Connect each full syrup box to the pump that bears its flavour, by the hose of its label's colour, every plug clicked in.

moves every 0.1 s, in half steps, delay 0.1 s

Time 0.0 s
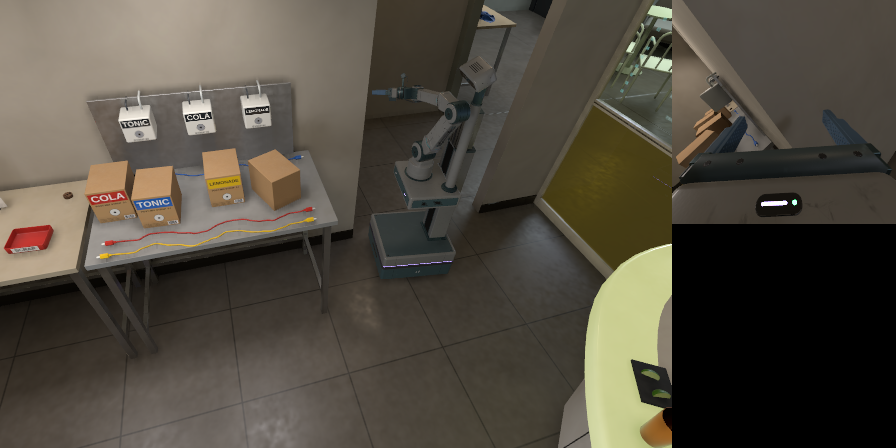C545 R564750761404513524527539588110e652724667

hold
R500498500
R500490500e500490500
R500478500e500478500
R500468500e500466500
R500462500e500460500
R500452500e502458499
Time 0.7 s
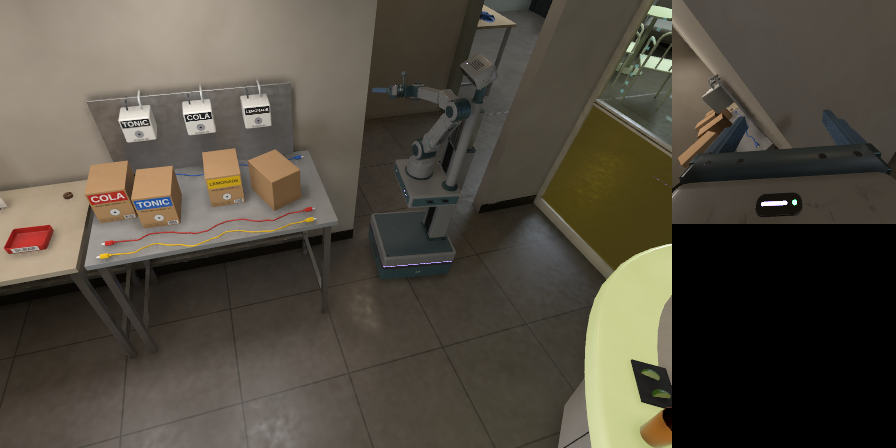C545 R564746761404513524527539588110e652720667

R500446500e502458499
R500448500e502458499
R500454500e500458500
R500458500e500458500
R500458500e500458500
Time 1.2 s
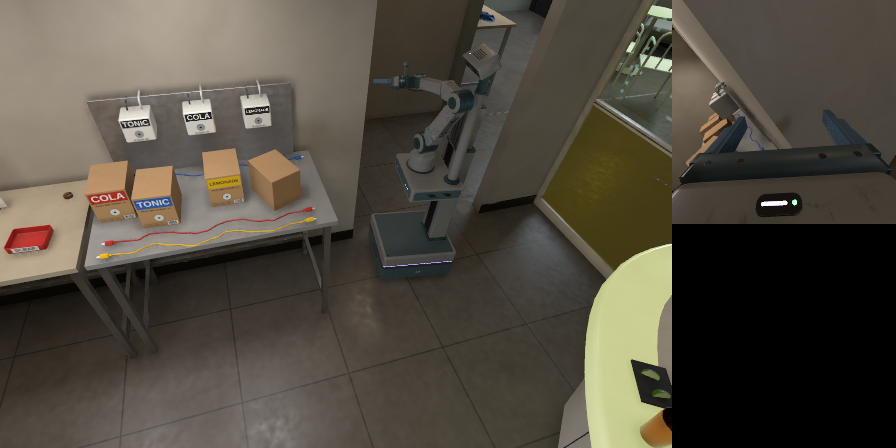C545 R564733761404513524527539588110e652709667

R500460500e500458500
R500460500e498458501
R500458500e500456500
R498456501e500456500
R500458500e500458500
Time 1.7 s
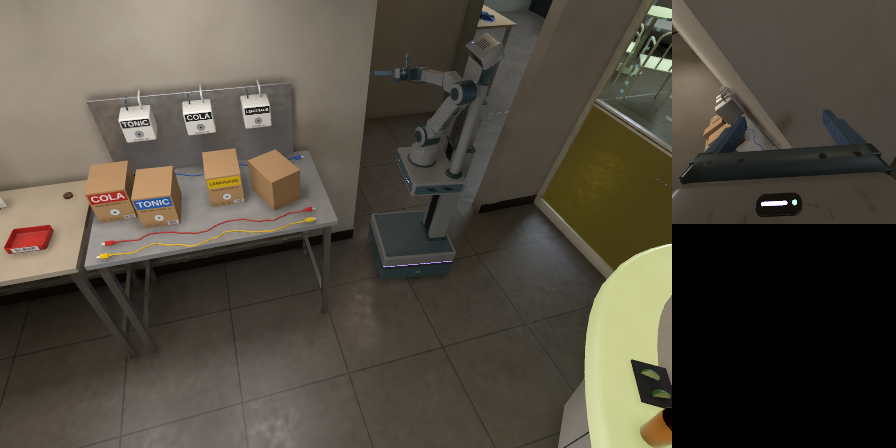C545 R564722761404513524527539588110e652698667

R500460500e500458500
R500458500e500456500
R500456500e500456500
R500458500e500456500
R500456500e500456500
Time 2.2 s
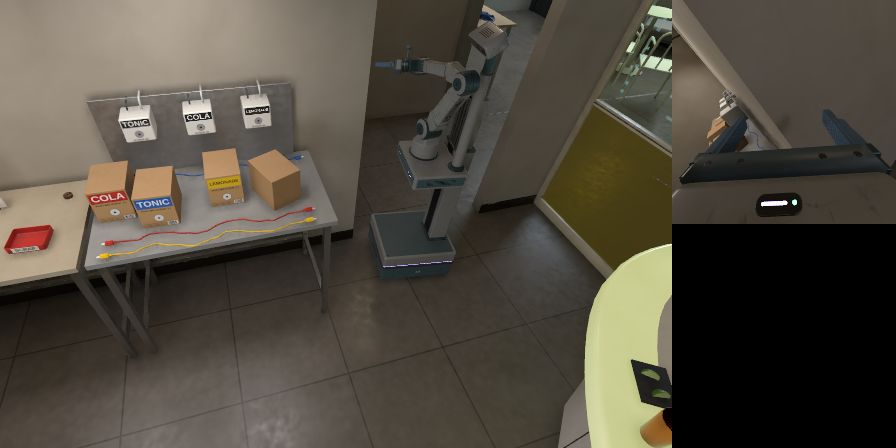C545 R564709761404513524527539588110e652685667

R500456500e500456500
R498456501e500456500
R500458500e500456500
R500456500e500456500
R500460500e500456500
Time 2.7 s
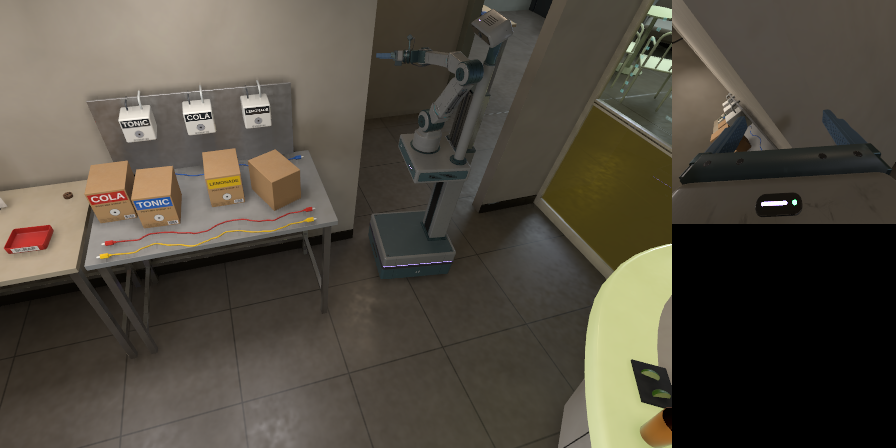C545 R564698761404513524527539588110e652673667

R500466500e500456503
R500478500e500464503
R500488500e498480501
Re498496501
hold
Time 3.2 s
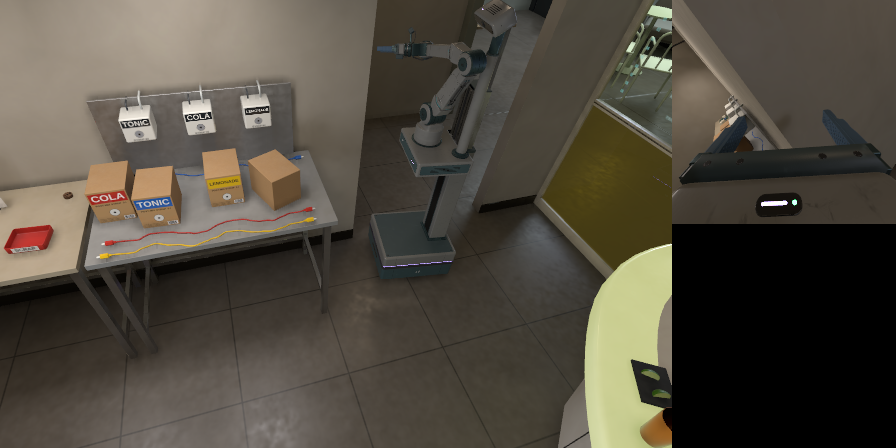C545 R564692761404513524527539588110e652666667

hold
hold
R498492486504496499484
R496486467509490498463
R493480438516480494500
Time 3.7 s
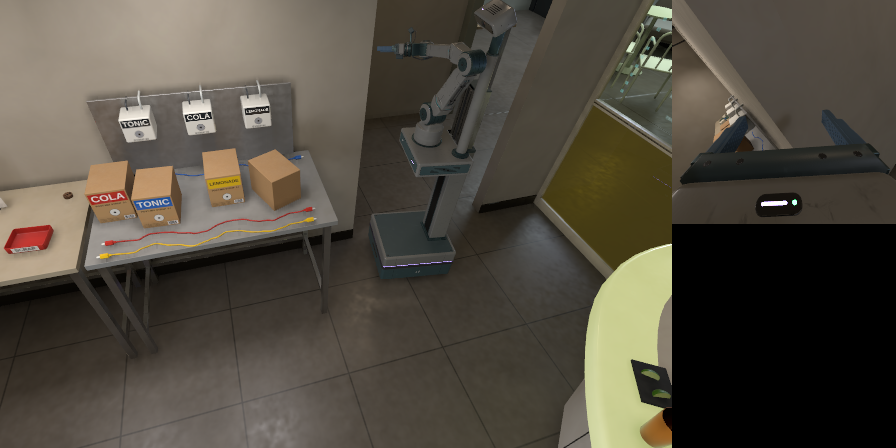C545 R563691759403513522525537589080e653667666

R489478412521472490479e524524469
R486480387527462485500e529530463
R486488371530456480496e533530467
R486508365528454474500e532526476
R486526368524454467500e527518485
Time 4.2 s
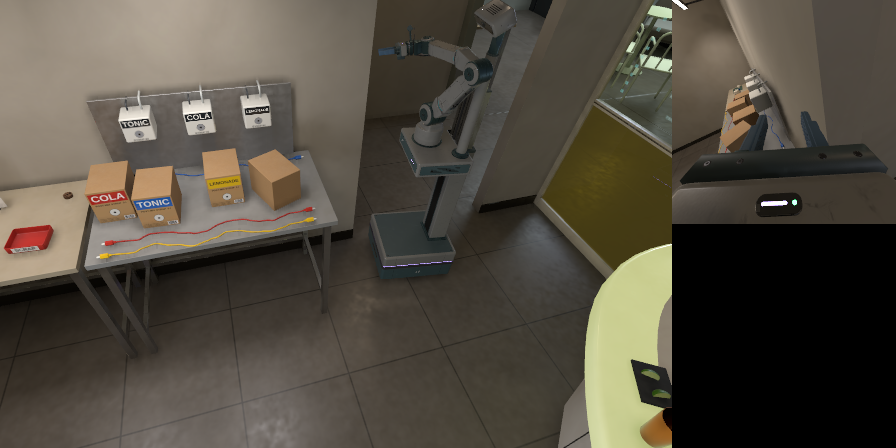C545 R560687732403523496500515599048e661674657

R485546377523456459500e516508497
R487558388520458455500e506496508
R487568401514458452500e494482521
R487572409513458450500e479472531
R486574415511456451500e461466535
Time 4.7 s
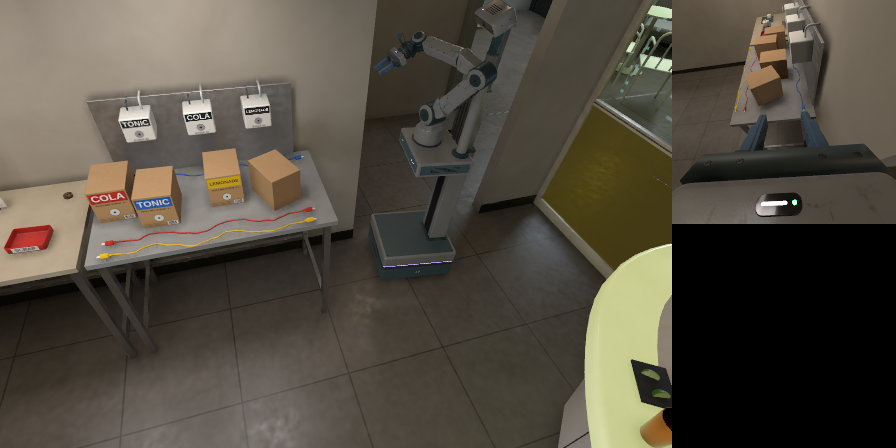C545 R557701703426560470465504594048e661673660

R485570416510452455500e451462541
R479562413509450461500e445460549
R473554408507446468500e442458562
R469546398505444475500e441456576
R468540394501446483500e436458585
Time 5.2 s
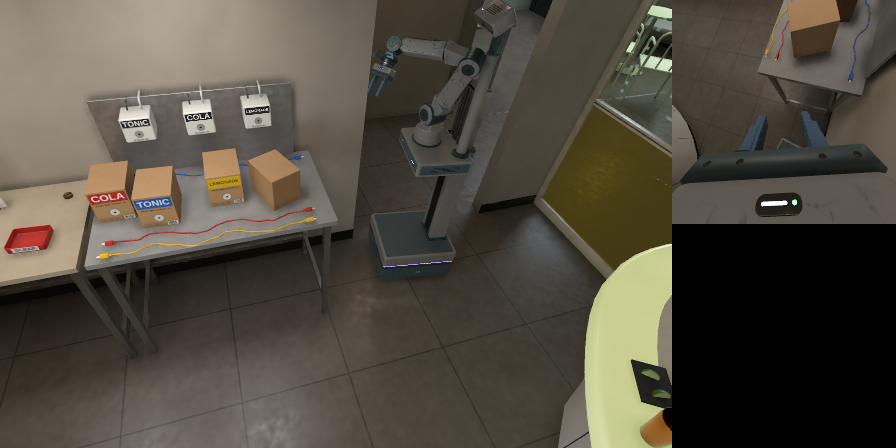C545 R552716682465582455435513574048e650665669

R472530401499456490500e441466579
R476522413499464496500e444476573
R479520421500470497500e441482573
R482518426500474500500e445492543
R483518430498478501500e458508478
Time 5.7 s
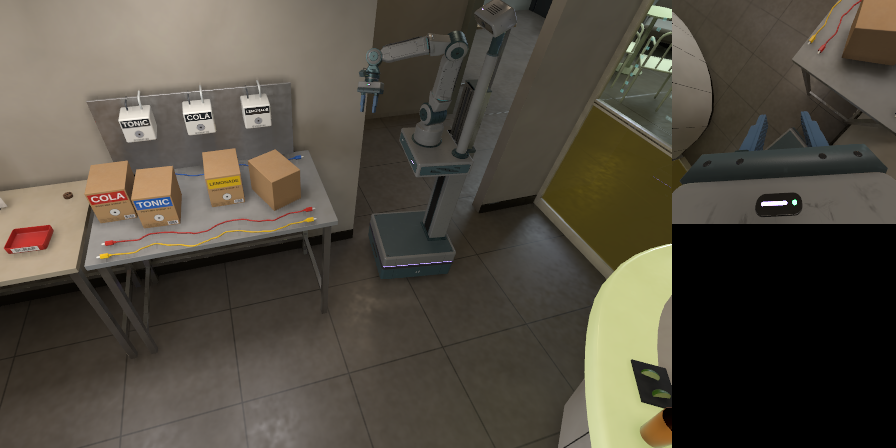C545 R545725657494586449413520544048e634657690

R485522432501480502500e464524420
R484532422503478500500e463532406
R484544406506476500500
R487554394507474502500
R493564386511472504500
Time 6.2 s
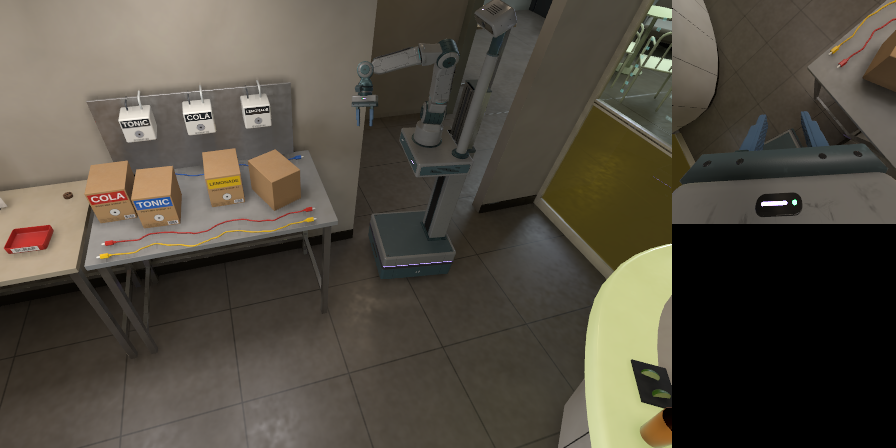C545 R541734635506587452405520523048e622666668

R500568388515474506500
R504570392518474509500e486556421
R508570394522476513500e497558424
R512572396524476519500
R515570399526478522500
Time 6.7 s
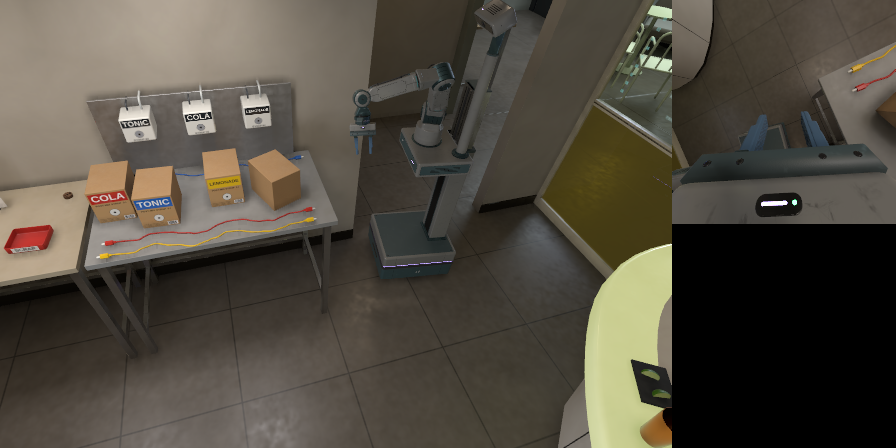C545 R541752606509595469401510502048e619681646

R516558411526480525500
R513544429522482523500
R510528450515488518500
R506518469510492512500
hold
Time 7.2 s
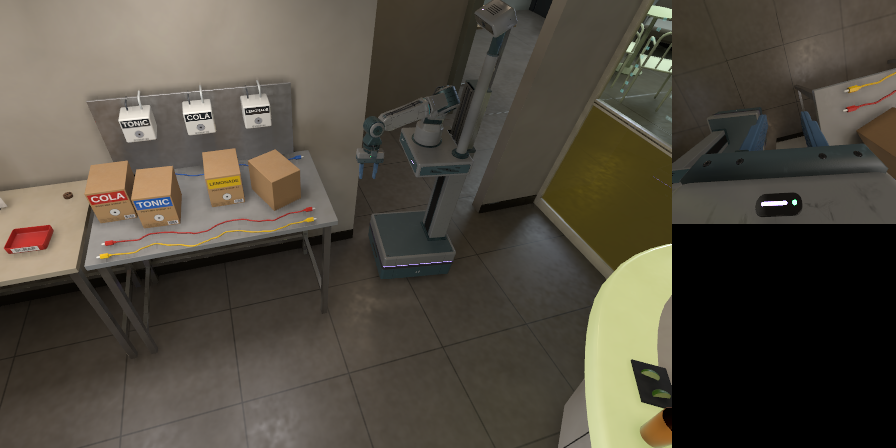C545 R544764587495599488401494487048e625693634

hold
hold
hold
R500500500
hold
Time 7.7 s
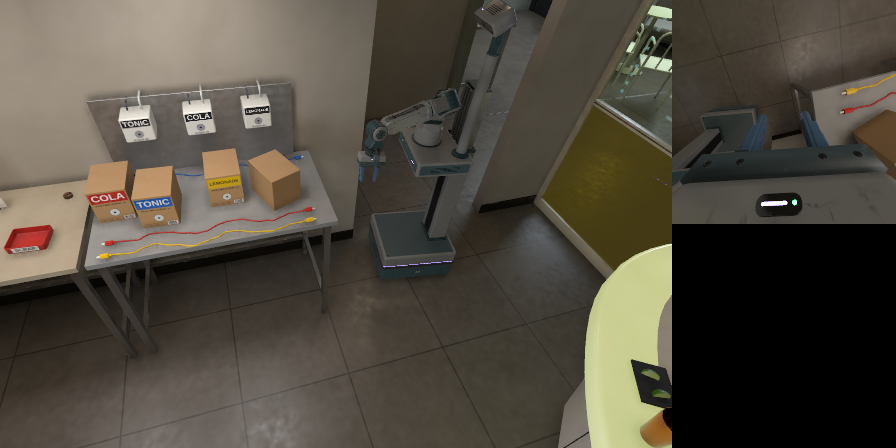C545 R545765586493599490401492486048e626695633

B500500503
B500500510
B500500520
R502500499 B500500530
B500500538
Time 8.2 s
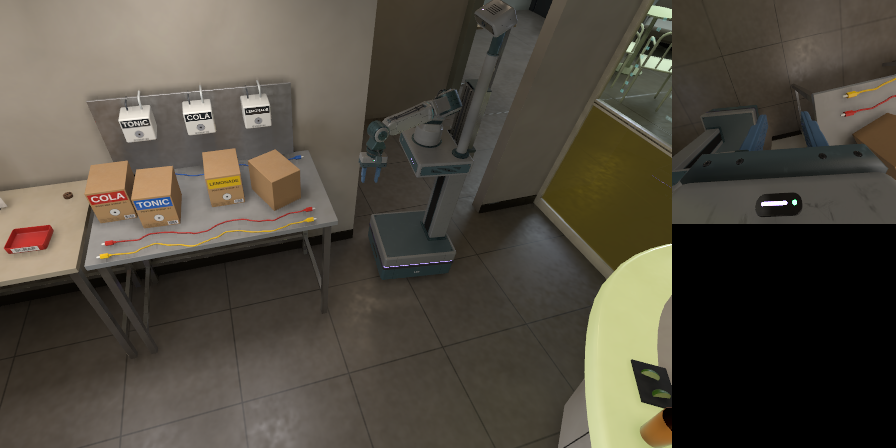C545 R549765582493599490402492482048e629695632

R502500499 B500500546
R503500500 B500500553
B500500559
R503498500 B500500565
B500500571
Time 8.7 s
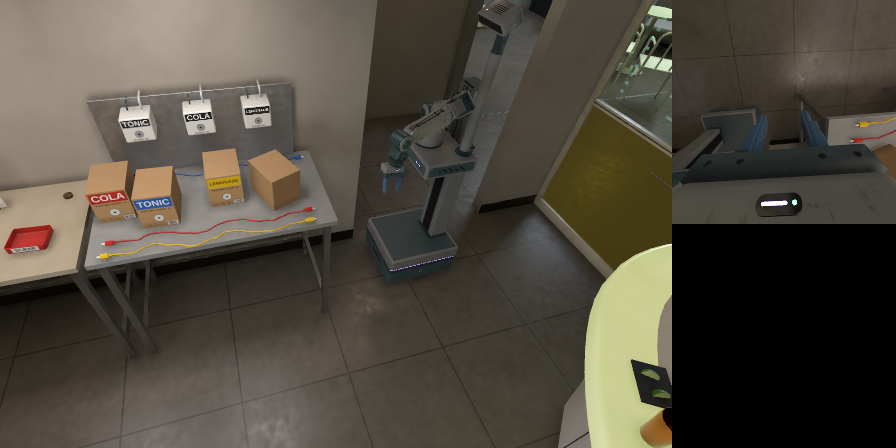C545 R572765567495599489406492467048e642695630

B500500576
B500500580
R500500500 B500500584
B500500586
B500500587
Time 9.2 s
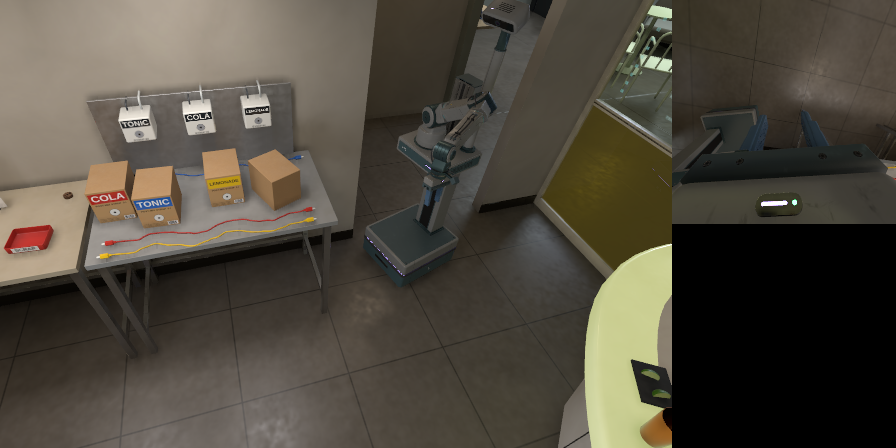C545 R614765551498599488419492443048e665695630

B500500587
B500500587
B500500585
B500500583
B500500579
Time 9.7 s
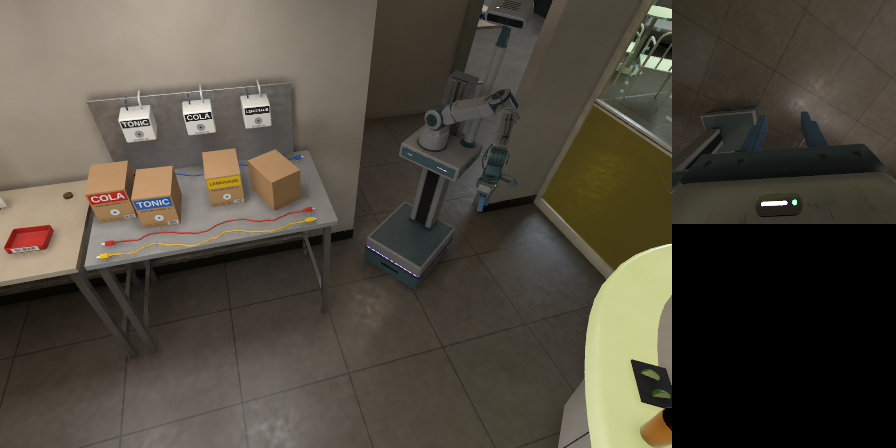C545 R666765547502599488440492420048e689695638

B500500575
B500500569
B500500563
B500500556
B500500549
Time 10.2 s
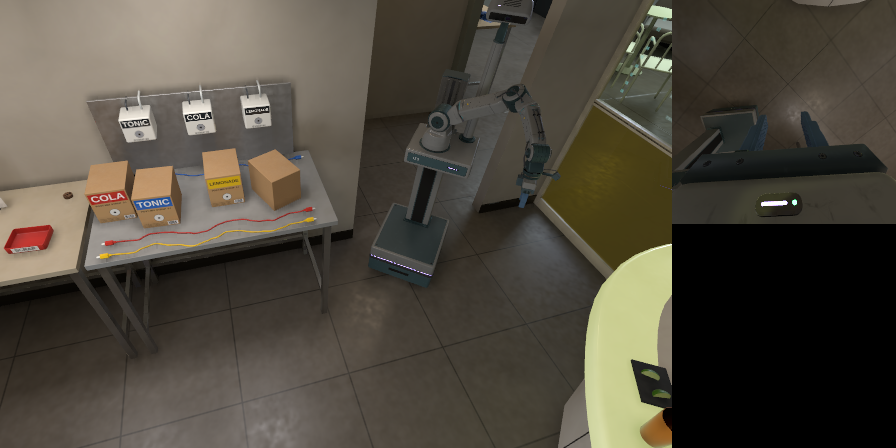C545 R711765558505599489465492407048e710695653

R497500500 B500500541
B500500533
B500500524
B500500515
R496498498 B500500507
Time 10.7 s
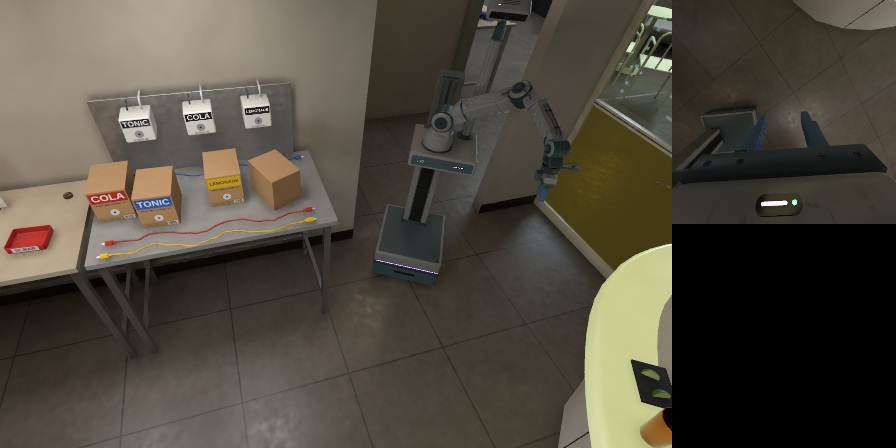C545 R730765567507599490477492403048e716695660

B502500501
B507500498
B513500496
B518500494
R499502498 B524500493
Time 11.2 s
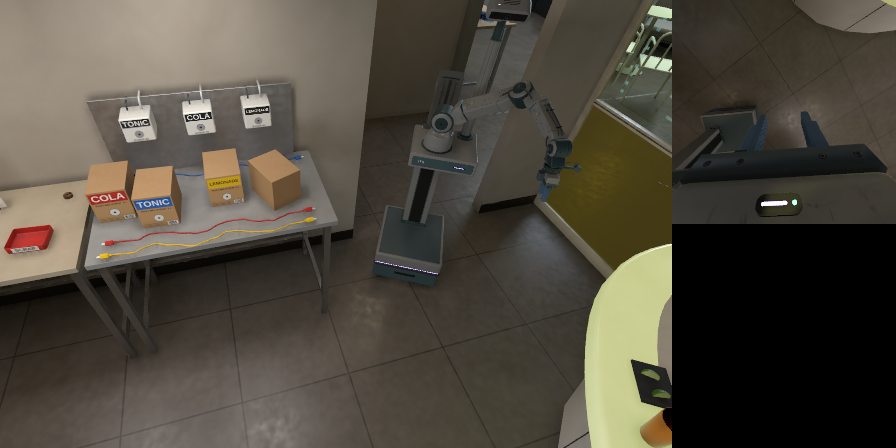C545 R730765563507599490477491403048e715695655

B529500492
B534500492
B539500490
B544499489
B548499488
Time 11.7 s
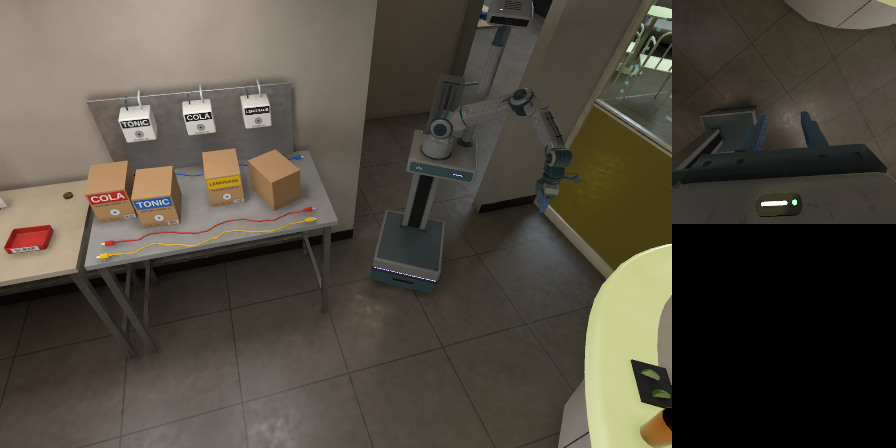C545 R722765547507599490475491404048e710695640

B553499488
B557499488
B560499486
B563499485
B567499486
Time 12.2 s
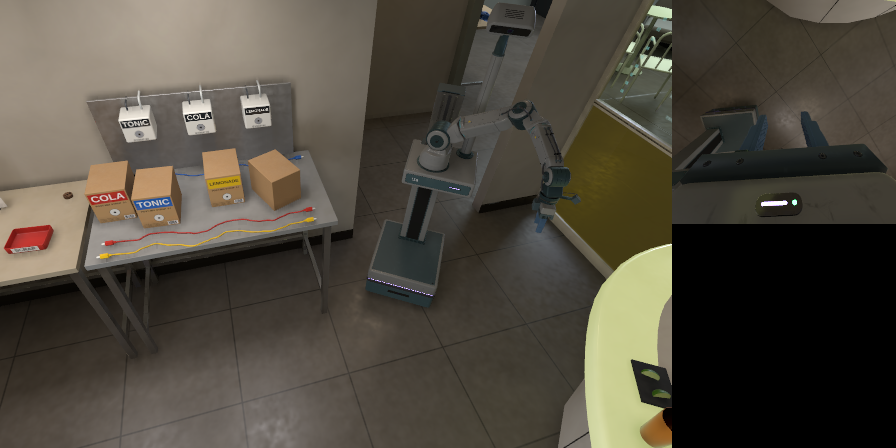C545 R705765513506599489470492405048e697695603

B570499485
B572499483
B574499482
B575499482
B577499482
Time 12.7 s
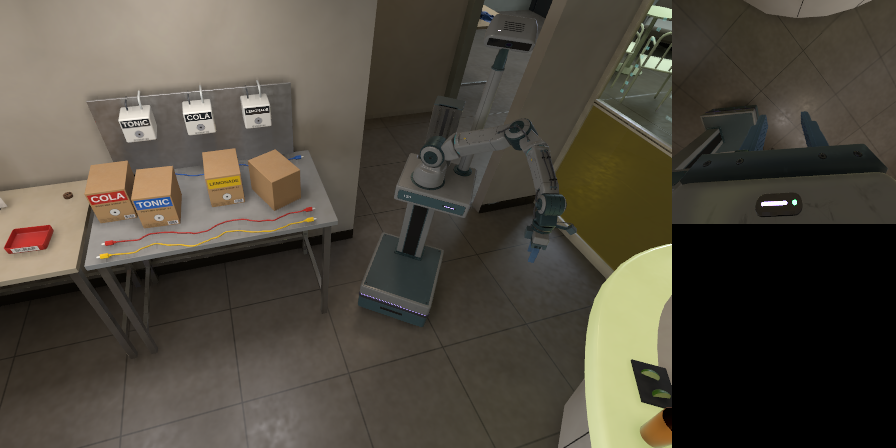C545 R684765474505599489464492407048e680695564

B577499482
B578499482
B578498481
B577498481
B576498483
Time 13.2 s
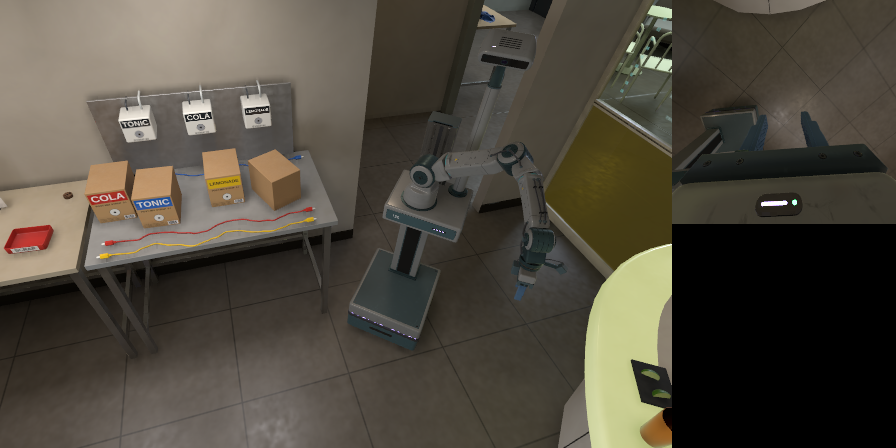C545 R657765433504599489458492410048e659695523

B575499485
B574499484
B571499484
B569499483
B566499485
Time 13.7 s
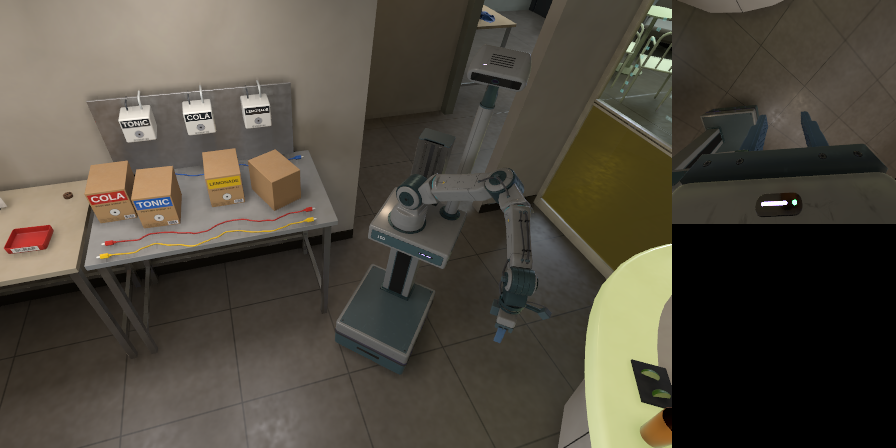C545 R632765400504599488453492412048e642695493

B563499485
B560499486
B556499487
B552499489
B547499490
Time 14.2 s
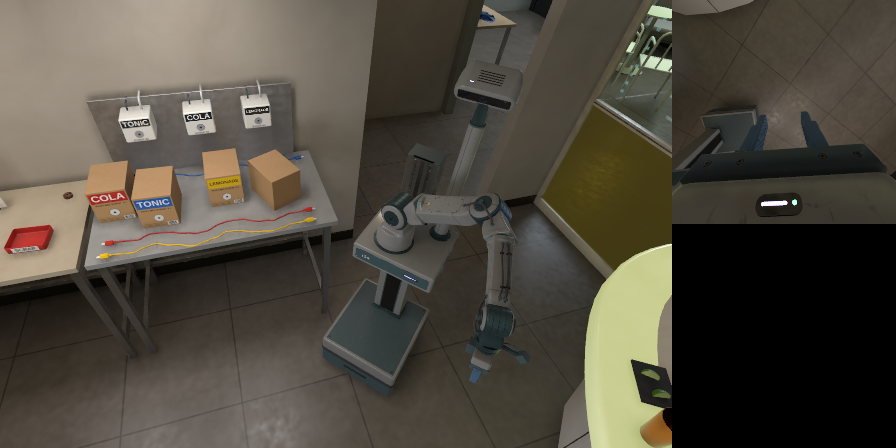C545 R607765370503599488448492415048e622695462

B543499491
B538499492
B533500493
B527500495
B522500495
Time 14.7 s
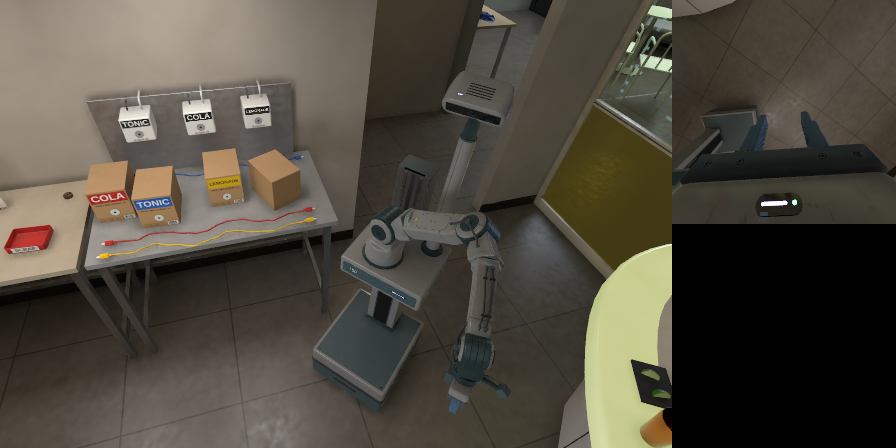C545 R589765349503599488445492417048e607695440

B517500495
B512500496
B506500498
B502500497
B503500494
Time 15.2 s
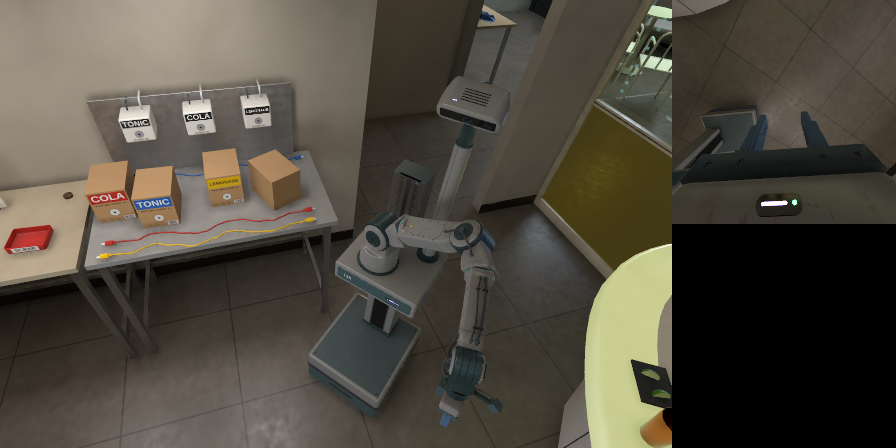C545 R583765344503599488444492417048e603695435

B506500489
B510500483
B514499478
B518499473
R496500498 B521499470
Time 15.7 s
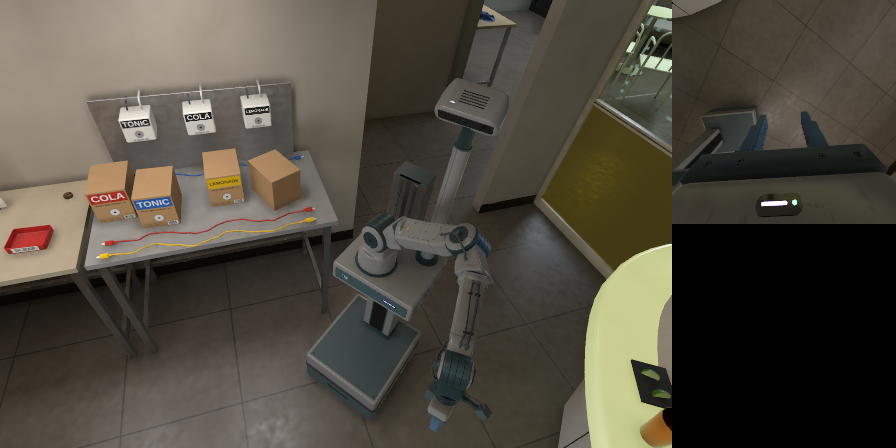C545 R574765340502599488441491420048e597695431

B523499466
B526499461
B530499456
B533498451
B535498446
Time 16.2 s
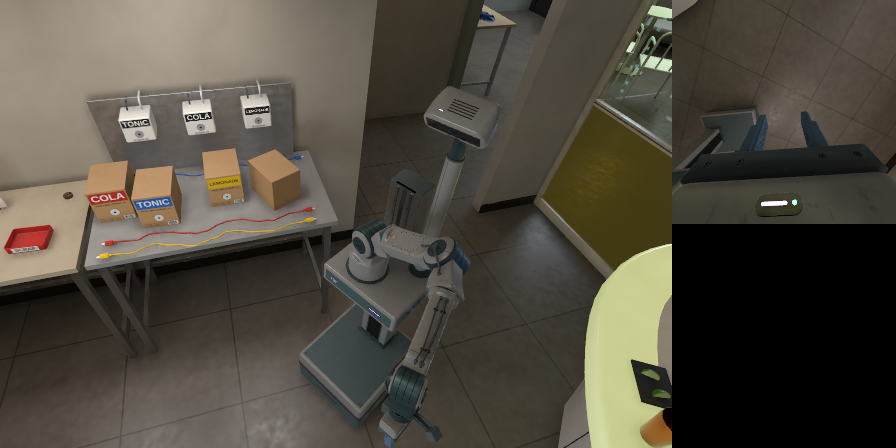C545 R543765330500599488430491429048e579695416

B538498442
B541498440
R497500500 B543497435
R496500501500502500500 B545497430
B548497428
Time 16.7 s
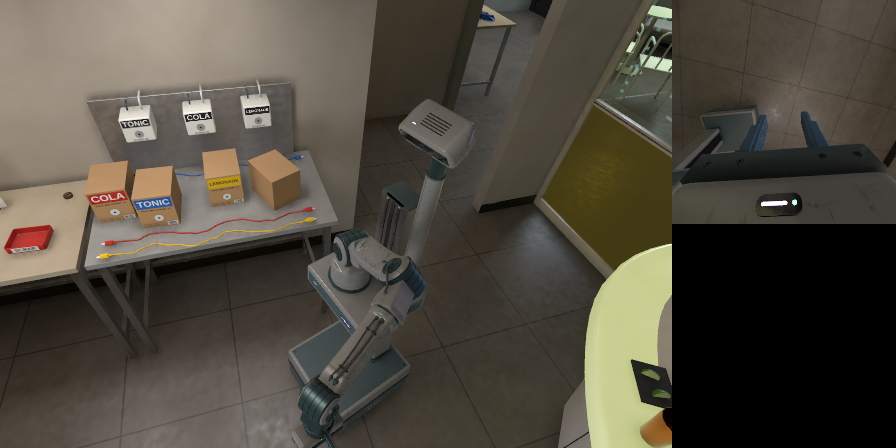C545 R486765322497599488415492448048e537695396

B550496426
B551496422
B553496419
B554496419
B556495416
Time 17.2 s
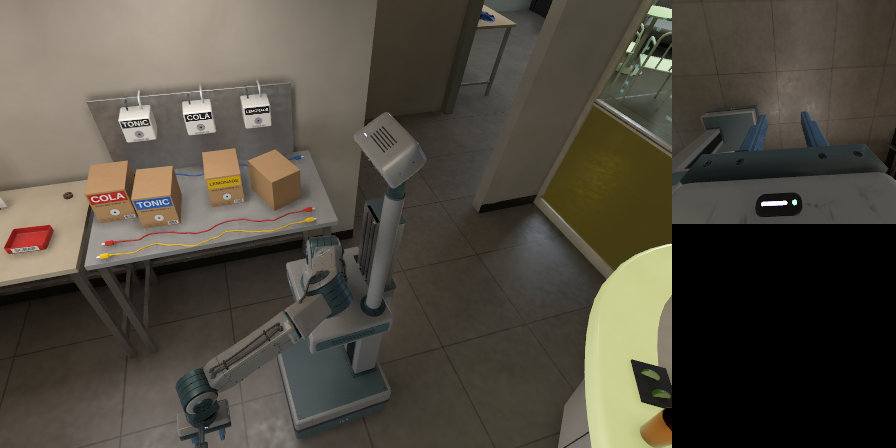C545 R419765331494599489404491474048e488695388

B557495414
B558495413
B558495413
B558494411
B558494411
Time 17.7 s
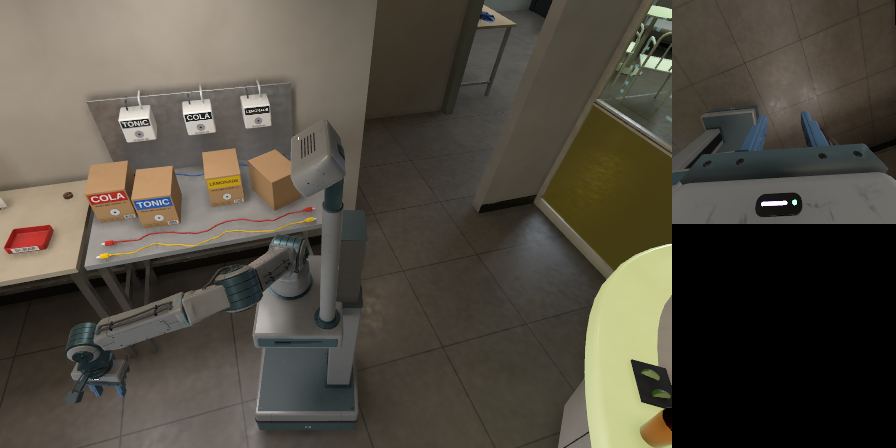C545 R349765363491599492401492506048e432695395

B559494412
B559494414
B558494413
B557494414
B557495416
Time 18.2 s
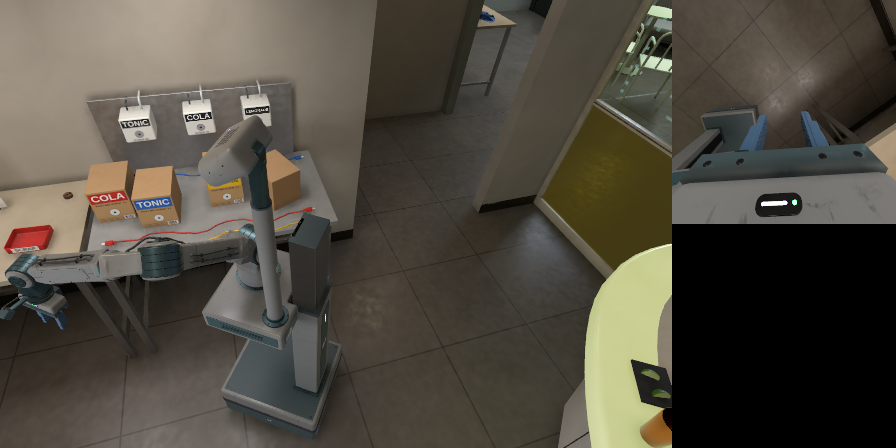C545 R292765418489599495408492538048e381695421

B556495419
B555495420
B553495421
B552495425
B550496428
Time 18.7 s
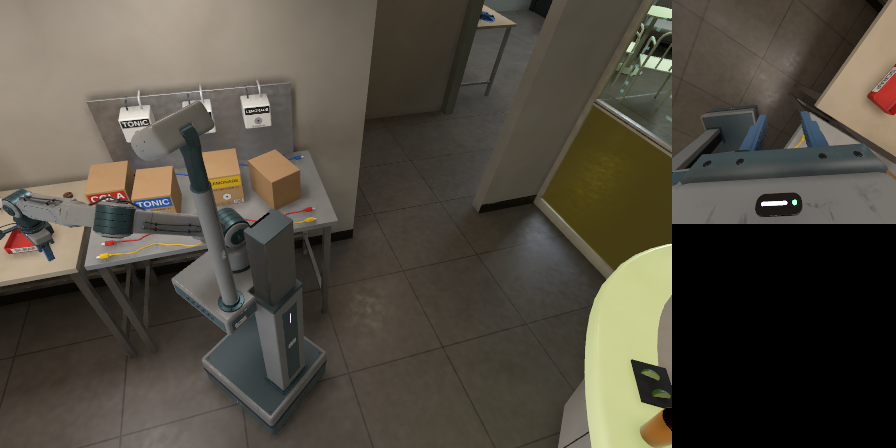C545 R258765484488599499424492565048e344695459

B548496432
B546497435
B544497438
B542497442
B539498444
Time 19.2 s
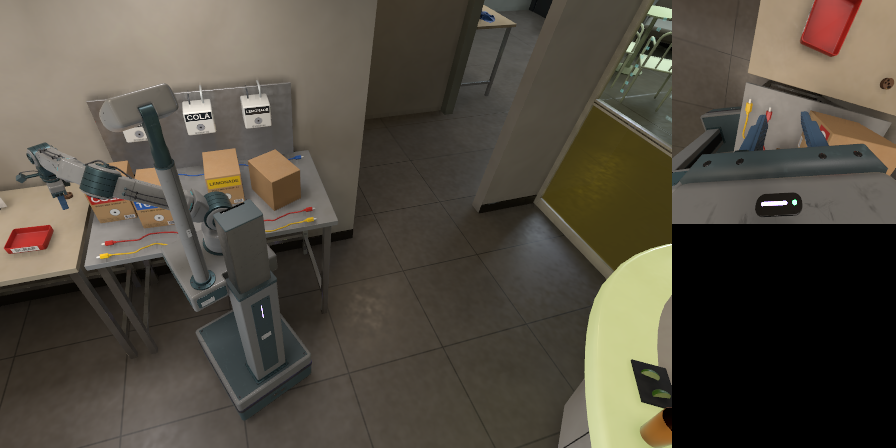C545 R246765540488599502441492581048e326695490

B537498450
B534498454
R500500497 B531499457
B528499462
B525499467
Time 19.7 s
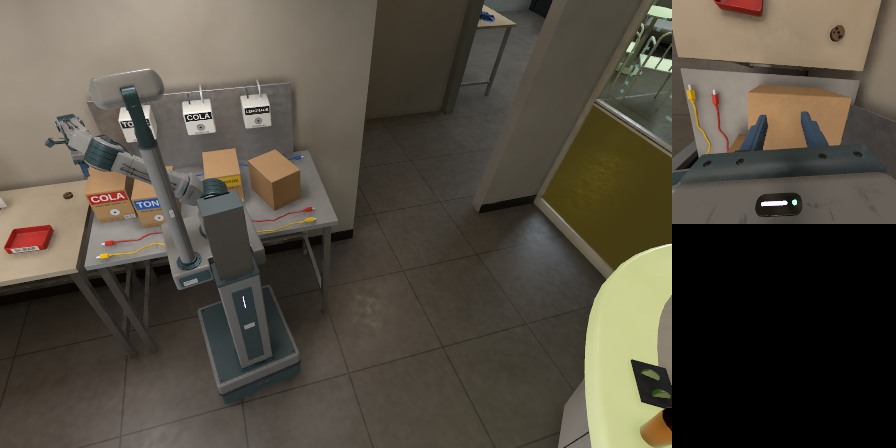C545 R247765592489599504460492591048e313695529

B522499471
B519500476
R500498497 B515500479
B512500483
R500498497 B509500486
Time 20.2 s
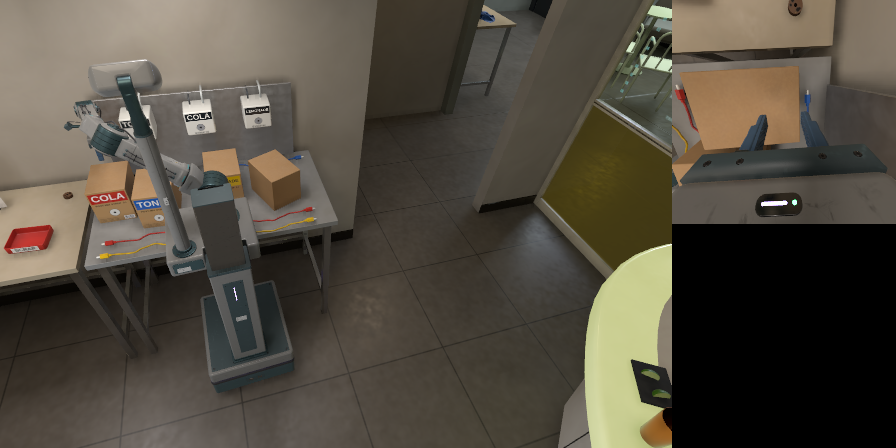C545 R251765616489599505470492595048e311695545

R500500500500498500500 B506500491
hold
hold
R502498499
hold
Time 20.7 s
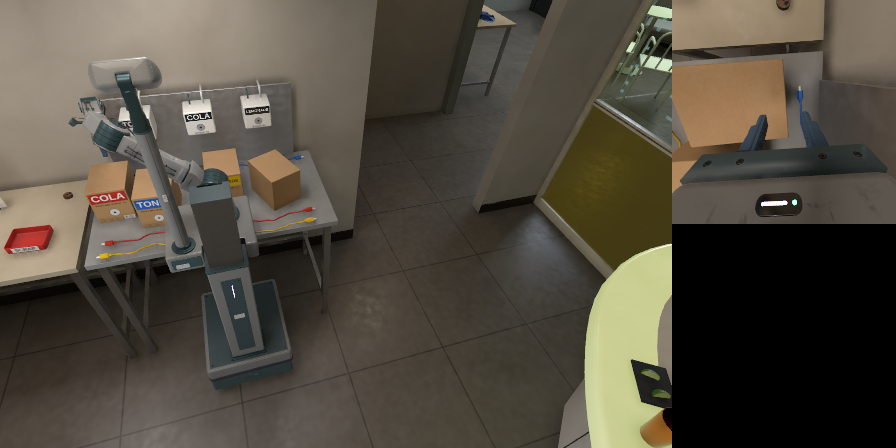C545 R251765621489599505471492595048e311695548

hold
hold
hold
hold
R499506511500500497497
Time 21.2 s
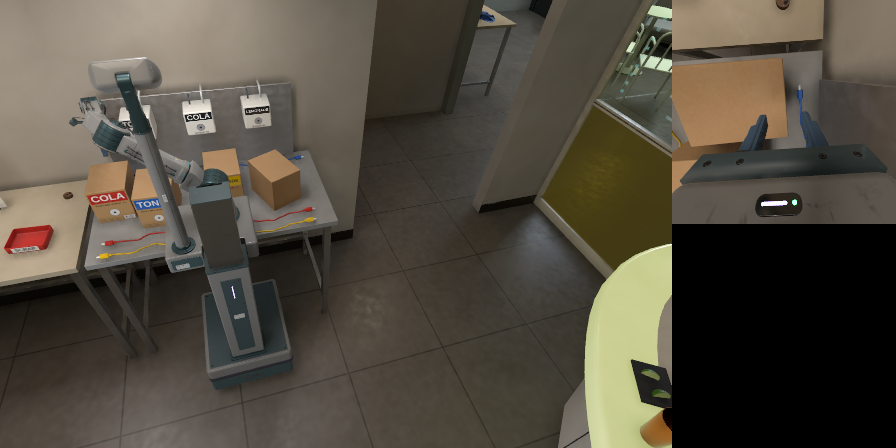C545 R252765621489599505471492595048e311695548

R496514524498500494495
R493530542495500488500
R492542556496502485500
R493558563496502485500
R495568562495500488500
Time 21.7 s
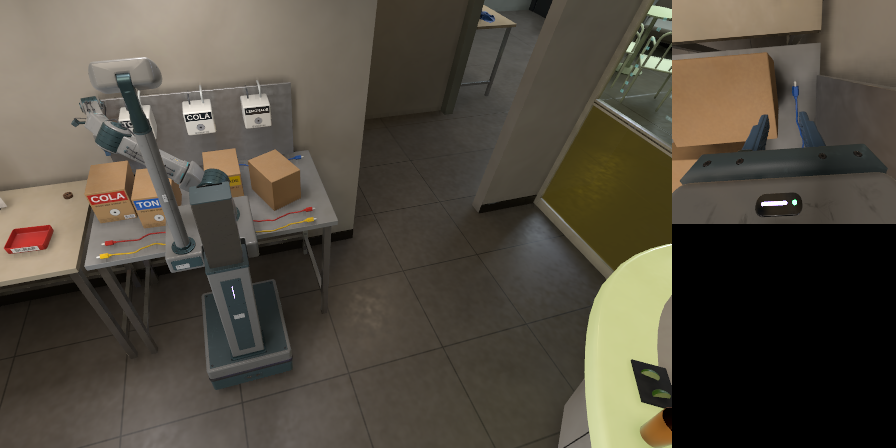C545 R250772631498600503472496596043e305707562

R497578549496500493500
R499582533
R499580517
R499576508
R498572504500500500500
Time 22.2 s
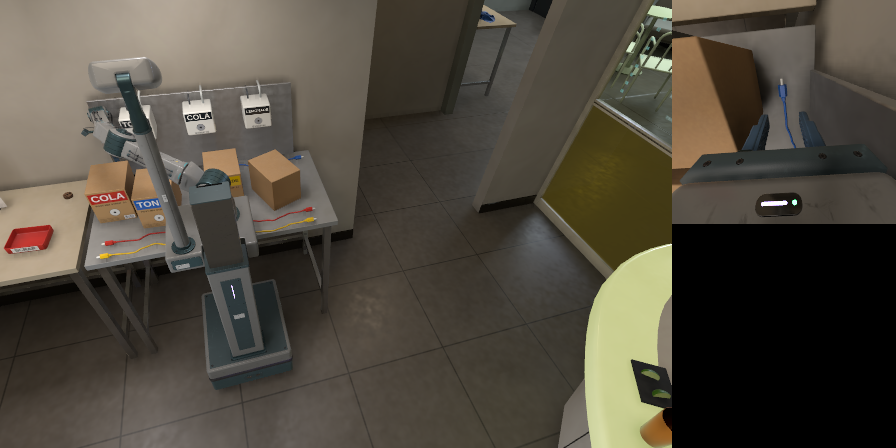C545 R250791640503600501472500596043e301719571

R501568502e494528502
R500560500e495524504
R500550500e496522501
R500538500e497516503
R500524500e498510501
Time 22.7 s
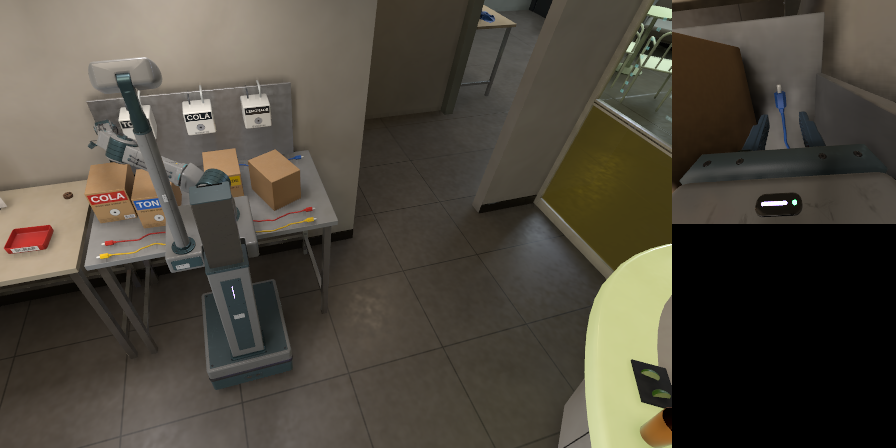C545 R250809640504600501471500596043e299728572

R501510502
hold
hold
hold
R500508500
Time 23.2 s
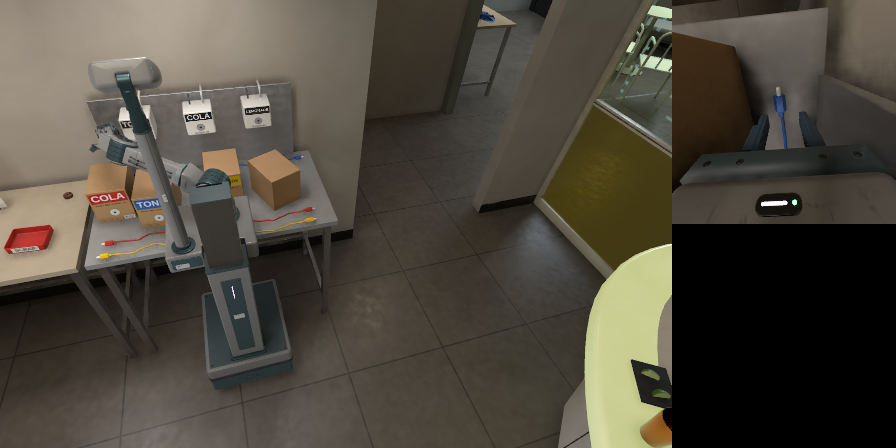C545 R250811640503600501471500596043e299728572

R499520498
R499534496
R499540496
R497542497
R499540498
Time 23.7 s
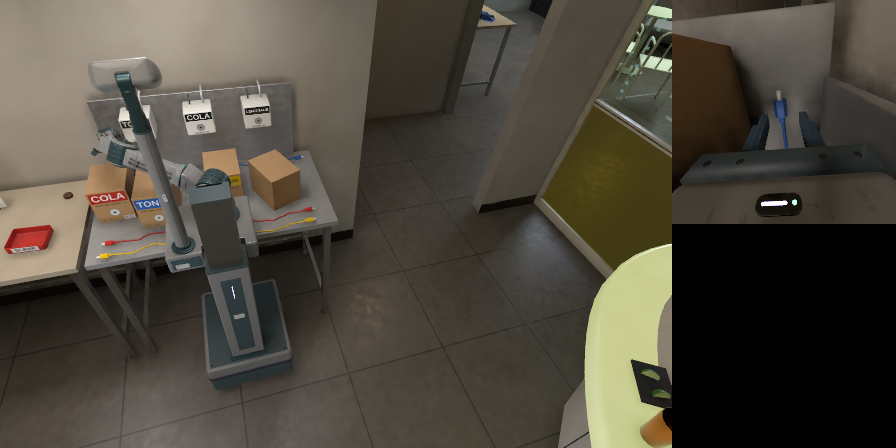C545 R249818640504600501471500596043e298733573

R500534500
R502528499
R500522500
R500516500
hold
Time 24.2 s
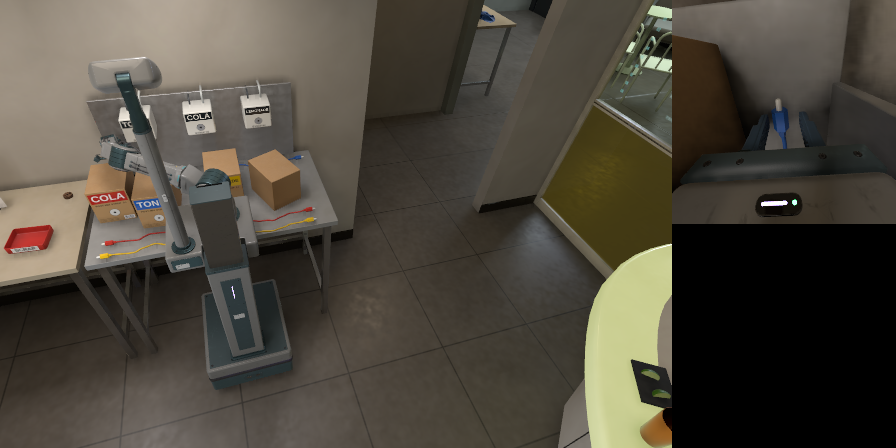C545 R249826640503600501471500596043e298737573

hold
hold
R500504500500502500460
R500504500500502500460
R502504499499500498474
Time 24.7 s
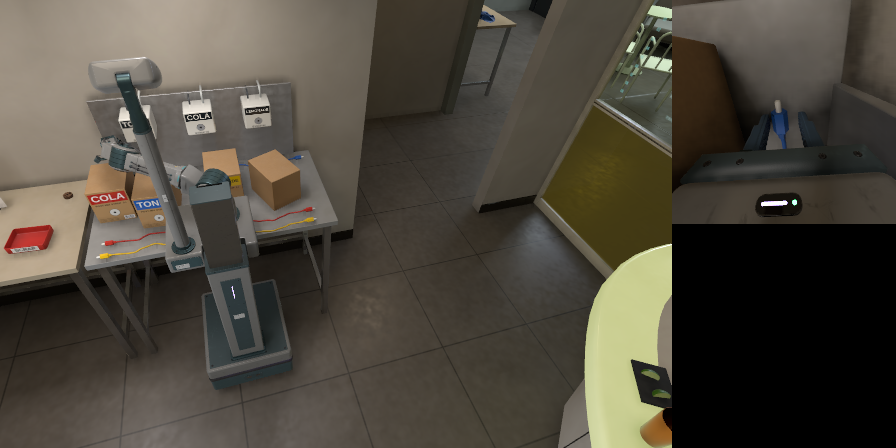C545 R249826640503600501472500596026e297737573

hold
hold
hold
hold
hold
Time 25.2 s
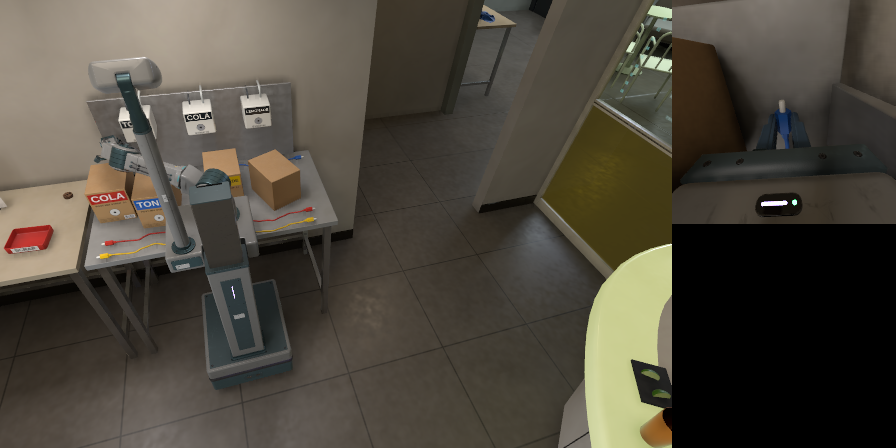C545 R249826640503600501472500596018e298738573

R502490499
R502474499
R502446499
R502422499
R500400500
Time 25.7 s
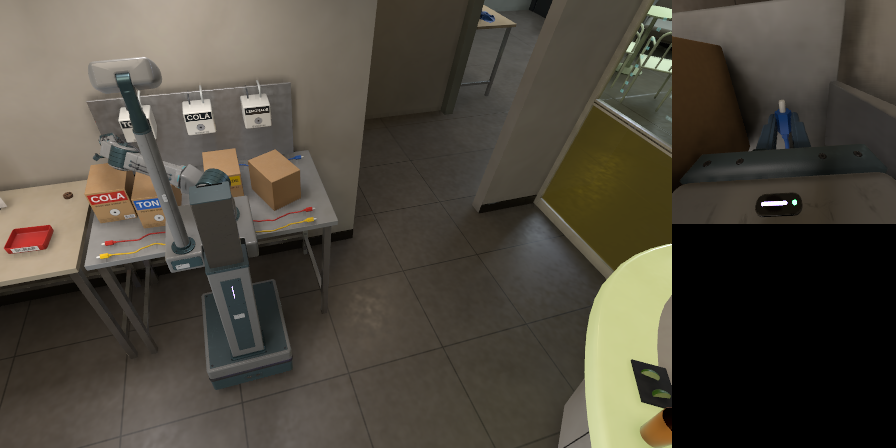C545 R249819640503600501472500596018e298732572

R501388502500502500500
R502384499500506500500
R504386492500512500500e516440492
R506396476499520498500
R513408460500528497500
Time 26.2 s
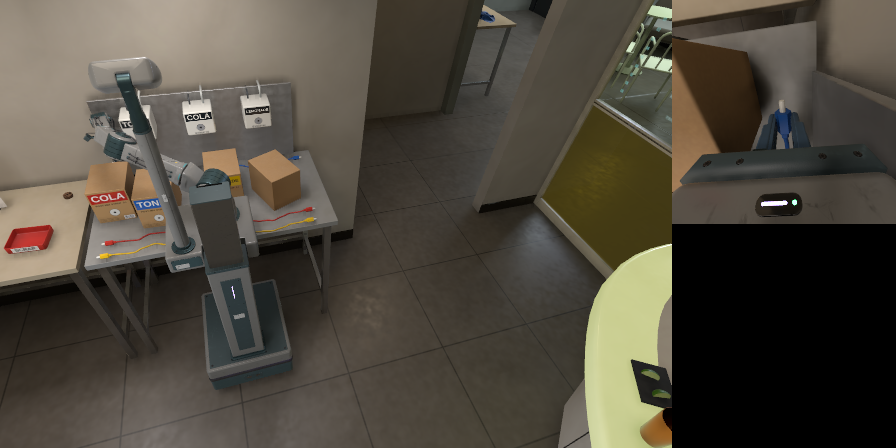C545 R249790638503600501478500598018e302717568

R517428433500534497500
R518446412499536498500
R516462398499536498500
R518476394499536498500
R524488401500538497500e521466410
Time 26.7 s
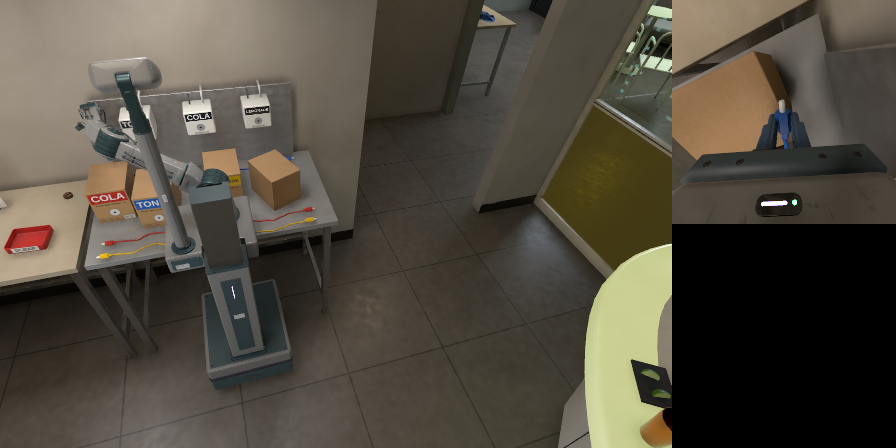C545 R254774618503600500509500600018e305704546

R533496421500536497500
R540506448499532498500
R541518471499526498500
R534528490499518498500
R524532501499510498500
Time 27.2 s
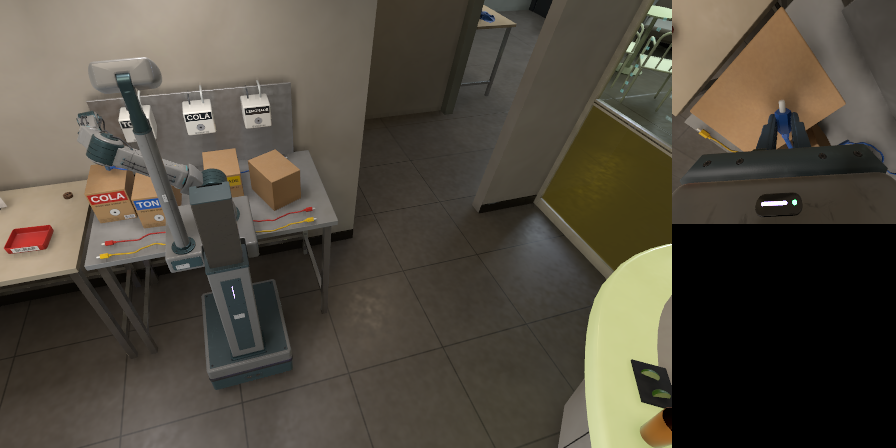C545 R262775603503600499536500593018e309700532

R514530504
R505524503
R500514500
R500510500
hold
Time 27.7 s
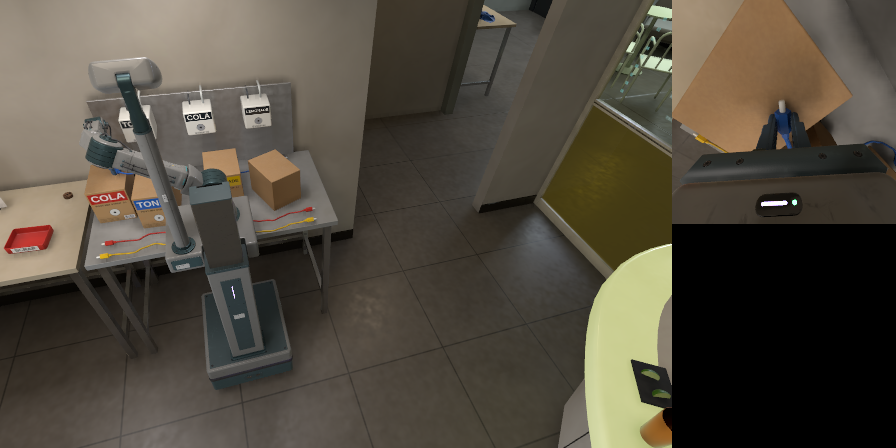C545 R265780604503600499539500592018e309701532

hold
hold
hold
hold
hold
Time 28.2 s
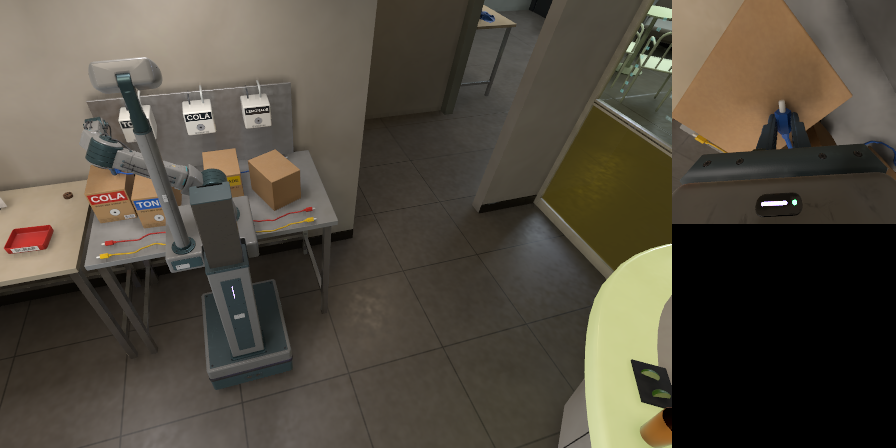C545 R265780604503600499539500592018e309701532

hold
hold
hold
hold
hold
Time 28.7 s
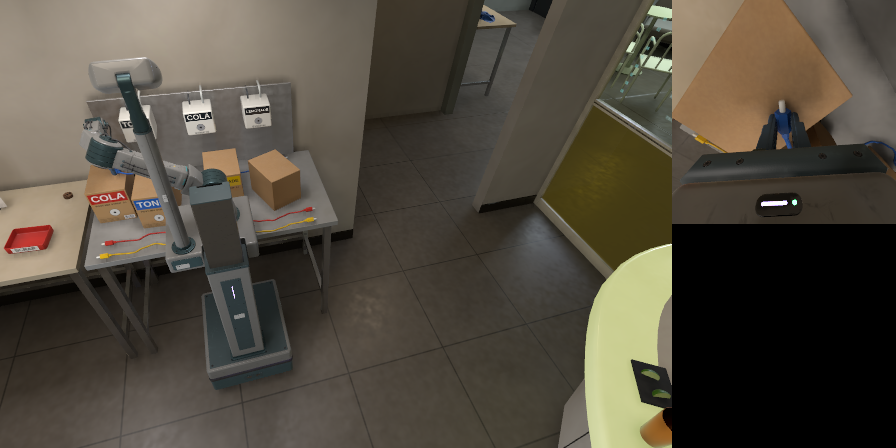C545 R265780604503600499539500592018e309701532

hold
hold
hold
hold
R500510500499502498509
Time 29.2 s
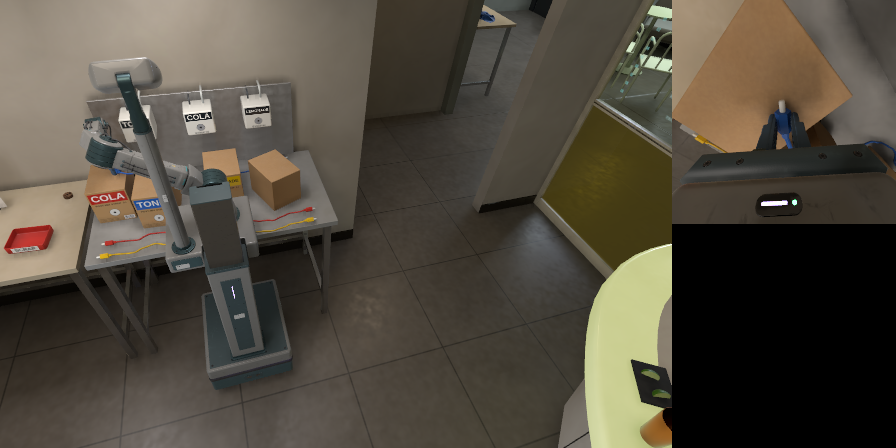C545 R265780604503600499539500592018e309701532

R500506500
R500502500500500500500
R500502500502500506500
R498500501506500516500
R497500500511500525500
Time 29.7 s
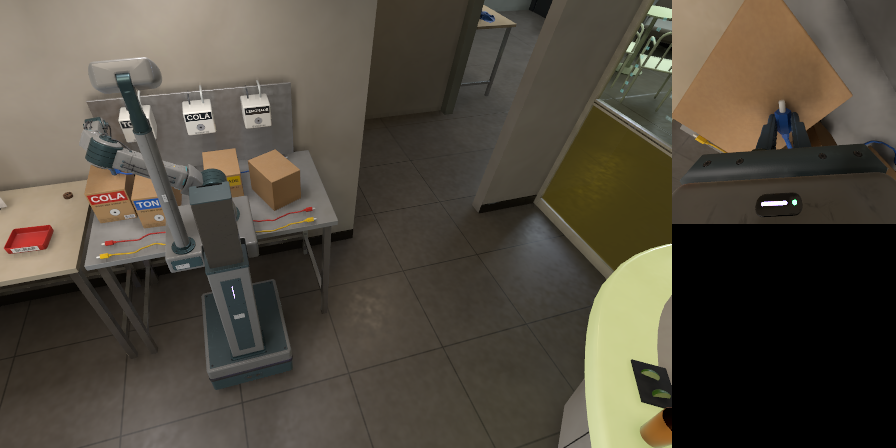C545 R265780603501600500539500592019e310700530

R496498501513500531500
R497498500515500534500
R496498501514500535500
R496498501515502537500
R497498503515502537500
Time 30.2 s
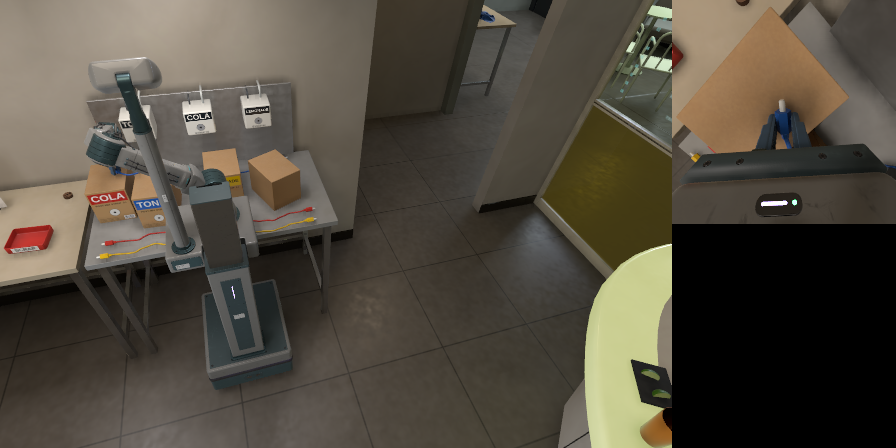C545 R264780604475596511539500592019e317692525

R497498500517500536500
R497498500514500535500
R498498501514502535500
R498500501514502535500
R498500501515500534500
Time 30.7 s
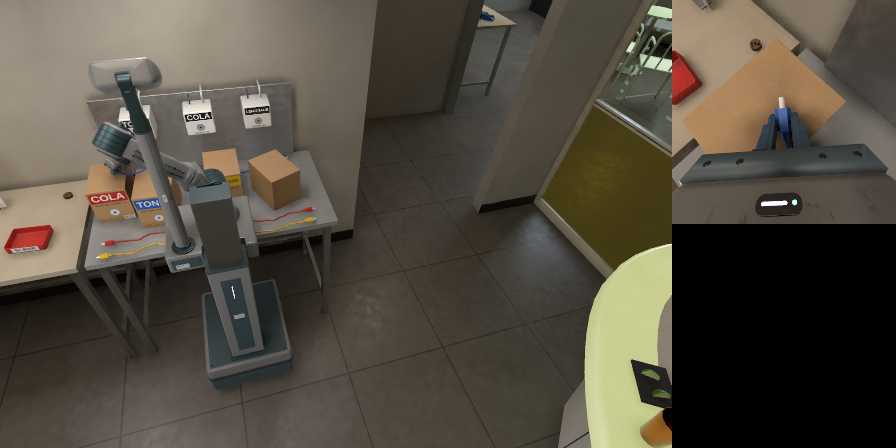C545 R263779604443579524539500592019e326683523

R497500503515500534509
R497502503514502535500
R495500504514502535500
R495500504512500529500
R495500504510500521500
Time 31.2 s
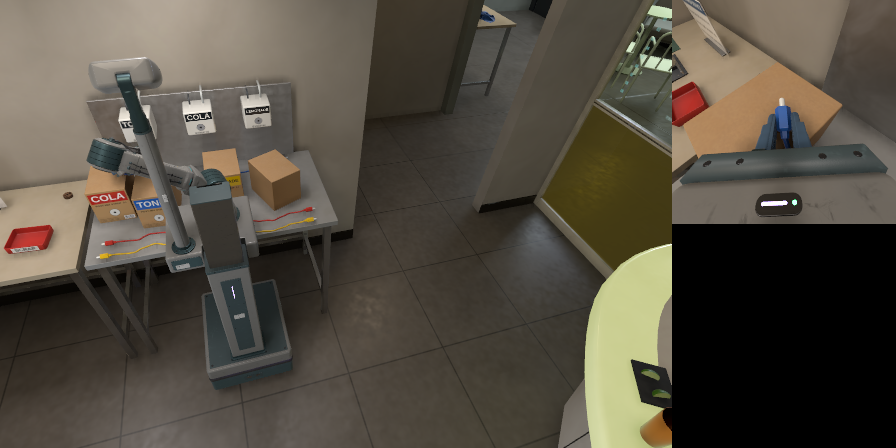C545 R263778604423554534540500592019e318696514

R497502503506500513500
R499502498
hold
hold
hold
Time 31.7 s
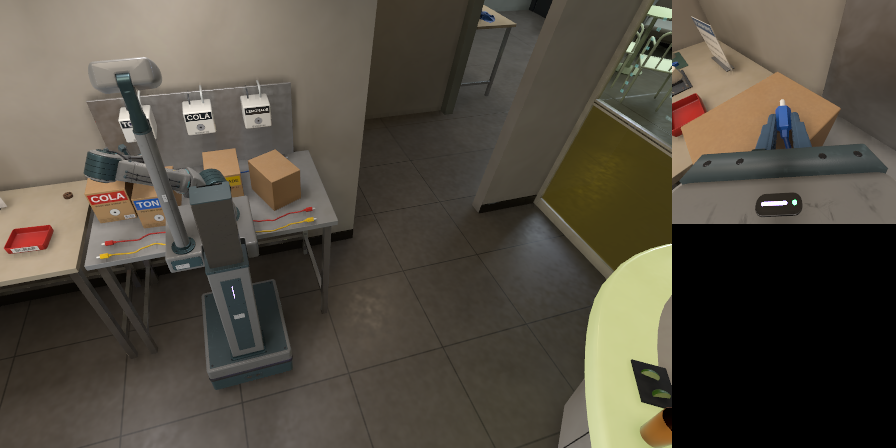C545 R263778605419546536540499592019e316700512

hold
hold
R499500498499498498490
R497498497
hold
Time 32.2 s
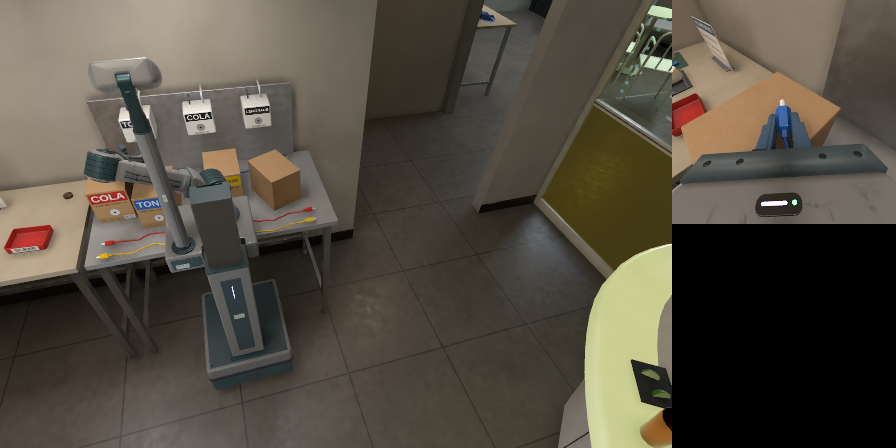C545 R263778605419547535539499592019e316700512

hold
R500500500
hold
hold
hold
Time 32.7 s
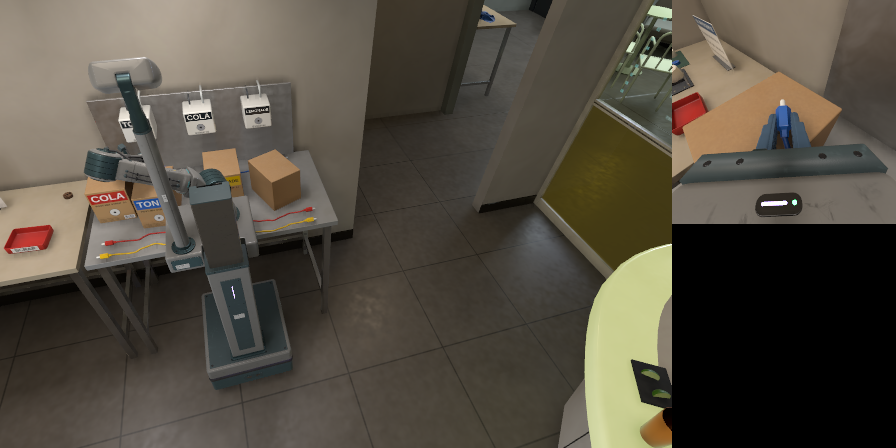C545 R263778604419547535539499592018e316700512

hold
hold
hold
R500500500498502501500
hold
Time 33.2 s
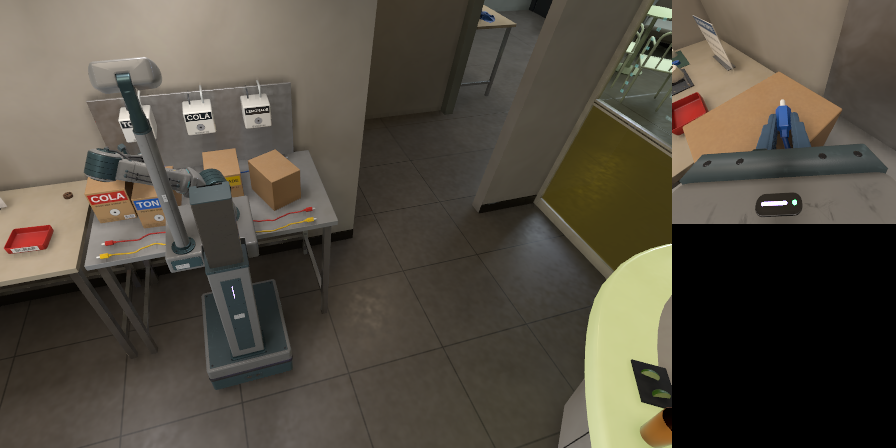C545 R263778604419547535539499592018e316700512

hold
hold
hold
hold
hold
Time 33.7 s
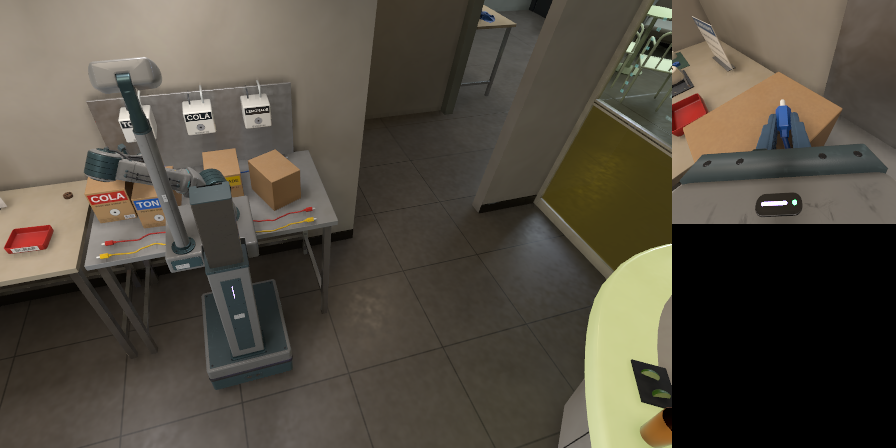C545 R262778604419547535539500592018e316700512

Re505486512
Re512466527
R501498502500500500500e518454540
Re520452543
R500498500e522454544
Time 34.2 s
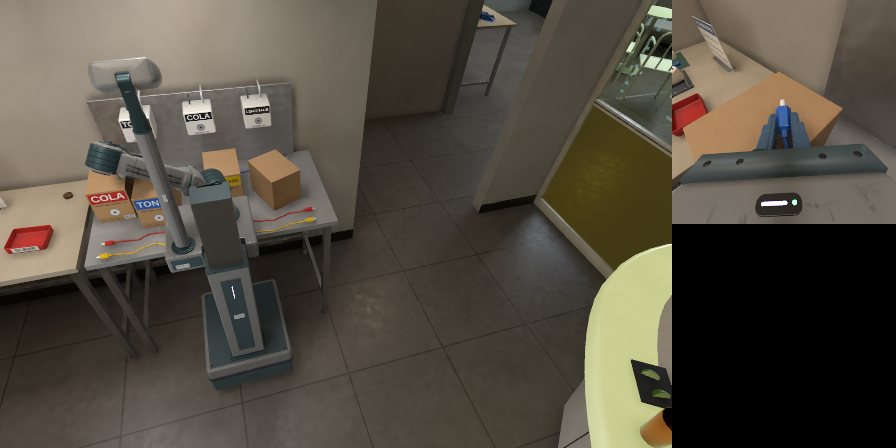C545 R263778605419547535539500592018e319692519

R500492500e520464530
R502482499e516478507
R507468496e526476494
R518454493499500498500
R529444488498500494500
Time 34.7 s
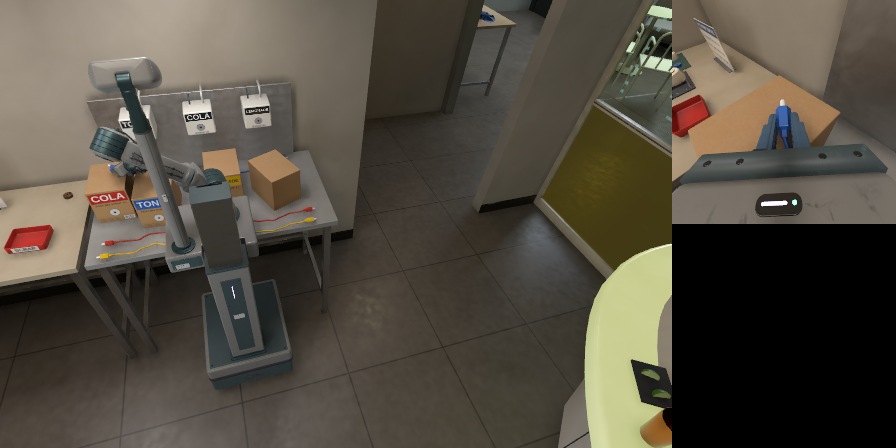C545 R263774604419547535539500592018e327683522

R542436485497500490500
R550436482494502487500e629406533
R553442482493504485500e642410545
R551450483492506484500e639428545
R544460484493506485500e623450541
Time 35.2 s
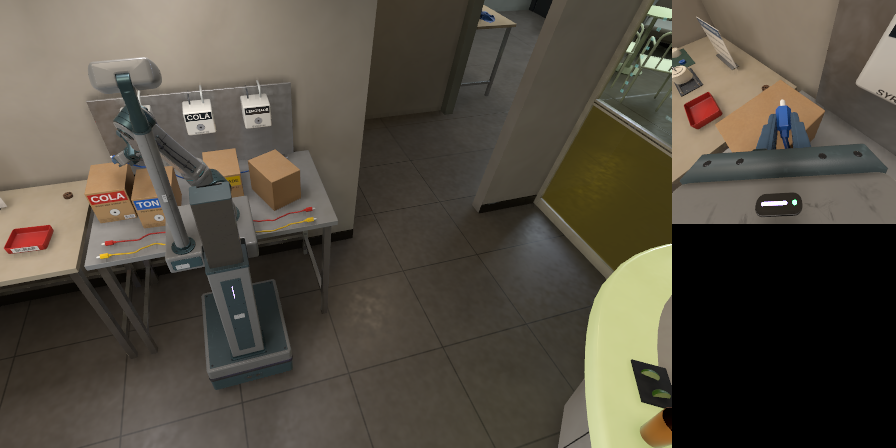C545 R274759600424555534540500591018e351665528

R532472489495508488500e588472528
R523480494495508491500e558484514
R519482495496508493500e546490508
R520484493498508494500e546490511
R522484492498508494500
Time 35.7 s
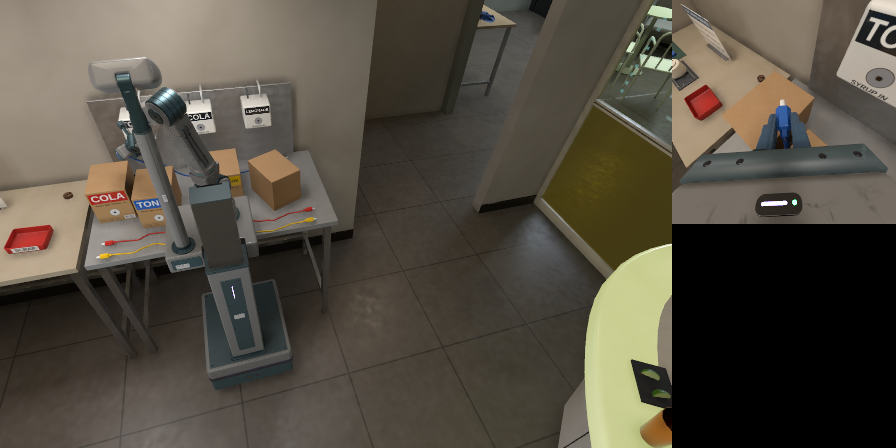C545 R283751598432565536547500588018e376656535

R522486492498508494500
R520486493498510494500
R525486495498514494500
R525486495496514495500
R523486494496514495500
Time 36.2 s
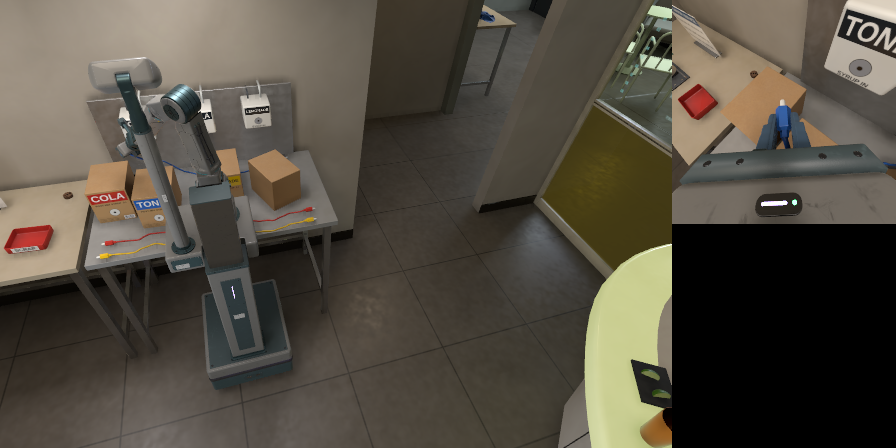C545 R288748596438568540554500584018e385655537

R523486494496516495500
R528486500500524497500
R532490510502532499500
R523502525504534502500e483504473
R509514539507534505500e459502495
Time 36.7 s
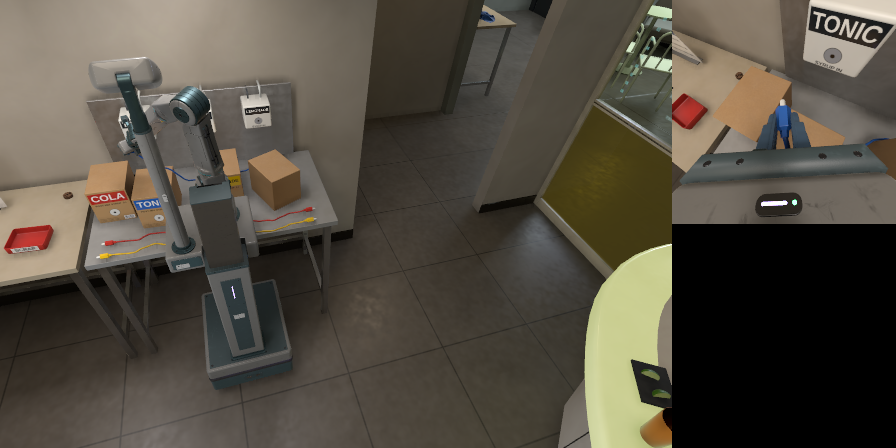C545 R295744596448570549569500572018e391656534

R500524550511532507500e450496534
R491526552513530510500e456492584
R487522553512528511500
R485518560511530509500
R486516564508530506500
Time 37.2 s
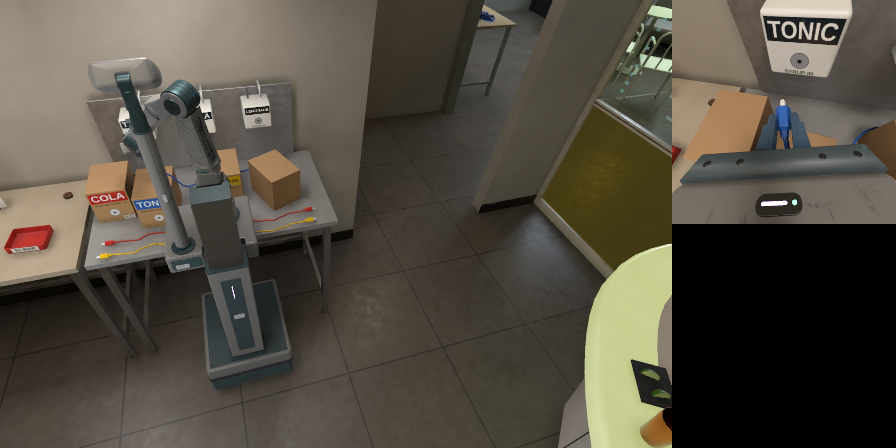C545 R295750610462561570588500548018e379655557

R486514567505528503500
R488510560503522500500
R488508552500516500500
R492506540
R495506528500504500500
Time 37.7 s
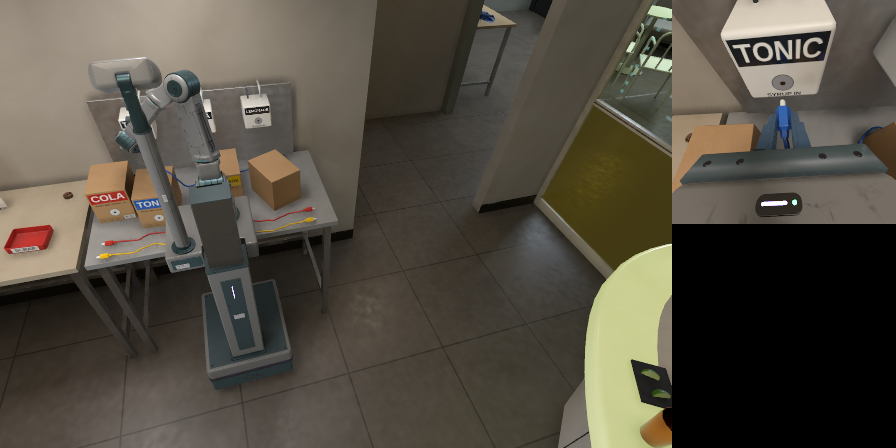C545 R291753625475558578595500530018e371661580

R499502514
R498500504
hold
hold
R497498505
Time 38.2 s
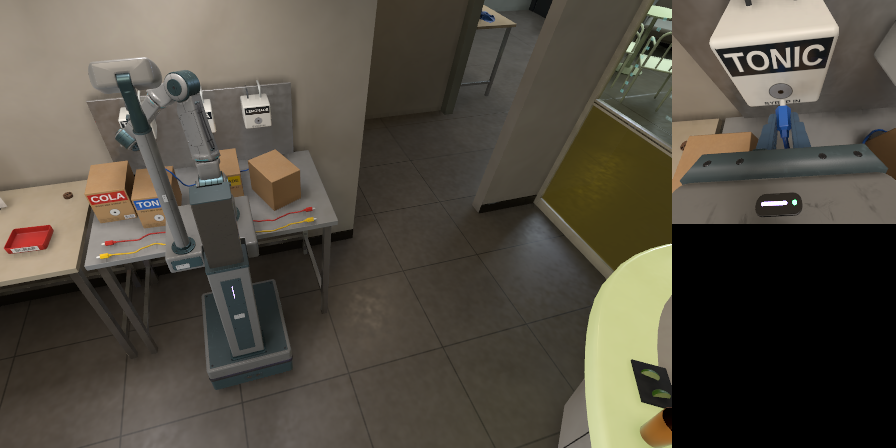C545 R290754628476558578596500529018e371662581

R493498511
R493496514500502500500
R494496515
R496498508500502500500
hold
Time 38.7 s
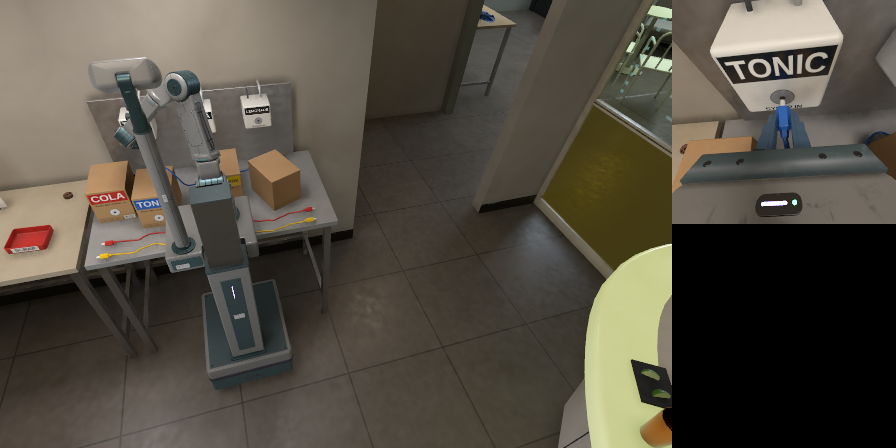C545 R289753631477558578596500528018e370663583

R500500500
hold
hold
R501498502497502500500
R500498503
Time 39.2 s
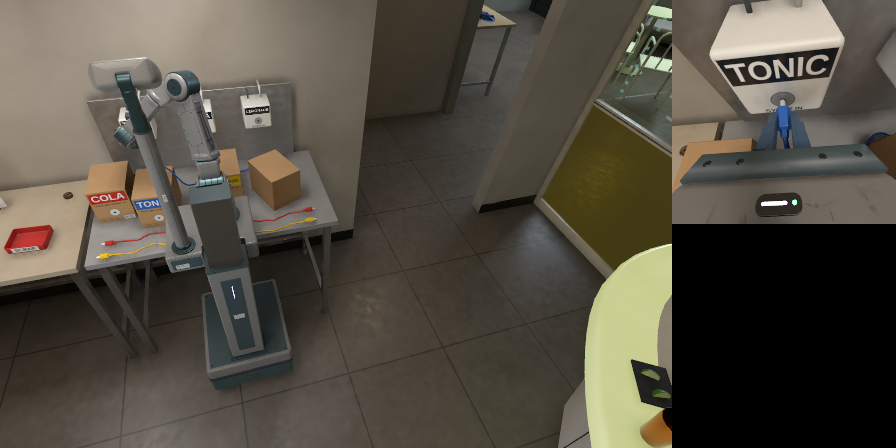C545 R289753631477558578596500528018e370663583

R498498507497500500500
R496500511
R497500513
R496502511
hold
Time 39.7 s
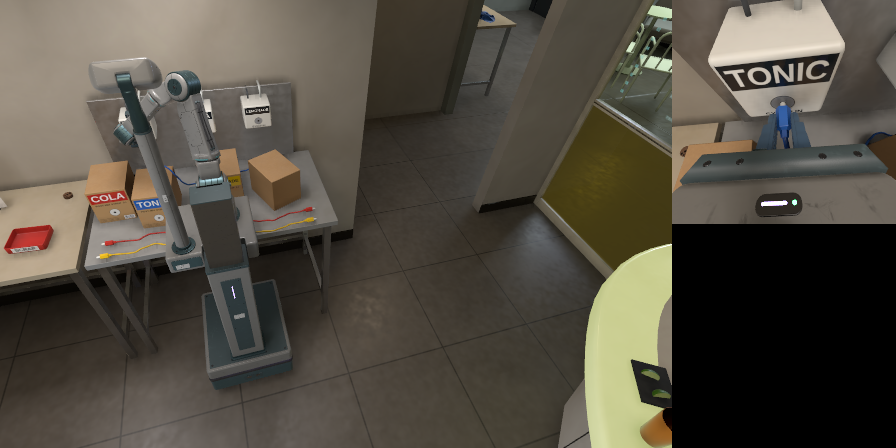C545 R288752632478559578596500528018e370663584

hold
hold
R498502507
R497502513
R495502519
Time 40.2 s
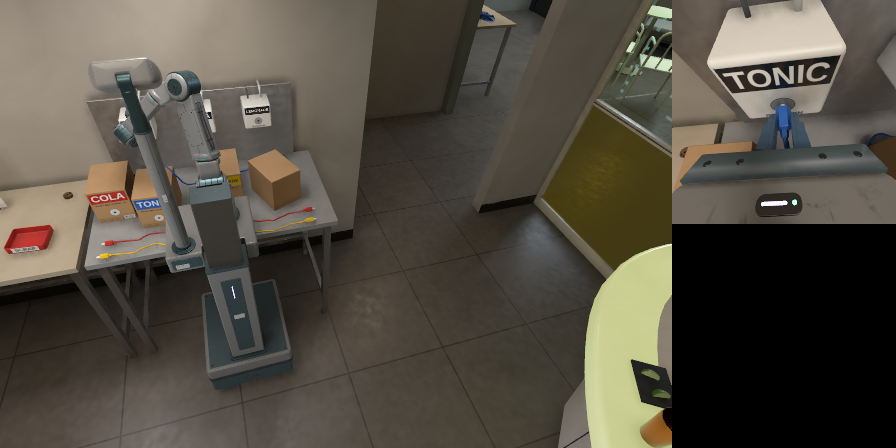C545 R288752633478559578596500528018e370664585

R494502524
R493502526
R493502526
hold
R495500519
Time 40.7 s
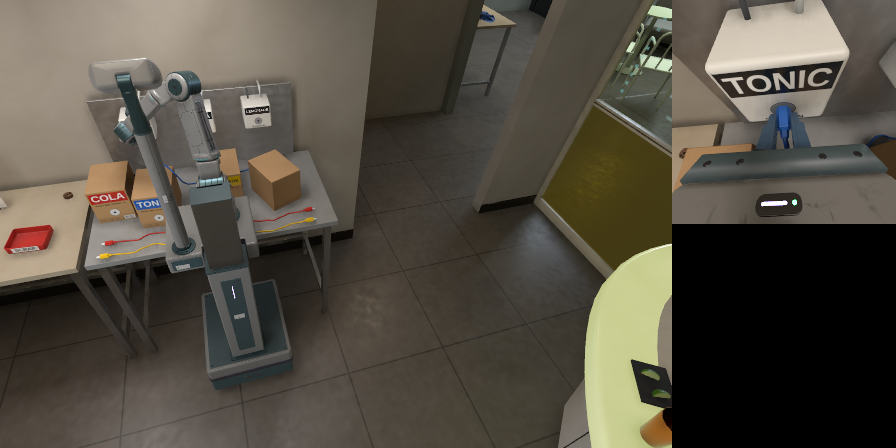C545 R288752635478559577596500528018e370664586

R496500511
R498500504
R500500503
R501500502
hold
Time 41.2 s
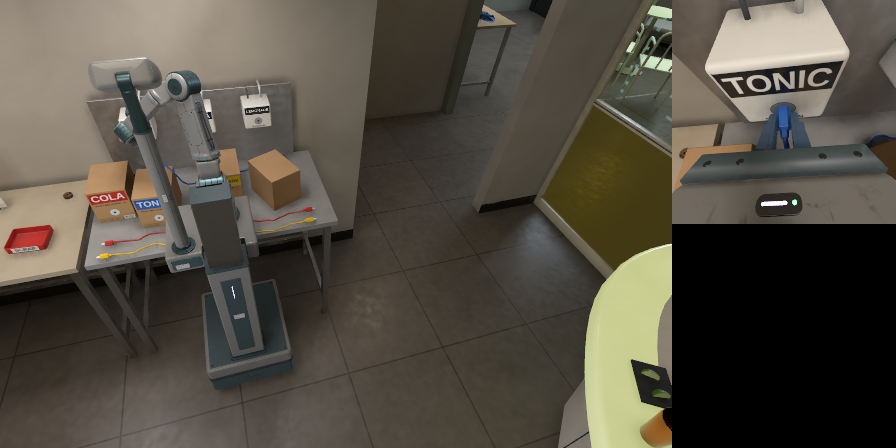C545 R288752635477559577596500528018e370664585

R501500502
hold
hold
R501500502500502500515
R500500500500502500505
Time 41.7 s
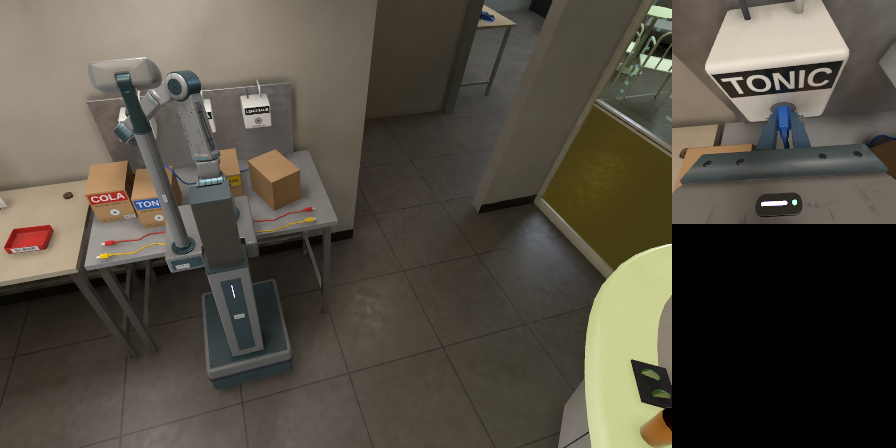C545 R288752635477559577596500528018e370664585

hold
R500500500
R500500500500500500519
hold
hold
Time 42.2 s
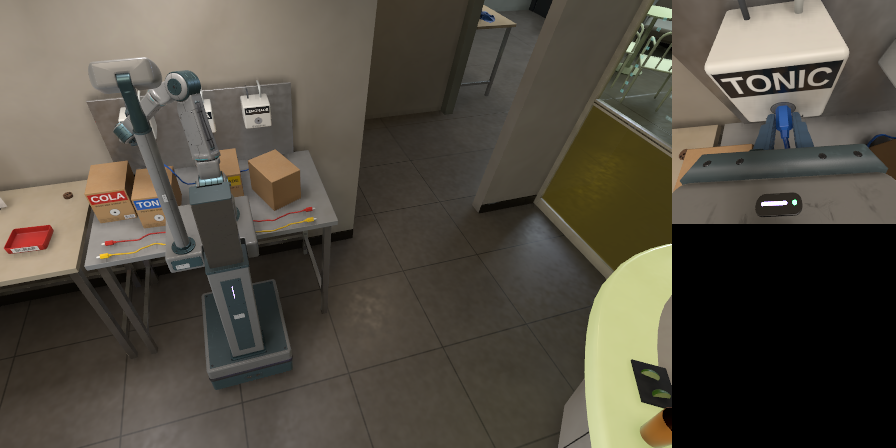C545 R288752635478559578596500527027e370664585

hold
R503492497
R505482493
R508468478500502500492
R513460460500506500500
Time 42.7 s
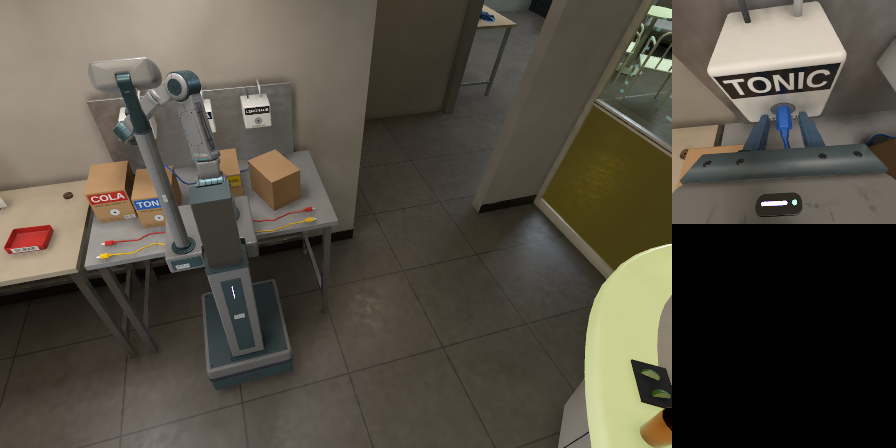C545 R288750634478559578596500527042e372662581

R521460438500514500497
R530468417500522500500
R540480404499532498500e495490460
R550492398499538498500
R563502416500544497500
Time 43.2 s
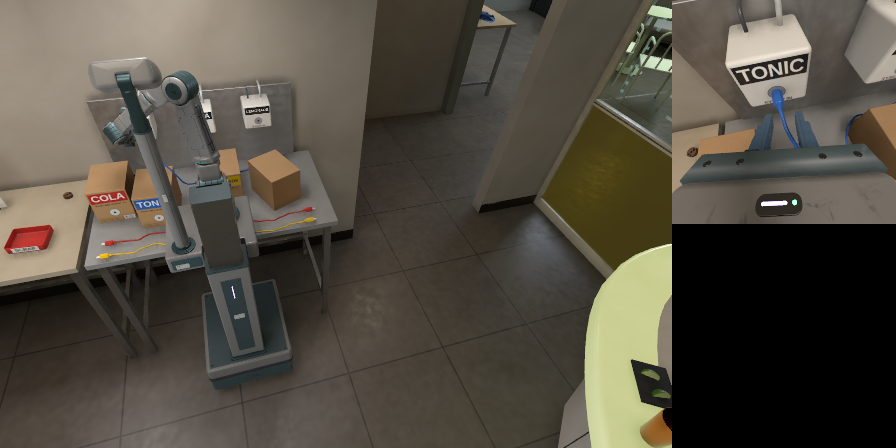C545 R296742614493559580600501509031e373658568

R577508443500544497500
R595512483499544498500
R612514518500546500500
R623516543500546500500
R623516553499544498500
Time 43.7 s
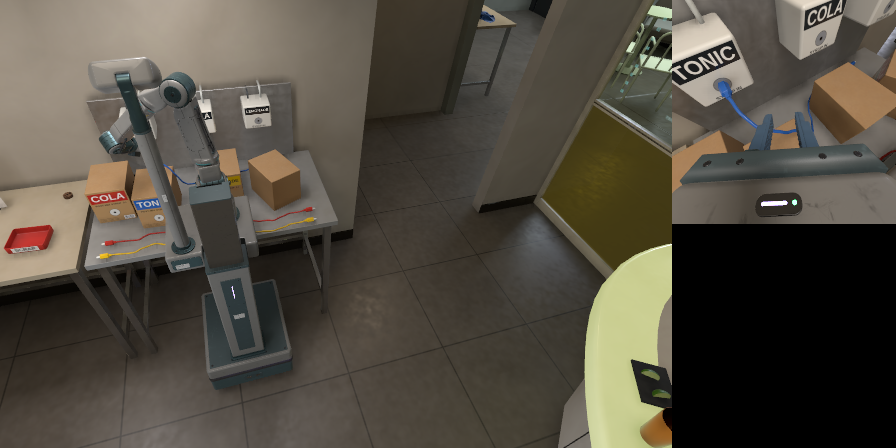C545 R319744607524559577595501470031e376656560

R624516555499544498500
R624516555498544501500
R623518556497544505500
R622518555494544508500
R620520553492544515500
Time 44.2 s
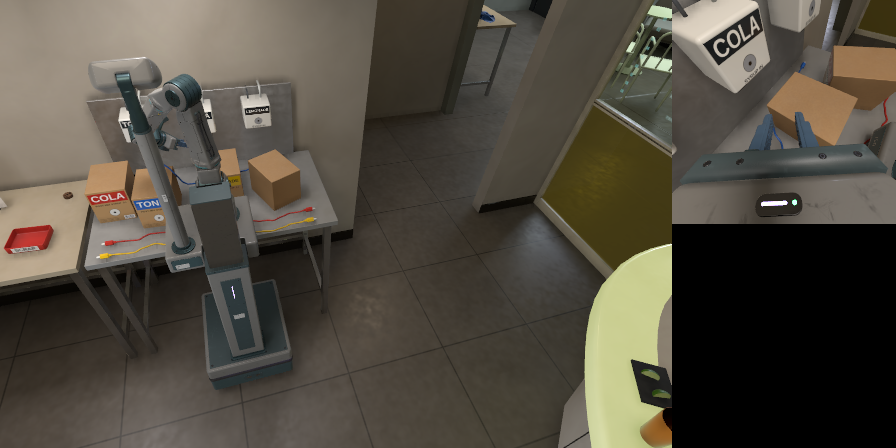C545 R352749622550562561576502436031e381655555

R619522552490542522500
R616522551488538529500
R612520552487532534500
R610520557487524537500
R608520558488516539500
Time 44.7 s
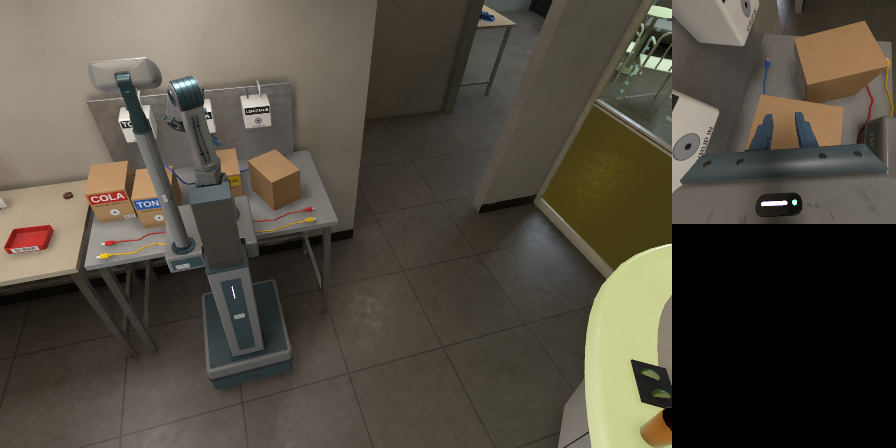C545 R382755635549580535549507413031e385655553

R608520558491506539500
R607520559492500540500
R588516549496498532500
R554508530497498518500
R524502514499498508500
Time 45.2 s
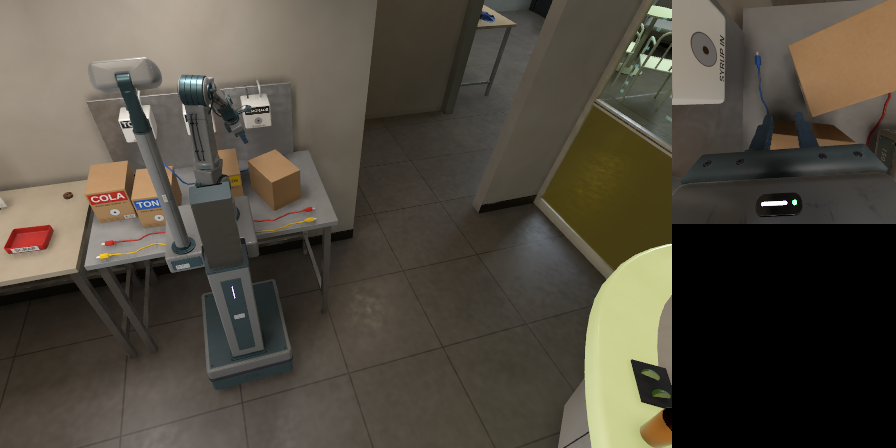C545 R408760648522594526541515410031e391655561

R514500507500498506500
R515504508
R516504510500500506500e516502510
R512504508500498506500e526504509
R516502507498500507500e535504507
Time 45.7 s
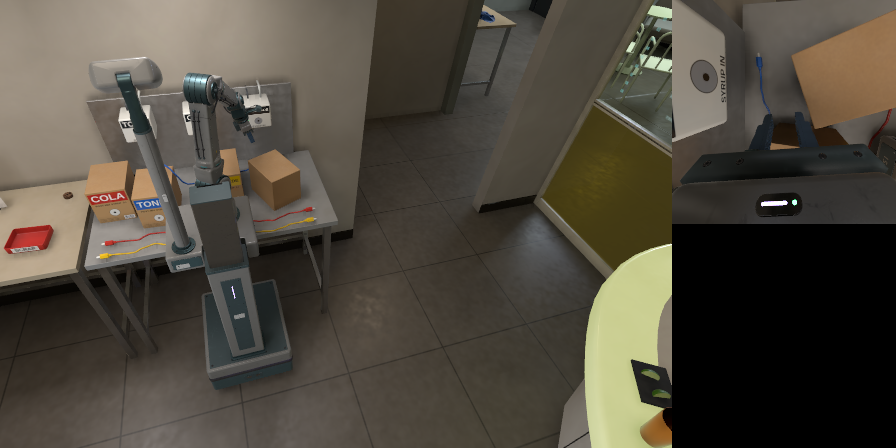C545 R411760651518595525542516411031e393656564

R516502507498498507500e536504506
R516500510500498506500e531504506
R515500508500500506500e526504507
R515502508500500506500e525504508
R516504507500500506500e525506508
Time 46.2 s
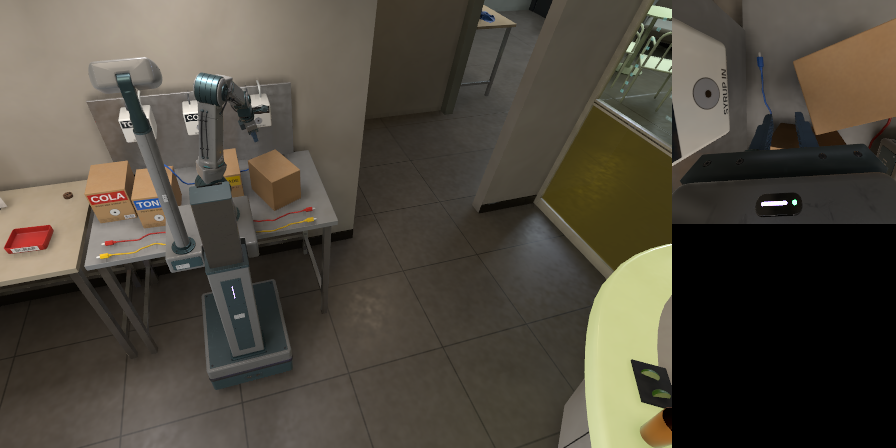C545 R415761653512596524542517411031e402657566

R518504509500498506500e528506508
R539506522497496515500e572518518
R573510541495494528500e637544529
R603514554492494538500e674572534
R613514557492492540500e671592536
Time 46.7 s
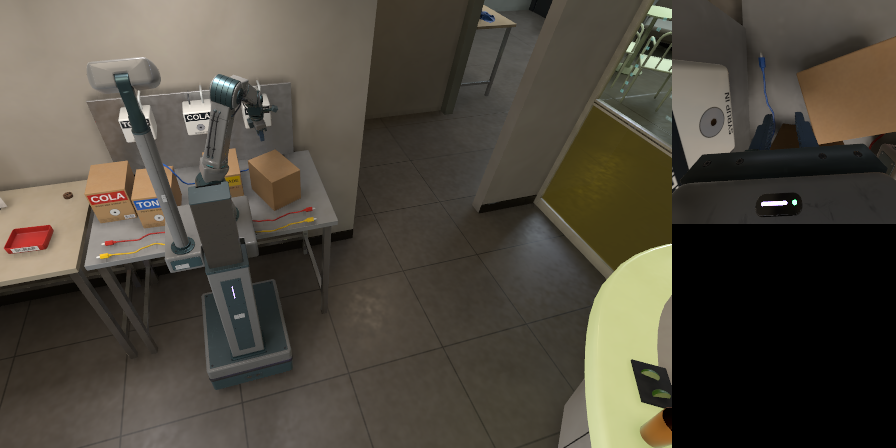C545 R427763659497598521542520411031e427666571

R599514553494492536500e652604535
R585512546496492532500e634614529
R568510534496494524500e603604520
R548506523499496517500e570582515
R523502512499498508500e539548509
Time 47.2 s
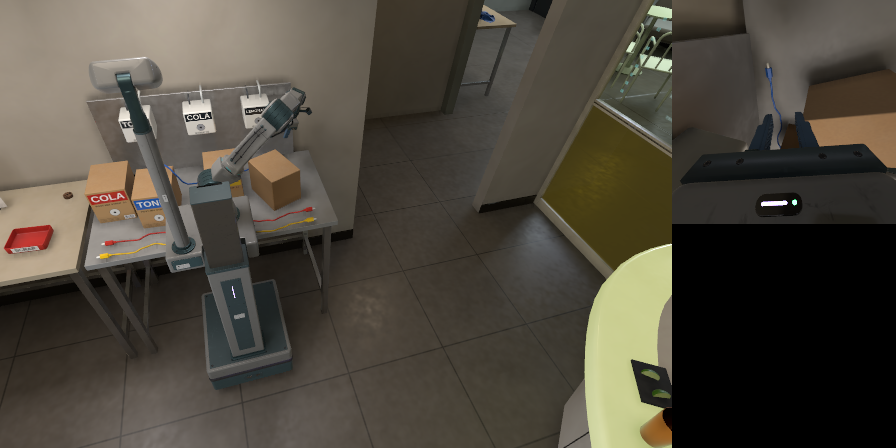C545 R449766670469594514541526413031e455688578

R509500505
R501500502
hold
hold
hold
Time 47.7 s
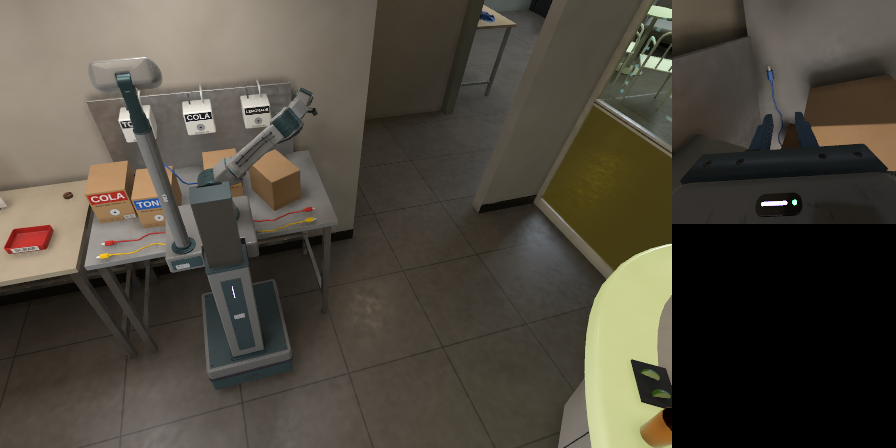C545 R452767672466593513541528413031e460694579

hold
hold
R498498501
hold
hold
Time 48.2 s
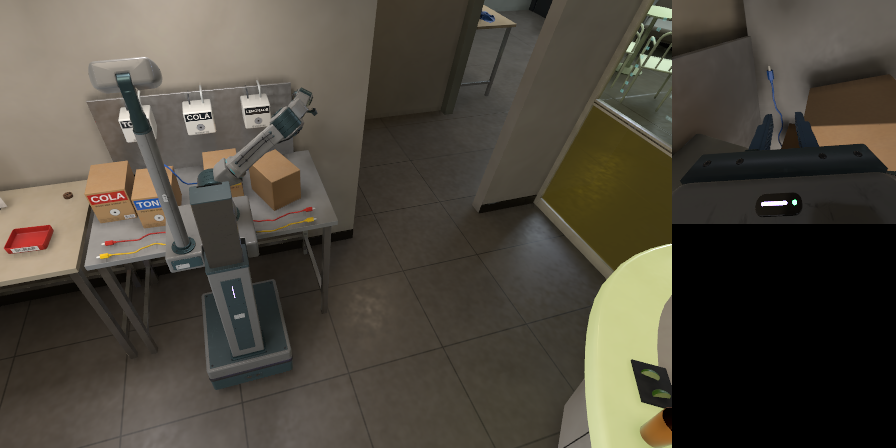C545 R451766672466593513541528413031e460694579

hold
R492504512498500501508e508516509
R485508528e514532522
R474518550e519552539
R466526565e517566554
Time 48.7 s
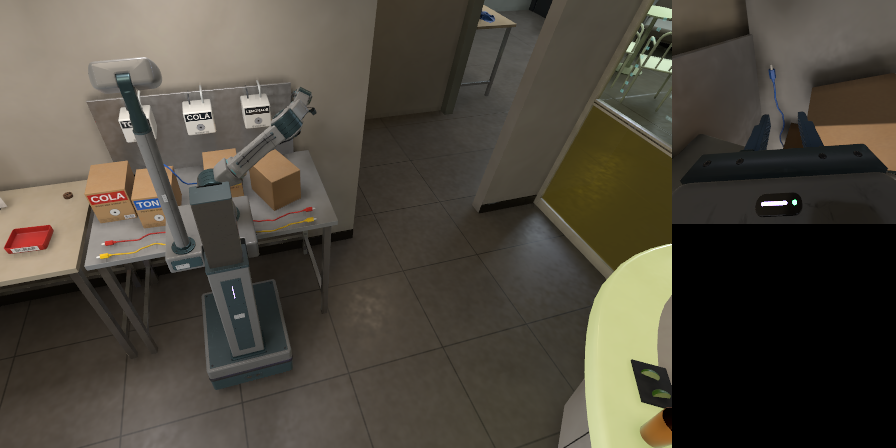C545 R450767675465593513541527413039e462697581

R458542569e506562563
R459560563
R468576545
R478588526
R483596511
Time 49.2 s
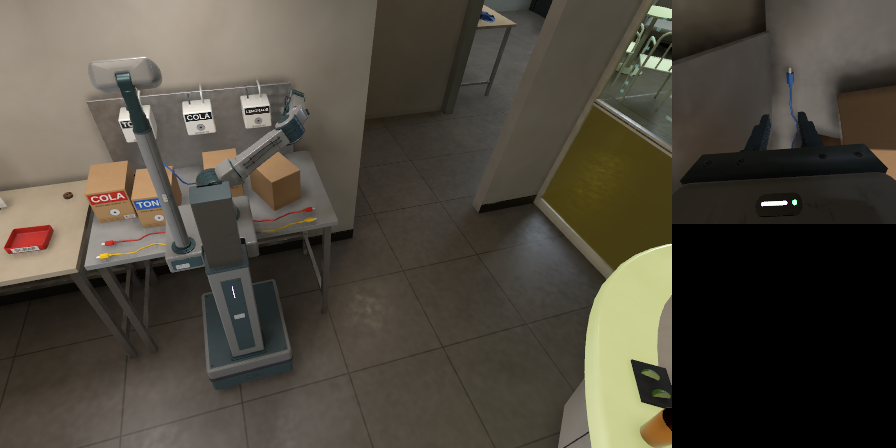C545 R440782691465593512541527413039e463714598

R485596507
R487588506
R488576505502502499500
R491556502
R496536501
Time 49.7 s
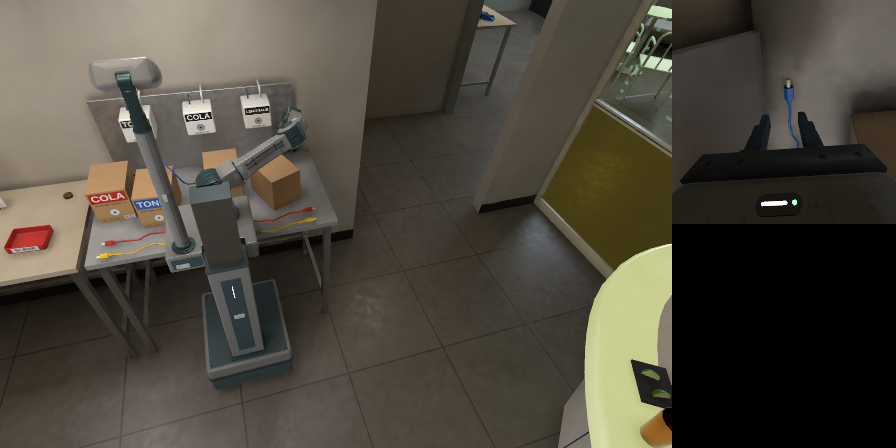C545 R437803693465593513541527413039e464722601

R497516500
hold
hold
hold
R498510501
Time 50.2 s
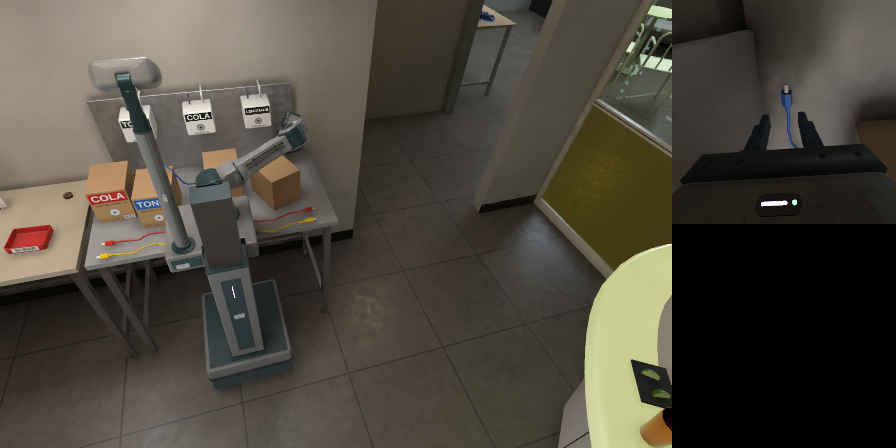C545 R436808693466593513541528413039e464724602

R497522503
R493536504498502501500
R490542503
R488544505500502500500
R491540505
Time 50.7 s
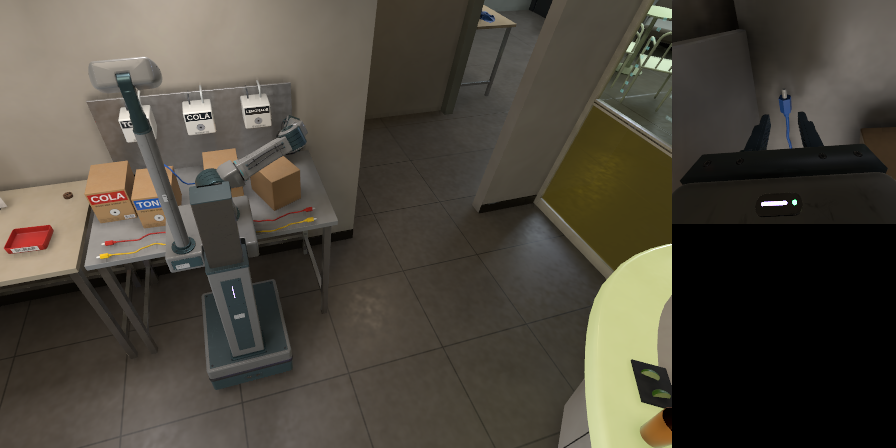C545 R434816693465593513540527412039e463729605

R494538502
R496532501
R496524501
R497516500
R498512501
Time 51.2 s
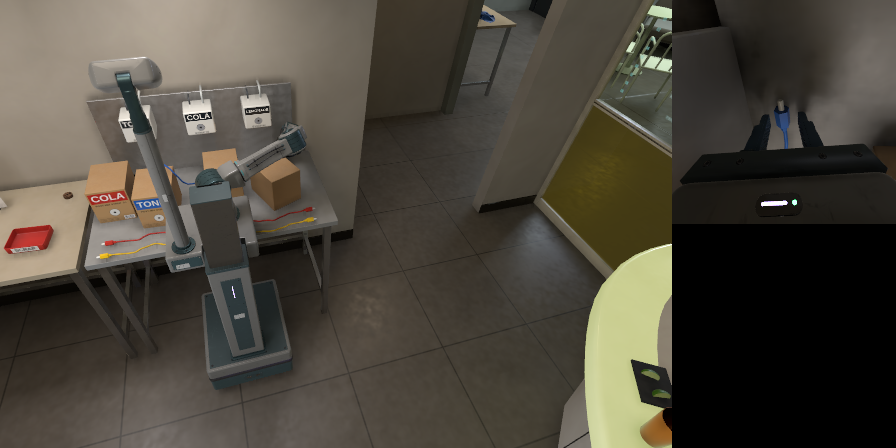C545 R433823694466593513539527412039e463733606

hold
R498512501500500500461
hold
hold
hold
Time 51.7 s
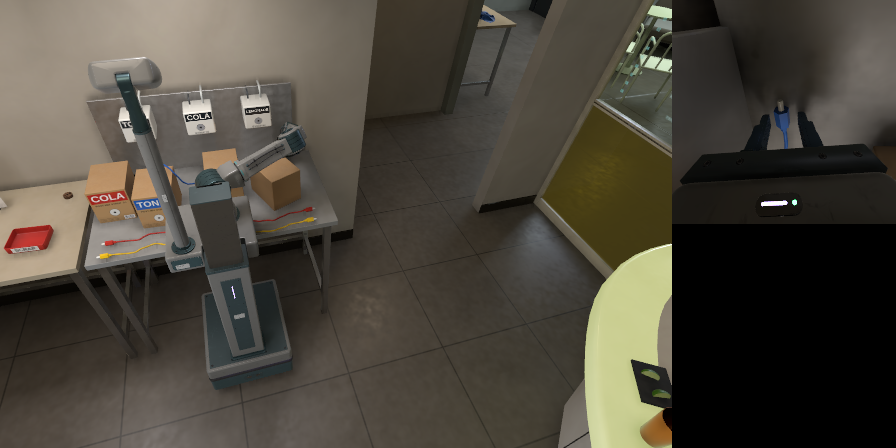C545 R433823694466593513540527412039e463733607

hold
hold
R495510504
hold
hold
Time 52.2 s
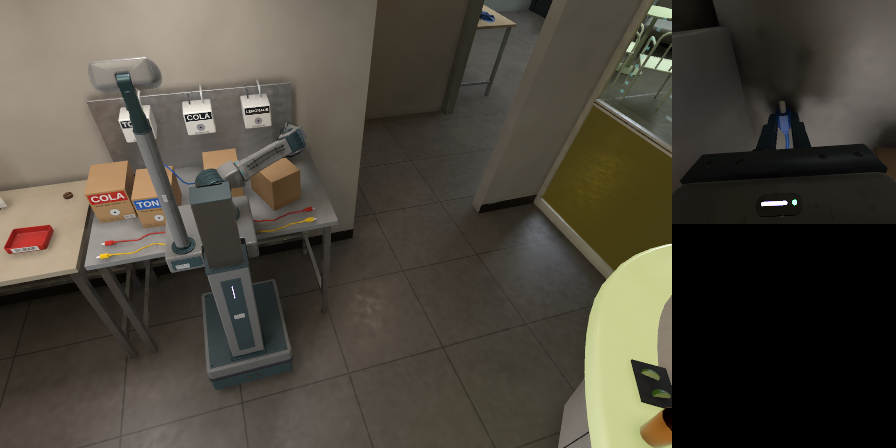C545 R433824694466593514539527412018e463733607

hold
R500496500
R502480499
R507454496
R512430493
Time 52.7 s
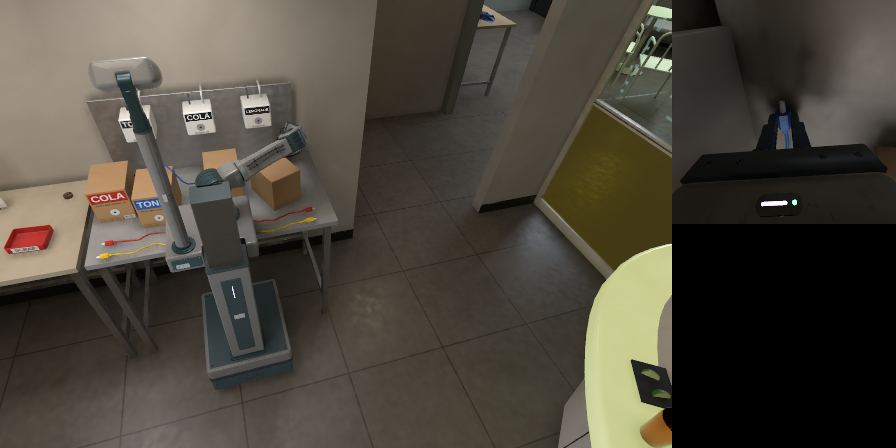C545 R433821694466593513540527412018e463730605

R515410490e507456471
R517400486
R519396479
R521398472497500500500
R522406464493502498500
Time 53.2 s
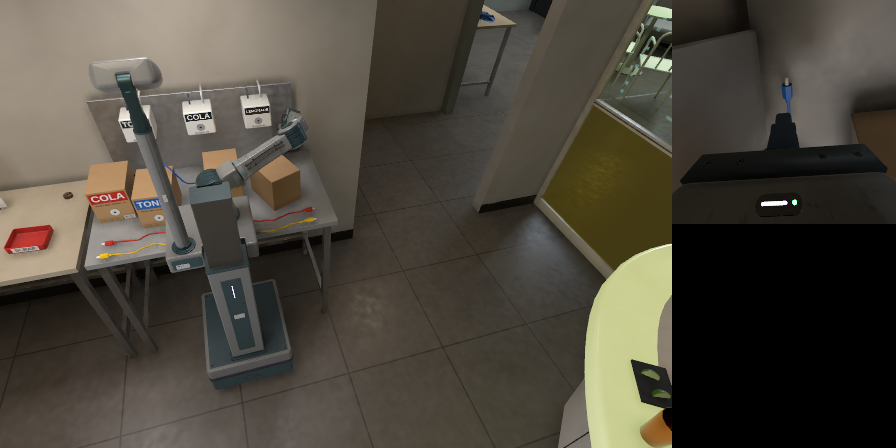C545 R437800691466593514539527412000e464720599

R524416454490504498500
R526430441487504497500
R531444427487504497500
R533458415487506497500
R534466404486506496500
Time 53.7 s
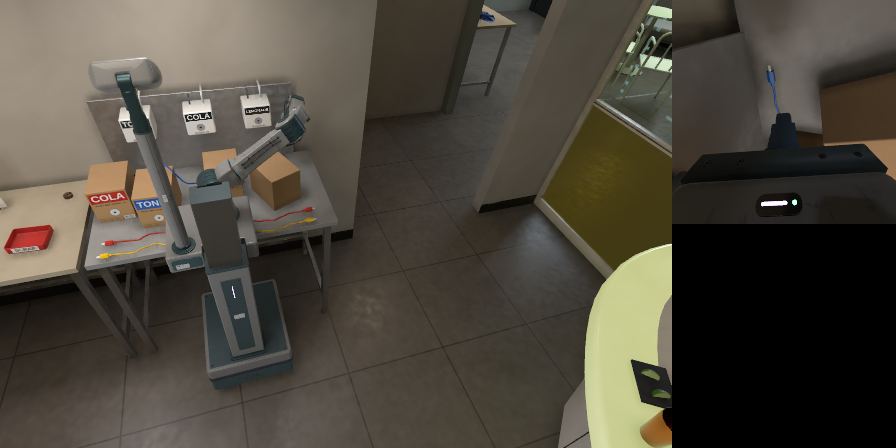C545 R445778675469595506536518409000e464702583

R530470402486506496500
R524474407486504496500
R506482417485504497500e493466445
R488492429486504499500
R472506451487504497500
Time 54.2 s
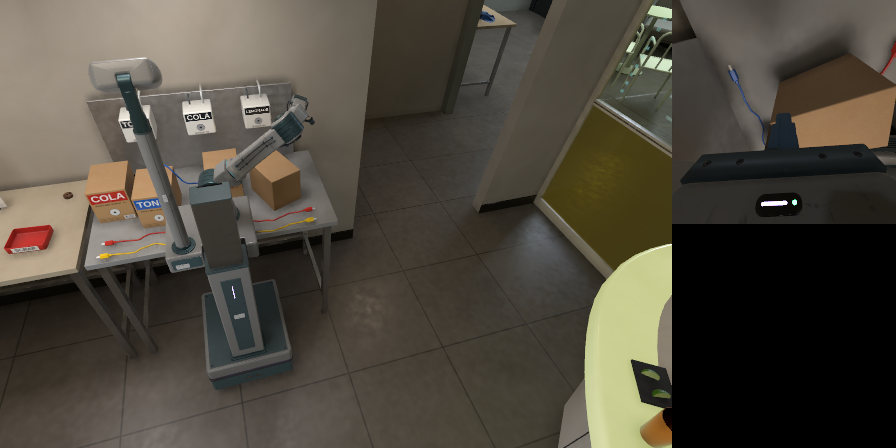C545 R450772653472596498532507406000e463693570

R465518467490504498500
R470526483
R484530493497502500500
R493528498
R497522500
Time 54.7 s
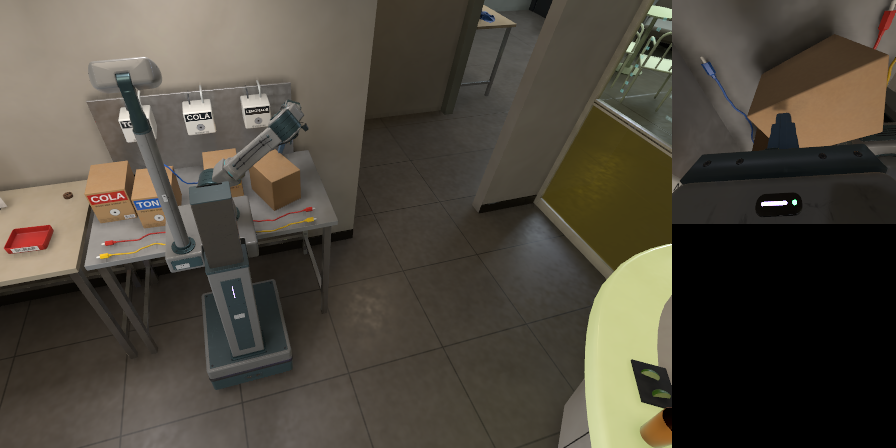C545 R444776645473596492529500404000e461690567

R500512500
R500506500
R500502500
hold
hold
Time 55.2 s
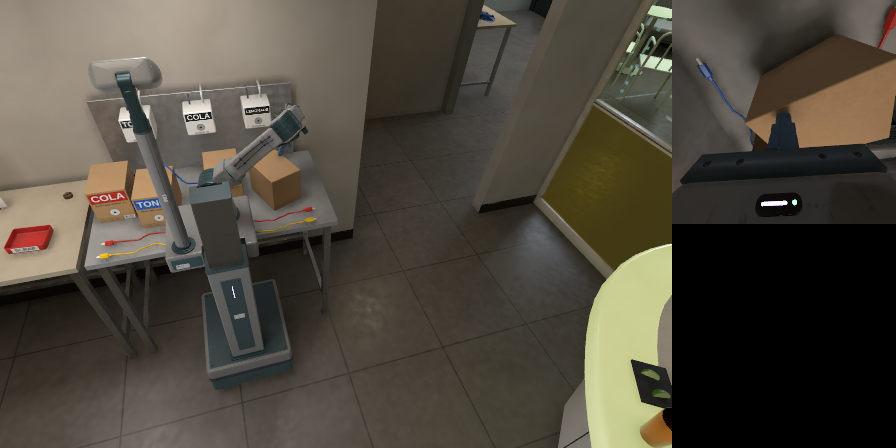C545 R443780645473596492529500404000e462691568

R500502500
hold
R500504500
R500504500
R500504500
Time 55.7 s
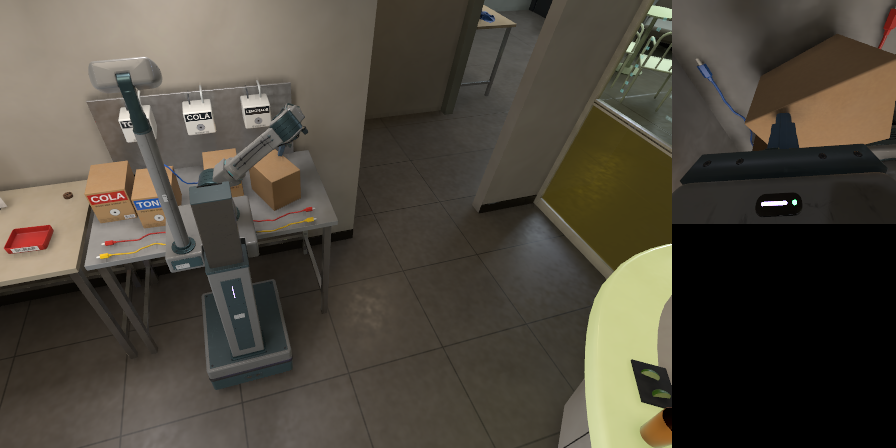C545 R443780645473596492529500404000e462691568

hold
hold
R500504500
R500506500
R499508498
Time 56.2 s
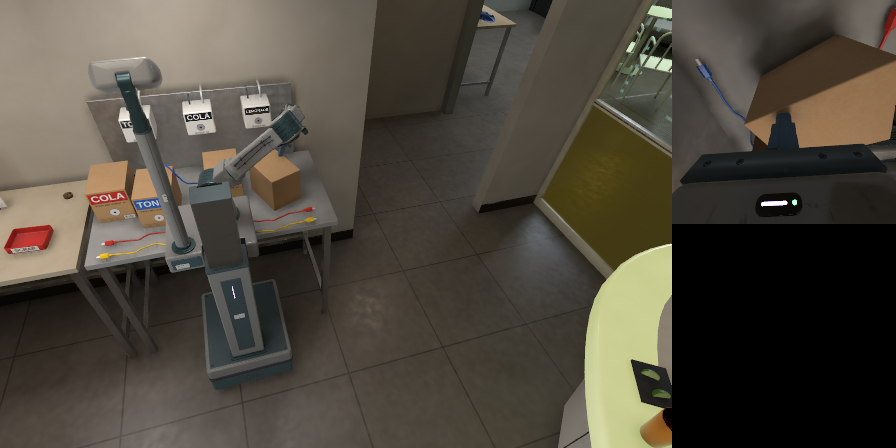C545 R444780645473596492529500404000e462691568

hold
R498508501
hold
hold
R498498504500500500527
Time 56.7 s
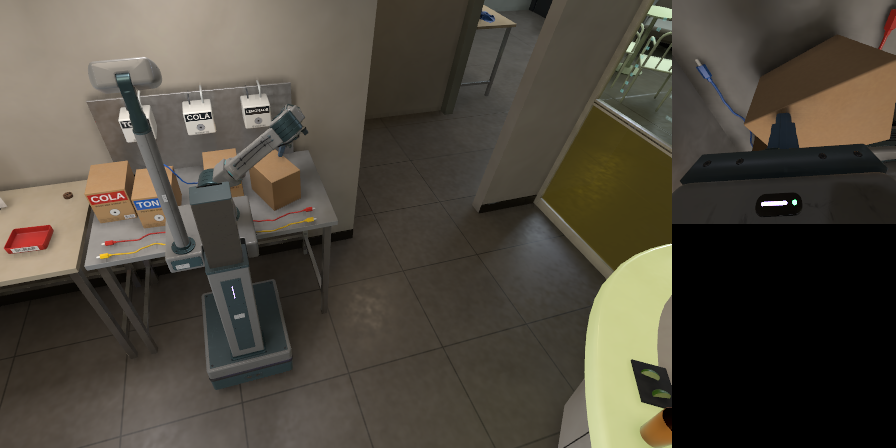C545 R444781645474596492529500404000e462691568

R496488508500500500539
R496476524503498500500
R496468542504496502500
R498470567507496502500
R499478587510494502500e504530554
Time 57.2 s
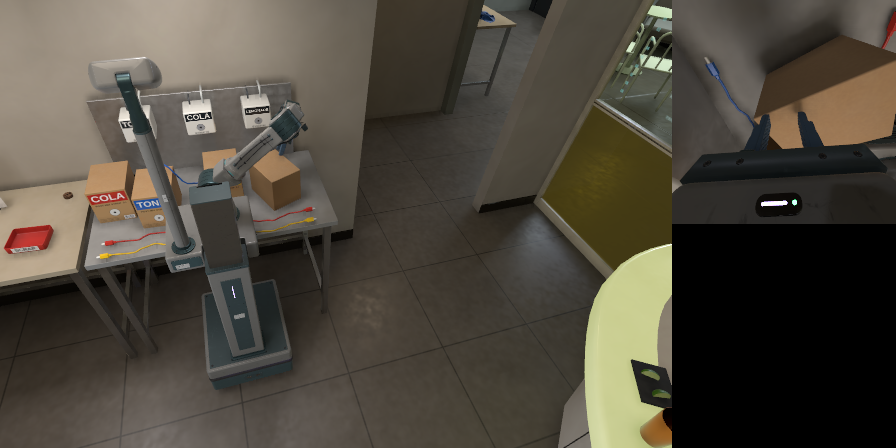C545 R443776651473596493531502405039e461692573

R500486602513492503500e506542566
R499492608514492504500
R498502609514492504500
R495512603513492503500
R491528591513494503500
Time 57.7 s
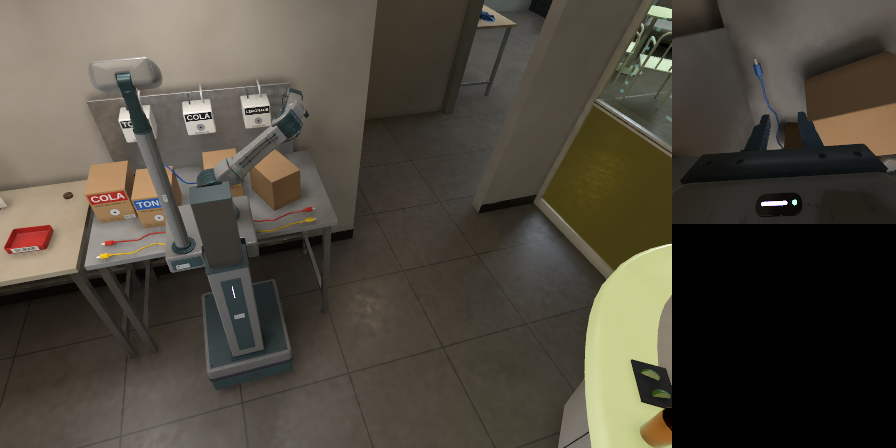C545 R442773678470595501537513408039e460704593

R486546574513494503500
R484568553510496502500
R484584534
R483594517503500500500
R487594506
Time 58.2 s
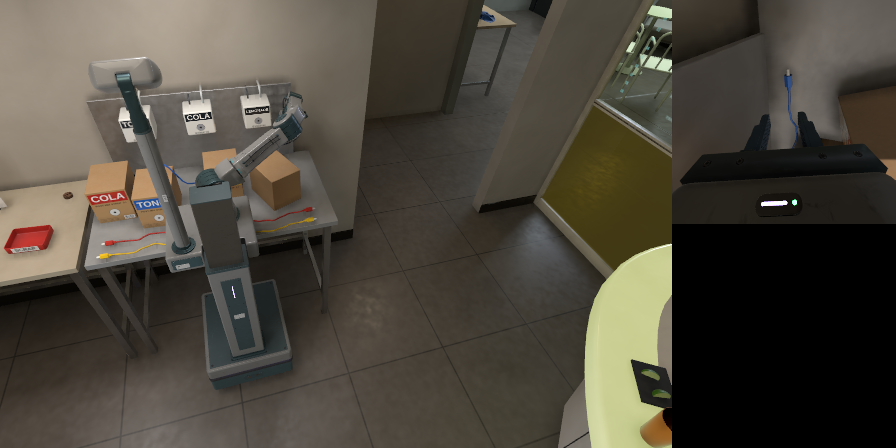C545 R439789693468595507541520411039e460717604

R488586502
R491574502
R491554502
R496534501
hold
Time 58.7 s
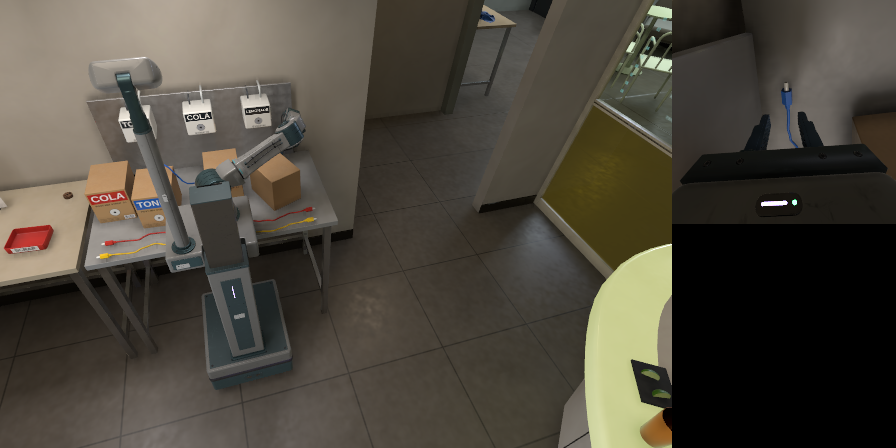C545 R436808694468594507541520411039e461725607

R500504500
hold
hold
R499510498497502500506
R499522498493504498512
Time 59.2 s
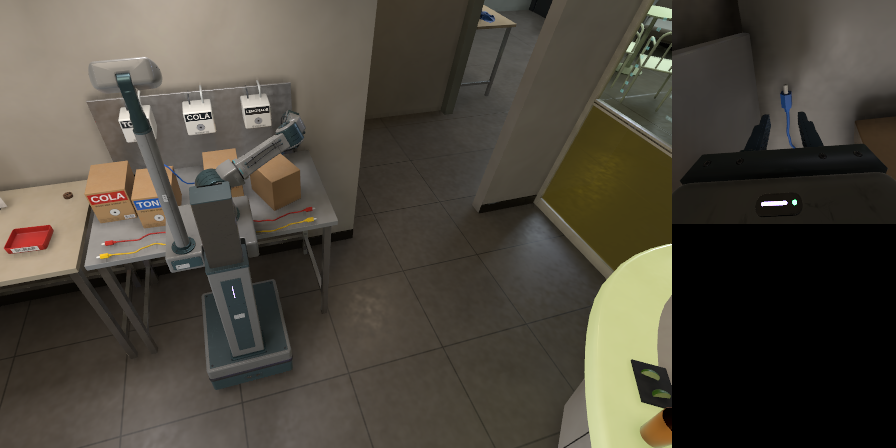C545 R436809694468595507541520411039e460725607

R497536497489508496500
R496542498486510493500e486522524
R496544498488508495500
R496540498492506496500
R496536498496504498500
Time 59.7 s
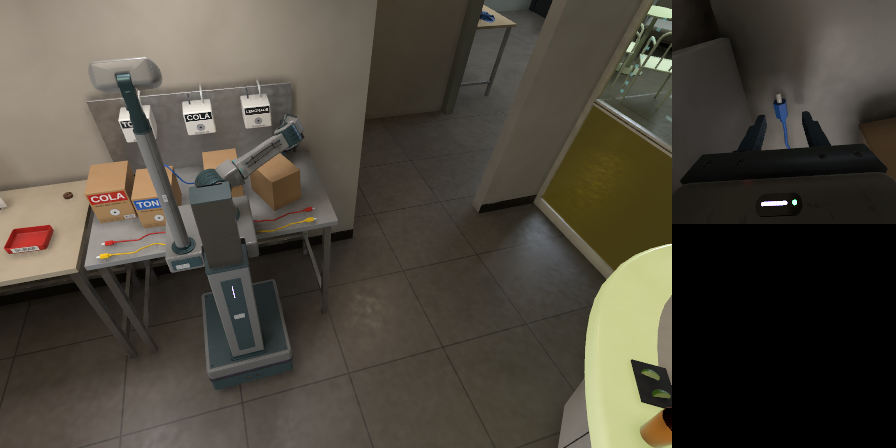C545 R435819694472596500535510407051e458731612

R496530498
R497524500
R498516501
hold
R500512500500500500460
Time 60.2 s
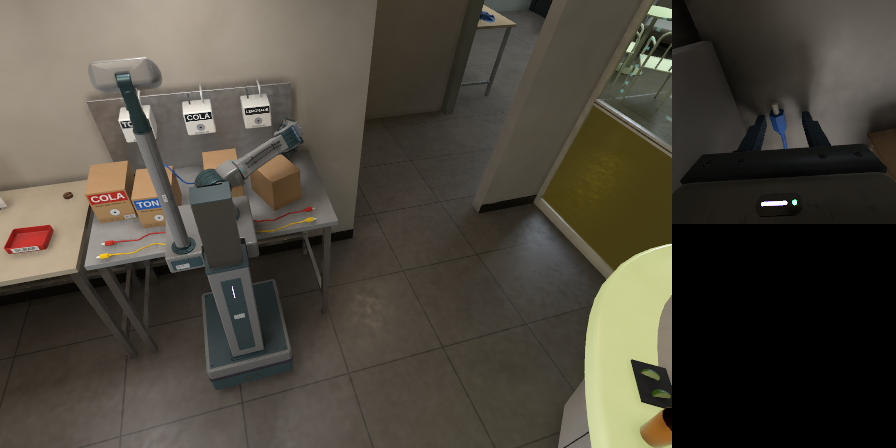C545 R435824693473596499534509406051e457733614

R500510500500500500460
R498510501501500502460
R495508507501500502479
hold
hold
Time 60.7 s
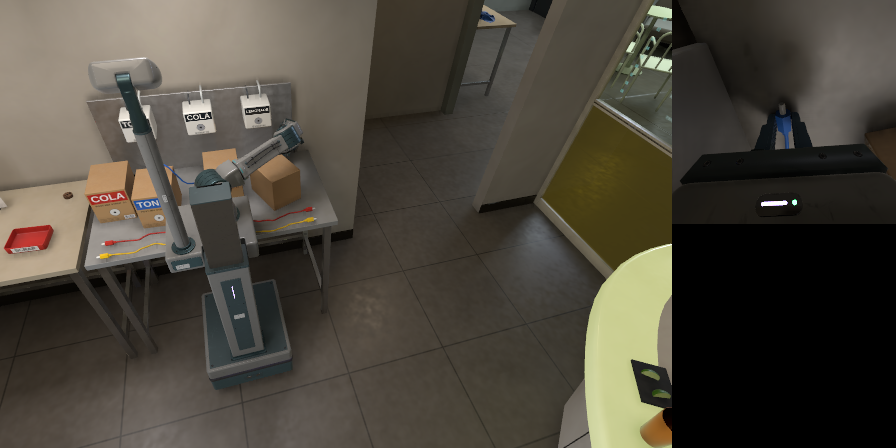C545 R435825693473596498534507406021e457733614

hold
hold
R497496503
R498480501
R506454498
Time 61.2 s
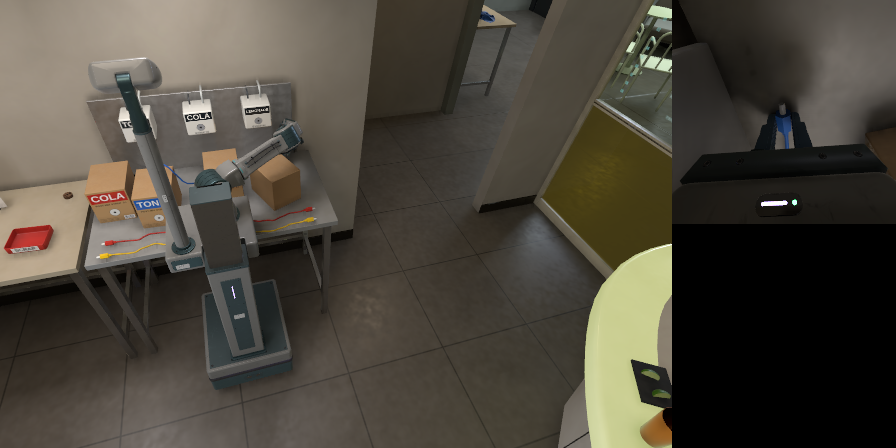C545 R434824693473596498534508406021e457732613

R514428491
R515410487
R517400483
R517394480
R518396477
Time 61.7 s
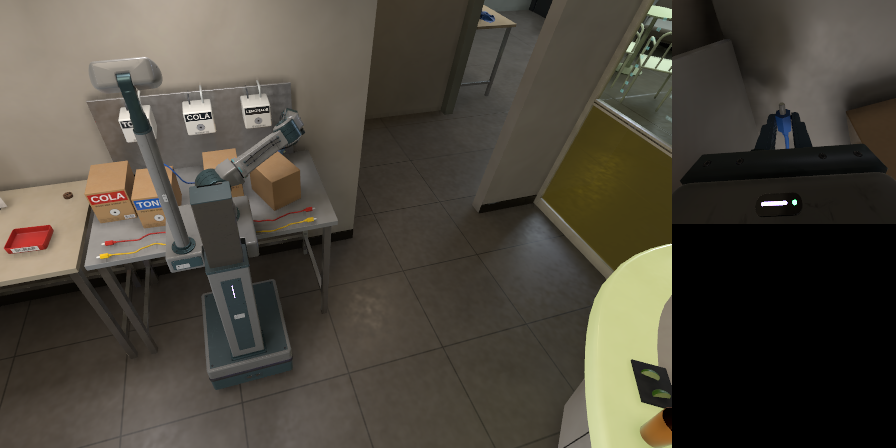C545 R438803690473596499534509406021e458718606

R520404470
R522414458497500500500
R526428441494502500500
R528444427
R530458415496502501500e518458422
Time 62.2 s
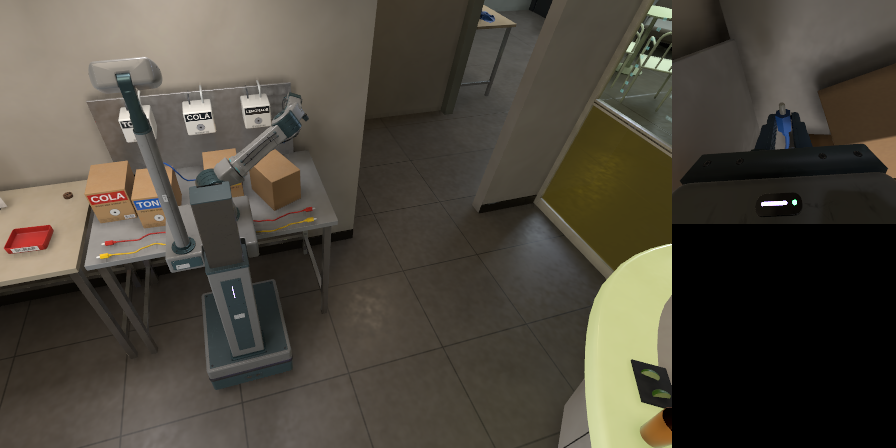C545 R443782681473596498533507406021e459706597

R532466405494502500500e517460418
R530470402494502500500
R523474405494502500500
R505482415
R483492430496502501500
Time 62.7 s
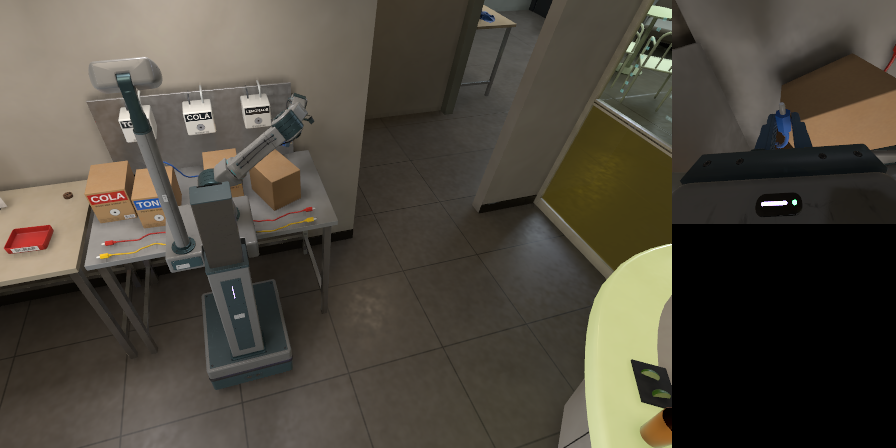C545 R451773655474596494530503405021e462692572

R469506450496502501500
R466518469496500501500
R472526485497500500500
R484530493
R492526496
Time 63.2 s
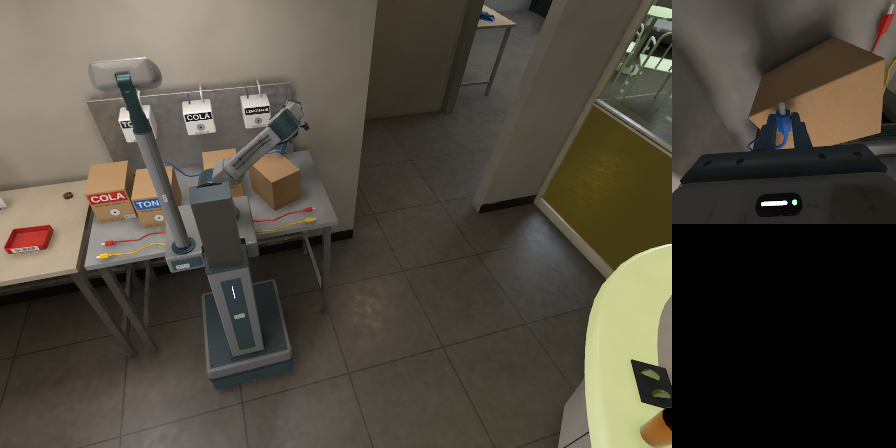C545 R444776645474596492529500404021e460689568

R499522498
R500512500
R500506500
hold
hold
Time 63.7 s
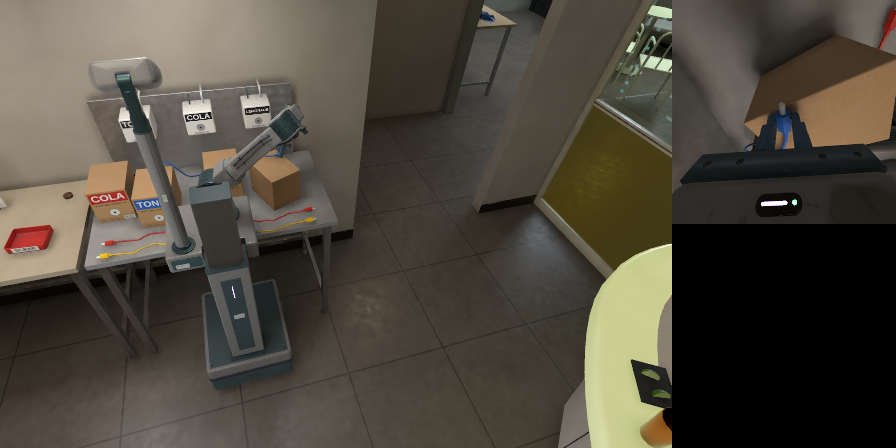C545 R443780645474596492529500404021e461690568

R498502501498500501500
R498502501498500501509
hold
R500500500502500496500
R500500500504500489500
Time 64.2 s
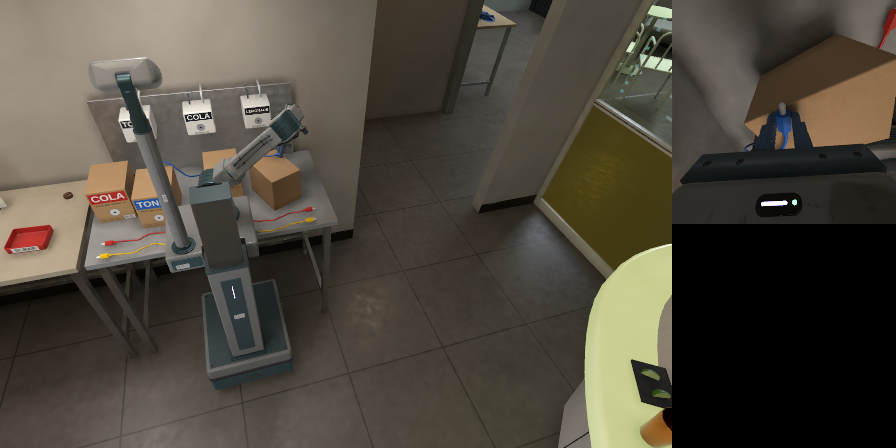C545 R443780645473596492529500404021e461690568

R500500500506500479500e478474495
R500500500508500472500
R500500500510500465500
R498500501510500463509
R498500501510500463500
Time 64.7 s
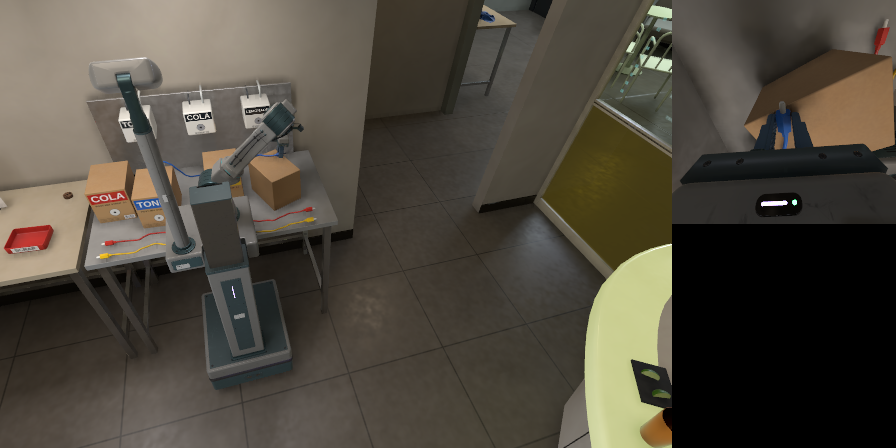C545 R444780645496600499529500404022e450679568

R500500500510500465500
R502502499510500465500
R500500500510500463500
R500500500510500463500
R500500500509500464500e446478522
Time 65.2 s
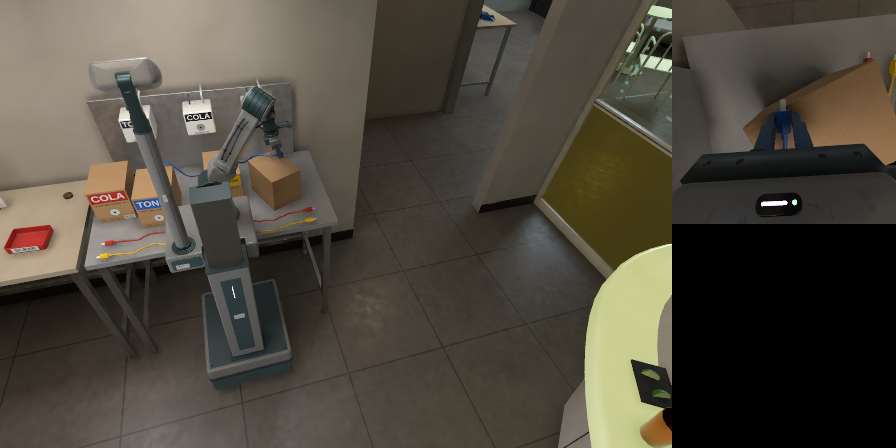C545 R444780645529595509529500404022e432668572

R502500499510500465500
R502500499510500465500
R500502500510500465500
R500502500509500464509
R502502499510500465500e496512542
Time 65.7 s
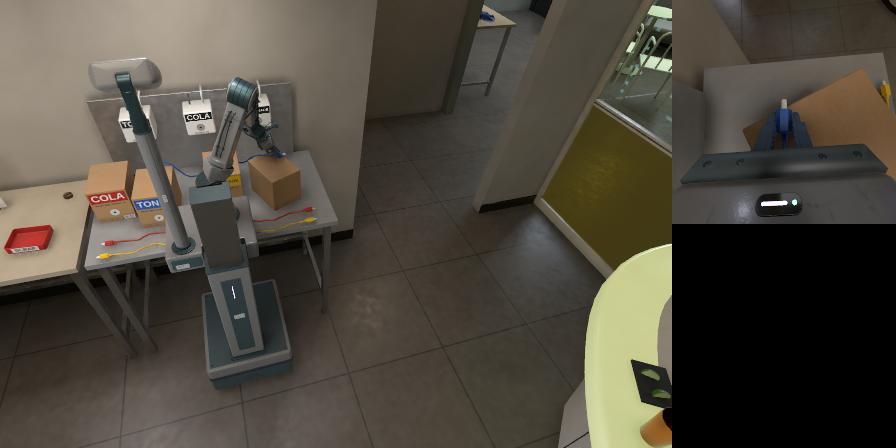C545 R444779645558580517529500404021e422666580

R502504499510500465500
R502504499510502465500
R503504500510502465500
R501506502508500470500
R503506500506500476500
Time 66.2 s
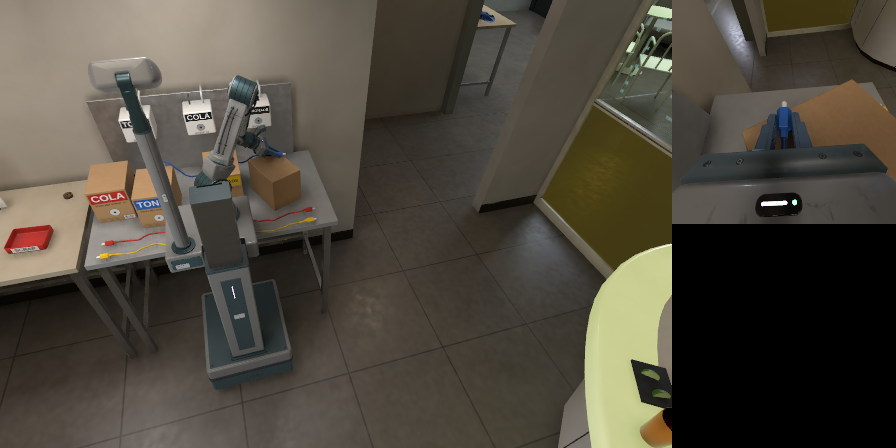C545 R444778645578558524529500404021e422670590

R503506500504500486500
hold
hold
hold
R502504499500502503490
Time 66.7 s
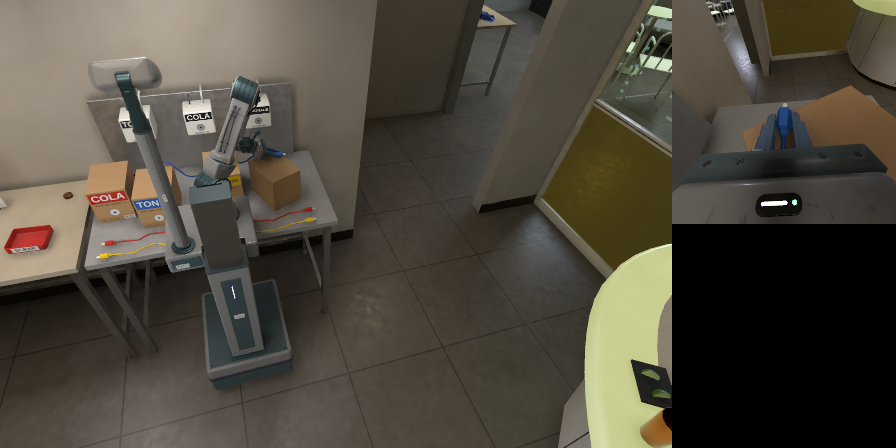C545 R444778645585546526530500405021e422674597

R502502499
R502502499498500501490
R502502499498500501491
R502502499498500501491
R502502499498500501491
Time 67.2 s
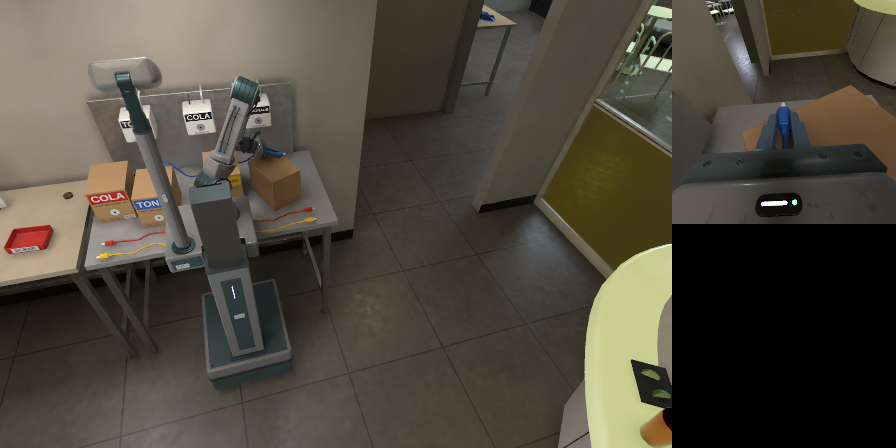C545 R444778645585546526530500404018e422674597

hold
hold
R498492504500502503500
R496478511497502505500e495484475
R494454524496500508500e484470456
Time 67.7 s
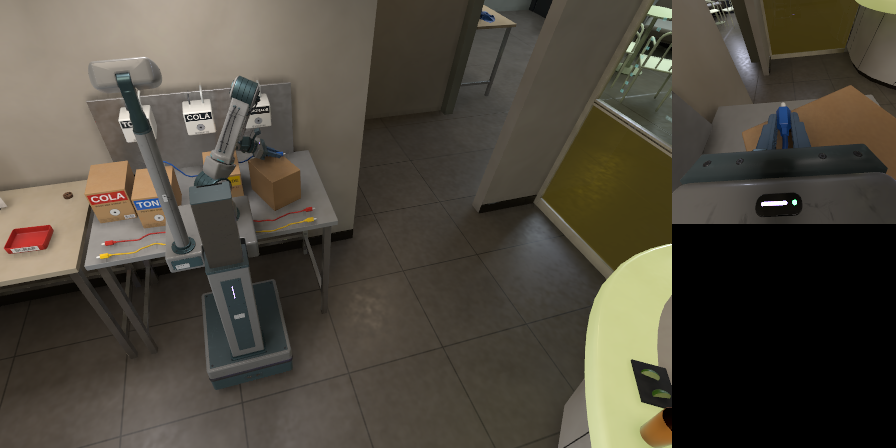C545 R444777646584548526529500404018e421672594

R489436533496498514500e471460441
R483418543496500517500e460454434
R482406547496500517500e459460438
R483398545496498514500
R485396538498498510500
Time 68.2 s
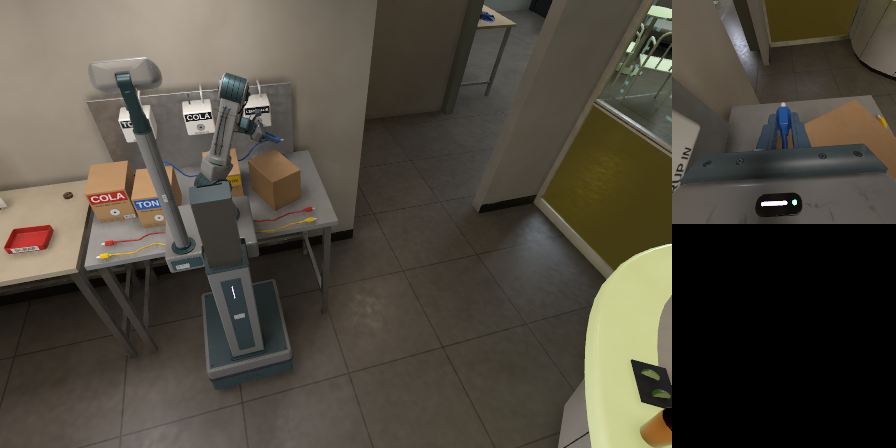C545 R440757656578559523529500404018e412662579

R486392524
R489390515500500503500
R488386505
R489388499
R486398496
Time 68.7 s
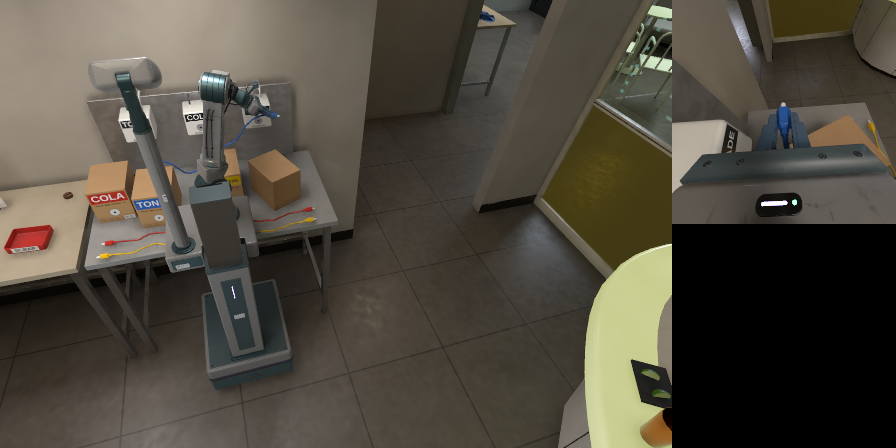C545 R437728660575562523529500404018e398656566

R486414496
R490438498
R495460497
R497482500
hold
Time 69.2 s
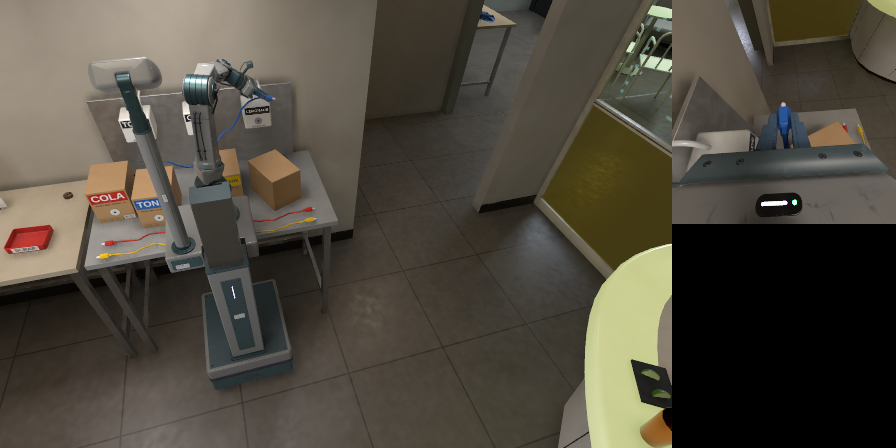C545 R434711659575562523529500404018e392655560

R500500500
hold
hold
B495500501
B486500501
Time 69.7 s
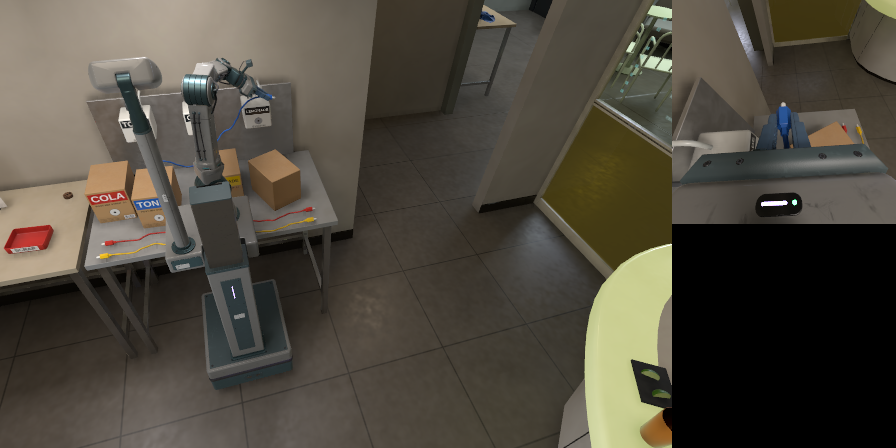C545 R434711659575562523529500404018e392655560

B474500501
B464500501
B455500501
B448500502
B441500502
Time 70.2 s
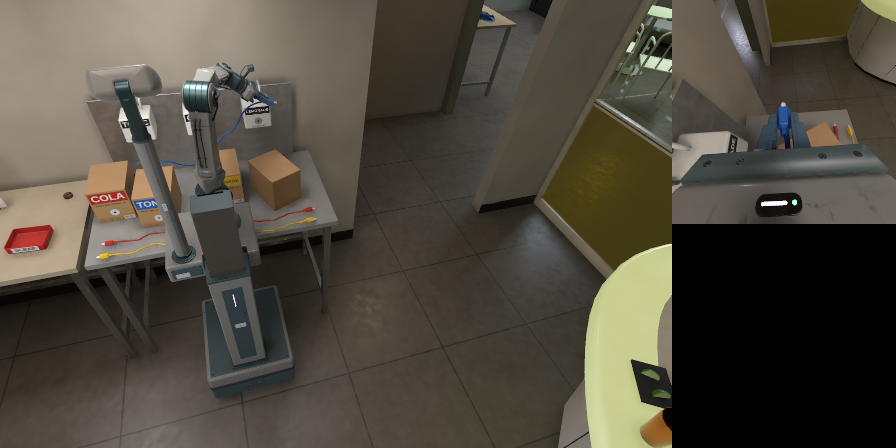C545 R438711643575562523529500404018e397655541

B435500502
B431500502
B429500502
B429500502
B431500502
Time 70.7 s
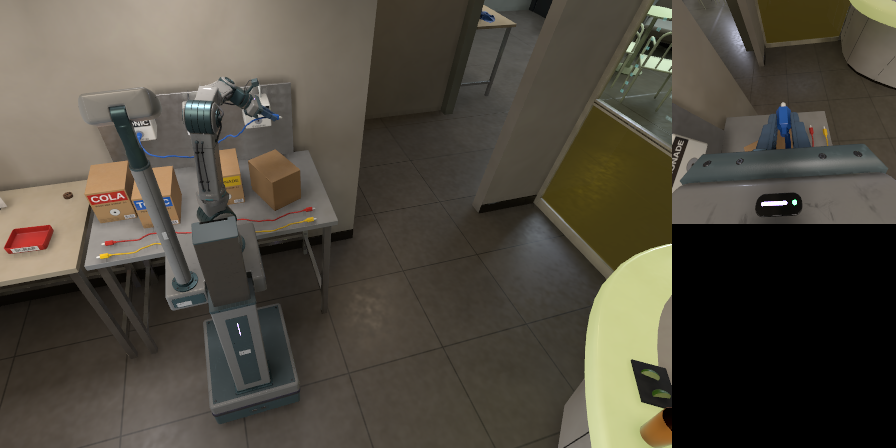C545 R447711614575562524530500404018e405655514

B434500502
B439500501
B445500501
B452500501
B461500501
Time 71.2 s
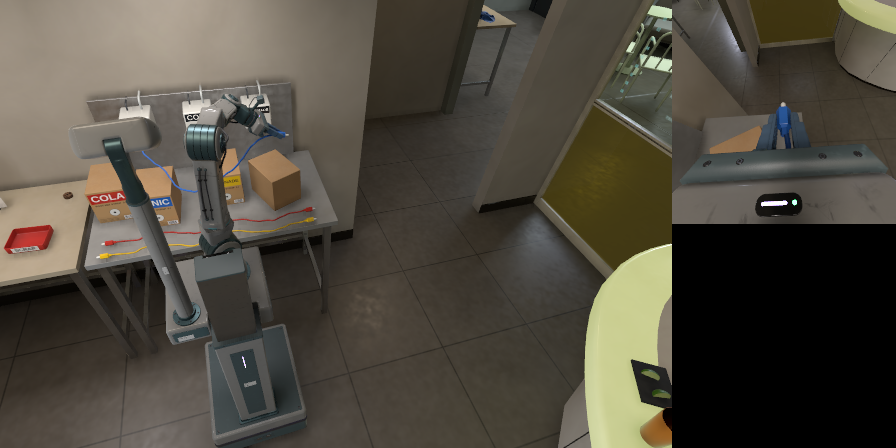C545 R457711579575562524530500405018e417655478

B470500500
B481500500
B491500500
hold
hold
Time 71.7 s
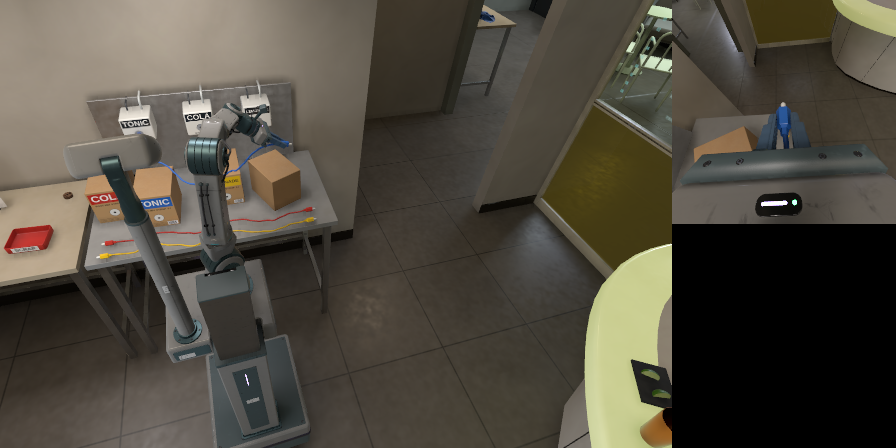C545 R460711568575562524531501405018e419655469

hold
hold
hold
hold
hold
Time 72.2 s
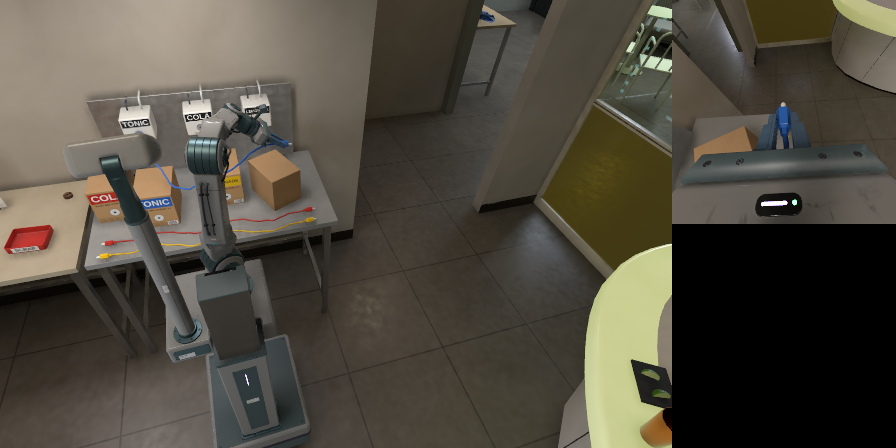C545 R460711569575562524530500405018e419655469

hold
hold
hold
hold
hold
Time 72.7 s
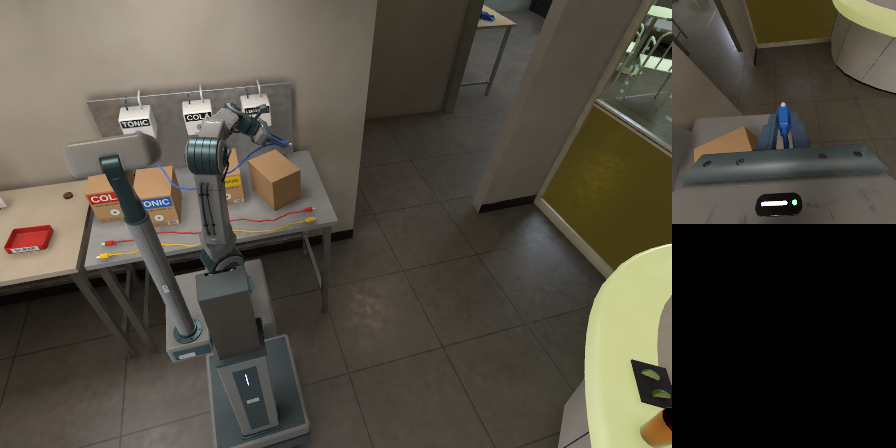C545 R460711569575562524530500405018e419655469

hold
hold
R498500501
hold
hold
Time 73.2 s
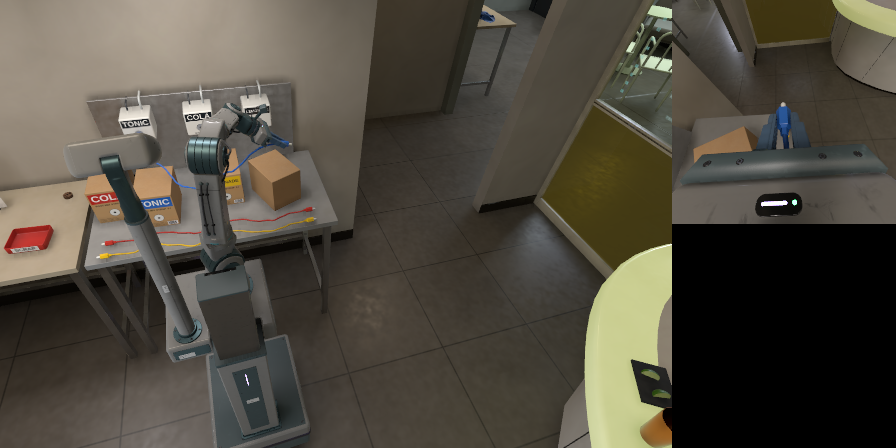C545 R460711569575562524530500405018e419655469

hold
hold
hold
hold
hold
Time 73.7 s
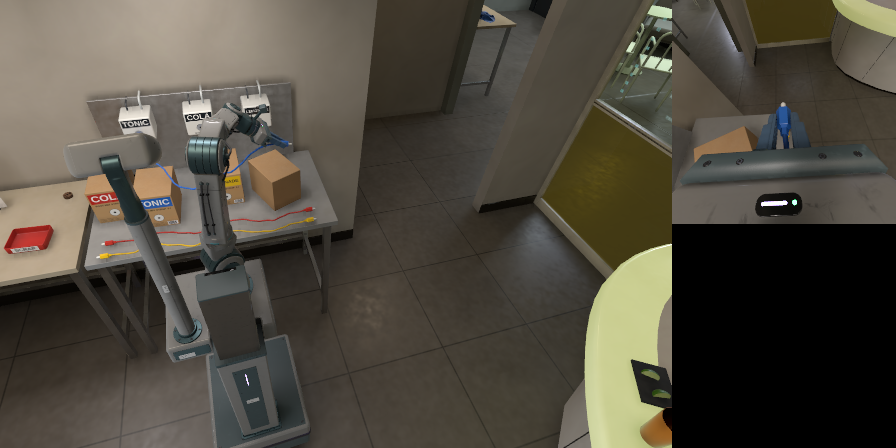C545 R460711569575562524530500405018e419655469

R499500498
R489504496
R476510494
R454518489
R435526484
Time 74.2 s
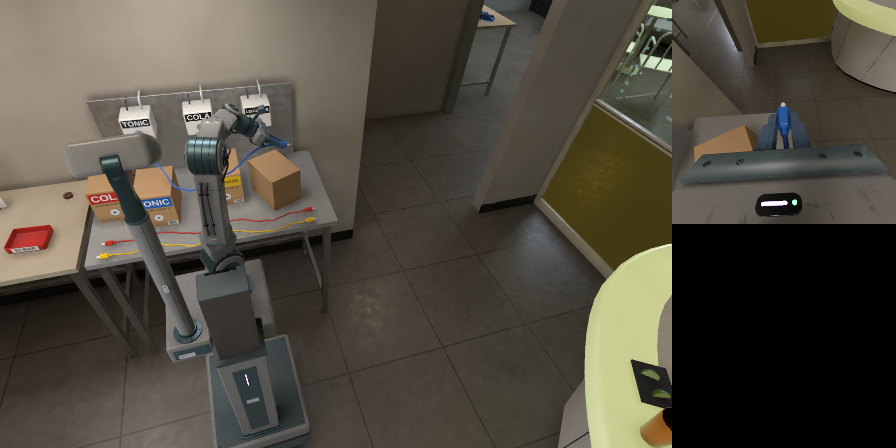C545 R457712568575562524530500405018e418655469

R415536480
R403542477
R400546477
R400546477498500501500
R397546477498498501500e520508546
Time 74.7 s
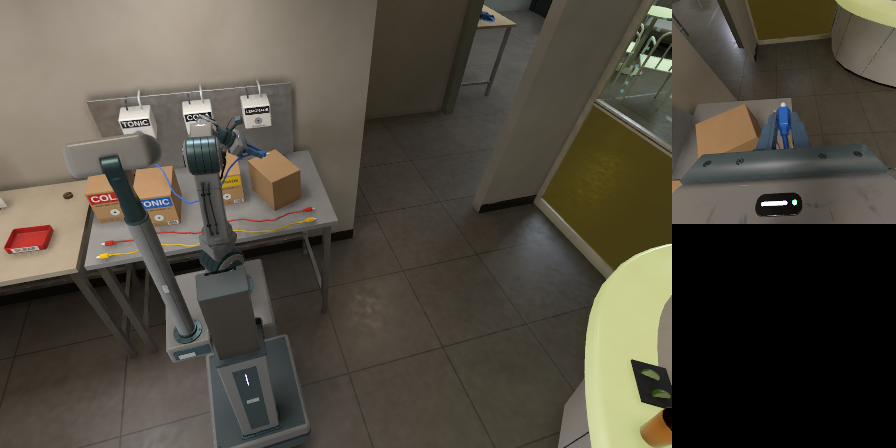C545 R433723563575561525531501405018e418656472

R397546477498496501500e522512557
R398546478500492500500
R398546478499488498500
R397544480500480497500
R396544482502474496500e488520560
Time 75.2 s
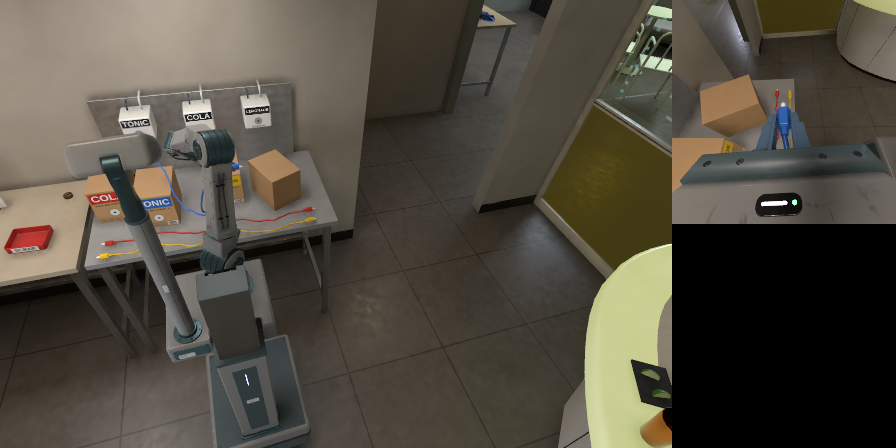C545 R406735557574560530538500407018e420659487

R396544482503468497500e480522561
R396546482502466496500e472524560
R395544484502464496500e461526556
R394544482503462497500e451532554
R392544483505462496500e447534552
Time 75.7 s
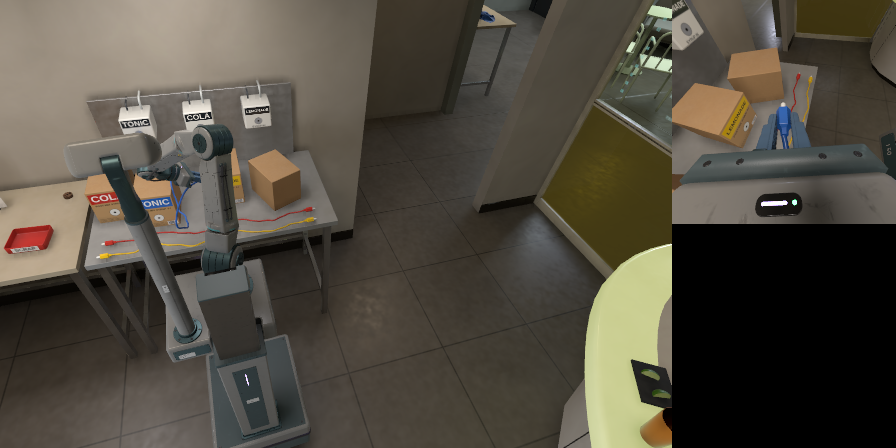C545 R379746553564556552564500423018e411666503

R395544484505462496500e439538551
R392546483505462496500e435540547
R394544482504462499500e431540539
R392544481504462499500e430542532
R392544481504462499500e428544526
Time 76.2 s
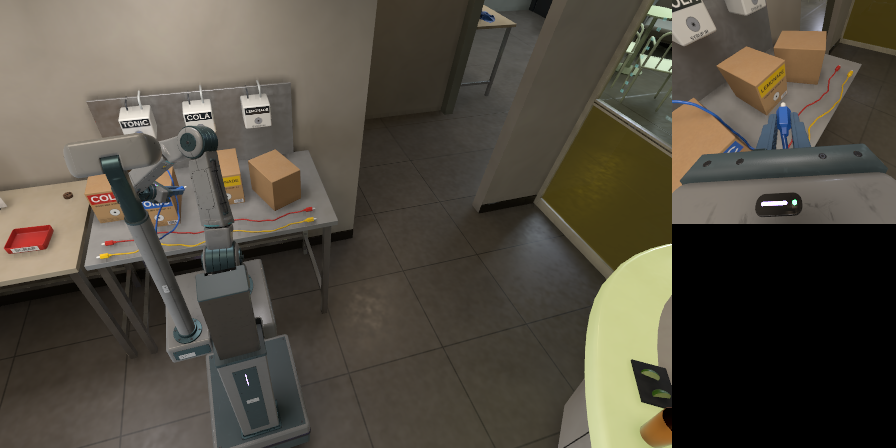C545 R351758548544552574586500449018e394677515

R396548482506462498500e430548522
R403552484506460498500e434548518
R419562490507460499500e443548519
R437574493506462500500e450548521
R459590498506462500500e459554526
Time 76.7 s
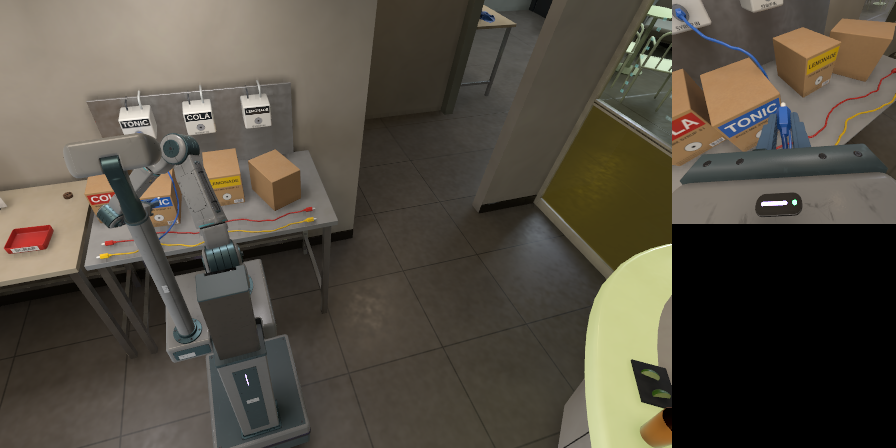C545 R327770544520547586597500478018e379687519

R477602504506462500500e469560531
R488608510506462500500e474566535
R490608513506464500500e476570536
R490598522504468502500
R489586527504474502500
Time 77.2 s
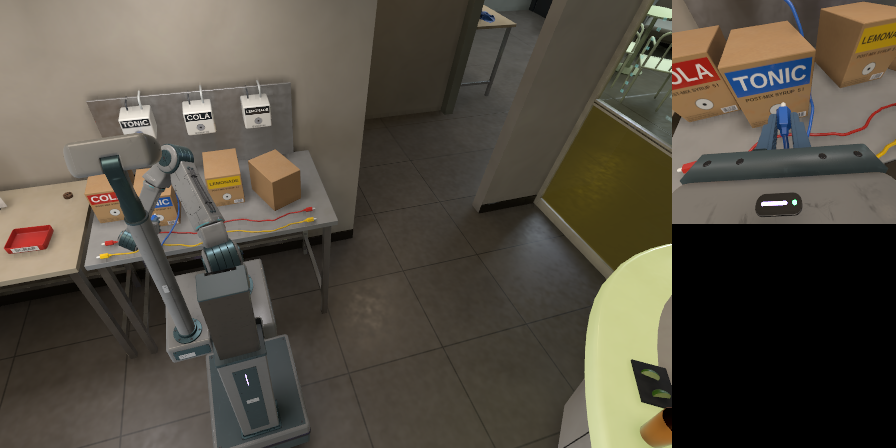C545 R320799546487542590599500514018e369707528

R491566533503484500500
R491548533502492499500
R492528528500496500500
R495516519
hold
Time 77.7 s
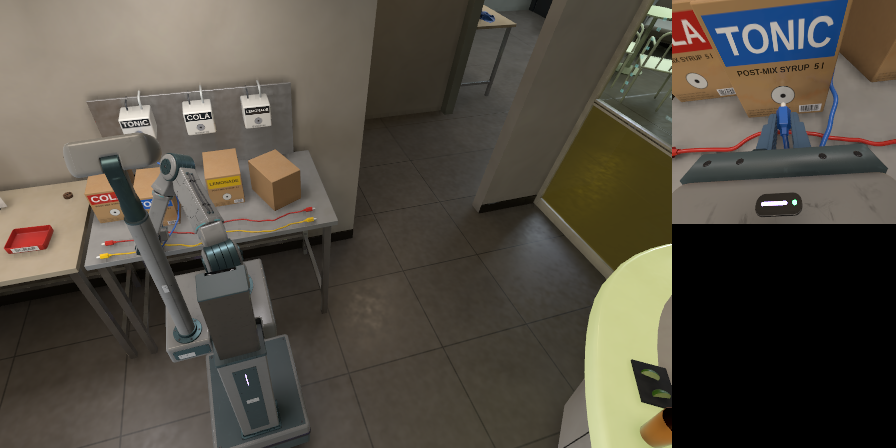C545 R317812553477540589597500525018e368716532

R500502503
hold
hold
R498498507
R497496513
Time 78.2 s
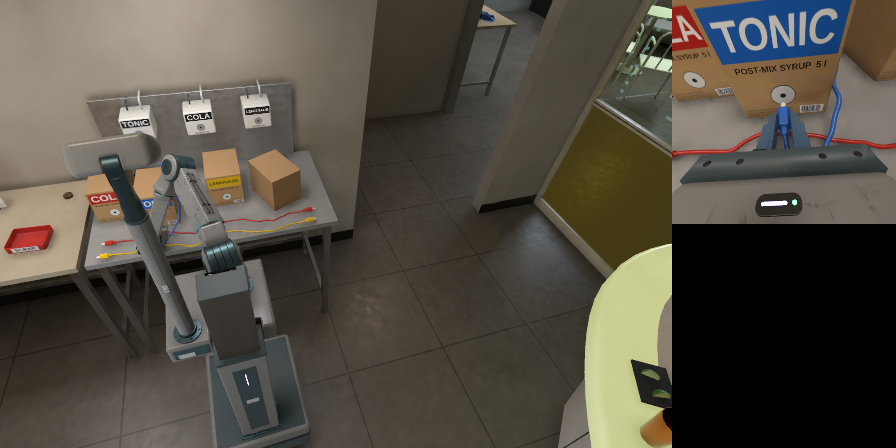C545 R317813554477540589597500525018e368716533

R497494515
R497496515
R498498510
hold
hold
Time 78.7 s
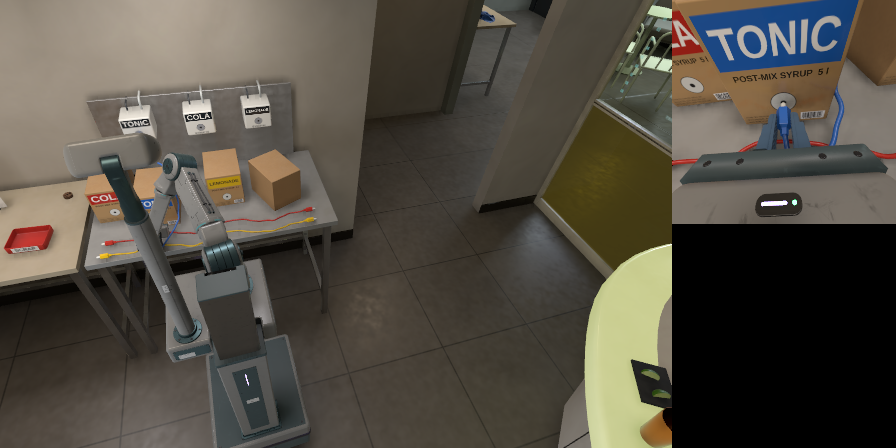C545 R316812557477540589597500525018e369715533

hold
hold
hold
R502500499
hold
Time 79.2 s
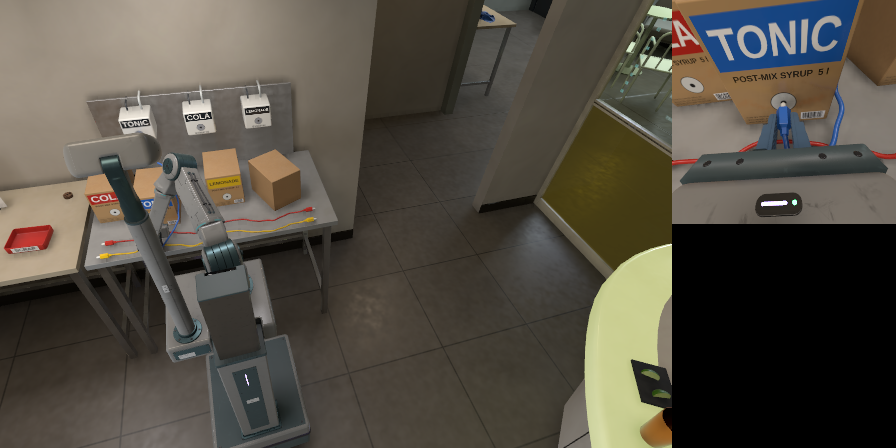C545 R316812557477540589597500525018e369715533

hold
hold
R500500503
R500500506498500501500
R499500508
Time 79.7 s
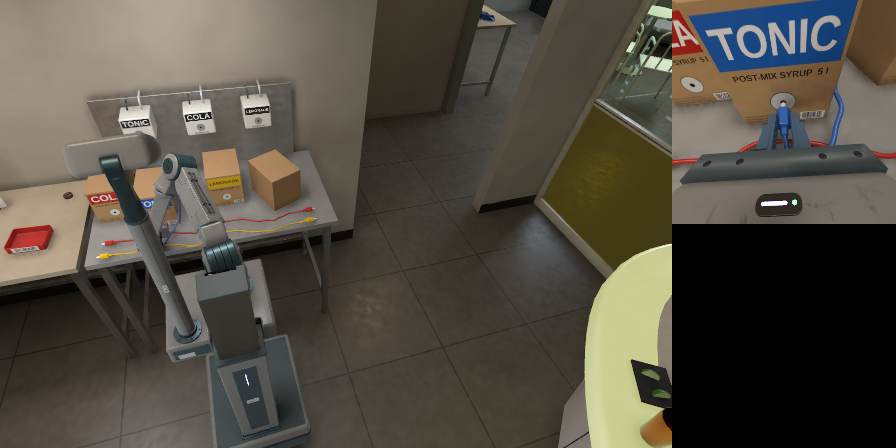C545 R316812558477540589597500525018e370715533

R498498510
R498500510
R498500510
hold
R501500507
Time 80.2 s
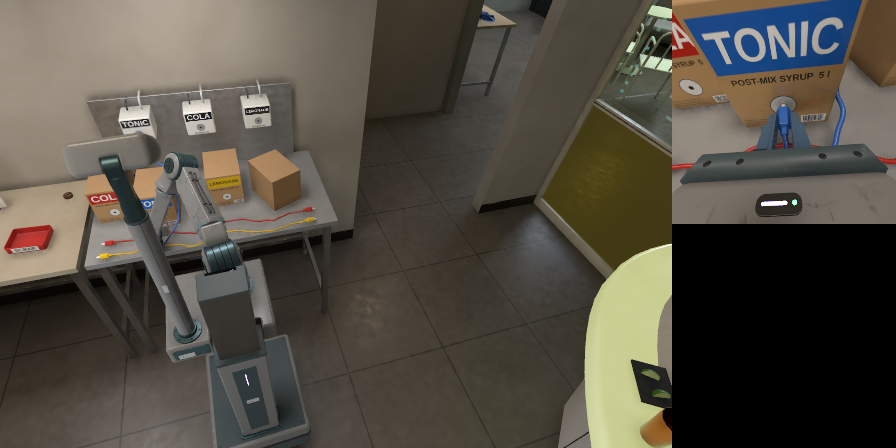C545 R316812559477541588597500525018e370715533

hold
hold
R499500508
R499500514
R497500518
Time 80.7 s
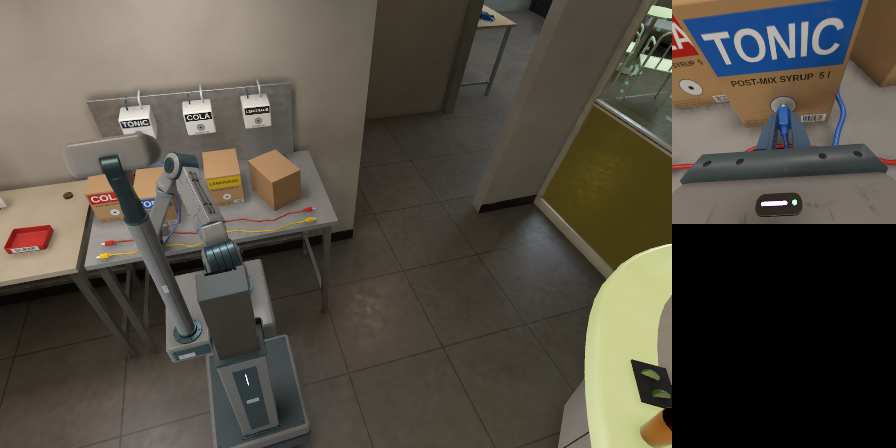C545 R316812560477541588597500525018e371715534

R495500522
R495500525500500500500
R495502525
hold
R497500515
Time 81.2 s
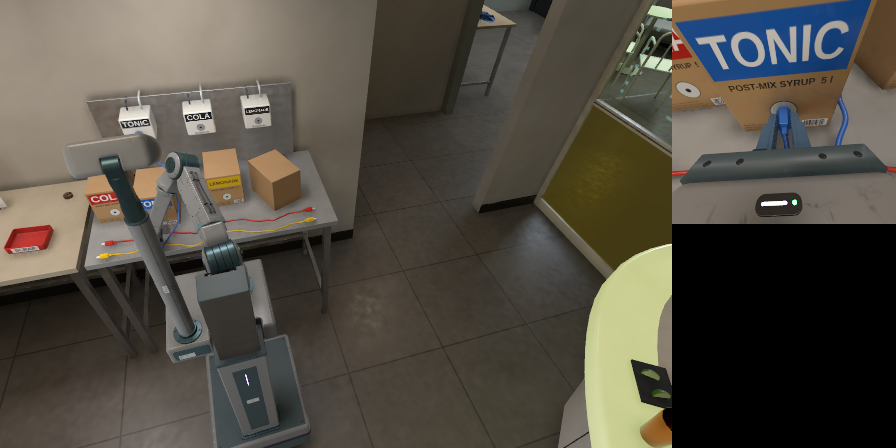C545 R315812562477542588597500525018e372715534

R499500508
R500500500
R502500499
R503500497
R502500496
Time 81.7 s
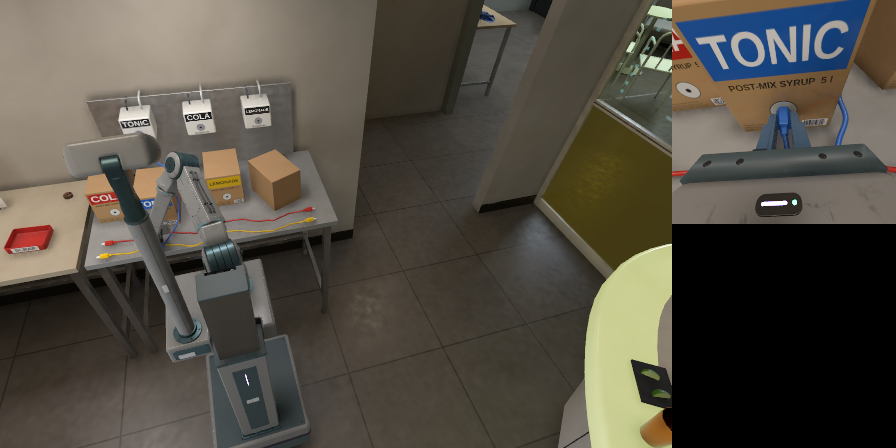C545 R315812562477541588597500525018e371715534

hold
hold
R502500496500500500515
R502500496500500500506
hold
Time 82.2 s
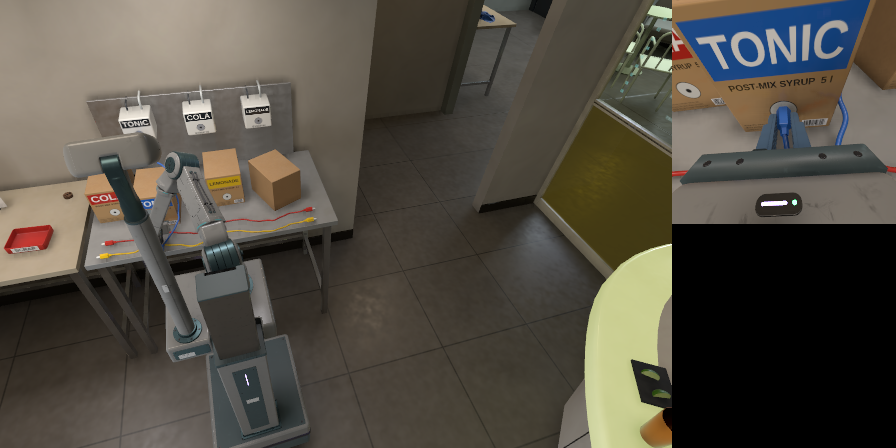C545 R316812561477541588597500525033e371715534

hold
R500500500500500500518
hold
hold
hold
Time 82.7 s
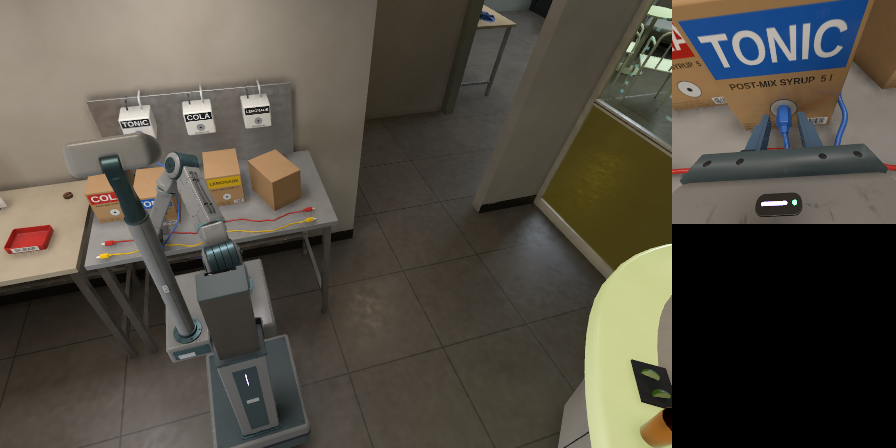C545 R316812561477541588597500526042e371715534

R503492497
R504480492
R504458483500498500508
R503436479499492498500
R502414480497482500500
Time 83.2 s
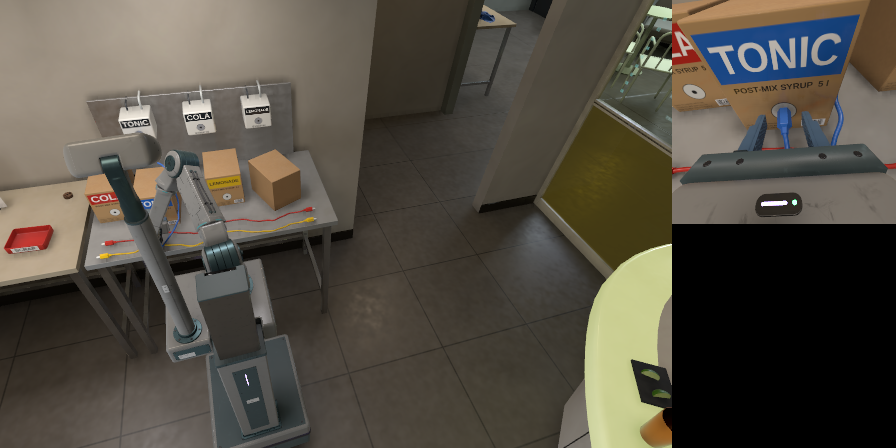C545 R316806559476542588596500527050e374707532

R499394483497472500500
R495378488496462498500
R489370491495454497500
R483382489495450497500
R473406483495448497500
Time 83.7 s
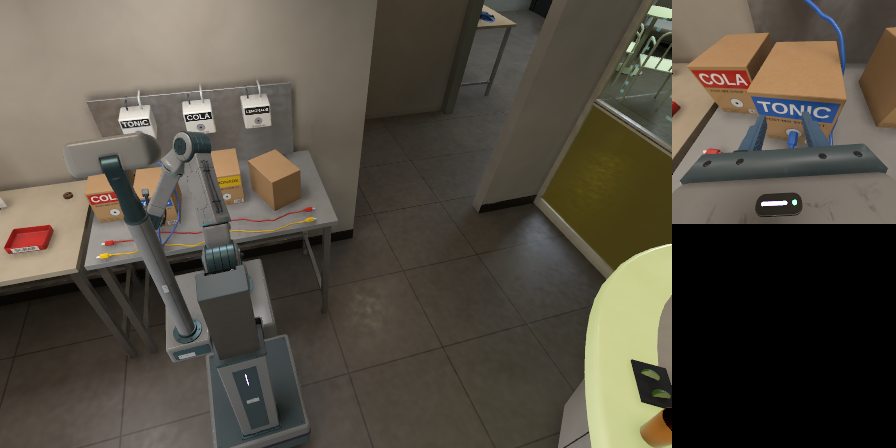C545 R315777555451545575584500555050e398677517

R454446476493448495500
R435490469495448494500
R417532460496448495500
R403562453496448495500
R404582450496450495500
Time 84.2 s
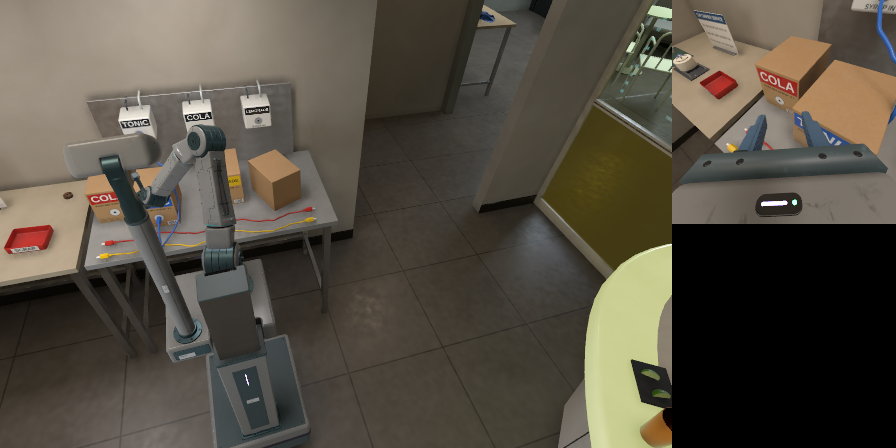C545 R302770548428551547555499584050e404676517

R413592453498450494500
R429600463498454494500
R443604475496460495500
R455602483497470497500
R465590493499480498500e470594539
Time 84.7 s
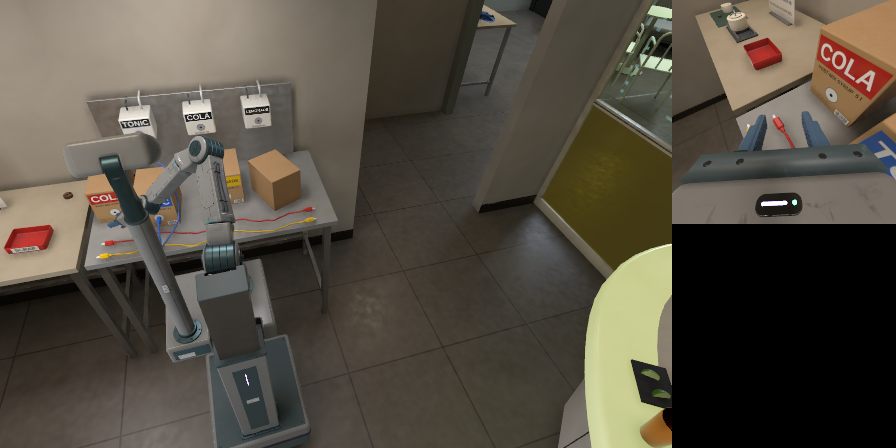C545 R282794537419557513515500599050e394702537

R475570498500488500500
R482546500
R487526500
hold
hold
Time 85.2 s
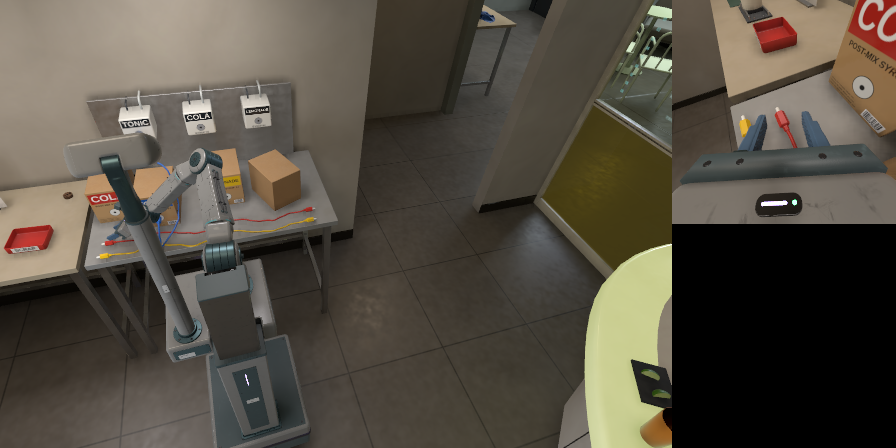C545 R275810536418557504505500600050e389719543

hold
hold
hold
R496508498
R492518496
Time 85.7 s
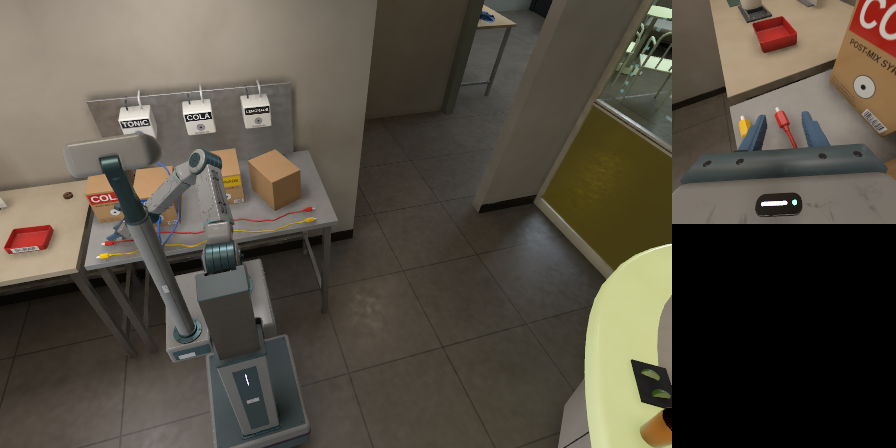C545 R275810536418557504505500600050e389719543

R485530494
R482536494500502500500
R482538494
R482534494
R485530497
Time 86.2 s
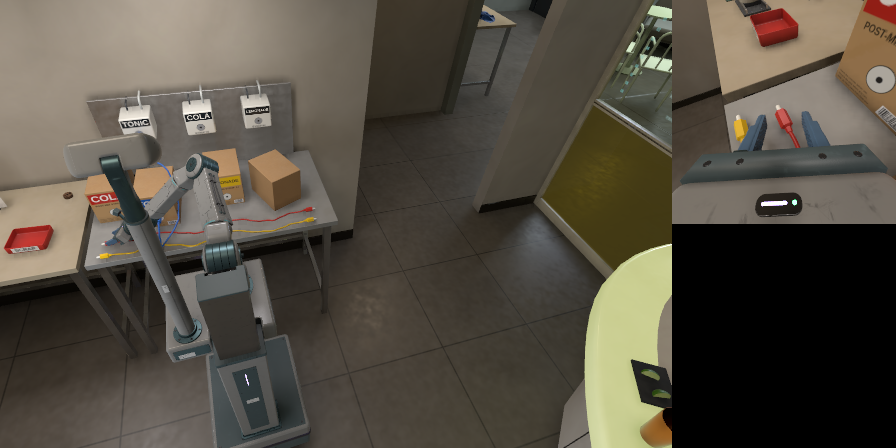C545 R271819534418557505506500600050e383727544

R487526500
R490520501
R493514501
hold
R498502501
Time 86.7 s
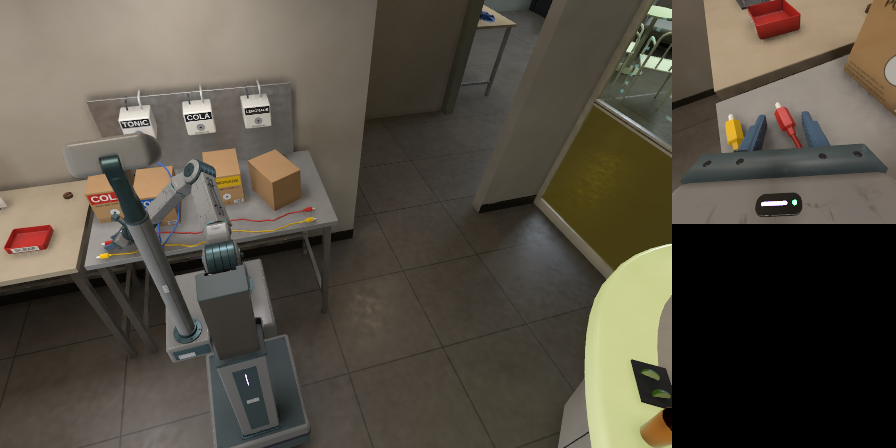C545 R268824534418557505506500600050e380732544

R498502501499500498460
R498502501499500498460
R497502497500500500467
hold
hold
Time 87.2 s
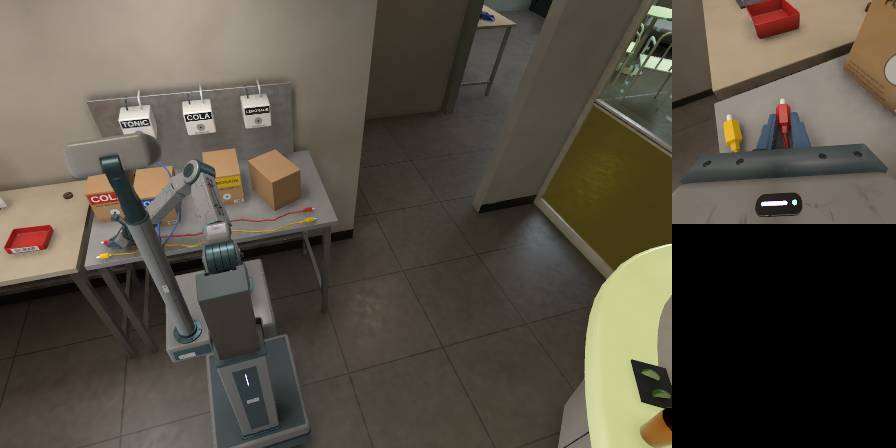C545 R268824535418557505506500600018e380732544

hold
R499492498
R499480498
R500466503500504500500
R502462506500510500500
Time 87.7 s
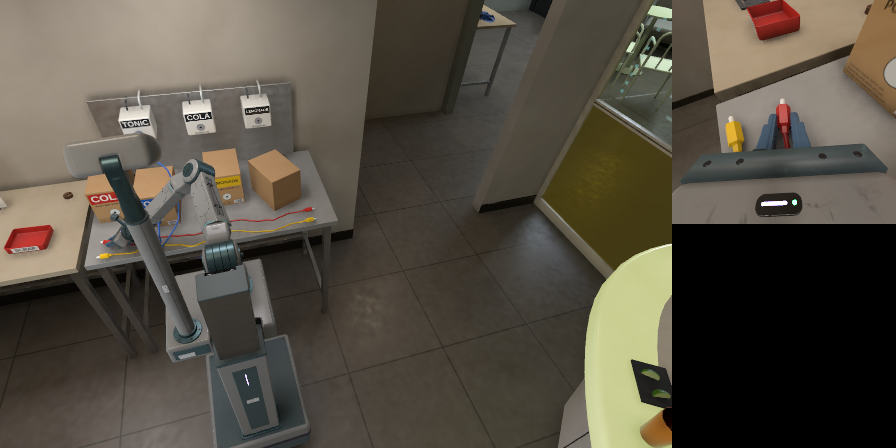C545 R267822534418557505506500600018e380730544

R499464508500518500500
R499472514500526500500e473448471
R500480518500534500500
R501488520500538500500
R503492519500538500500
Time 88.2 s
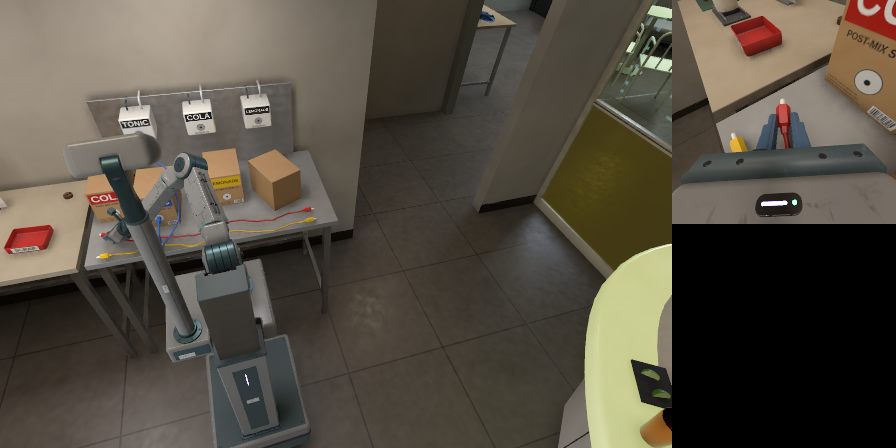C545 R267814538420557520524500597018e375719538

R501494517500538500500
R503494519502540499500
R501492520502540499500
R503492519500540500500
R504492517500540500500
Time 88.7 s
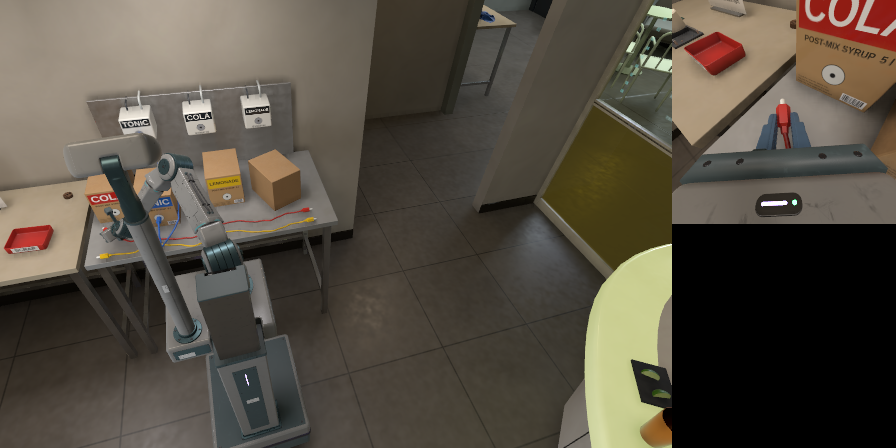C545 R268812543433556549559500581018e364714528

R504492517500540500500
R503492516502538499500
R503494516502538499500
R504492517500538500500
R504492517500538500500
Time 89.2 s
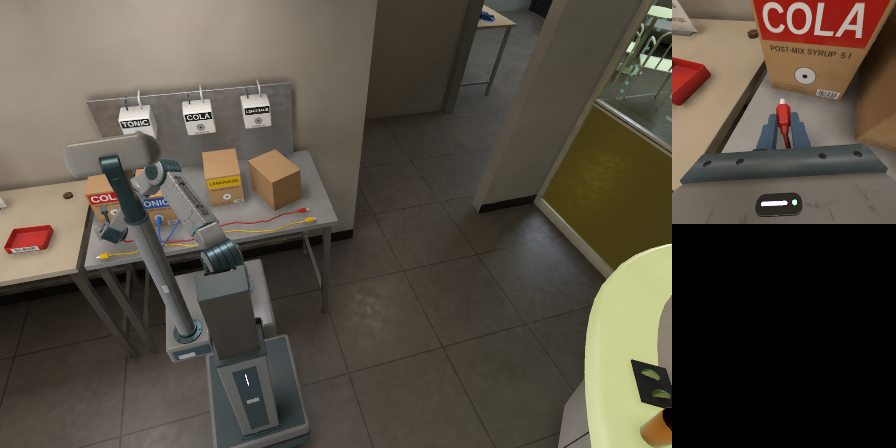C545 R268810547451556567581500559018e357714523

R504494517500538500500
R502502522502532499500
R499510527502526499500
R496516532500516500500
R493518532500510500500
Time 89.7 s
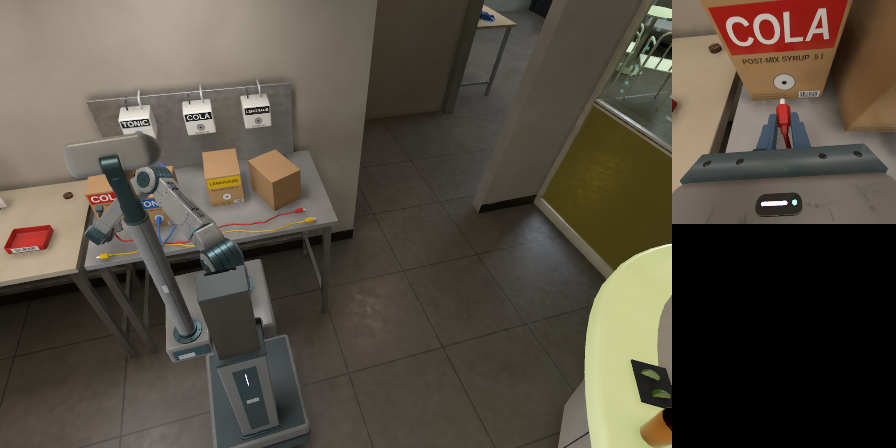C545 R269809553474555579595499532018e350720519

R495516525
R496512517
hold
R500502503
hold
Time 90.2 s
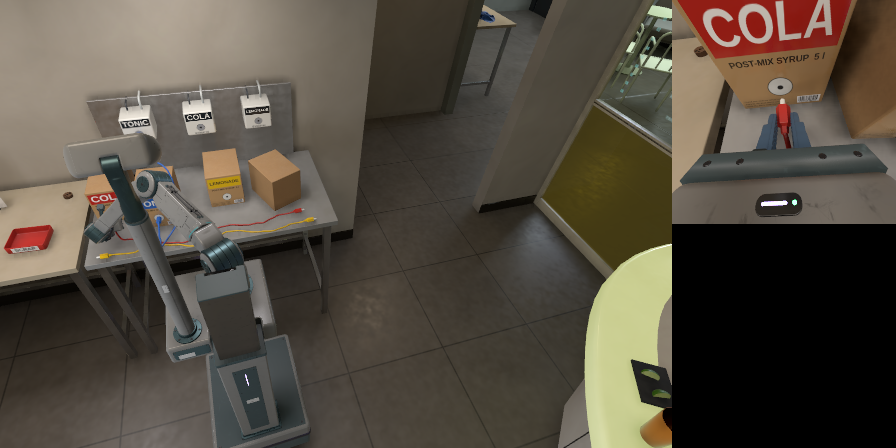C545 R268813559477555580596499528018e348725519

hold
R500498500
hold
hold
hold
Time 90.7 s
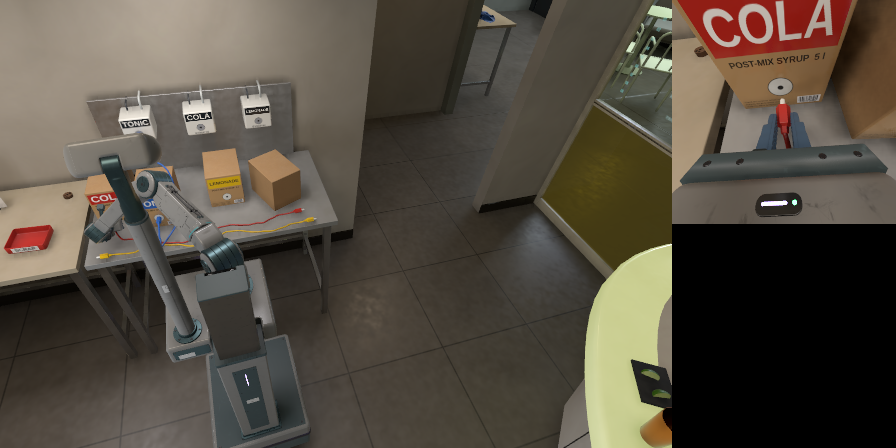C545 R267813559477555580596499528018e348725519

hold
hold
R498500504
R496498508
R494496515498500501500
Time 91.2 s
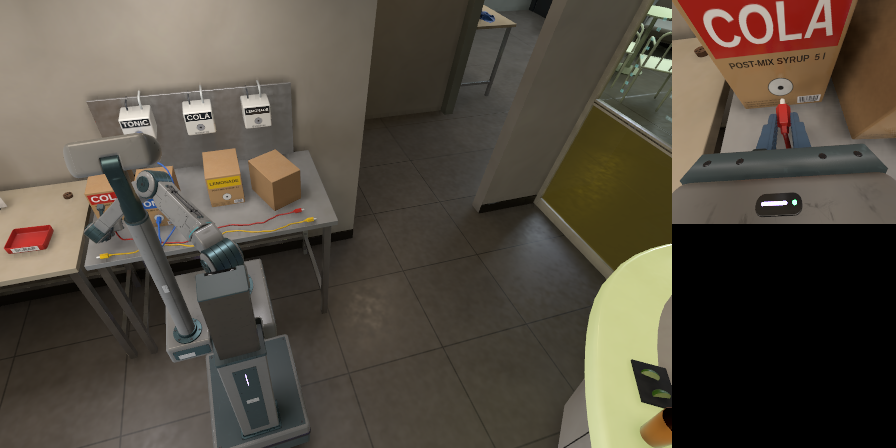C545 R267813559477555580596499528018e348725519

R493496519
R494498518
R495498512
hold
hold
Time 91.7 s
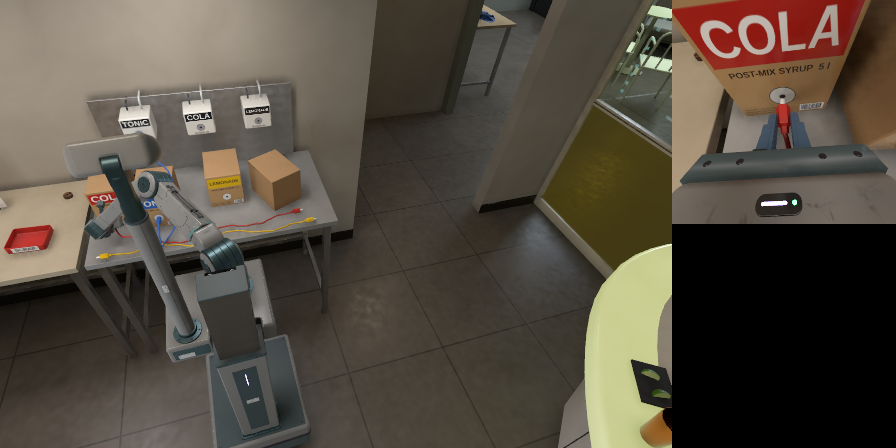C545 R265812563477555580596500528018e349726520

hold
hold
R501500502500502500500
hold
hold
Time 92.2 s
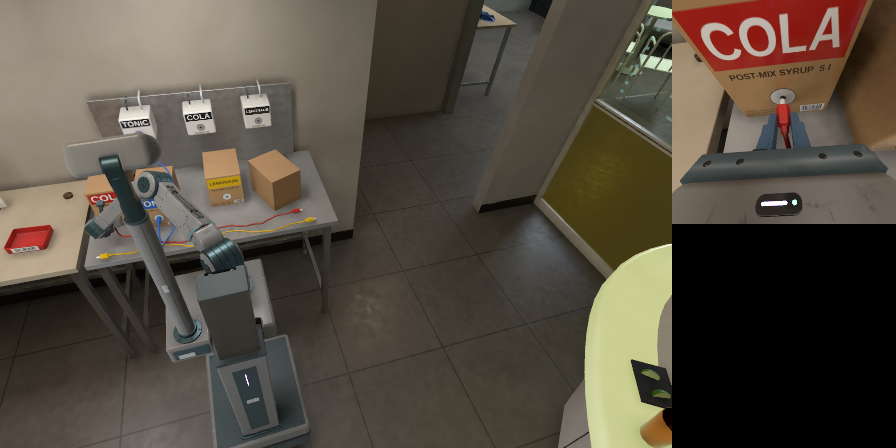C545 R265812563477555580596500527018e348726520

R500498503
R498498507
R499498511
R499500511
R497500513
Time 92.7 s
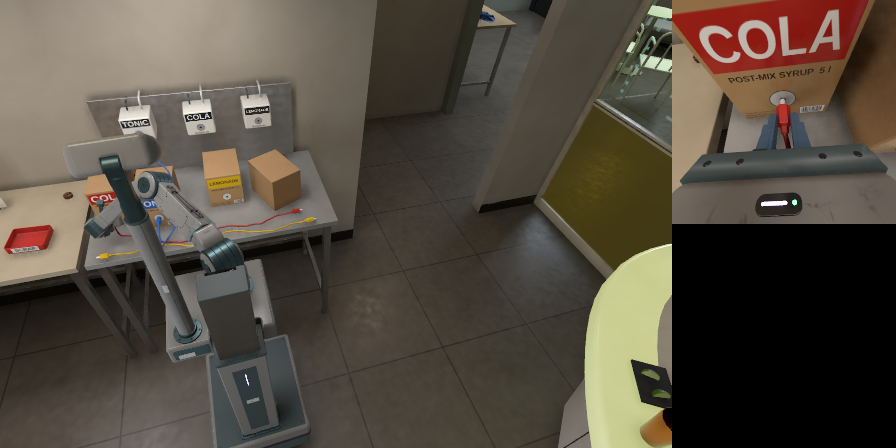C545 R265812564477555580596500527018e348726520

R499502511
hold
R500502506
hold
hold
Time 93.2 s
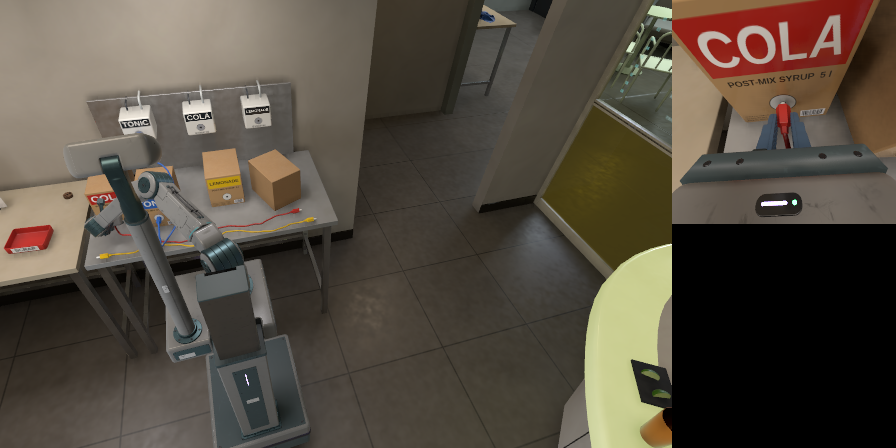C545 R265812566477555580596500527018e349727520

R501502507
R497502513
R497502518
R495502522
R493502526
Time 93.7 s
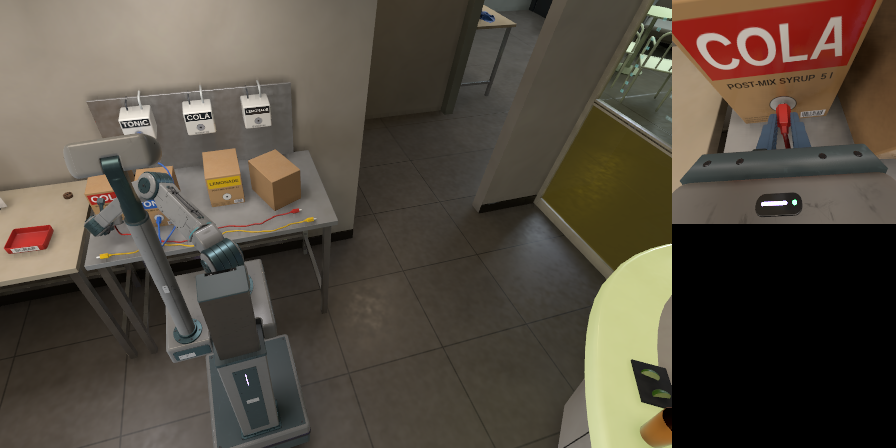C545 R265812566477555580596500527018e349727520

R493502526
hold
R496502517
R498502510
R500502503
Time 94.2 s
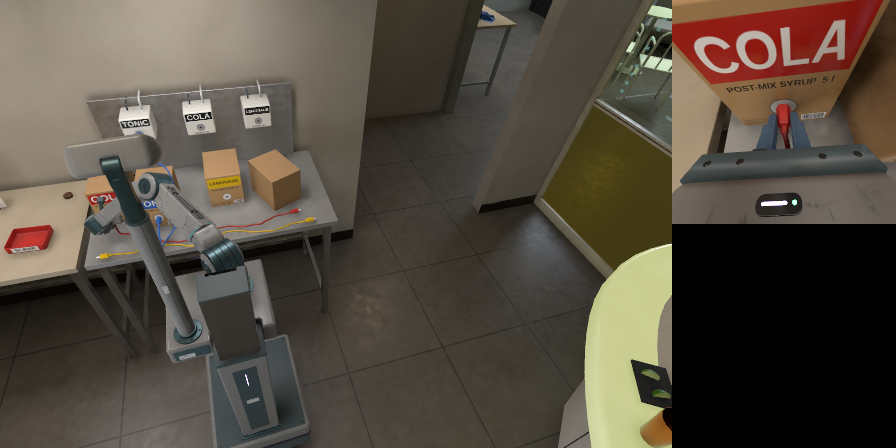C545 R264812567477556580596500527018e349728521

R503502500
R503502500
R502502499
hold
hold
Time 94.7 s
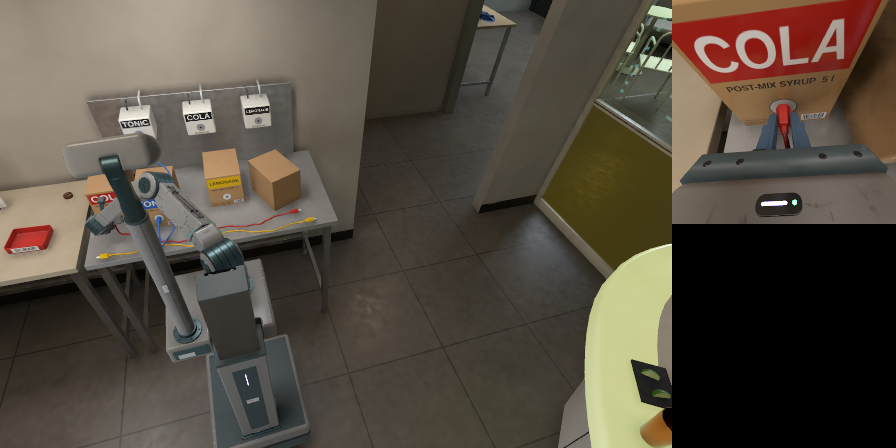C545 R264812567477555580596500528018e349727521

R502502499499502498515
R502502499499502498505
hold
hold
R500498500
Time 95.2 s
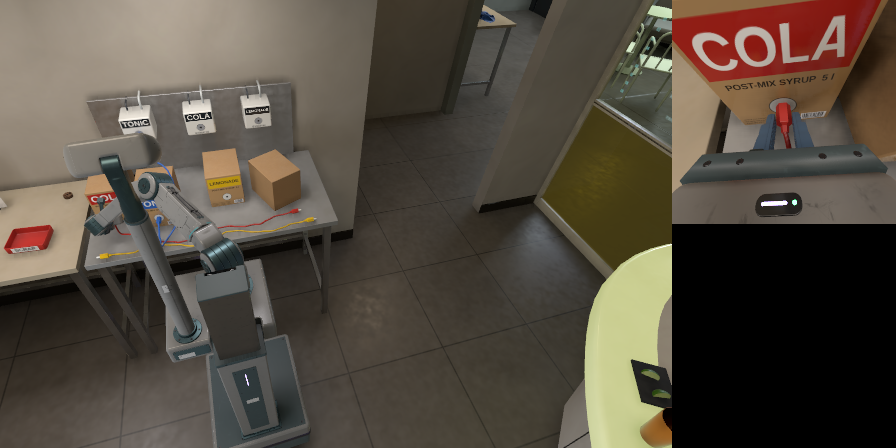C545 R264812567478556580596500527023e348728521

hold
R500498500500500500519
hold
hold
hold
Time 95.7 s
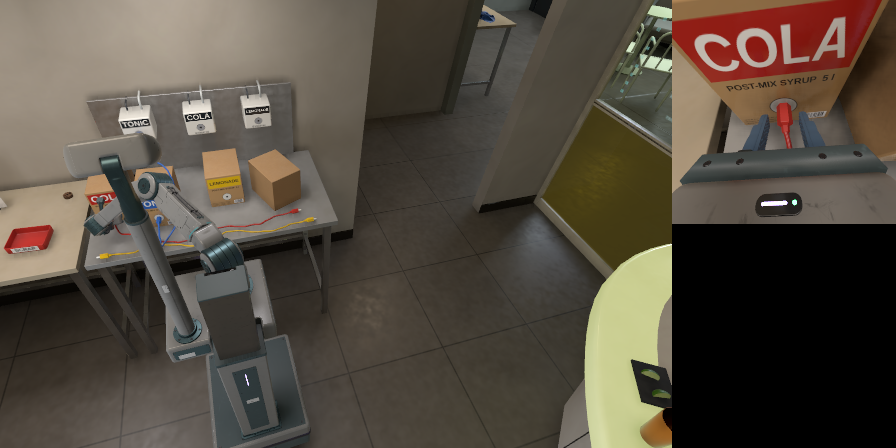C545 R264812567478556580596500527042e348728520

R503492497
R504480492
R506460485500500500515
R507440481500502500500
R507418481498506501509
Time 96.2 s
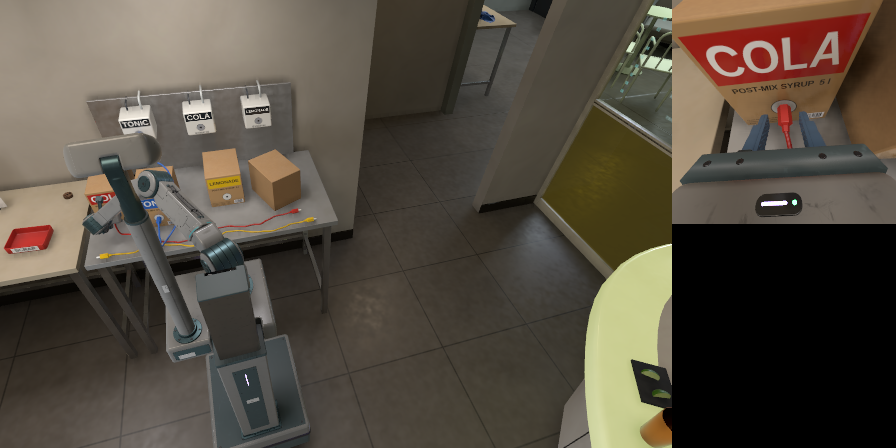C545 R265806565478556580596500527057e350721520

R507398486500510500500
R506382492500512500500
R505374496500516500500
R507374499500518500500
R511380501499518498500
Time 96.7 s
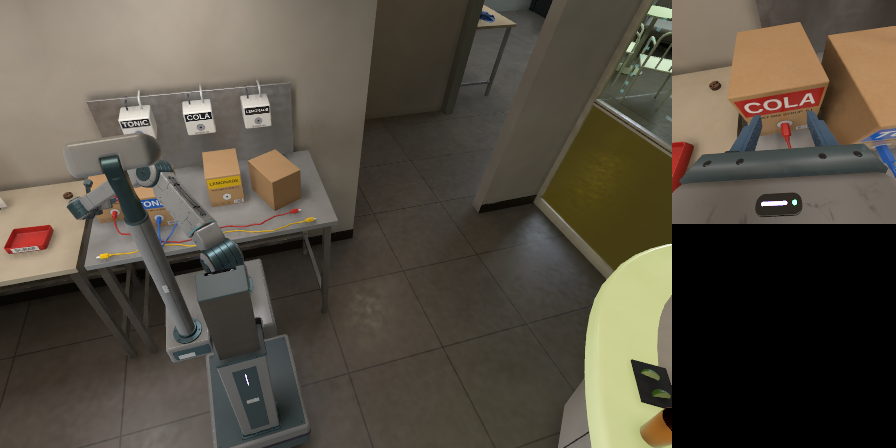C545 R267777562486556582599501516065e354705515

R529398504499518498500
R552426506500518500500
R580458511500518500500
R605488514500516500500
R622508515500518500500
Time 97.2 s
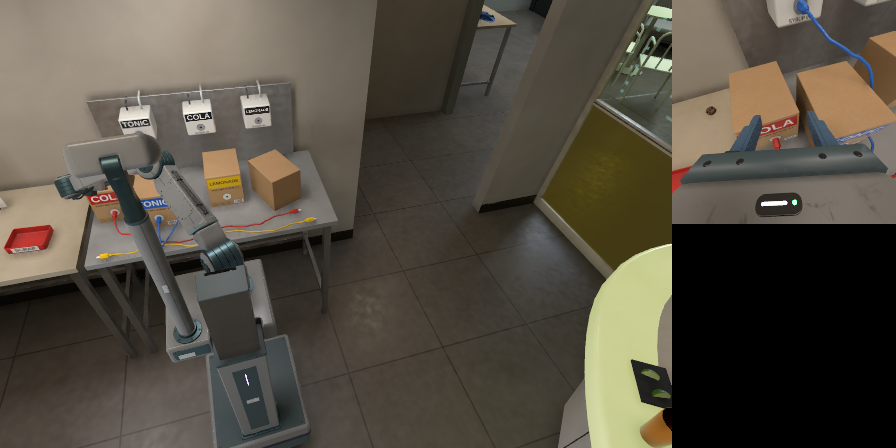C545 R277758563498556583600500502065e361695512

R631520516499518498500
R631524516499518498500e567460509
R633524516500518500500e566464507
R635524515500518500500e564466501
R634524513499518498500e561468495
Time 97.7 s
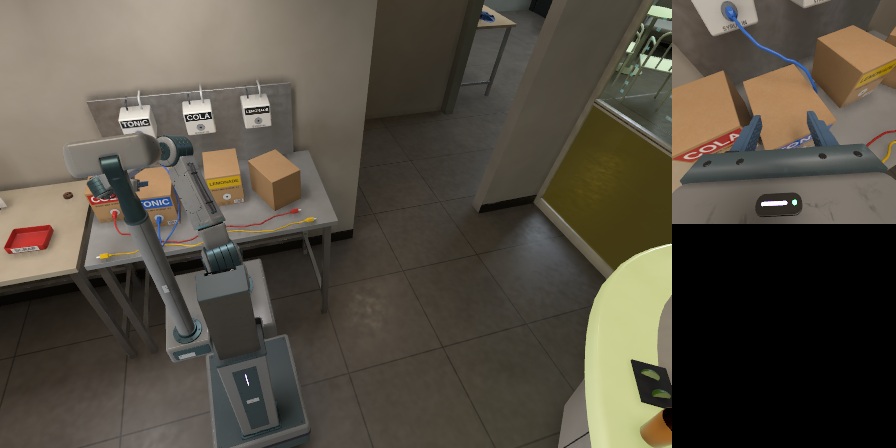C545 R314763568512556582599501485065e382681514

R632524514499518498500e557470494
R633524516499518498500e556472492
R633524516500520500500e555476493
R632522514500520500500
R632522514499518498500
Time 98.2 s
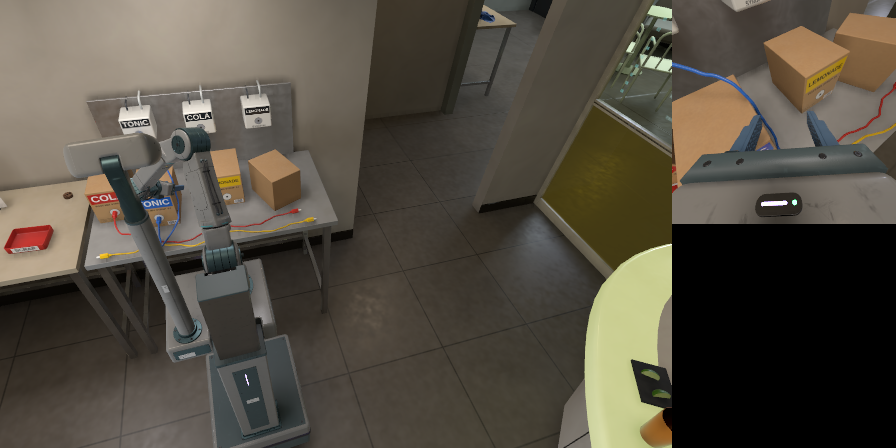C545 R349769572525556579595501469065e397674512

R633524516499518498500
R632524514500518500500
R632524514498518501500e551490496
R632522514500518500500e553492498
R633522516500518500500e550496500
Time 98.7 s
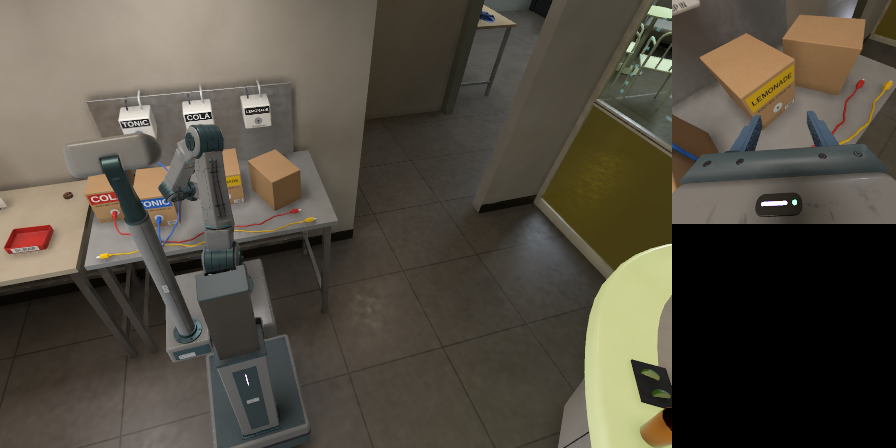C545 R383775576537557573589500455065e410671510

R632522514500518500500e545498501
R632522514500518500500e547500503
R631524513500518500500e549504506
R632522514499518498500e550508507
R632522514499518498500
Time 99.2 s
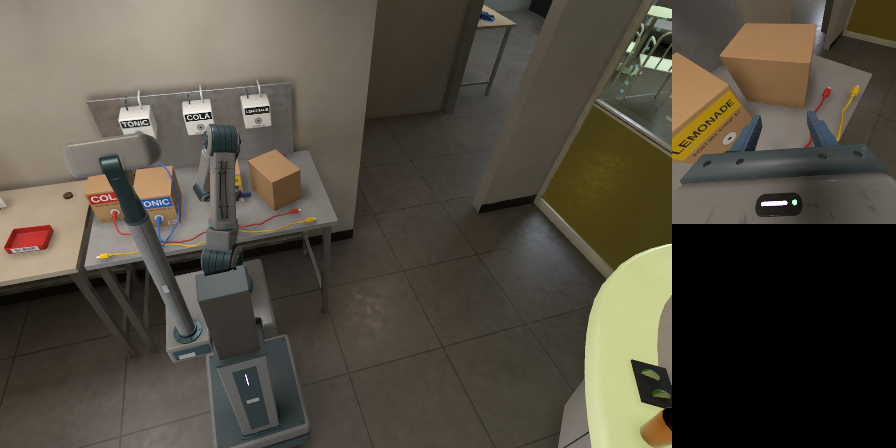C545 R415780579547557567582501442065e420671511

R632522514500518500500
R624530511500518500500
R610542510500516500500
R587558510500516500500
R566574513500514500500
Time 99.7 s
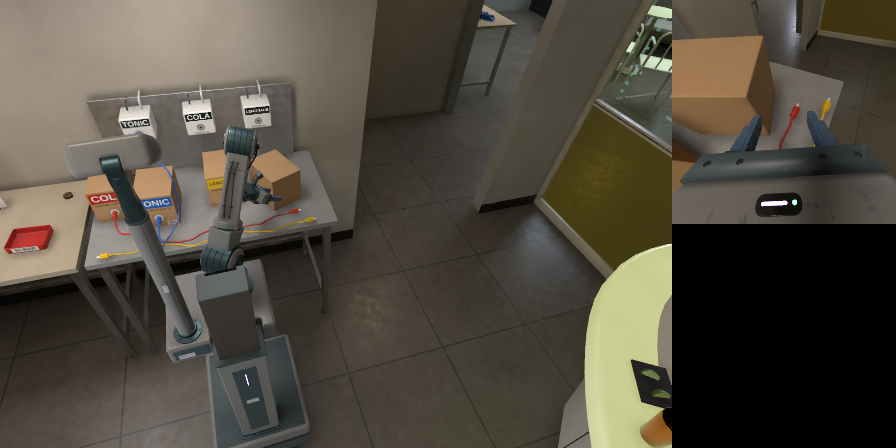C545 R450790582558557558571500429065e435678518

R546580514500510500500
R531578516500506500500e533568555
R522562513
R515542511
R508522506
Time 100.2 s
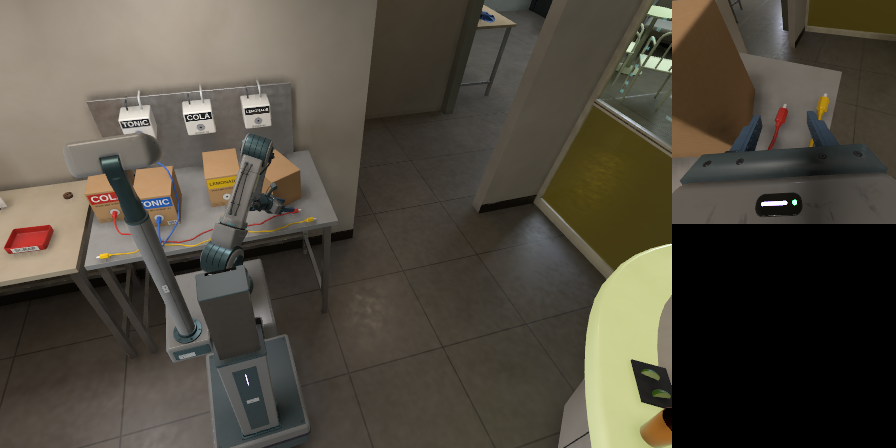C545 R460808586562557554566500425065e442693530

R503508503
R500502500
hold
hold
R505510503
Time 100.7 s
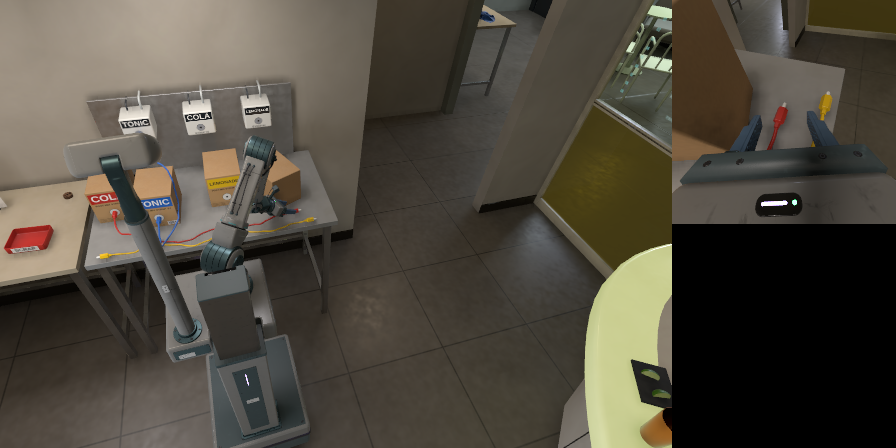C545 R460810587562557554566500425065e442694531

R512520508
R520534515
R523540518
R520542515
R516534513
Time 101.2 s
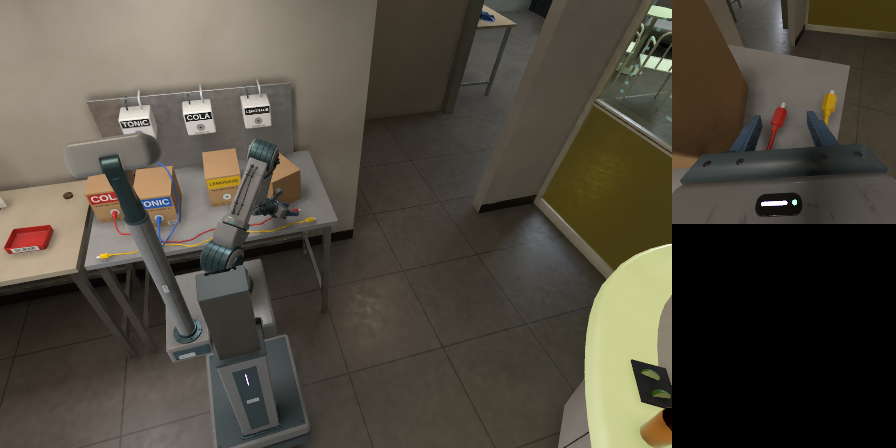C545 R465817590562557554566500425065e446702535

R512526511
R508518506
R505510503
hold
R500500500500500500460
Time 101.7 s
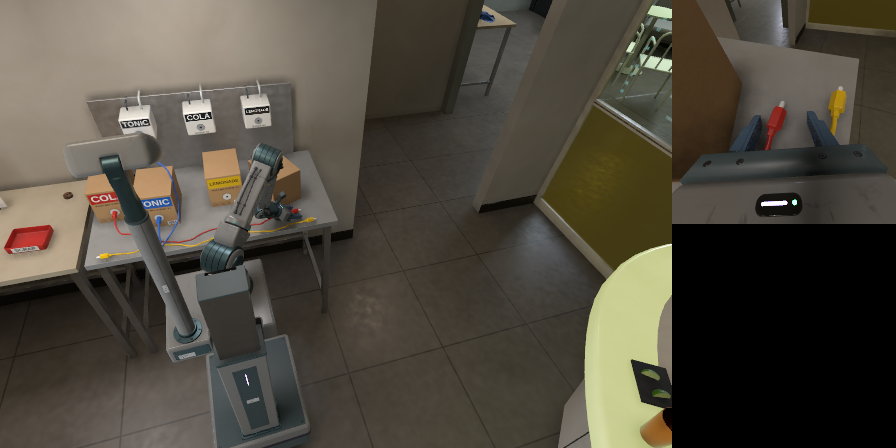C545 R467823592562557554566500425065e447706537

R500500500500500500460
R500500500500500500460
R500500500500500500468
hold
hold
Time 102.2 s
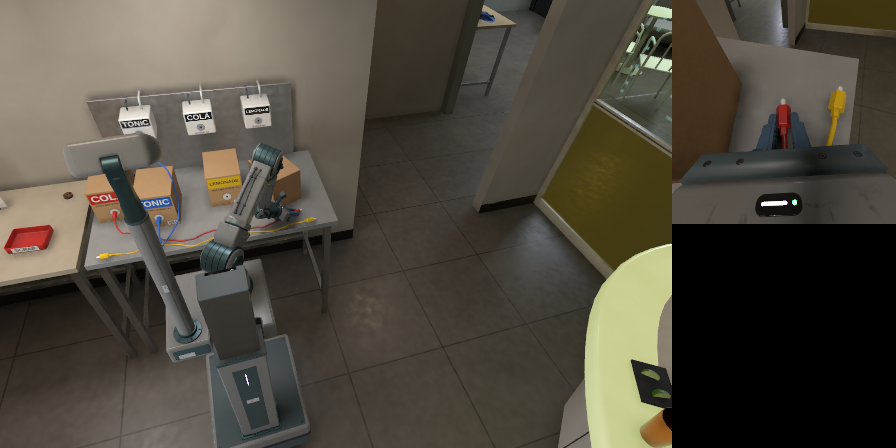C545 R467823592562557554566500425018e447706537

hold
hold
hold
hold
R500488500
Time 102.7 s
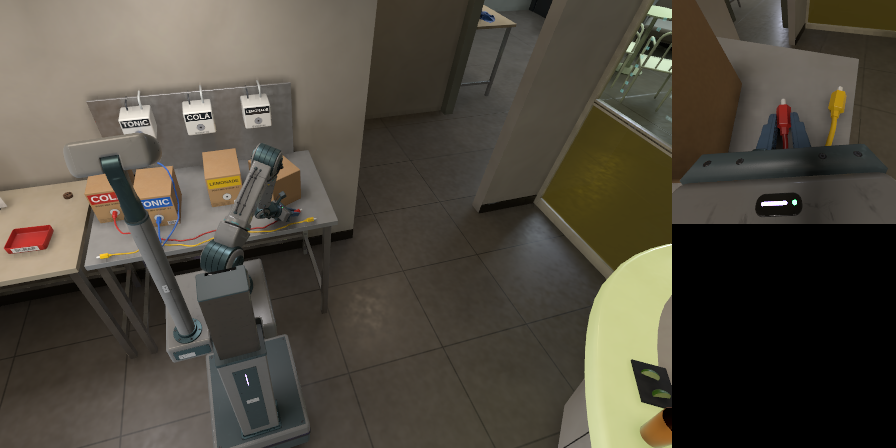C545 R467823592562557554566500425018e447706537

R497474500
R493454498501496502500
R488434495500490500500
R479414491500484500500
R470400489500480500500
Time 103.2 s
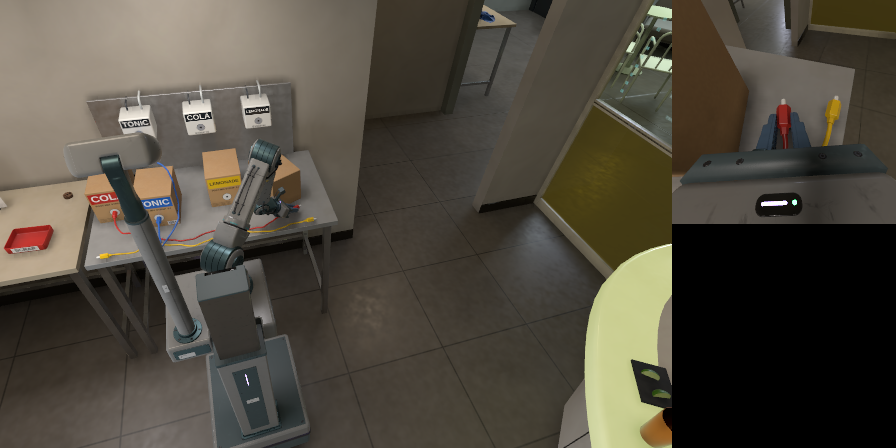C545 R465811591559557557569500428018e445693529

R458396491500478500500
R452396496500474500500
R443398503500474500500
R438400507500474500500
R430408517500472500500
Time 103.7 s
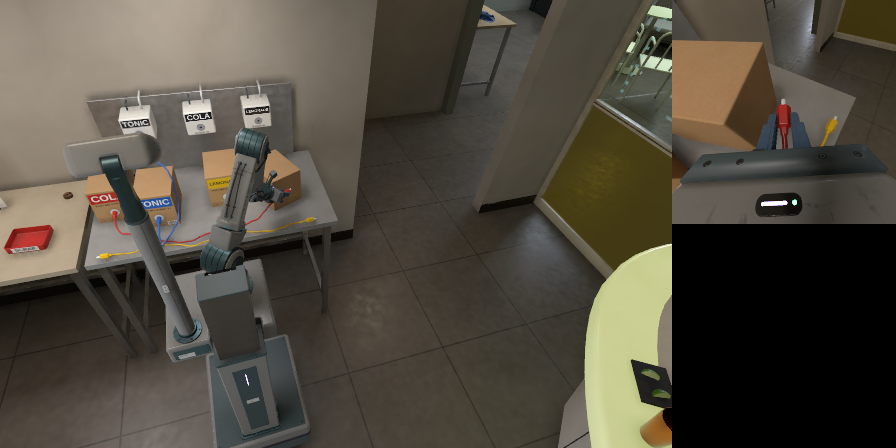C545 R453785590546557568583500444018e436672509

R424418525502472499500
R417432535502474499500
R409440545500474500500
R405448551501474502500
R402454551501472502500
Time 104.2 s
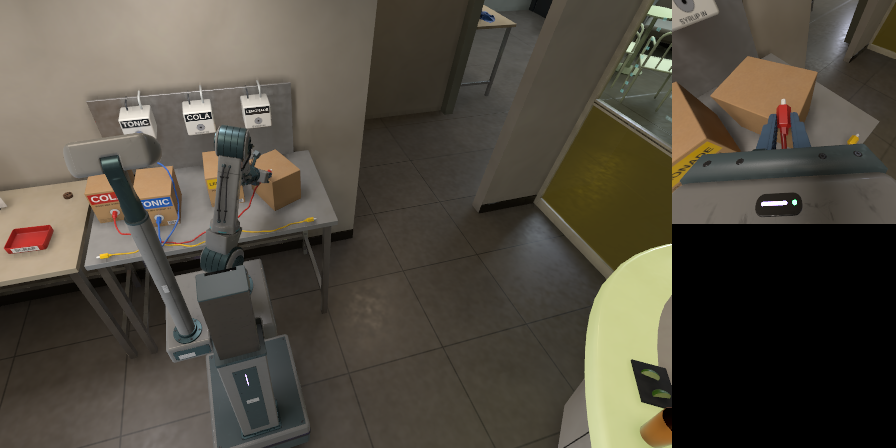C545 R434767597531557576593499463018e429665499

R400458552500472500500
R399458554500474500500
R397462555501474502500
R397468552501472502500
R396476550500472500500
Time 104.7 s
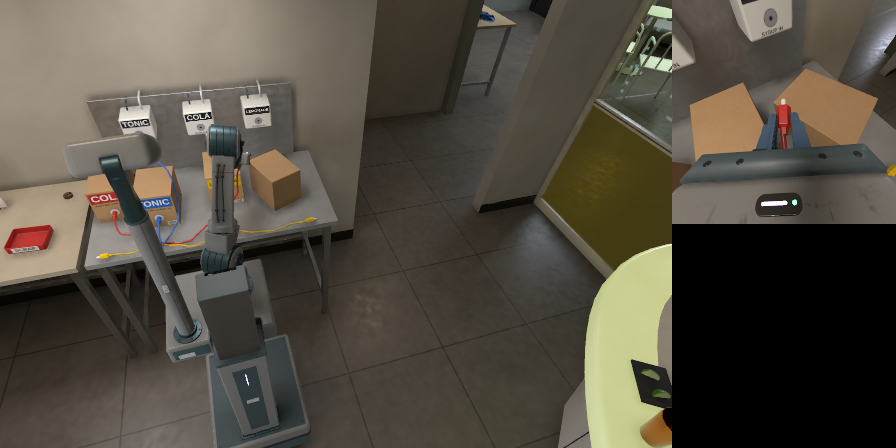C545 R405755612509557582599500489018e421665502

R392480549500474500500
R391484550501474502500
R391488550501474502500
R395490552501474502500
R399492556501474502500
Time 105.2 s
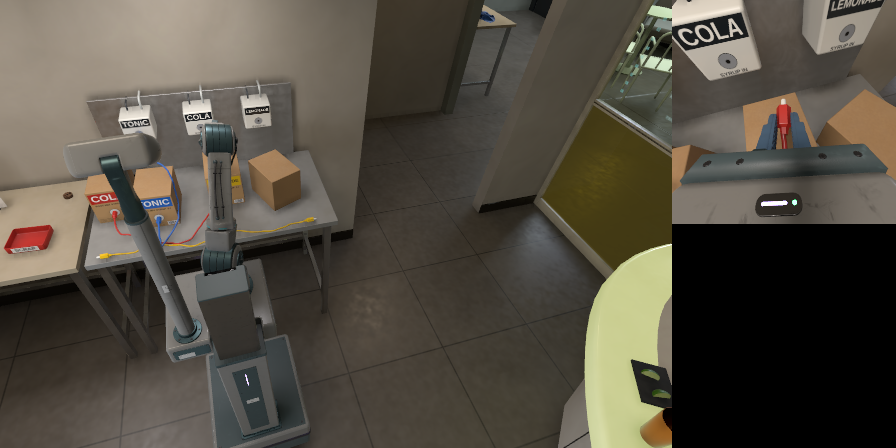C545 R380751624491557582599500510018e415670509

R411494562500476500500e460538546
R425498566500480500500e467544551
R445500562501486502500e492548553
R467504554501492502500
R487504540
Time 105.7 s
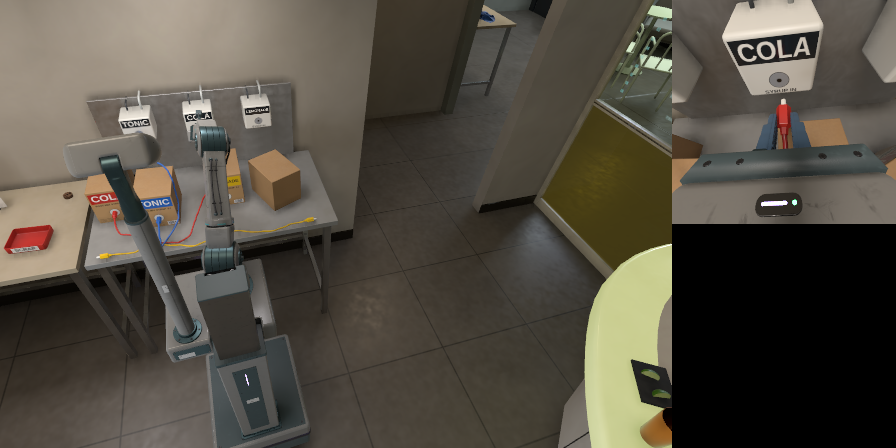C545 R357751639476557579596500529018e407680522

R496504527
R499502511
R498500501
hold
R499500498500498500500
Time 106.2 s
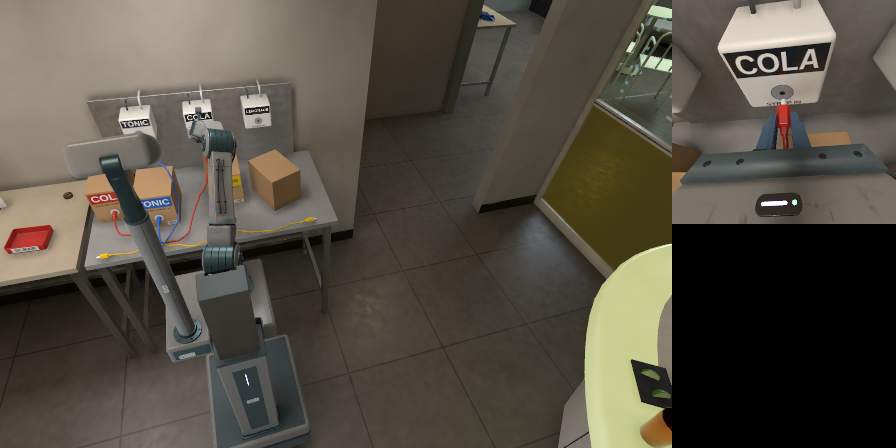C545 R355751645475556579595500531018e409686528

hold
R503500500500500500500
hold
hold
R498500504
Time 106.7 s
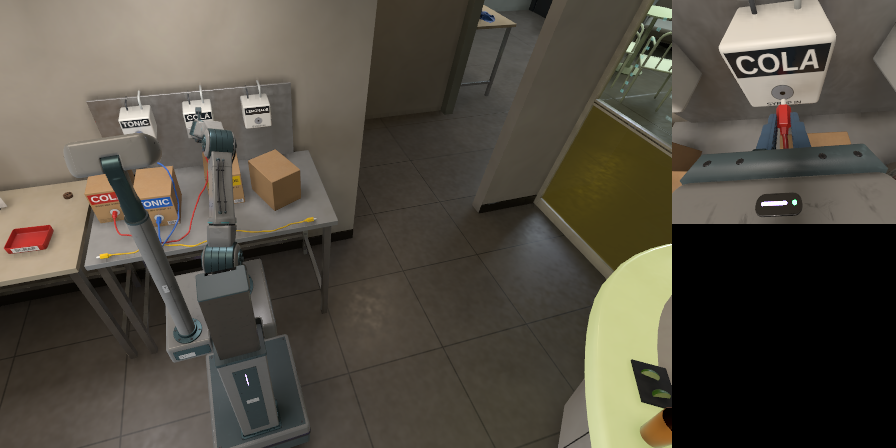C545 R355751645474556579595500531018e410686528

R498498507497500500500
R499496508
R502494509
R500498506499500498500
hold
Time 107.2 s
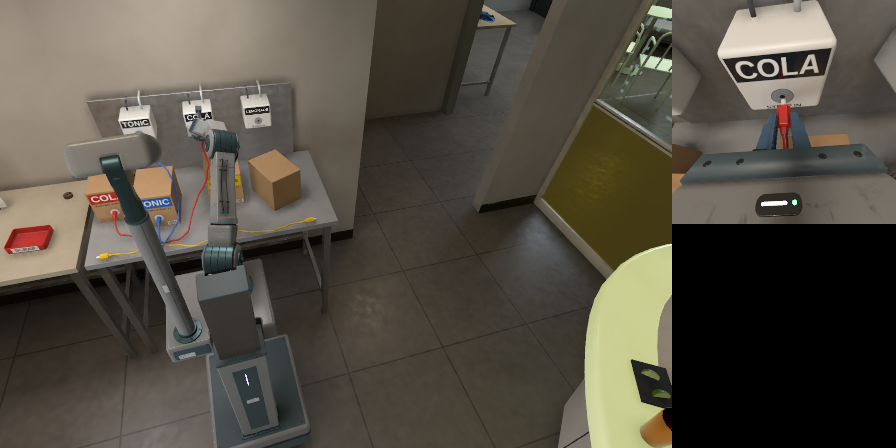C545 R355751647474557578595500531018e412688530

hold
hold
hold
hold
R498498501
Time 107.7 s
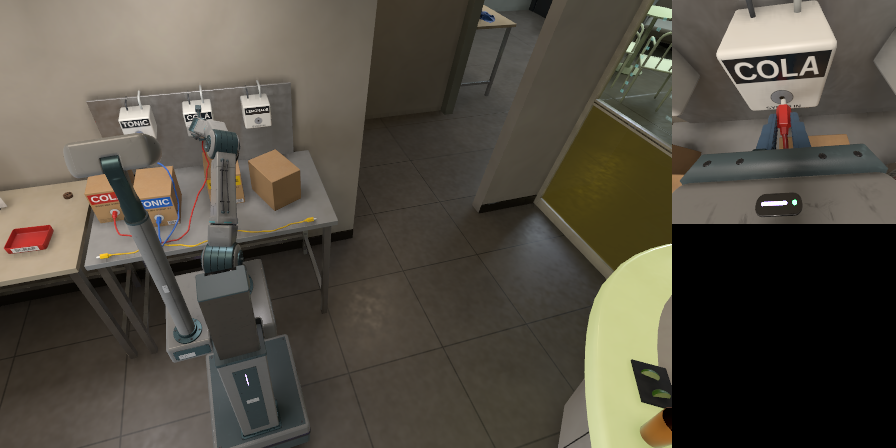C545 R355751647475558578595500531018e412688530

R497496505
R495498509498500501500
R496500511
R498500510
R498498510
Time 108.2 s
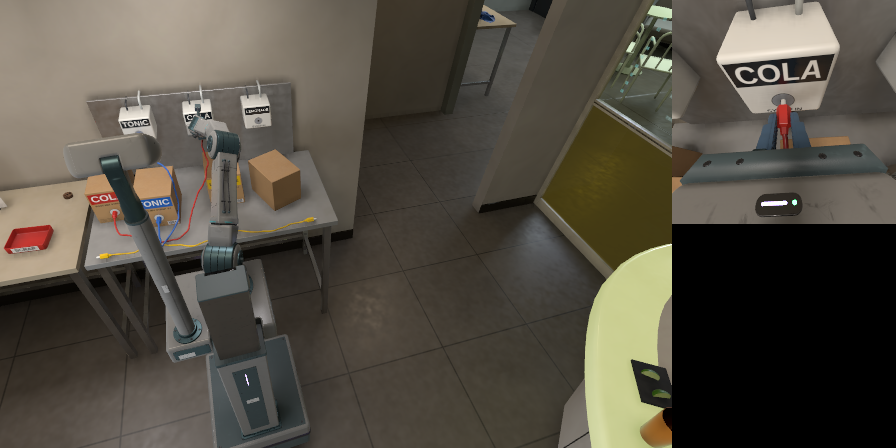C545 R354751649475558577595500531018e413691533

hold
hold
R501498504
hold
hold
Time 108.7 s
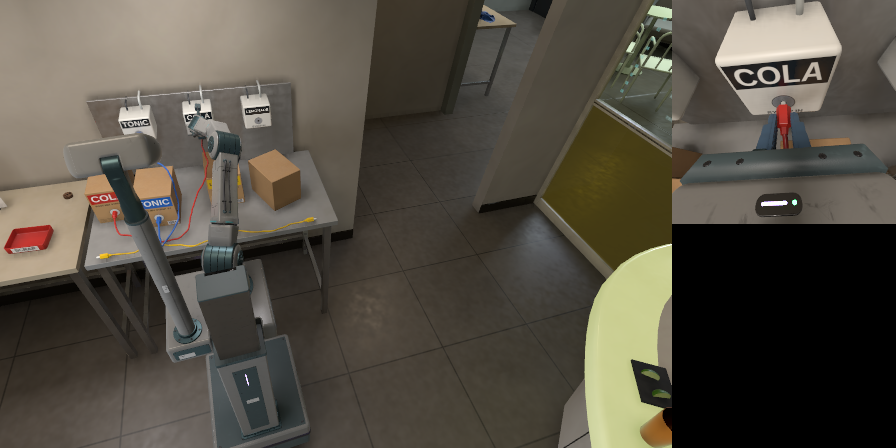C545 R354751650475559577595500531018e413692533

R501498507
R499498511
R497498518
R497498521
R496498524
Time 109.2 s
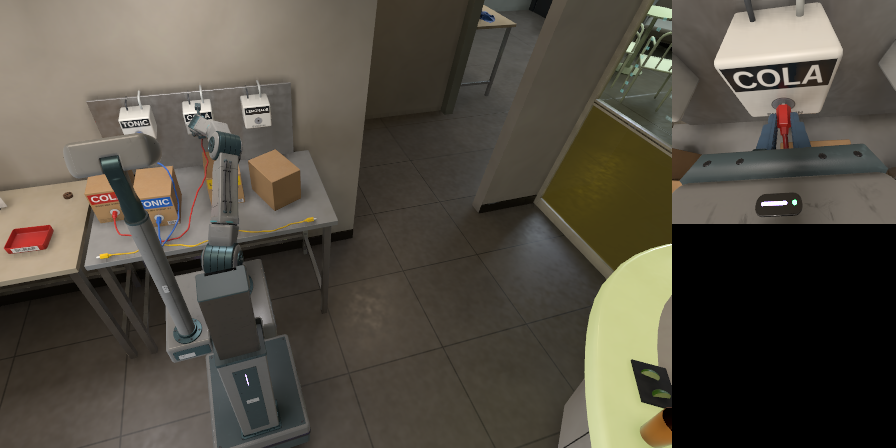C545 R353751651475559577595500531018e413693534

R496500524
hold
R500498513
R501498504
R503498497
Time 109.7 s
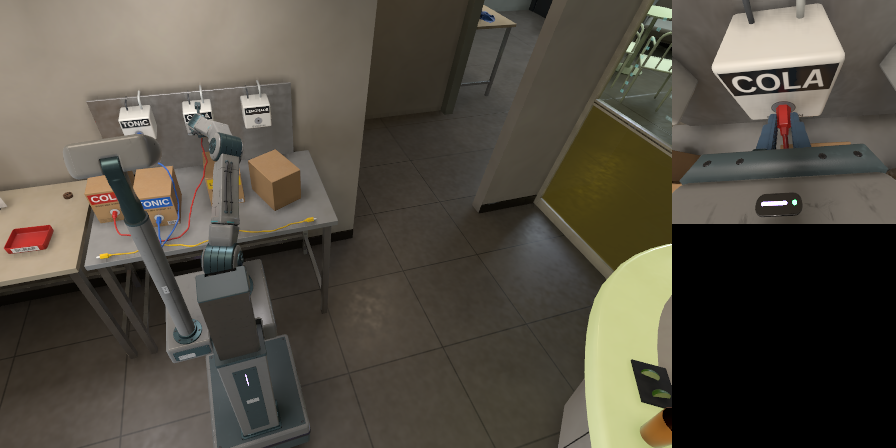C545 R353751652475559577595500531018e413694535

R503498495
hold
R503498495
hold
hold
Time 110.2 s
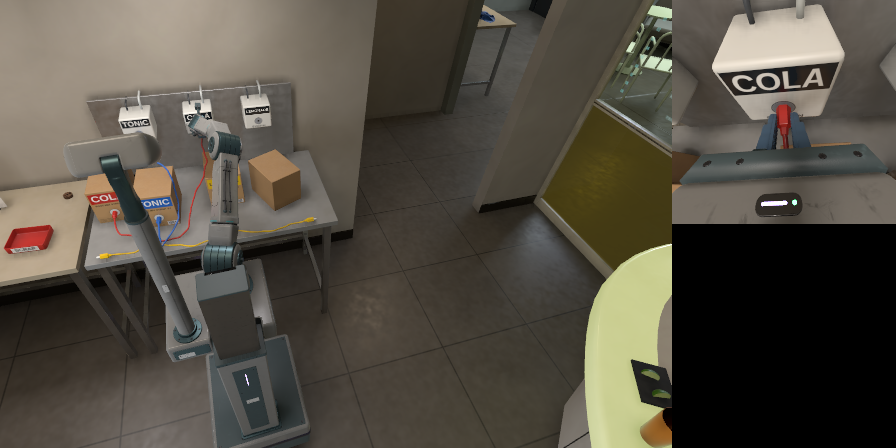C545 R353751652474558577595500531018e413693534

R503498495500502500514
R503498495500502500506
hold
R499500498
R499500498500500500518
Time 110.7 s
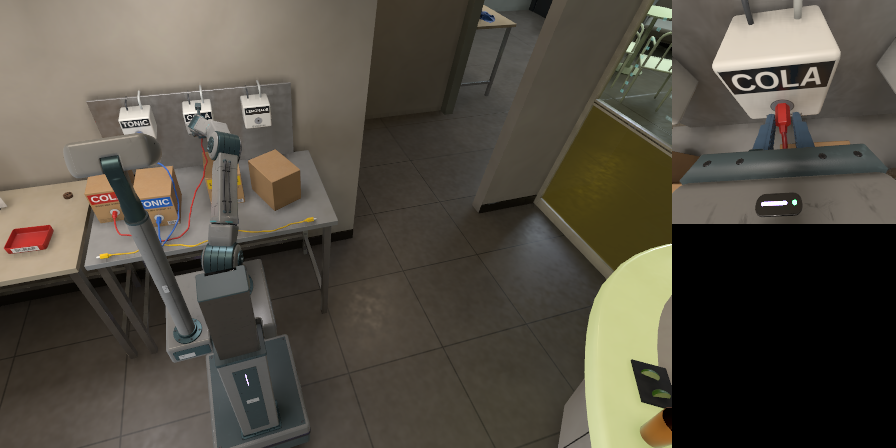C545 R354751651475558578595500530024e412693534

hold
R500490494
R502480490
R508468475500502500508
R515460456499508498500
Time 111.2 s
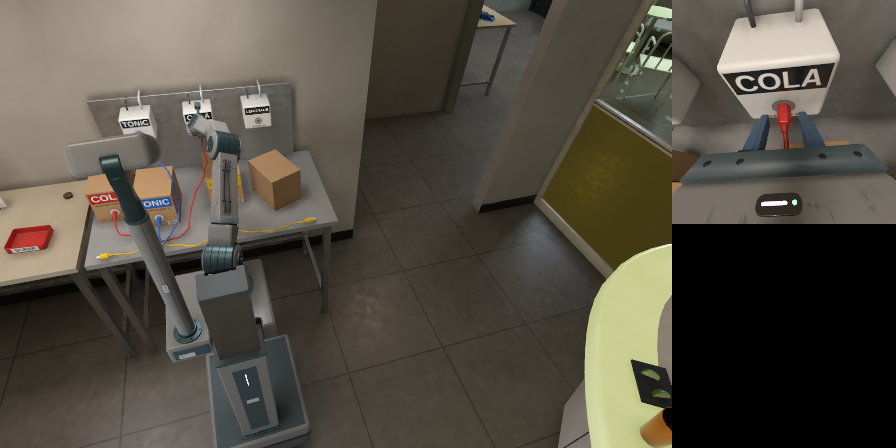C545 R354748650475558578595500530050e413689531

R523460431499516498500
R529470410499524498500
R542486394500534500500
R557502390500540500500
R573520397499544498500
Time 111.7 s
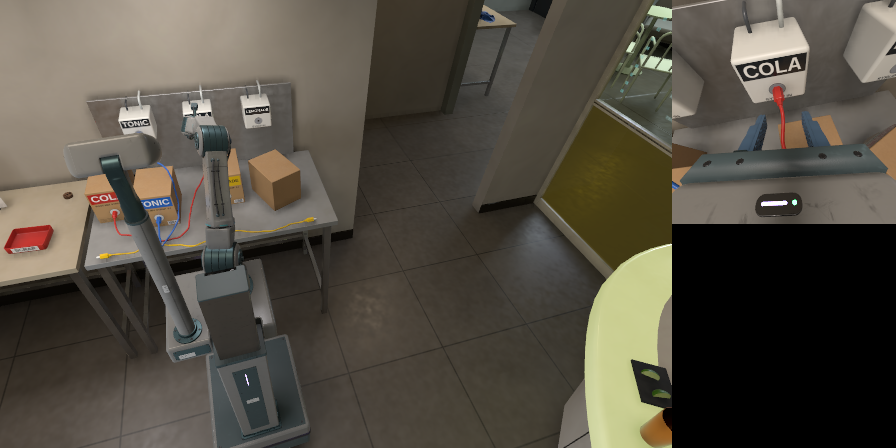C545 R362741628491558581599501510050e406670509

R591536413499546498500
R604550428499548498500
R615558441499548498500
R618564448499546498500
R624566451499546498500
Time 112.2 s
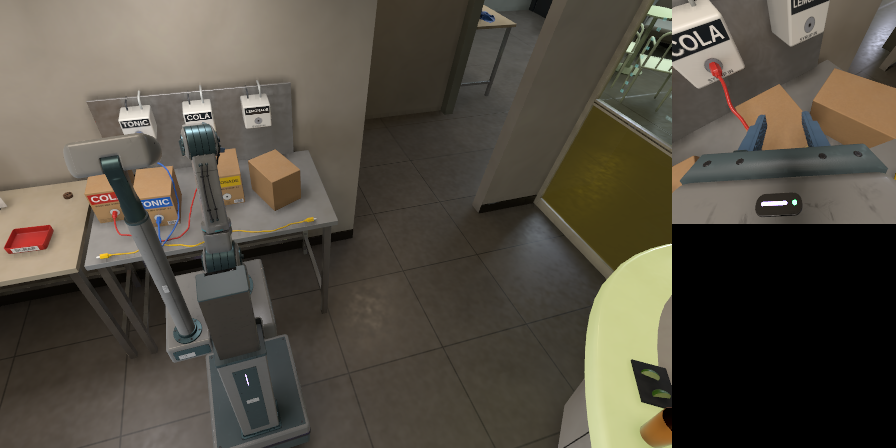C545 R384749610521557579597501474050e405665500

R625568450499546498500
R621566448499546498500
R620566447499546498500
R618566448499544498500
R618566448499538498500e520518536
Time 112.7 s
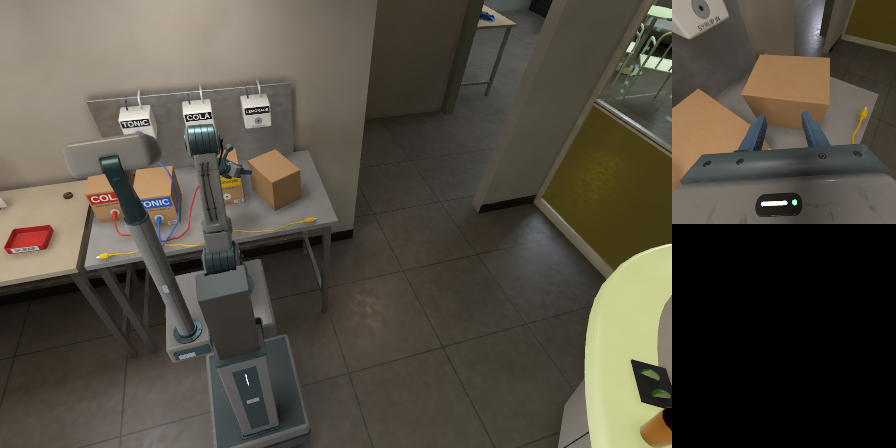C545 R416766596550557564579501438050e406667504

R617564449500530500500e527518535
R615564448500522500500e531518534
R614564449500514500500e535520533
R612564450499508498500
R612564453
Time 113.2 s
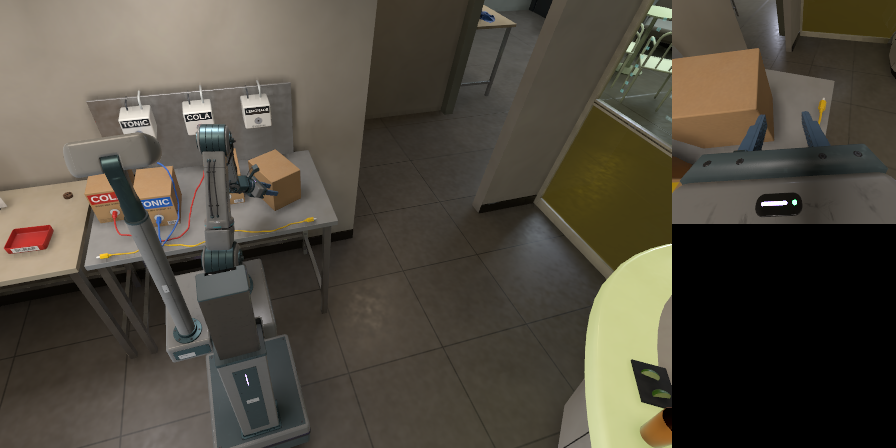C545 R449785582565557550561500420050e416673515

R606566461
R596570469e579544541
R581568482e596550537
R563564494501500502500e598552530
R542552504e579546523
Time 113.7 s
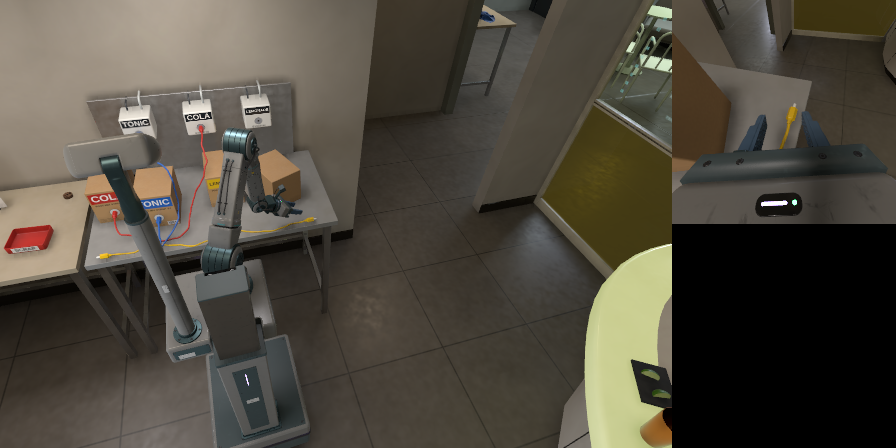C545 R474802574566557549560499420050e436685525

R523538509e554536515
R511520509e530522508
R503508503
hold
hold
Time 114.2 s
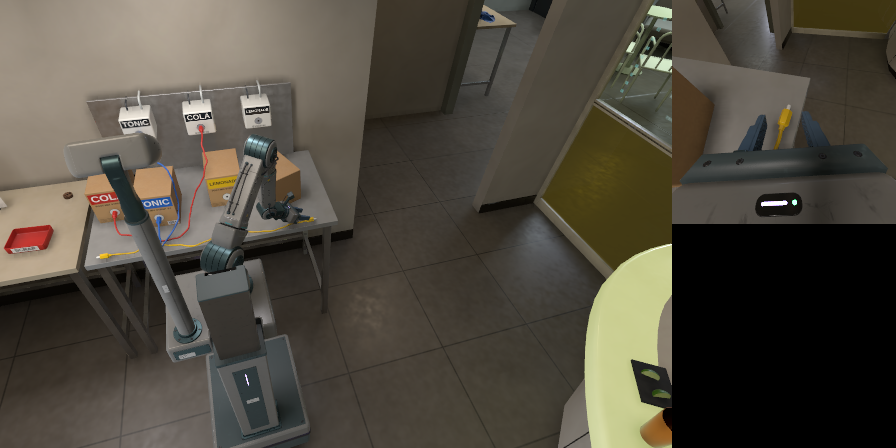C545 R478809575565557549560500420050e444691527

R500500500
R503506503e508506501
R508516506e528518502
R513528510e546532505
R522538513e553542508
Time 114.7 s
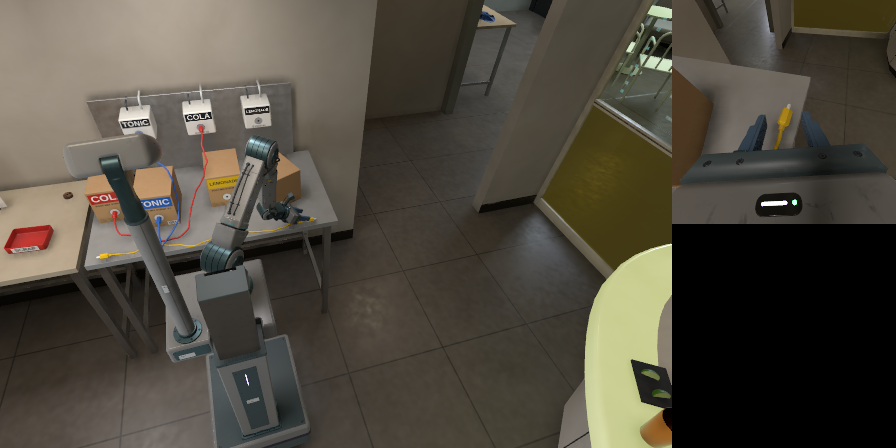C545 R479812576565557549560500420050e449694528

R522542513e555546506
R519538513e552544503
R516530510e547536500
R511522507e536528499
R505514506e520516499
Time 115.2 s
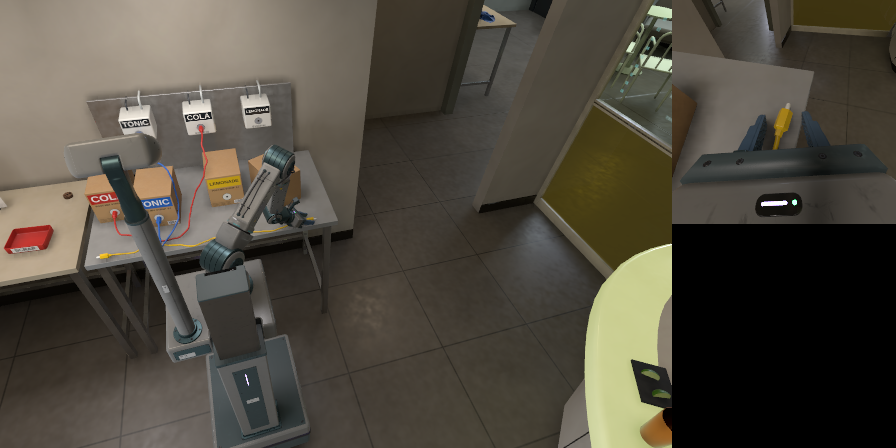C545 R484821579566557549560500420050e461704529

Re507506499
hold
hold
R502500499500500500460
R500500500500500500460
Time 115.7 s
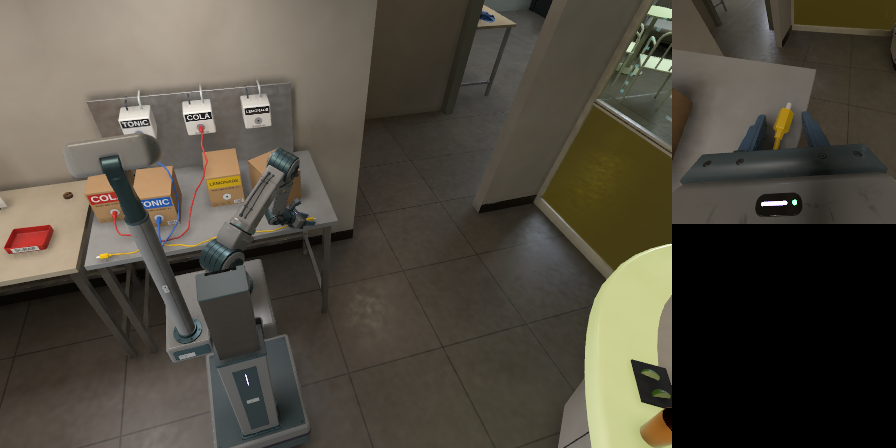C545 R485822580565557549560500420048e462705529

R500500500500500500467
hold
hold
hold
R503490500e508494491
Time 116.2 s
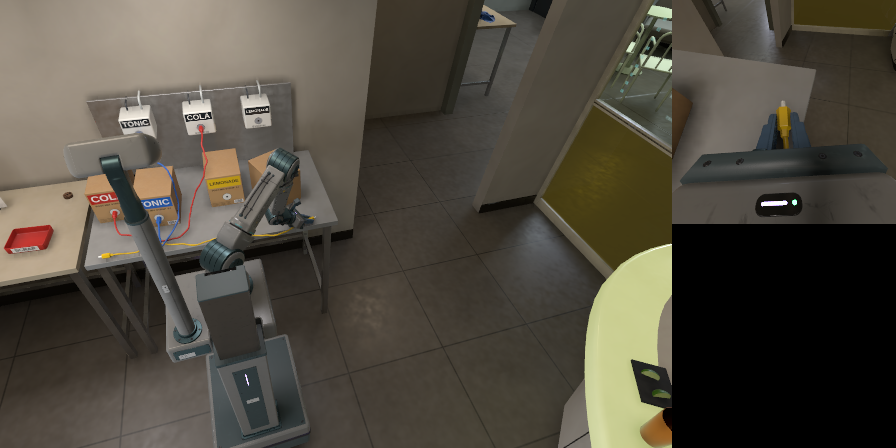C545 R485822580565557549560500420018e462705529

R507476502e516484479
R515458508e520472468
R520442515
R528426524500498500500
R533416530500496500500
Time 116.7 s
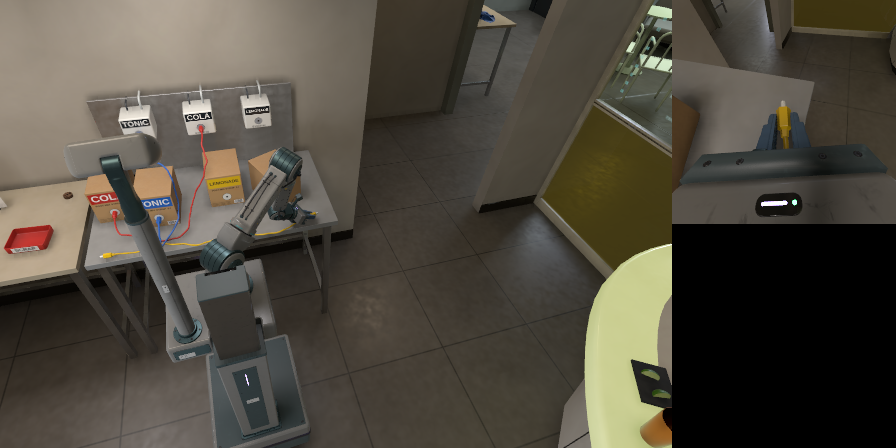C545 R488813582565557549560500420018e464697521

R540412535501496502500
R541414536501496502500
R541414539500496500500
R541414539500496500500
R541412539500496500500
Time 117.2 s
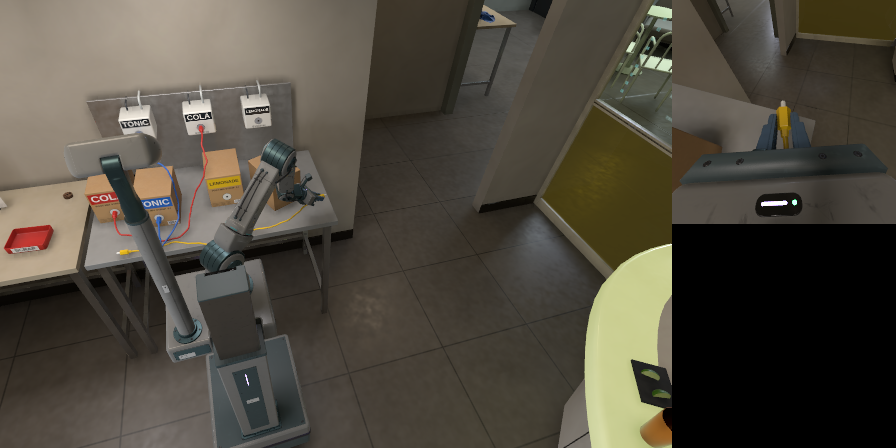C545 R497793590564558551563500422018e460685513

R541412536500496500500
R537412534500496500500
R539410530502496499500
R537408529502496499500
R539408528500496500500
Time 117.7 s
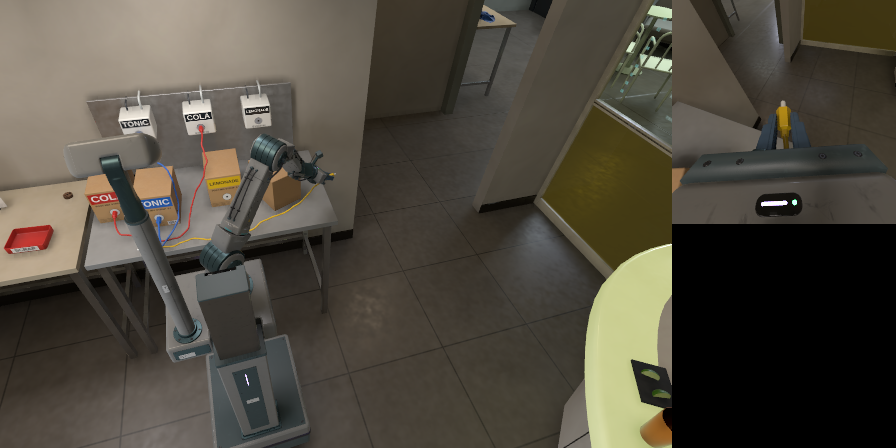C545 R508767600562557554566500424018e453675505

R536408527500496500500
R537408526500496500500
R539408525500496500500e513494481
R539408525500496500500
R541408523500496500500
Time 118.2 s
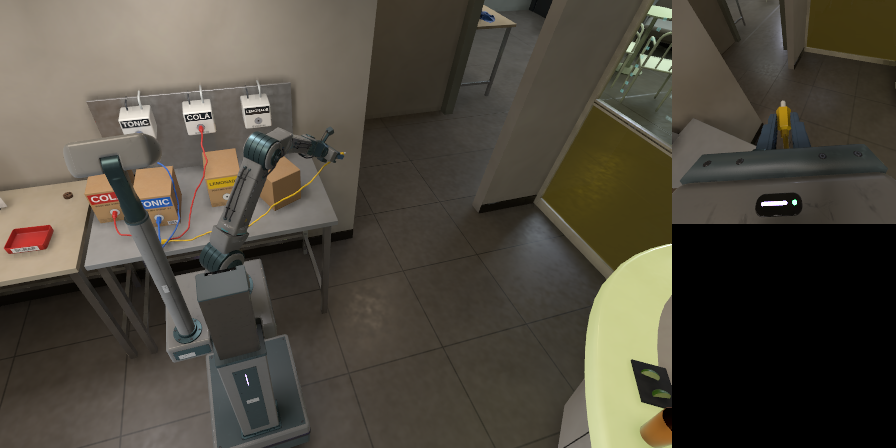C545 R517746607560558556568500426018e452673502

R539408525500494500500
R535418523
R531430518502496499500
R522450513
R514468507
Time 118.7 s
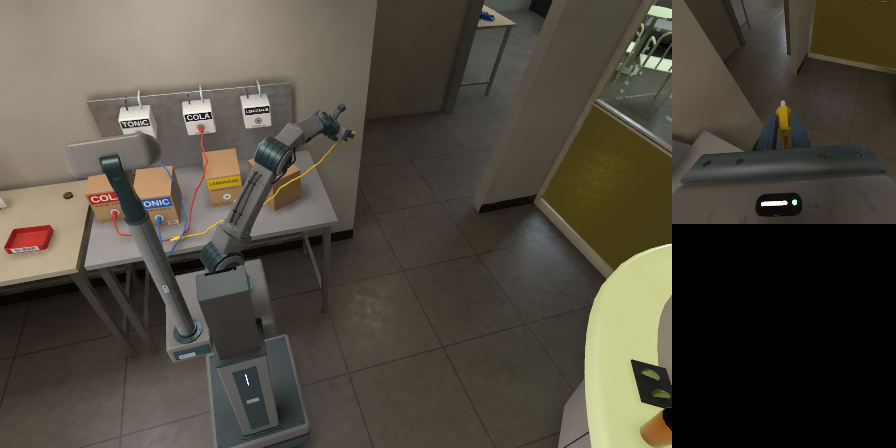C545 R527722613558557558570500429018e461676498

R505484503
R501494502
hold
hold
hold
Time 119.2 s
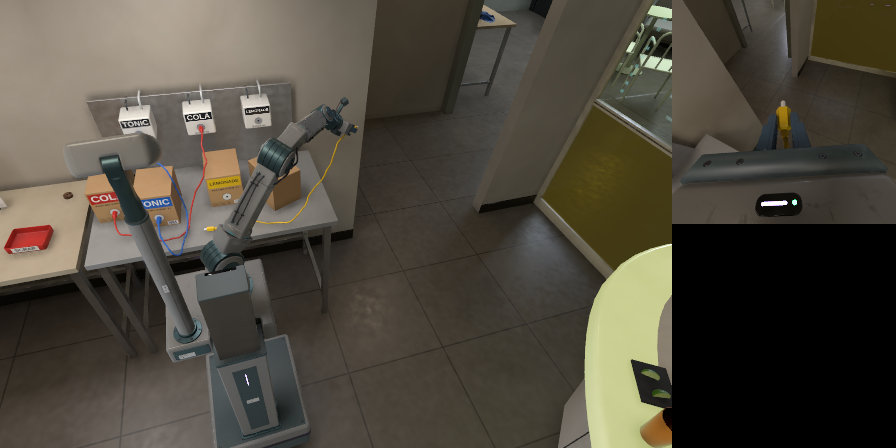C545 R528719613558557558571500429018e461676499

hold
hold
hold
R500500500498500501500
hold
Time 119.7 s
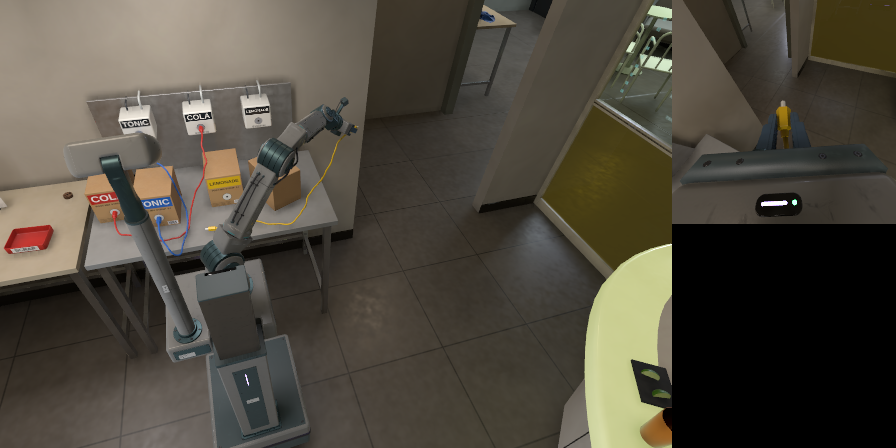C545 R528719613558557558571500429018e461676499

hold
hold
hold
hold
hold
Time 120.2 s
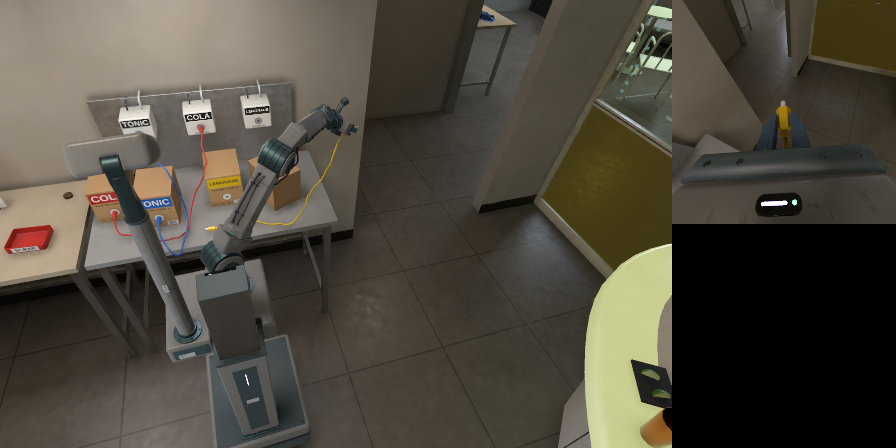C545 R528719614558558558571500429018e462676499

hold
hold
hold
hold
hold
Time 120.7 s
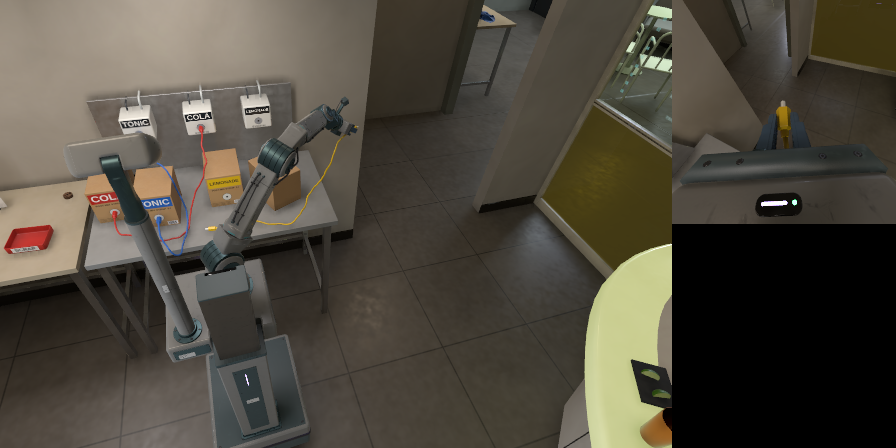C545 R528720614558558558571500429018e462676499

hold
R487500503500496500500
R472502508500492500500
R448504512500486500500
R427508519500480500500
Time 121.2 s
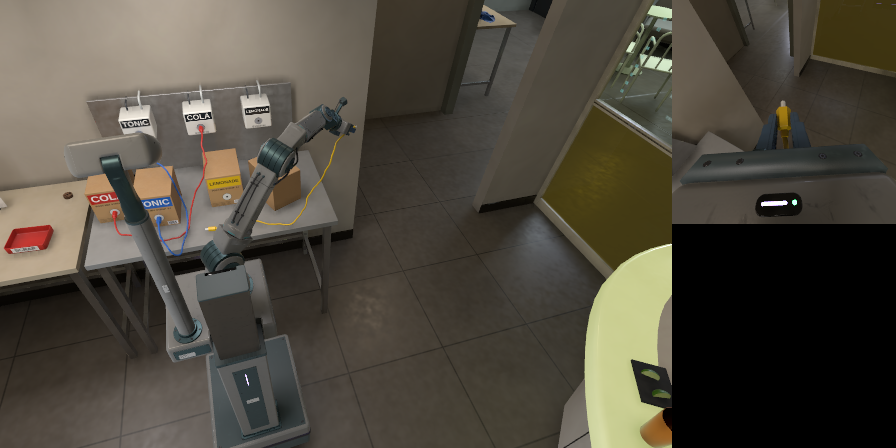C545 R526720614556558559572500431018e461676498

R407512523500474500500
R393516527500472500500
R388516528500470500500
R385516528500468500500
R390516527501468502500
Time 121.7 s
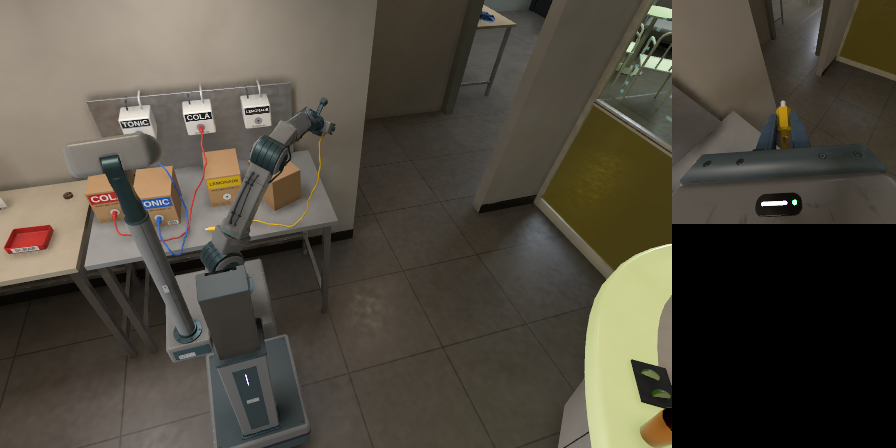C545 R502723620542557570586500449018e456672496

R390518527501470502500
R391522532500470500500
R392524536500470500500
R396530541500470500500
R398532544500468500500
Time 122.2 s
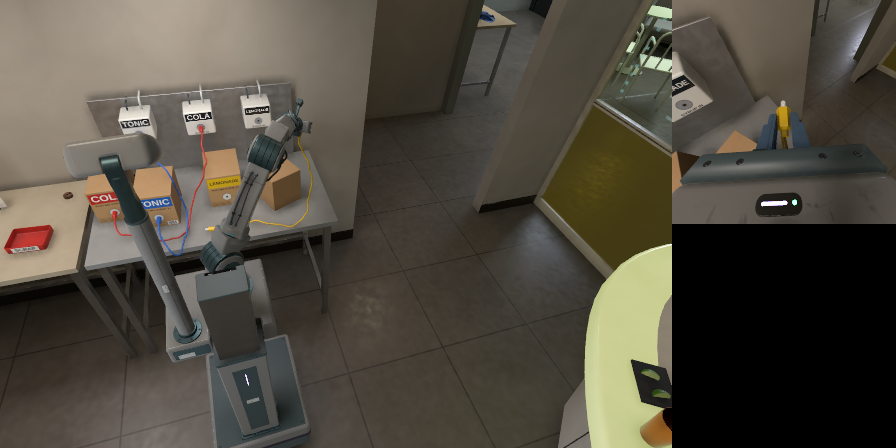C545 R470729629519557580597500477018e454673499

R399536545501468502500
R402536545501470502500
R402538545501470502500
R402538548500470500500
R409538553500470500500
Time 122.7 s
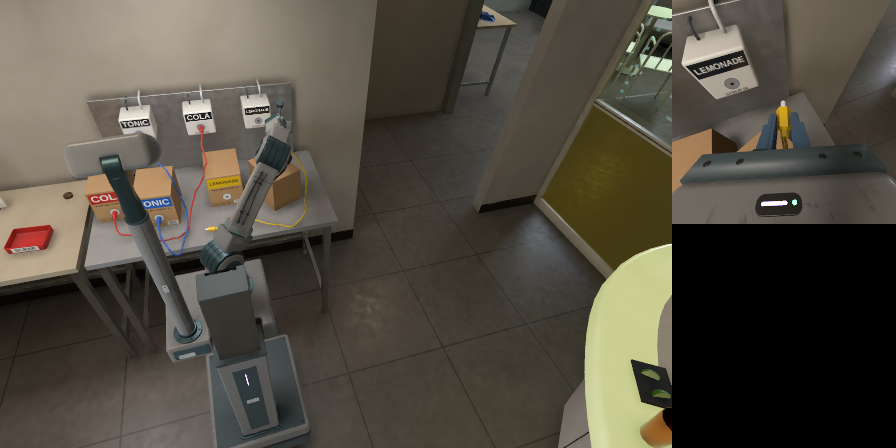C545 R447738640498557582600500502018e458680508

R415536558501470502500
R426534562501474502500
R441532563501478502500
R452524558500484500500
R469520550500492500500
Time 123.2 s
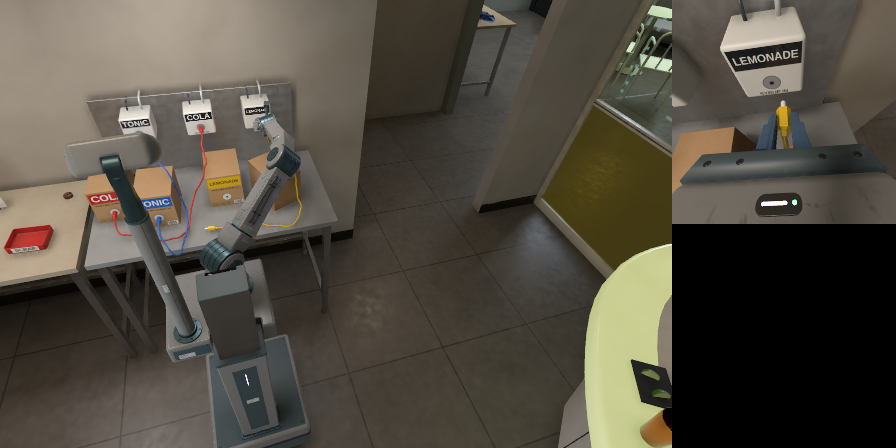C545 R424749657477557578596500528018e462705529

R481512534
R491506521
R498500510502500499500
hold
hold
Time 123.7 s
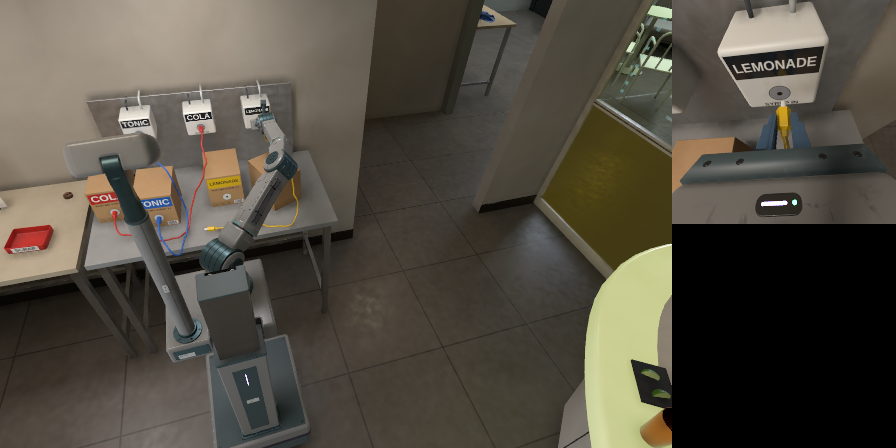C545 R420751664475557578595500531018e459711534

hold
hold
hold
hold
R495502504
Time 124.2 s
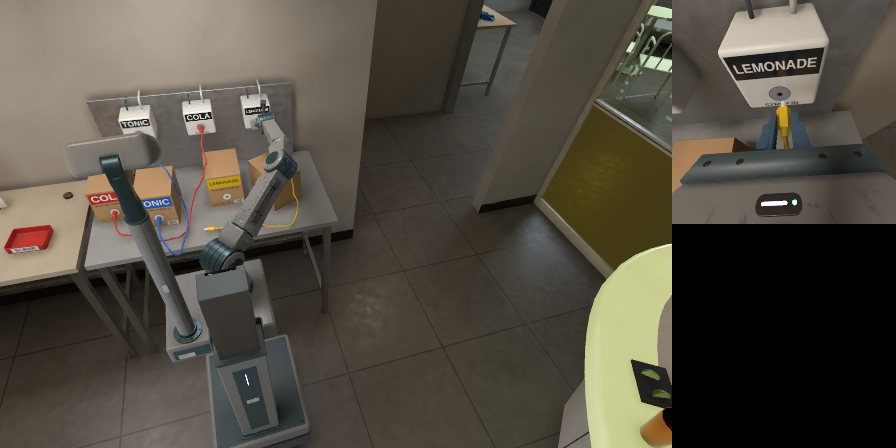C545 R420751664475557578595500531018e459711534

R492502509498500501500
R490504513
R490502513497502500500
hold
hold
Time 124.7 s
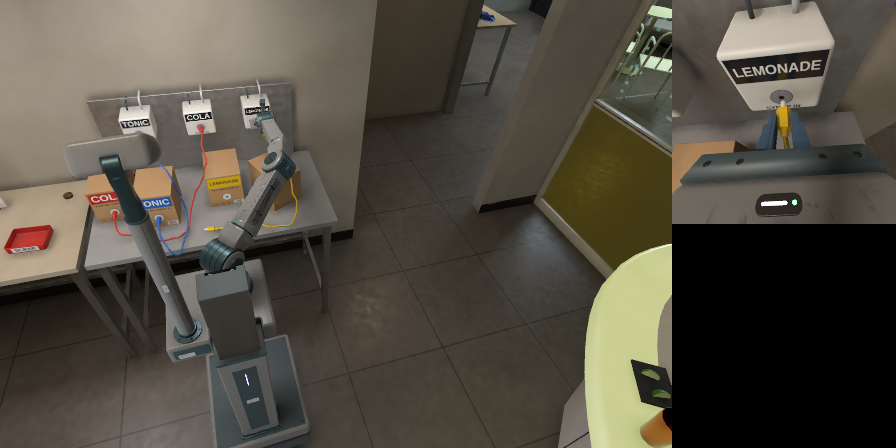C545 R419751666475558578595500530018e457713536

hold
hold
hold
R498500501
hold
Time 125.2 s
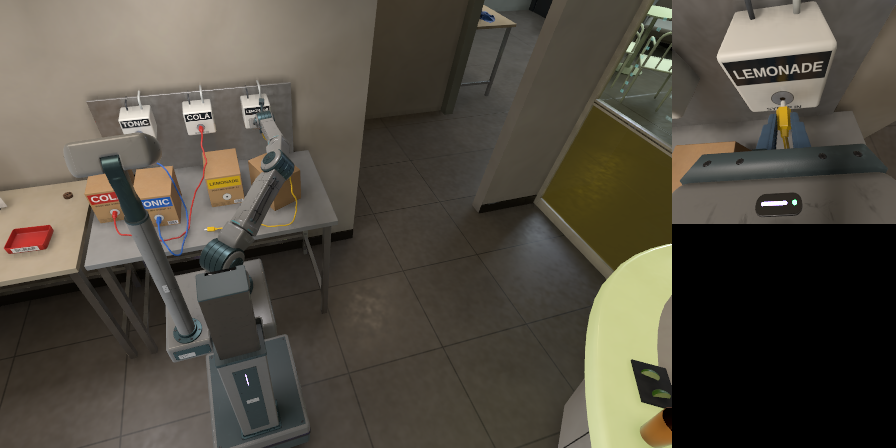C545 R418751667476558578595500530018e456713536

hold
hold
hold
hold
R500500503
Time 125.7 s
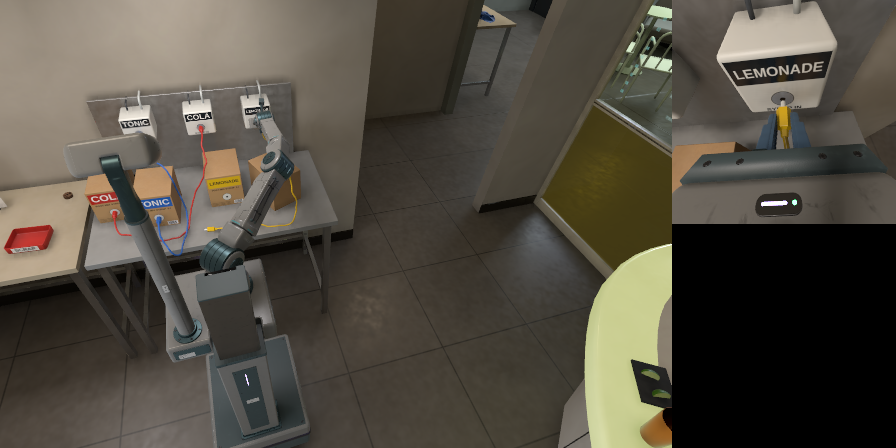C545 R418751667476558578595500530018e456713536

R497498505
R495500509
R496500511
R496500511
R499500508
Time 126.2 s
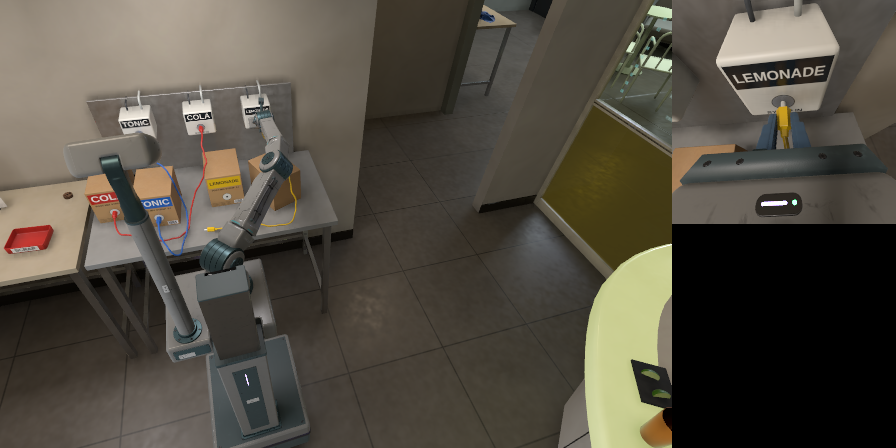C545 R417751669476558577595500530018e454715538

hold
hold
hold
hold
R498500507
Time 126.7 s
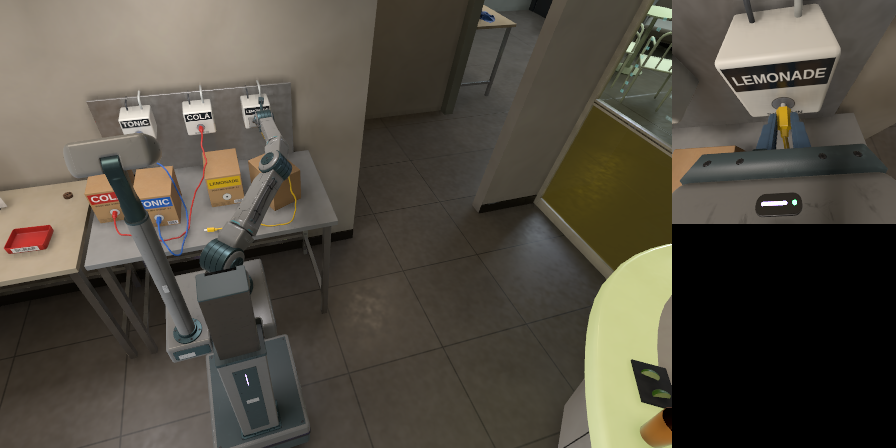C545 R417751669475558577595500530018e454715539

R497500513
R496500517
R495500519
R497502521
R495502522
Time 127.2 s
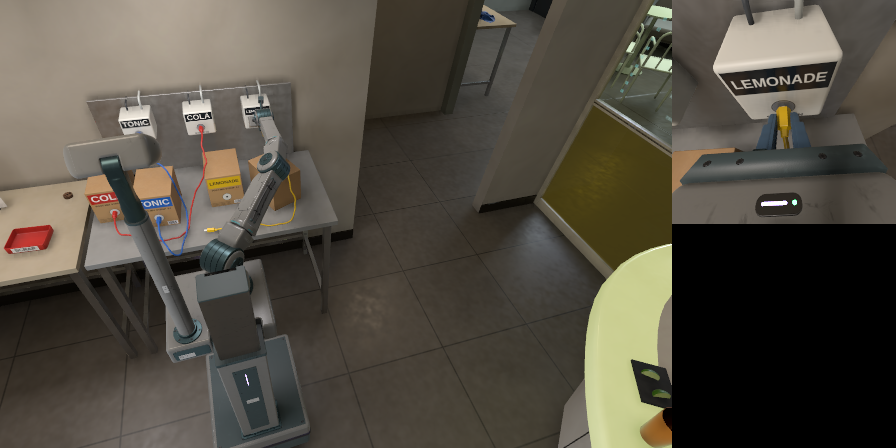C545 R417751671476559577595500530018e451717540

hold
R498502510
R500502503
R503502495
R502500493
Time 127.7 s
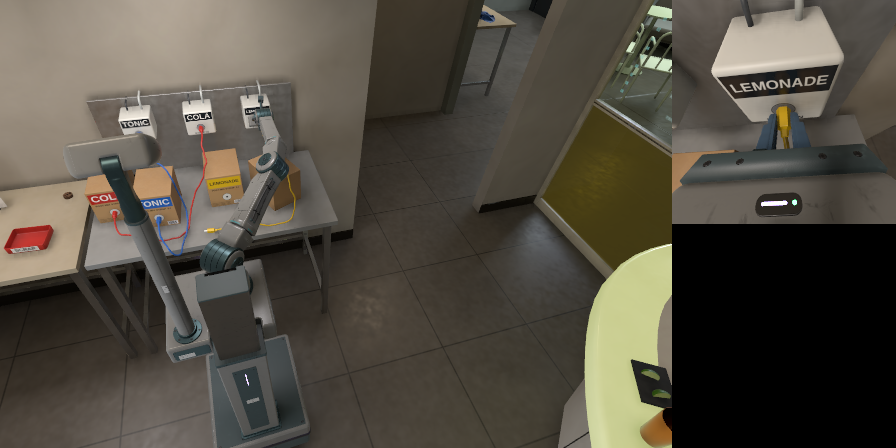C545 R417751672476559577595500530018e451718541

R504500492
R505500493
hold
hold
R504500492499500498515
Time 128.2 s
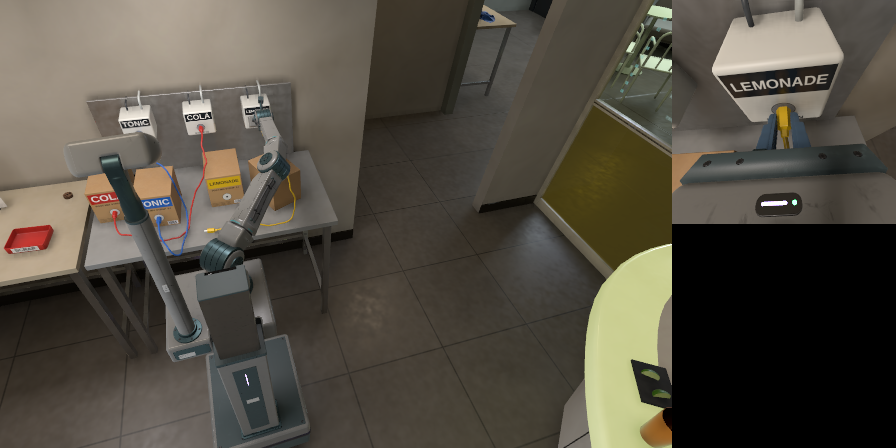C545 R417751672475558578595500530018e452717540

R504500492499500498505
hold
hold
R498502501500500500519
R497500500
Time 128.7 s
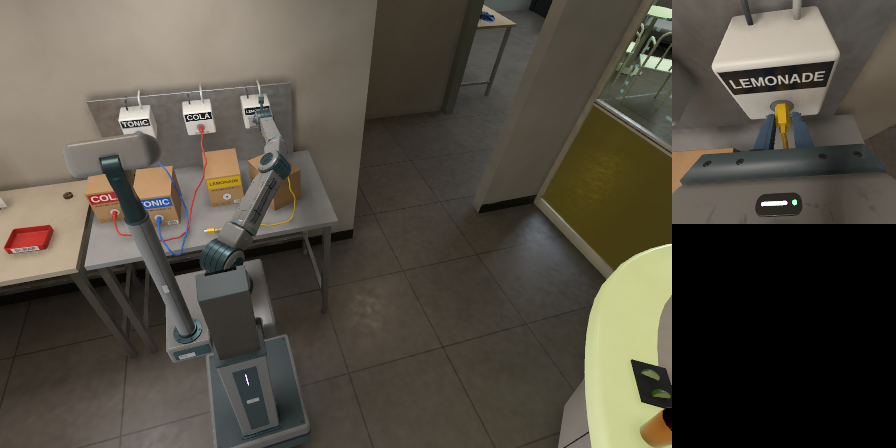C545 R417751671476558578595500530023e453716539

hold
hold
R500494497
R501482492
R506468479500498500508
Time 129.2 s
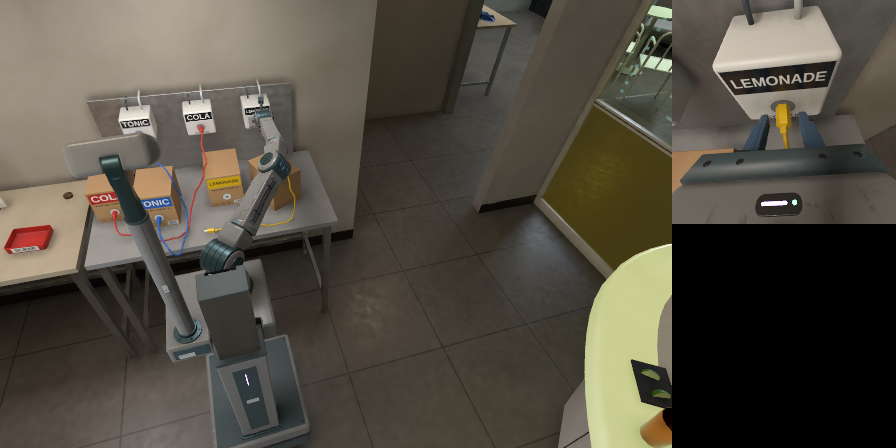C545 R417750670476558578595500530042e453715539

R510456463500496500500
R515454443500490500500
R515458425500484500500
R509478409500478500500
R499502396500474500500
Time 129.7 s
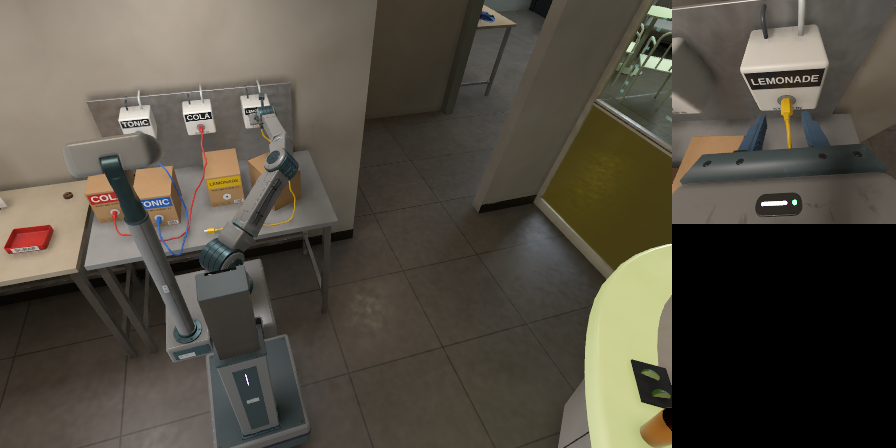C545 R420741659471558576593500536050e462707530

R484528391500470500500
R468548391500468500500
R460562393501468502500
R455568394501468502500
R455570394500468500500e554542462
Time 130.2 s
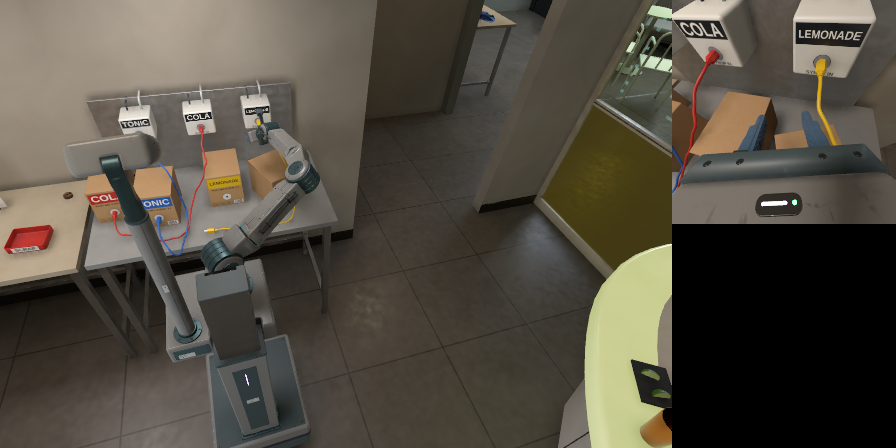C545 R415750631453558567582499558050e481707513

R455570394498468501500e548548467
R455570394498466501500e547554469
R455572394500466500500e545564473
R455570394500468500500e541562474
R455570394500468500500
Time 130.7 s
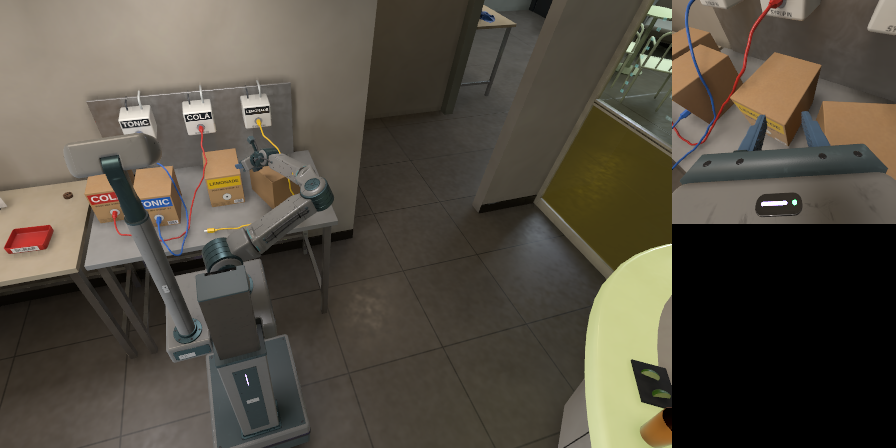C545 R403770601435558549560499580050e496722503

R457570393500468500500
R458572394500468500500
R458572394500468500500
R458572394500470500500
R457572405498472501500
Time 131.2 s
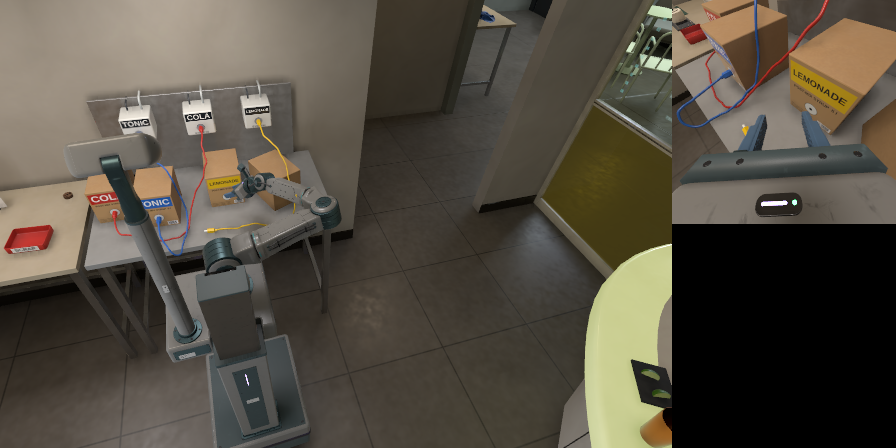C545 R392788573424558529535499594050e502738498

R457574421498476501500
R458572444500482500500
R460566465499488498500
R467552483
R479538497500498500500
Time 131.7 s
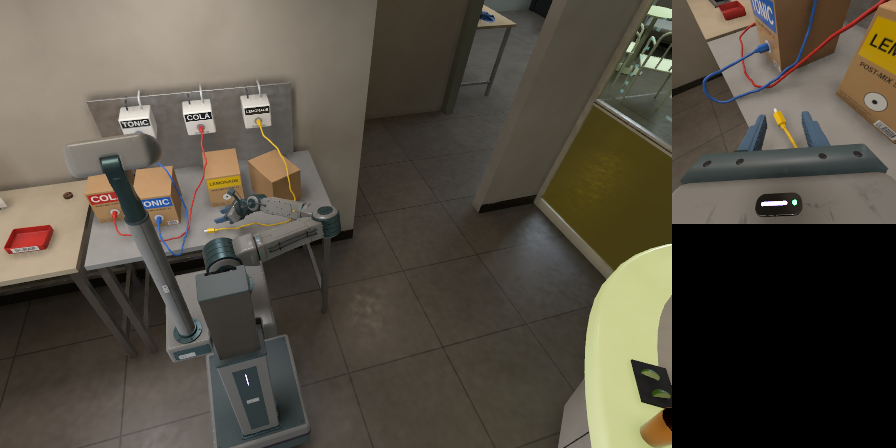C545 R382805557420557516520500598050e501747502

R488522502
hold
hold
hold
hold
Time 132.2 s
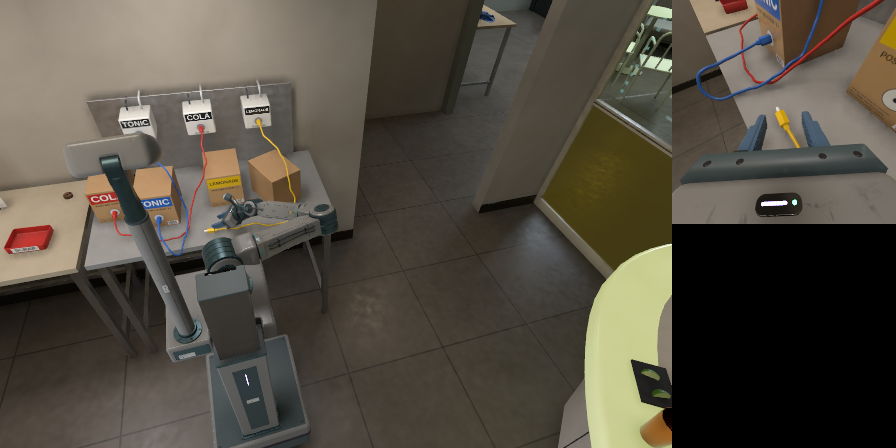C545 R379810557420557516519500598050e499748506

hold
hold
hold
hold
R494508500
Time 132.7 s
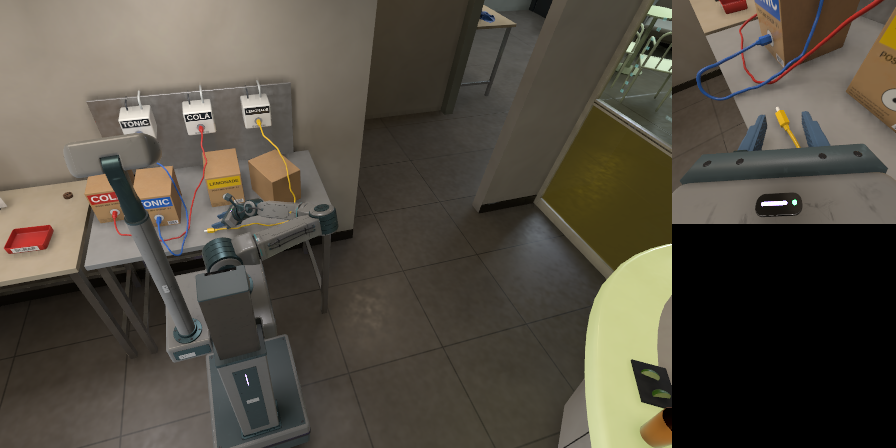C545 R379810557420557516519500598050e499748506

R489518499
R483530499
R479538497
R479540497
R480538498
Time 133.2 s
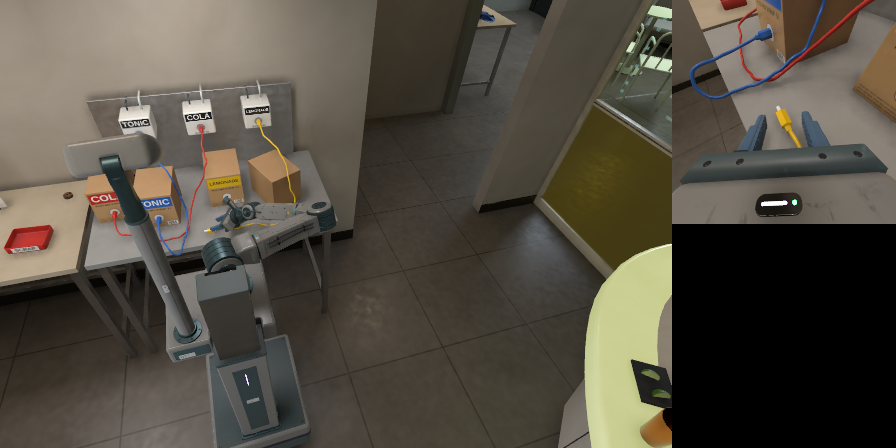C545 R376815556419557516519500598050e496749510

R482532500
R484526500
R488520502
R491516502
hold
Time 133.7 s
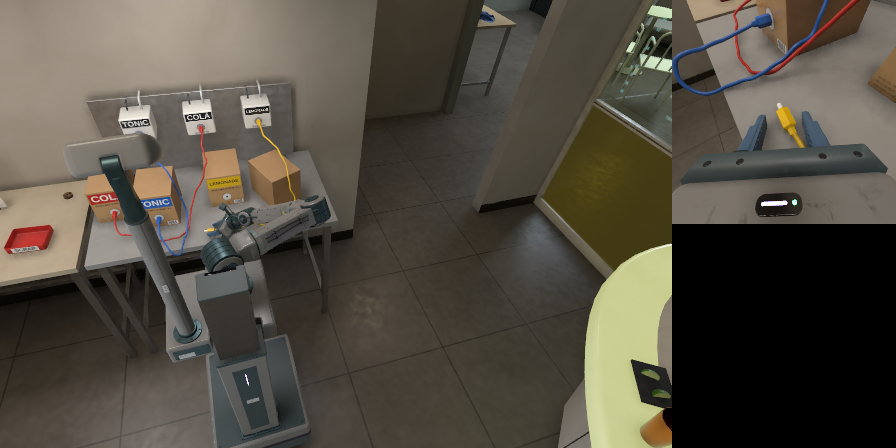C545 R372824556419557516519500598050e490748518

hold
R500500500
hold
R500500500500500500460
R500500500500500500460
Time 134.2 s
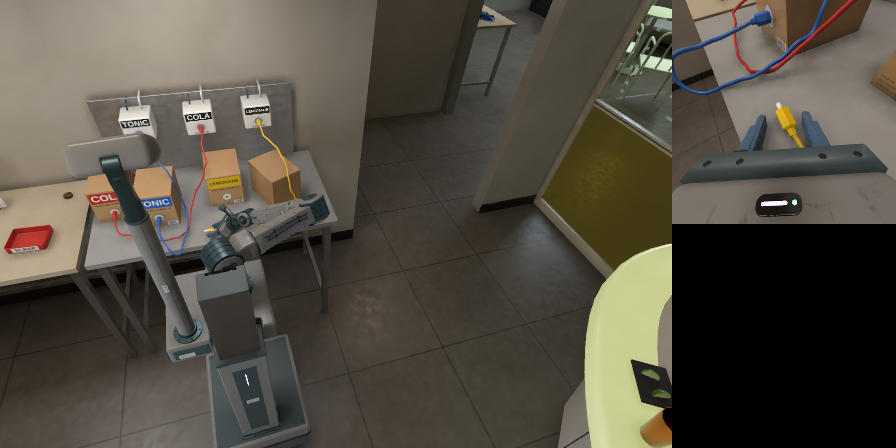C545 R371824556420557516519500598050e490747519

R500500500500500500461
R500500500
hold
hold
hold
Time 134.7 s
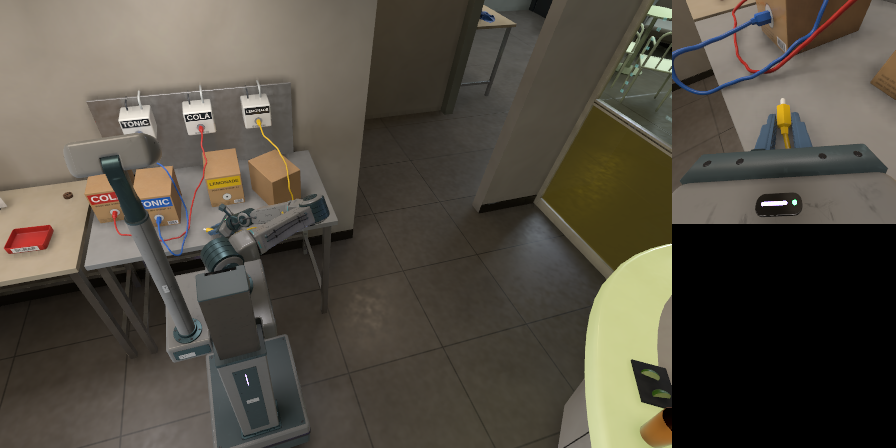C545 R371824556419557516519500598021e490748519

hold
hold
Re506514495
Re510530487
R501496502e511528485
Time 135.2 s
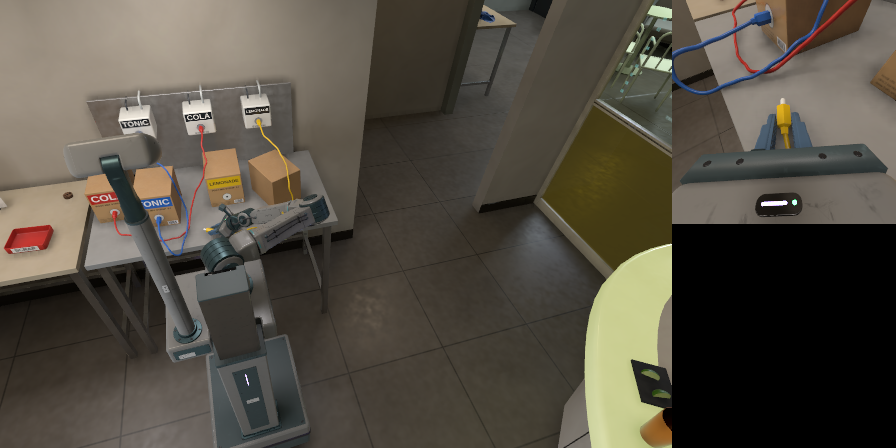C545 R371824556419557516519500598021e491750517

R501486502e509510492
R503474500500502500500e506484495
R507462502500506500500e503460495
R515452503500514500500e515460480
R525450505498522501500e531498456
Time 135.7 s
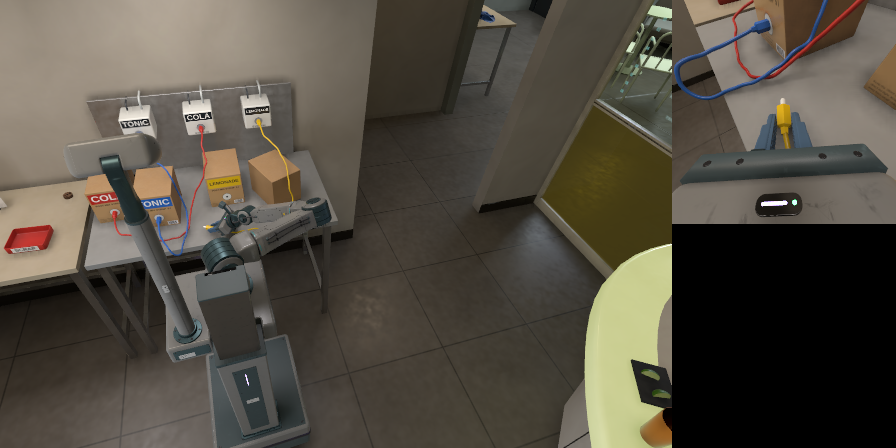C545 R372818557420557518522500598021e493746514

R535450507500528503500
R544454512500534503500
R548458514501538502500
R548460514500540500500
R547462515501540502500e512576440
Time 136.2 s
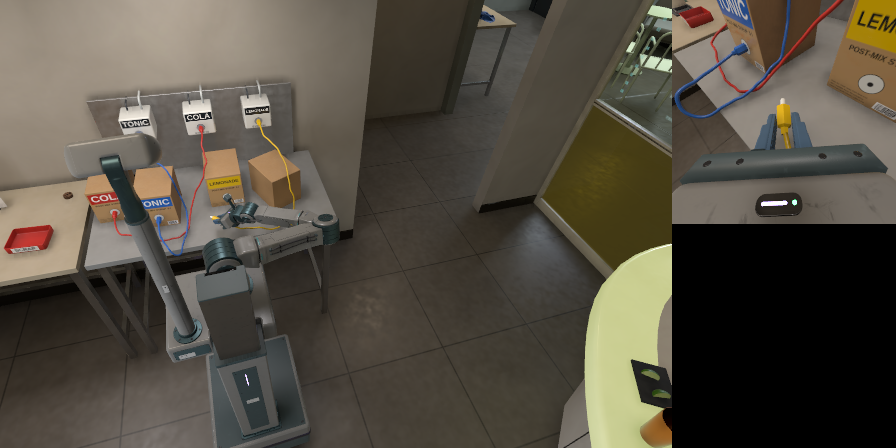C545 R382806560428556540548500588021e503762496

R541468518501540502500
R533478524501540502500e496548483
R523490533500540500500e489522515
R511504541500538500500e482512538
R499516548501538502500e471516558
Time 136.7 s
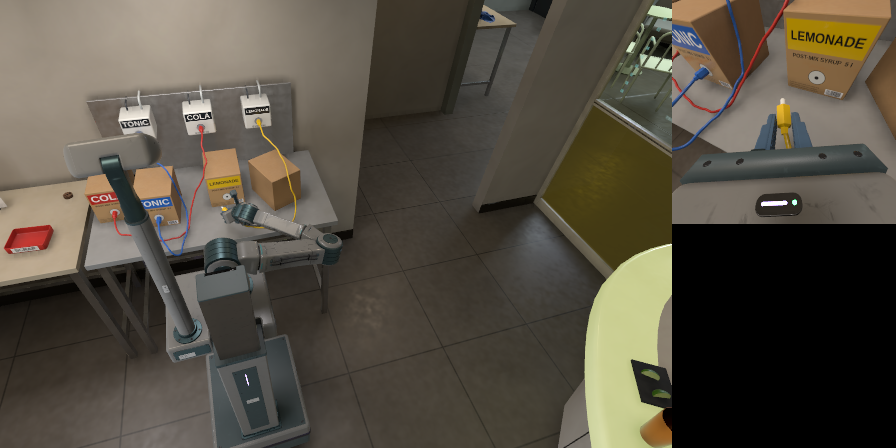C545 R391800566446555564576500565021e502772493

R492524553501540502500e461518572
R491526555500540500500e456518576
R491528555500536500500e451510575
R490530553500530500500e454492573
R489530549500524500500e460474567
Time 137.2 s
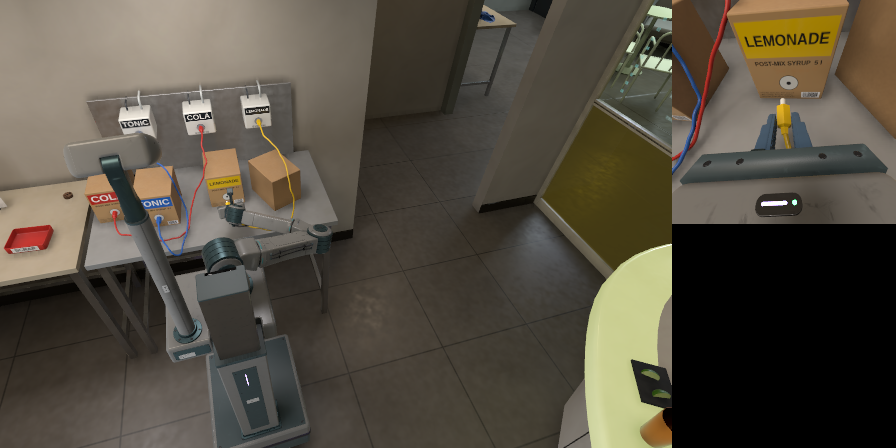C545 R389806580469554578593500536021e491775512

R489530543500514500500e465466555
R491526536500508500500e475474539
R493518526e482490523
R497512515e492498509
R498506507e497502503
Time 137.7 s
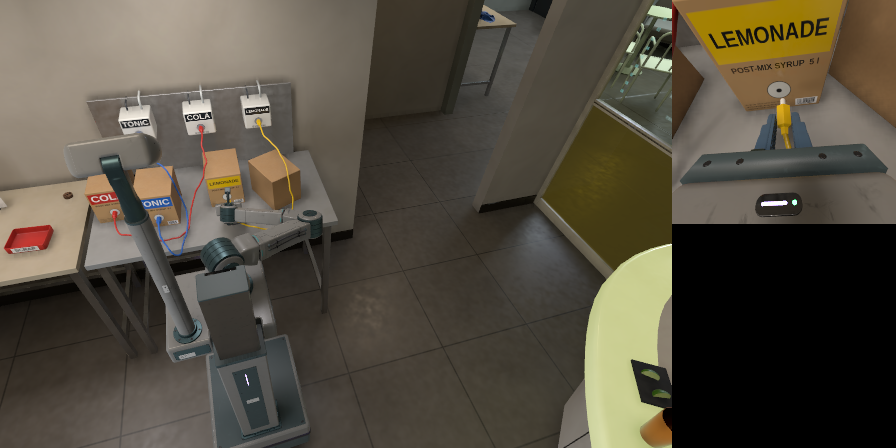C545 R387812590477554581596500527021e485770521

hold
hold
R499500498
hold
R497500503499500498500
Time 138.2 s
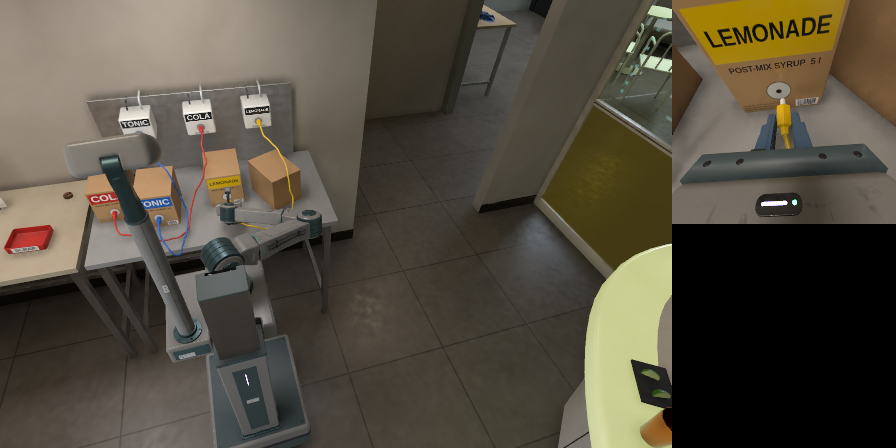C545 R387813590477554581596500527021e485770521

R495500509496498498500
R492500515493498498500
R491498518493498498500
R492498512493498498500
R494498508494498500500
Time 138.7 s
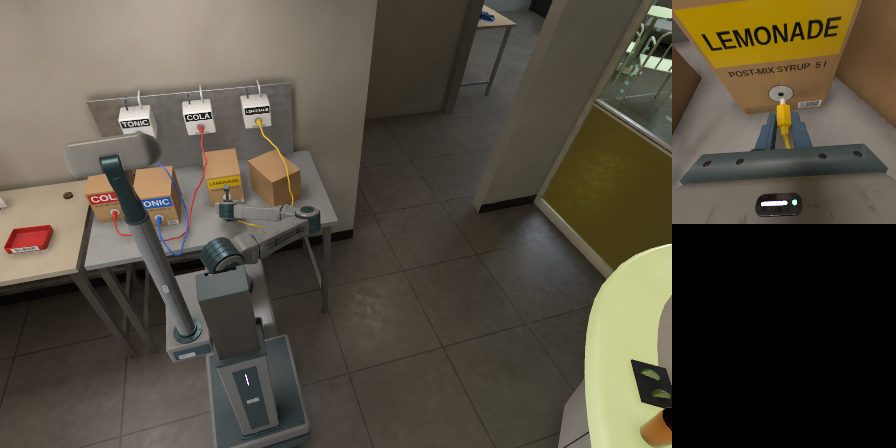C545 R385813593477558578596500528021e483766525

R498500504497498500500
hold
hold
hold
hold
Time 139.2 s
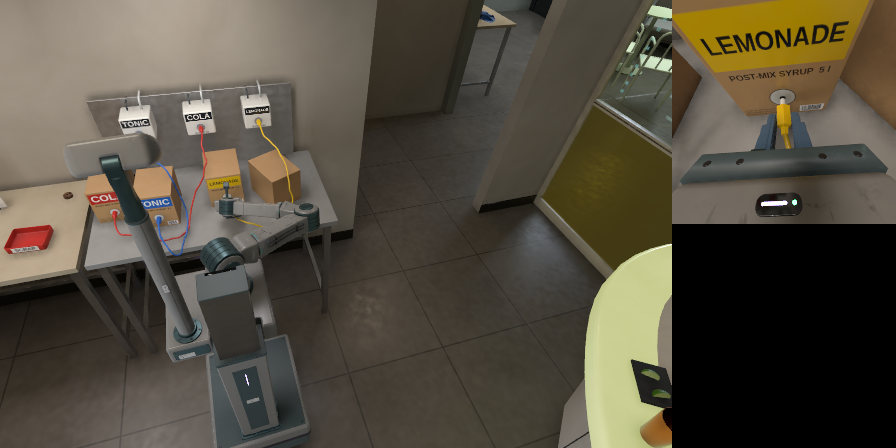C545 R385813594476559577596500529021e482765525

R498500501497500500500
R498500504496500498500
R498498510
R496498511497500500500
R498500510
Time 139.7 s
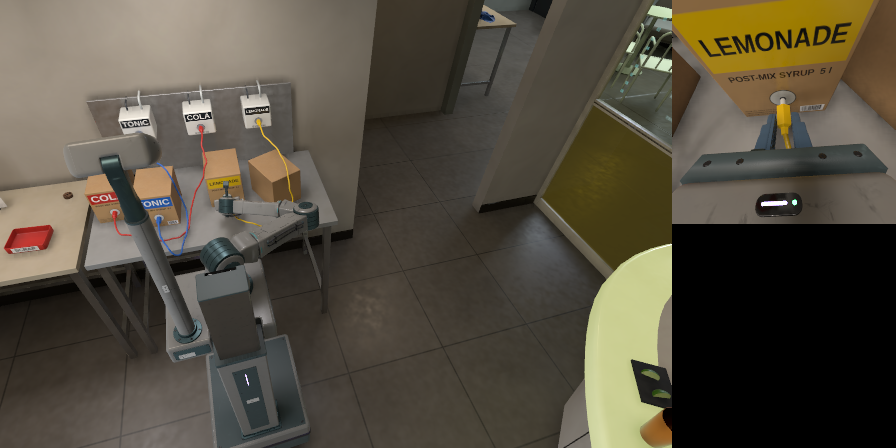C545 R384813596477561576596500529021e481764526

R498500507
R500500506
hold
hold
R498500507
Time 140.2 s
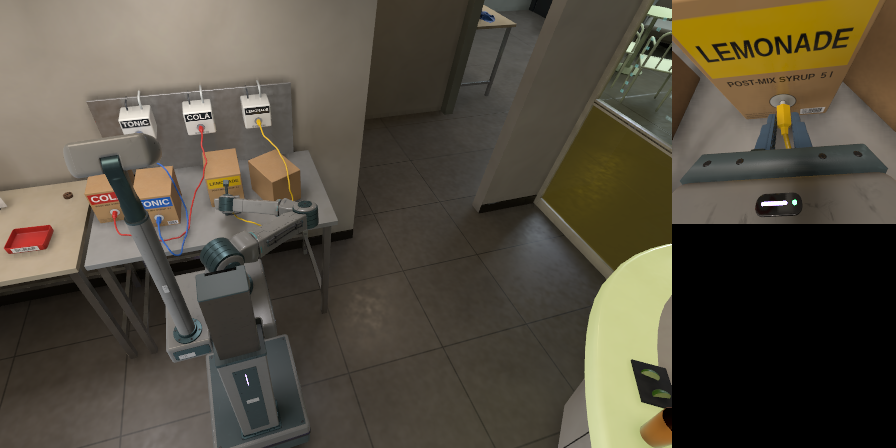C545 R384813596477561575596500530021e481763527

R497500513
R494500518
R494500521
R494500524
R494500524
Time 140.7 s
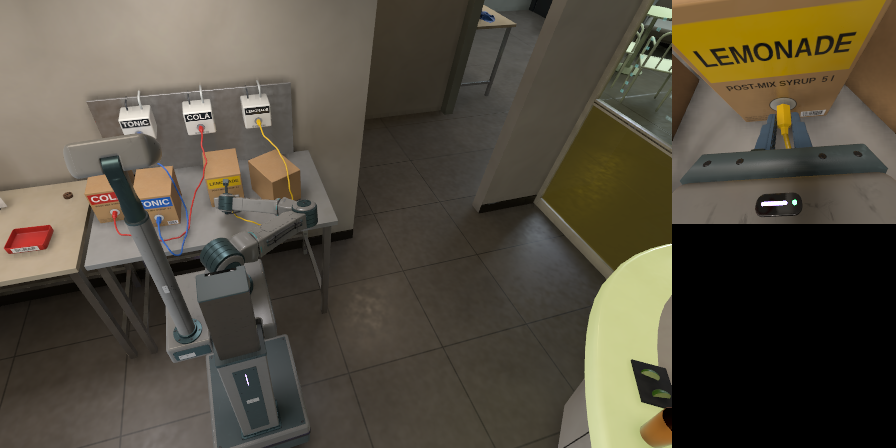C545 R383813599477562575596500529021e480763528

hold
R499500514
R501500507
R502500499
R502500496
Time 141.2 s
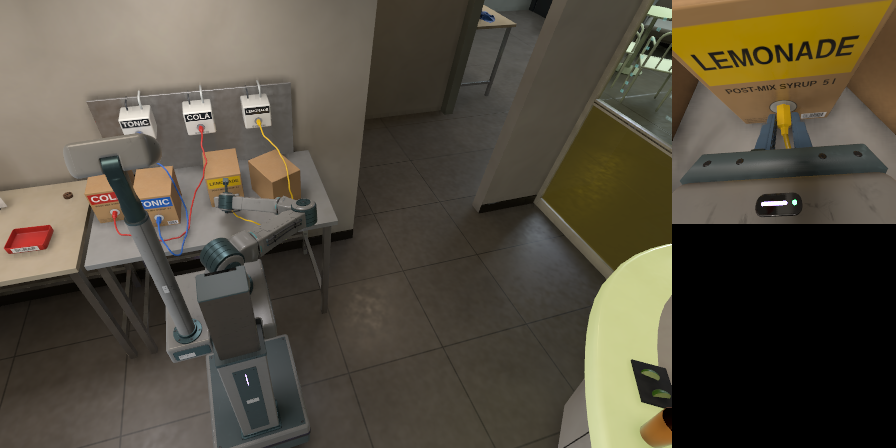C545 R383813599477562575596500530021e480762528

R502500496
R505500496
hold
hold
R502500496500502500514
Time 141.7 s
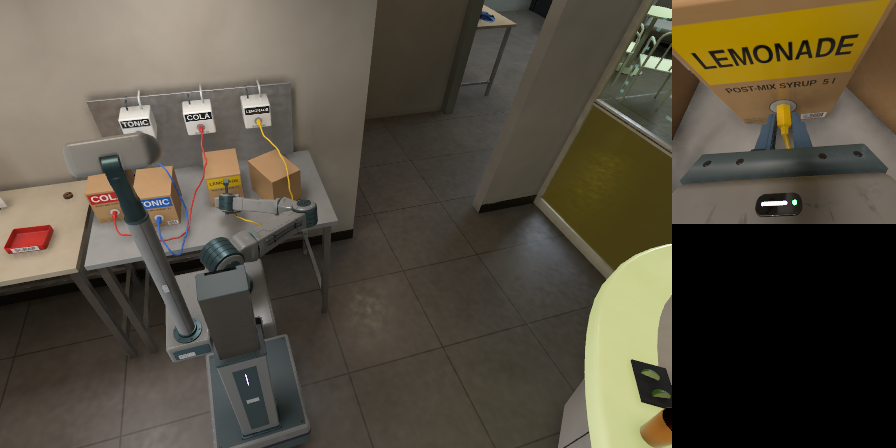C545 R383813599476561576595500530021e480763527

hold
R503498497500500500507
hold
hold
R497500500
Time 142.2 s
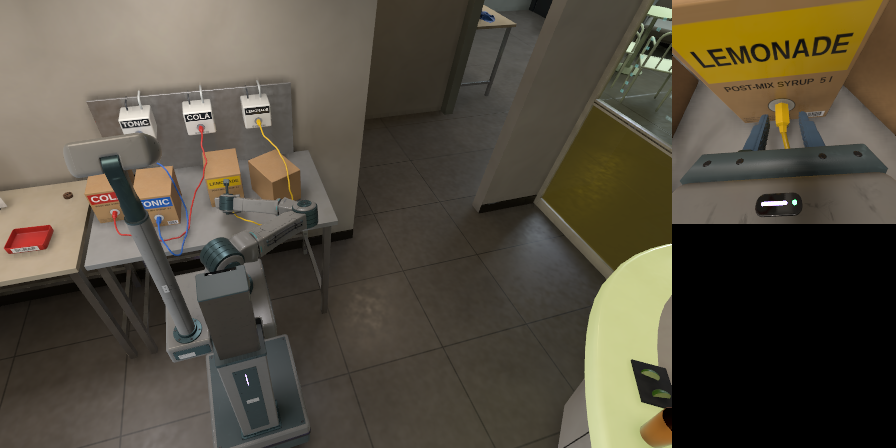C545 R384813598476561576596500530042e481763527

R497494497
R501484492
R504468483500500500518
R508448478e514470491
R508428472e515454490
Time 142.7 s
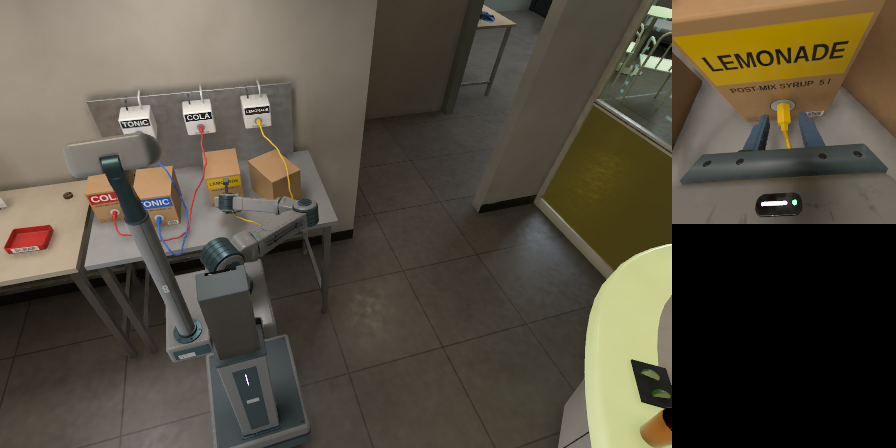C545 R384808596476561576596500530058e482759526

R508408470e517436489
R508394470e513422487
R510384471e511414483
R508378472e510410478
R508376472e509410474
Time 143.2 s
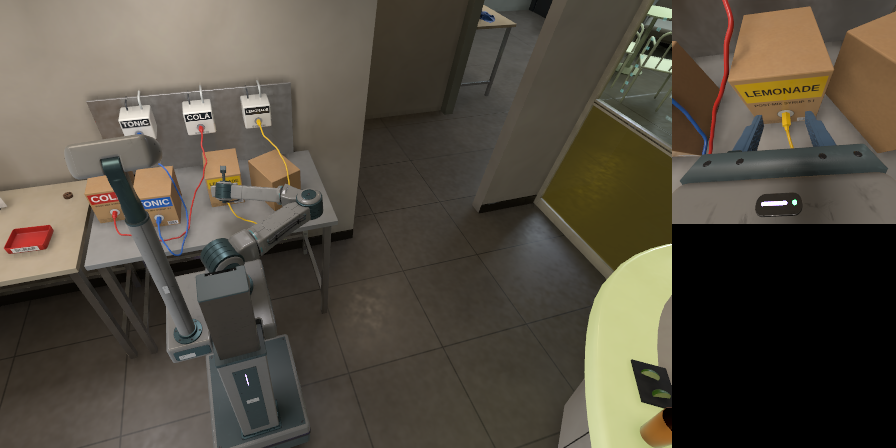C545 R387782588477561576596500529060e486739522

R507386474e510420471
R505398478e505432472
R504420483499498498500e502450477
R504446489
R503470495
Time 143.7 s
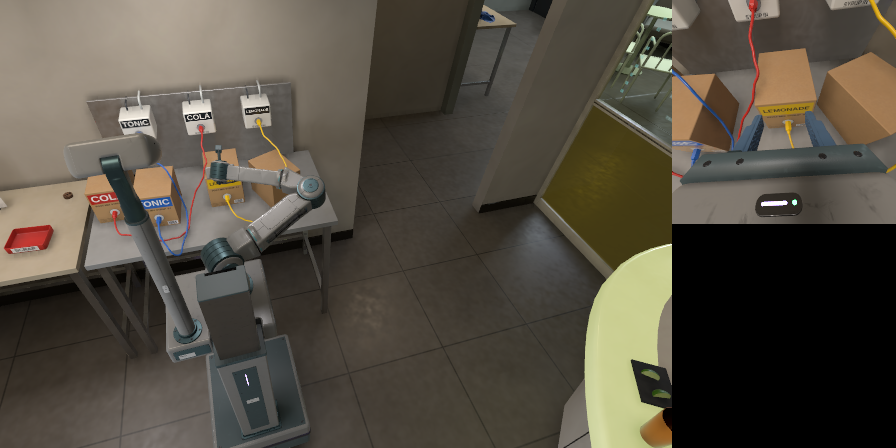C545 R388756582477562575595500530060e488723515

R502488499
hold
hold
R500500500
hold
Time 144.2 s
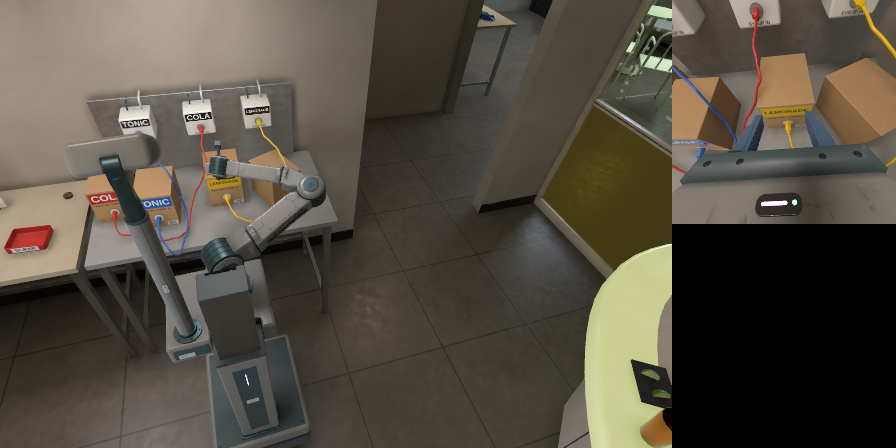C545 R389754582477562575595500530060e488722515

hold
hold
hold
hold
hold
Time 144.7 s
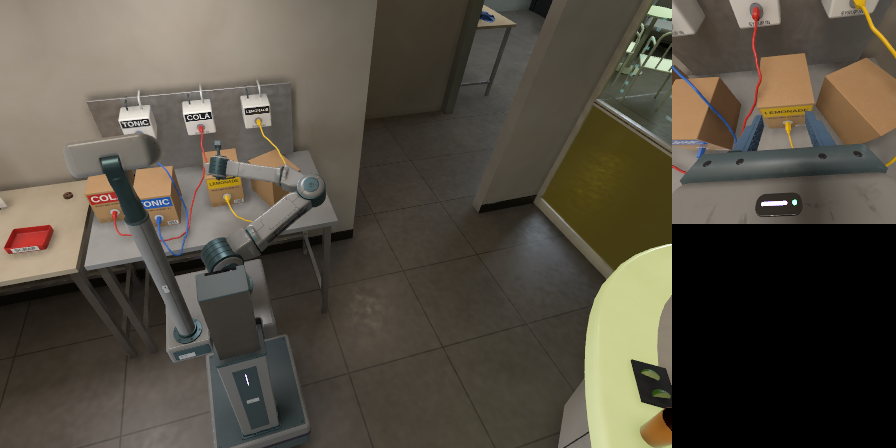C545 R389754582477562575595500530060e488722515

hold
hold
hold
hold
hold
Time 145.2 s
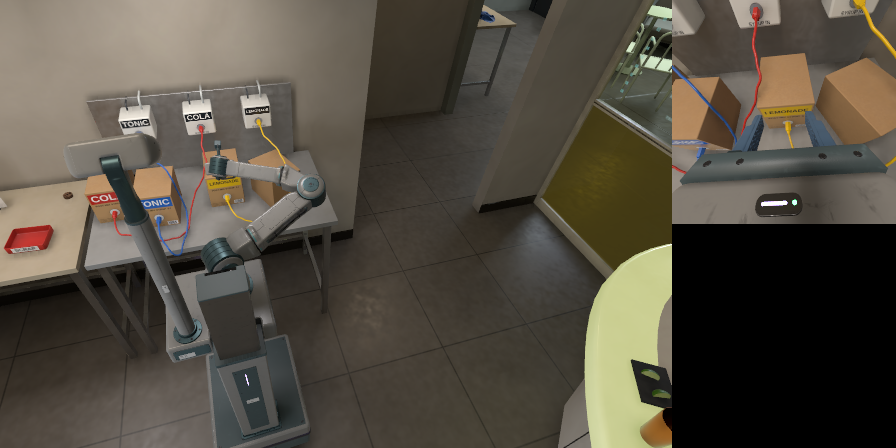C545 R389754582477562575595500530060e488722515

hold
hold
hold
hold
hold
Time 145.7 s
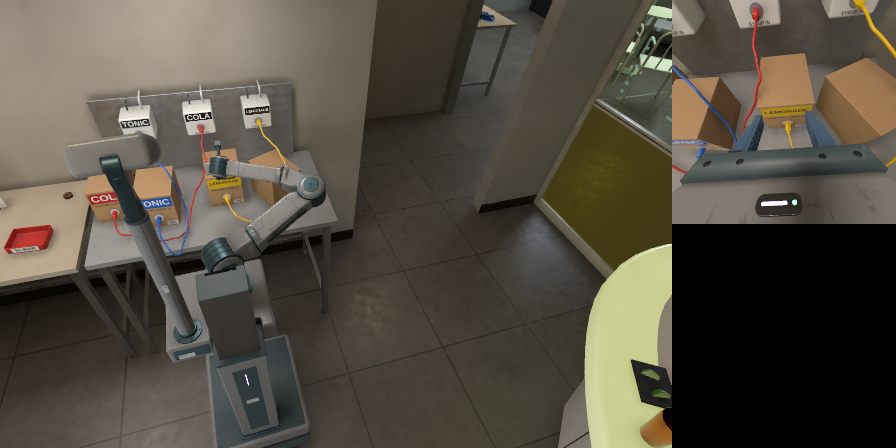C545 R389754582477562575595500530060e488722515

done
